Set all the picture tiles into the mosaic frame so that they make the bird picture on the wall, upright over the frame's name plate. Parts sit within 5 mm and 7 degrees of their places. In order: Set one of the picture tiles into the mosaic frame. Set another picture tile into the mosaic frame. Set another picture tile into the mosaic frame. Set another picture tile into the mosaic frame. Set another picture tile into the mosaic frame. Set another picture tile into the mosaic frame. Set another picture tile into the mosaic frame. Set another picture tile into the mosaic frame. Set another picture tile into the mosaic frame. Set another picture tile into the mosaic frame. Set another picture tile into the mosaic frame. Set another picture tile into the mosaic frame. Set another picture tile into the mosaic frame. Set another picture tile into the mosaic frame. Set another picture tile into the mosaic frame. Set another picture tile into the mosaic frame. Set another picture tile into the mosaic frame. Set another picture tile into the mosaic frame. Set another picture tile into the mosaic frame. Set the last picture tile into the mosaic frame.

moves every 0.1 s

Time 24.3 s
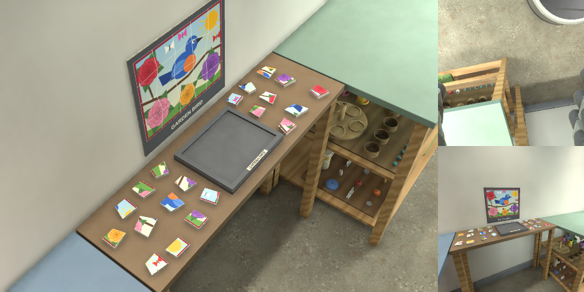C548 R684708472501600501421501438152t500408676i530590678m500590678r470590678e671613378

hold
Ri500503499r500503499
Ri500513494r500513494
Ri500520490r500520490
Ri500527483r500527483
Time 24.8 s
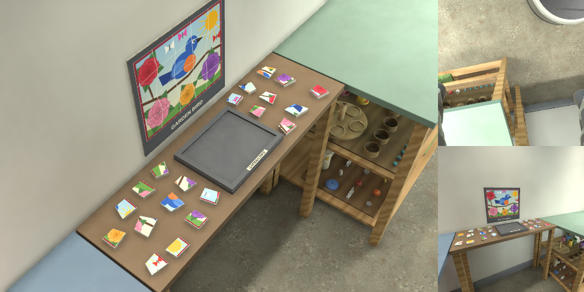C548 R684708472501600501421501438152t500408676i530606671m500590678r470606671e671613378

Ri500521485r500521485
Ri500513490r500513490
Ri500507494r500507494
hold
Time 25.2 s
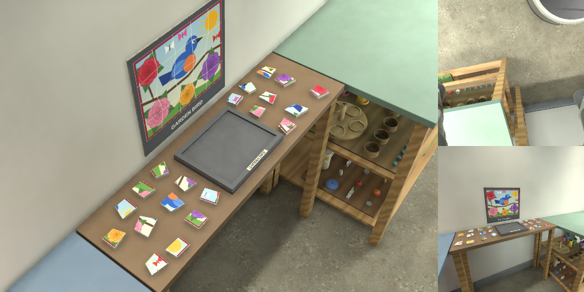C548 R684708472501600501421501438152t500407676i530624658m500590678r470624658e671613378

hold
B503500501
B511500504
B522500508
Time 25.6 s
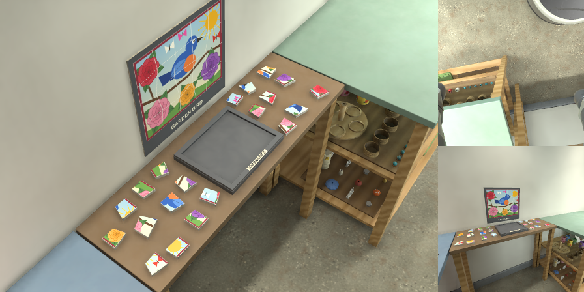C548 R681708474500600501422501438152t500407676i530625657m500590678r470625657e669613379

B533500511
B542501515
B549501518
B556501518
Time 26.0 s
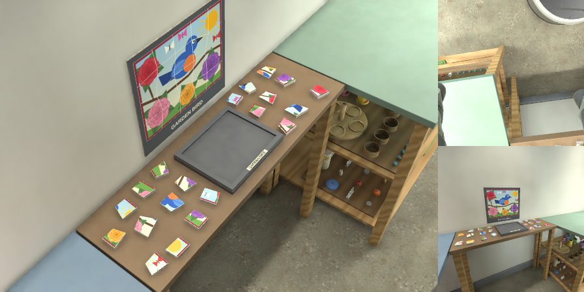C548 R662708490500600501425501434152t500407676i530625657m500590678r470625657e656613393

B561501520
B564501522
R499500500 B565501523
B565501523
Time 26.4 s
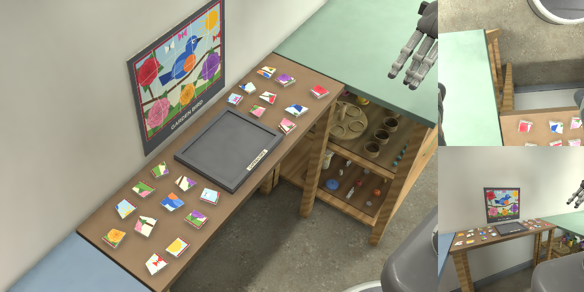C548 R633708511500600501430501429152t500407676i530625657m500590678r470625657e635613414

B561501522
B556501520
B550501517
B543501514
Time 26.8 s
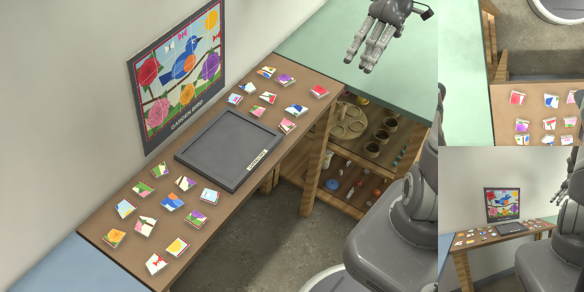C548 R608708527501600501434501425152t500407676i530625657m500590678r470625657e614613431

B534501511
B523500507
B512500503
hold
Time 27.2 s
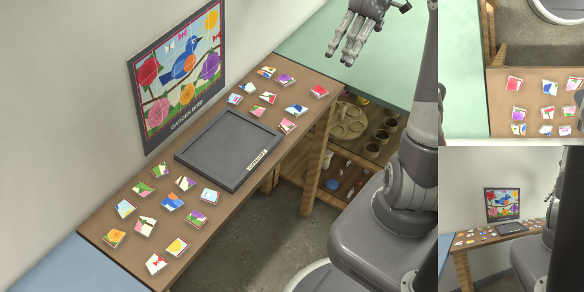C548 R598708533501600501435501424152t500407676i530625657m500590678r470625657e605613438

hold
hold
hold
R498500501500504500500t500504500m500496500
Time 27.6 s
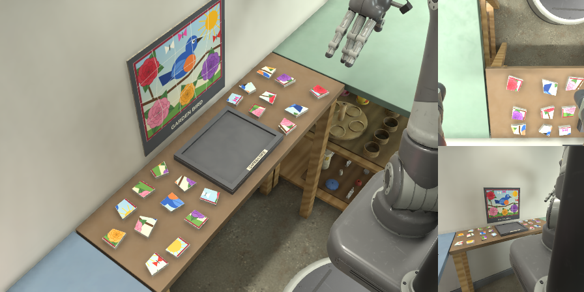C548 R599708533500600501435501424152t500408676i530625657m500590678r470625657e605613438

R496501503500509500500t500512500m500488500
R489503506500519500500m500489500
R484506509500530500500t500510499m500490499
R480510511500537500500t500508499m500490499
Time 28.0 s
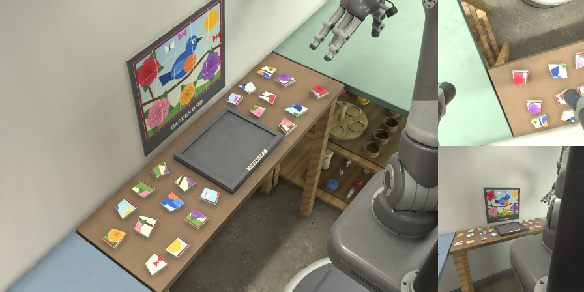C548 R593710536501600500412501452131t500421676i530625657m500575678r470625657e603614441

R479513512500540501500t500507500m500489500
R478517513500541501500t500507500m500488500
R479519512500541500500t500507500m500488500
R479521512500541500500t500507500m500488500
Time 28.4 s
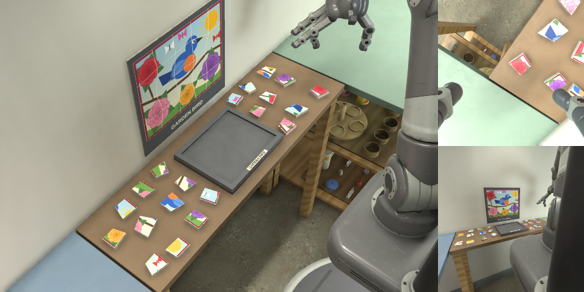C548 R583718542501600499401501514108t500429676i530625657m500560678r470625657e599618449

R479523512501541501500t500508500m500488500
R478524512501542501500t500508500m500488500
R477525513501542500500t500509500m500488495
R477527513501543500500t500509499m500488489
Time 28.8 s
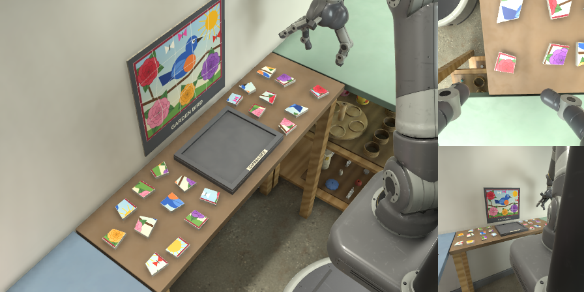C548 R573729548501600499431501572083t500438676i530625657m500545675r470625657e593622457

R478528512501543501500t500510500m500488484
R478528512501543501500t500510500m500496493
R478529513501543500500t500510499m500497493
R477530514502543500500t500511493
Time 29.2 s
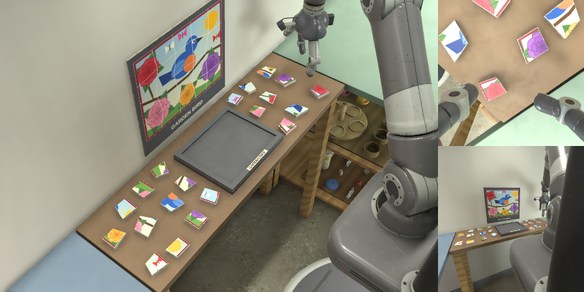C548 R563741554500600500491500600063t500449675i530625657m500536662r470625657e583629465

R477531513502543500500t500512488
R478530512501542500500t500511484
R478530512501541500500t500509495i500498501m500495499r500499501
R481526511501536500500t500497504i500500501m500500501r500500501
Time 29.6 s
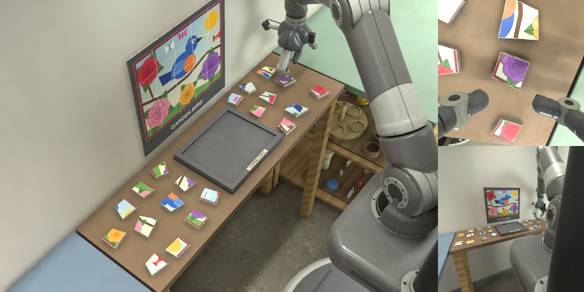C548 R554755560501600500553500585046t500463663i530623658m500533660r470625657e571640471

R486520508501527500500t500498501m500501500
R492512504501516500500t500502495m500500499
R497506501501506500500t500503493m500501500
R499503500r500501499
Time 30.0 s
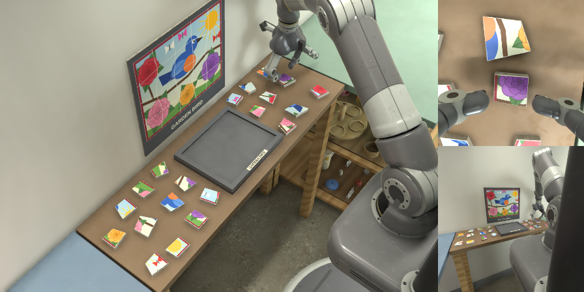C548 R551760561502600500570499572047t500464660i530624657m500534660r470624658e566645474

Rt500499499
Rt500499499
hold
hold
R501504500
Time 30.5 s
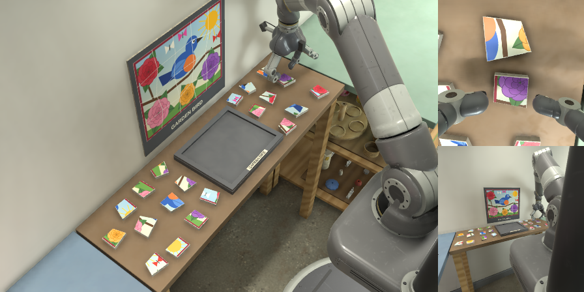C548 R551760562502600500569499572048t500463658i530624657m500534660r470623658e565645474

R501509500
R501512500501500501500
R501512500
R500509500
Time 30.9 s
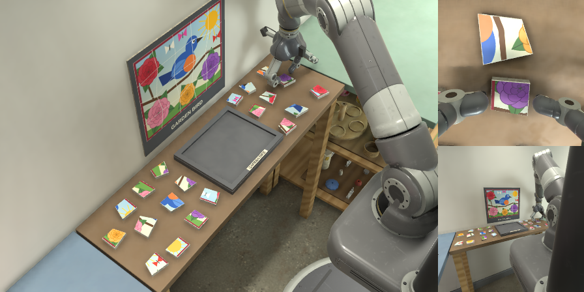C548 R551765562501600501569499572048t500463658i530624657m500534660r470623658e565647475

R499506500
R500503500
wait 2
Rt500501500m500499500
Rt500505500m500495500
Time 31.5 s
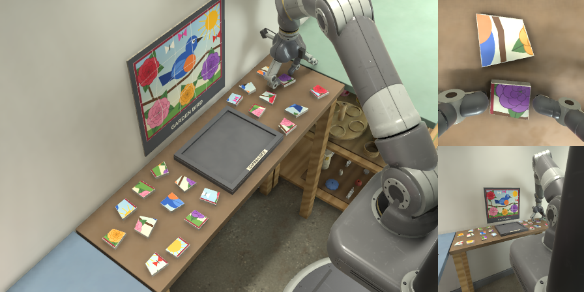C548 R551766562501600501569499572048t500463658i530624657m500534660r470623658e565647476

hold
Rm500495500
Rt500506500m500495500
Rt500504499i500499501m500495498r500500499
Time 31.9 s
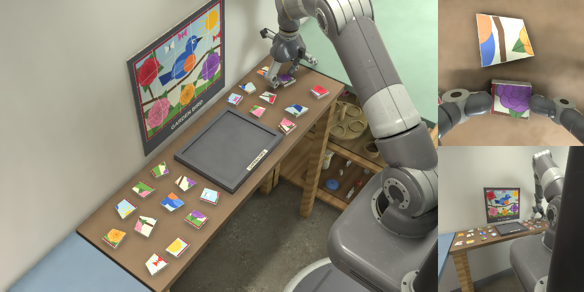C548 R551766562501600501569499572038t500468658i530624657m500529661r470623658e565647476

Rt500510496i500495505m500485493r500498502
Rt500516492i500493506m500474486r500495504
Rt500519491i500492506m500470483r500493505
Rt500520490i500492506m500469483r500492506
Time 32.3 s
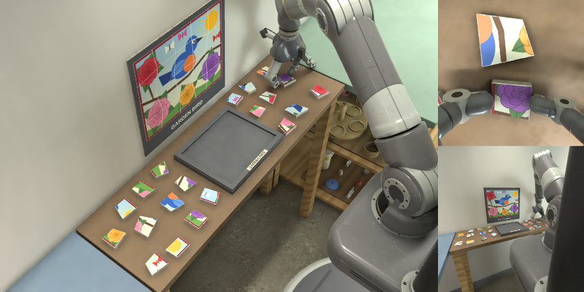C548 R551766562501600501569499572038t500469659i530616664m500529661r470612667e565647476

Ri500492506r500495504
Ri500492505m500470483r500499501
Rt500519490i500492505m500471484
Ri500492505r500499500
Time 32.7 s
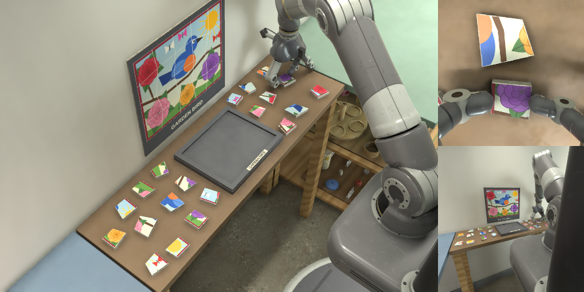C548 R551766562501600501569499572038t500469659i530608670m500529661r470609669e565647476

Ri500492505
Rt500518491i500504498r500506495
Ri500516489r500507496
hold
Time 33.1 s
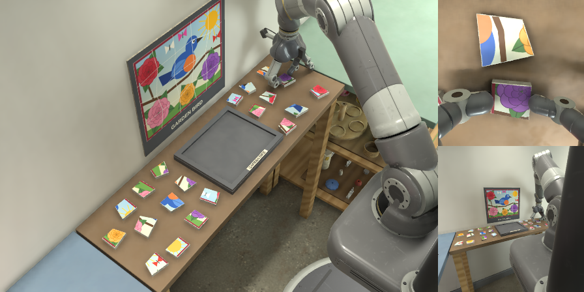C548 R551766562501600501569499572038t500469659i530613666m500529661r470609670e565647476

Ri500514489r500506495
Ri500512490r500509493
Ri500508493r500512490
Rr500513489
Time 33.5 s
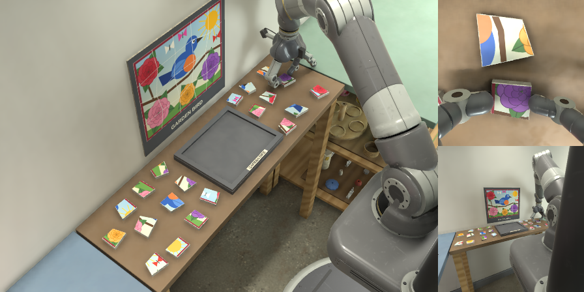C548 R551766562501600501569499572038t500469659i530626656m500529661r470620661e565647476

hold
hold
hold
R500496500t500514493m500475487r500500501
R500490499t500511495m500481492
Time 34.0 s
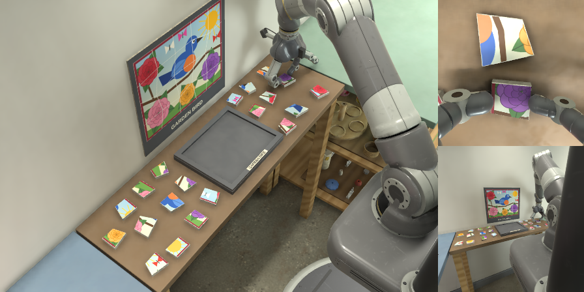C548 R551766562501600501569499572037t500468659i530627655m500529661r470626655e565647475

R499483497500497500500r500499500
R497478494500491500500r500501499
R494478486500480500500r500502499
R492482478500468499500r500502499
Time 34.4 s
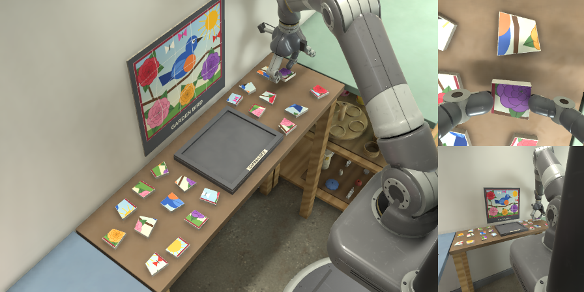C548 R550757558500600502557498582037t500468659i530627655m500529661r470625657e568641471

R491489473500461499500
R491496471499457500500
R490499470499456500500
R489499470500456500500
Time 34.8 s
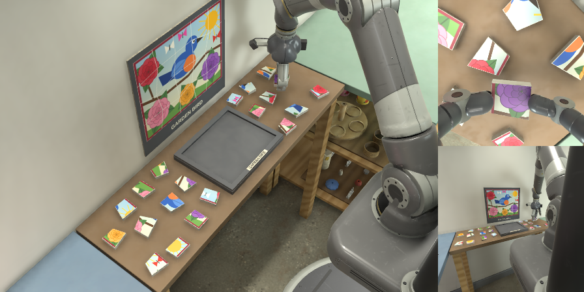C548 R545754545500600502495498600037t500468659i530627655m500529661r470624657e573633464

R488500470500456500500
R488500470499456499500
R489500471499456499500
R488499471500456500500
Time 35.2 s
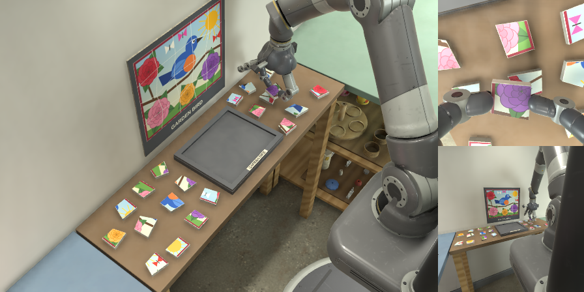C548 R540754532499600502432498573037t500468659i530627655m500529661r470624658e578627459

R488500471500456500500
R487501471499456500500
R487500472499456500500
R487500472499456500500
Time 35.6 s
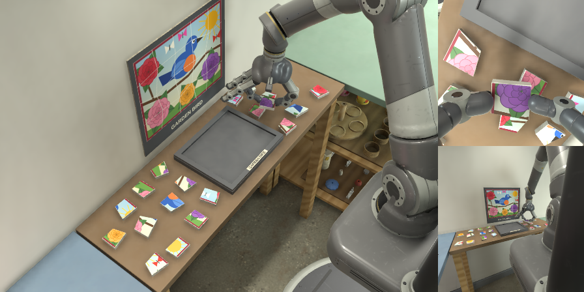C548 R534755519498600501401498513037t500468659i530627655m500529661r470624658e581624456

R487500472500456500500
R486501472500456500500
R486502473500457499500e505499501
R486504474500459499500e504501503
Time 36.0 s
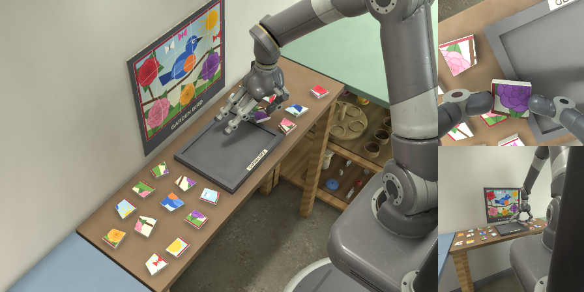C548 R528755506498600500415499447037t500468659i530627655m500529661r470624658e584623454

R489506479499466500500e501501502
R492506485499476500500
R496505491500487500500
R499504497
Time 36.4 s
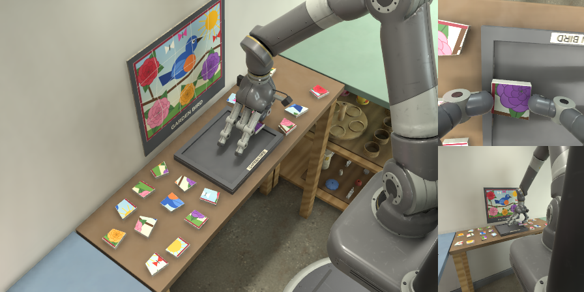C548 R524758499499600500442499418037t500468659i530627655m500529661r470624658e583623455

hold
R500500500499500500500
hold
hold
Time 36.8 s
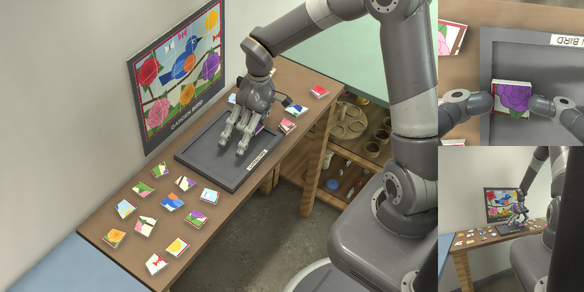C548 R524758499499600499443498418037t500468659i530627655m500529661r470624658e583623455

R501501500
R502502500
R501504500
R500505500
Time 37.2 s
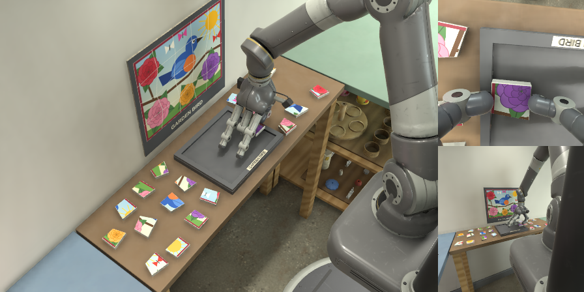C548 R525759499499600499443498418037t500468659i530627655m500529661r470624658e583624456

R500506500
R500506500
R500504500
R500502500
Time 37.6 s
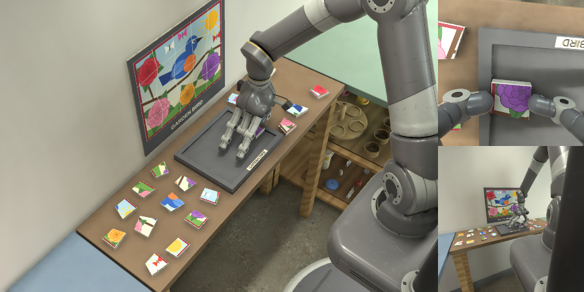C548 R525761499499600499443498418037t500468659i530627655m500529661r470624658e583625457

R500501500
hold
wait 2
Rt500506498m500490497
Rt500499500m500499500
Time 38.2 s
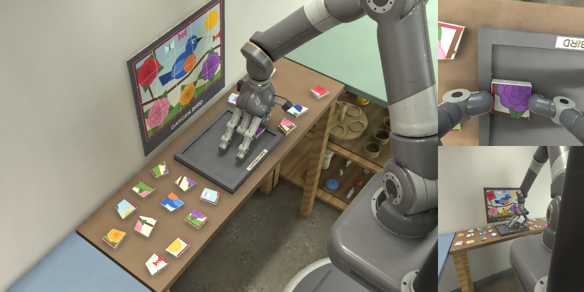C548 R525762499499600499443498418037t500468659i530627655m500529661r470624658e582625457

Rt500498500m500502500
Rt500497500m500503500
Rt500497500m500504500
Rt500498499i500499501m500502499
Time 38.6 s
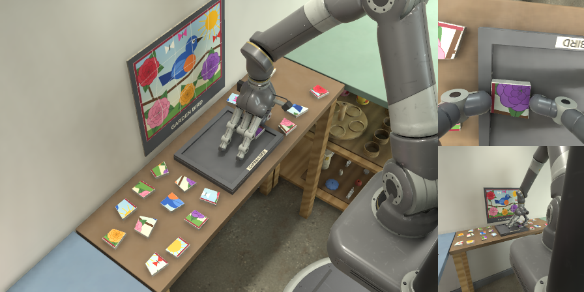C548 R525762499499600499443498418042t500466659i530627655m500532661r470624658e582625457

Rt500500499
Ri500498501
Ri500499501
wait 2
R500496500t500499500m500501500
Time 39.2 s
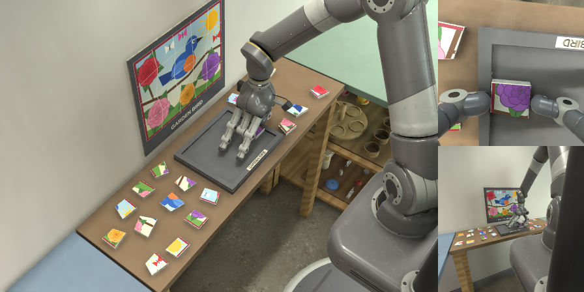C548 R525761499499600499443498418043t500466658i530625656m500532660r470624658e582625457

R501492500
R504489503500503500500m500501500
R509488508500509500500t500499500
R519491518499520499500
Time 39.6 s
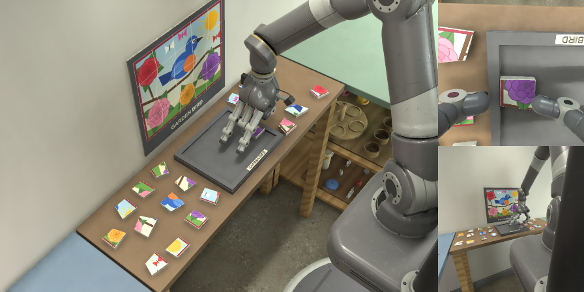C548 R528757502499600499434499424045t500465658i530625656m500533660r470624658e584623455

R529495527497531498500
R537498534496538498500
R541499537496542498500
R543500537496543498500
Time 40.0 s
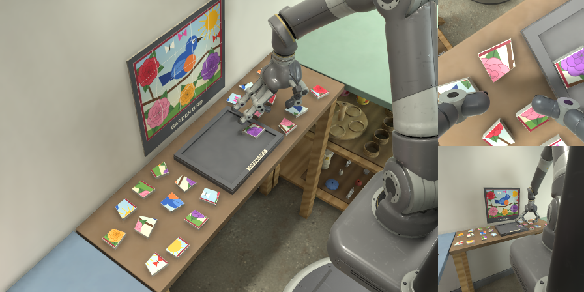C548 R544756516499600493403498475045t500465658i530625656m500533660r470624658e588624458

R543500538496543499500
R543500538496543500500
R544501538496543501500
R543503538497542501500
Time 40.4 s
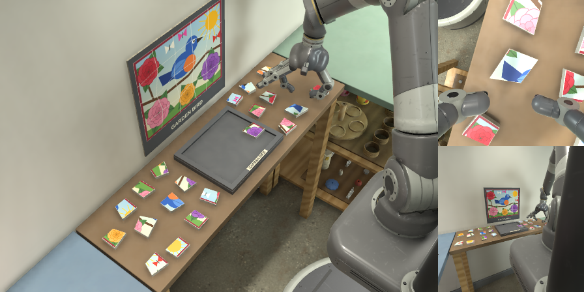C548 R563756533493599489409498542045t500465658i530625656m500533660r470624658e593628465

R540505536497540502500
R532506529498533502500
R524506521499523501500
R512505511500512501500
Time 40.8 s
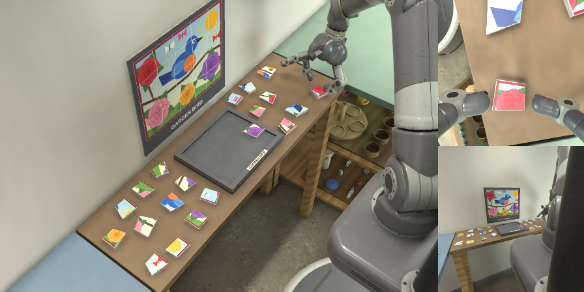C548 R576758545486599490437498577045t500465658i530625656m500533660r470624658e597633471

R504504504500504500500
hold
hold
R500499499501500500500
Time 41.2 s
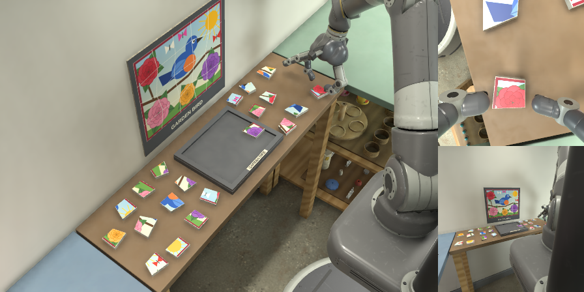C548 R577759545486599491438498578045t500465658i530625656m500533660r470624658e598633472

hold
R500500500
R500501500
R500506500
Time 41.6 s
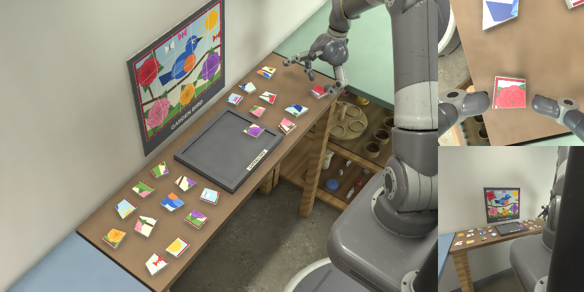C548 R577760545486599491438498578045t500465658i530625656m500533660r470624658e598633472

R500512500
R500514500
R501513500
R500509500
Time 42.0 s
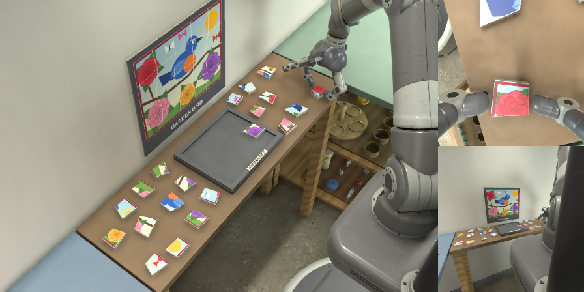C548 R577765545486599491438498578045t500465658i530625656m500533660r470624658e598635475

R500506501
hold
R500501500
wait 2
Rt500507500m500495500
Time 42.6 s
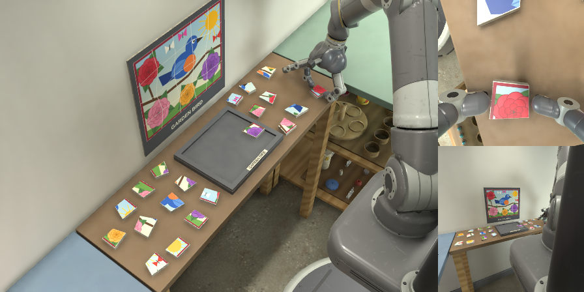C548 R577767546486599491438498578045t500465658i530625656m500533660r470624658e598636475

Rt500509500
Rt500506500m500495500
Rt500504500m500495500
Rt500501498i500498501m500494497
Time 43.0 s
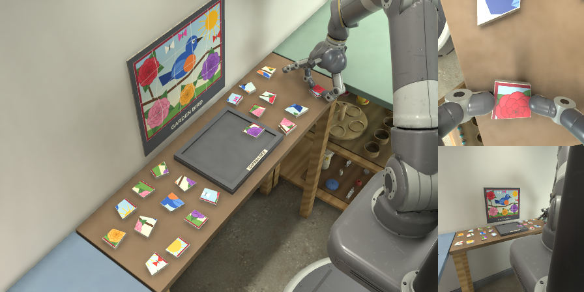C548 R577766546486599491438498578036t500470659i530625657m500530661r470624658e598636475

Rt500509495i500494505m500483492r500497503
Rt500515491i500493506m500473485r500493506
Rt500518491i500492506m500471484r500490508
Rt500519491i500492506m500470484r500492507
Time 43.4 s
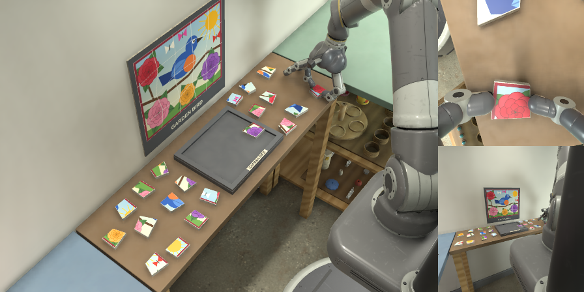C548 R577766546486599491438498578036t500470658i530616664m500529660r470616664e598636475

Rt500519490i500492506r500492506
Ri500492505r500493505
Ri500492505
Ri500492505
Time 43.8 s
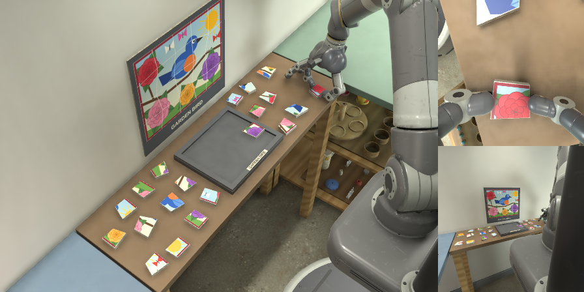C548 R577766546485599492438497578036t500470659i530607670m500529660r470610669e598636475

Ri500492505
Ri500492504
Ri500516489r500510492
Ri500516490r500512490
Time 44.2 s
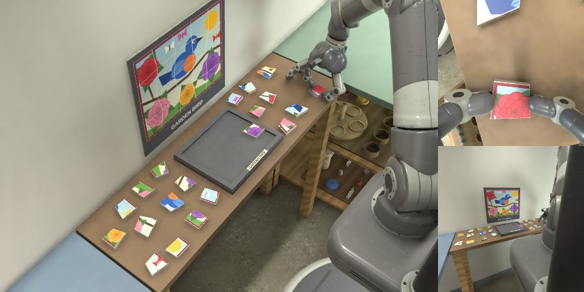C548 R577766546485599492438497578036t500470659i530609669m500529660r470612668e598636475

Ri500516489r500512490
Ri500512490r500511490
Ri500510492r500507494
Rr500505496
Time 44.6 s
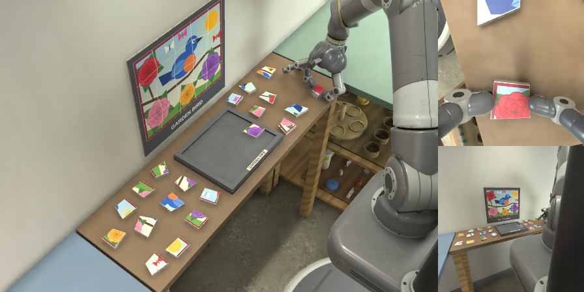C548 R577766546486599491438498578036t500470659i530625656m500529660r470618663e598636475

Rr500503497
hold
hold
hold
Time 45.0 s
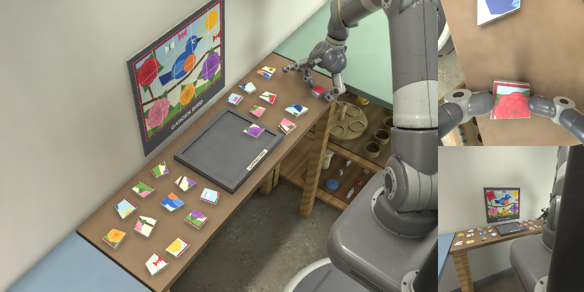C548 R577766546486599491438498578036t500470659i530626656m500529660r470615665e598636475

R500495499t500512494i500501499m500481491r500504497
R499490499r500504497
R496483498500501500500i500501499
R491479494500503500500
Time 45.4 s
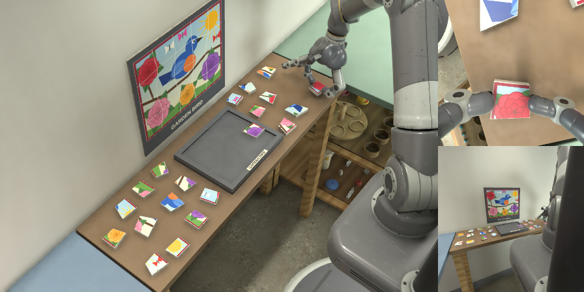C548 R576761545485599491439498579036t500470659i530627655m500529660r470619662e597634473

R479479485500508500500i500501499
R467482478500512500500t500507497m500488496
R459489472500515500500
R457496469499516500500
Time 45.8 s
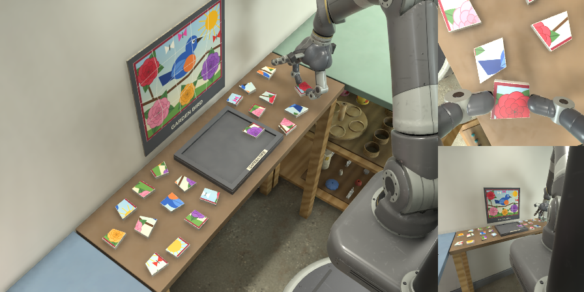C548 R560755535484599495456498590036t500470659i530627655m500529661r470619662e592627463

R456499468499516500500
R454500468500516500500
R454499468500517501500t500505498m500492497
R455499469500517501500
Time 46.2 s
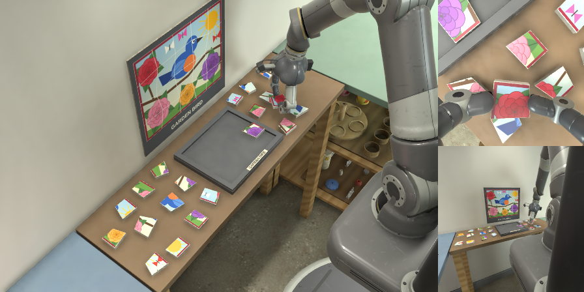C548 R540755521483598499481498598036t500470659i530627655m500528661r470619662e583622454

R454500468500516500500
R453500467500516500500
R454499468500517500500
R454499469500517501500
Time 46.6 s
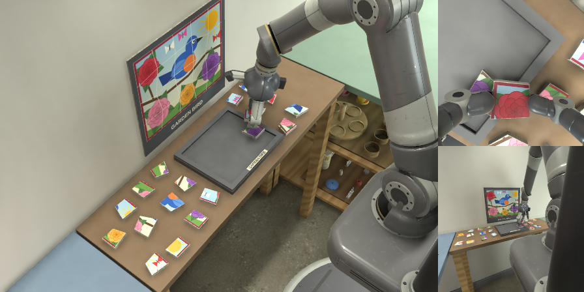C548 R519754507483599503507498600036t500469659i530627655m500528661r470619662e574621445

R454499469500516501500
R454499467500516500500
R454500467500517500500
R454501468500517500500
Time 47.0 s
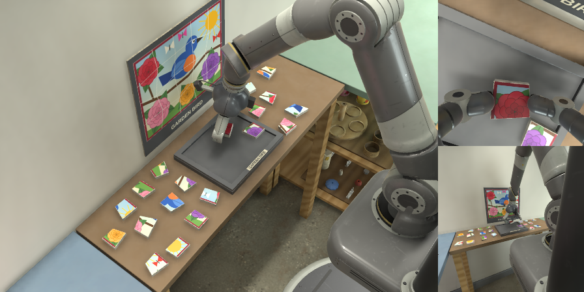C548 R498754493484599507532498595036t500469659i530627655m500528661r470619662e564621436

R455503469500516500500
R456505469500515501500
R465507474500513501500
R475507482500509500500
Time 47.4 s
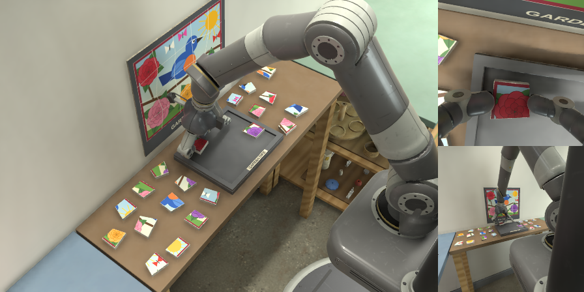C548 R481757481486599510552498585036t500469659i530627655m500528661r470619662e552625427

R486505491500505500500
R495503497
R500501500
R500500500500500501500
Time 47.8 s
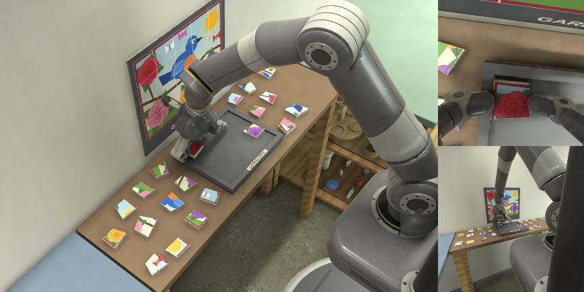C548 R479758480487599511554498584036t500469659i530627655m500528661r470619662e549627426

R500500500
hold
hold
hold
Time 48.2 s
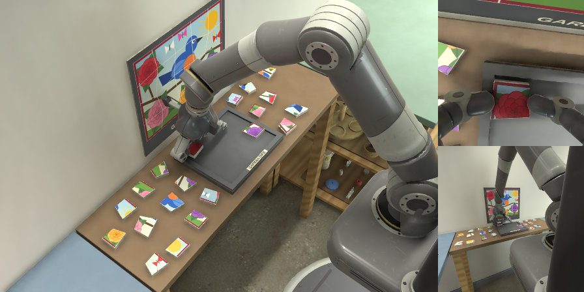C548 R479758480486598511555499584036t500469659i530627655m500528661r470619662e549627426

R500502500502500502500
R500503500503500504500
R500504500502500503500
R501505500
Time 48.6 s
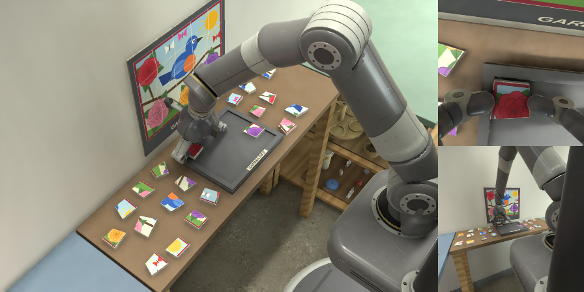C548 R479760480482597514555498584036t500469659i530627655m500528661r470619662e550626425

R500506500
R500505500
R500503500
R500502500
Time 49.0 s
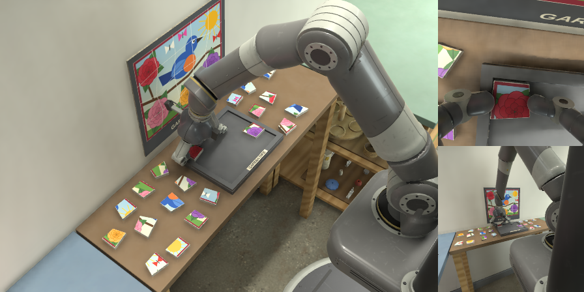C548 R479762480482598514555498584036t500469659i530627655m500528661r470619662e549627426

hold
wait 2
Rt500503499m500496499
Rt500500499i500501500m500499500
Rt500498500m500502500
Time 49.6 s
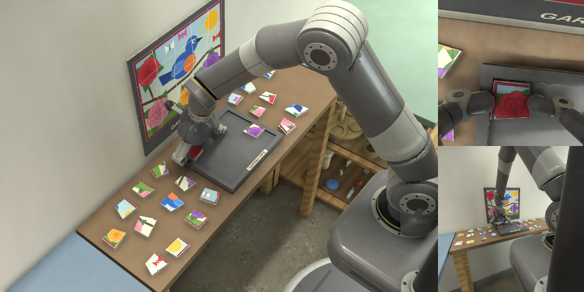C548 R479762480482598514555498584036t500470659i530627655m500529661r470619662e548627426

Rt500497500m500503500
Rt500497500
Ri500499501r500503497
Ri500498502m500500499r500504496
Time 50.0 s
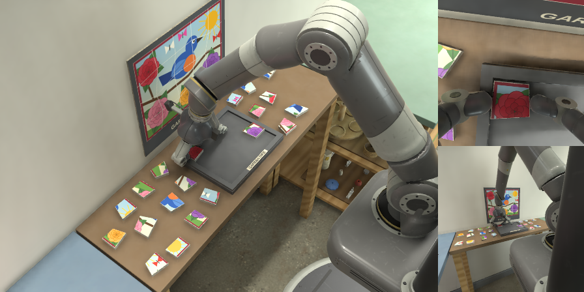C548 R479762480482598514555498584041t500467658i530627655m500531661r470619662e548627426

Rr500505496
hold
hold
R500496500t500499499m500502500r500504496
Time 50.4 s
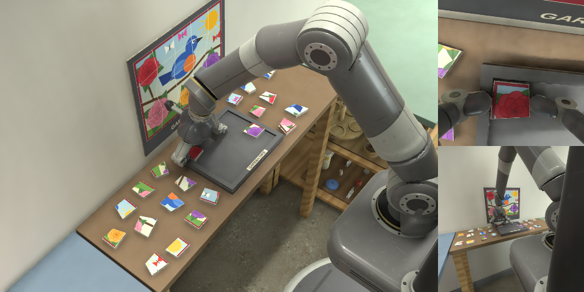C548 R479762480482598514555498584041t500466658i530625657m500531660r470622660e548627426

R501492501
R504488504r500504496
R508487509t500499500r500503497
R518491520499500498500
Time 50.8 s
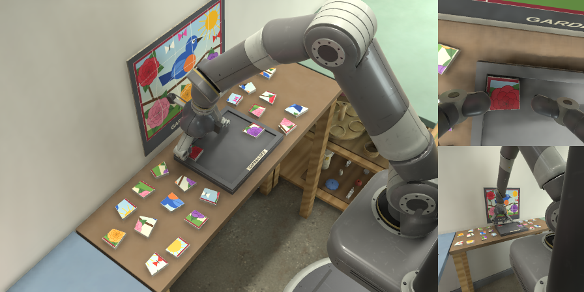C548 R481757483483598514554498584044t500465658i530625657m500533660r470621661e552625426

R529495531498500497500e512497519
R535498538497500496500r500503497e513499524
R538499542497500496500
R539500543497500496500r500503497
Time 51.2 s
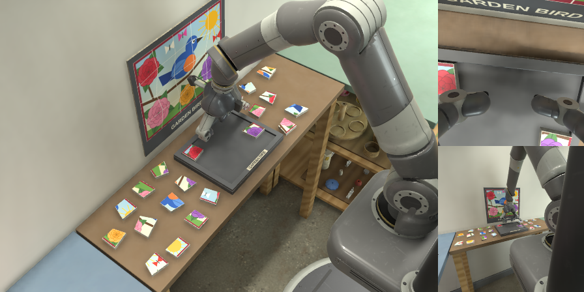C548 R497756500488599510554498584044t500465658i530625657m500533660r470619662e557625435

R539501543497500496500r500503497
R539501543498501496500r500503497
R538499543498501496500r500506494
R539499542498500496500
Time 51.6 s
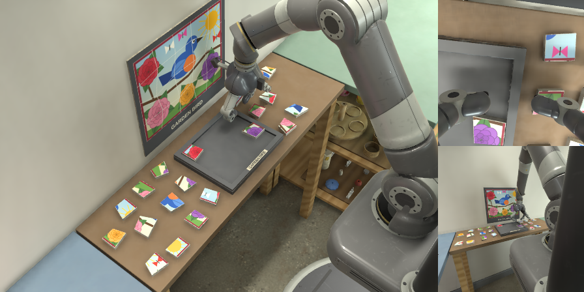C548 R515756519494600506555499584044t500465658i530625657m500533660r470618663e560627445

R539501542498500496500
R539503542498500496500
R537505541498500496500
R530506533498500497500
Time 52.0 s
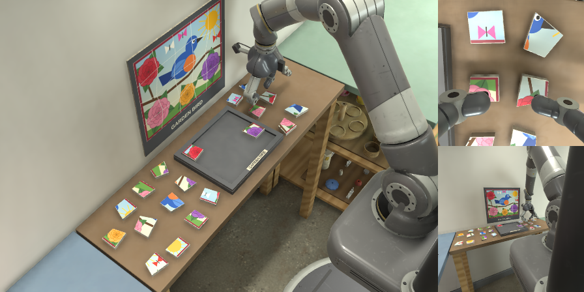C548 R532758536500600502554499584044t500465658i530625657m500533660r470619662e563632457

R522506523499500498500
R511504512
R504503504
R500501501
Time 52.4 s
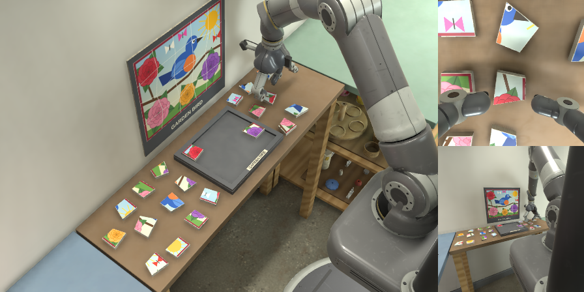C548 R537759541501600501554499584044t500465658i530625657m500533660r470619662e563635462

hold
hold
hold
R500506500
R500513500
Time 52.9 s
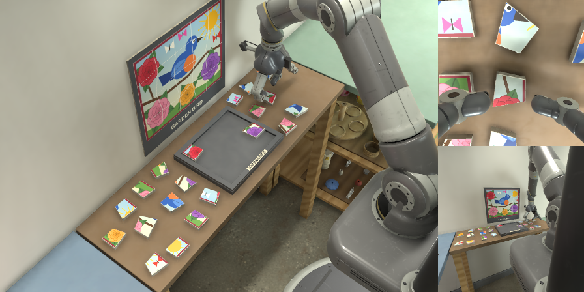C548 R537761541501600501554498584044t500465658i530625657m500533660r470619662e563636462

R500515500
R500512500
R500509500
R500506500
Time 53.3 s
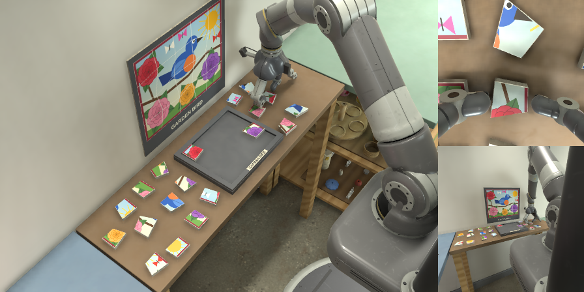C548 R537766541501600501554498584044t500465658i530625657m500533660r470619662e562638464

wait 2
R500500500
hold
Rt500506500m500496500
Rm500495500
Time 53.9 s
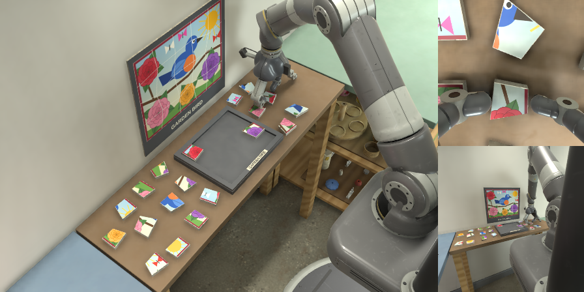C548 R537767541501600501554498584040t500468658i530625657m500531660r470619662e562638464

Rt500506500m500495500
Rt500504500m500495500
Rt500499500m500499500
Rt500504497i500498502m500489495r500504496
Rt500511494i500494505m500479489r500501499
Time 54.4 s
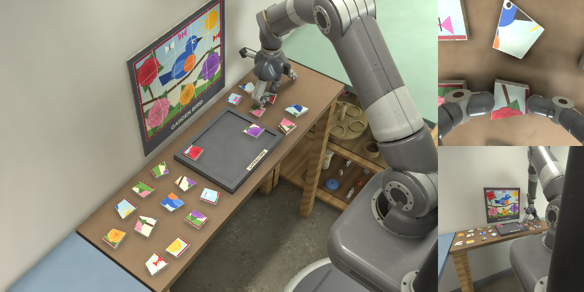C548 R537767541501600501554498584034t500470658i530624658m500528660r470618663e562638464

Rt500517491i500491508m500471484r500497503
Ri500492506m500472484r500495504
Rt500519491i500492506m500470484r500494504
Ri500492506r500494504
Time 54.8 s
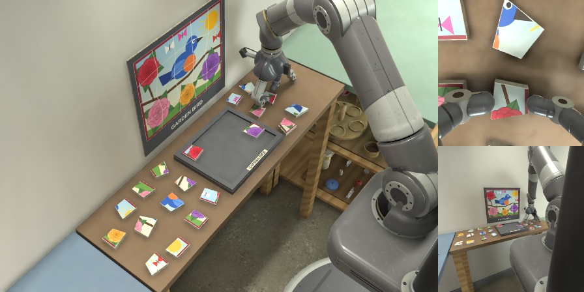C548 R537766541501600501554498584034t500470658i530613666m500527660r470611668e562638464

Ri500492505r500495503
Rt500519490i500492505r500494504
Ri500494504r500493504
Ri500493504
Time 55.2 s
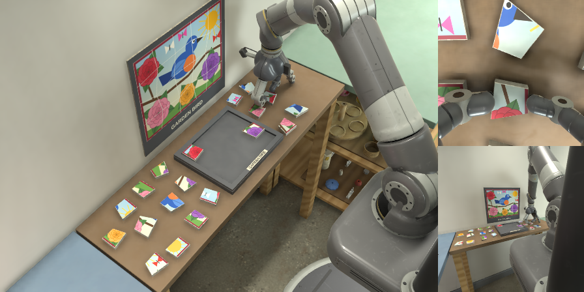C548 R537766541501600501554498584034t500470658i530605672m500527660r470604672e562638464

Ri500509494r500509494
Ri500514490r500516489
Ri500516489r500516489
Ri500514489r500512490
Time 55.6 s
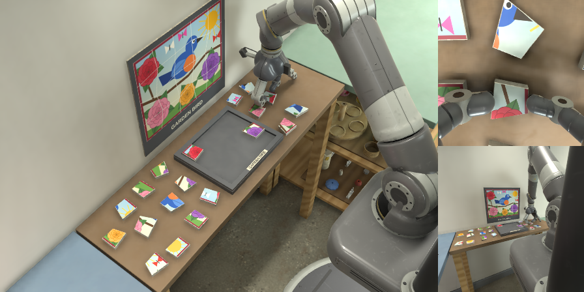C548 R537766541501600501554498584034t500470658i530619662m500527660r470620661e562638464

Ri500511490
Ri500506494r500506495
Rr500506495
hold
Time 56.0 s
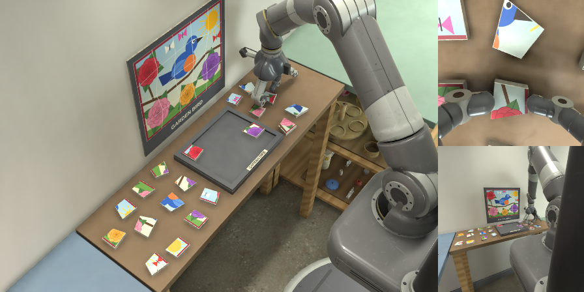C548 R537766541501600501554498584034t500470658i530626655m500527660r470625657e562638464

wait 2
R500496500t500512494i500499501m500481491
R500490499
R499483497500497500500
R497478492500491500500i500499501
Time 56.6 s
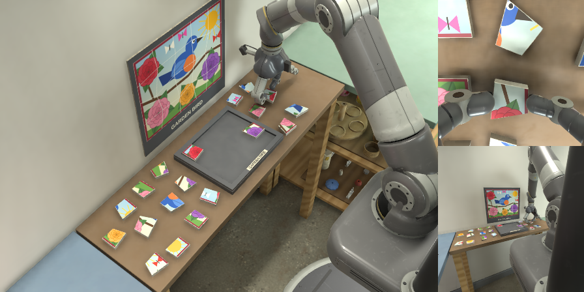C548 R536762541501600501553498585034t500470659i530626656m500527660r470625657e563636462

R493479480500479500500
R490482469500468499500t500507497m500488495
R487489462500461499500
R484495458499457500500
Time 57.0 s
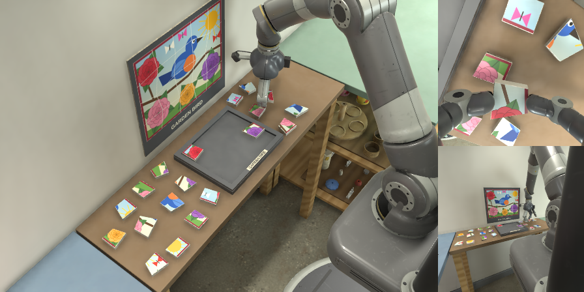C548 R532755528500600502510498599034t500470659i530625656m500527660r470625657e568628454

R482498458499455500500
R481499459500456500500
R479500460500456500500t500505498m500492497
R478501461499455499500
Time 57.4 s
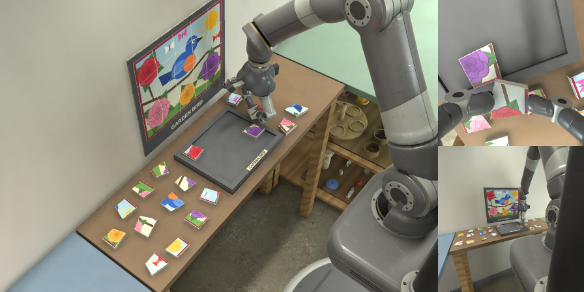C548 R523754509499600502444497583034t500470659i530625656m500527660r470625657e572623447

R476501462499455499500
R474500464499456500500
R473500465499456500500
R472501467500456500500
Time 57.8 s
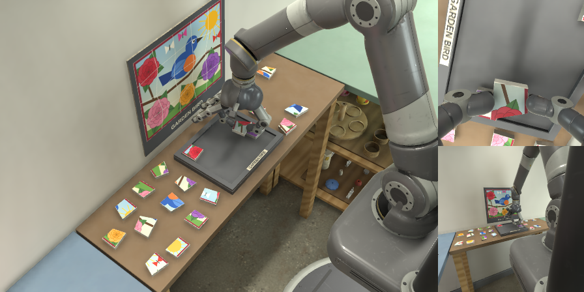C548 R511755493499600501404499526034t500470659i530625656m500527660r470625657e572622445

R470501468500456500500
R469501468499456500500
R469503470499456500500
R469505472500458500500
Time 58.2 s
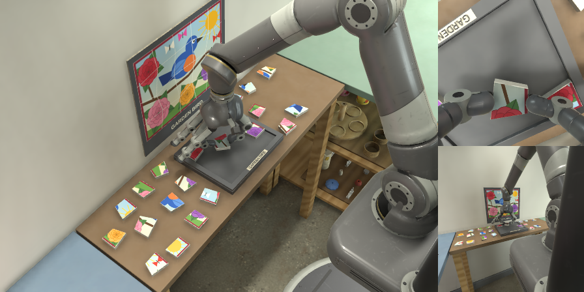C548 R498755479499600500409499458034t500470659i530625656m500527660r470625657e568624446

R475506477500466500500
R482506484499476501500
R490505492499487501500
R496504497
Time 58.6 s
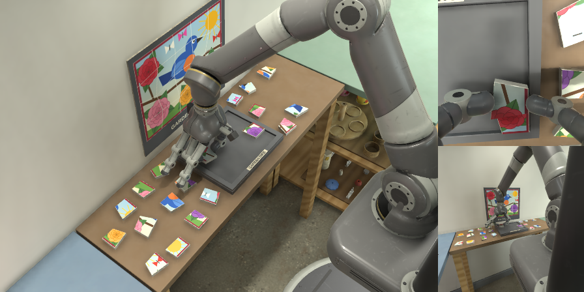C548 R490758471499600499432498427034t500470659i530625656m500527660r470625657e563627449

hold
hold
hold
R501500500500500500500
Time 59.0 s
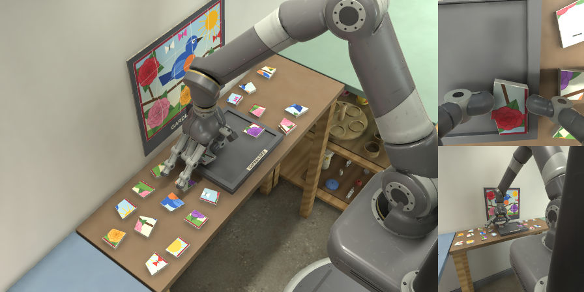C548 R489759471499600499432498426034t500470659i530625656m500527660r470625657e563627449

hold
R500501500
R499502500
R499504500
R500505500
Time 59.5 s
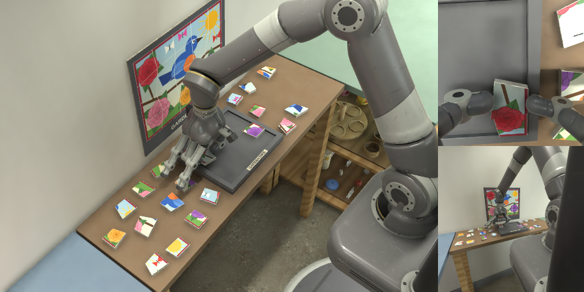C548 R489760471499600499432498426034t500470659i530625656m500527660r470625657e563628449

R500506500
R499506500
R499504500
R499502500
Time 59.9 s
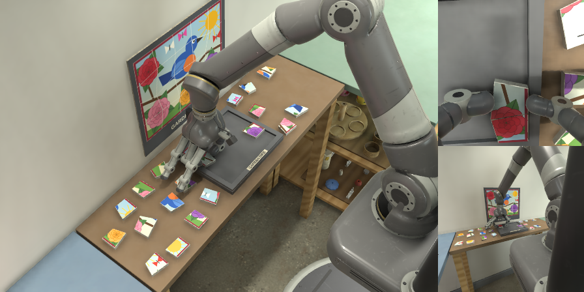C548 R489762471499600499432498426034t500470659i530625656m500527660r470625657e561629450

hold
hold
Rt500504499m500494498r500501499
Rt500501499m500498499
Rt500499500m500501500r500501500
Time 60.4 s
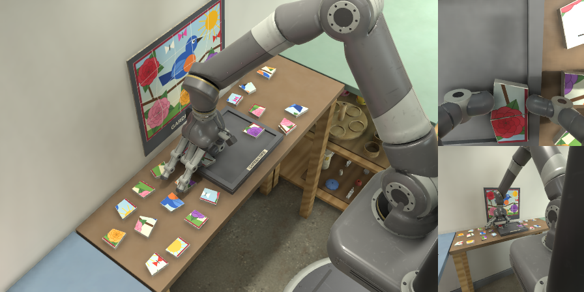C548 R489762471499600499432498426034t500469659i530625656m500527660r470625657e561629450

Rt500498500m500502500
Rt500497500m500503500
Rt500498500r500501499
hold
hold
Rt500500499
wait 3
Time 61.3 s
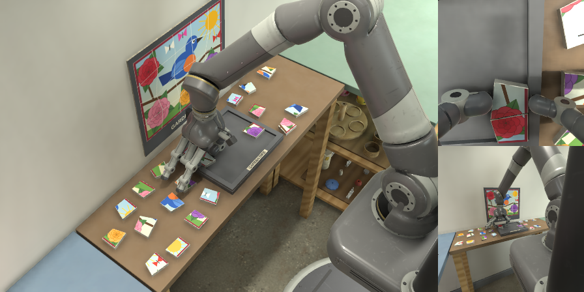C548 R489762471499600499432498426039t500468658i530625656m500530661r470623658e561629450

R500496501t500496501m500505500
R500492500500499500500
R500488497500497500500
R500487493500492500500t500498500
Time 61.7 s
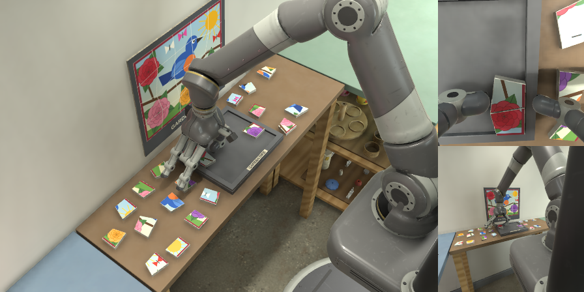C548 R489758470499600499435498424047t500464658i530625656m500535661r470623658e563628449

R499490483500483500500
R498493473500473500500
R497497467500467500500
R497499464500464500500
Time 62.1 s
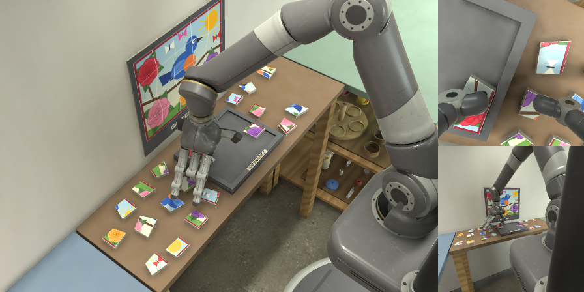C548 R488756458499600499474498404048t500464658i530625656m500535661r470623658e564626447

R497500464500462500500
R497500463500462500500
R497500463500463500500
R497501462500463499500
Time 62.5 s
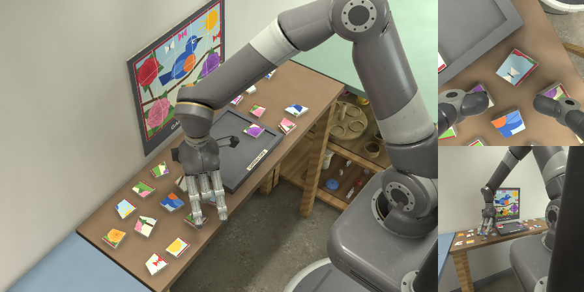C548 R486756444500600499525499403048t500464658i530625656m500535661r470623658e563625445

R497503463500463499500
R497506465500465500500e491506504
R498506472499471500500e492506504
R499506480499480500500e492505502
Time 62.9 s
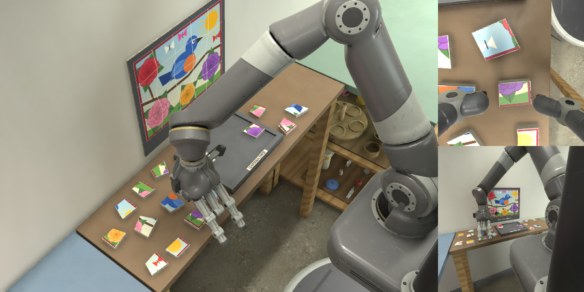C548 R485758428501600499573498432048t500464658i530625656m500535661r470623658e559628446

R499505488500489500500
R500504496
hold
hold
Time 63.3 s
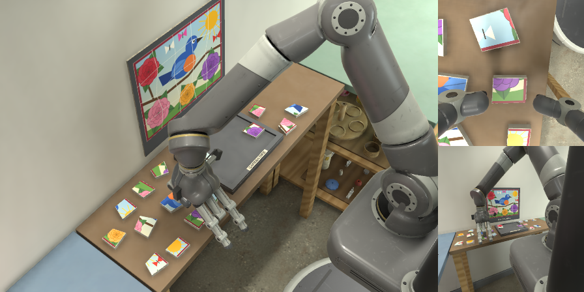C548 R485760426501600499577499437048t500464658i530625656m500535661r470623658e558629446

hold
R500506500
R499512500
R499514500
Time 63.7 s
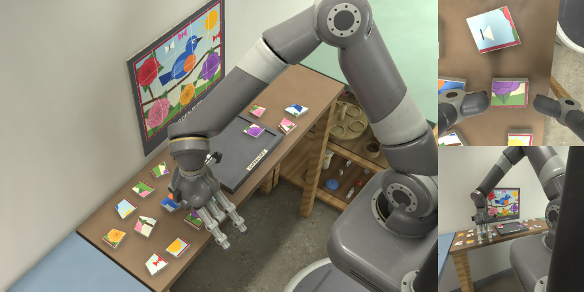C548 R485763426501600499577498436048t500464658i530625656m500535661r470623658e556630447

R500512500
R501509500
R500505500
R499502500
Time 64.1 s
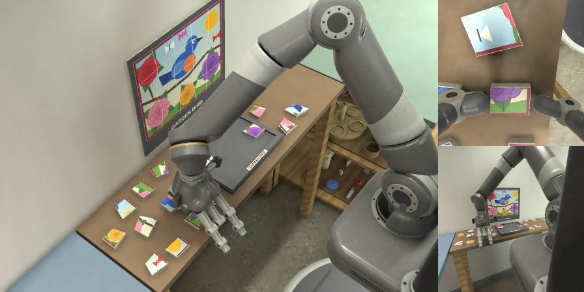C548 R485767426501600499577498436048t500464658i530625656m500535661r470623658e554632447

hold
R500500500
hold
Rt500503500m500496500
Rt500504500m500495500
hold
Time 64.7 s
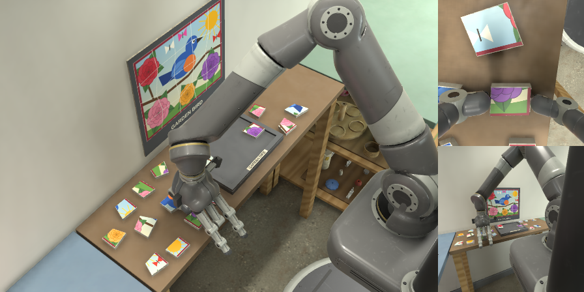C548 R485767426501600499577499436042t500466658i530625656m500531661r470623658e554632447

Rt500504500m500494500
Rt500503499i500499501m500497499r500501499
Rt500506497i500496504m500491496r500499501
Ri500495505r500497502
Rt500507498i500493506m500490496r500497502
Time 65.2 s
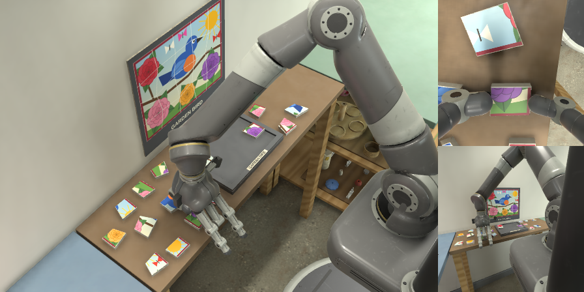C548 R485767426501600499577499436039t500468658i530622659m500529660r470621660e554632447

Rr500497502
Rt500508497i500497502m500489495r500493505
Ri500496503m500488495r500493505
Rt500509496i500495503m500487494r500494505
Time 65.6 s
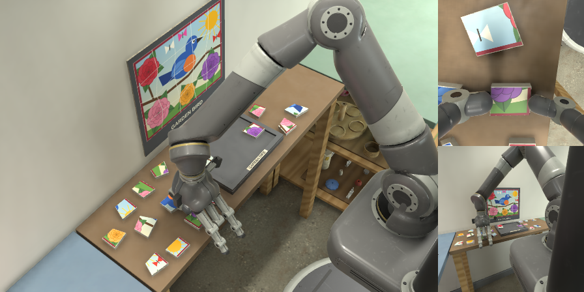C548 R485767426501600499577499436038t500468658i530616664m500529660r470614665e554632447

hold
Rt500510496i500496503m500485494r500497502
Ri500497502m500485493r500499501
hold
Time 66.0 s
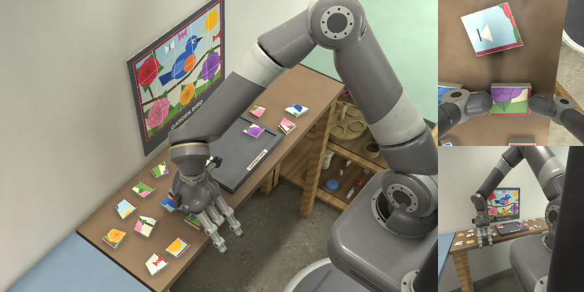C548 R485767426501600499577499436038t500468658i530611668m500529660r470611668e554632447

Rt500511495i500497502m500483492r500499501
Rt500512495i500498501r500501499
Ri500497502m500482492
Rt500513494m500481491r500501499
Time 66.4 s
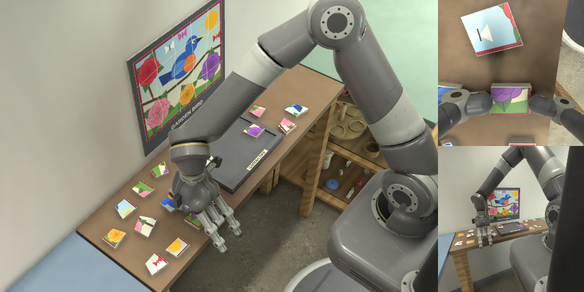C548 R485767426501600499577499436038t500468658i530607670m500529660r470612667e554632447

Ri500498501m500480491r500497501
hold
Rt500514494i500508495m500479490r500509493
Ri500516489r500514489
Ri500516489r500512491
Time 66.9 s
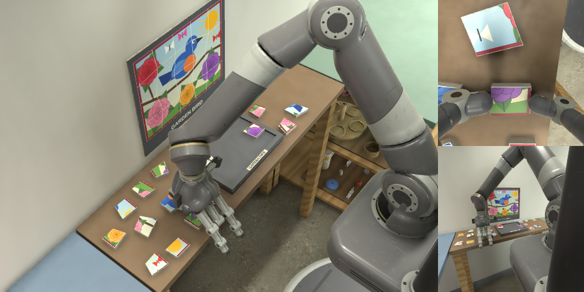C548 R485767426501600499577499436038t500468658i530617663m500529660r470620661e554632447

Ri500513490r500508494
hold
Rr500502498
Ri500502498r500501499
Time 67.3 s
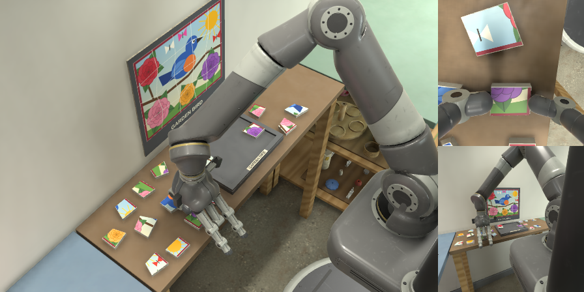C548 R485767426501600499577499436038t500468659i530625657m500529660r470624657e554632447

Rr500502498
hold
hold
R500495500t500509497m500487495r500502499
R501489501
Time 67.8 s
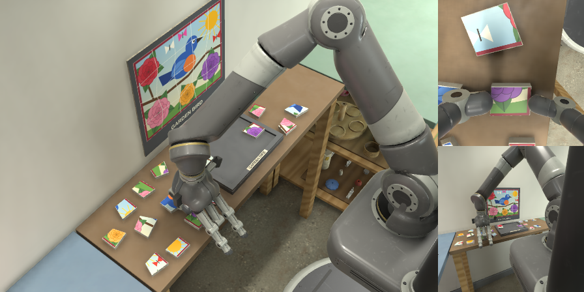C548 R485766426501600499577499436038t500468659i530625657m500529660r470626656e554632447

R502483502500503500500
R503480505500509500500
R507480511500520500500
R511482517499532500500t500505498m500492497
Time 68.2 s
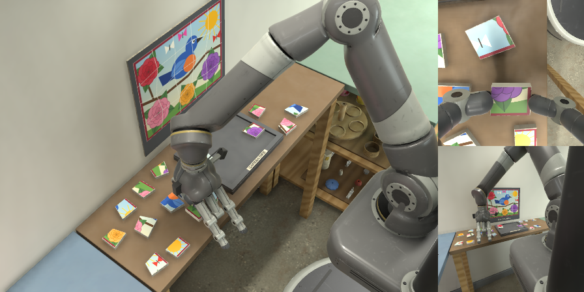C548 R486758429501600499566499424038t500468659i530625656m500530661r470626656e560627445

R514489521499540500500
R515496522500543500500
R515499522500544500500
R516499522500544499500
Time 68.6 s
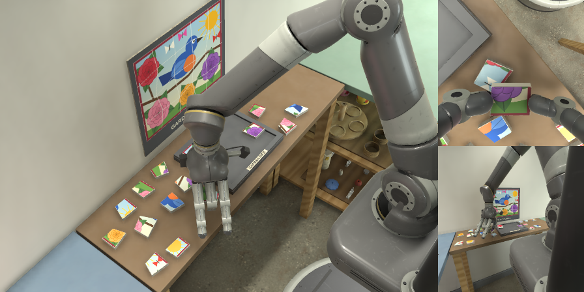C548 R493755438499600498506498400038t500468659i530625656m500529661r470626656e568621440

R516500523500544499500
R516500522500544500500
R516500522501544500500
R516500522500544500500
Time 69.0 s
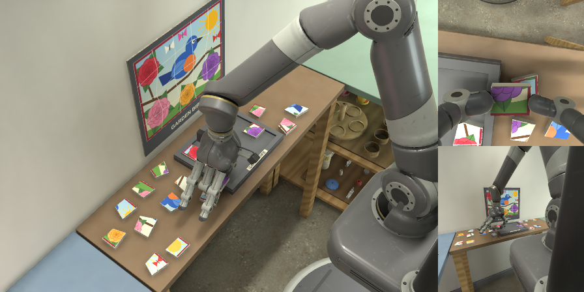C548 R500755447499600499441499420038t500468659i530625656m500529661r470626656e572618437

R515500523500544500500
R516499523500545500500
R516499522500544500500
R516500522500544499500
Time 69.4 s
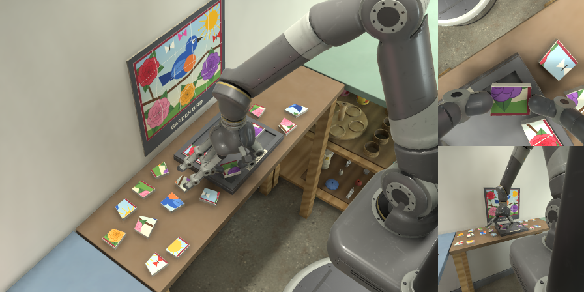C548 R507754457498600500403498477038t500468659i530625656m500529661r470626656e575616434

R516500522500544499500
R516500522501545500500
R516500523501545500500
R515500522500544500500
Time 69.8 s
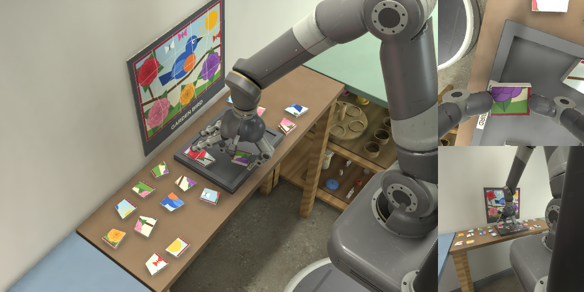C548 R514755468499600501411498545038t500468659i530625656m500529661r470626656e576616432

R514500523500544500500
R515500523500545500500
R515500522501545500500
R515500522501544500500
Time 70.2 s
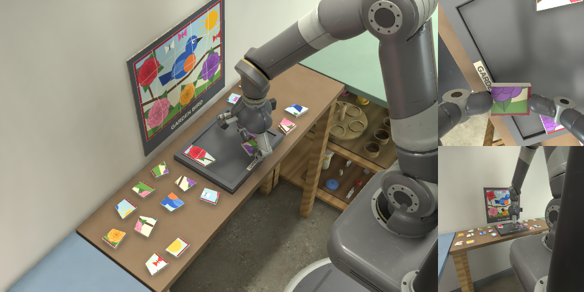C548 R520755478499600502461498592038t500468659i530625656m500529661r470626656e576616432

R515500522500544500500
R515501523500544500500
R515503522500544499500
R514505520500542499500
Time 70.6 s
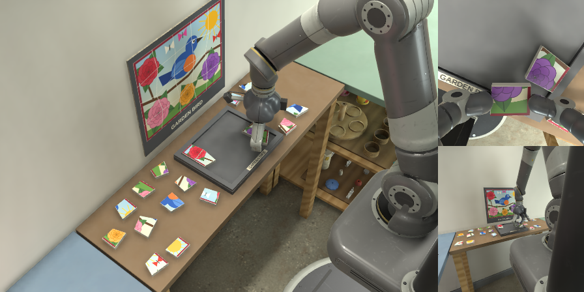C548 R527755488501600501529499596038t500468659i530625656m500529661r470626656e574617434

R512507517501534500500
R509507513501524500500
R504505507501513500500
R501503502
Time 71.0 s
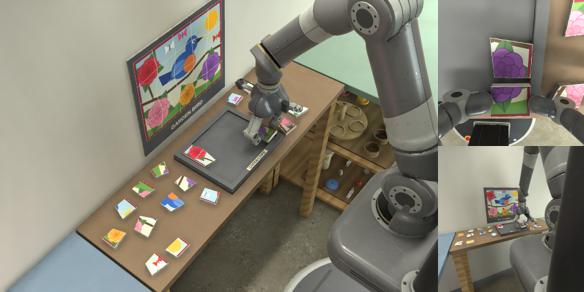C548 R532758494501600501564498577038t500468659i530625656m500529661r470626656e571618436

R500502500500501500500
hold
R500500500
hold
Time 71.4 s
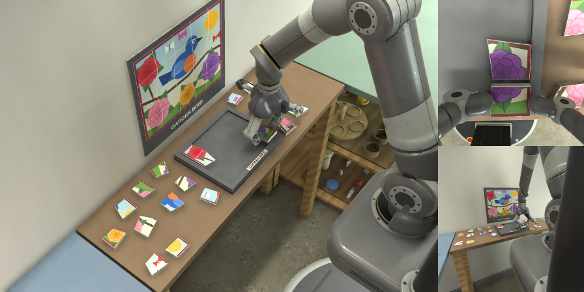C548 R532759494501600501565498576038t500468659i530625656m500529661r470626656e570619437

R500499500501500501500
R500500500504501505500
R501501500507501508500
R501500499505501505500
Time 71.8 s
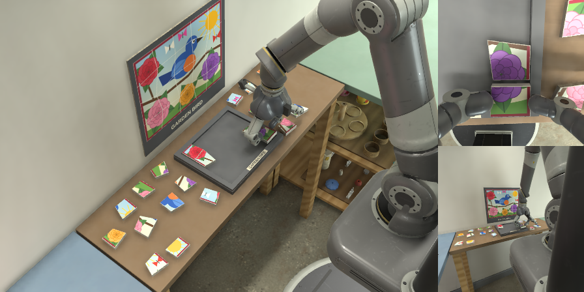C548 R532759494495600507565498576038t500468659i530625656m500529661r470626656e573617435

R500500500
R499503500
R500505500
R500506500
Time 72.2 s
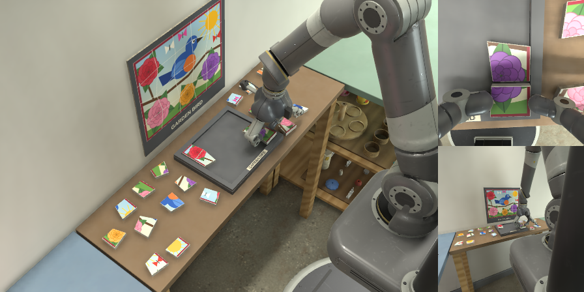C548 R531760494494599508566498575038t500468659i530625656m500529661r470626656e573617435

R500506500
R500504501
R500502501500500501500
R499501500
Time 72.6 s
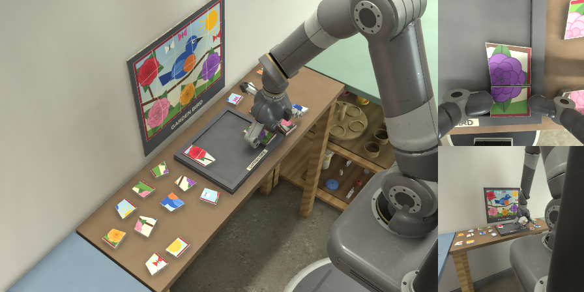C548 R531762495493599508566498575038t500468659i530625656m500529661r470626656e572618436

hold
R500500500
hold
Rt500504499i500501499m500494498
Rt500501499m500498499
Rt500499500i500501500m500501500r500501500
Rt500498500m500502500
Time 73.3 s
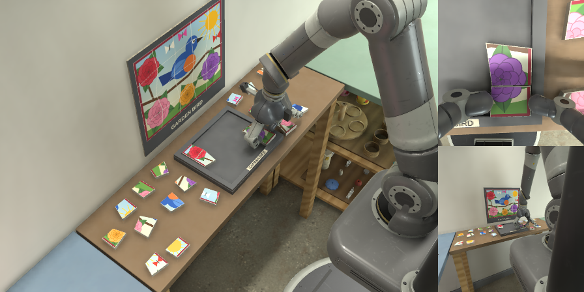C548 R531762495493599508566498575038t500468659i530625657m500530661r470625657e572618436

Rt500497500m500503500r500501499
Rt500498500m500502500r500503498
Ri500499500
Rt500500499i500499501
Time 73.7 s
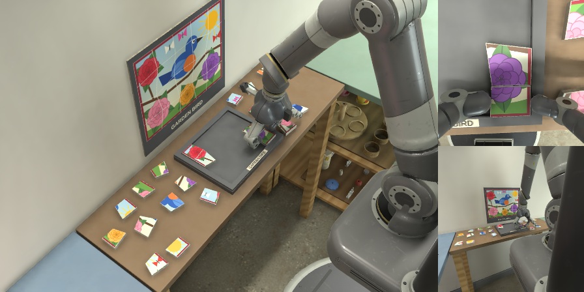C548 R531762495493599508566498575043t500466659i530625657m500532661r470624657e572618436

Rm500500499r500501499
hold
hold
R500496500t500499500m500501500
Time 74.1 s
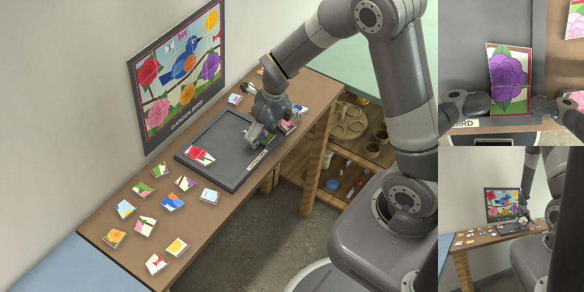C548 R531762495493599508566498575043t500466658i530625657m500532660r470625656e572618436

R500492500500499500500
R502489503500497500500
R506487507500492499500
R512489515499482498500
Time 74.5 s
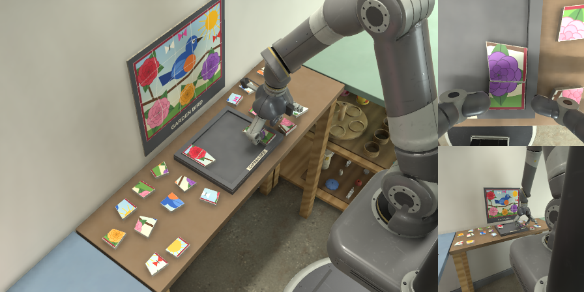C548 R532757496493599508561498579044t500465658i530625657m500532660r470625656e575616434

R518493522498472498500
R522498527498467498500
R523499529499465497500
R524500530500463497500
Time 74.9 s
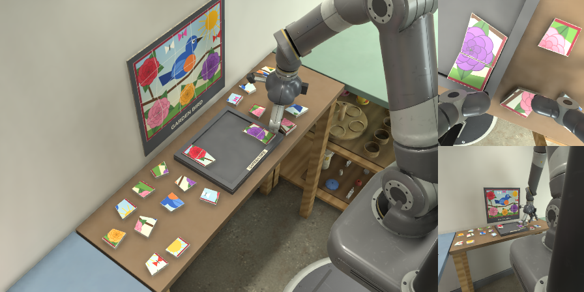C548 R541756507494600503517498599044t500465658i530625657m500533660r470625656e580618442

R525501531500462497500
R526503531501461497500
R525504530501462497500e514509523
R521505525501469498500
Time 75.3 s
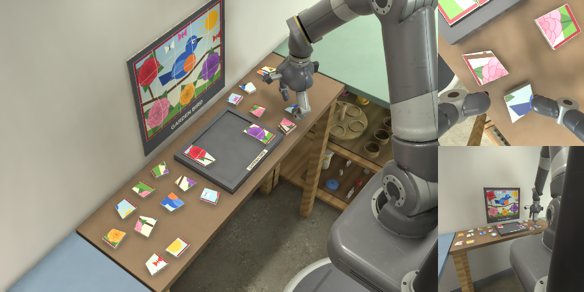C548 R553757520498600501458498591044t500465658i530625657m500533660r470625656e585621452

R517506519501477498500
R509506510501486499500
R502504504501495500500
hold
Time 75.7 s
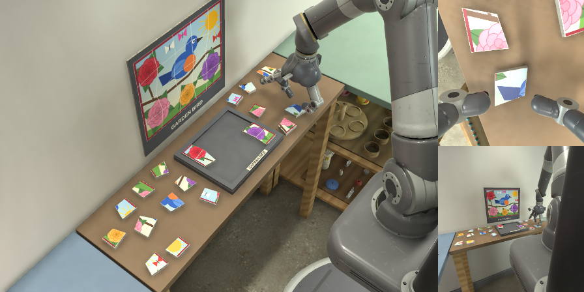C548 R557759525499600501438498579044t500465658i530625657m500533660r470625656e588623457

hold
R500500500500500500500
hold
R500501500
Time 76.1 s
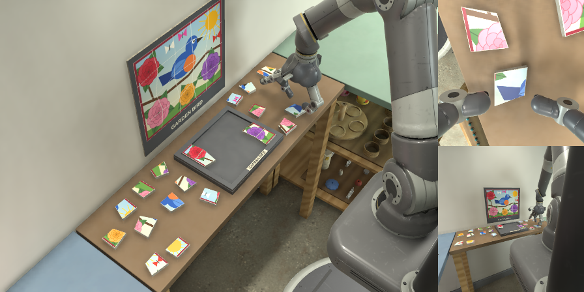C548 R557759525499600501438498579044t500465658i530625657m500533660r470625656e587623457

R500505499
R500511500
R500514500
R500513500
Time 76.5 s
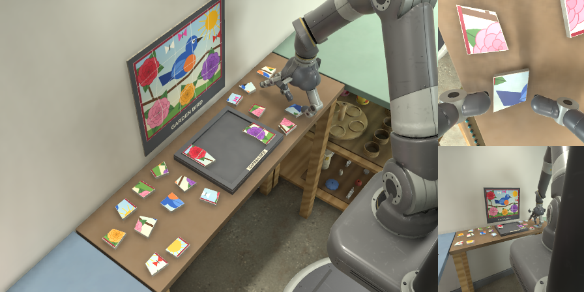C548 R557763525499600501438498579044t500465658i530625657m500533660r470625656e587625459

R500509500
R500506501
R500503500
hold
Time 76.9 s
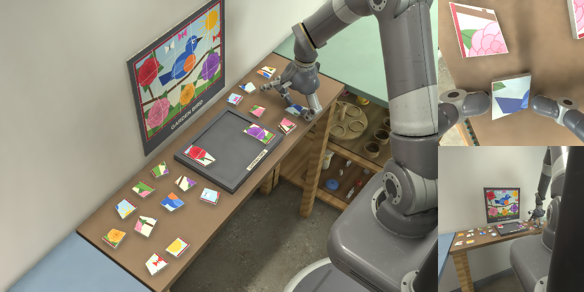C548 R557767525499600501438498579044t500465658i530625657m500533660r470625656e586626461

hold
hold
Rt500507500m500495500
hold
Rm500495500
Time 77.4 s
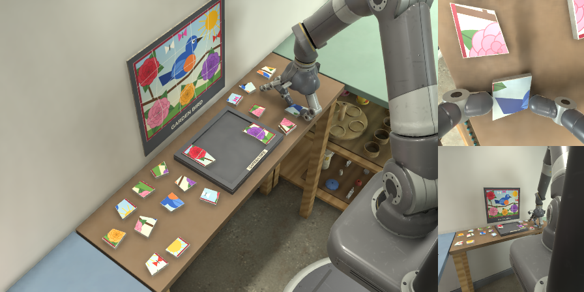C548 R557766525499600501438498579036t500469658i530625657m500529660r470625656e586626461

Rt500504500m500495500
Rt500500499m500497499r500499501
Rt500506496i500497502m500486493r500495505
Rt500513493i500494505m500476487r500493506
Rt500517491i500493506m500472484r500493506
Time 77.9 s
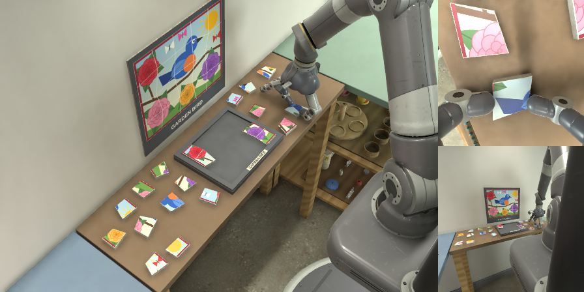C548 R557766525499600501438498579034t500470658i530621660m500528660r470621660e586626461

Ri500492506r500492506
Rt500519490i500492506m500471484r500492506
Ri500492506r500492506
Ri500492505r500492505
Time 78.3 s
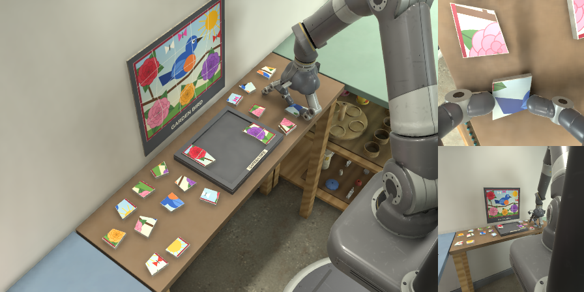C548 R557766525499600501438498579034t500470658i530612667m500527660r470612667e586626461

Ri500492505r500492505
Ri500493504r500493504
Ri500493504r500493504
Ri500513491r500513491
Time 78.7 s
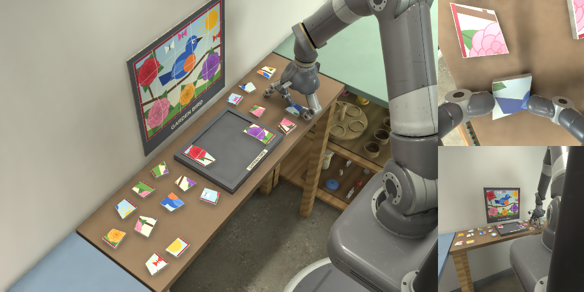C548 R557766525499600501438498579034t500470658i530603673m500527660r470603673e586626461

Ri500516489r500516489
Ri500516489r500516489
Ri500515488r500514488
Ri500509492
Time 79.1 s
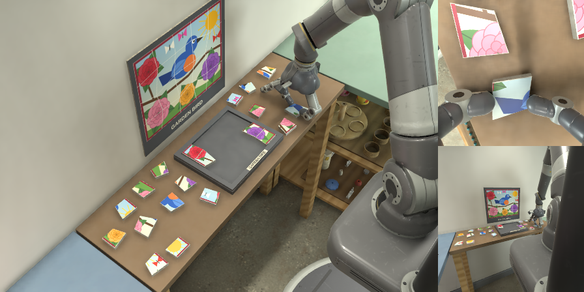C548 R557766525499600501438498579034t500470658i530622659m500527660r470622660e586626461

Ri500504496r500505495
Ri500502498
hold
hold
hold
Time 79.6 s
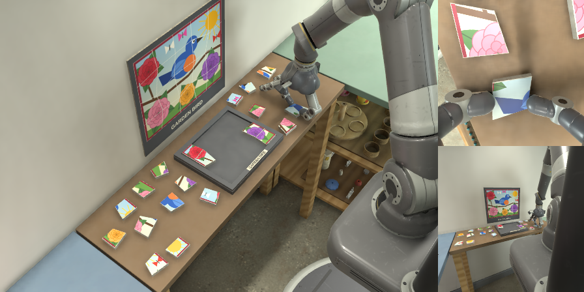C548 R557766525499600501438498579034t500470658i530625657m500527660r470626655e586626461

R500496500t500512494m500479490r500499501
R499490500m500481491
R496483498500502500500
R491479494500506500500
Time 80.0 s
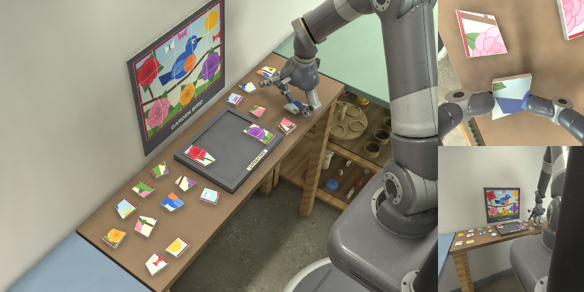C548 R556761525499600501440498580034t500470659i530625657m500527660r470626656e586625458

R480479486500514500500
R469482478500521500500t500508496m500486494
R462489472500526499500
R458495470500528499500
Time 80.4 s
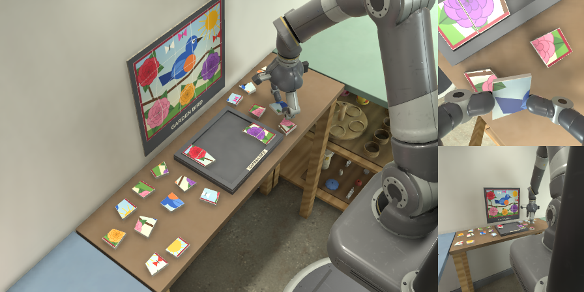C548 R542755515500600502471498596034t500470659i530625657m500527660r470626656e581621449

R457498469500529500500
R457500469499529500500
R457500470499529500500
R456501470500529500500
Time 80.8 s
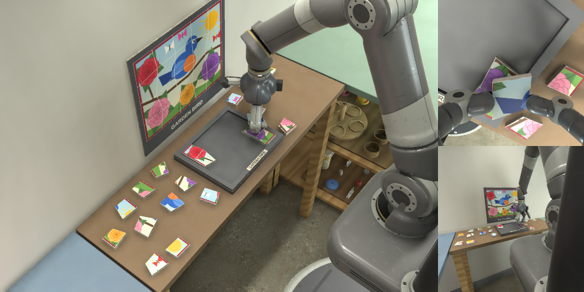C548 R522754502501600501516499599034t500470659i530625657m500527660r470626656e571621443

R455500469500529501500
R456501469500529501500
R458503470500529500500
R459505471500528500500
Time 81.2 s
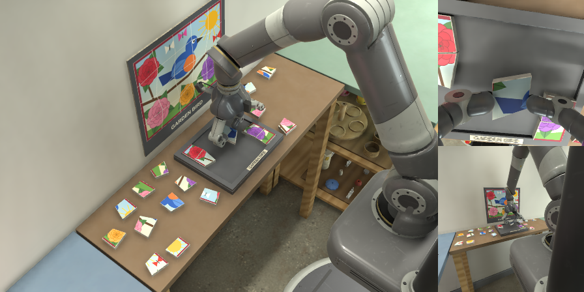C548 R503755488502600501558498582034t500470659i530625657m500527660r470626656e560623436

R468506476500522501500
R477507483500516501500
R488506491500509501500
R496504497
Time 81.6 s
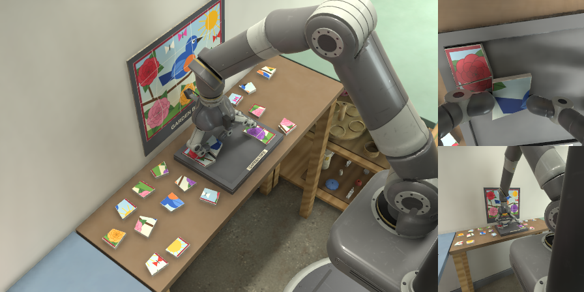C548 R494758482501600501574499568034t500470659i530625657m500527660r470626656e553626433

hold
R500500500500500500500
hold
hold
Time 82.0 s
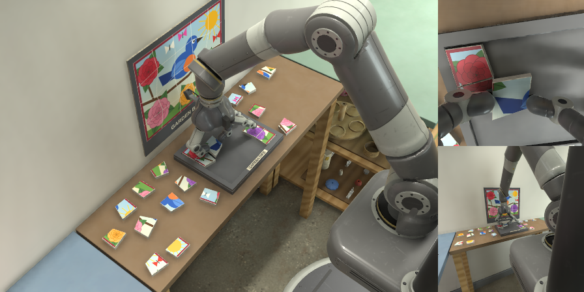C548 R494758482501600501574499568034t500470659i530625657m500527660r470626656e553626433

R501501500
R501503500
R501505500
R500506500
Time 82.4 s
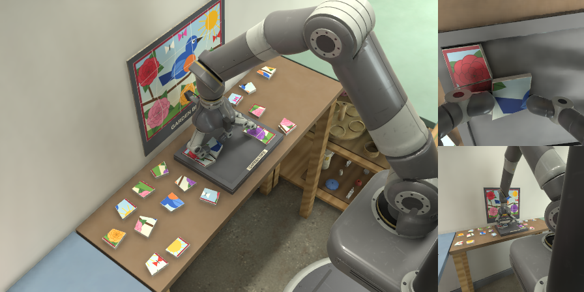C548 R495760482501600501574499568034t500470659i530625657m500527660r470626656e552627433

R500505500
R499503500
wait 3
Rt500504498i500501499m500493497
Rt500500501i500501500m500499500
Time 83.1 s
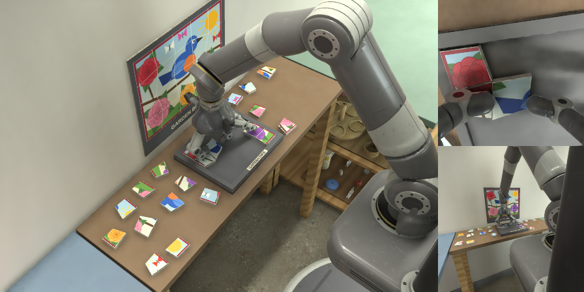C548 R494761482501600501574499568034t500470659i530625657m500527660r470626656e552627433

Rt500498500m500502500
Rt500497500m500503500
Ri500501499
Rt500499499
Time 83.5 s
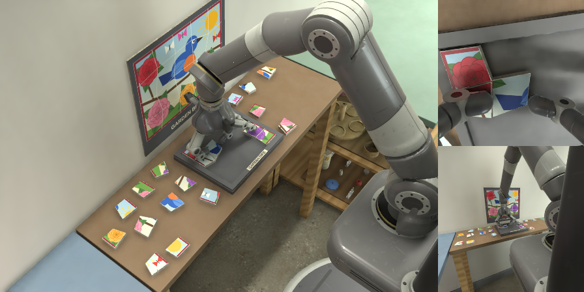C548 R494761482501600501574499568039t500467659i530624658m500530660r470626656e552627433

Ri500501499r500499501
Ri500501499
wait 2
R500497500t500496500m500505500
R500493499500501500500i500502498
R500489496500503500500
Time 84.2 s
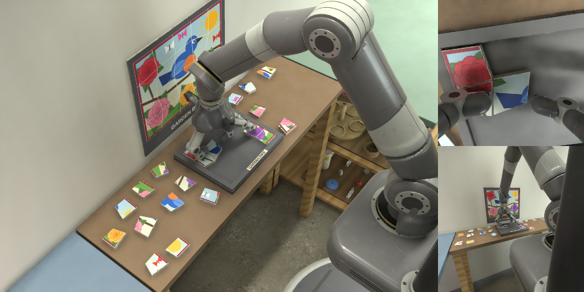C548 R494760482501600501574499567045t500465658i530623659m500533660r470625657e552627433

R500489491500507500500m500501500
R500492479500517499500
R499495466500527499500i500503497
R498498458500534500500
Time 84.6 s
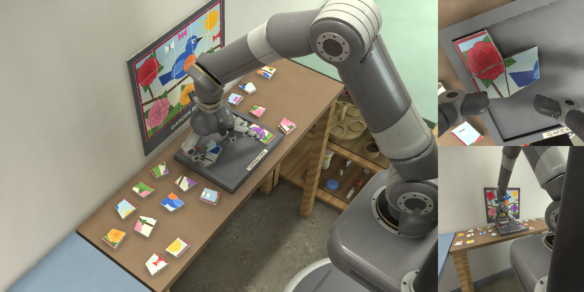C548 R494756473502600500589498546047t500464658i530623659m500534660r470625657e554624426

R498501455500537500500
R498503454500537500500
R498505455500535500500e502496479
R499505464500529500500
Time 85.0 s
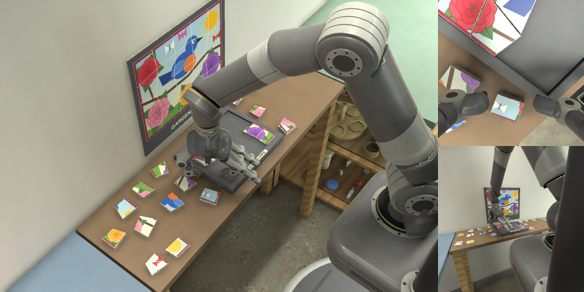C548 R493757452501600500600499492047t500464658i530622659m500534660r470625657e555622415

R499505475499521500500
R499505486499511500500
R500504495
R500502499500500500500
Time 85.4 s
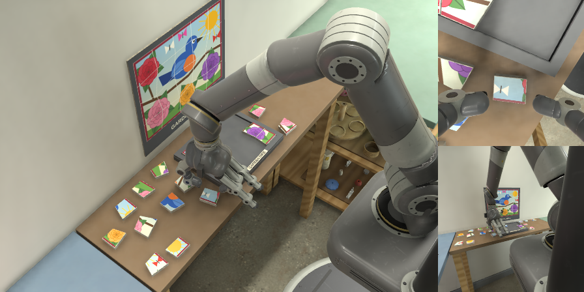C548 R493759445501600499596499471047t500464658i530622659m500534660r470625657e554622411

R500500500500500500500
hold
hold
R500506500
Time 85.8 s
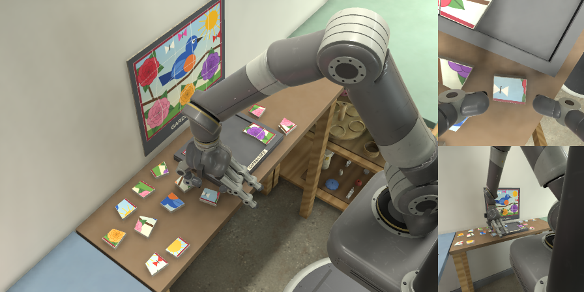C548 R493759445501600499596499471047t500464658i530622659m500534660r470625657e554622411

R500513500
R500515500
R500513500
R500509500
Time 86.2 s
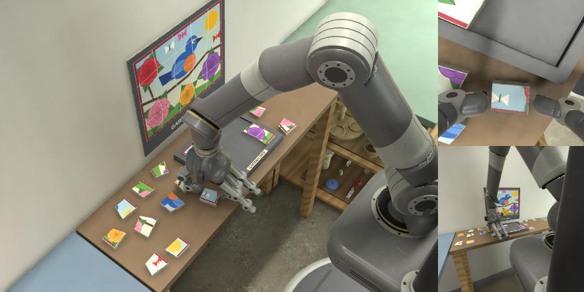C548 R493766445501600499596499471047t500464658i530622659m500534660r470625657e550624412

R500506501
hold
hold
hold
Rt500507500i500502498m500495500
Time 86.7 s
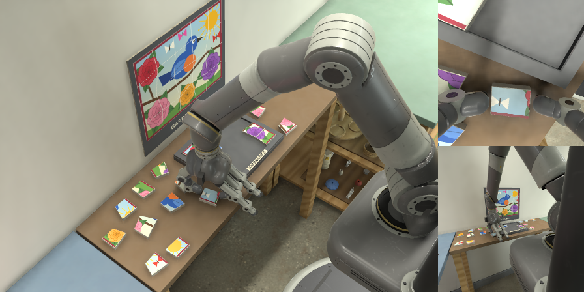C548 R493767445501600499596499471047t500464658i530622659m500534660r470625657e549625412

Rt500509500
Rt500507500m500495500
Rt500505500m500495500
Rt500502499m500494498r500499501
Rt500508495i500499500m500483492r500494505
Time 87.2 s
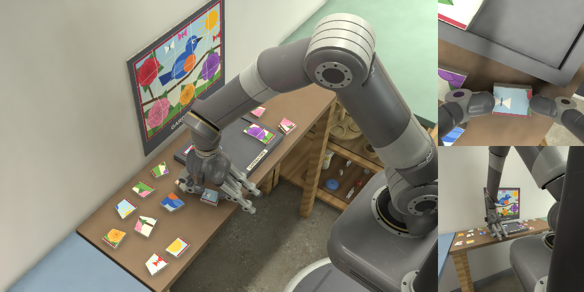C548 R493766445501600499596499471037t500470659i530621660m500531661r470624657e549625412

Rt500515492i500496503m500473486r500493506
Rt500518491i500493505m500471484r500492506
Ri500495504m500470484r500492506
Rt500519490i500497502r500492506
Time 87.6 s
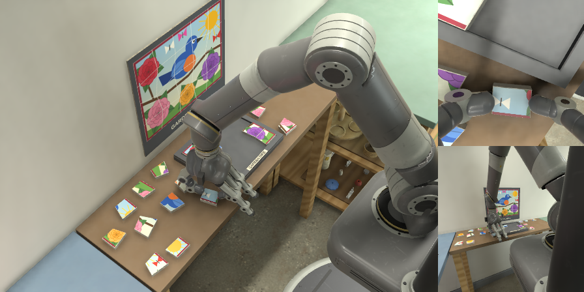C548 R493766445501600499596499471037t500470658i530611668m500530660r470617663e549625412

Ri500499501r500492505
Rr500492505
Ri500497502r500492505
Ri500498501r500492505
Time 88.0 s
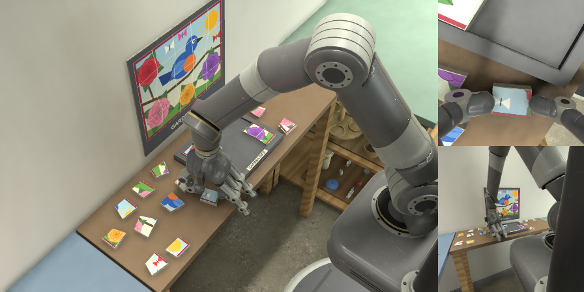C548 R493766445501600499596499471037t500470659i530609670m500530660r470606671e549625412

Rr500492504
Ri500510493r500516489
Ri500513491r500516490
Ri500511491r500516489
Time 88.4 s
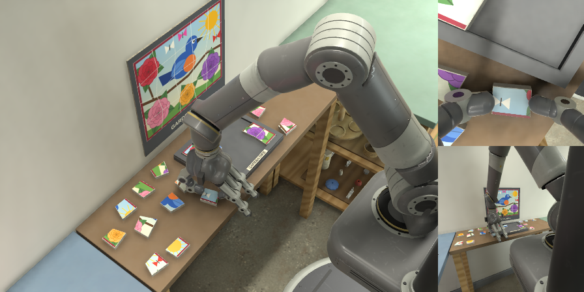C548 R493766445501600499596499471037t500470659i530615665m500530660r470613666e549625412

Ri500507494r500512490
Ri500506495r500510492
hold
Ri500506495
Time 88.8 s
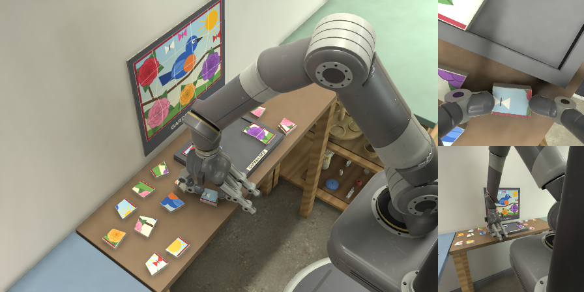C548 R493766445501600499596499471037t500470659i530621660m500530660r470626656e549625412

hold
hold
hold
R500496500t500512495m500481492r500501499
R500490500
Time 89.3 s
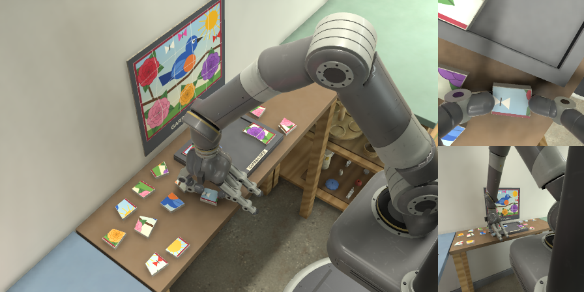C548 R493765445501600499596499471037t500470659i530623658m500530660r470627655e550625412

R500483501500497500500t500512494
R500479503500491500500r500501499
R499479506500480499500
R499482510500470499500t500507497m500488496
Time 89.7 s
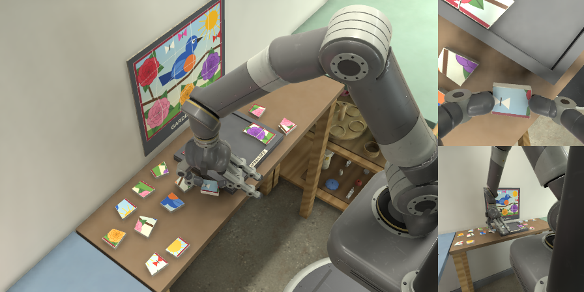C548 R492757447501600500600499494037t500470659i530623658m500530660r470627655e555621413

R500489511500463500500
R504496510500459500500
R505499509500458500500
R505500509500458500500
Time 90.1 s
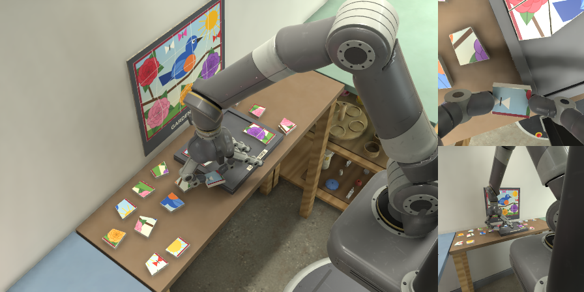C548 R494755451501600501584499554037t500470659i530623658m500530661r470627655e558620417

R506500509500459500500t500505498m500492497
R506500509500458500500
R504499510500458500500
R503499511500458499500
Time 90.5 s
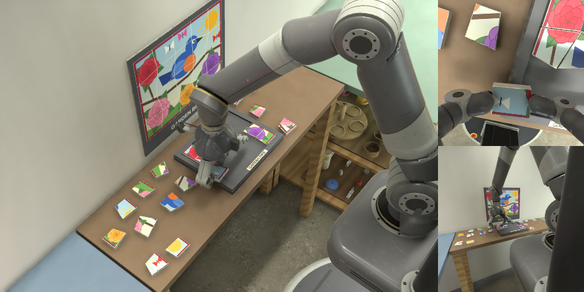C548 R496754456501600502534498594037t500469659i530623658m500530661r470627655e561619422

R503500511500458499500
R503500511499458500500
R502500512499458500500
R500500513500459500500
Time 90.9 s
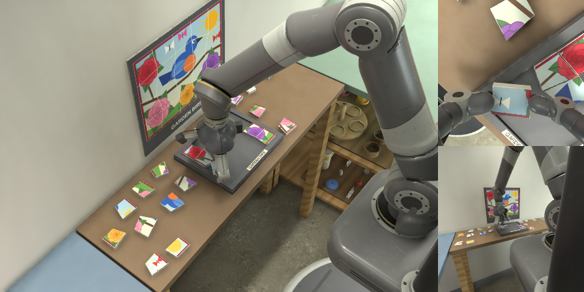C548 R496755461500600501469499595037t500469659i530623658m500530661r470627655e563619427

R499500514500458500500
R498499515500458500500
R497500516500458500500
R496501516500458500500
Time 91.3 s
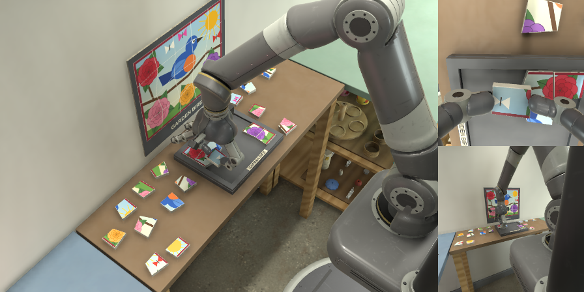C548 R495755467499600501417499556037t500469659i530623658m500530661r470627655e564620434

R494500518500458500500
R494499519500458500500
R493500519500458500500
R492501519500458501500
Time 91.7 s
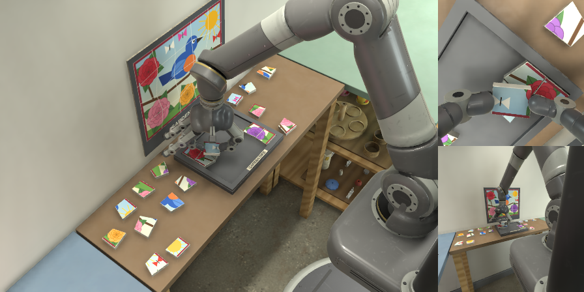C548 R493755475499600500400499493037t500469659i530623658m500530661r470627655e565623442

R492501520500458500500
R492501520500458500500
R491503520500458500500e501514527
R491505520500460500500e499516526
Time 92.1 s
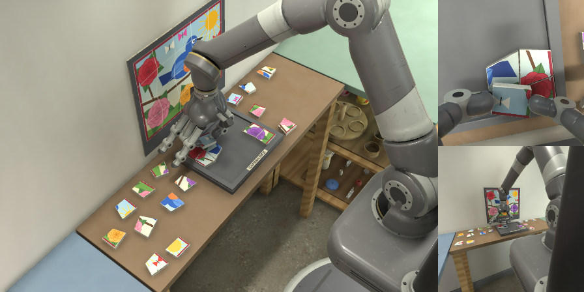C548 R489756484499600499425499434037t500469659i530623658m500530661r470627655e565629453

R492507517500468500500
R494507511500477501500
R497505505501488501500
R499503503501496500500
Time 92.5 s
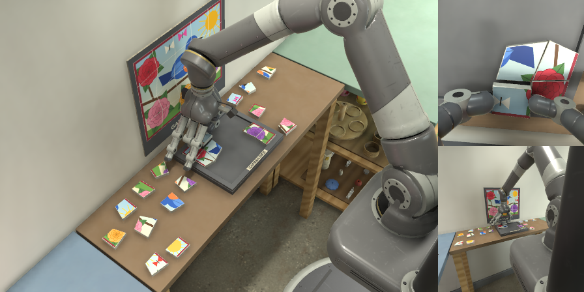C548 R487758488499600499448499415037t500469659i530623658m500530661r470627655e564634460

R500502500500499500500
hold
hold
hold
R500501500
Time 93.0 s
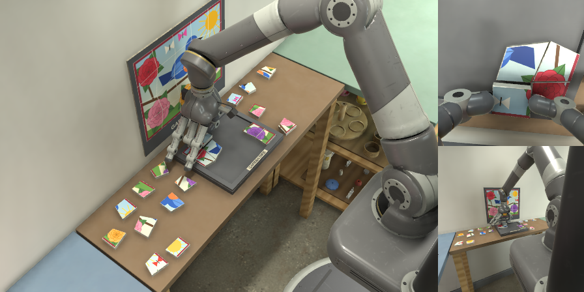C548 R487759489499600499448498415037t500469659i530623658m500530661r470627655e564634460

R500502500
R500505499
R500506499500499500500
hold
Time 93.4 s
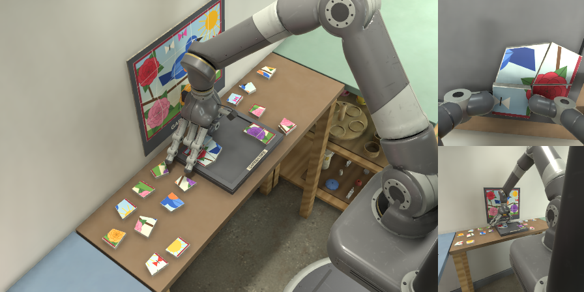C548 R487761488499600499449498414037t500469659i530623658m500530661r470627655e563635460

R500501499
R500501499
R500502499
hold
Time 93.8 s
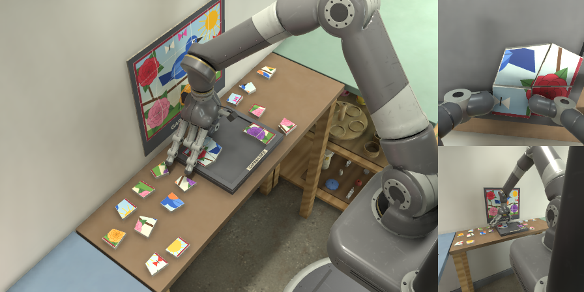C548 R487761488499600499449498414037t500469659i530623658m500530661r470627655e563635461

R501501500
hold
R500500500
Rt500504499m500494498
Rt500501499i500501500m500498499
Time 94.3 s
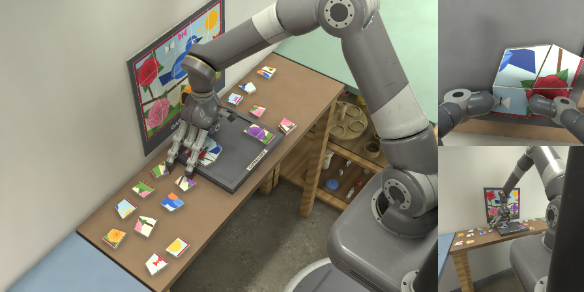C548 R487762488499600499449498414037t500469659i530623658m500530661r470627655e563635461

Rt500499500i500501500m500501500r500501500
Rt500498500m500502500
Rt500496500m500504500
Rm500502500r500499501
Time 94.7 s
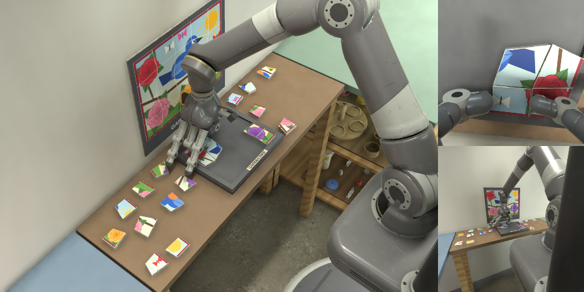C548 R487762488499600499449498414040t500468659i530623659m500532661r470627655e563635461

hold
Rt500499499i500502498r500498502
hold
Ri500503497
Ri500504496
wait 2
R500496500t500498500m500501499
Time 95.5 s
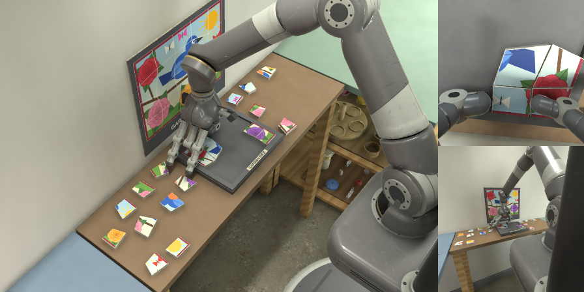C548 R487762488499600499449498414043t500466658i530622660m500533661r470625657e563635461

R500492499i500503497
R499489497500497500500
R498488493500492500500m500501500
R495491485500482500500
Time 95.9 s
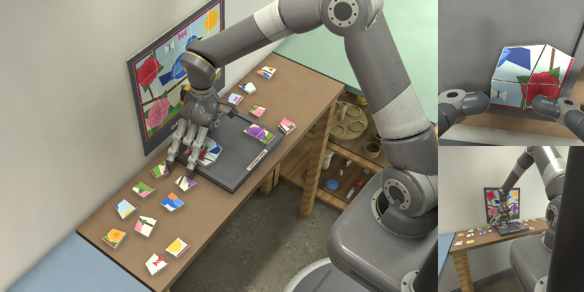C548 R487757486499600499454498411046t500464658i530621660m500533660r470625657e564633459

R491495475500473500500i500503497
R489498469500466499500
R488500466500463499500
R487501466500462500500i500503497
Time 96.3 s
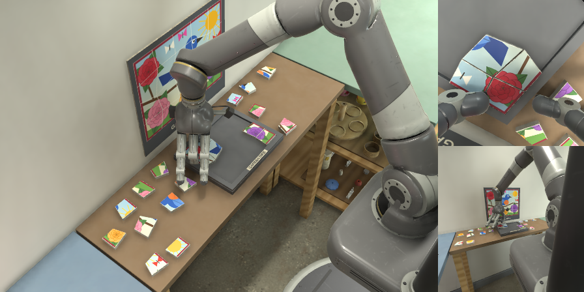C548 R483756476500600499495499400046t500464658i530620661m500534660r470625657e563633458

R487501466500462500500
R487502466500462500500i500503497
R488504468500464500500i500503497
R490506474500471500500i500503497
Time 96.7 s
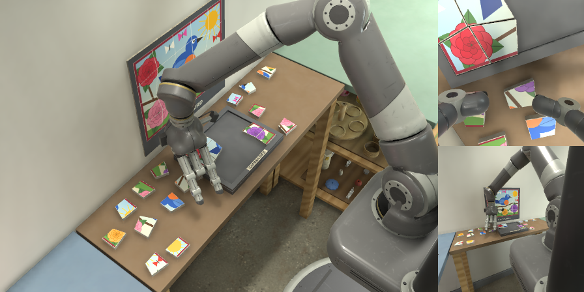C548 R477757459501600499557499418046t500464658i530618663m500534660r470625657e558635457

R493506481499479500500i500503497
R496504490499488500500
R499503497i500505496
hold
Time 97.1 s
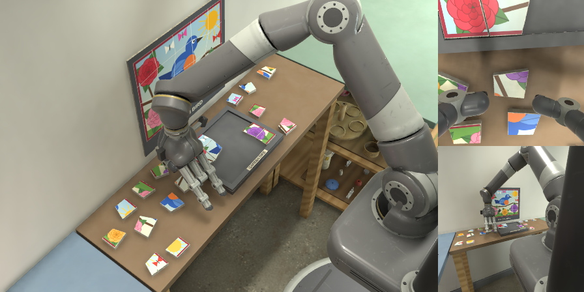C548 R474759454501600499573498432046t500464658i530616664m500534660r470625657e556637458

Ri500506495
Ri500505496
Ri500505496
R500501500
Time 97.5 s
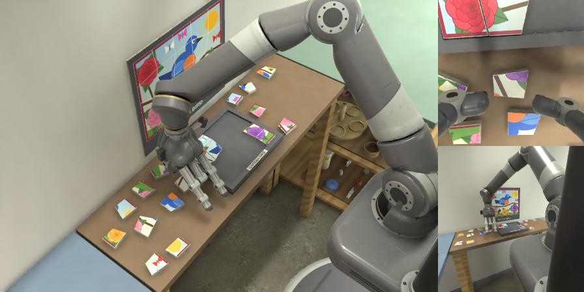C548 R474759454501600499573498432046t500464658i530622659m500534660r470625657e556637458

R500507500
R500512500
R500514500i500502498
R500513500
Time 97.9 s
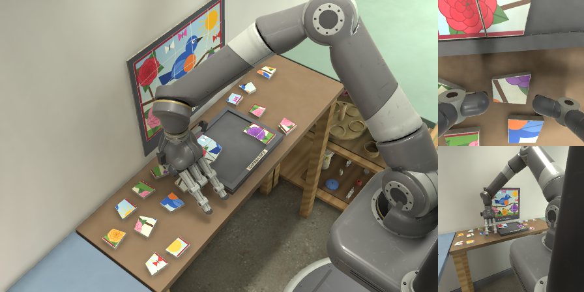C548 R474764454501600499573498431046t500464658i530623659m500534660r470625657e554639459

R500509500
R500505500
R500502500i500503497
hold
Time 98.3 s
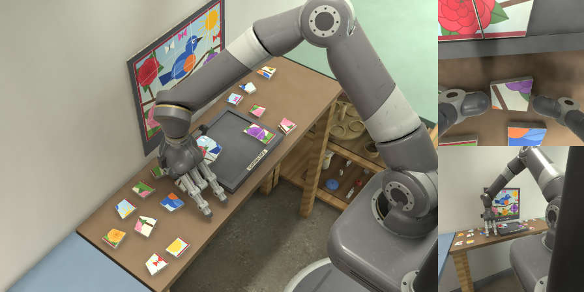C548 R474767454501600499573498431046t500464658i530623659m500534660r470625657e553640459

hold
Rt500503500i500502498m500496500
Rt500509500m500495500
Rt500509500
Rt500506500m500495500
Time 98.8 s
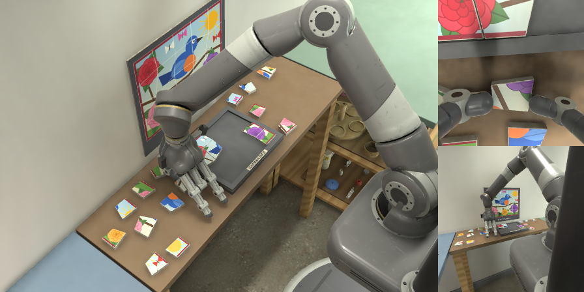C548 R474767454501600499573498431037t500470658i530622660m500530660r470625657e553640459

Rt500499500m500499500
Rt500505497i500501499m500488495r500498502
Rt500512494i500498502m500478489r500494505
Rt500518491i500494505m500471484r500491508
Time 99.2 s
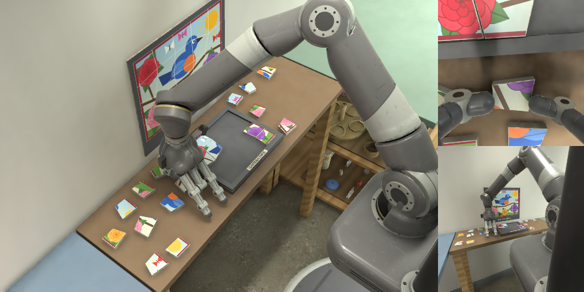C548 R474766454501600499573498431036t500470658i530620662m500530660r470621660e553640459

Ri500492506r500492506
Ri500492506m500470484r500492506
Rt500519490i500494505r500492506
Ri500493505r500492505
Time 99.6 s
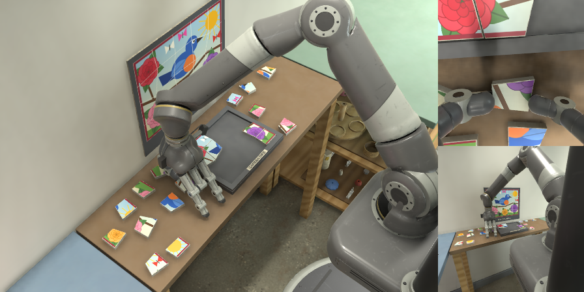C548 R474766454501600499573498431036t500470659i530611668m500529660r470611668e553640459

Ri500496503r500492505
hold
Rr500493504
Ri500506495r500509494
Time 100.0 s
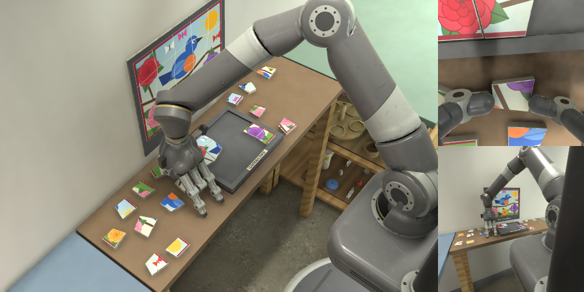C548 R474766454501600499573498431036t500470659i530608670m500529660r470604672e553640459

Rr500516489
Ri500506495r500516489
Rr500513489
Rr500508492
Rr500506495
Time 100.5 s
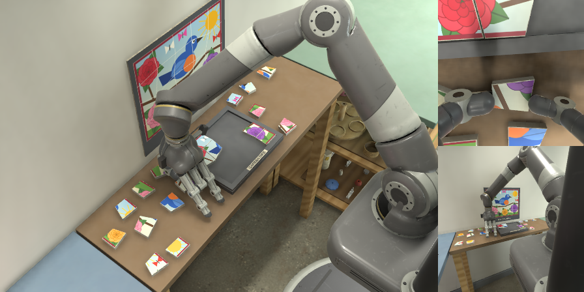C548 R474766454501600499573498431036t500470659i530608670m500529660r470622660e553640459

Rr500506495
hold
hold
hold
R500496500t500512495i500502499m500481492
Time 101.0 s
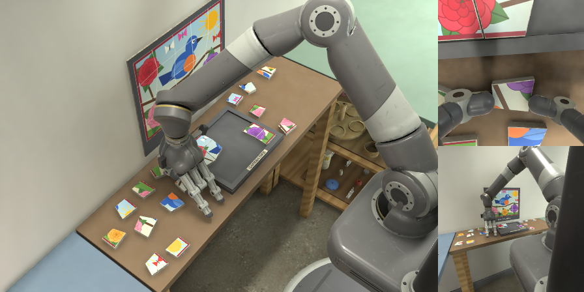C548 R474766454501600499573498431036t500470659i530609670m500529660r470626656e553640459

R501490501
R503483503t500512494
R507479507i500502499
R518479516
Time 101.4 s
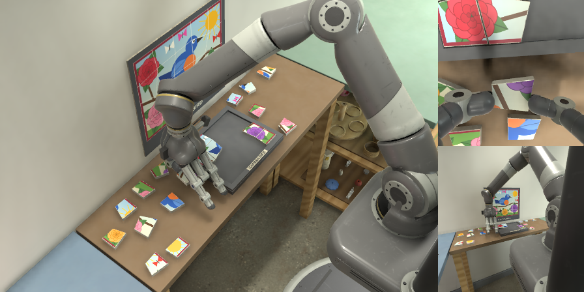C548 R477759456501600499573499431036t500470659i530611668m500529660r470626656e557637458

R529482527t500507497i500502499m500488496
R536489534
R539496537
R540500538
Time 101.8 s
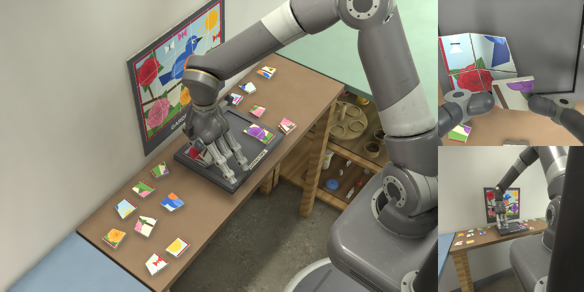C548 R493755471501600499573499431036t500470659i530612667m500529661r470626656e571630459

R541501537
R540503537t500505498i500502499m500492497
R539505536
R532506530i500502499
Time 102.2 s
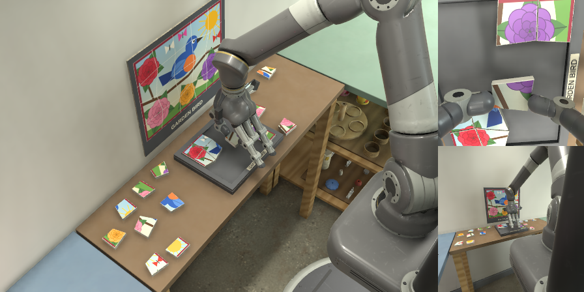C548 R511756487501600498573499431036t500470659i530613667m500529661r470626656e583628462

R523506521
R512505511
R504504505
hold
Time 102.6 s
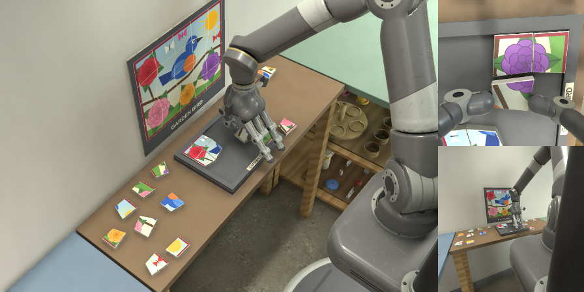C548 R516758492501600498573498431036t500470659i530615665m500529661r470626656e586628464

hold
hold
R500501499
R500503499
R500504500
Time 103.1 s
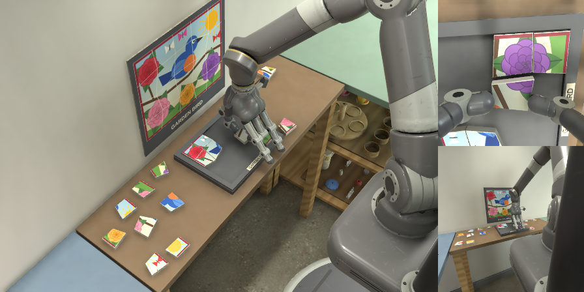C548 R516759492501600499573498431036t500470659i530615665m500529661r470626656e585628464

R501505500
R501506500
R500506500
R500504500
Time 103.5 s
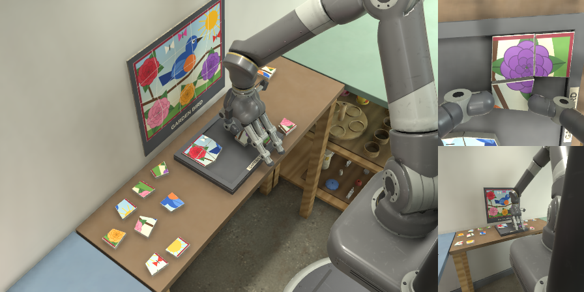C548 R516762492501600498573498431036t500470659i530615665m500529661r470626656e585630465

R500502501
hold
R500500500
hold
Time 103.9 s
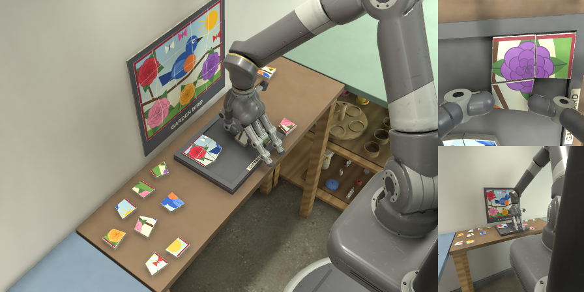C548 R516762492501600498573498431036t500470659i530615665m500529661r470626656e585630465

hold
Rt500504499i500502499m500494498r500501499
Rt500501499i500501500m500498499
Rt500499500i500499501m500501500r500501500
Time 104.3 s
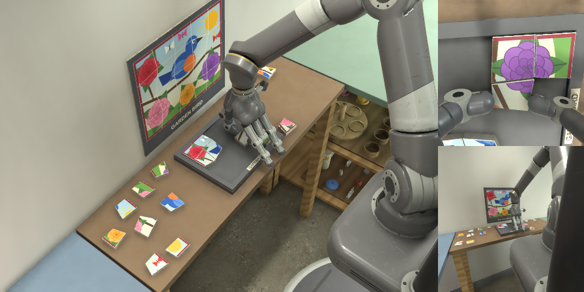C548 R516762492501600499573498431036t500469659i530615665m500529661r470625656e585630465

Rt500498500m500502500
Rt500497500m500503500
Ri500504497m500502500
Rt500499499i500506495r500499501
Rm500499499
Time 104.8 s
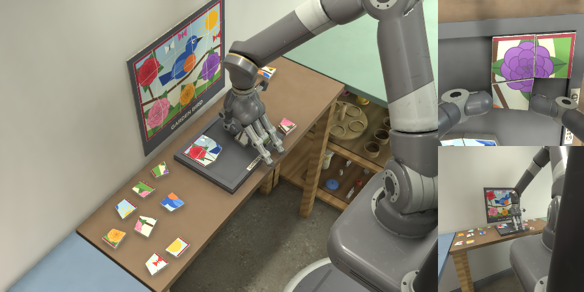C548 R516762492501600499573498431041t500467658i530618663m500531661r470626656e585630465

Ri500505496
Ri500505496
Ri500505496
Rt500496500i500503497m500504500
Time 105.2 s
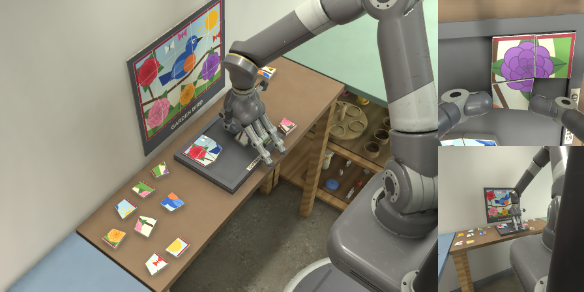C548 R516762492501600499573498431040t500467658i530623659m500531660r470625657e585630465

R500496500
R500492500
R497488497i500501499
R492487491
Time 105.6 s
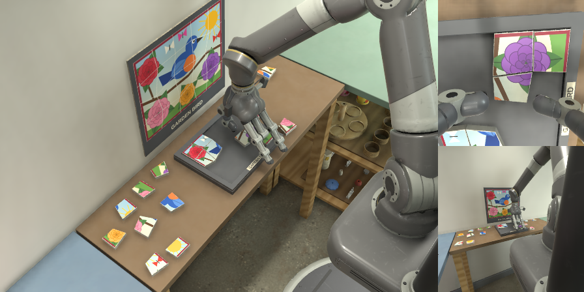C548 R515758491501600499573498431047t500464658i530624657m500534660r470625657e585628464

R482490479
R472494469500501500500
R465497462500502500500e479502495
R462499457e475505496
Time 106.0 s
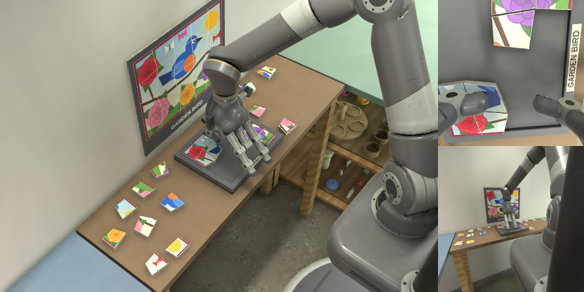C548 R502756476501600499571498430048t500464658i530624657m500535660r470625657e579628461

R461500456500501500500
R460500456500501500500
R460500456500501500500
R460501456500502501500
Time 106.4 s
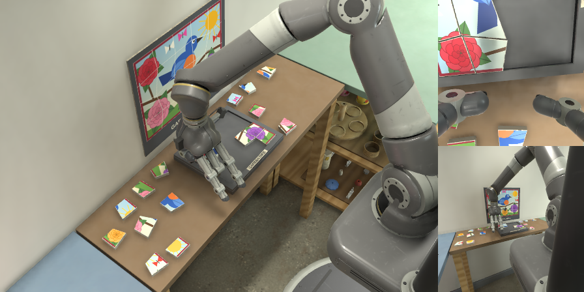C548 R484756457502600499570498429048t500464658i530624657m500535660r470625657e565631457

R461503456
R463504458500501501500
R470506466
R479506475
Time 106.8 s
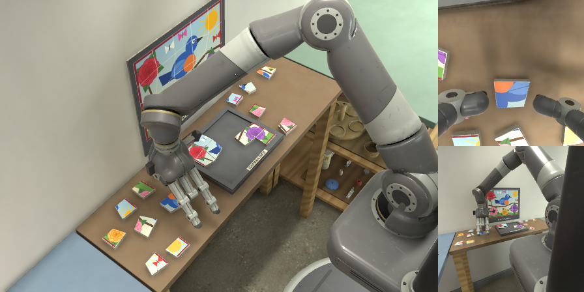C548 R469758440501600499569498427048t500464658i530624657m500535660r470625657e551637453

R489505487
R497504496
hold
hold
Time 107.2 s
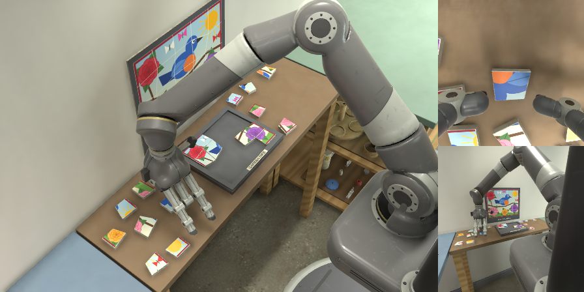C548 R467759438501600499569499427048t500464658i530624657m500535660r470625657e548638452

hold
R500506500
R500512500
R500514500
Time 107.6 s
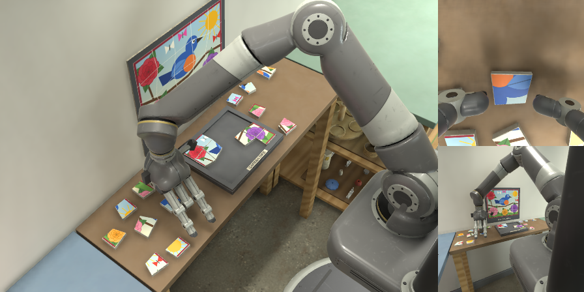C548 R467763438501600499569499428048t500464658i530624657m500535660r470625657e547640452

R501513500500501500500
R501509500
R500506500
R500503500
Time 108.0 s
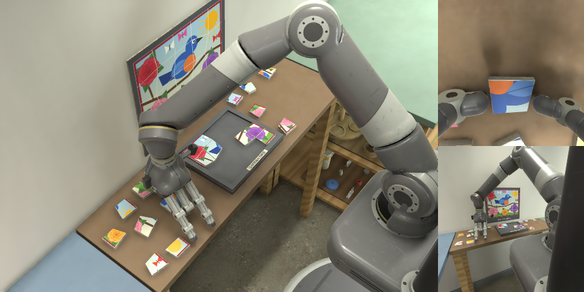C548 R467767438501600499568499427048t500464658i530624657m500535660r470625657e546642453

hold
hold
Rt500503500m500496500
Rt500504500m500495500
Rm500495500
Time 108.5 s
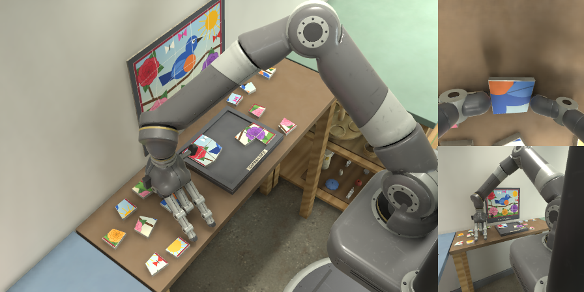C548 R467767438501600499568499427042t500466658i530624657m500531660r470625657e546642453

Rt500505500m500495500
Rt500506500m500495500
Rt500501500m500499500
Rt500507497i500497503m500488495r500498502
Rt500513493i500493506m500477488r500494505
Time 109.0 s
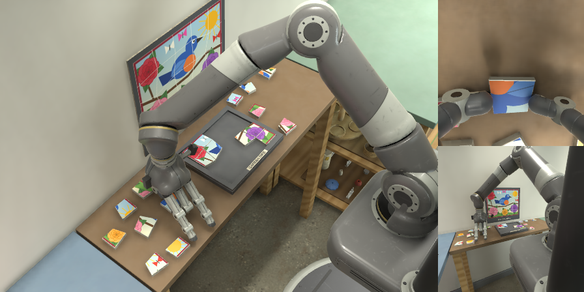C548 R467767438501600499568499427038t500468659i530623658m500530661r470624658e546642453

Rt500519490i500493506m500470483r500491508
Ri500492506r500492506
Rt500519490i500492506m500469483r500492506
Ri500492506r500492506
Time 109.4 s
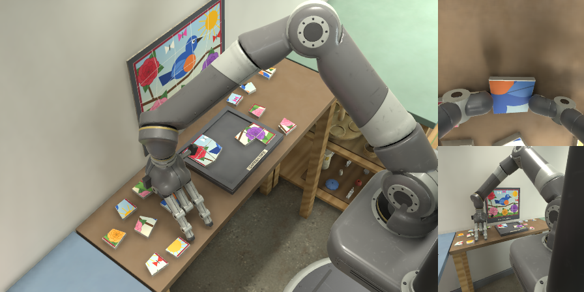C548 R467767438501600499568499427038t500468659i530613666m500530660r470613666e546642453

Ri500492505r500492505
Ri500492505r500492505
Ri500493504
Ri500509494r500509494
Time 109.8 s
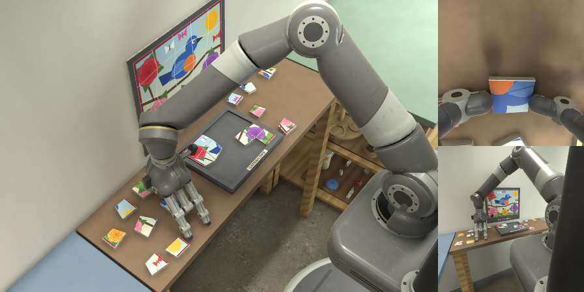C548 R467766438501600499568499427038t500468659i530605671m500530660r470606671e546642453

Ri500516489r500516489
Ri500516489r500515488
Ri500513489r500512490
Rr500508493
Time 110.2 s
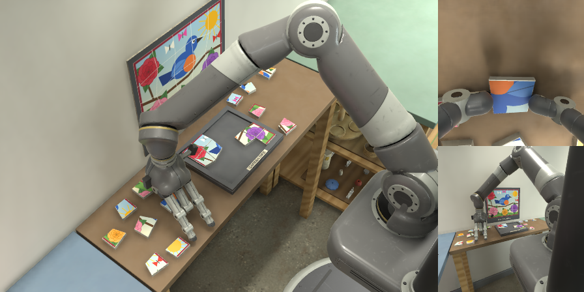C548 R467767438501600499568499427038t500468659i530623658m500530660r470624657e546642453

hold
Rr500501499
hold
hold
hold
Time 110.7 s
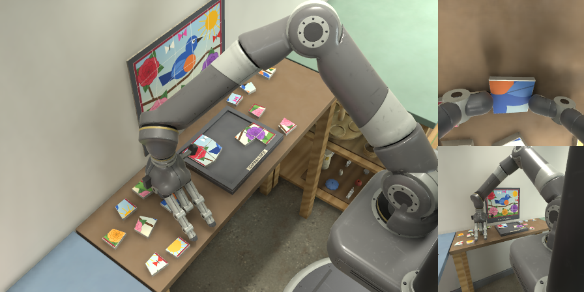C548 R467767438501600499568499427038t500468659i530625656m500530660r470625657e546641453

R500495500t500512494m500480491
R501489501
R502483504500502500500
R505479508500507500500
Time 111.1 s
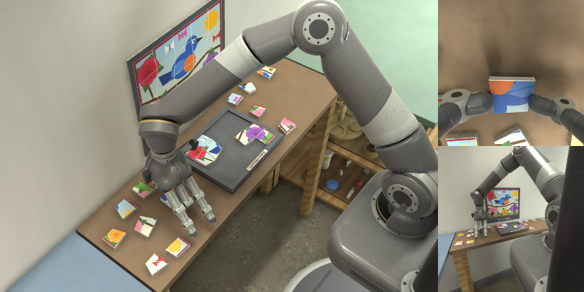C548 R468761439500600499566499425038t500468659i530625656m500529661r470625657e548639452

R512478520500516500500
R519481533500524500500t500507497m500488495
R524489541499530500500
R526496543499533499500
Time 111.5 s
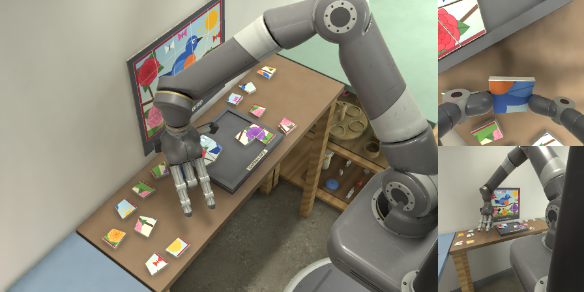C548 R477755454500600498532499405038t500468659i530625656m500529661r470625657e558632452

R527500544500534499500
R527501544500534500500
R527501545500534500500t500505498m500492497
R528501545500534499500
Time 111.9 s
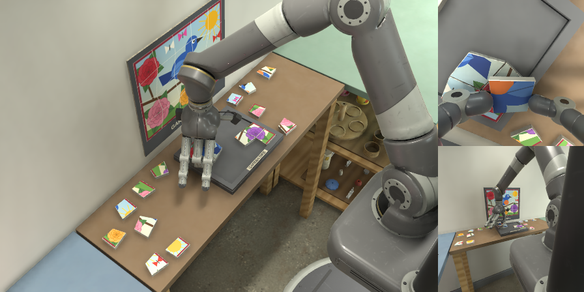C548 R489755473499600498479498402038t500468659i530625656m500529661r470625657e566629454

R527503544500533499500
R525505542501531500500
R520506534501526500500
R515507524500519500500
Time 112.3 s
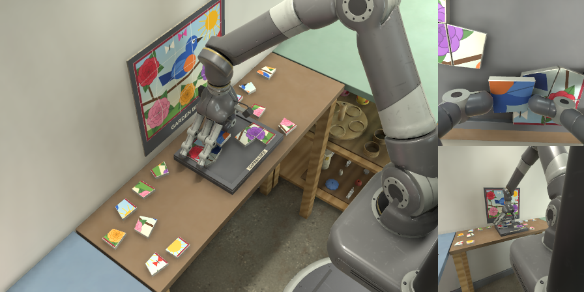C548 R499757490499600499439498421038t500468659i530625656m500529661r470625657e570628456

R509506514500510500500
R503504506
R500501501501500500500
R500500499
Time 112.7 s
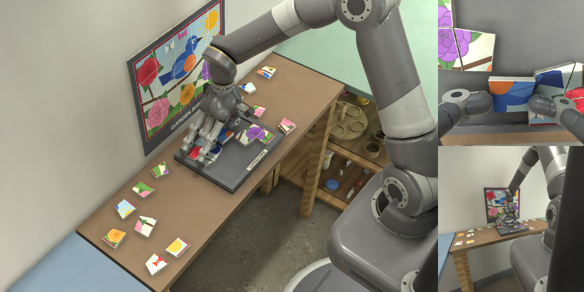C548 R500759492499600499435498424038t500468659i530625656m500529661r470625657e570629458

hold
hold
R500501500502500502500
R500502499503500504500
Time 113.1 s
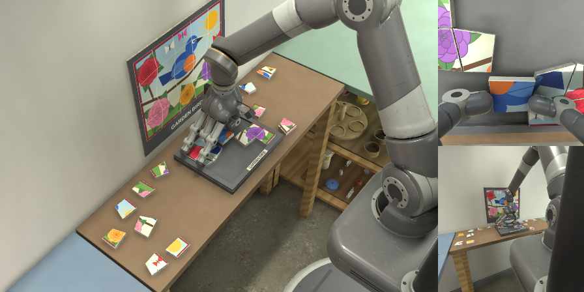C548 R500759492497600501435499424038t500468659i530625656m500529661r470625657e571628457

R501503499502500503500
R500505499
R500506500500501500500
R500504499
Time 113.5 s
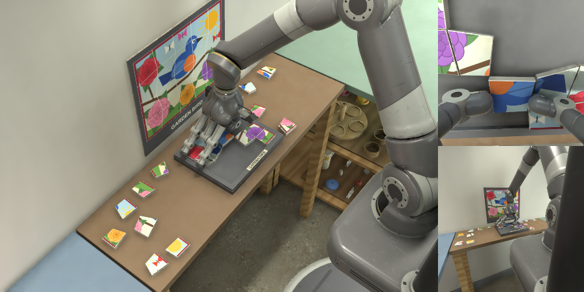C548 R500761492495600502434499425038t500468659i530625656m500529661r470625657e571628457

hold
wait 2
R500500500t500503499i500501499m500496499r500501499
Rt500501500i500501500m500499500r500501500
Rt500498500i500501500m500502500r500501500
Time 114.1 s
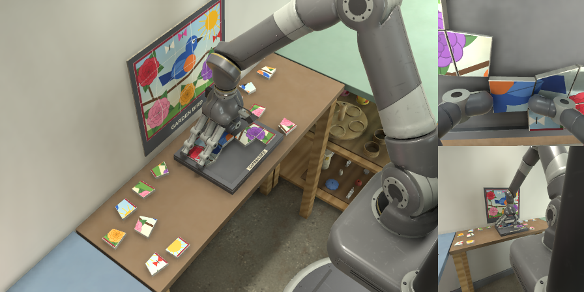C548 R500761492495600502434499425038t500468659i530625656m500529661r470625657e571628457

Rt500497500m500503500
hold
Ri500499501r500499501
Rt500500499m500500499
hold
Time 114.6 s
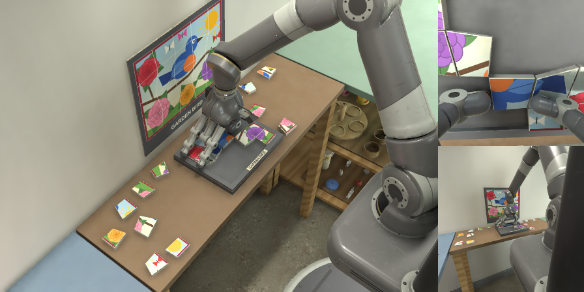C548 R500761492495600502434499425042t500466658i530624657m500532660r470625657e571628457

hold
hold
R500495499t500502499m500498499
R500490499t500506498i500498502m500492497r500497503
R499484497501504500500t500503499i500499500m500497499r500499500
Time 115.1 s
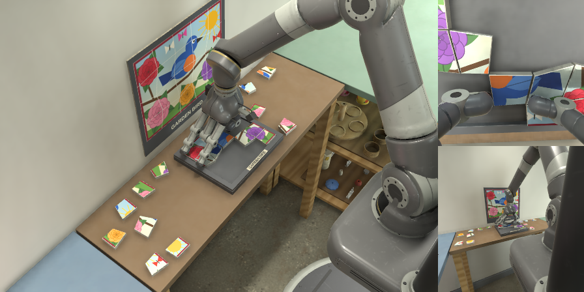C548 R500758491495600503433499425035t500469657i530624658m500527658r470624658e572627456

R497480492502509500500t500506499i500497502m500492498r500497503
R493479481503519499500t500499501i500503498m500503502r500502498
R490483471505530498500i500505496
R488491467506534496500i500505496
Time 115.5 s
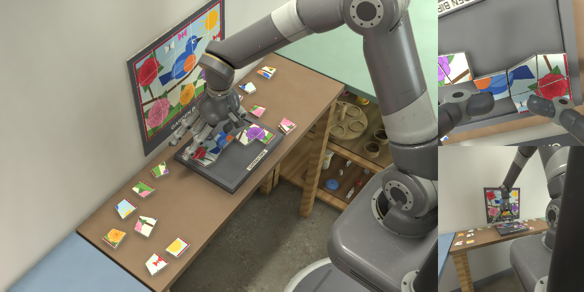C548 R497750482499600510412504453036t500469658i530623659m500529660r470624657e570622445

R488497467505535495500i500503497
R487499467504536495500
R486500465504539494500i500502498
R485501463504541493500e471512489
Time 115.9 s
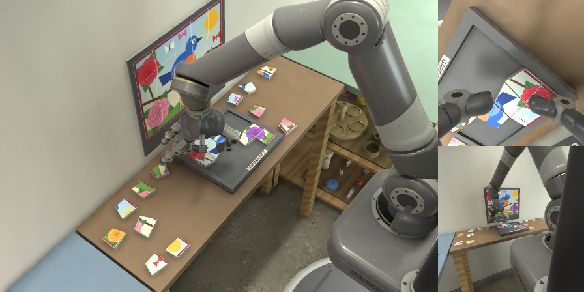C548 R491750467514598512401513510038t500469658i530622659m500530660r470625657e559623436

R485504463503542493500i500504496
R487506467502538493500
R490506473500529494500
R494506482500519497500
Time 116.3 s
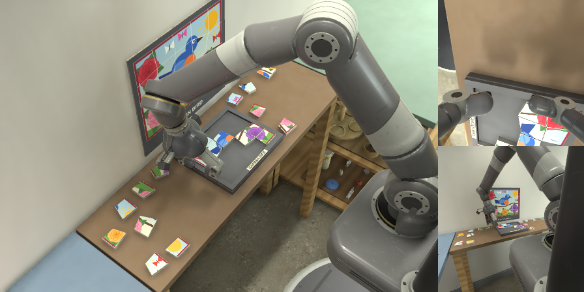C548 R485752453528596504421521558038t500468658i530622659m500530660r470625657e547630433

R498505493500509499500
R500503498499503500500
hold
hold
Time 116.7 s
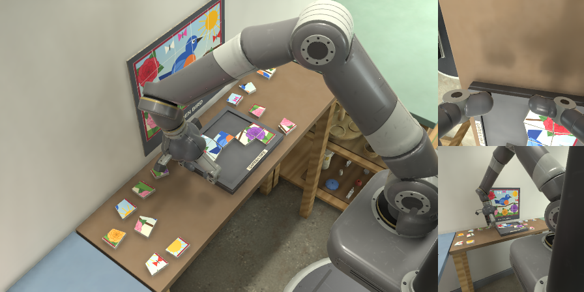C548 R485754452529596502425522562038t500468658i530622659m500530660r470625657e546631433

R500505500
R500511500
R500513500
R500511500
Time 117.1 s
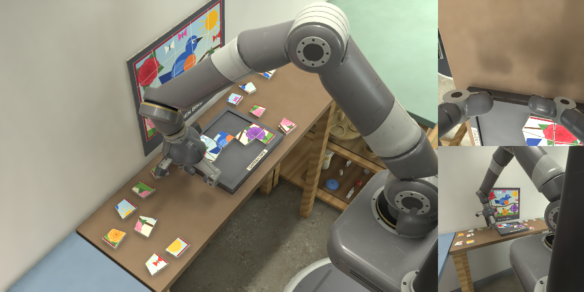C548 R485758452529596501425522562038t500468658i530622659m500530660r470625657e544633433

R500508500
R500505500i500502498
R501504499i500502498
R503503496i500503497
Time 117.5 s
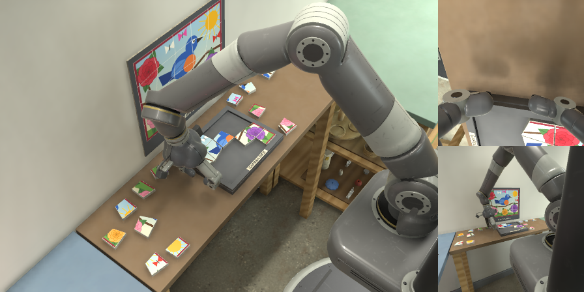C548 R485760452527596502424520562038t500468658i530623659m500530660r470625656e544633433

R507502491
R510502485i500503497
R513501481i500503497r500499501
R515501479i500503496
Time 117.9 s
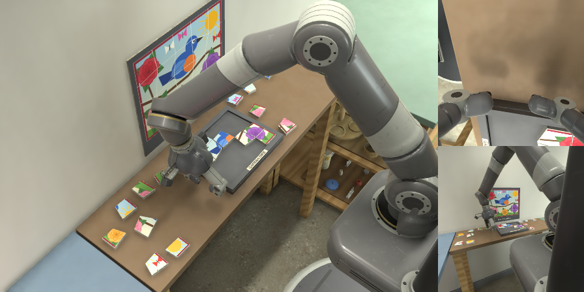C548 R489760445527596502424520562038t500468658i530625657m500530660r470625657e546630431

R515501479
R515500480
R515500480
R515501480i500503496
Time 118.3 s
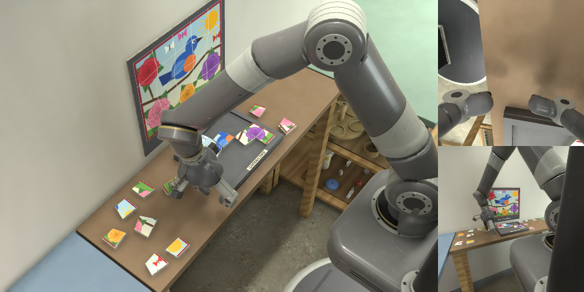C548 R496760436528596502424520562038t500468658i530625656m500530660r470625657e550627427

R513501482i500502497
R511501484i500503496
R507501489i500501498
R504501495i500502496
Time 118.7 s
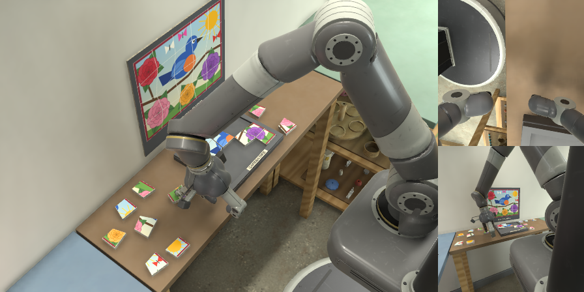C548 R500760431528596502424520562038t500468658i530625656m500530660r470625657e552624424

R502501498
Ri500504495
Ri500504495
Ri500504494
R500500501i500505494
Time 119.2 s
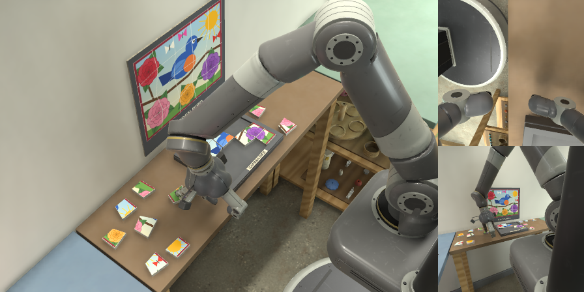C548 R500760430528596502424521562038t500468658i530626655m500530660r470625657e553624424

R500497500i500505493
R499493500i500506492
R495489502500501500500i500505494
R489487506500503503500i500501499
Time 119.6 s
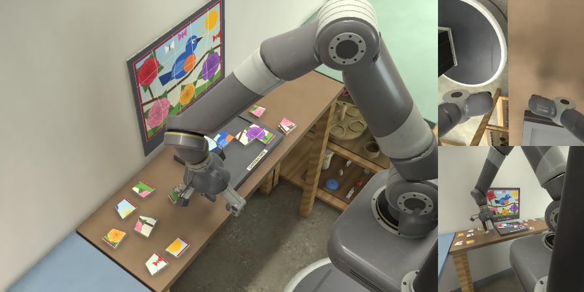C548 R499756430527596501425520563038t500468658i530627654m500530660r470625657e554624424

R476490512500507507500i500500501
R464494517500510511500
R455500521501513513500i500499501
R453505522502514514500
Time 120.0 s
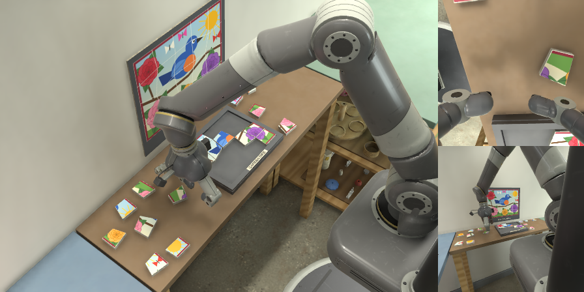C548 R482755439511599500434508575038t500468658i530626655m500530660r470625657e553625426

R460509518502512513500
R470510513502509510500
R484509507502505506500i500499501
R494507503501502503500
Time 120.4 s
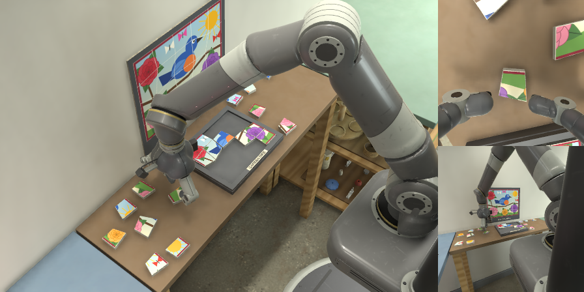C548 R470759444500600501443499582038t500468658i530625657m500530660r470625657e548628428

hold
R500501500
hold
hold
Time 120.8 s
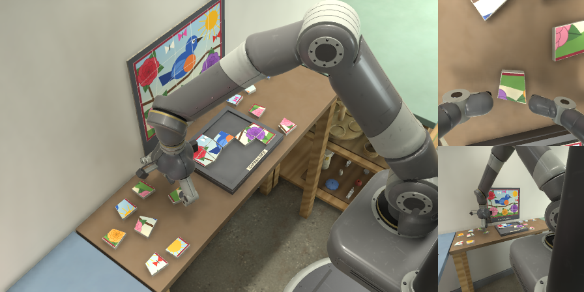C548 R470759444500600502443498582038t500468658i530625657m500530660r470625657e548628428

R499506500
R498512501
R498515501500499500500
R499513500
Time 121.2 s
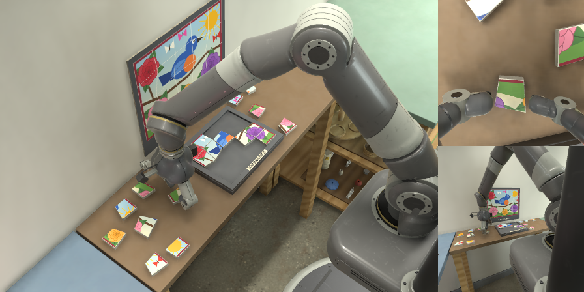C548 R470764444500600501443499582038t500468658i530625657m500530660r470625657e545631429

R500509500
R500505500
R500502500
R500501500
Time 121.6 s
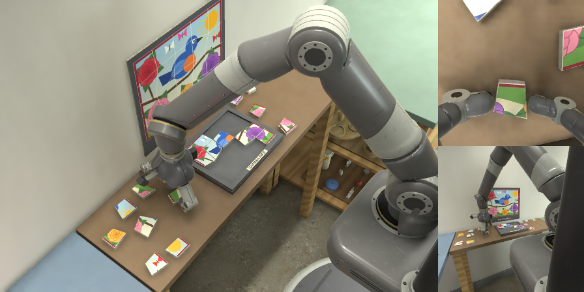C548 R470766444500600502442498582038t500468658i530625657m500530660r470625657e544632429

hold
hold
Rt500504500m500496500
Rt500505500m500495500
Rm500495500
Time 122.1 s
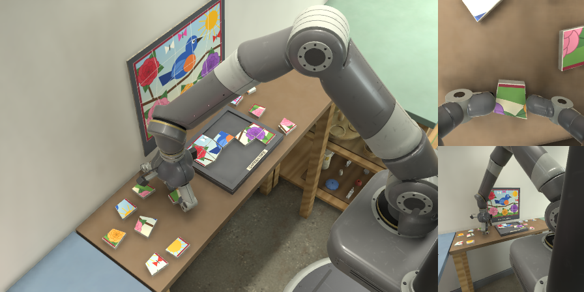C548 R469767444499600502442498582031t500472658i530625657m500526660r470625657e544632429

Rt500503500m500495500
Rt500503500m500495500
Rt500504497i500498501m500490495r500497503
Rt500511494i500495504m500480489r500493506
Rt500517490i500493506m500472482r500493506
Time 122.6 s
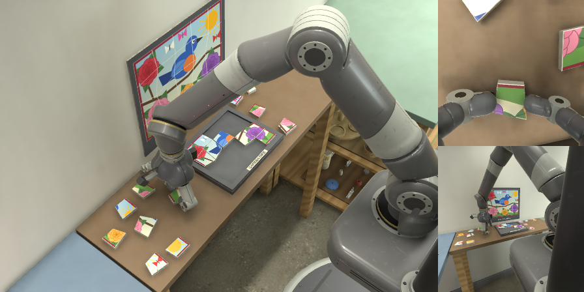C548 R470767444499600502442498582029t500472658i530621660m500524660r470620661e544632429

Ri500492506m500473483r500492506
Rt500519490i500492506m500470483r500492506
Ri500492506r500492506
Ri500492505r500492505
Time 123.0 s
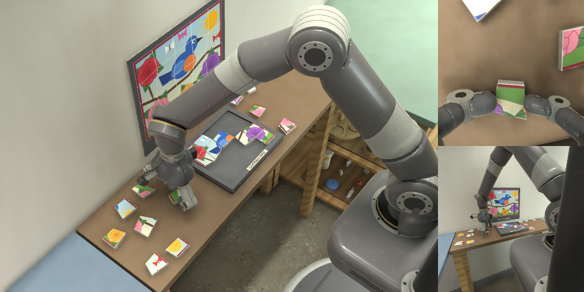C548 R469766444500600502442498582028t500472659i530612667m500524660r470611668e544632429

Ri500492505r500492505
Ri500492505r500493504
Ri500492505r500492504
Ri500509494r500509494
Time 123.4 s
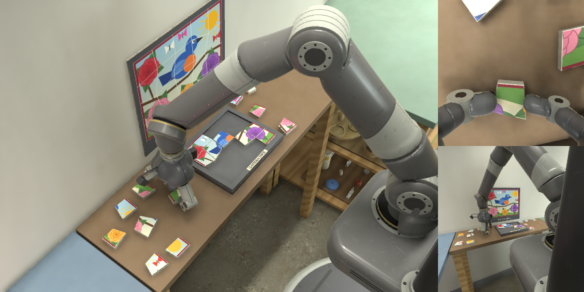C548 R469766444499600502443498582028t500472659i530604672m500524661r470603672e544632429

Ri500516489r500516489
Ri500516489r500516489
Ri500515488r500515488
Ri500510491r500511491
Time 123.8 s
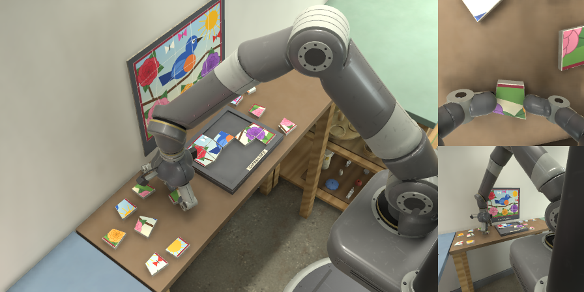C548 R469766444500600502442498582028t500472659i530621660m500524661r470621660e544632429

Ri500506495r500506495
hold
hold
hold
hold
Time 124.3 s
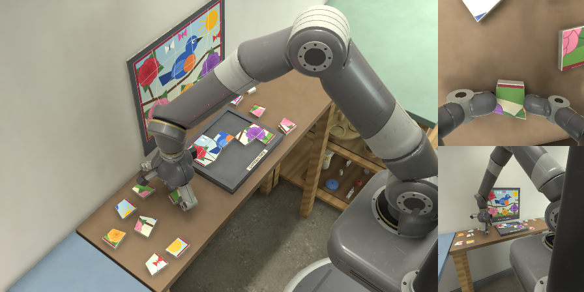C548 R469766444500600501442499582028t500472659i530627655m500524661r470627655e544632429

R500495500t500512494m500481491r500501499
R501490500
R504483503500496500500
R510479506500491500500r500501499
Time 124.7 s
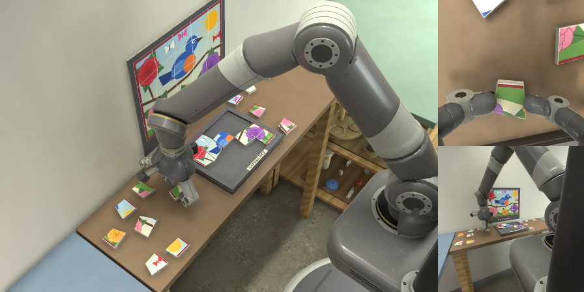C548 R471761445500600502439499579028t500472659i530627655m500524661r470627655e546630429

R523479514500480500500
R534482521500468500500t500507497m500488495r500501499
R540489527500463500500
R541496528500462500500
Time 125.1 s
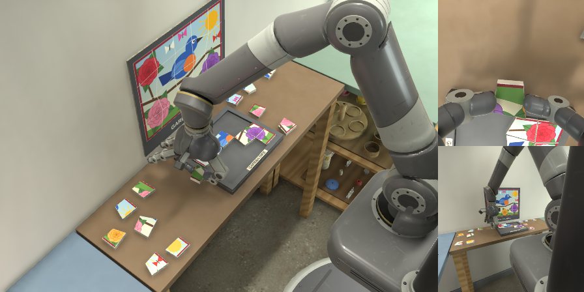C548 R486755454498600502409497541028t500472659i530627655m500523661r470628654e560622433

R541500528500462499500
R540500528500462499500r500501499
R538500529500462499500t500505498m500492497
R535500530500463499500
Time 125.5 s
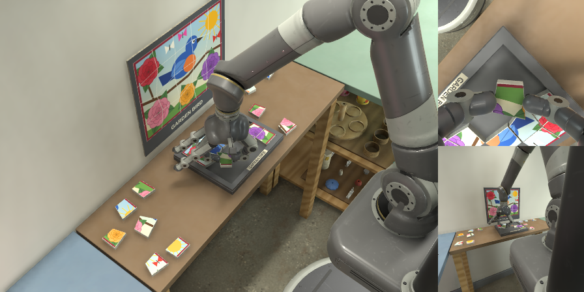C548 R504755466498600501401498483028t500472659i530627655m500523661r470629653e572619438

R533501531500463499500
R534503531500463499500e521501518
R536505530500463499500
R533506526500467499500
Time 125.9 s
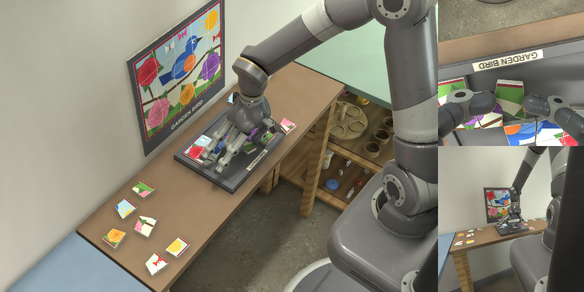C548 R520756479498600499426498432028t500471659i530627655m500523661r470629653e582618445

R526507520500473499500
R517506513500482500500
R507504505500492500500
R501502501
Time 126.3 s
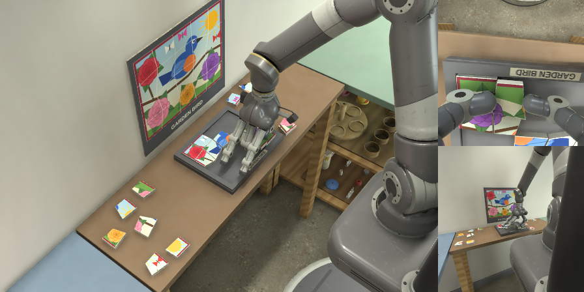C548 R526759484498600499444498417028t500471659i530627655m500523661r470629653e586619449

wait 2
R501500500
hold
R500501500
R500501499
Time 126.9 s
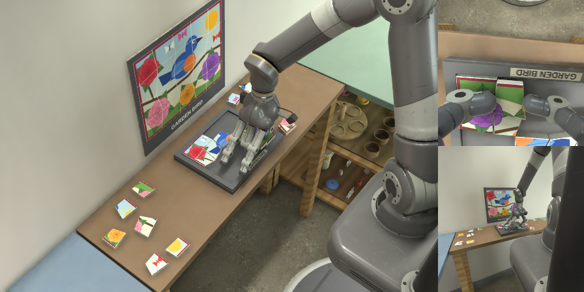C548 R526759484499600499443498418028t500471659i530627655m500523661r470629653e586619449

R500503499
R500505500
R500505501
R500503501
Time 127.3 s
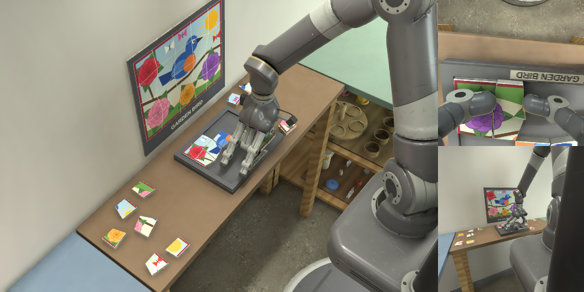C548 R526761484499600499443498418028t500471659i530627655m500523661r470629653e585620450

R500502500
hold
hold
hold
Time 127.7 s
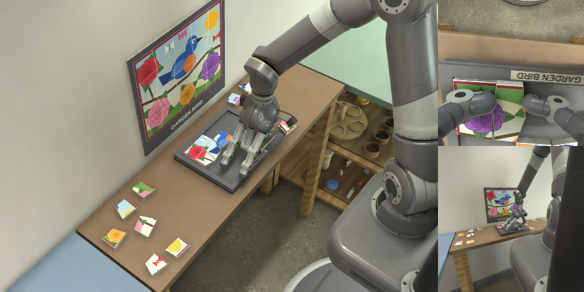C548 R526761484499600499443498418028t500472659i530627655m500523661r470629653e585620451

Rt500502499m500496499
Rt500499500m500501500
Rt500498500m500502500
Rt500497500m500503500
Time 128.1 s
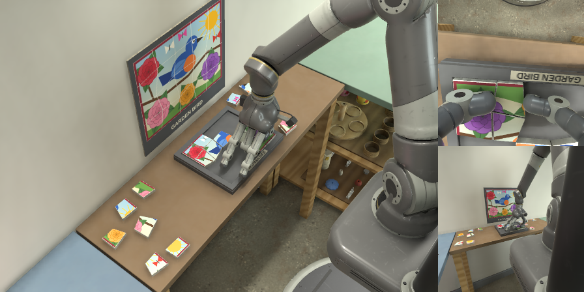C548 R526761484499600499443498418030t500471659i530627655m500524661r470629653e585620451

Rt500496500m500503500
Rt500497500
hold
Rt500501500m500502500r500499501
Ri500499501m500501499r500498502
Rt500502499r500497503
Rt500502499i500498502
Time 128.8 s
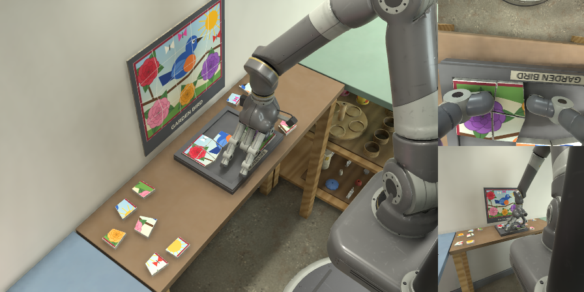C548 R526761484499600499443498418035t500469659i530626655m500527660r470627655e585620451

Rr500498502
Rt500500499m500501500
R500497500t500497500m500503500
R500492500m500503500
R501486503500502500500
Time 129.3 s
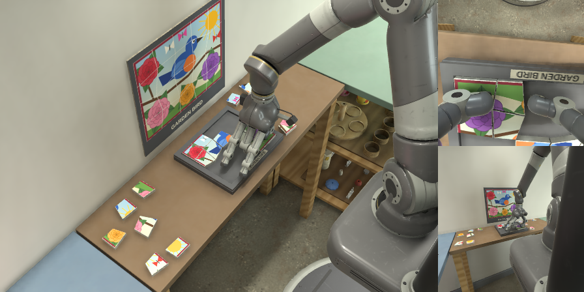C548 R526760484499600499443498418038t500468658i530625657m500529660r470625657e585620449

R503481507501504500500
R508480519503509500500
R514482534504516500500
R518488547505521499500
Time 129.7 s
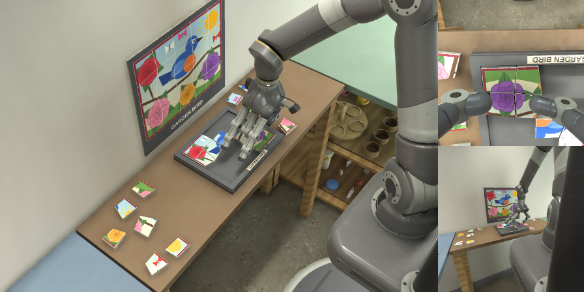C548 R530751493498600503432501427040t500467658i530625657m500530660r470625657e588617445

R521495553506524498500
R522499555507525498500
R522500556508525497500
R522501557507526496500
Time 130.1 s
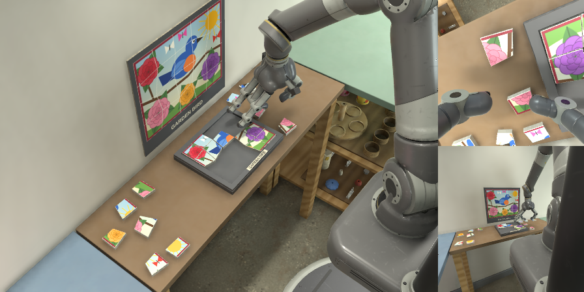C548 R539750517505599512410509458040t500467658i530625657m500530660r470625657e587620451

R521501557507526496500
R520503557507525495500
R520505556506525495500
R517507548505522495500
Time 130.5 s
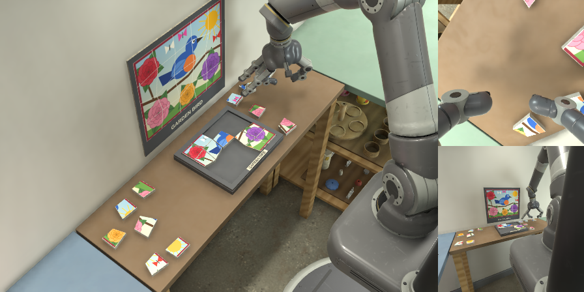C548 R548751539515598516402517493040t500467658i530625657m500530660r470625657e581628462

R513507537504517496500
R508505523503510497500
R503504510502504498500
hold
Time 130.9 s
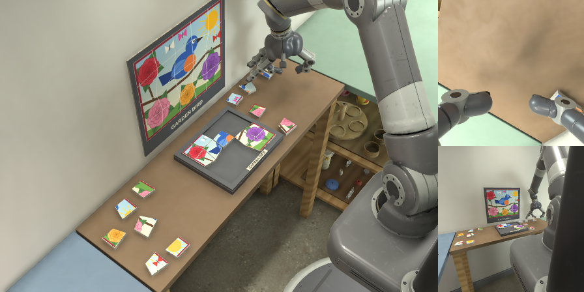C548 R553753553524596515404522516040t500467658i530625657m500530660r470625657e577635469

hold
R500500500
hold
hold
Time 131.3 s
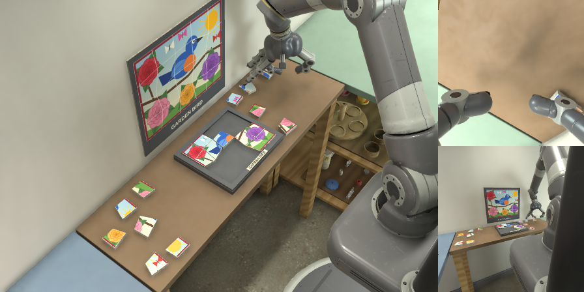C548 R553754553524596516404522516040t500467658i530625657m500530660r470625657e577635469

R500504500
R500509500
R500512500
R500512500
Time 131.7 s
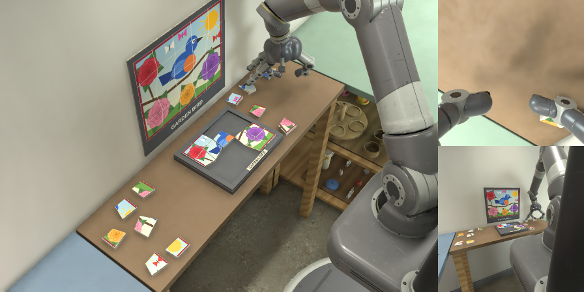C548 R553758553525596516404522516040t500467658i530625657m500530660r470625657e576636470

R500510500
R500506500
R501503500
R502503500
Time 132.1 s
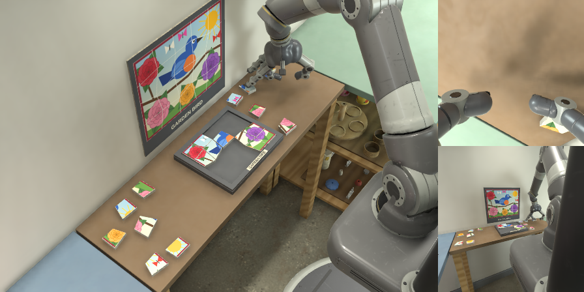C548 R554760554523596516404521516040t500467658i530626656m500530660r470625657e576637471

R507502500
R513501500i500499501
R519501500
R522501499i500496503
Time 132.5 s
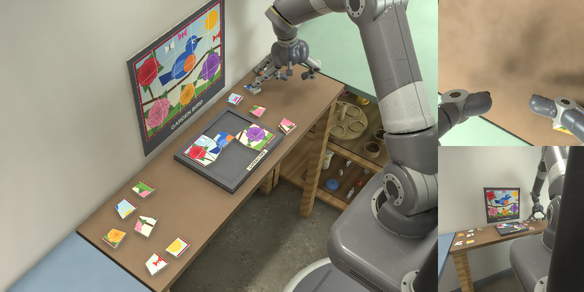C548 R560760553523596516404521516040t500467658i530628653m500530660r470625657e579636471

R521500500i500495504
R519500500
R515500501
R509501500i500496504
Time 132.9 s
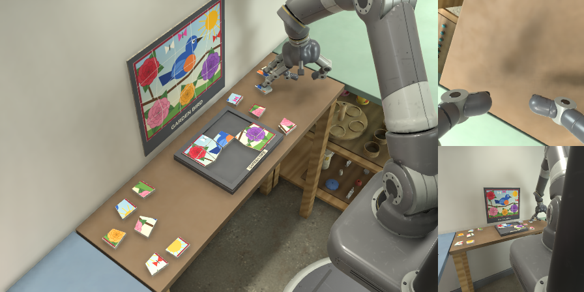C548 R567760553523596516403521516040t500467658i530626655m500530660r470625657e582634470

Ri500496504
hold
Ri500495505
Ri500495505
Ri500494505
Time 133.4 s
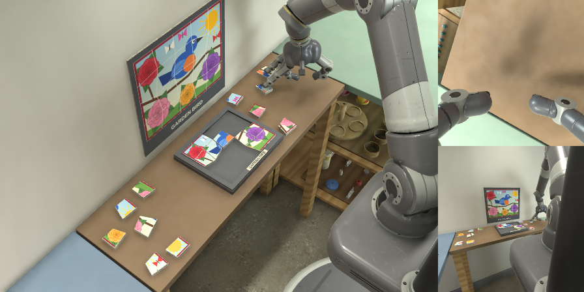C548 R568760553523596516403521516040t500467658i530626655m500530660r470625657e583634470

R501499500i500494505
R501495500
R500491499500502499500
R498487499500505500500i500498502
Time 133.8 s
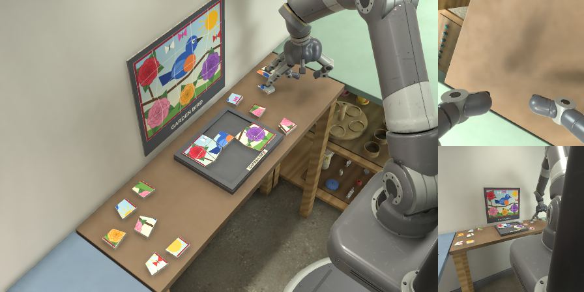C548 R568758553524596515404521517040t500467658i530621660m500530660r470625657e583633469

R495488498499514501500i500502498
R492492497497526503500i500503497
R489497496497534504500i500503497
R489499495498538505500e496510510
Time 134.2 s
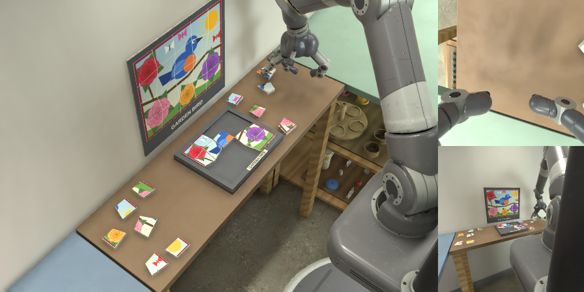C548 R564754552523597504415518550040t500467658i530623658m500530660r470625657e580635470

R488500494499541506500
R487500496499541507500
R485500497500541507500
R483500497502541506500
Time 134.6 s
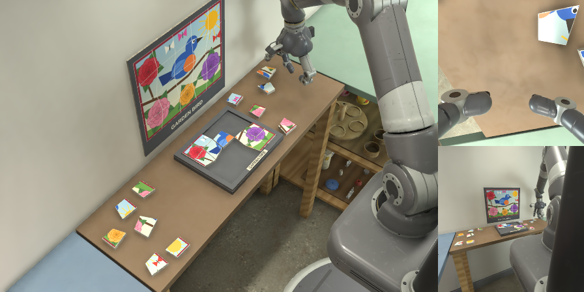C548 R558754550512599492460512591040t500467658i530624657m500530660r470625657e579638473

R482500497503541506500
R480500498504541506500
R479500500504541505500
R478501500505542504500
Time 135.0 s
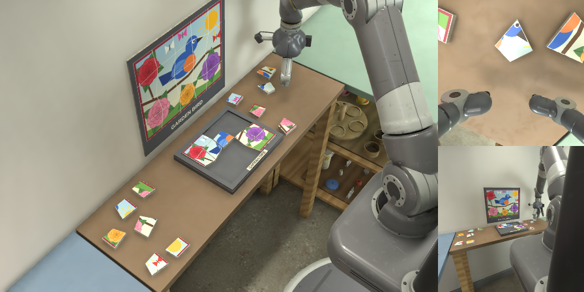C548 R549754550500600494523506597040t500467658i530624657m500530660r470625657e576637470

R476503500506541503500
R475506501507540502500
R478508502506535501500
R483510501504527501500
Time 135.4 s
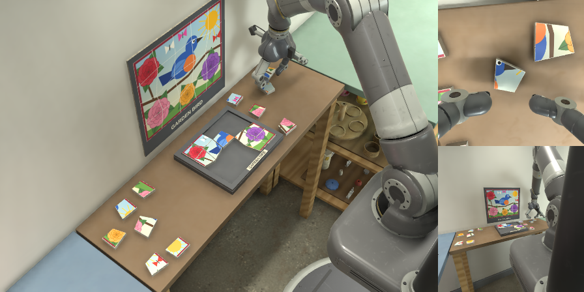C548 R539756550496600504574500567040t500467658i530624657m500530660r470625657e567637466

R489508501503517501500
R496506500502507500500
R499504500
hold
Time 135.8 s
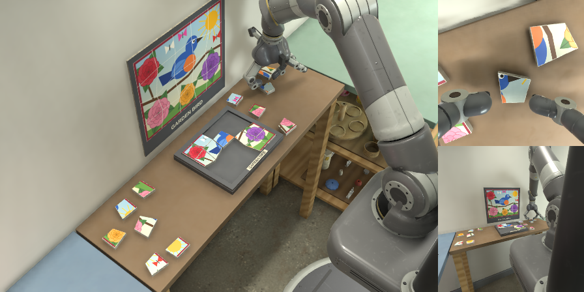C548 R536759551497600508584498555040t500467658i530624657m500530660r470625657e563638465

R500500500500500500500
hold
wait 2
R501500500499500499500
R503499500497500498500
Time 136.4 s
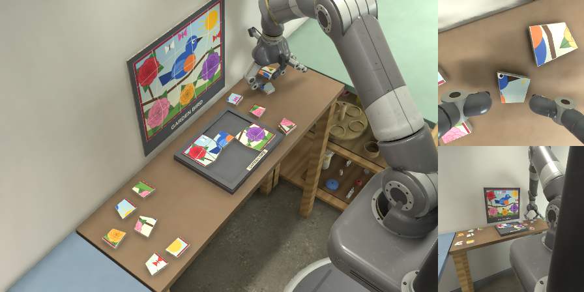C548 R536759551498600507584498554040t500467658i530624657m500530660r470625657e563638465

R504499500495501497500
R503502500495501497500
R502505501
R501508500499500499500
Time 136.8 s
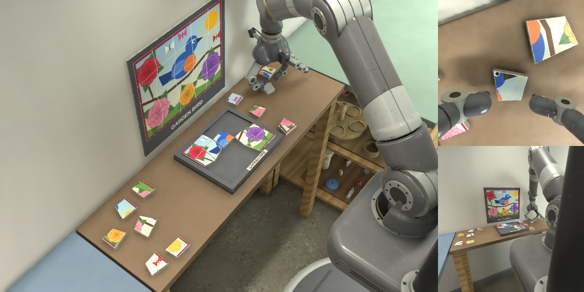C548 R538761551501600501584498554040t500467658i530624657m500530660r470625657e561641467

R501511500
R500512500
R500511500
R500507500
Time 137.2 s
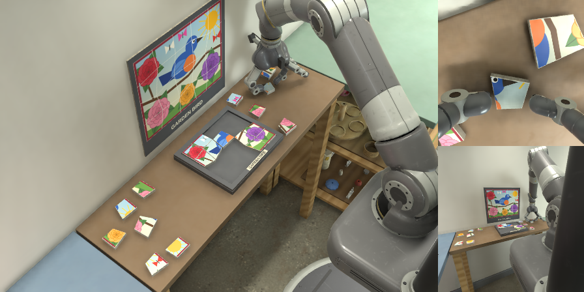C548 R538766551502600501584498554040t500467658i530624657m500530660r470625657e560644469

R501505500
hold
hold
Rt500502500m500499500
Rt500506500m500495500
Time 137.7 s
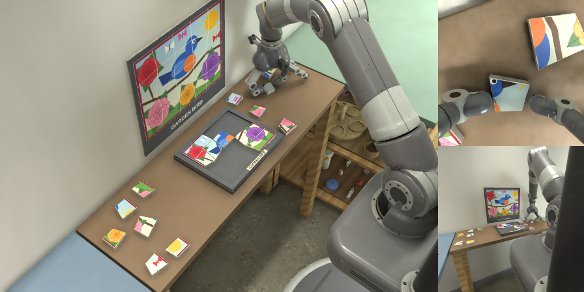C548 R538767551502600501584498554040t500467658i530624657m500530660r470625657e560644469

hold
Rm500495500
Rt500503500m500495500
Rt500501498i500499501m500494497r500499501
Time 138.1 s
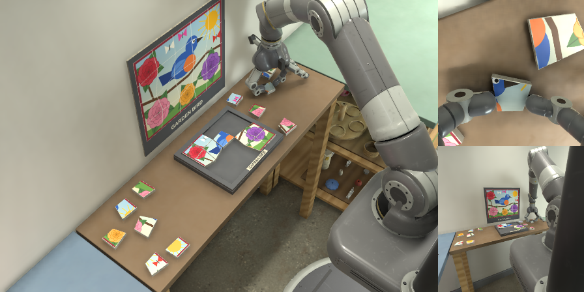C548 R538766551502600501584498554031t500472658i530624657m500526661r470625657e560644469

Rt500508495i500496504m500483491r500496504
Rt500515491i500493506m500474484r500492507
Rt500518491i500492506m500472484r500491507
Rt500519490i500492506m500471483r500492507
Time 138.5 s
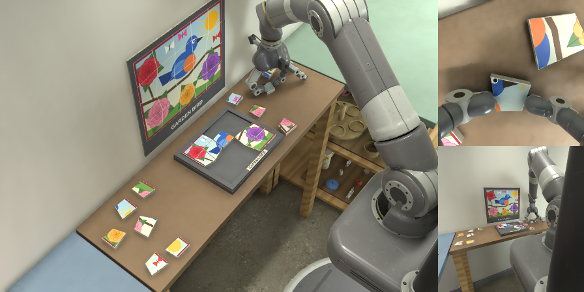C548 R538766551502600501584498554031t500471658i530618662m500525660r470618663e560644469

Ri500492506r500492506
Ri500492505m500471484r500492505
Ri500492505r500492505
Ri500492505r500493504
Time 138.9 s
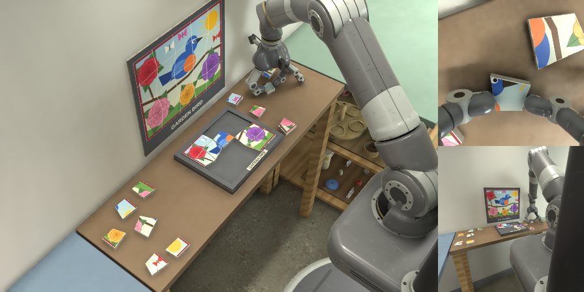C548 R538766551502600501584498554031t500471658i530608669m500525660r470607670e560644469

Ri500492505r500493504
Ri500500501r500499500
Ri500516489r500515489
Ri500516489r500516489
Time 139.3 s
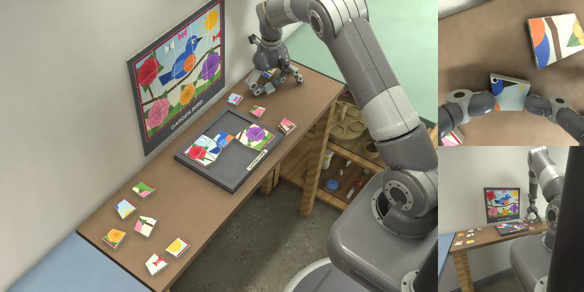C548 R538766551502600501584498554031t500471659i530608670m500525660r470607670e560644469

Ri500515488r500516489
Ri500513489r500511491
Ri500508493r500507493
Rr500504496
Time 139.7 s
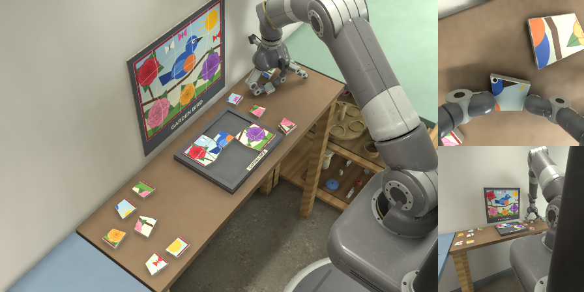C548 R538766551502600501584498554031t500471659i530626656m500525660r470624657e560644469

hold
hold
hold
R499496500i500500501r500499501
R499490499t500512494m500482491
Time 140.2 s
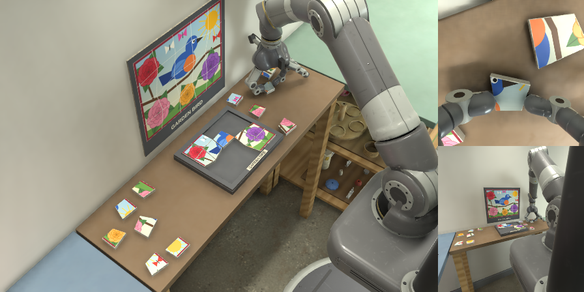C548 R538765551502600501584498554030t500471659i530627655m500524660r470626655e560644469

R499482495r500499501
R497479488499499500500i500501499
R492480473499496500500i500501499
R488483458500494500500
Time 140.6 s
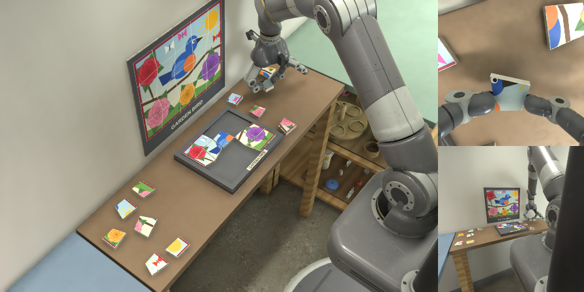C548 R535757542501600501582499557030t500471659i530626655m500524660r470626656e562637463

R483489448500494500500
R479496446500493499500e503479470
R474500448499492499500e500485473
R470500449499493500500e496489475
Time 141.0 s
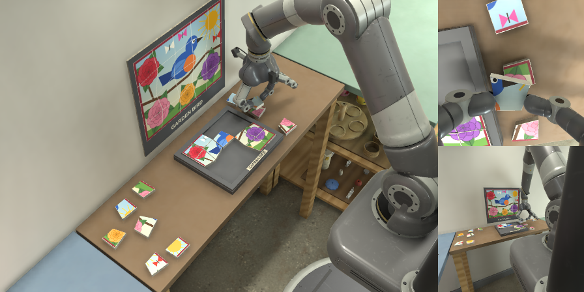C548 R525755519501600501575498566030t500471659i530626656m500524660r470626656e562628449

R466503452499493500500e493493479
R466505458499493500500
R471507468499494500500
R478506477500496500500
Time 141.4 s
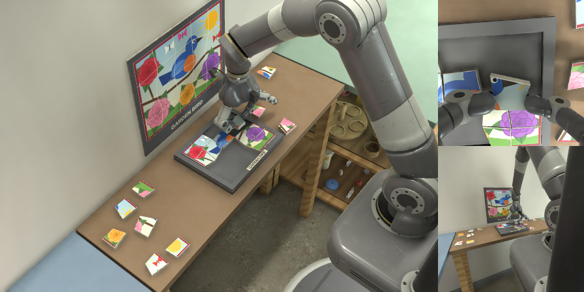C548 R511757502501600501569498573030t500471659i530626656m500524660r470626656e559626441

R488505487500498500500
R496504495
hold
hold
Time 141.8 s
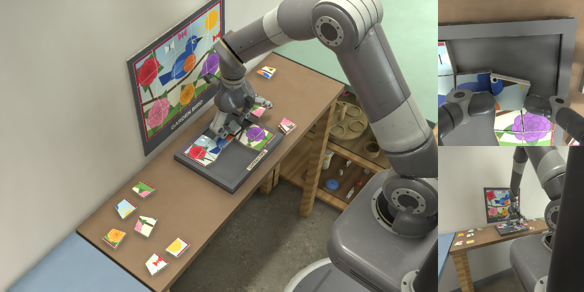C548 R509759500501600501568498573030t500471659i530626656m500524660r470626656e557626440

hold
R500501500
R501503500
R501504500
R500505500
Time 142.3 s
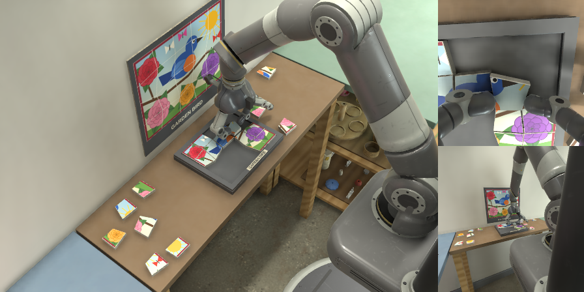C548 R509760500501600501568498573030t500471659i530626656m500524660r470626656e557627440

R500505499
R500503498
hold
hold
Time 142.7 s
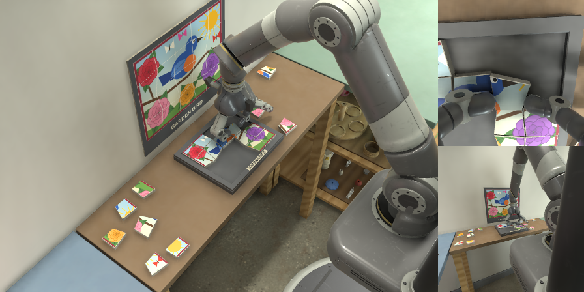C548 R509761499501600501568498573030t500471659i530626656m500524660r470626656e556627441

hold
Rt500509496m500486494
Rt500503499m500495498
Rt500499500i500501500m500501500
Rt500498500m500502500
Rt500497500m500503500
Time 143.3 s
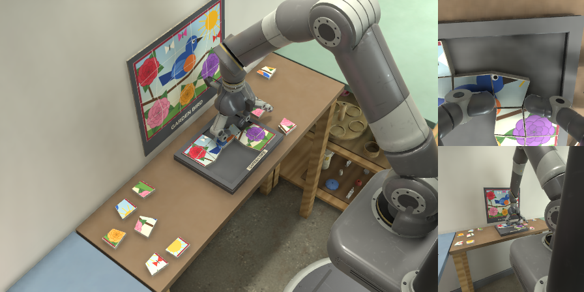C548 R509761499501600501568498573032t500470659i530626656m500525660r470626656e556627441

Rt500499500i500499500
Ri500499501
Rt500501500r500499501
hold
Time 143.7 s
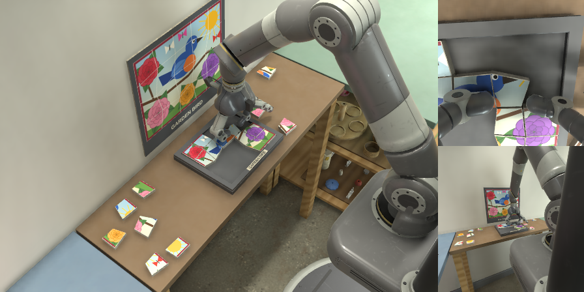C548 R509761499501600501568498573035t500469658i530626656m500527660r470625656e556627441

Ri500499501
Rt500501499
Rt500497499m500504499
R501495500t500496500m500505500
R501490500t500496500
R502484501499497500500
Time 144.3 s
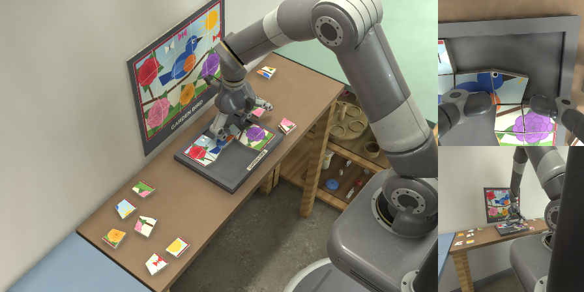C548 R509759499501600501568498573041t500467658i530625657m500531660r470625657e557626440

R505480504497491500500
R511481509495481499500
R517485513492470498500
R521492516490464497500
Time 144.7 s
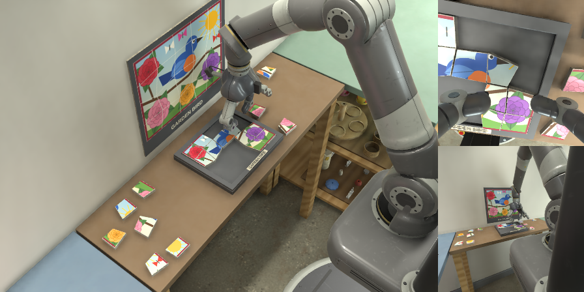C548 R514751502503600495544504590043t500466658i530625657m500532660r470625657e563625443

R523499517490462496500
R522503516490461494500
R521505515491461493500
R518506513494467493500
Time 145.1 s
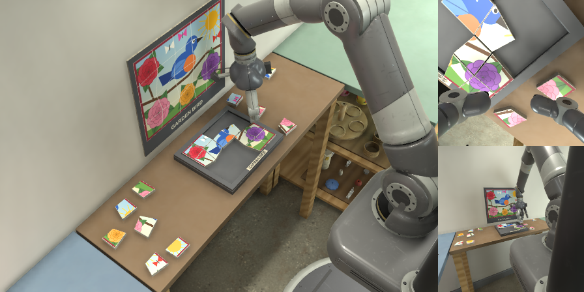C548 R524751509517597486487517598043t500466658i530625657m500532660r470625657e563629453

R514506510496477494500
R507505505498487496500
R502504502
R501502500500499500500
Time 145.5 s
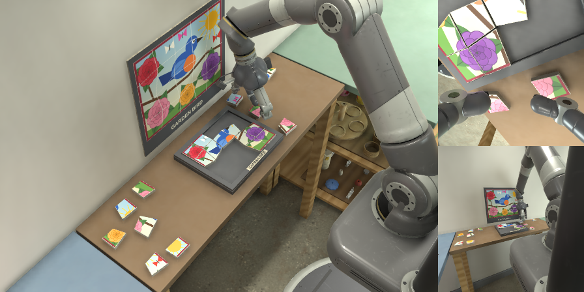C548 R528754512526596487466522591043t500466658i530625657m500532660r470625657e561632456

hold
R500500500
hold
hold
R500505500
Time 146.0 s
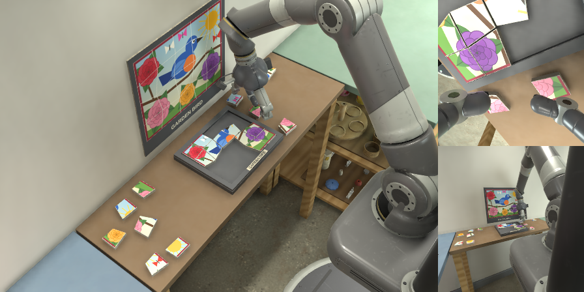C548 R528754512526596487465522591043t500466658i530625657m500532660r470625657e561632456

R500510500
R500512500
R500511500
R500508500
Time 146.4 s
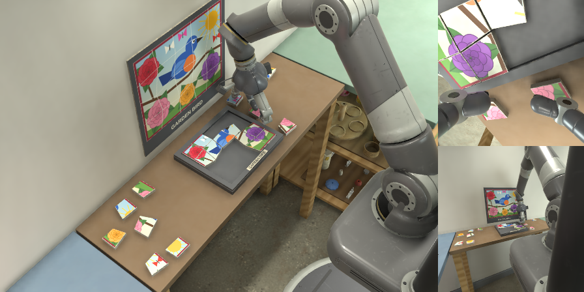C548 R528759512526596487466522591043t500466658i530625657m500532660r470625657e560634457

R500505500
R502503500i500499501
R504502500
R510502502i500499501
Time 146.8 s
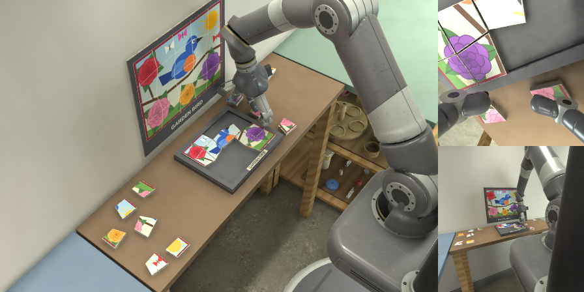C548 R528760512525596488465521591043t500465658i530625656m500532660r470625657e560634457

R517501504
R522501505i500499501
R524501505
R524501505i500498501
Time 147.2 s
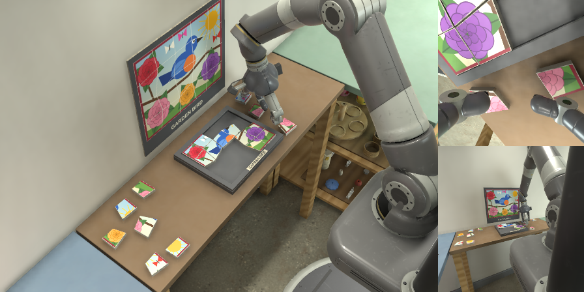C548 R537760514525596488465520591043t500465658i530626655m500532660r470625657e564632457

R524501505
R523501505i500499501
R523501504i500498501
R522500504
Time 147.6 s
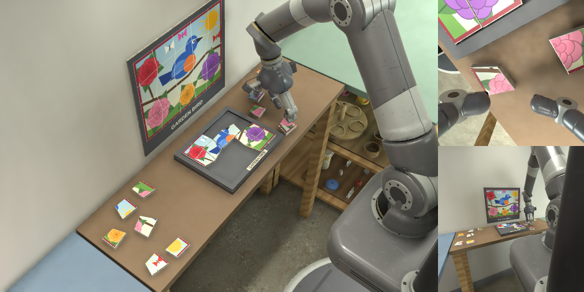C548 R547760516525596488465521591043t500465658i530628654m500532660r470625657e568630458

R519500504i500496503
R513501503i500497503
R507501501i500495505
R504500501i500493506
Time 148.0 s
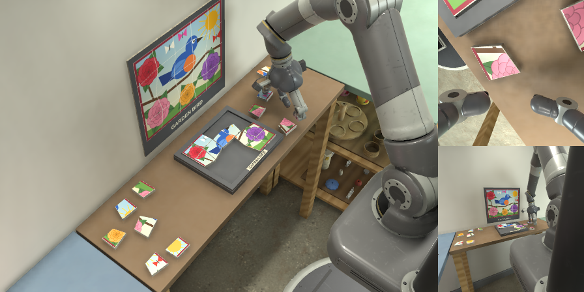C548 R553760517525596488465521591043t500465658i530626655m500532660r470625657e571629458

Ri500496504
hold
hold
R500498499
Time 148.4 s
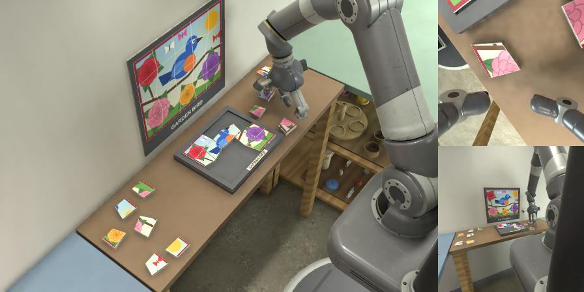C548 R554760517525596488465520591043t500465658i530625657m500532660r470625657e571629458

R499494500499501499500
R497489504500504500500
R493487510501509502500i500501499
R485490522504521505500
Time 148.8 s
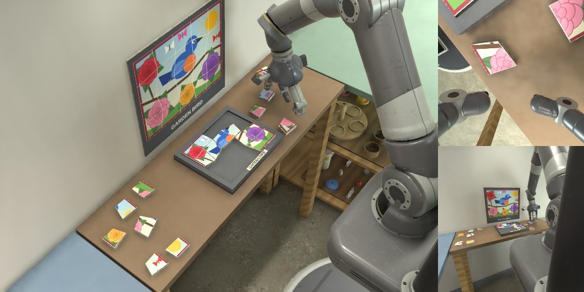C548 R552755519523596487471519594043t500465658i530623659m500532660r470625657e571628457

R476495533507532508500i500502498
R470500540510539509500
R469504542512541509500
R473508535511535507500
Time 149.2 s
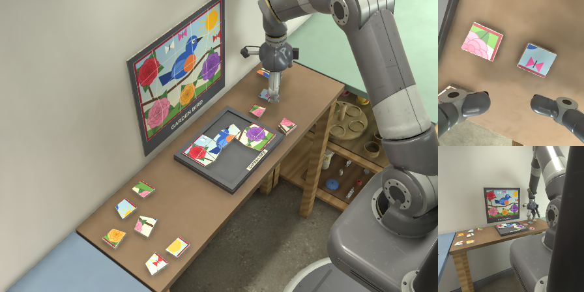C548 R540755536505600493525506597043t500465658i530624657m500532660r470625657e568633463

R481511526509526504500
R489510514506514502500
R495507504503505501500
R499503501
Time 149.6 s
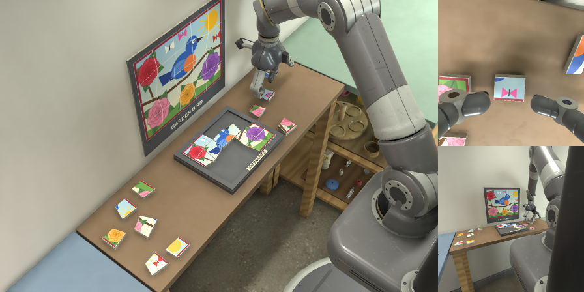C548 R535759544502600500548499587043t500465658i530625657m500532660r470625657e564637464

R500501500
hold
hold
R500506500
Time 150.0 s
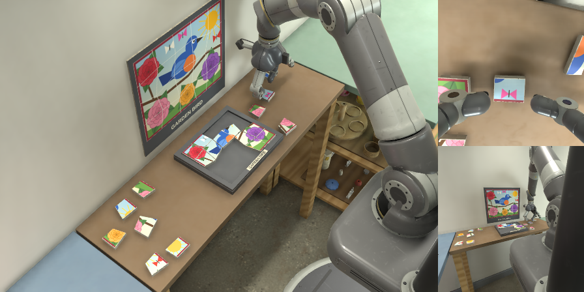C548 R535759544501600501548499588043t500465658i530625657m500532660r470625657e564637464

R500512500
R501515499
R501513499
R500509500
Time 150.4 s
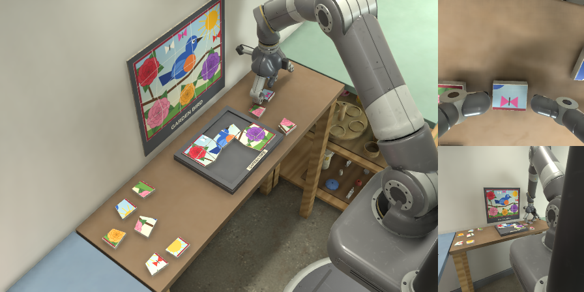C548 R535765544501600501548499588043t500465658i530625657m500532660r470625657e563639466

R499505500
R500502500e503500502
hold
R500500500
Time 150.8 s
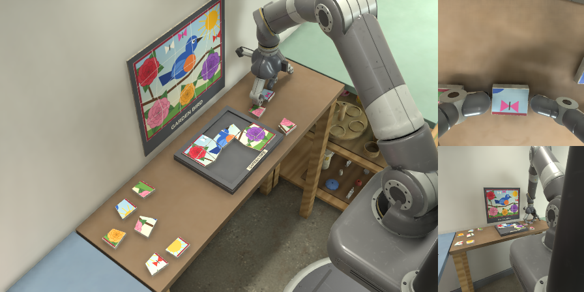C548 R535767544501600501548499588043t500465658i530625657m500532660r470625657e563640467

hold
Rt500506500m500495500
Rt500507500
Rm500495500
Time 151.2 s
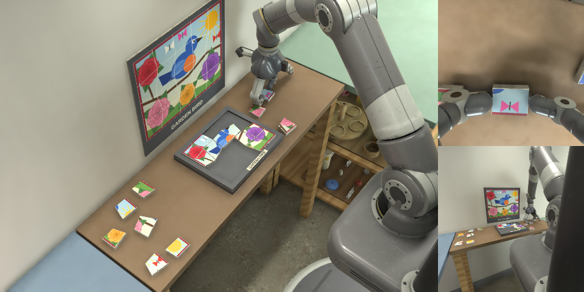C548 R535767544501600501548499588036t500469658i530625657m500529660r470625657e563640467

Rt500504500m500495500
Rt500501499i500499501m500494498r500499501
Rt500508496i500495504m500483492r500495505
Rt500515492i500493506m500474485r500493506
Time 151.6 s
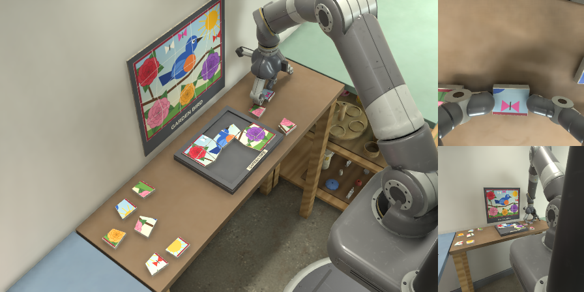C548 R535766544501600501548499588034t500470658i530622659m500527661r470622659e563640467

Rt500518491i500492506m500471483r500493506
Rt500519490i500492506m500470482r500492506
Ri500492506m500470483r500492506
Ri500492506r500492506
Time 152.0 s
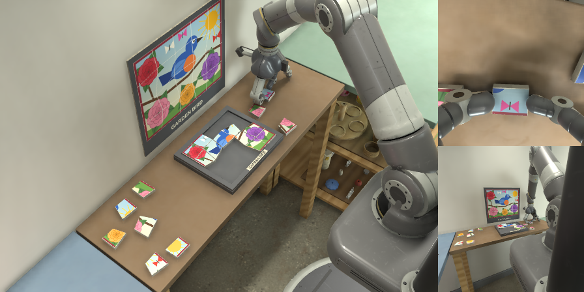C548 R535766544501600501548498588034t500470659i530617663m500527660r470613667e563640467

Ri500492505r500492505
Ri500492505r500493505
hold
Ri500492505m500471484r500496502
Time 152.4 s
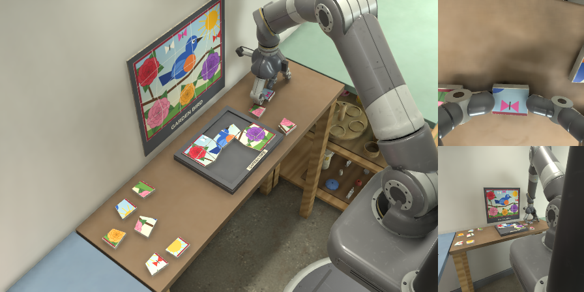C548 R535766544501600502548497587034t500470659i530615664m500527660r470606672e563639467

Ri500507495r500506495
Ri500514489r500510493
Ri500513489r500515489
Ri500508492r500515488
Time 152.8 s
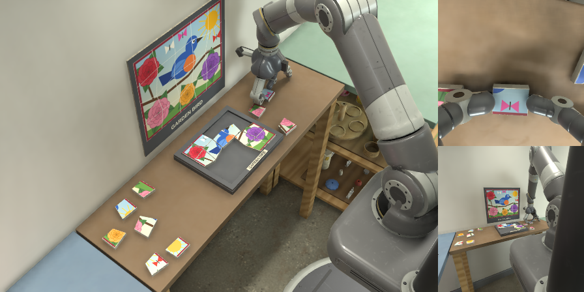C548 R535766544501600501548498588034t500470659i530627655m500527661r470616664e563640467

Ri500502498r500512490
Ri500499501
hold
hold
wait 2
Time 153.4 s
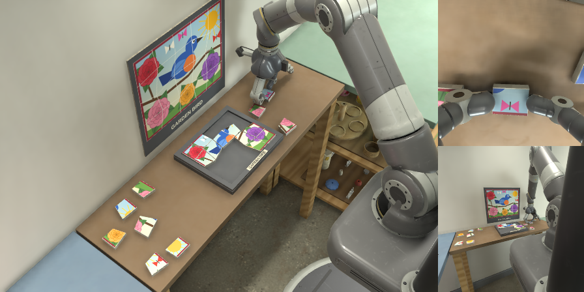C548 R535766544501600501548499588034t500470659i530627655m500527661r470626656e563640467

R500496500t500512494m500481491
R500490499
R500483497501497500500
R500479493500492500500
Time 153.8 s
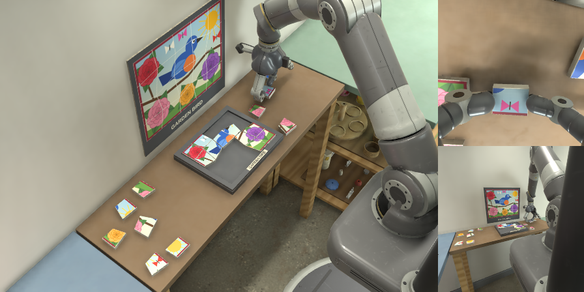C548 R535761543501600502545498589034t500470659i530626655m500527661r470626656e564637465

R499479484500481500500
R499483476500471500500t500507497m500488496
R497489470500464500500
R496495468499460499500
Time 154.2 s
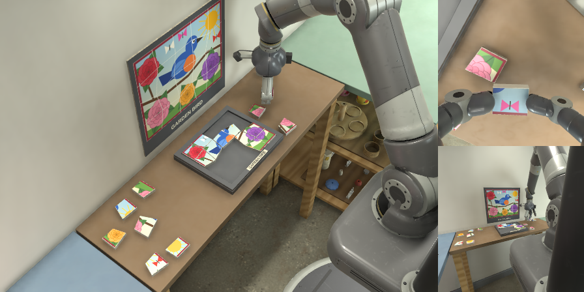C548 R534755531500600502499498600034t500470659i530626655m500527661r470626656e570629458

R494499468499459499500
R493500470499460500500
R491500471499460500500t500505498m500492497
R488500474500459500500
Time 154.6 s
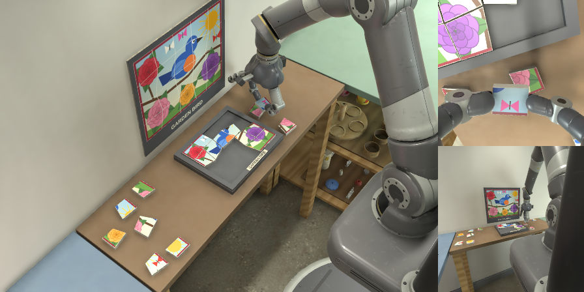C548 R530755518499600502440498580034t500470659i530626655m500527661r470626656e575624453

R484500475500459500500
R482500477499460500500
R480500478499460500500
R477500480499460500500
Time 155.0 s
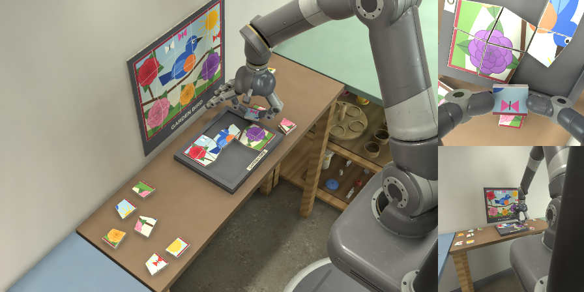C548 R521755507498600501404498528034t500470659i530626655m500527661r470626656e577623452

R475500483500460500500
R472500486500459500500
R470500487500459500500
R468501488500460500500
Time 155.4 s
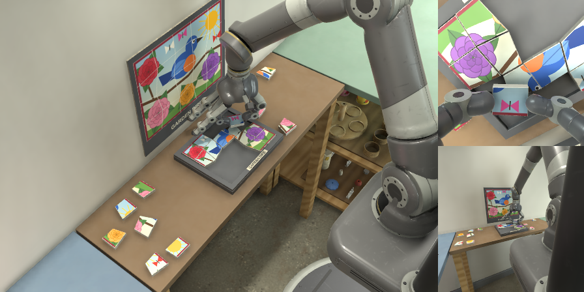C548 R509755501499600500406499465034t500470659i530626655m500527661r470626656e574626455

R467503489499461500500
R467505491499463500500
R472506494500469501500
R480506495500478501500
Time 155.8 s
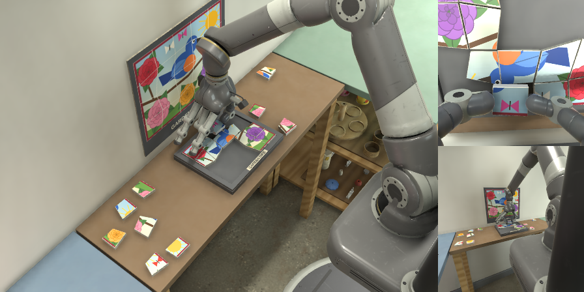C548 R495757497499600499436498423034t500470659i530626655m500527661r470626656e569632461

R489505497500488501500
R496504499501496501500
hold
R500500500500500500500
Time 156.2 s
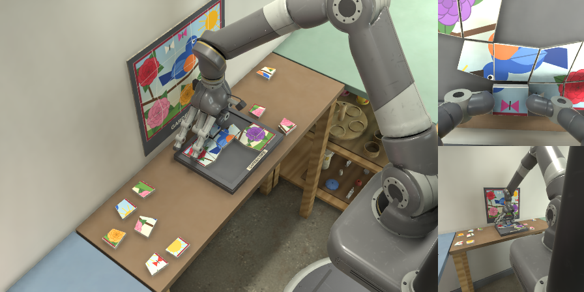C548 R494758497498600499442498418034t500470659i530626655m500527661r470626656e567633462

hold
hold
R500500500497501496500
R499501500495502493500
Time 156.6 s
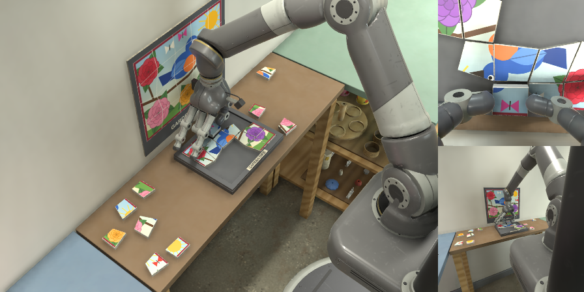C548 R494758497502600496441498419034t500470659i530626655m500527661r470626656e566635463

R499502501496501495500
R500502500
R501502500
R500505500
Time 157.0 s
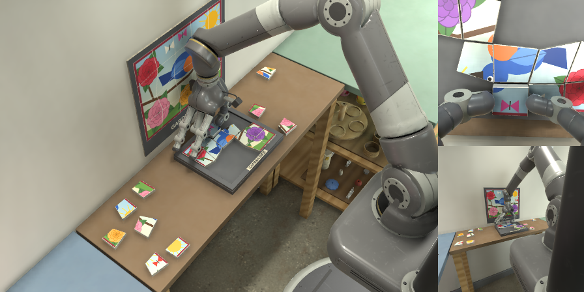C548 R494759497505600493441498419034t500470659i530626655m500527661r470626656e564637465

R500506499
R500505498
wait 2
R501500500
hold
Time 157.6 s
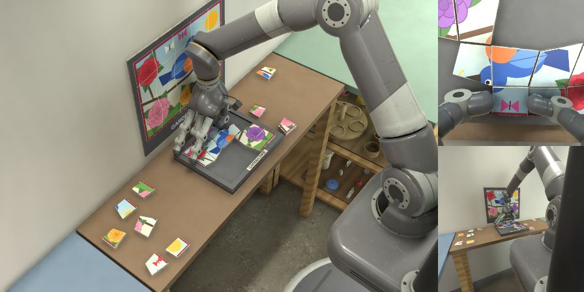C548 R494761497505600494441498419034t500470659i530626655m500527661r470626656e563638465

Rt500504499m500494498
R500500500500500499500t500501499m500498499
Rt500499500m500501500
Rt500497500m500502500
Rt500496500m500504500
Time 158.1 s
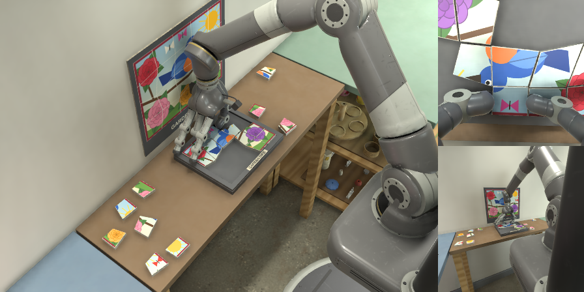C548 R494761497506600493441498419035t500469659i530626655m500527661r470626656e563638465

Rt500498500
Rt500499500m500503500
hold
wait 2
R500497500t500495500m500507500
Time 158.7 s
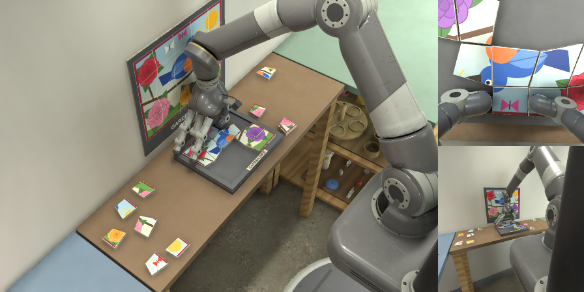C548 R494761497506600494441498419041t500467659i530626655m500531661r470626656e563638465

R500493500t500496500i500499501r500499501
R503489503i500499502m500504500
R508488508501500501500m500500499
R519491519501499502500
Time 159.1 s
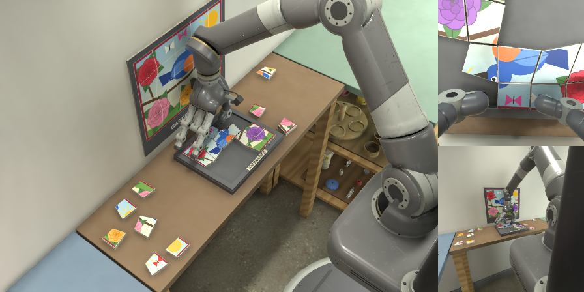C548 R495757498505600494441499419050t500463659i530626655m500536661r470625657e565636464

R529495530501498502500m500498500
R535498539501498502500m500499500e525498511
R536499543502498503500e526500513
R536500546502498503500
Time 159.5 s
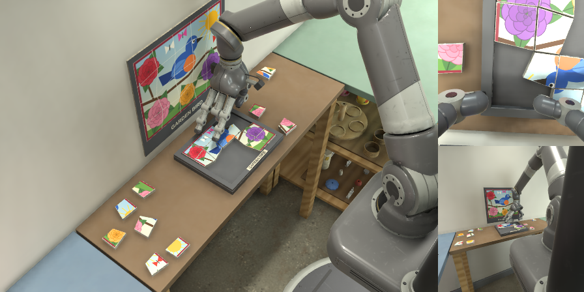C548 R508756512502600496443498418049t500463659i530624658m500535661r470625657e576634468

R534500548502498503500
R531500550502498503500
R529500552502498502500
R526500554502498502500
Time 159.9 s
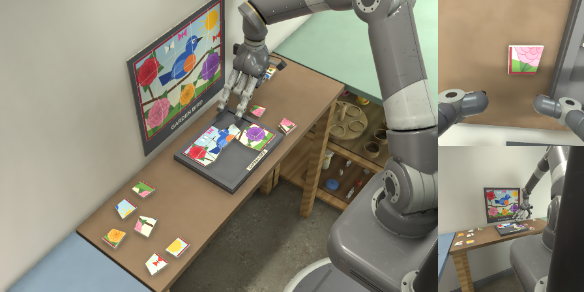C548 R524756536498600499447498415049t500463659i530624658m500535661r470625657e584638475

R524501555502498503500
R521503556503497503500
R519505554503498503500
R515507545502499502500
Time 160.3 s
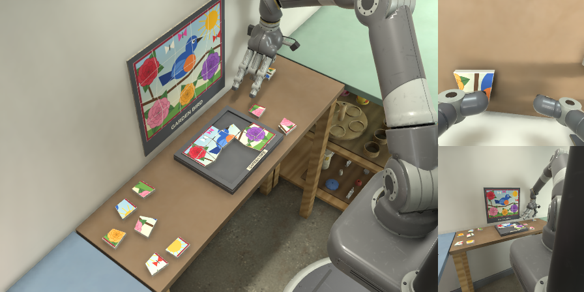C548 R534757561493600501450498413049t500463659i530624658m500535661r470625657e589649485

R510507532502499502500
R505505517
R502503506
R500501501501500500500
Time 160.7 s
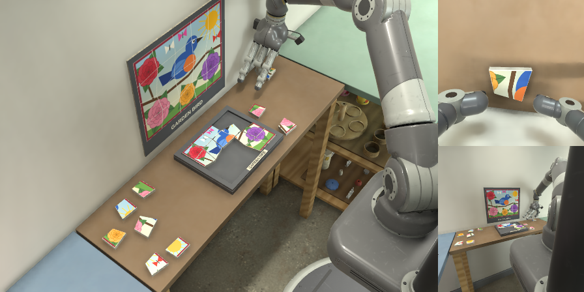C548 R537759570491600502451498413049t500463659i530624658m500535661r470625657e590655490

hold
hold
hold
R499506500
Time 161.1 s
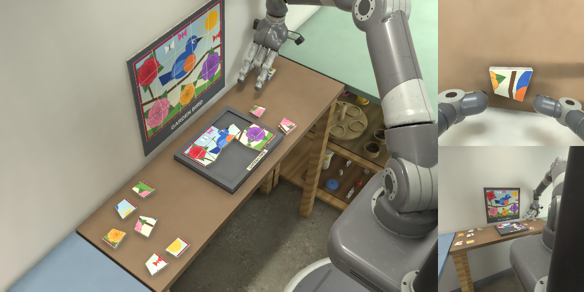C548 R537760570491600503451499413049t500463659i530624658m500535661r470625657e590655489

R500512500
R500514500
R500512500
R500509500
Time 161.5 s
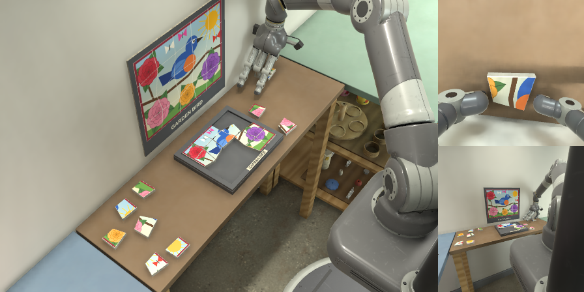C548 R537765570491600503451499413049t500463659i530624658m500535661r470625657e589658491

R500506500
R500503500
hold
hold
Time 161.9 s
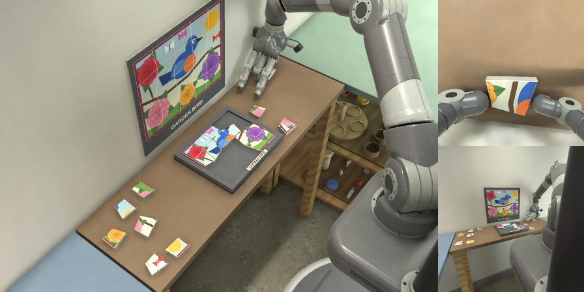C548 R537767570491600503451498413049t500463659i530624658m500535661r470625657e589658491

hold
Rt500505499i500501499m500495500
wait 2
Rt500504500m500495500
Rt500505499i500501499m500494498r500499501
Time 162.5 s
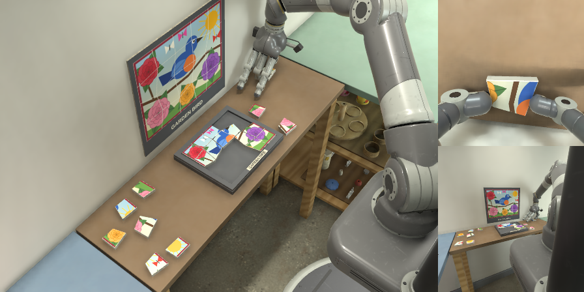C548 R537767570491600503451499413040t500467658i530623659m500531661r470625657e589658491

Rt500511496i500498502m500485493r500494505
Rt500516492i500494505m500476487r500493506
Rt500518491i500492507m500472485r500492506
Rt500519491i500491507m500471485r500492506
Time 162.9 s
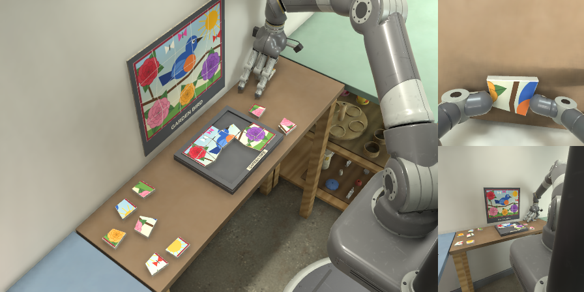C548 R537767570491600503451499413040t500467659i530615665m500531661r470617664e589658491

Ri500493505m500471484r500492506
Rt500520491i500495504m500470484r500492505
Rt500520490i500496502r500492505
Rm500470483r500492505
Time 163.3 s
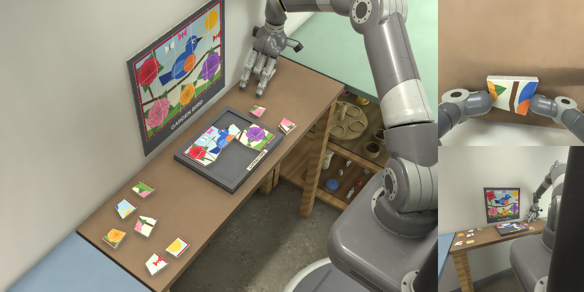C548 R537767570491600503451498413040t500467659i530608670m500531661r470607670e589658491

Rm500470484r500492505
Rr500492504
Ri500510493r500515490
Ri500511492r500516490
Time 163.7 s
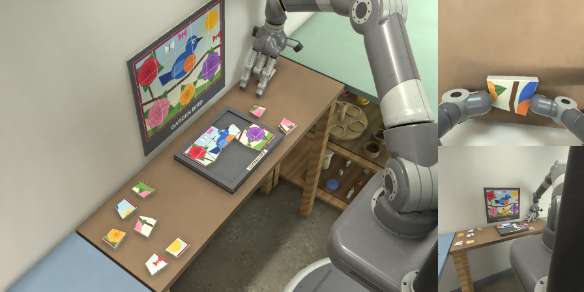C548 R537767570491600503451498413040t500468659i530610669m500531661r470609669e589659491

Ri500512491r500516489
Ri500511491r500514489
Ri500506495
Ri500502498
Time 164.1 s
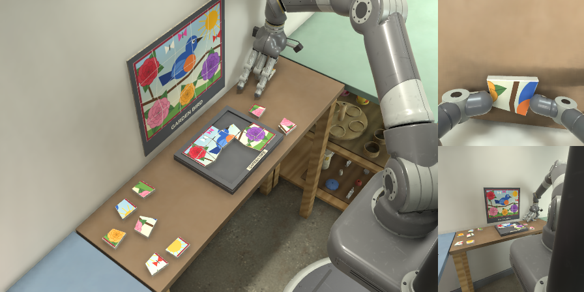C548 R537767570491600503451499413040t500468659i530619662m500531661r470625657e589658491

hold
hold
hold
hold
R500495500t500512495i500504497m500481492
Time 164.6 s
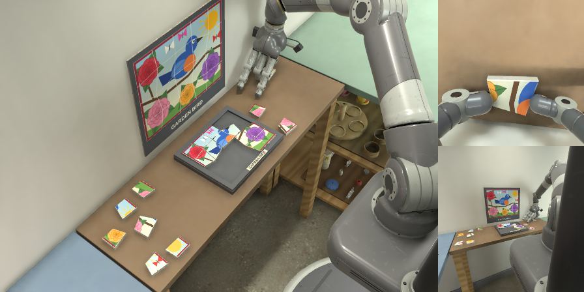C548 R537766570492600503451499413040t500468659i530615665m500531661r470626656e589658491

R500490499
R499483495500502500500i500503498
R498479488500505500500
R495478474500512500500i500499501
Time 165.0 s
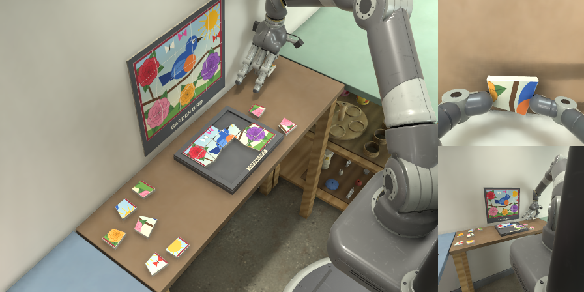C548 R536759566492600504446499416040t500467659i530618663m500531661r470626656e590653488

R492482461500519500500t500508497m500488496
R489489452500524500500
R488496448499526500500
R488499446499526500500
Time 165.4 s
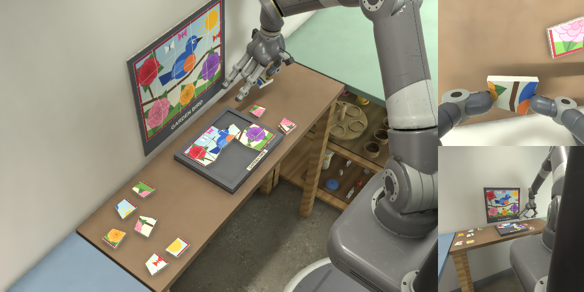C548 R531755545493600507419499442040t500468659i530617663m500531661r470626656e587637475

R488499446499526500500
R486499447499527500500
R485499448499527499500
R484499449499526499500
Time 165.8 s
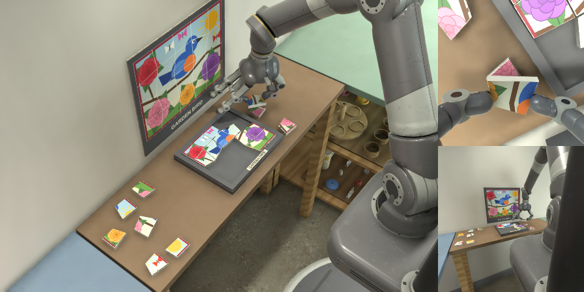C548 R524755521497600509402499480040t500468659i530617664m500531661r470626656e581627460

R483500449499526500500
R483501450499527500500
R482501450499527500500
R482503451500526499500
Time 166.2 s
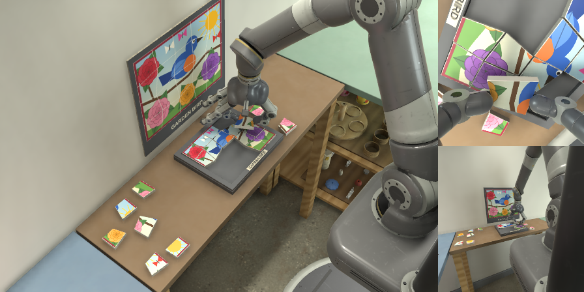C548 R516755499500600509402498521040t500468659i530617664m500531661r470626656e575621447

R483505454500524499500
R485506463499520500500
R489506473499515500500
R494506486499508500500
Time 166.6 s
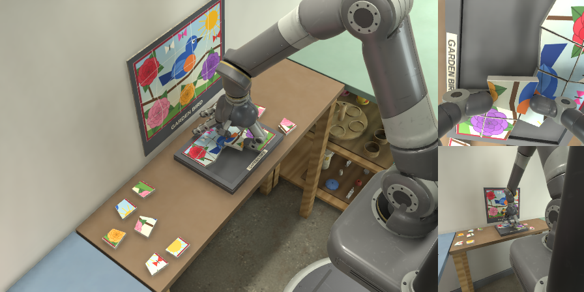C548 R510758484503600508412499547040t500468659i530617664m500531661r470626656e569620439

R498504495
R500502500
R500501500500500500500
R500500500
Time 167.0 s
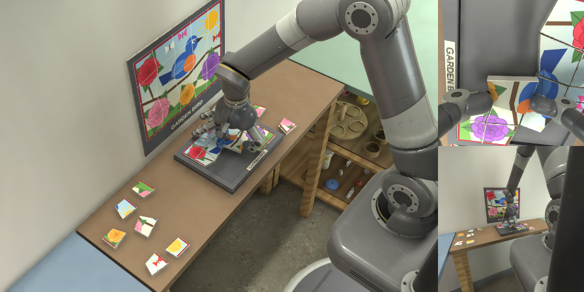C548 R510759484503600508412499548040t500468659i530617664m500531661r470626656e568621440

hold
hold
hold
Ri500502498
hold
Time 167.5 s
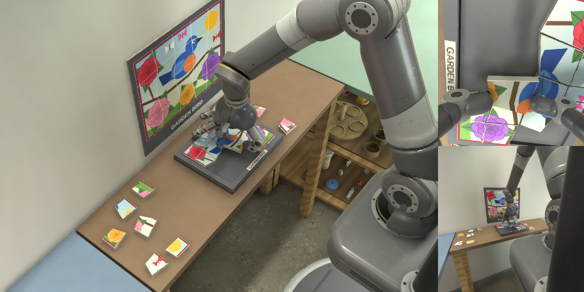C548 R510759484503600508412499548040t500468659i530617664m500531661r470626656e568621440

hold
Ri500506495
Ri500506495
Ri500506495
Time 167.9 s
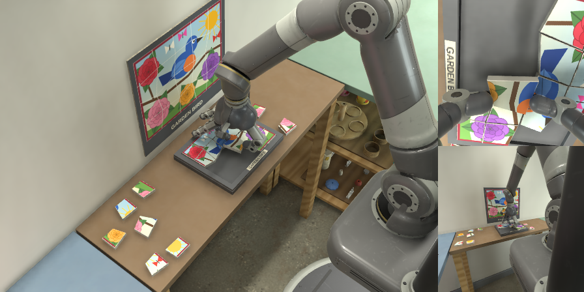C548 R510759484503600508412499548040t500468659i530618663m500531661r470626656e568621440

Ri500506495
Ri500506495
Ri500506495
hold
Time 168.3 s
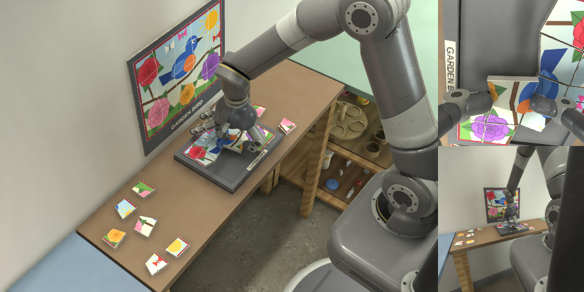C548 R510759484503600508412499548040t500468659i530624658m500531661r470626656e568621440

hold
hold
R500501500
R500502500501501500500
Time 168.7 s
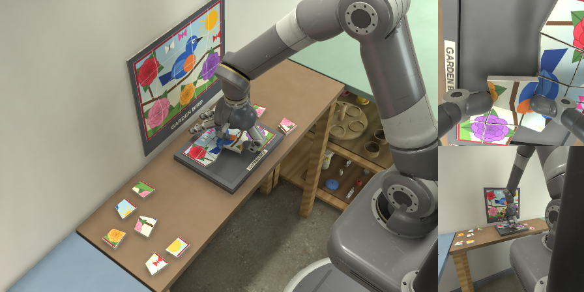C548 R510759484503600508412499548040t500468659i530626656m500531661r470626656e568621440

R500504500
R500506500
R500505501
R501503502
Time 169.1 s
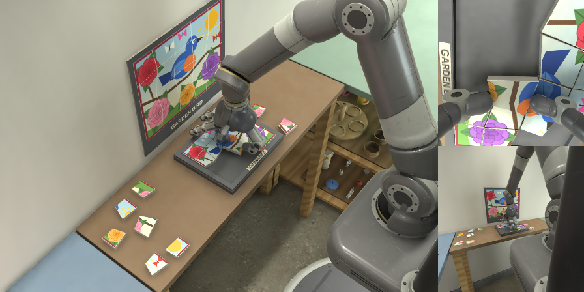C548 R510761484504600509413499549040t500468659i530626656m500531661r470626656e566622440

R501501502
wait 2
R500500500
Rt500506498m500491497
Rt500502499m500497499
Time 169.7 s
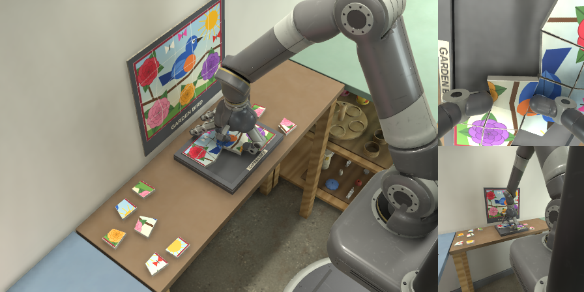C548 R510761485504600509413499549040t500468659i530626656m500531661r470626656e566622441

Rt500499500m500501500
Rt500498500m500502500
Rt500496500m500504500
hold
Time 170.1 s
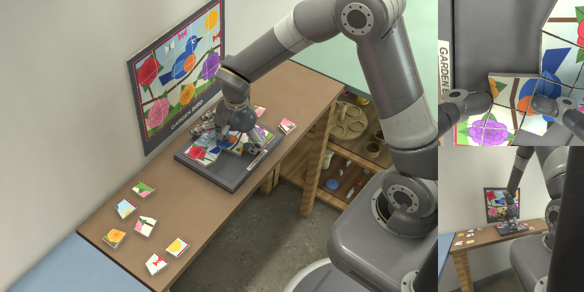C548 R510761485503600509413499549044t500465659i530626656m500533661r470626656e566622441

hold
Rm500502500
hold
hold
hold
hold
hold
hold
hold
hold
hold
hold
Rm500499500
hold
hold
hold
hold
hold
hold
hold
Rm500500501
hold
hold
hold
hold
hold
Rm500501500
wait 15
Rm500501500
hold
hold
hold
R500497500i500498502m500498499r500498502
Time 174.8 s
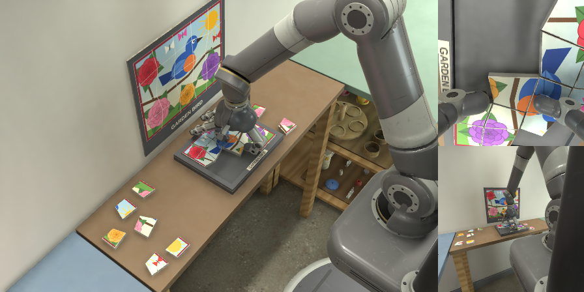C548 R510761485503600509413499549048t500464659i530626656m500535661r470626656e566622440

R499493499t500504499i500494505m500492498r500495504
R497489496t500507497i500493506m500487495r500493506
R493488490499499501500t500510496i500493506m500485494r500493506
R485491477499498501500t500498500i500504497m500506501r500503497e502497494
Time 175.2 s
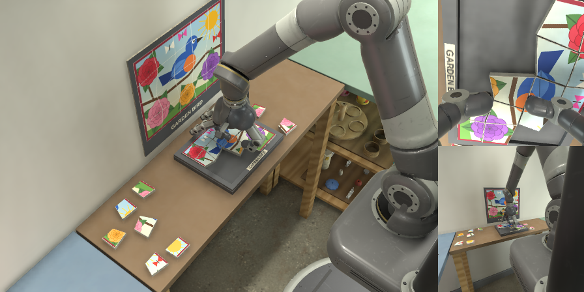C548 R509757483503600508413498548030t500470657i530619661m500523657r470620661e568620438

R477495464499497500500
R469498455499496500500
R465500452498495501500m500504501
R464501451498495501500t500498500
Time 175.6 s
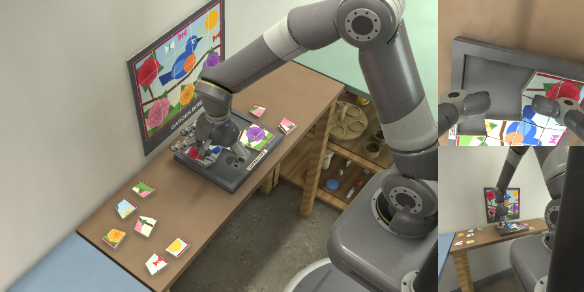C548 R496756464502600507410498543045t500465658i530624658m500533660r470624657e564621434

R463501452498496501500
R461499454498496501500
R460499457498495501500
R457499457498495501500
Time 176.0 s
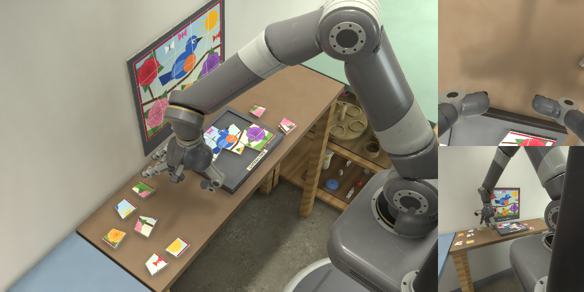C548 R478756444500600504407499537046t500464658i530624658m500533660r470624657e555624430

R455500458498495501500
R454502460498496501500
R455504463498496501500
R463506469499496501500
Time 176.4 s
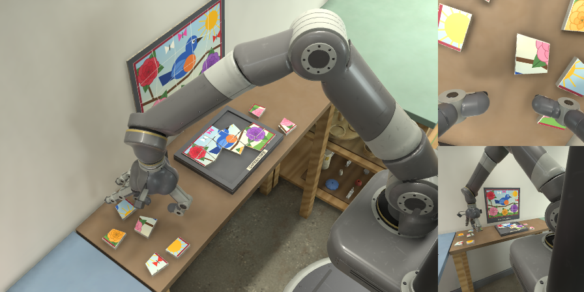C548 R458757426500600502405500531046t500464658i530624658m500533660r470624657e541633426

R473507478499497502500
R486505489
R496503497
R499501500
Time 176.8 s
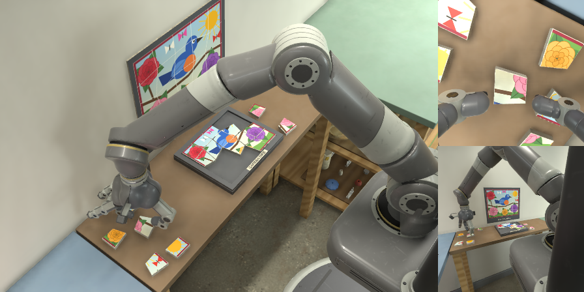C548 R450759420499600501404499528046t500464658i530624658m500533660r470624657e536638424

hold
hold
hold
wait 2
R501506500
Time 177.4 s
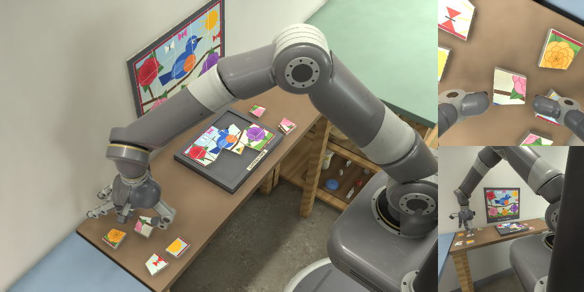C548 R450759420498600501404498528046t500464658i530624658m500533660r470624657e536638425

R501513500
R500515500
R500513500
R500509500
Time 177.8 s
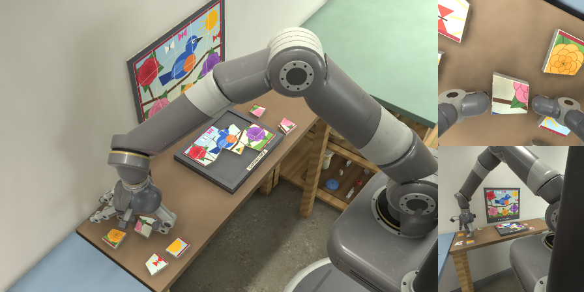C548 R450765420499600501404498529046t500464658i530624658m500533660r470624657e533640425

R500506500
hold
hold
hold
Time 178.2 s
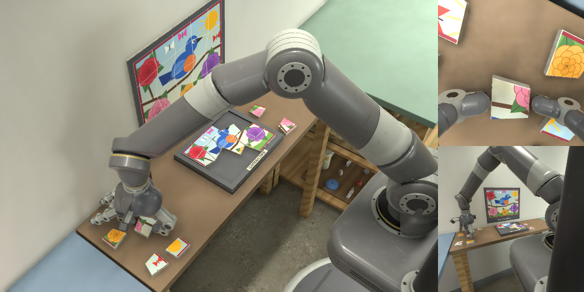C548 R450767420498600501404498528046t500464658i530624658m500533660r470624657e533641425

Rt500507500m500495500
Rt500509500
Rt500506500m500495500
Rt500504500m500495500
Rt500501499m500494498r500499501
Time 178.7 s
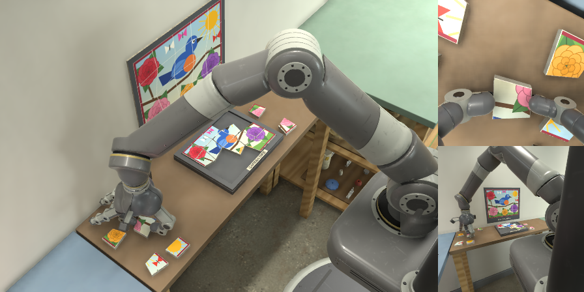C548 R450766420498600501404498529036t500470658i530624658m500530661r470624657e533641425

Rt500508495i500497502m500483492r500496503
Rt500515492i500494505m500473486r500494505
Rt500518491i500491507m500471484r500492506
Rt500519491i500493505m500470484r500492506
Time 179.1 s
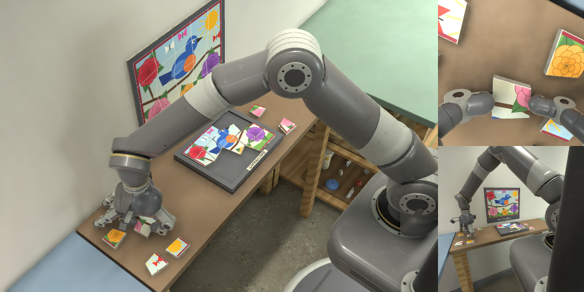C548 R450766420498600501404498529036t500470658i530615666m500529660r470619661e533641425

Ri500495503r500492506
Ri500499501r500492505
Rr500492505
Ri500503498r500492505
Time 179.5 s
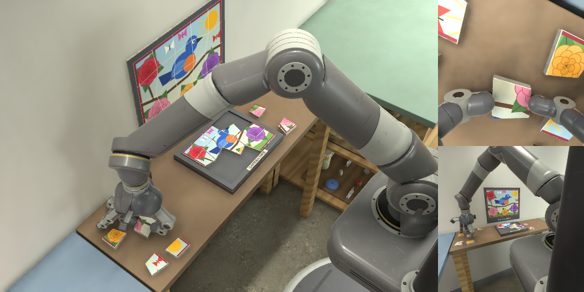C548 R450766420498600501404498529036t500470658i530607671m500529660r470607669e533641425

hold
Rr500493504
Ri500501499r500493504
Rr500493504
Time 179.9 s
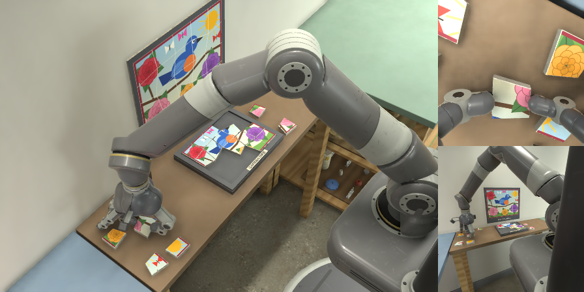C548 R450766420498600501404498528036t500470658i530605672m500529660r470601673e533641425

Ri500507496r500514491
Ri500507496r500516490
Ri500506496r500516489
Ri500508494r500515488
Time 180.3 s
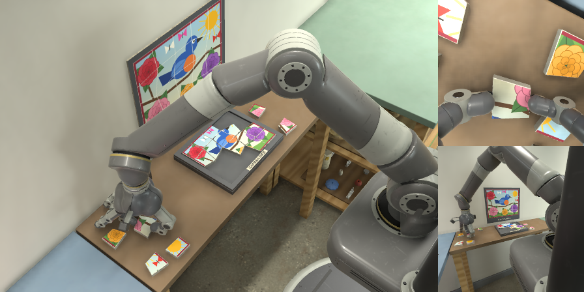C548 R450766420498600501404498528036t500470659i530611668m500529660r470617663e533641425

Rr500512490
Ri500506495r500507494
Ri500506495
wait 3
R500496500t500512495i500502499m500481492r500499501
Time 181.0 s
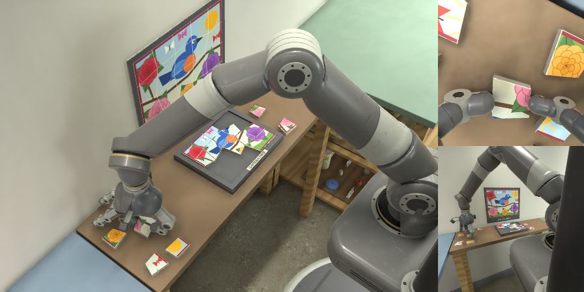C548 R450766420498600501404498529036t500470659i530617664m500529660r470626655e533641425

R501490501
R503483503500498500500
R508478507500494500500i500502498
R518478516500487500500i500503497
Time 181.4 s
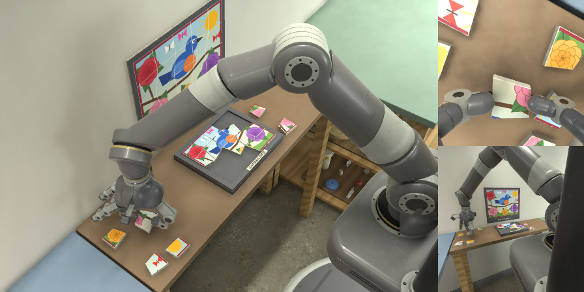C548 R452760421498600501403498524036t500470659i530618662m500529660r470625656e537637425

R528482526500481500500t500507497i500504497m500488496
R535489532500476500500
R538496534500473499500
R538499536500473499500
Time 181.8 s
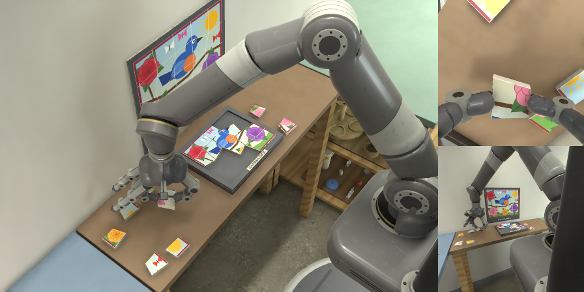C548 R467755434498600501401498489036t500470659i530623659m500529661r470625656e550628433

R537500538500473499500i500501499
R537500538500473499500t500505498m500492497e527492522
R537501538500473499500
R537501539500473499500
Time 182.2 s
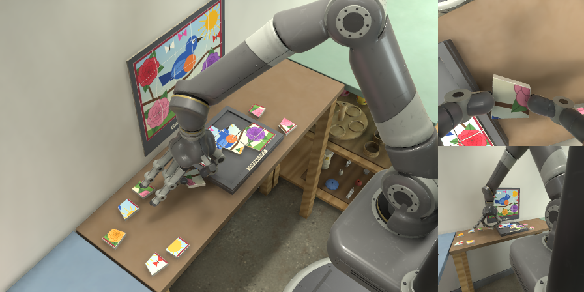C548 R484755451498600500414498449036t500469659i530622660m500529661r470625656e562624442

R537501539500473499500
R536503539500473499500
R533505537500474499500
R526506530500479500500
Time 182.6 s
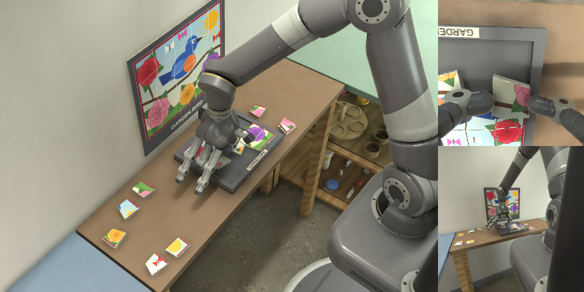C548 R500756467498600499443498418036t500469659i530622660m500529661r470625656e573623449

R519507521500486500500
R510505511500492499500
R502503504
hold
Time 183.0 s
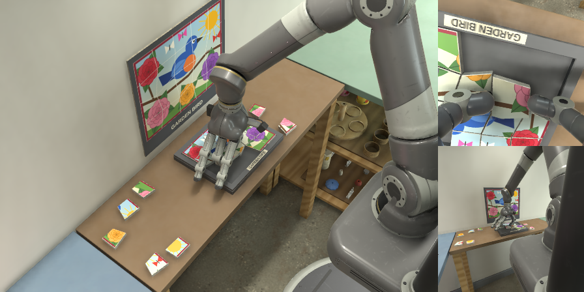C548 R505758473499600498455498410036t500469659i530622660m500529661r470625656e576624452

R500501500
hold
R500500500
hold
R500500500499500498500
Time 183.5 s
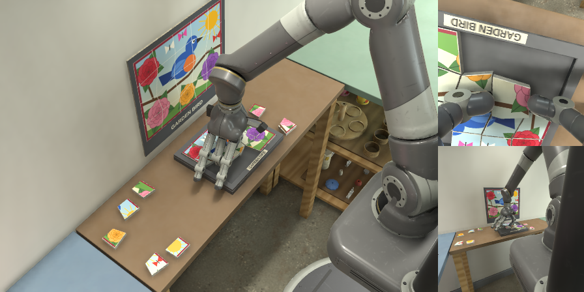C548 R505759473500600498455498411036t500469659i530622660m500529661r470625656e575624452

R499502500498500495500
R499505500
R499505500
R501504500
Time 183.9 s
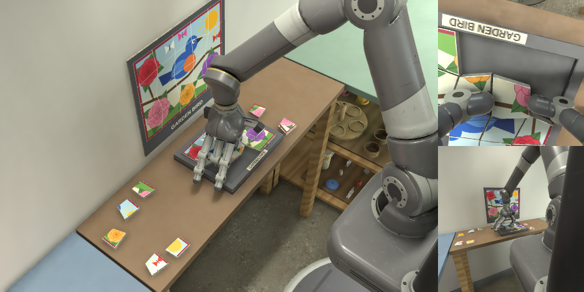C548 R505760473504600497455499411036t500469659i530622660m500529661r470625656e573626454

R500503501
hold
R500500500
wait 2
Rt500504499i500501499m500494498
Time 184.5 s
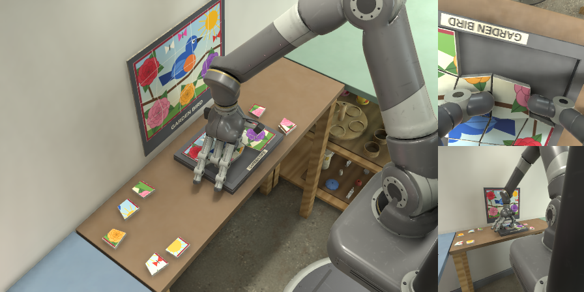C548 R505761474504600497455499411036t500469659i530622660m500529661r470625656e572626455

Rt500501499m500498499
Rt500499500i500501500m500501500
Rt500498500i500501499m500502500
Rt500497500m500503500
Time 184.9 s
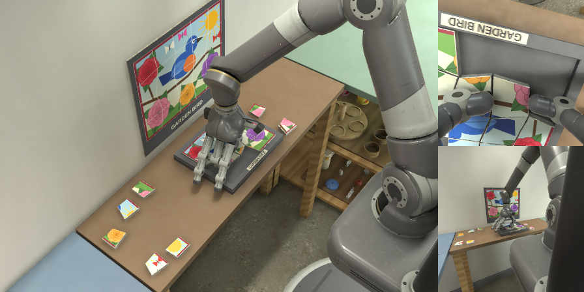C548 R505761474504600497455499411038t500468659i530621660m500530661r470625656e572626455

Ri500502499
Rt500498499i500502498
Rt500499499i500502498m500500499
Rr500500501
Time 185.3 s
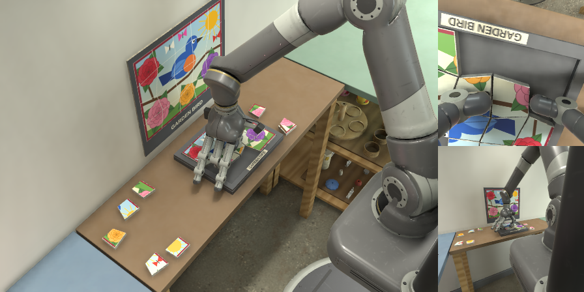C548 R505761474504600497455499411041t500466658i530621660m500531660r470625656e573626455

Ri500504496
hold
Ri500505496
hold
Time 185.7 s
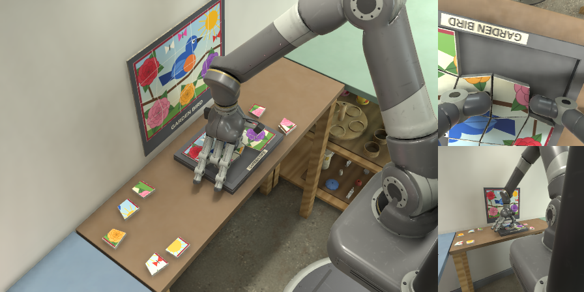C548 R505761474504600497455499411041t500466658i530623658m500531660r470625657e573626455

Rt500499500i500503497m500502500
R500497500
R499493499
R497490497
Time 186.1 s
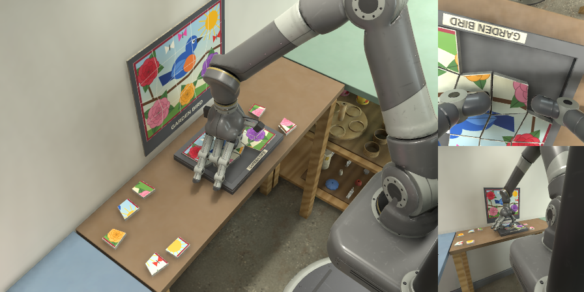C548 R505759473503600497455499411044t500466658i530625657m500533660r470625657e573626454

R492489493
R480492483
R468496474
R461499467500501501500
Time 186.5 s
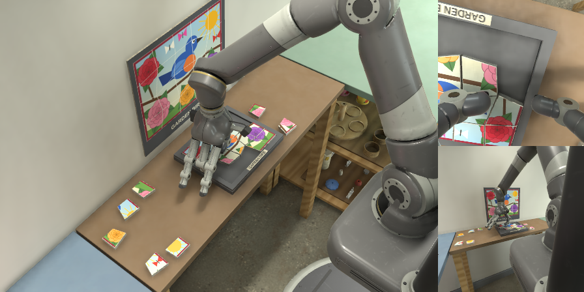C548 R494756465503600497455499411044t500466658i530625657m500533660r470625657e569626452

R458499463
R457499462
R456500463501500501500
R457500464501501502500
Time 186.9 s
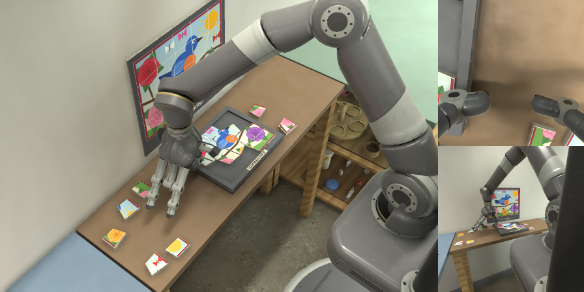C548 R474756448502600498454499411044t500466658i530625657m500533660r470625657e556631448

R458500463
R458501463
R457501463500500502500
R457500462
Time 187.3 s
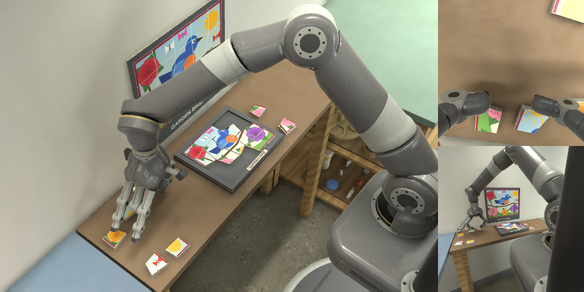C548 R455756432501600498453499412044t500466658i530625657m500533660r470625657e542638442

R457500462
R457502464501501502500
R459505466
R468506471
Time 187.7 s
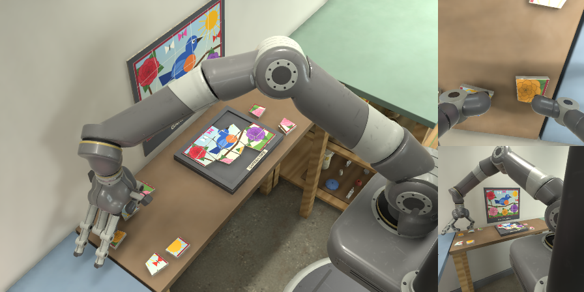C548 R436757416500600499452499412044t500466658i530625657m500533660r470625657e528649433

R477506480
R487504490
R495503497
hold
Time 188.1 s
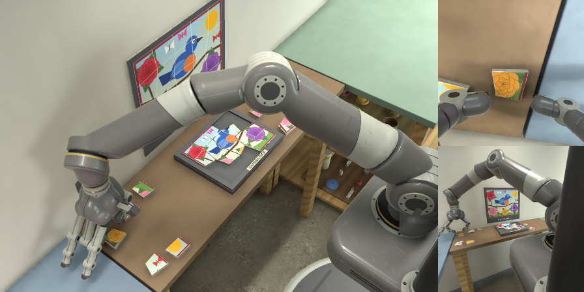C548 R431760412500600499452499412044t500466658i530625657m500533660r470625657e523655429

hold
hold
hold
R500506500
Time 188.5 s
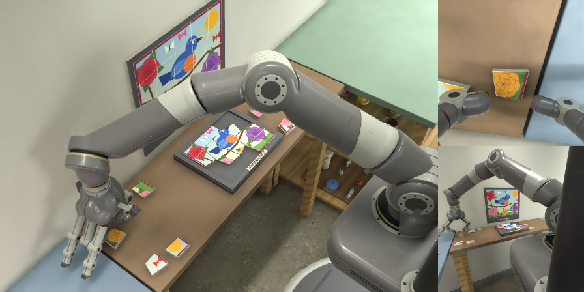C548 R431760412499600499452498412044t500466658i530625657m500533660r470625657e523655429

R500512500
R501514500
R501512500
R501509500
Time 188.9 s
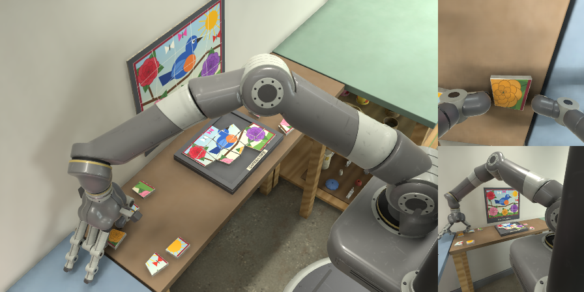C548 R432765412499600499452499412044t500466658i530625657m500533660r470625657e522657430

R500506500
R500502500
hold
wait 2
Rt500506500m500496500
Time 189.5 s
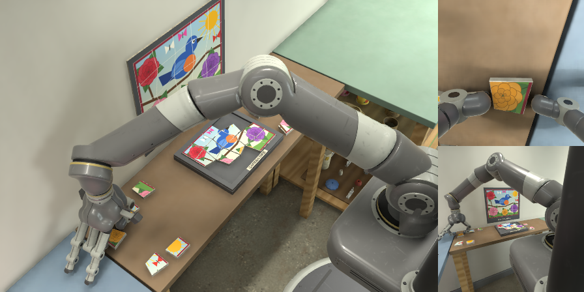C548 R432766412499600499452498412044t500466658i530625657m500533660r470625657e521658430

Rm500495500
Rt500506500m500495500
Rt500504500m500495500
Rt500498500m500499500
Rt500505497i500496503m500488495r500498502
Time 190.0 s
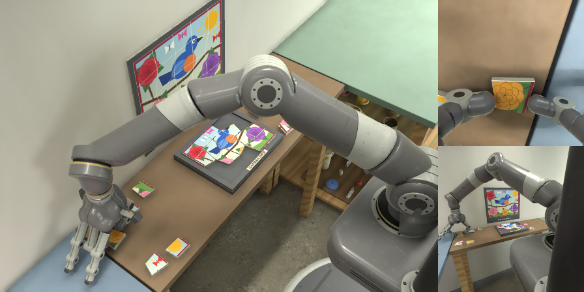C548 R432766412499600499452498412035t500470658i530625657m500528661r470625657e521658430

Rt500512494i500493506m500478489r500494505
Rt500518491i500493506m500471484r500492507
Ri500492506r500492506
Rt500519490i500492506m500470483r500492506
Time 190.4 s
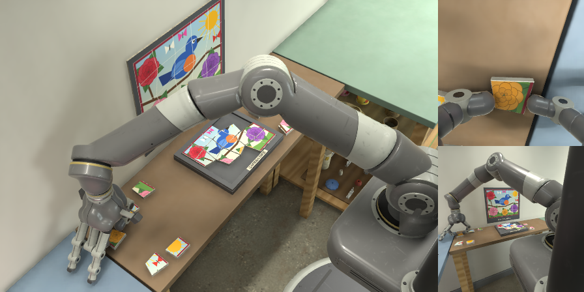C548 R432766412499600499452499412034t500470659i530615664m500528660r470616665e521658430

Ri500492505r500492506
Ri500492505r500492505
Ri500492505r500492505
Ri500492505
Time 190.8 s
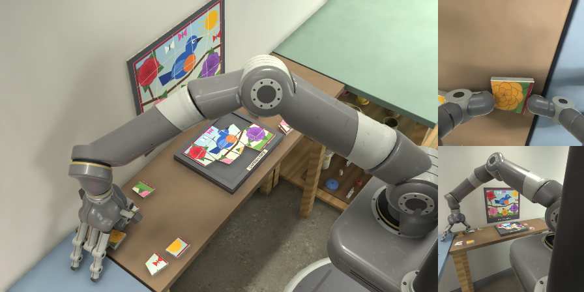C548 R432766412499600499452499412034t500470659i530606671m500528660r470606671e521658430

Ri500492505r500493504
Ri500509495r500509494
Ri500516489r500516489
Ri500516489r500516489
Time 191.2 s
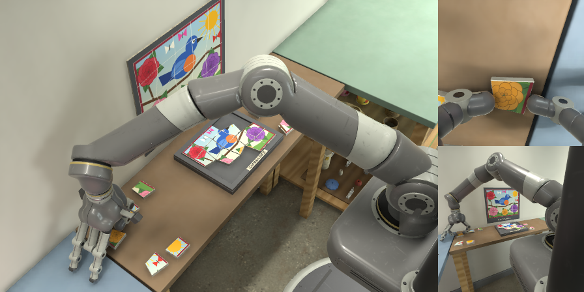C548 R432766412499600499452498412034t500470659i530614666m500528660r470616664e521658430

Ri500514488r500513489
Ri500511491r500509492
hold
Ri500503498r500505495
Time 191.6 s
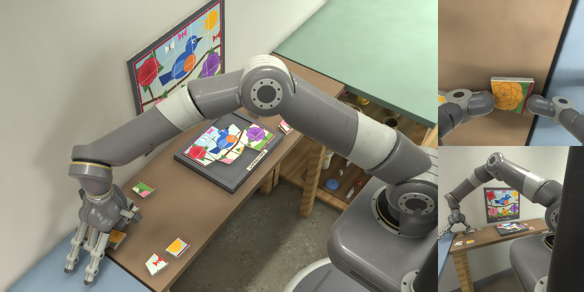C548 R432766412499600499452499412034t500470659i530627655m500528660r470626656e521658430

Rr500502498
hold
hold
R500496500t500512494m500481491
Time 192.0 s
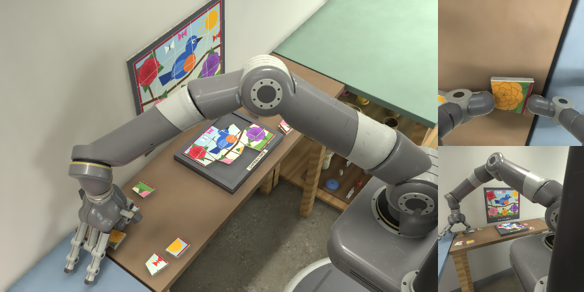C548 R432766412499600499452499412034t500470659i530625657m500528660r470625657e521658430

R501490501500501500500
R503483502500504500500e507491504
R506479504500509500500
R514479509500520500500
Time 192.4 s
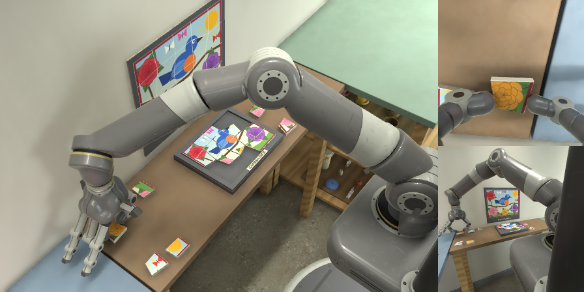C548 R434759414499600499443499418034t500470659i530625657m500528660r470625657e524654431

R524482513500532500500t500507497m500488495
R530488516500539500500
R532495518500543500500
R532499518500544499500
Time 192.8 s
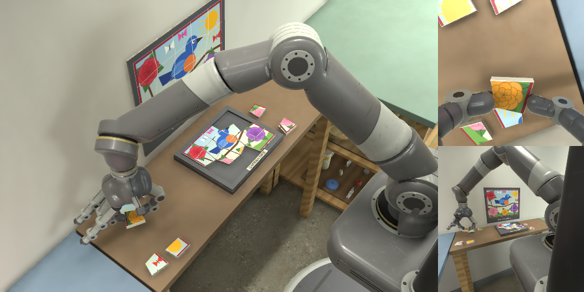C548 R447755421498600500406498466034t500470659i530625657m500528660r470625657e534641431

R533499519499544499500
R533499519499544500500t500505498m500492497
R532500520500544500500
R531500519500544499500
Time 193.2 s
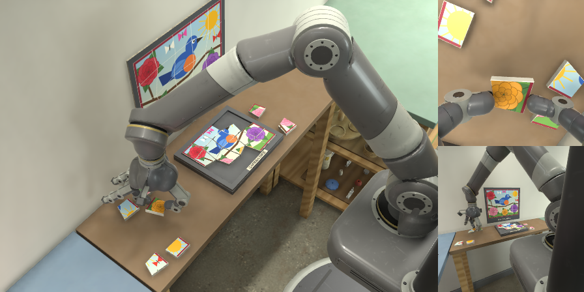C548 R461755429498600501406498534034t500470659i530625657m500527660r470625657e544631428

R530500519500545499500
R530499520500544499500
R530499520500544499500
R530499521500544499500
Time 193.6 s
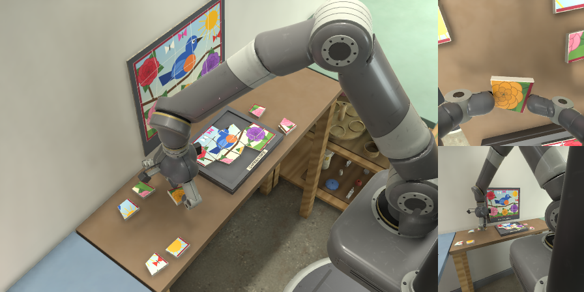C548 R474754438499600501450499587034t500470659i530625657m500527660r470625657e552625424

R529500521500544500500
R529500521500544500500
R528500522500544499500
R527500523500544499500
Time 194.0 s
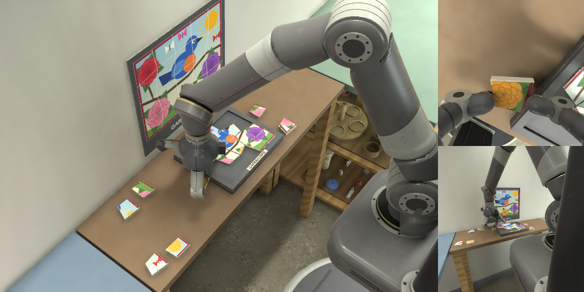C548 R487754448500600501517499599034t500470659i530625657m500527660r470625657e558621422

R526500523500544499500
R526500523501544499500
R525500524501544500500
R523500525500544500500
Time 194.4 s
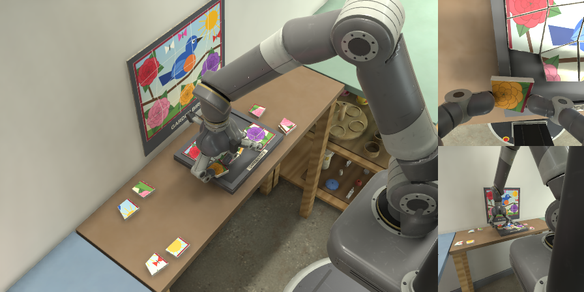C548 R499754459501600501576499565034t500470659i530625657m500527660r470625657e561619421

R523500526500544499500
R524501526500544499500
R525501525501544500500
R526503523501543500500
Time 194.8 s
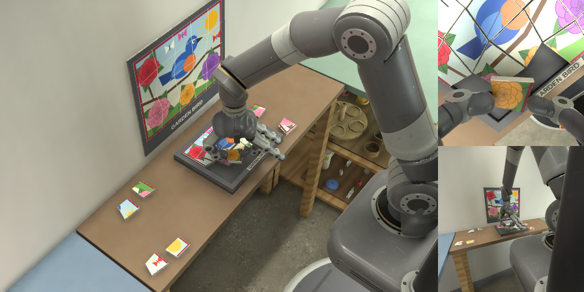C548 R511755470501600500600499501034t500470659i530625657m500527660r470625657e563618422

R526506520500541499500e502500505
R521507517500534499500
R516506513501524499500
R509505506501513500500
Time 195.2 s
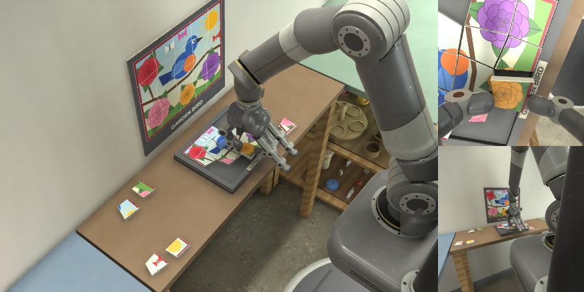C548 R519758476501600499590498456034t500470659i530625657m500527660r470625657e562619424

R503503502
hold
R500500500500500500500
hold
R500500500
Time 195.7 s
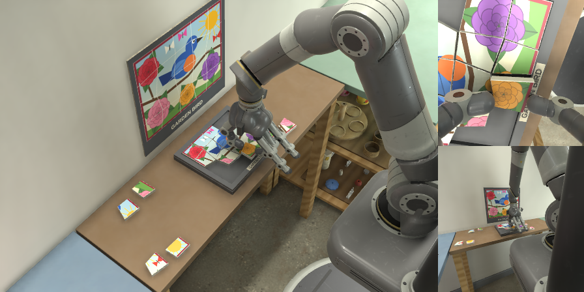C548 R520758477501600499589499455034t500470659i530625657m500527660r470625657e562619424

hold
R500501499497499501500
R500501500495499502500
hold
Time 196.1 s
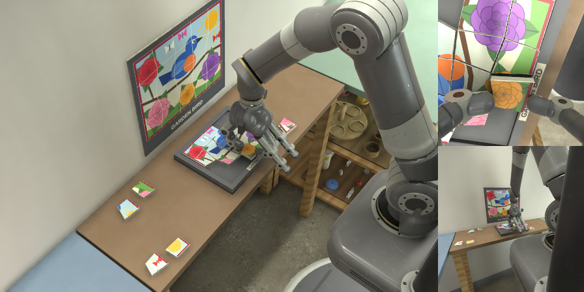C548 R520759477499600495590498456034t500470659i530625657m500527660r470625657e562619426

R500501500499500501500
R500504499
R500505500
R499504500
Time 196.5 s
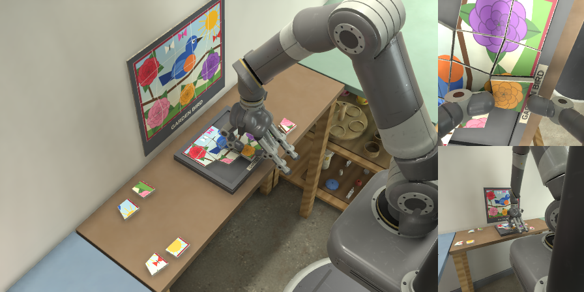C548 R520760476499600495590499455034t500470659i530625657m500527660r470625657e562620426

hold
R499501501
R499502501
R500502500
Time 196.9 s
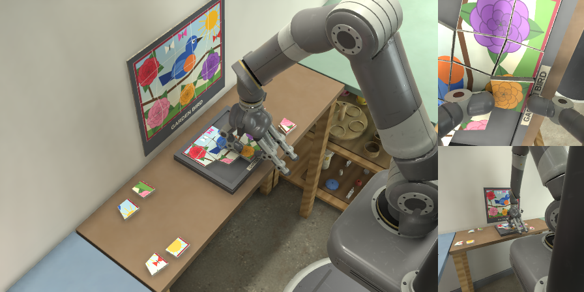C548 R519761477499600495590499456034t500470659i530625657m500527660r470625657e561620427

hold
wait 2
Rt500504499i500501499m500494498r500501499
Rt500501499m500498499
Rt500499500i500501500m500501500r500501500
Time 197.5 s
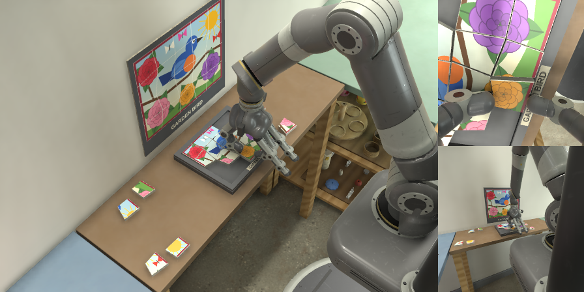C548 R519761476499600495590499456034t500470659i530624658m500528660r470625657e561620427

Rt500498500m500502500
Rt500497500m500503500
Rt500498500m500502500r500501499
hold
Rr500501499
Rt500500499
hold
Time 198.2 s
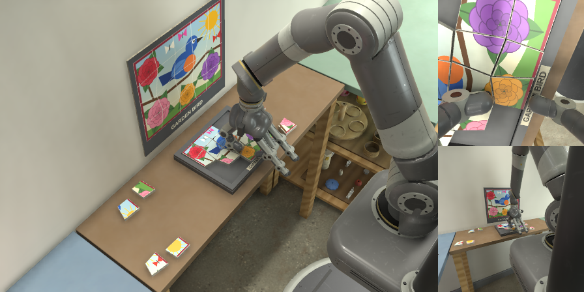C548 R519761476499600495590499456039t500468658i530625657m500530660r470623658e561620427

hold
R500497500t500498500m500502500r500502498
R501493501
R503489503
R507488508500501500500
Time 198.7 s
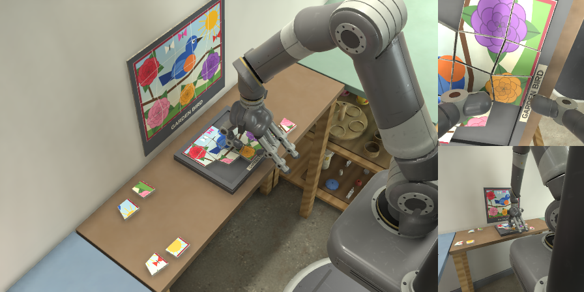C548 R520758477499600495590499455042t500466658i530625657m500532661r470623659e563619426

R517492518500503499500r500503497
R526496528501505499500
R533499535501506499500
R536500538502507499500
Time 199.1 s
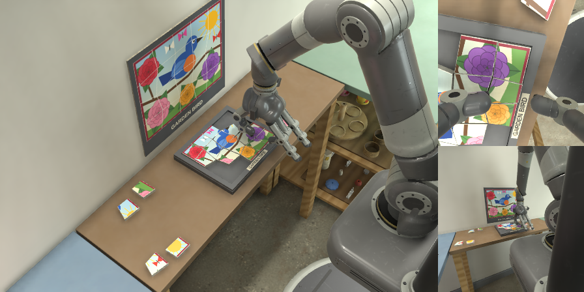C548 R531756488499600496586498450043t500466658i530625657m500532661r470622659e566619429

R537502539502507499500
R535505537502507499500
R529506530501505499500
R521506522501504499500
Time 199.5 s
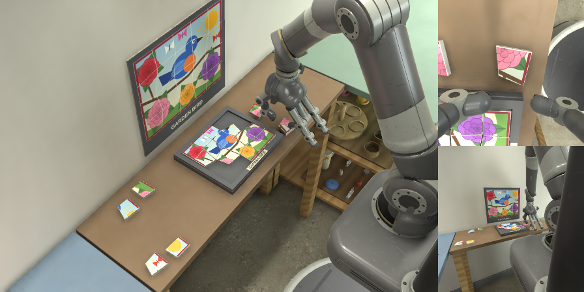C548 R546758504500600498581498442043t500466658i530625657m500532661r470622659e566621437

R511505512
R504503504
R500501501
hold
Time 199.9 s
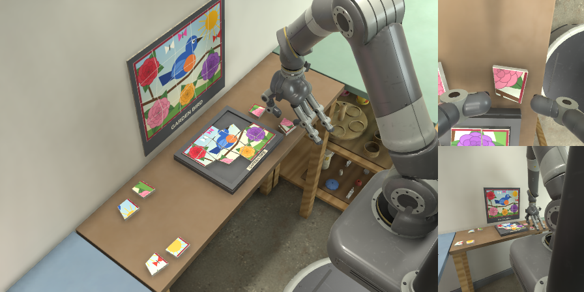C548 R549759507501600498580498440043t500466658i530625657m500532661r470622659e565622439

hold
hold
R500506499
R501513499
R501515500
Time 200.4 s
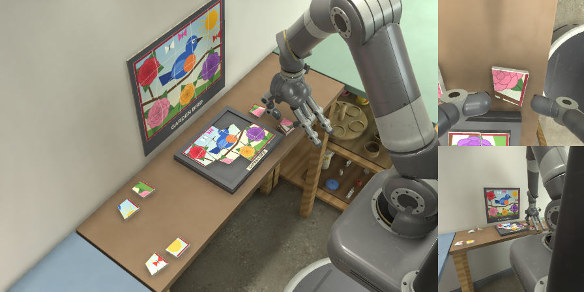C548 R549762507501600498580498440043t500466658i530625657m500532661r470622659e564623440

R500512500
R500508500
R500506500
hold
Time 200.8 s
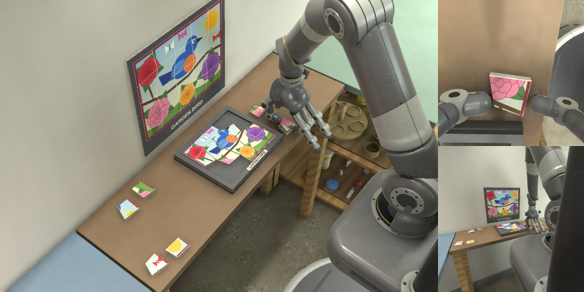C548 R549766507501600498580498440043t500466658i530625657m500532661r470622659e562625443

hold
hold
R500500500t500506500m500494500r500502498
hold
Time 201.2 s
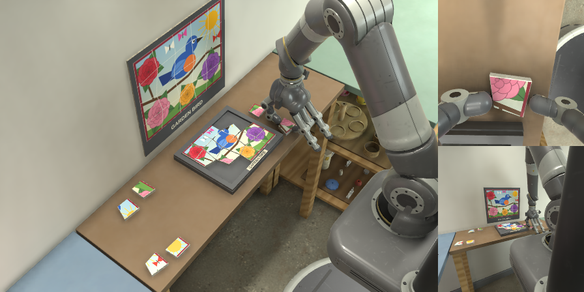C548 R549767507501600499580498440037t500468658i530625657m500529661r470622660e562625443

Rm500494500
Rt500504500m500495500r500503497
Rt500502498i500499501m500494497
Rt500509495i500495504m500483491r500499500
Rt500515492i500493506m500473485r500496503
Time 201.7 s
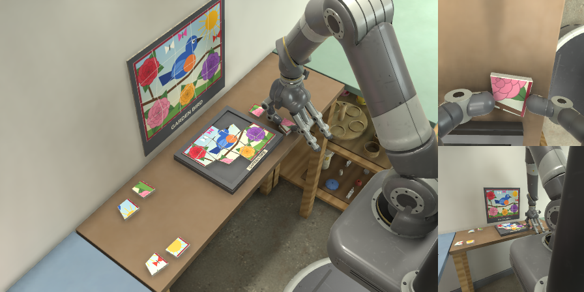C548 R549767507501600499580498440033t500470658i530623658m500527661r470620661e562625443

Rt500518491i500493506m500471483r500494505
Rt500519491i500492506m500470483r500495504
Rt500519490i500492506r500496503
Ri500492506r500496502
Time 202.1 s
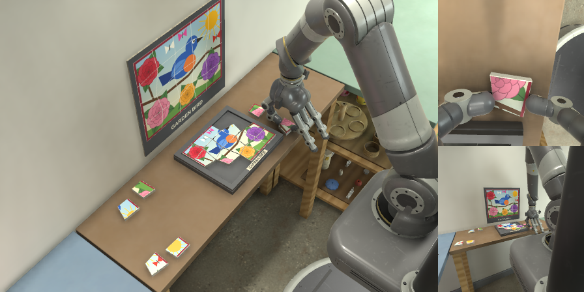C548 R549766507501600499580499440033t500470659i530614666m500526660r470612668e562625443

Ri500492505r500497502
Ri500492505r500498501
Rr500495503
Ri500494503r500496503
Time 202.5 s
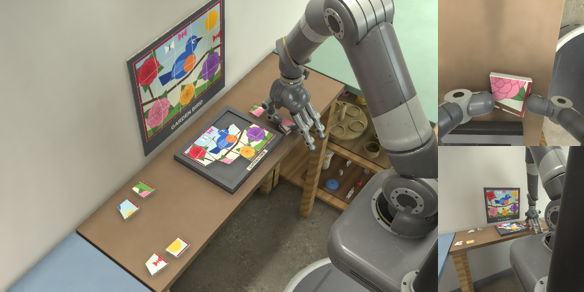C548 R549766507501600499580499440033t500470659i530605672m500526660r470607671e562625443

Ri500514490r500512491
Ri500516489r500512491
Ri500516489r500506495
Ri500512490r500506495
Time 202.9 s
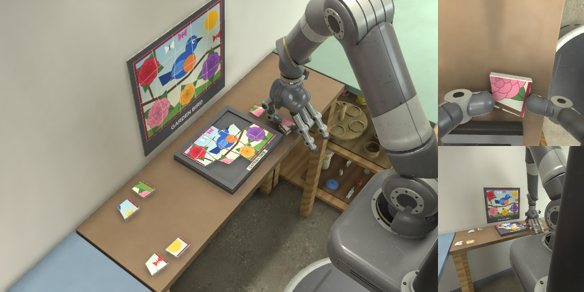C548 R549766507501600499580499440033t500470659i530618662m500526660r470612668e562625443

hold
Rr500506495
Rr500506495
hold
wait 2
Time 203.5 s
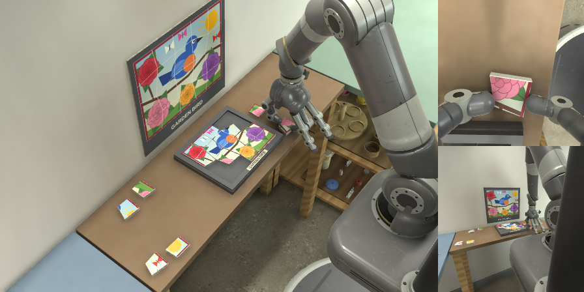C548 R549766507501600499580499440033t500470659i530626656m500526660r470612668e562625443

R500495500t500512494m500481491r500502499
R500489500
R499483499500497500500
R497479497500491500500r500502499
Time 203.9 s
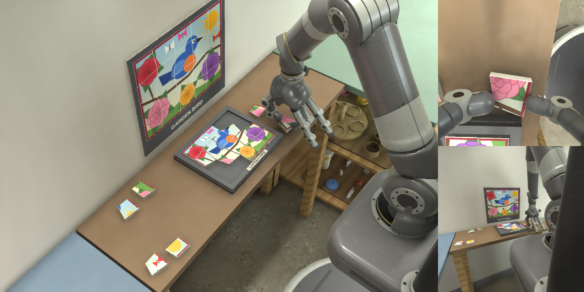C548 R549762507501600499581499441033t500470659i530626656m500526660r470613667e564623440

R492479494500480500500
R488483491500470500500t500507497m500488495r500502499
R486490488500463499500
R485496487500459499500
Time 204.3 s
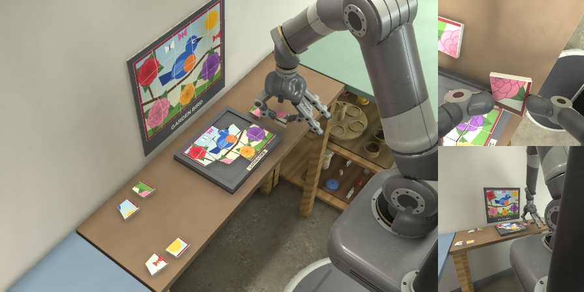C548 R544755503502600500598498480033t500470659i530626656m500526660r470614666e569619435

R484499487500457500500
R484500488499457500500r500503498
R484500487499458500500t500505498m500492497
R484500487500458501500r500502498
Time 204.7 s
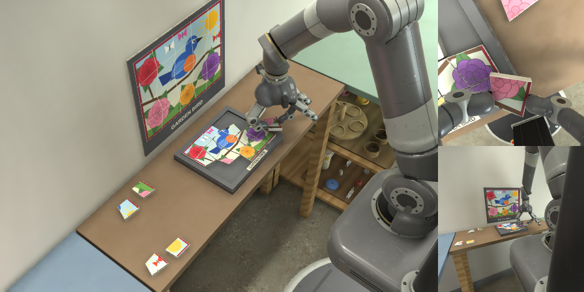C548 R536755498502600500589498546033t500470659i530626656m500526660r470618663e571618435

R484500487500458501500r500502499
R485500487500458500500
R485500487500458500500r500502498
R485500486499458500500
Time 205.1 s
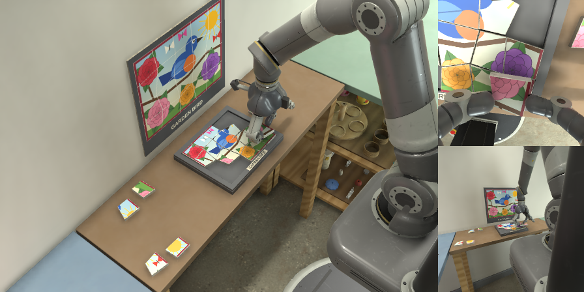C548 R529755492501600502542498591033t500470659i530626656m500526660r470619662e573617434

R484500487499458500500
R483500488500458501500
R484500487500458501500
R485499487500458500500
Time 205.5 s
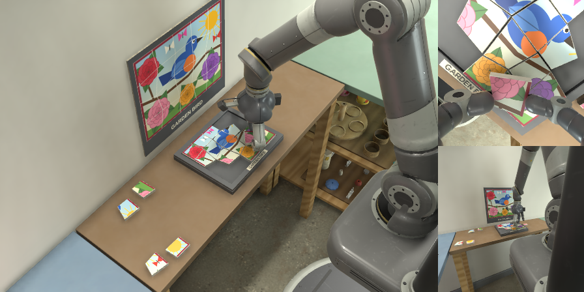C548 R521755486500600502477498597033t500470659i530626656m500526660r470616665e574617435

R485499487500458500500e503501506
R485500487500458500500
R485500488500457500500
R483500487499457500500
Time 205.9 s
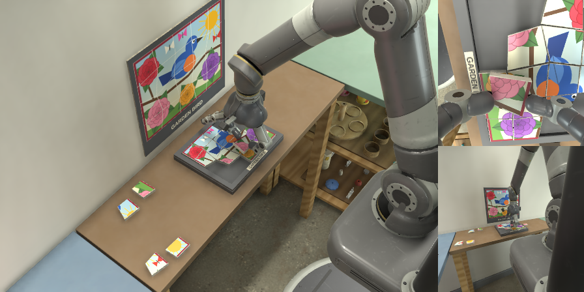C548 R514754480499600502422498562033t500470659i530626656m500526660r470616665e574617437

R484499487499458500500
R484499487500458501500
R485500487500458501500
R485501487500458500500
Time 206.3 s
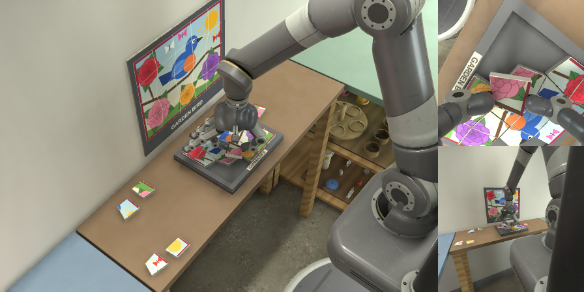C548 R507754474498600500400498501033t500470659i530626656m500526660r470616665e574619439

R484501488500458500500
R483500488500458500500
R484503487500458500500
R485505488500460500500
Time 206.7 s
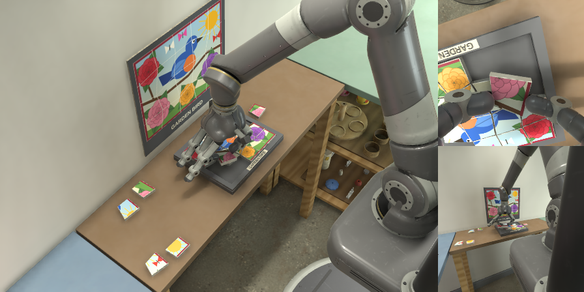C548 R500755468499600499421498439033t500470659i530626656m500526660r470616665e571621443

R488506491500468500500
R492507493500477500500
R495506496500487501500
R498504498
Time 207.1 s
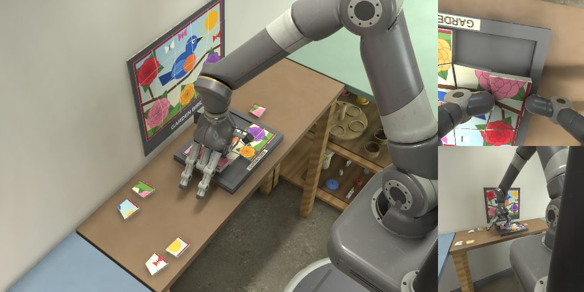C548 R496758465499600499449499414033t500470659i530626656m500526660r470616665e569624447

R500502500500500500500
R500501500500500500500
R500500500
hold
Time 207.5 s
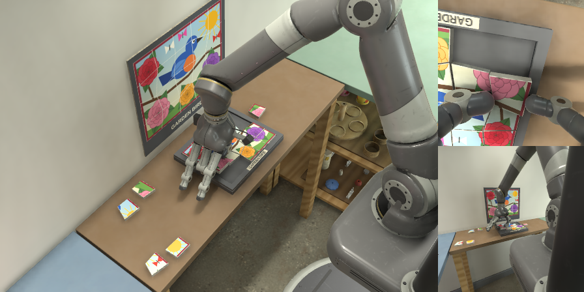C548 R496759465499600499449498414033t500470659i530626656m500526660r470616665e568624447

hold
hold
R500501500501500502500
R500502500503500504500
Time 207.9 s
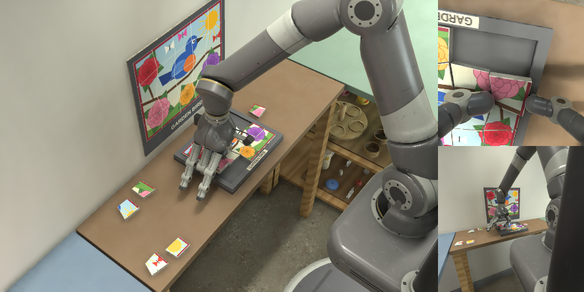C548 R496759465497600500449498414033t500470659i530626656m500526660r470616665e569624447

R501503500502500503500
R500505499
R499505501
R499503502
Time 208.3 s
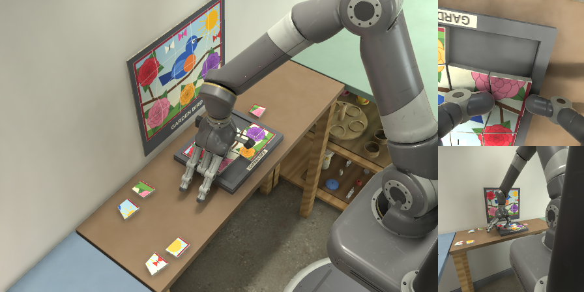C548 R496761465495600501449499414033t500470659i530626656m500526660r470616665e569624447

hold
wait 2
Rt500503499m500496499r500501499
Rt500499500m500499500r500501500
Rt500498500m500502500
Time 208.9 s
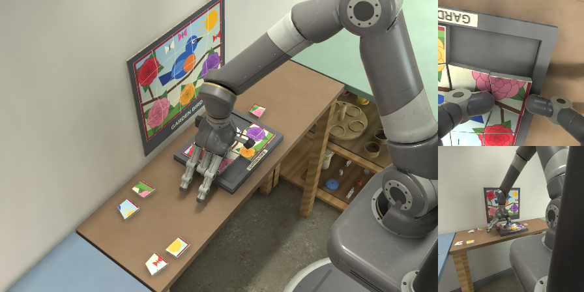C548 R496761465495600501450499414033t500469659i530626656m500526661r470614666e569624447

Rt500497500m500503500
Rm500504500r500502498
Ri500499501r500505496
Rt500500499r500507495
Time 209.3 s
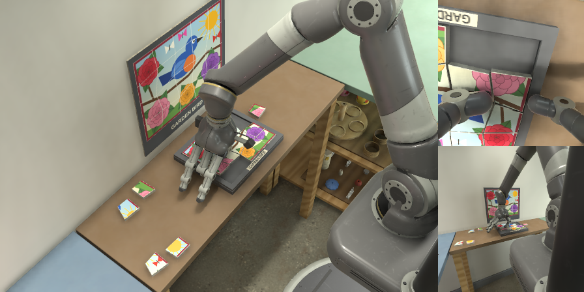C548 R496761465495600501450499414039t500467659i530626656m500529661r470617663e569624447

Rm500501499r500506495
Rr500504497
Rr500503497
Rr500503497
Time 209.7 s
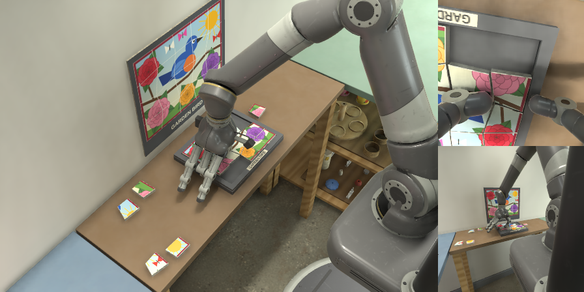C548 R496761465495600501450499414040t500467658i530625656m500530660r470623659e569624447

hold
hold
R500496500t500497500m500503500
R500490499
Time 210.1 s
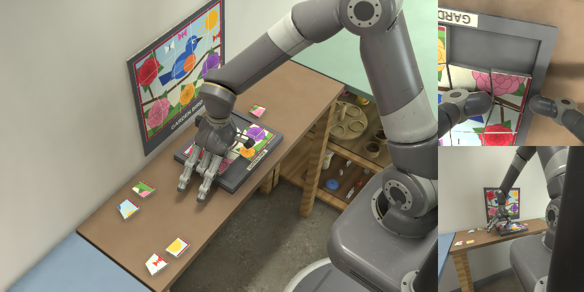C548 R496760465495600501450499414041t500467658i530625657m500531660r470624657e569624447

R498483496501503500500
R494479492502508500500
R486481484504518500500
R478485475506528499500
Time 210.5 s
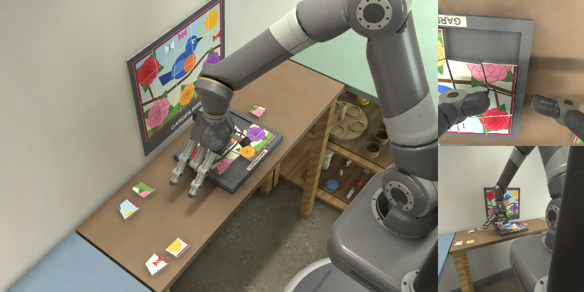C548 R494753463495600504441500419045t500465658i530625657m500533660r470624657e570620440

R475491471507532497500
R475497470508533496500
R474501470507535496500
R470503466507538495500
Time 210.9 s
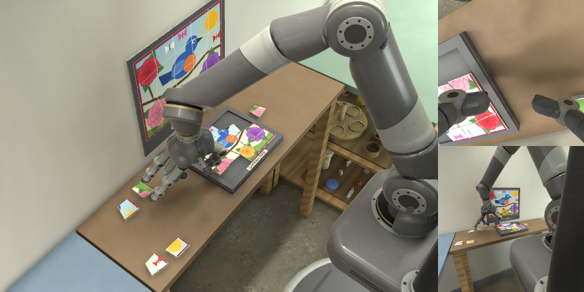C548 R481750449506599516407511465045t500465658i530625657m500533660r470624657e557623430

R470505466507538493500
R475506472505532494500
R483506482503522496500
R492505492501511498500
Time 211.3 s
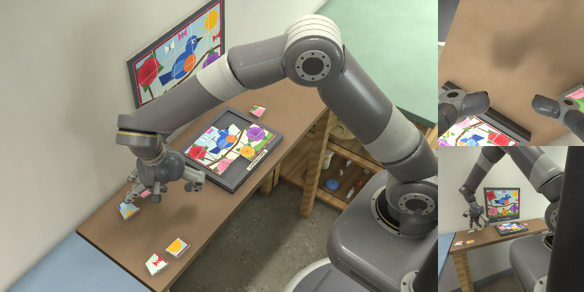C548 R470752437523596517403521513045t500465658i530625657m500533660r470624657e539634424

R497504497
hold
hold
R500505500
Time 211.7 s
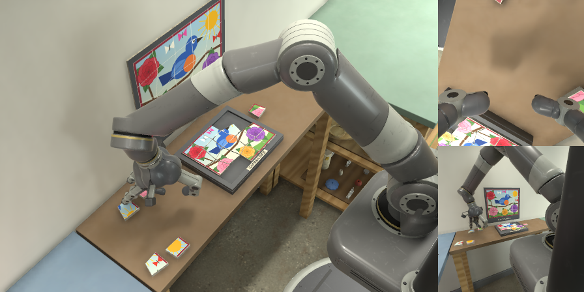C548 R469753436524596516404522516045t500465658i530625657m500533660r470624657e538635424

R500511500500500500500
R500513500
R500512500
R500508500
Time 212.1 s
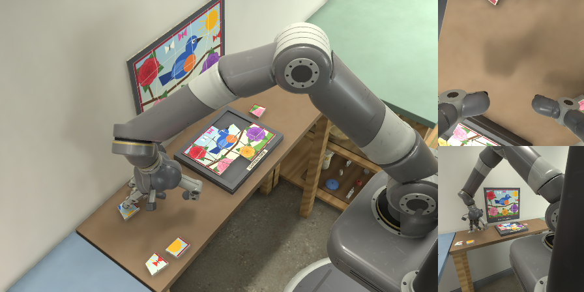C548 R469758436524596516404522516045t500465658i530625657m500533660r470624657e536637424

R500505500
R502503499
R504501497
R509501493
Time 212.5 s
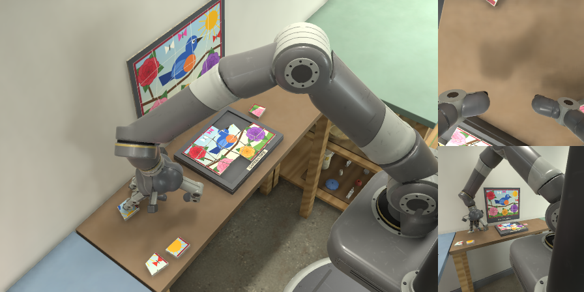C548 R470760436523596516404521516045t500465658i530626655m500533660r470624657e536637424

R515501489i500498502
R519500486i500497503
R521500485i500496504
R521500485
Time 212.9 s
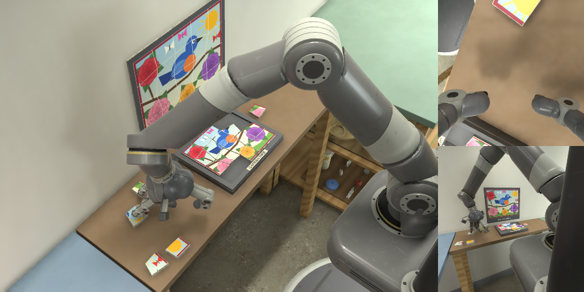C548 R478760430523596516403521516045t500464658i530627655m500533660r470624657e541633422

R521500485
R520500486i500496504
R517500488e507494499
R511501492i500496503
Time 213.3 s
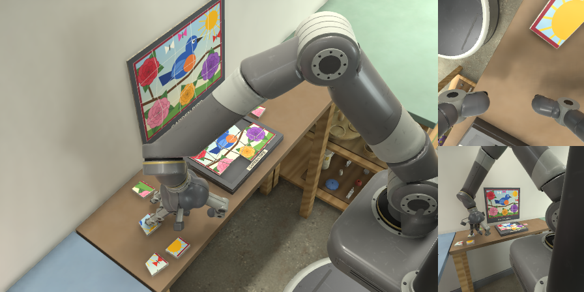C548 R486760423523596516403521516046t500464658i530625657m500533660r470624657e545628420

R506501496i500495504
Ri500494504
Ri500494505
R501502500i500502498
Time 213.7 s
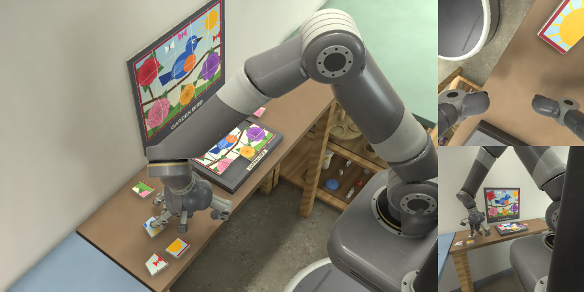C548 R487759422522596516403520516046t500464658i530620661m500533660r470624657e547627420

Ri500503497
Ri500503496
R501498501i500503496
R500494500500500498500i500503496
R495490500499502499500i500504495
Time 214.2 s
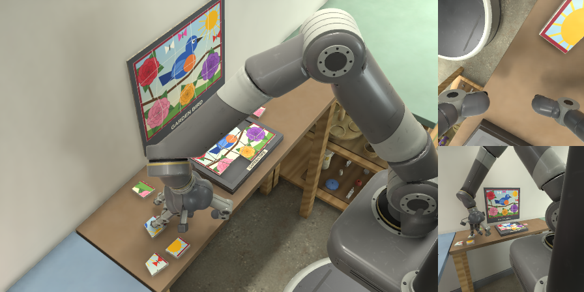C548 R488758422523596516403521516046t500464658i530620661m500533660r470624657e547627420

R488487500499506502500i500503497
R473490500497514506500i500503498
R459494498495521510500
R449500498496526512500i500505496
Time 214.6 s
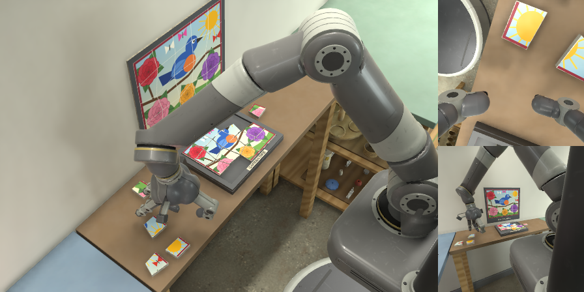C548 R476754422517598507407513535046t500464658i530621660m500533660r470624657e546628421

R447505497497528514500i500503497
R455509497498523513500i500502498
R468510498499517510500i500502498
R483509498499510506500i500504496
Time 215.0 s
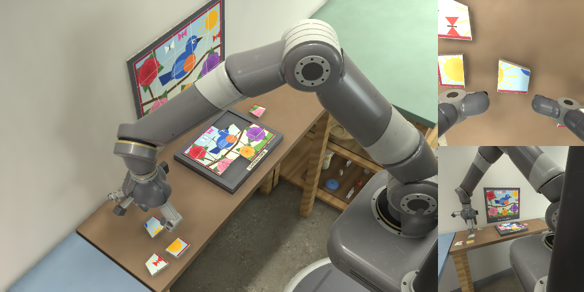C548 R456757421502600502424501565046t500464658i530622660m500533660r470624657e539634421

R494507499
R499503500500500502500
hold
R500499500500500501500
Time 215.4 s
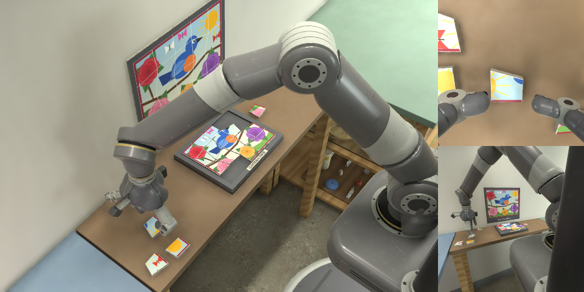C548 R455759421499600501426499567046t500464658i530622659m500533660r470624657e538634421

hold
hold
R501501500
R501501500500499500500
R502500500
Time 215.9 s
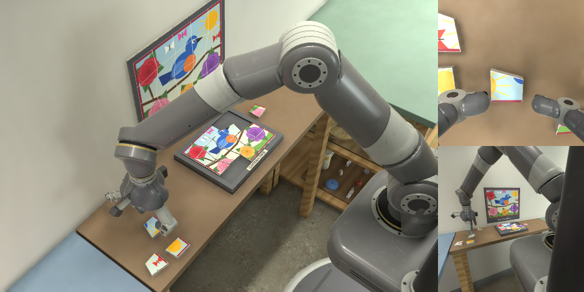C548 R455759421499600501426498567046t500464658i530622659m500533660r470624657e538634421

R503500499500498500500
R503503499
R502506500500499500500
R500509500
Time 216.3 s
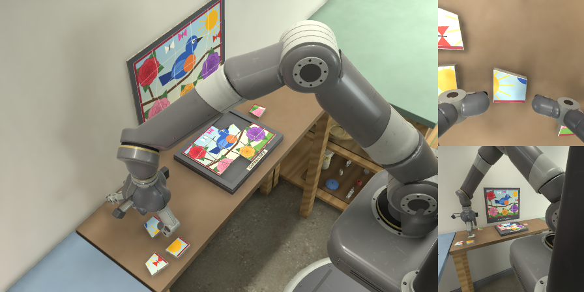C548 R456760420499600501424498565046t500464658i530622659m500533660r470624657e538634421

R500512500
R500512500
R500509500
R500506500
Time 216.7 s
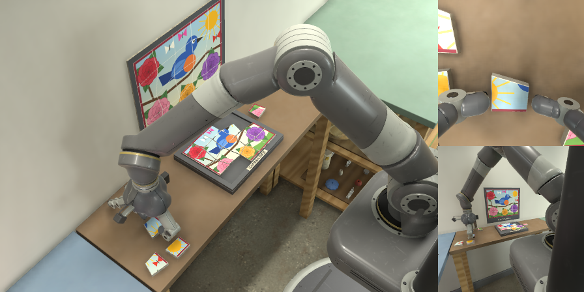C548 R456765420499600501424499565046t500464658i530622659m500533660r470624657e536636422

R500504500
R500502500
hold
hold
Rt500507500i500503497m500495500
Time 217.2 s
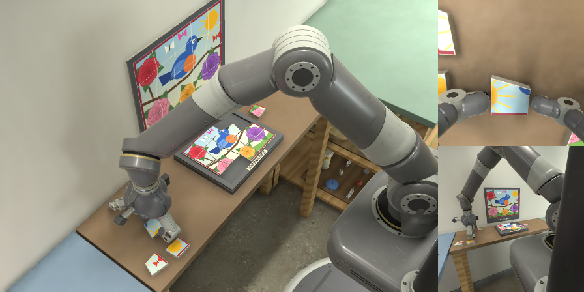C548 R456766420499600501424499565046t500464658i530622659m500533660r470624657e536637422

Rt500509500
Rt500506500m500495500
Rt500504500i500503497m500495500
Rt500501499m500494498r500499501
Rt500508495i500499500m500483492r500494505
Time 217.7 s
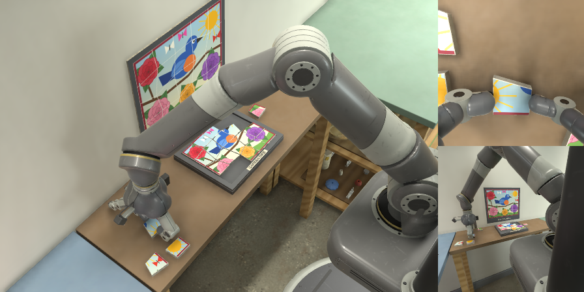C548 R456766420499600501424498565036t500470659i530621660m500529661r470624657e536637422

Rt500515492i500496503m500473486r500493506
Rt500518491i500494505m500471484r500492506
Rt500519491i500495504m500470484r500492506
Rt500519490i500496503r500492506
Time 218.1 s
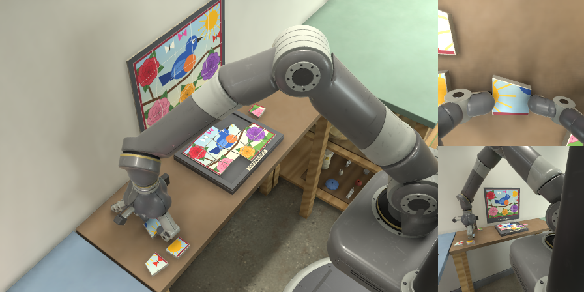C548 R456766420499600501424499565036t500470659i530613667m500529660r470615664e536637422

Rr500492505
Ri500497502r500492505
Rr500492505
Rr500492505
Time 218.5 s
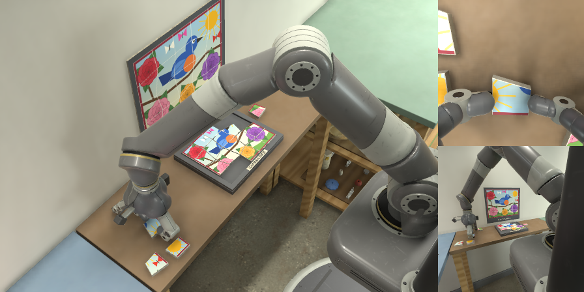C548 R456766420499600501424499565036t500470659i530609670m500529660r470605671e536637422

Ri500499501r500492504
Ri500508494r500516489
Rr500516489
Ri500506495r500516489
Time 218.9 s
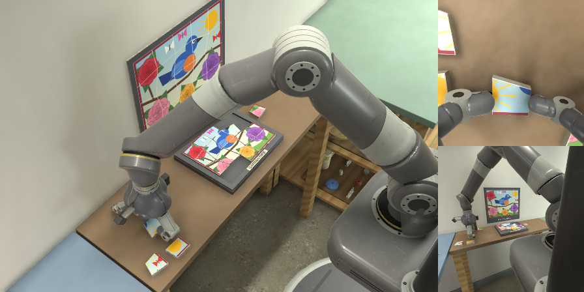C548 R456766420499600501424498565036t500470659i530611668m500529660r470613666e536637422

Ri500506495r500514488
Ri500506495r500510492
hold
Rr500501499
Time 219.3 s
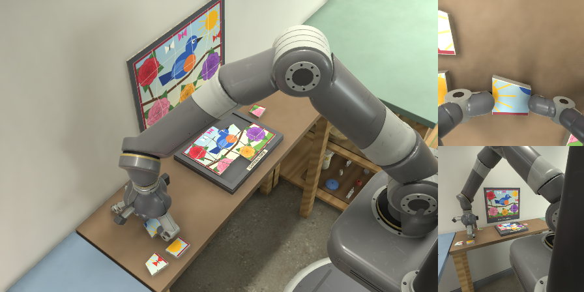C548 R456766420499600501424499565036t500470659i530612667m500529660r470627655e536637422

hold
hold
hold
R500496500t500512495i500502499m500481492
R501490501
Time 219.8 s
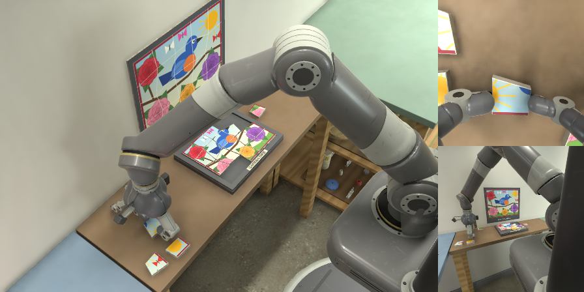C548 R456765420499600501424499565036t500470659i530613667m500529660r470626655e536637422

R503483505500498500500t500512494
R507479510500494500500i500502499
R514479522500487500500
R522482534500480500500t500507497i500502499m500488496
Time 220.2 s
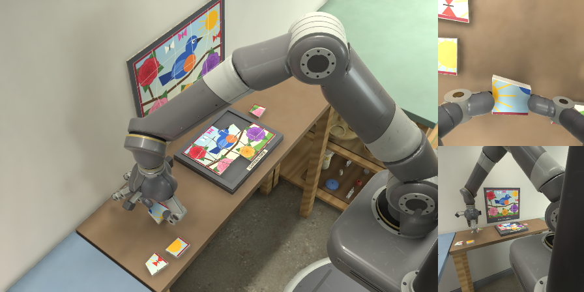C548 R461756427498600501415498553036t500470659i530614666m500528661r470626655e542632424

R527489544500476500500
R529496548500474499500
R528499550500473499500
R527499551500472500500i500503498
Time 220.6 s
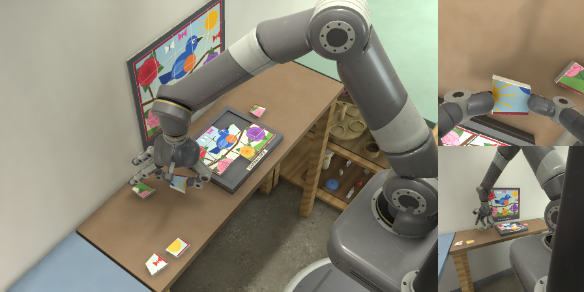C548 R473754449498600501401498514035t500470659i530616664m500528661r470626655e553627435

R527499551500472500500t500505498i500503497m500492497
R527501551500473499500
R525501552500473499500i500502498
R524500552500473499500i500504497
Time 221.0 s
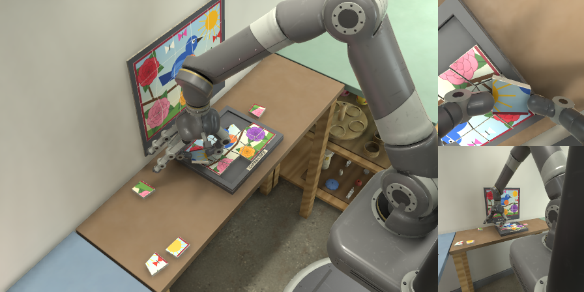C548 R486755471498600500404498471036t500469659i530619661m500528661r470626655e562626446

R523500553500473499500i500504497
R522502554500472500500
R522504555500473500500e516512531
R520506553501474500500e515514530
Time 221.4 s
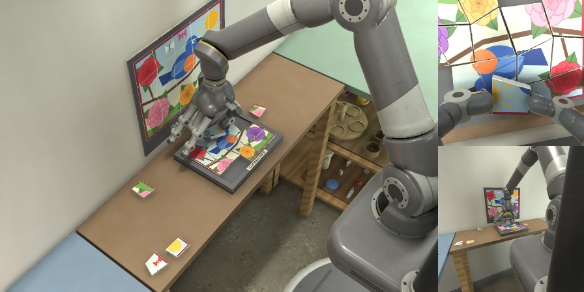C548 R496756495498600499425498434036t500469659i530622659m500528661r470626655e569630458

R516507542501479500500
R511506530500485500500
R506504516500492500500
R502503505
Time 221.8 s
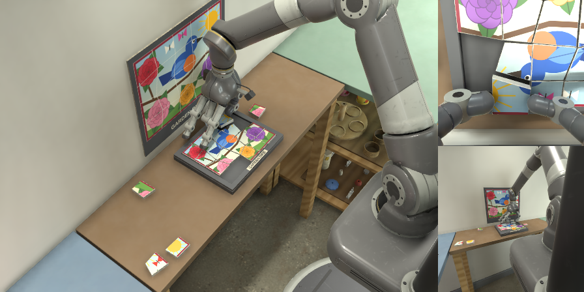C548 R501758506498600498439498421036t500469659i530622659m500528661r470626655e573635467

R500501501
R500501500501500500500
hold
hold
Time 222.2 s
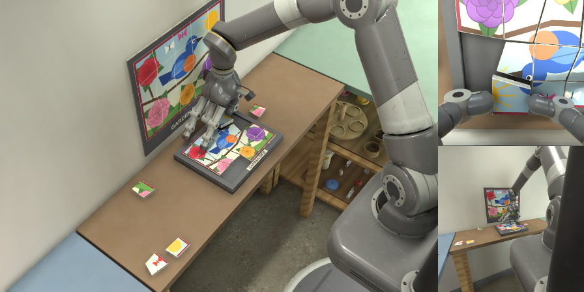C548 R500759507498600499439498421036t500469659i530622659m500528661r470626655e573635467

R500500499
R501502499
R501504499
R500505499
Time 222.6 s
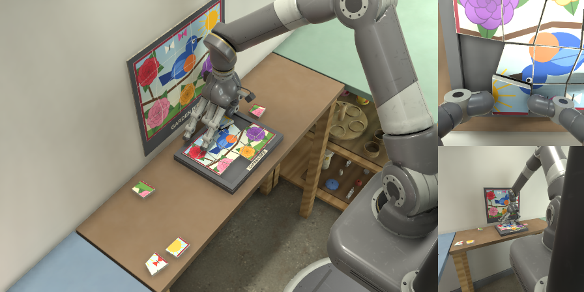C548 R501759506499600499439498421036t500469659i530622659m500528661r470626655e572635467

R500503499
R500501499
R500502498
R500503498
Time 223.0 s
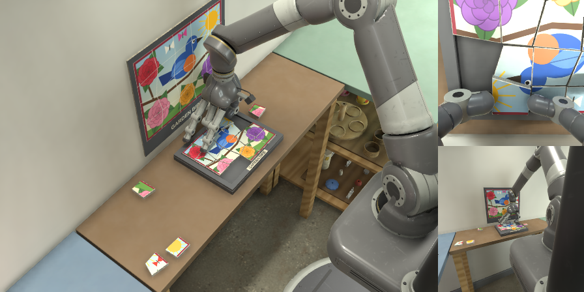C548 R501761506499600499439498421036t500469659i530622659m500528661r470626655e572635467

R500502499
hold
hold
Rt500503499i500501499m500496499
Rt500499500i500501500m500499500
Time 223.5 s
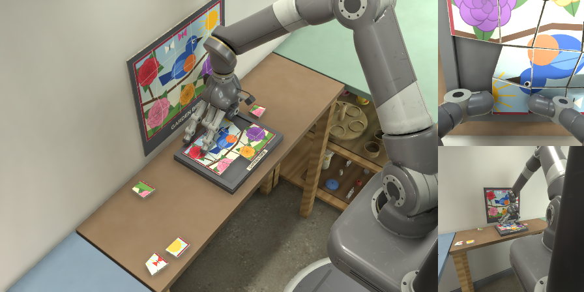C548 R501761505499600499439498421036t500470659i530623659m500528661r470626655e572635467

Rt500498500m500502500
Rt500497500i500499501m500503500
Ri500499501
Ri500501499m500501499r500499501
Rt500500499i500502498
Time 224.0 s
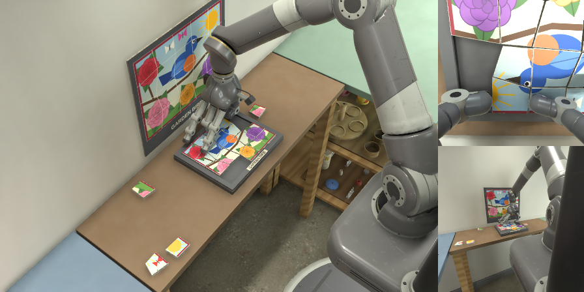C548 R501761506498600499439498421040t500467659i530622660m500531661r470626656e572635467

hold
Ri500503497r500499501
Ri500504496
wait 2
R500497500i500503497
R499493500
R497489497
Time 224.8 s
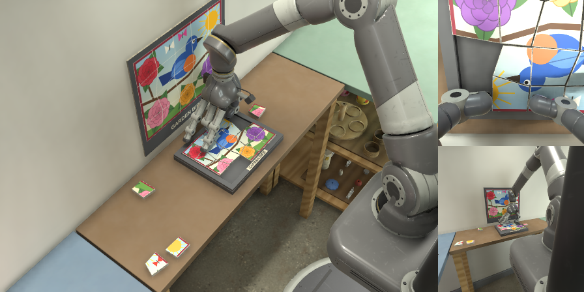C548 R500760505498600499439498421040t500467658i530621660m500531660r470625657e572635467

R493488492
R483491482i500503497
R474495472501500501500
R467498465
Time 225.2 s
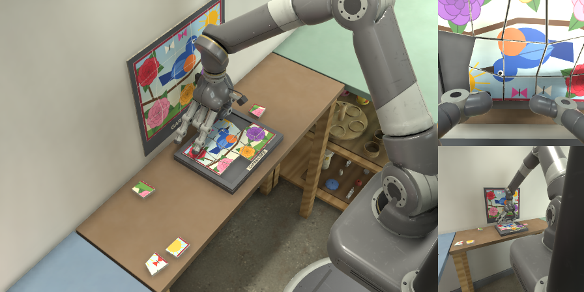C548 R493756498498600500439498421040t500467658i530620661m500531660r470625657e569633463

R464499462501500501500i500503497
R463500462501499502500
R464500461501499502500i500503497
R464499461501500502500i500503497
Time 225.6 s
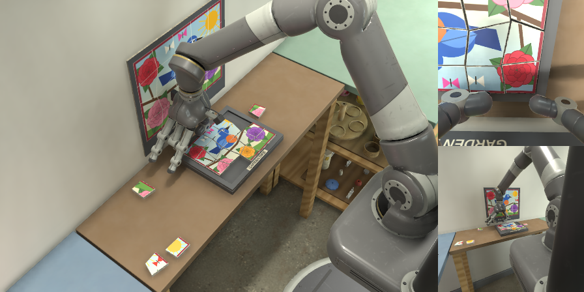C548 R477756481496600501440499420040t500467658i530618663m500531660r470625657e560634457

R463499461501500502500i500503497
R464500461i500503497
R464501461501499502500i500505496
R464502462
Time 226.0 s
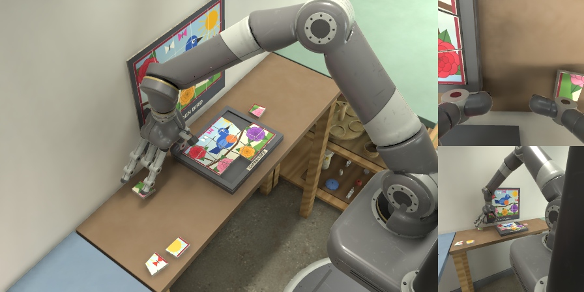C548 R460756464494600503440499420040t500467658i530616664m500531660r470625657e549637451

R465503463501500502500i500506495
R471506470i500505495
R480507479501499501500i500504496
R490505489i500504496
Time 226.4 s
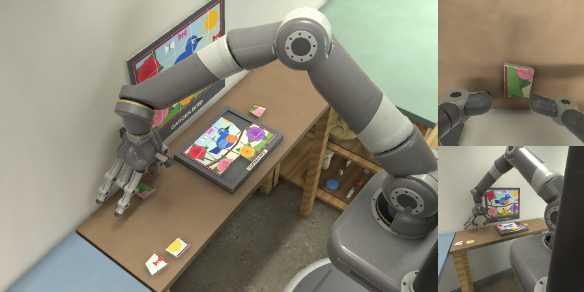C548 R448758452493600504440499420040t500467658i530621660m500531660r470625657e539643445

R496503496500500501500
hold
hold
hold
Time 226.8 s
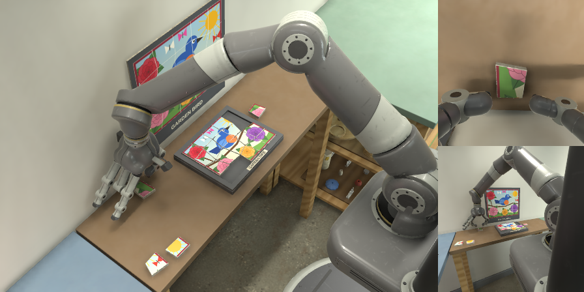C548 R446759450492600504440499420040t500467658i530621660m500531660r470625657e538643445

R500506500
R500513500
R500515500
R500513500
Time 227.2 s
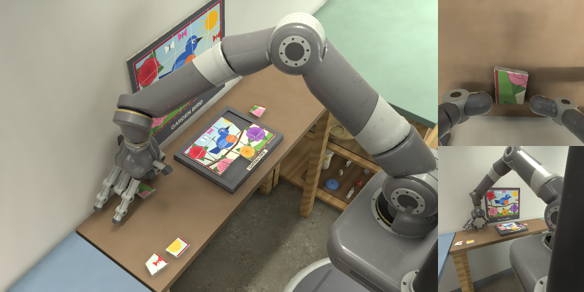C548 R446763450492600504440499420040t500467658i530621660m500531660r470625657e537645445

R500509500
R500506501
hold
hold
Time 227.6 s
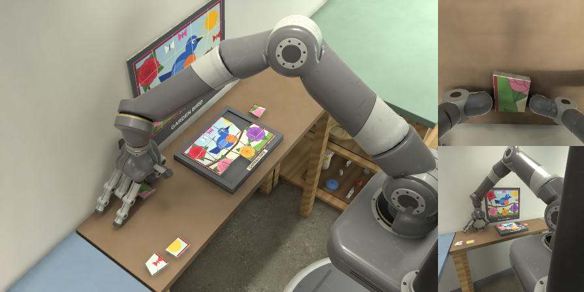C548 R446766450492600504440499420040t500467658i530621660m500531660r470625657e536647446

hold
Rt500505500i500504496m500495500
hold
Rt500505500m500495500
Rt500503500m500495500
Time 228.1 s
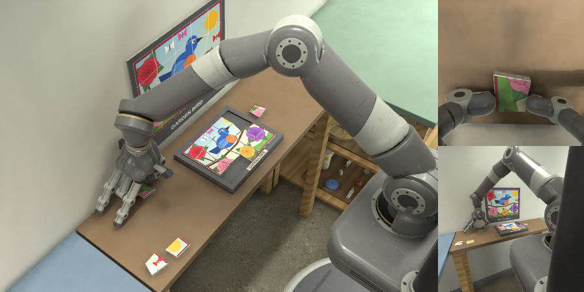C548 R446766450492600504440499420031t500472658i530620661m500526660r470625657e536646446

Rt500503500m500495500
Rt500504497i500503497m500489495r500497503
Rt500511493i500499500m500479488r500493506
Rt500517490i500496503m500471482r500493506
Ri500494504m500472483r500492506
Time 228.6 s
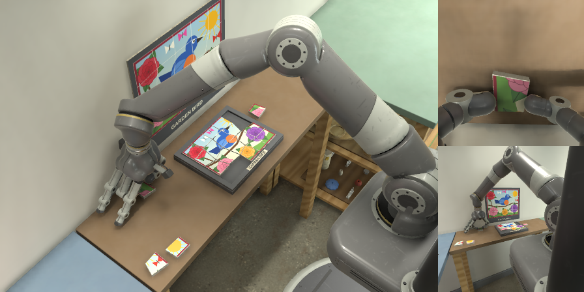C548 R446766450492600504440499420030t500471658i530615665m500525660r470619662e536646446

Rt500519490i500496503m500470483r500492506
Ri500498501r500492506
Ri500500499r500492505
Rm500471483r500492505
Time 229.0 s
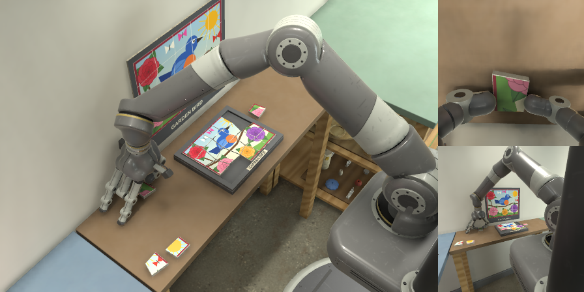C548 R446766450492600504440499420030t500471659i530607671m500524661r470610669e536646446

Ri500501499m500472484r500492505
Rt500518490m500473484r500492505
Ri500510493r500515489
Ri500512492r500516489
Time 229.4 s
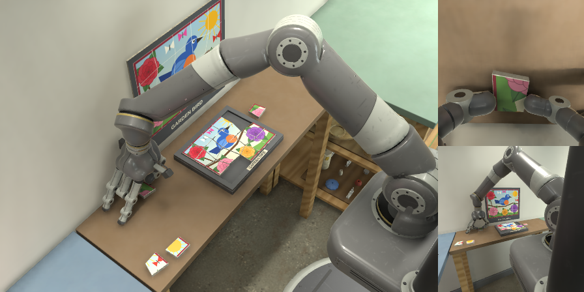C548 R446766450492600504440498420030t500471659i530606671m500524661r470605672e536646446

Ri500512491r500516489
Ri500512490m500473485r500512490
Ri500504497r500508493
Ri500497502
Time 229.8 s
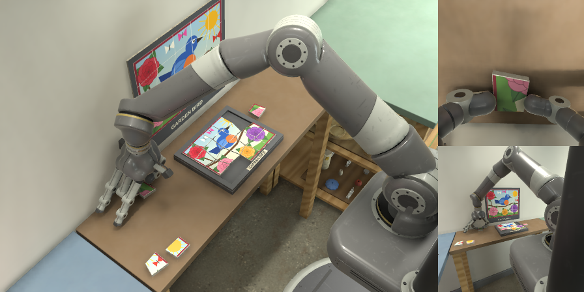C548 R446766450492600504440499420030t500471659i530620661m500524661r470622659e536646446

Ri500495504r500505495
hold
hold
hold
R500496500t500511495i500498501m500483492r500502499
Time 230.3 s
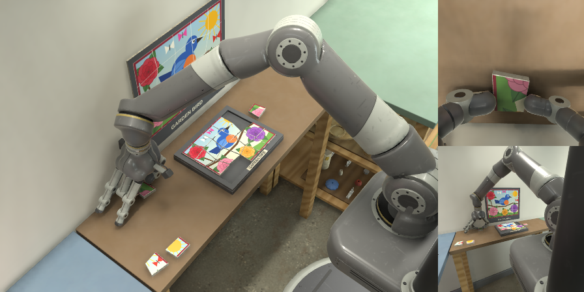C548 R446766450492600504440499420030t500471659i530615665m500524661r470624658e536646446

R501490500
R505483501500503501500i500498501
R511479503500508500500i500498501r500502498
R524479507500517500500
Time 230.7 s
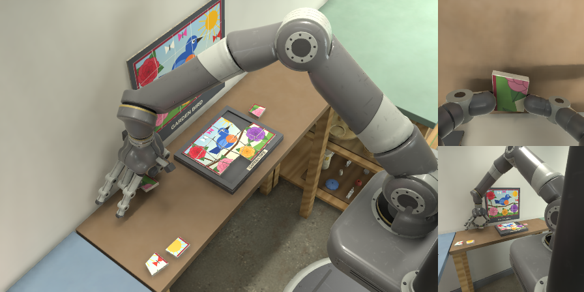C548 R450759451492600505433499426030t500471659i530612667m500524661r470625656e540642445

R538482510500527500500t500507497i500498501m500489496
R548488513500533500500
R553495515499536499500
R555499515499537499500
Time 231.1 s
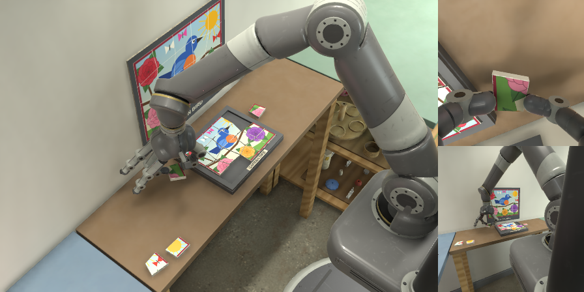C548 R471754457495600508405498469030t500471659i530610667m500524661r470626656e553629439

R555500515500538499500
R555500516500538499500
R554501517500538499500
R554502517500537499500
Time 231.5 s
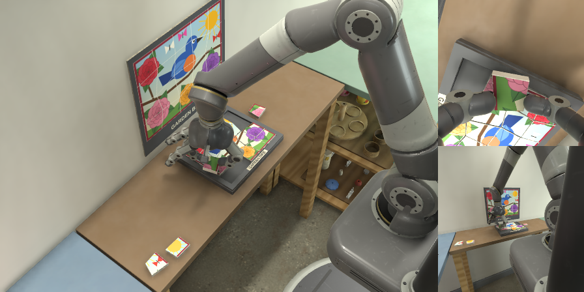C548 R496755464500600509404498528030t500471659i530610667m500524661r470626656e564620433

R551504515500535499500
R542506512500529499500
R530507509500520499500
R516506505500511499500
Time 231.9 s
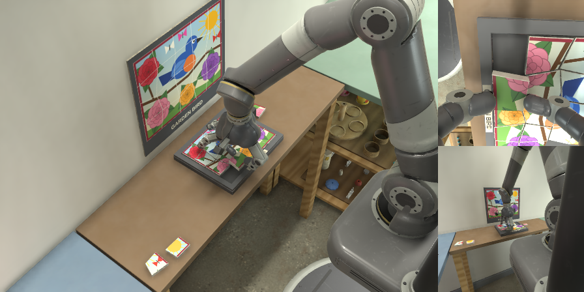C548 R513757469504600508422498563030t500471659i530610667m500524661r470626656e571617431

R505504502
hold
hold
hold
Ri500496503
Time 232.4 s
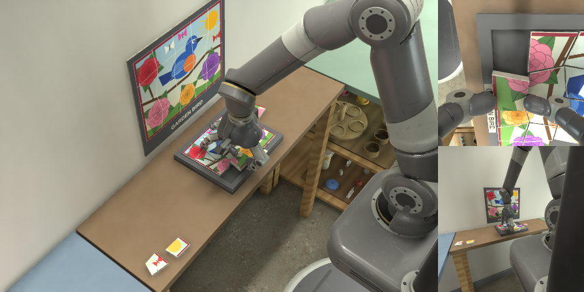C548 R513758469505600508423498564030t500471659i530610667m500524661r470626656e570617431

hold
Ri500497502
Ri500500501
Ri500501500
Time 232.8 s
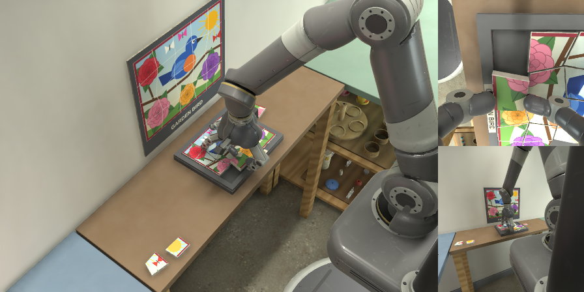C548 R513758469505600508423498564030t500471659i530607670m500524661r470626656e570617431

Ri500502499
Ri500508494
Ri500513490
Ri500513490
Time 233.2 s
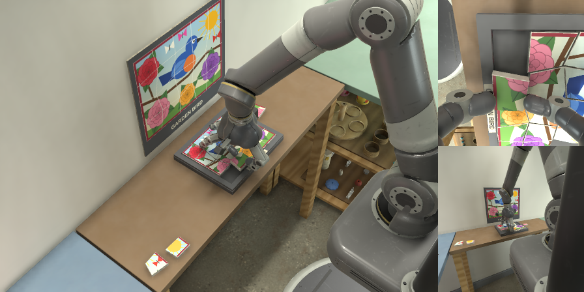C548 R513758469505600508423498563030t500471659i530615665m500524661r470626656e570617431

Ri500511491
hold
hold
hold
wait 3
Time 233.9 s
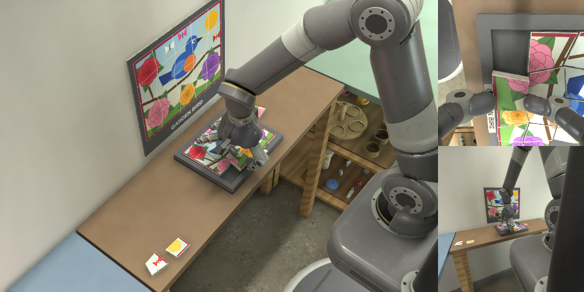C548 R513758469505600508423498563030t500471659i530626656m500524661r470626656e570617431

R500501500500501500500
R500502500
R500504500
R500506500
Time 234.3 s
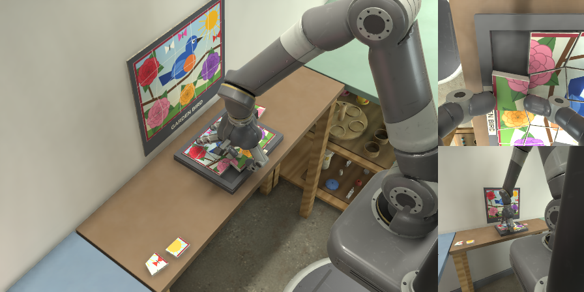C548 R513760469505600508423498564030t500471659i530626656m500524661r470626656e570618432

R500506500500499500500
R499505501
R500503501500499500500
hold
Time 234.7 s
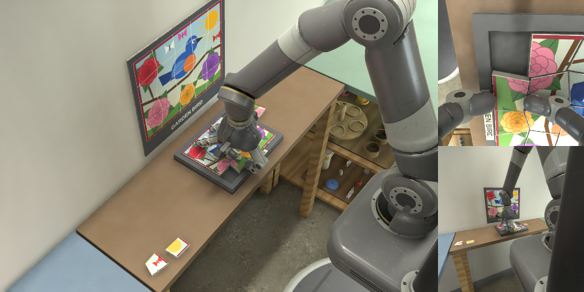C548 R513761469505600508422499563030t500471659i530626656m500524661r470626656e568618433

hold
hold
Rt500504499m500494498
Rt500501500m500499500
Rt500498500m500502500
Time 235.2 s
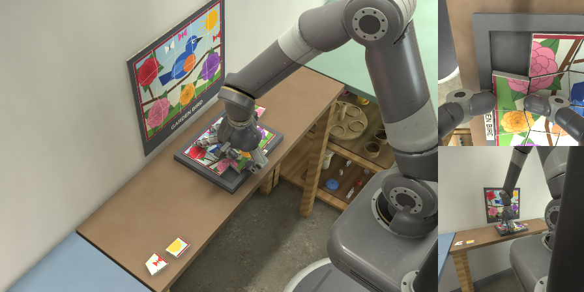C548 R513761469505600508422499563030t500471659i530626656m500524661r470626656e568618433

Rt500497500m500503500
Rt500496500m500504500
Rt500499499m500503499
hold
Ri500499500r500499501
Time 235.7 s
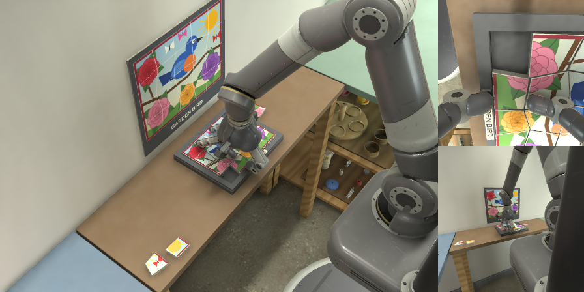C548 R513761469505600508422499563036t500469659i530626656m500528661r470626656e568618433

Rt500501500i500499501
Rt500501500
Rm500499500
hold
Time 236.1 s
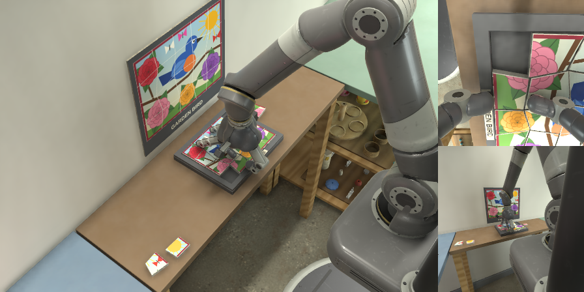C548 R513761469505600508422499563035t500469658i530625657m500528660r470625656e568618433

hold
R500496500t500495500m500505500
R499492499
R497489496500502500500
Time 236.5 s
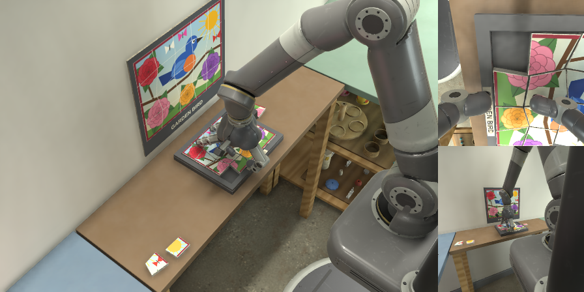C548 R513759469505600508423499563043t500466658i530625657m500532661r470625657e569618432

R494488491500506500500
R486491480499514501500e499499495
R477495469499522501500
R471498462499526501500
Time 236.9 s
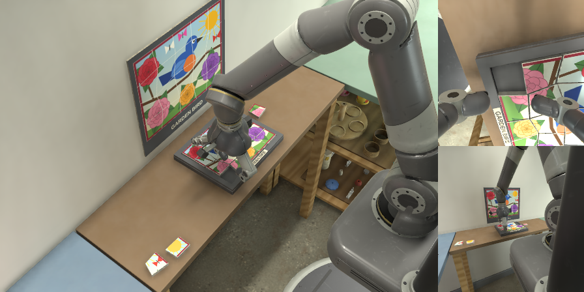C548 R506756460505600506437498578044t500465658i530625657m500533661r470625657e568617429

R469500457499528501500
R469500456499530501500
R468500455499530502500
R468500455499529502500
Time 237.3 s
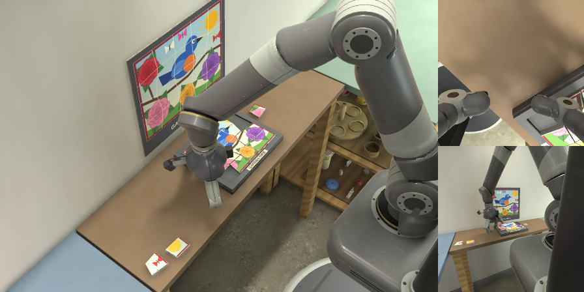C548 R490756439506600503484498599045t500465658i530625657m500533661r470625657e560620423

R469499456500529502500
R469500456500530502500
R469500455500530502500
R469501455500529502500
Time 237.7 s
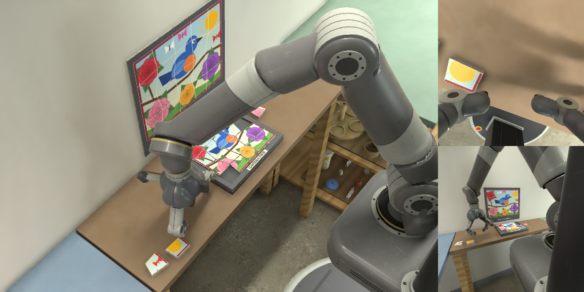C548 R476756419504600501530498595045t500465658i530625657m500533661r470625657e551624414

R469501455500529502500
R469503455500529502500
R470504458501528502500
R476506466501523502500
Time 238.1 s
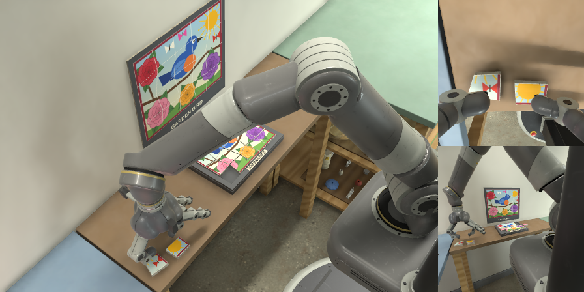C548 R463757400503600501568498574045t500465658i530625657m500533661r470625657e542630403

R483506475500516502500
R491505488500509501500
R497503496
R499501500
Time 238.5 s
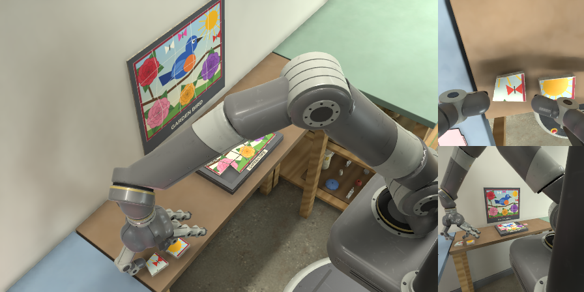C548 R459759395502600501576498565045t500465658i530625657m500533661r470625657e538634399

hold
hold
hold
R500506500
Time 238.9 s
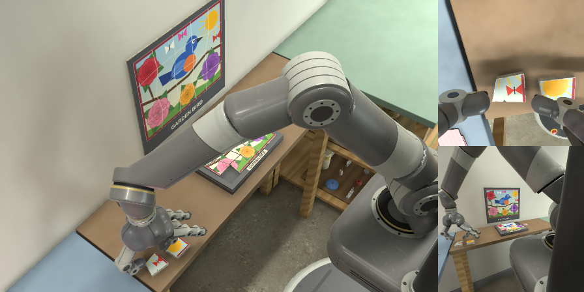C548 R459759395502600501576498565045t500465658i530625657m500533661r470625657e538634399

R500512500
R500515500
R500513500
R501509500
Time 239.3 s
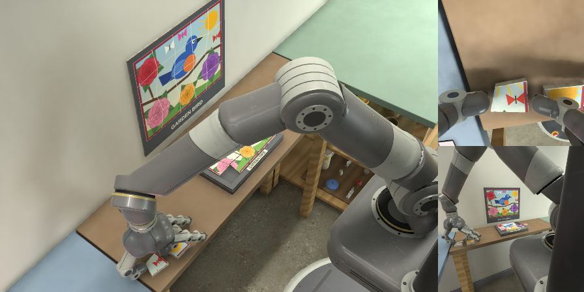C548 R459765395502600501576498565045t500465658i530625657m500533661r470625657e536636399

R500505500
R500502500
hold
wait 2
Rt500506500m500494500
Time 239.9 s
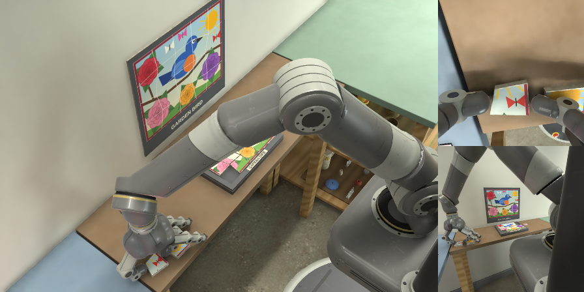C548 R459766395502600501576498565044t500465658i530625657m500533661r470625657e535636398

Rt500510500
Rt500507500
Rt500504500m500495500
Rt500502498i500499501m500492497r500498501
Rt500509495i500496503m500481491r500493506
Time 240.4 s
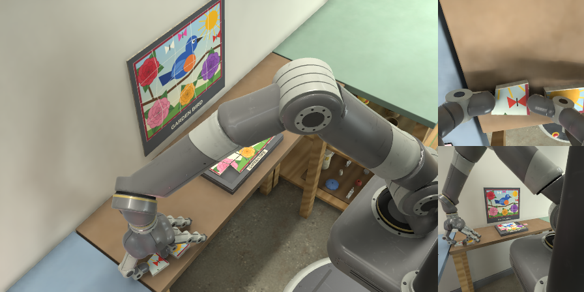C548 R459766395502600501576498565035t500470659i530624657m500528661r470623658e535636399

Rt500515491i500493506m500472484r500493506
Rt500518490i500493506m500470482r500492506
Rt500519490i500492506m500469482r500492506
Ri500492506r500492506
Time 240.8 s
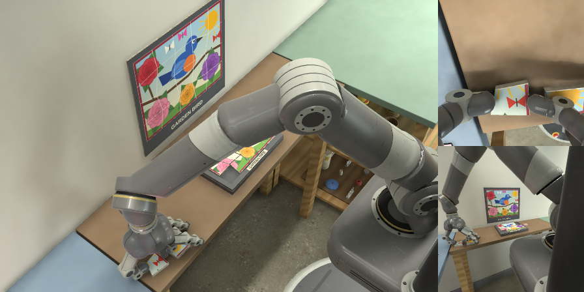C548 R459766395502600501576498565035t500470659i530614665m500528661r470614665e535636399

Ri500492506r500492505
Ri500492505r500492505
Rr500492505
Ri500497502r500492505
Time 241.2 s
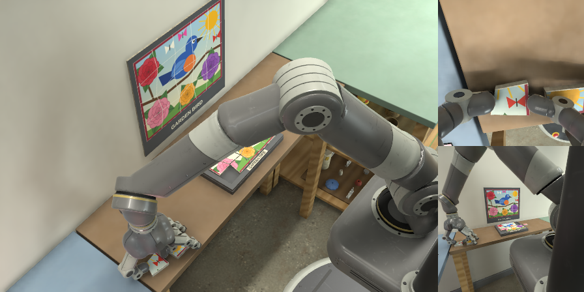C548 R459766395502600501576498565034t500470659i530605671m500528661r470604672e535636399

Ri500495503r500491504
Ri500513491r500516489
Ri500513491r500516490
Ri500512491r500516489
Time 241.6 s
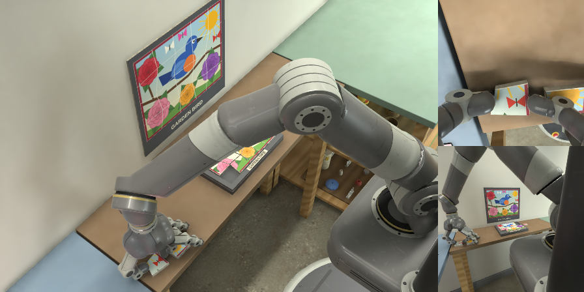C548 R459766395502600501576498565034t500470659i530616664m500528661r470615665e535636399

Ri500508493r500515488
Ri500506495r500511491
Ri500506495r500506495
Ri500506495
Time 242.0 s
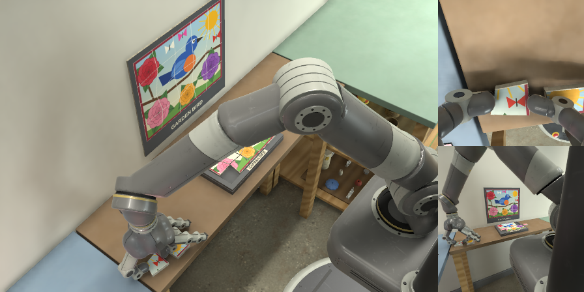C548 R459766395502600501576498565034t500470659i530621660m500528661r470627655e535636399

hold
hold
hold
R500496500t500512494i500501499m500480490r500501499
R501490501
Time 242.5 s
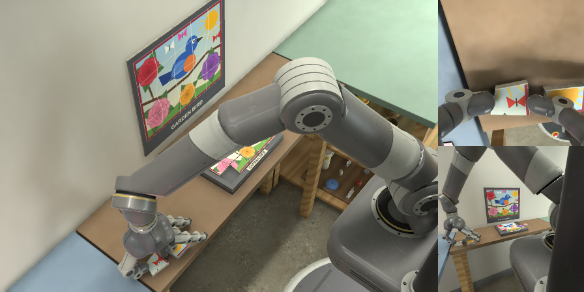C548 R459765395502600501576498565034t500470659i530623658m500528661r470627655e536636399

R502483505i500501499e509491506
R504478511r500501499e512488509
R511479525
R519483538t500507497m500488495
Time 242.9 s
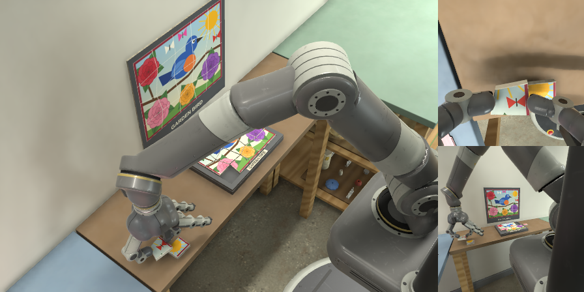C548 R463757403501600501576498565034t500470659i530623659m500528661r470627654e541631402

R523489548500499500500
R525495553
R525499554
R525500554500499499500r500501499
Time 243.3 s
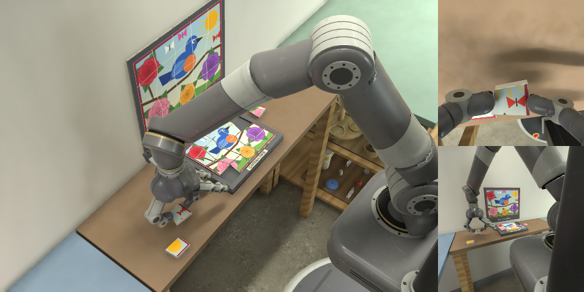C548 R474754426501600501575499566034t500470659i530623659m500528661r470627654e549625411

R526500554t500505498m500492497
R526501553
R525500553500499500500r500501499
R525499553
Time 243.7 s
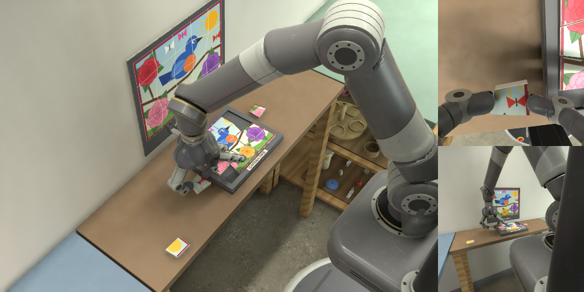C548 R486755450501600500574499568035t500470659i530623659m500528661r470628653e554622419

R526498553r500501499
R526498553
R526499554501500499500
R526500554501499499500
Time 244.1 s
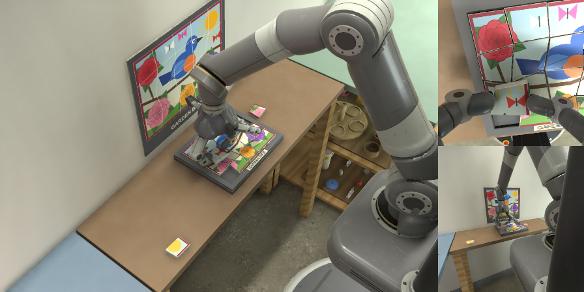C548 R498754474502600501573498568035t500470659i530623659m500528661r470629653e558622428

R525501554
R525502554e506505525
R525503552500499500500
R524505549
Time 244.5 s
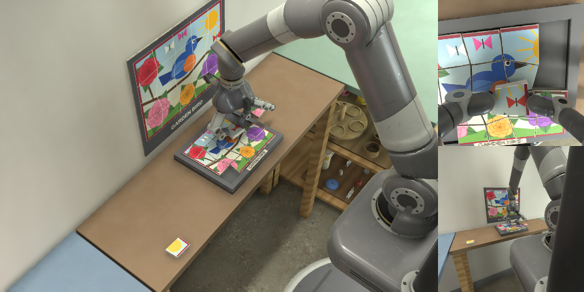C548 R509755497502600500572499569035t500470659i530623659m500528661r470629653e561624439

R519506540
R513507529501500500500
R507505516
R503504505
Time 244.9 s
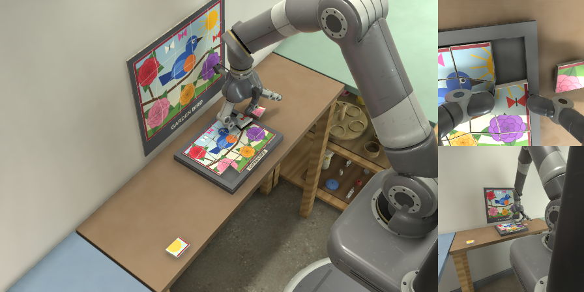C548 R514758508502600500572498569035t500470659i530623659m500528661r470629653e561627446

hold
hold
hold
R500501500
R500502501
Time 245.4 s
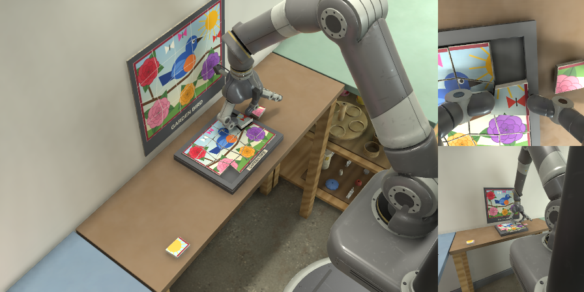C548 R515758508502600501572498569035t500470659i530623659m500528661r470629653e560627446

R500505501
R500506500
hold
R500501499
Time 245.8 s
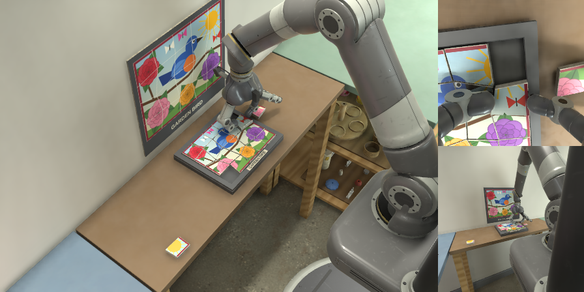C548 R514760508502600501572498569035t500470659i530623659m500528661r470629653e560628447

R500502499
R499503499
hold
R500500500
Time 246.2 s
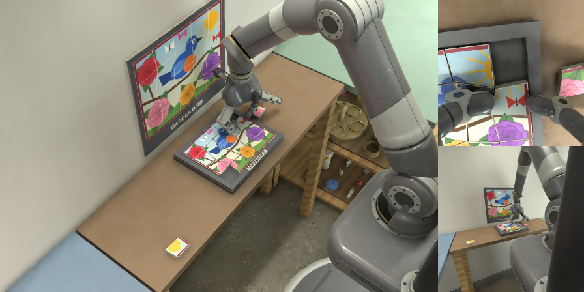C548 R514761508502600501572498569035t500470659i530623659m500528661r470629653e559628447

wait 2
Rt500503499i500501499m500496499
Rt500500501i500501500m500499500
Rt500498500m500502500
Rt500497500m500503500
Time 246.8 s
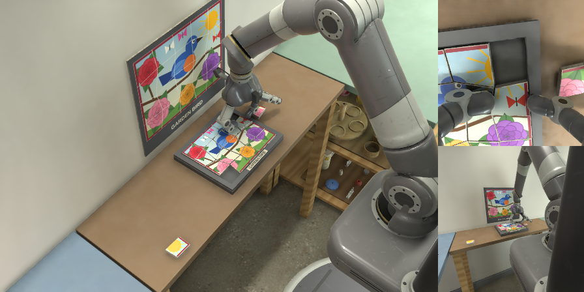C548 R514761508502600501572498569035t500470659i530622659m500528661r470629653e559628447

Rt500497500i500501499
Rm500502500
Rt500498500
hold
Rt500499500
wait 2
R500497500t500499500m500502500
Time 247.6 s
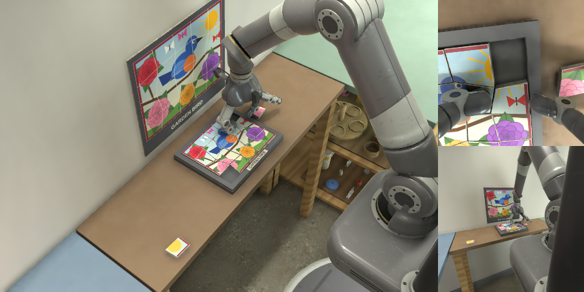C548 R514761508502600501572498569041t500467659i530621660m500531661r470629653e559628447

R500493501
R501489502500503500500m500501499r500498502
R503488503500507500500t500500499i500503497r500497503
R506491508500517500500m500499499r500497503
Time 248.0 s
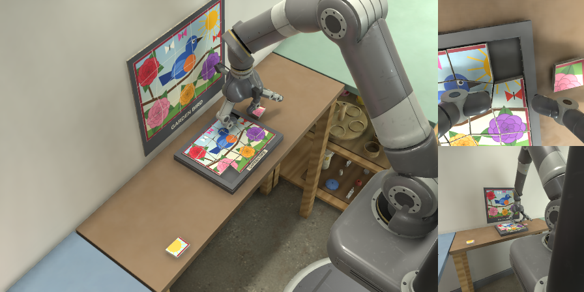C548 R515757509502600501576498565043t500466659i530621660m500532661r470628654e561627445

R509495513500526500500i500504496
R511498516500532500500r500498502
R512499517500536500500
R513500517500537500500
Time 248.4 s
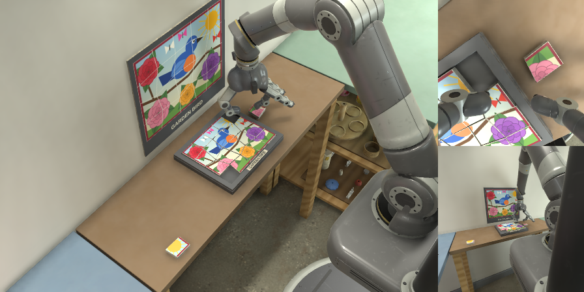C548 R520756515502600500597498523042t500466658i530621661m500532660r470625657e559628446

R512501517500537500500
R512503517500536500500
R512505517500534500500
R510506514500528500500
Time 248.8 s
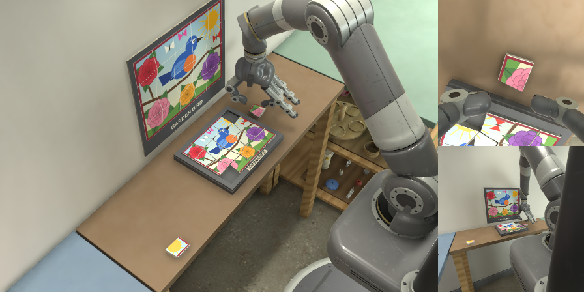C548 R526757523501600499594498467042t500466658i530621661m500532660r470625657e555632448

R507506510501520500500
R504505505501511500500
R502503501
R501502500
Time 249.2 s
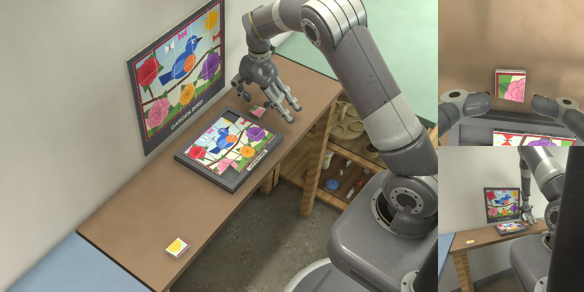C548 R528759525501600499586499449042t500466658i530621661m500532660r470625657e553634450

hold
R500500500
hold
R500501500
R500506500
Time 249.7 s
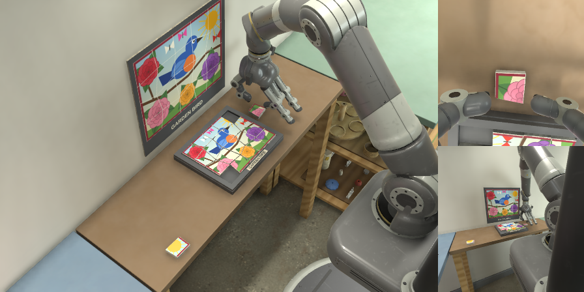C548 R528760525501600499586499450042t500466658i530621661m500532660r470625657e553634450

R500512500e499504506
R500514500
R500512500
R500509499
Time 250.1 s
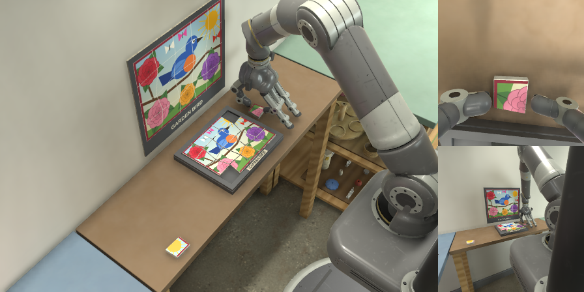C548 R528765525501600499586498450042t500466658i530621661m500532660r470625657e552636452

R500506500
hold
hold
hold
Rt500506500i500504496m500495500
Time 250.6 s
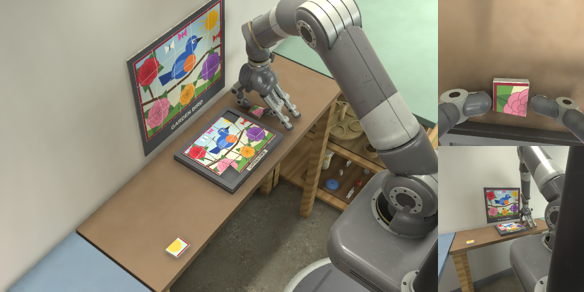C548 R528766525501600499586499450042t500466658i530621661m500532660r470625657e552636453

hold
Rm500495500
Rt500503500m500495500
Rt500503500m500495500
Rt500501498i500504496m500494497
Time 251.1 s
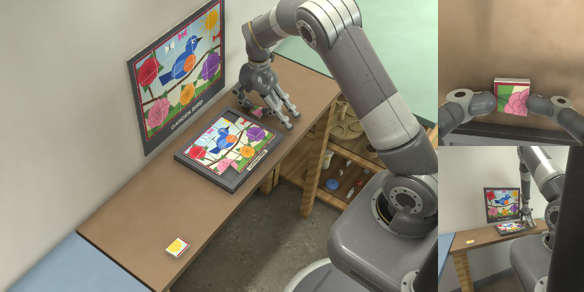C548 R528766525501600499586499450032t500471659i530620661m500526661r470625657e552636453

Rt500508495i500501499m500484491r500496503
R500501500t500515492i500497502m500474485r500493506
Rt500518491i500495504m500472484r500493506
Rt500519490i500494504m500471484r500492506
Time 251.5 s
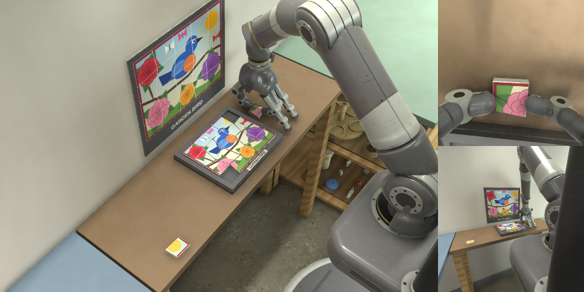C548 R528766525501600499586499450032t500471658i530612667m500526660r470618663e552636453

Ri500496503r500492506
Ri500498501r500492506
Rr500492505
hold
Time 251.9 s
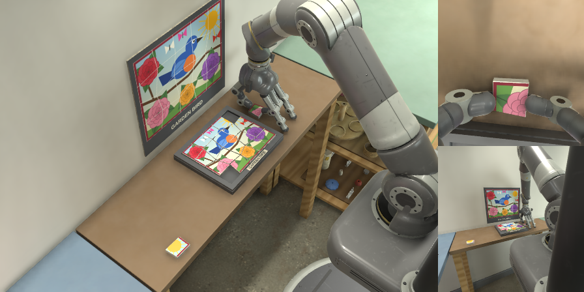C548 R528766525501600499586499450032t500471658i530608670m500526660r470607670e552636453

Ri500496502r500496503
Ri500512491r500515489
Ri500515489r500514490
Ri500515489r500506495
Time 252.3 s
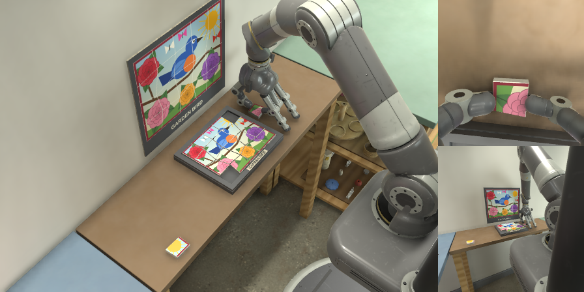C548 R528766525501600499586499450032t500471658i530620662m500526660r470617664e552636453

Ri500509492r500506495
Rr500507493
Ri500505496r500509492
Ri500505495
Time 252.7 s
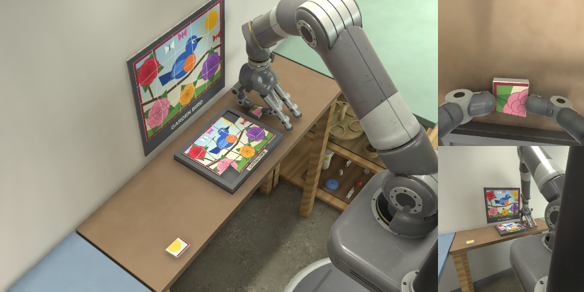C548 R528766525501600499586499450032t500471658i530625657m500526660r470625657e552636453

hold
hold
hold
R500495500t500512494i500499501m500481491
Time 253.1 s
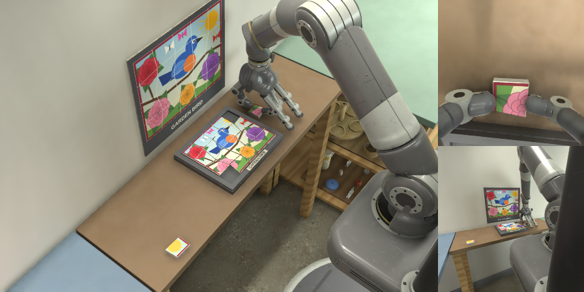C548 R528766525501600499586499450031t500471659i530628654m500525660r470626655e552636453

R500489499
R500483497500497500500
R499479494500492500500
R495479486500481500500
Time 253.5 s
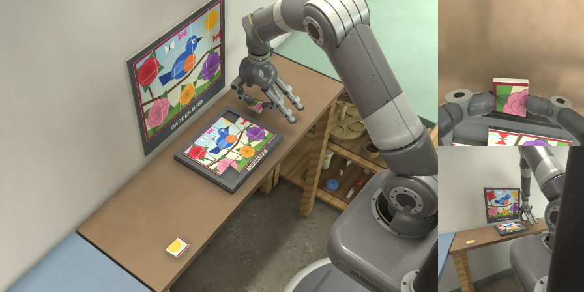C548 R527758523501600499591499458031t500471659i530626655m500525660r470626655e554633449

R492483478500471500500t500507497m500489496
R491490473500464499500
R491495470500461499500
R490499468499460500500
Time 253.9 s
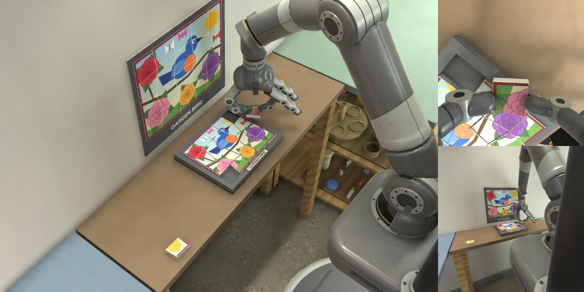C548 R523754511502600501599498514031t500471659i530626655m500525661r470626655e560626443

R489500468499459500500
R490499469499460500500t500505498m500492497
R490499468499460500500
R490499468500460500500
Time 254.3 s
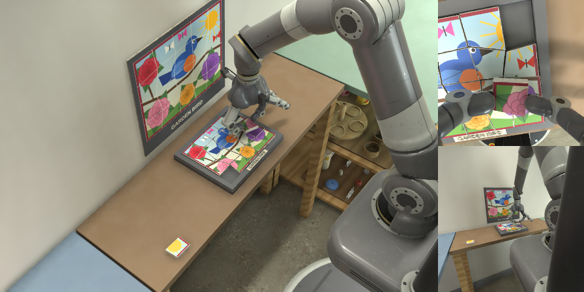C548 R518754497501600501571499570031t500470659i530626655m500525661r470626655e565622438

R490499469500460500500
R490500469499460500500
R491500469499460500500
R491500469500460500500
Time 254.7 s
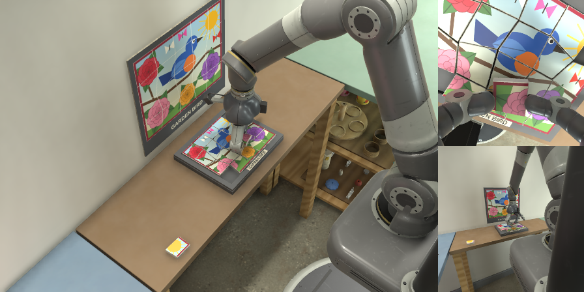C548 R513754483501600502516498599031t500470659i530626655m500525661r470626655e568619434

R491500469500460500500
R491501469499459500500
R491501468499460500500
R491503469499460500500
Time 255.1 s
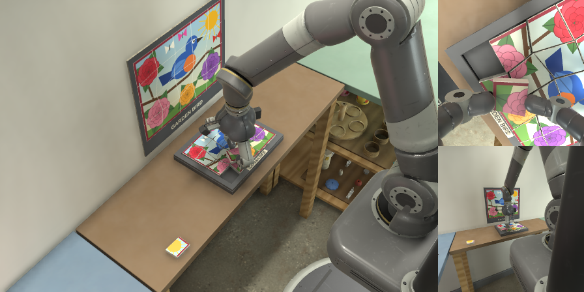C548 R509755468500600502454498589032t500470659i530626655m500525661r470626655e571617431

R491505470499462500500
R492507476499469500500
R495507483500478500500e499501504
R497505491500489501500
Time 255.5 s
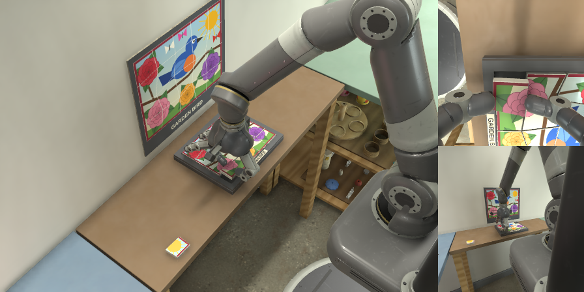C548 R505758459499600502421498562032t500470659i530626655m500525661r470626655e570617431

R499503497499496501500
hold
hold
hold
R500501500
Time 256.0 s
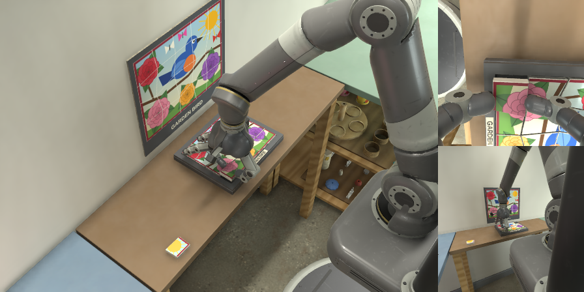C548 R505758458499600501420498560032t500470659i530626655m500525661r470626655e570617432

R500503501
R500505501501500500500
R500505500
R500503500
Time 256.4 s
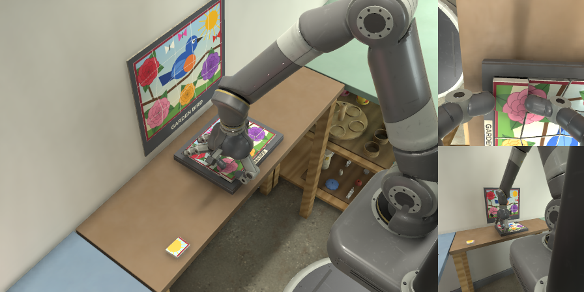C548 R505760458499600501420498560032t500470659i530626655m500525661r470626655e569618433

hold
R500501501
R499502501
R499503501
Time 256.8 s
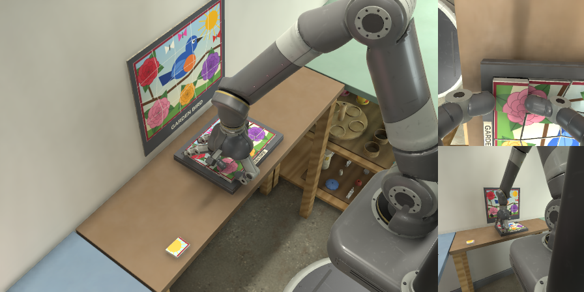C548 R505761459499600501420498560032t500470659i530626655m500525661r470626655e569618433

hold
hold
R500500500
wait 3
Rt500504499m500494498
Rt500501499m500498499
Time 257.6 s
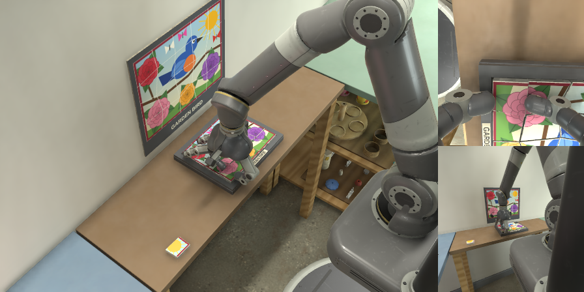C548 R505761459499600501420498560031t500470659i530626655m500525661r470626655e568619434

Rt500499500m500501500
Rt500498500m500502500
Rt500496500m500504500
Rt500498500m500504500r500499501
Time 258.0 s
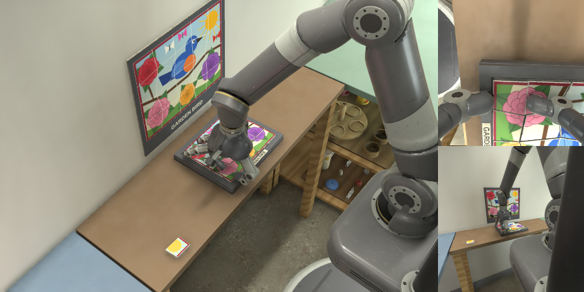C548 R505761459499600501420498560036t500468659i530626655m500528661r470626655e568619434

Ri500499501
Rt500500499
Ri500499501r500499501
Ri500499501m500500499
Rt500501500
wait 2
R501497500t500499500
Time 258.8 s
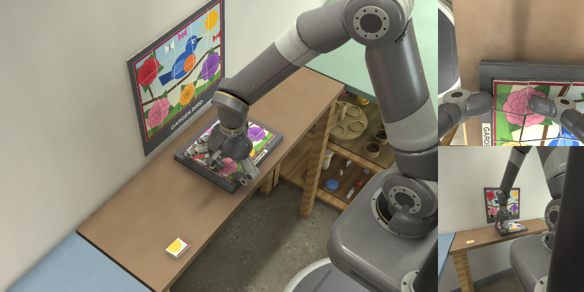C548 R505761459499600501420498560037t500469658i530625657m500529660r470625657e568619434

R500493499t500499500
R498489496
R494487490
R485490476
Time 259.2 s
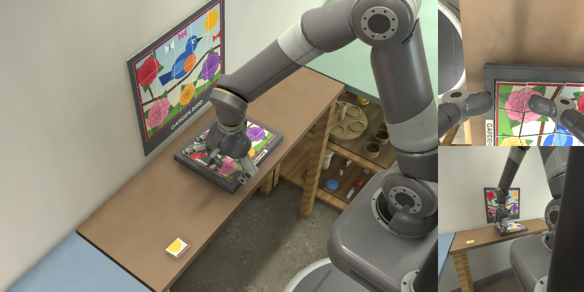C548 R503756456498600502420498560038t500468658i530625657m500529660r470625657e570617431

R477495462
R472499452500501499500
R469500447500502499500
R468500446
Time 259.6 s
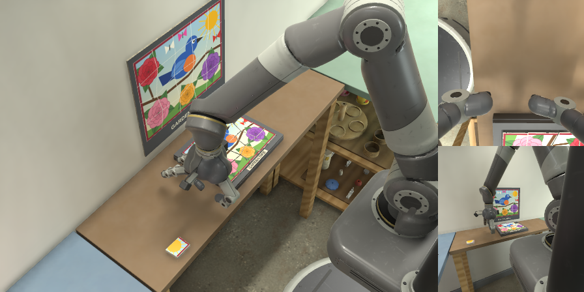C548 R490756434500600502421499562038t500468658i530625657m500529660r470625657e564619425

R468501446499501501500
R469503447499501501500
R470504449500501500500
R476505458500501500500
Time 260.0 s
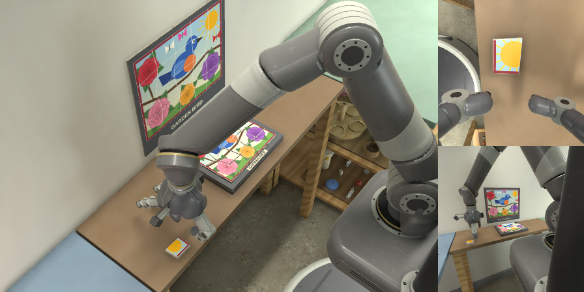C548 R476757411500600502422499563038t500468658i530625657m500530660r470625657e553623419

R483506470
R491505485
R496503495
R500501500
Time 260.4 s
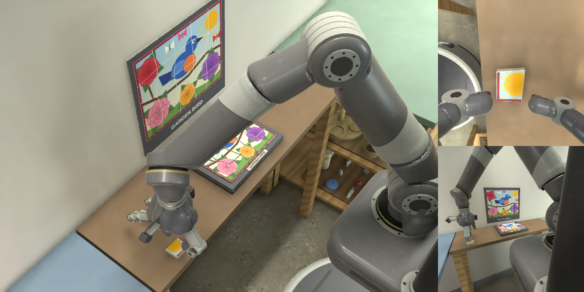C548 R472759405500600502423499563038t500468658i530625657m500530660r470625657e548626416

hold
hold
hold
R500507500
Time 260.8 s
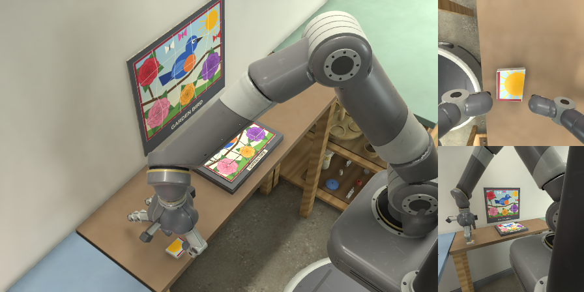C548 R472759405499600501423499563038t500468658i530625657m500530660r470625657e548626416

R500513500
R500515501
R500512501
R500509500
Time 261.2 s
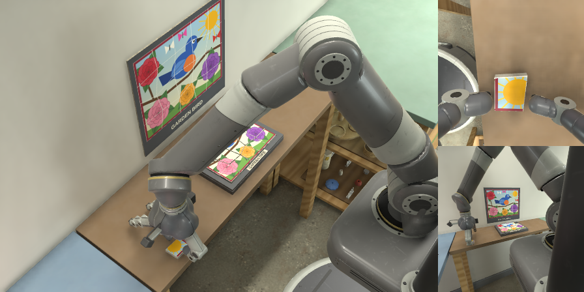C548 R472765405499600501423499563038t500468658i530625657m500530660r470625657e545628416

R500506499
hold
hold
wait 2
Rt500505500m500496500
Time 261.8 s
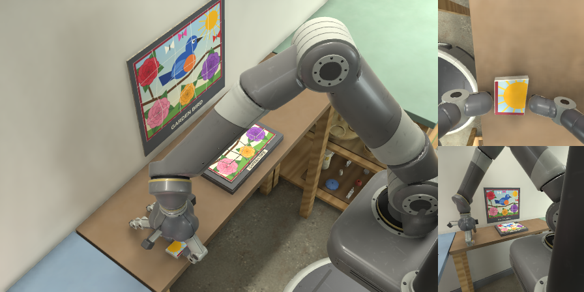C548 R472767405499600501423499563038t500468658i530625657m500529660r470625657e544629416

Rm500495500
Rt500505500
Rt500503500m500495500
Rt500503500m500495500
Rt500501499i500499501m500495498r500499501
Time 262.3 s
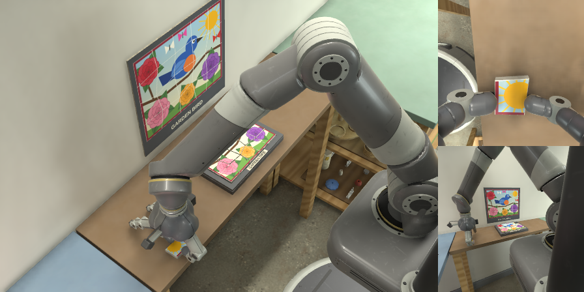C548 R472766405499600501423499563029t500472658i530625657m500525661r470625657e544629416

Rt500508495i500494506m500484492r500495505
Rt500515491i500493506m500475485r500493506
Rt500517490i500493506m500473483r500492507
Rt500519490i500492506m500471483r500491507
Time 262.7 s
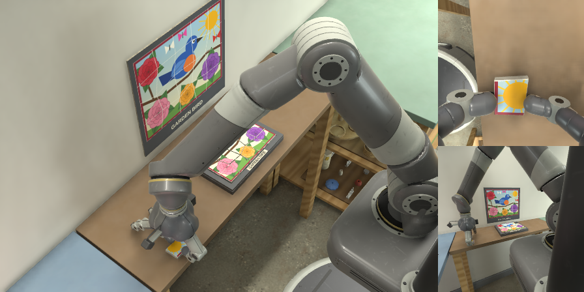C548 R472766405499600501423499563029t500472658i530618662m500524660r470617664e544629416

Ri500492506r500493505
Ri500492506r500494504
Ri500492505r500496503
Ri500493504r500495503
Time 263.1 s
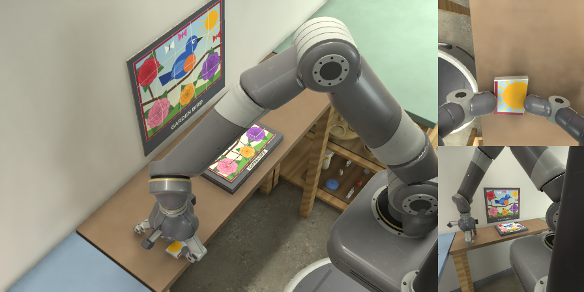C548 R472766405499600501423499563028t500472659i530609670m500524660r470609669e544629416

hold
Ri500510493r500506495
Ri500516489r500513491
Ri500516489r500515489
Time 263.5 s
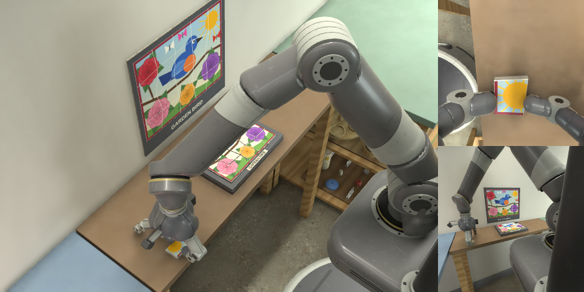C548 R472766405499600501423499563028t500472659i530614666m500524660r470613667e544629416

Ri500512490r500513490
hold
Ri500505495r500505495
hold
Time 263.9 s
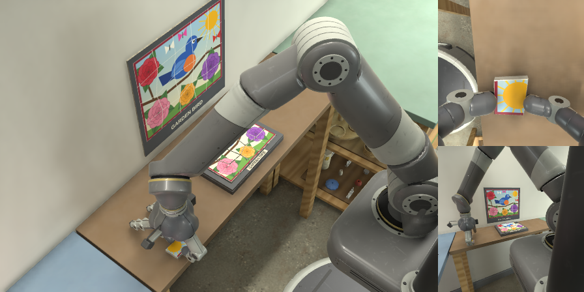C548 R472766405499600501423499563028t500472659i530624658m500524660r470625657e544629416

Ri500504496
hold
hold
R500495500t500512494i500502499m500481491
R501489501
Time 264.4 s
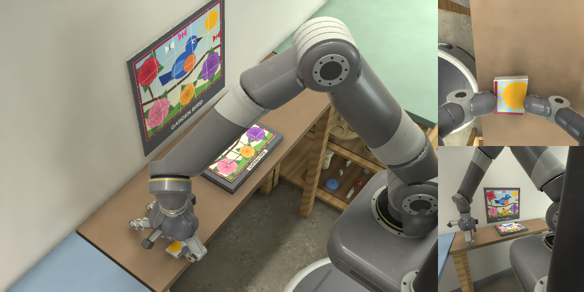C548 R472766405499600501423499563028t500472659i530625657m500524660r470626655e545629416

R502483505500499501500i500501499
R503480512500495500500
R507479527500489500500
R512482541500483500500t500507497m500489495
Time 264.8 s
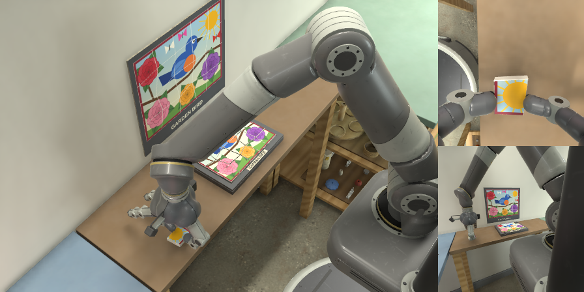C548 R474757411498600501417498556028t500472659i530626655m500524660r470626655e551624419

R517489551500479500500
R517496556500477499500
R517500558500476499500i500501499
R516500559500476500500
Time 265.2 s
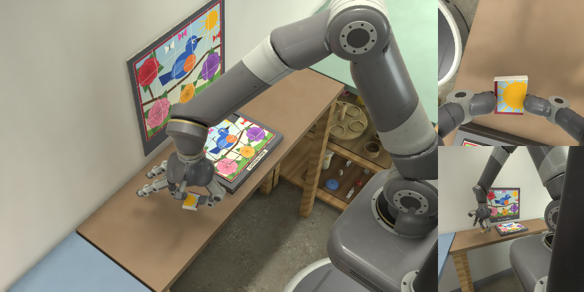C548 R482755435498600501403498524028t500472659i530626655m500524660r470626655e559622429

R517500559500476500500t500505498m500492497
R517500558500476499500
R517500557501476499500e512505529
R517500557501476500500
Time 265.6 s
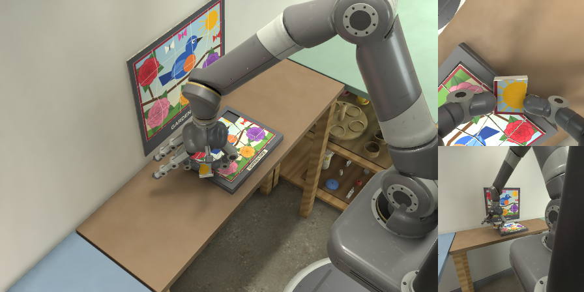C548 R489754458498600500400498491028t500472659i530627654m500523660r470626655e565623441

R517500557500476500500
R517500557500476499500
R517500558501476499500
R517500558501476500500
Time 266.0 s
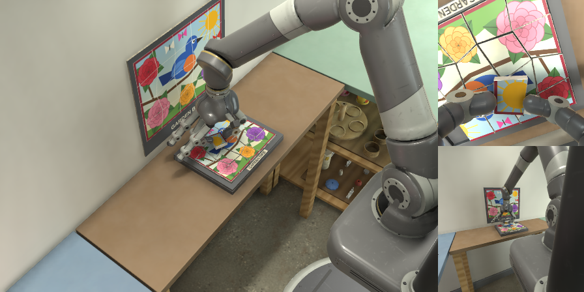C548 R498754486499600499413499451028t500472659i530627654m500523660r470626655e571626454

R516502557500477500500
R516505555500478500500
R513507545501482500500
R509507531501487500500
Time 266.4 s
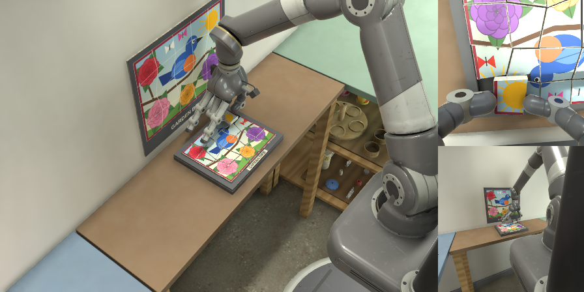C548 R505756510499600499434498425028t500472659i530627654m500523660r470626655e575633466

R504505516501492500500
R502503506
hold
R500501499
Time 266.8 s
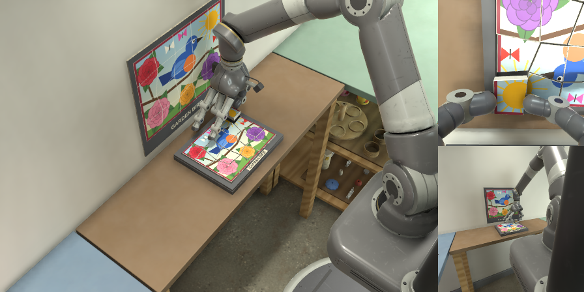C548 R507758514499600499439499421028t500472659i530627654m500523660r470626655e576635469

hold
hold
R500501500
R500502500
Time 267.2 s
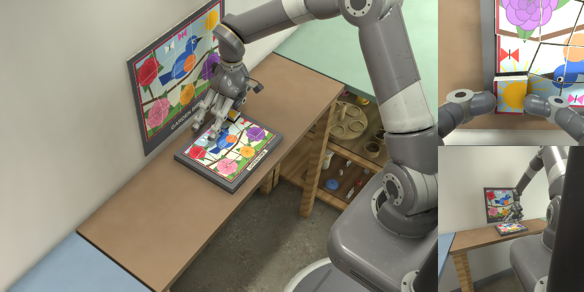C548 R507759514499600499439499421028t500472659i530627654m500523660r470626655e576635469

R500504499
R500506499
hold
R500501499
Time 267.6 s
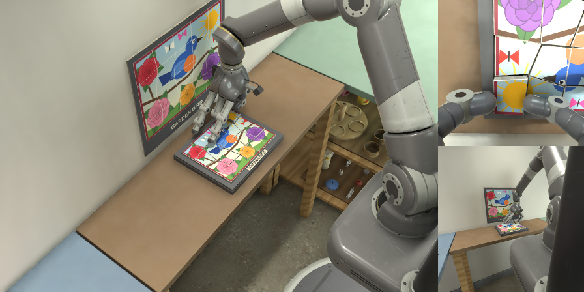C548 R507760514499600499439499421028t500472659i530627654m500523660r470626655e575636470

R500501499
R500503500
R500503500
R500501500
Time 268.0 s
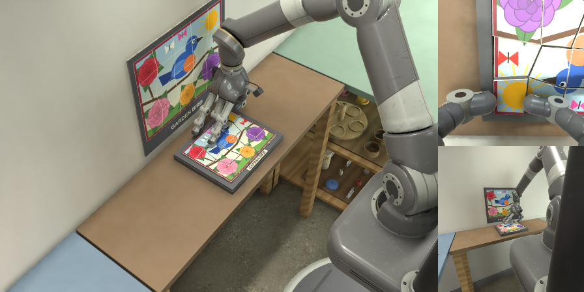C548 R507761514499600499439499421028t500472659i530627654m500523660r470626655e575636470

hold
hold
Rt500503499m500496499
Rt500501500m500499500
Rt500498500m500502500
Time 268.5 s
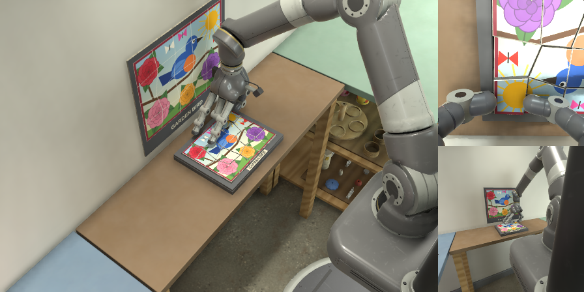C548 R507761514499600499439499421028t500472659i530627654m500524661r470626655e575636470

Rt500497500m500503500
hold
Rt500499500i500499501r500499501
Rt500501499i500498502
Rm500501499
Rr500499501
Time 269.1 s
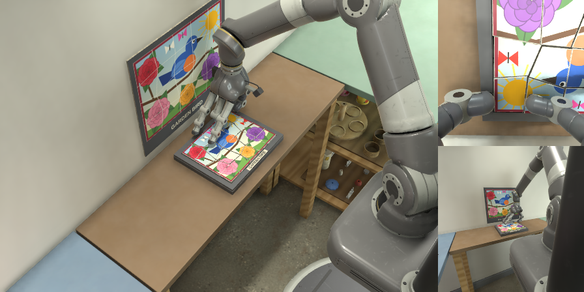C548 R507761514499600499439499421033t500470658i530625656m500527660r470625657e575636470

Ri500499501
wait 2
R500497500
R501493499
R504483497
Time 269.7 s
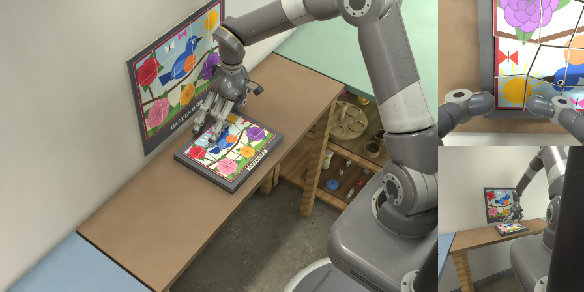C548 R507759513499600499439499421033t500470658i530625657m500527660r470625657e575636469

R508475495
R514468492
R521465488
R527464484
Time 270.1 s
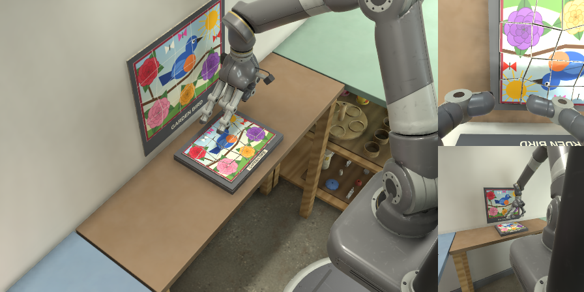C548 R514745509498600500439499421033t500470658i530625657m500527660r470625657e582627461

R532464482
R538464479
R542464476
R543466475
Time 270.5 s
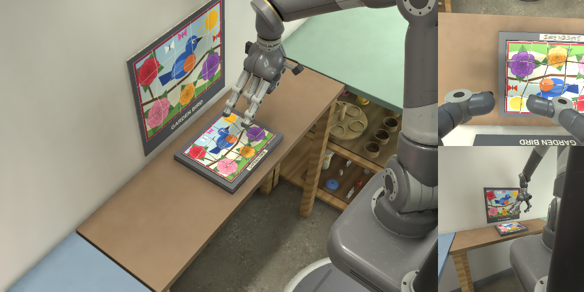C548 R531729499498600500439499421033t500470658i530625657m500527660r470625657e593615441

R541471476
R529481483
R517490490
R507497496
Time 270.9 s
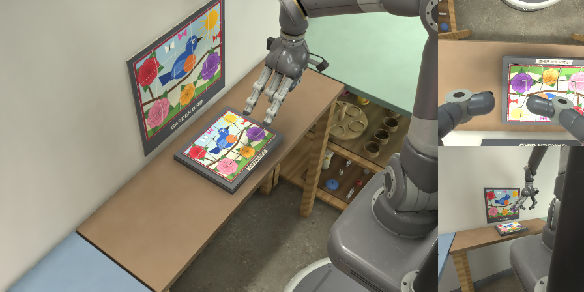C548 R542721493498600500439499421033t500470658i530625657m500527660r470625657e597610423

R502499499
hold
hold
hold
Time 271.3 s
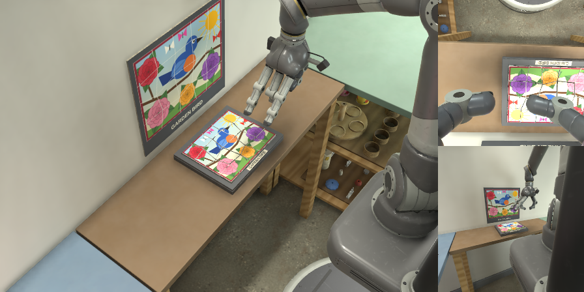C548 R542721492499600499439499421033t500470658i530625657m500527660r470625657e597610423

hold
hold
hold
hold
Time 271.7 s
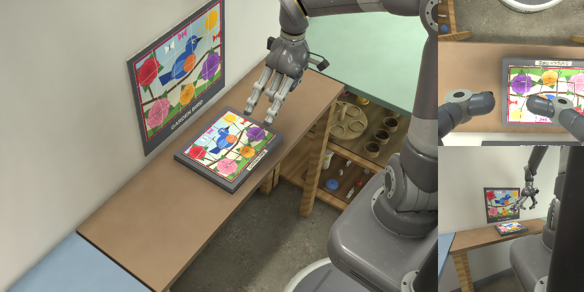C548 R542721492499600499439499421033t500470658i530625657m500527660r470625657e597610423

hold
hold
hold
hold
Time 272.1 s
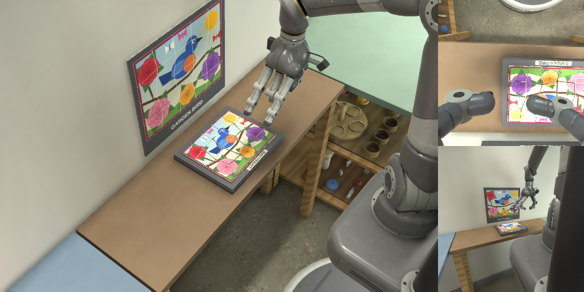C548 R542721492499600499439499421033t500470658i530625657m500527660r470625657e597610423

done
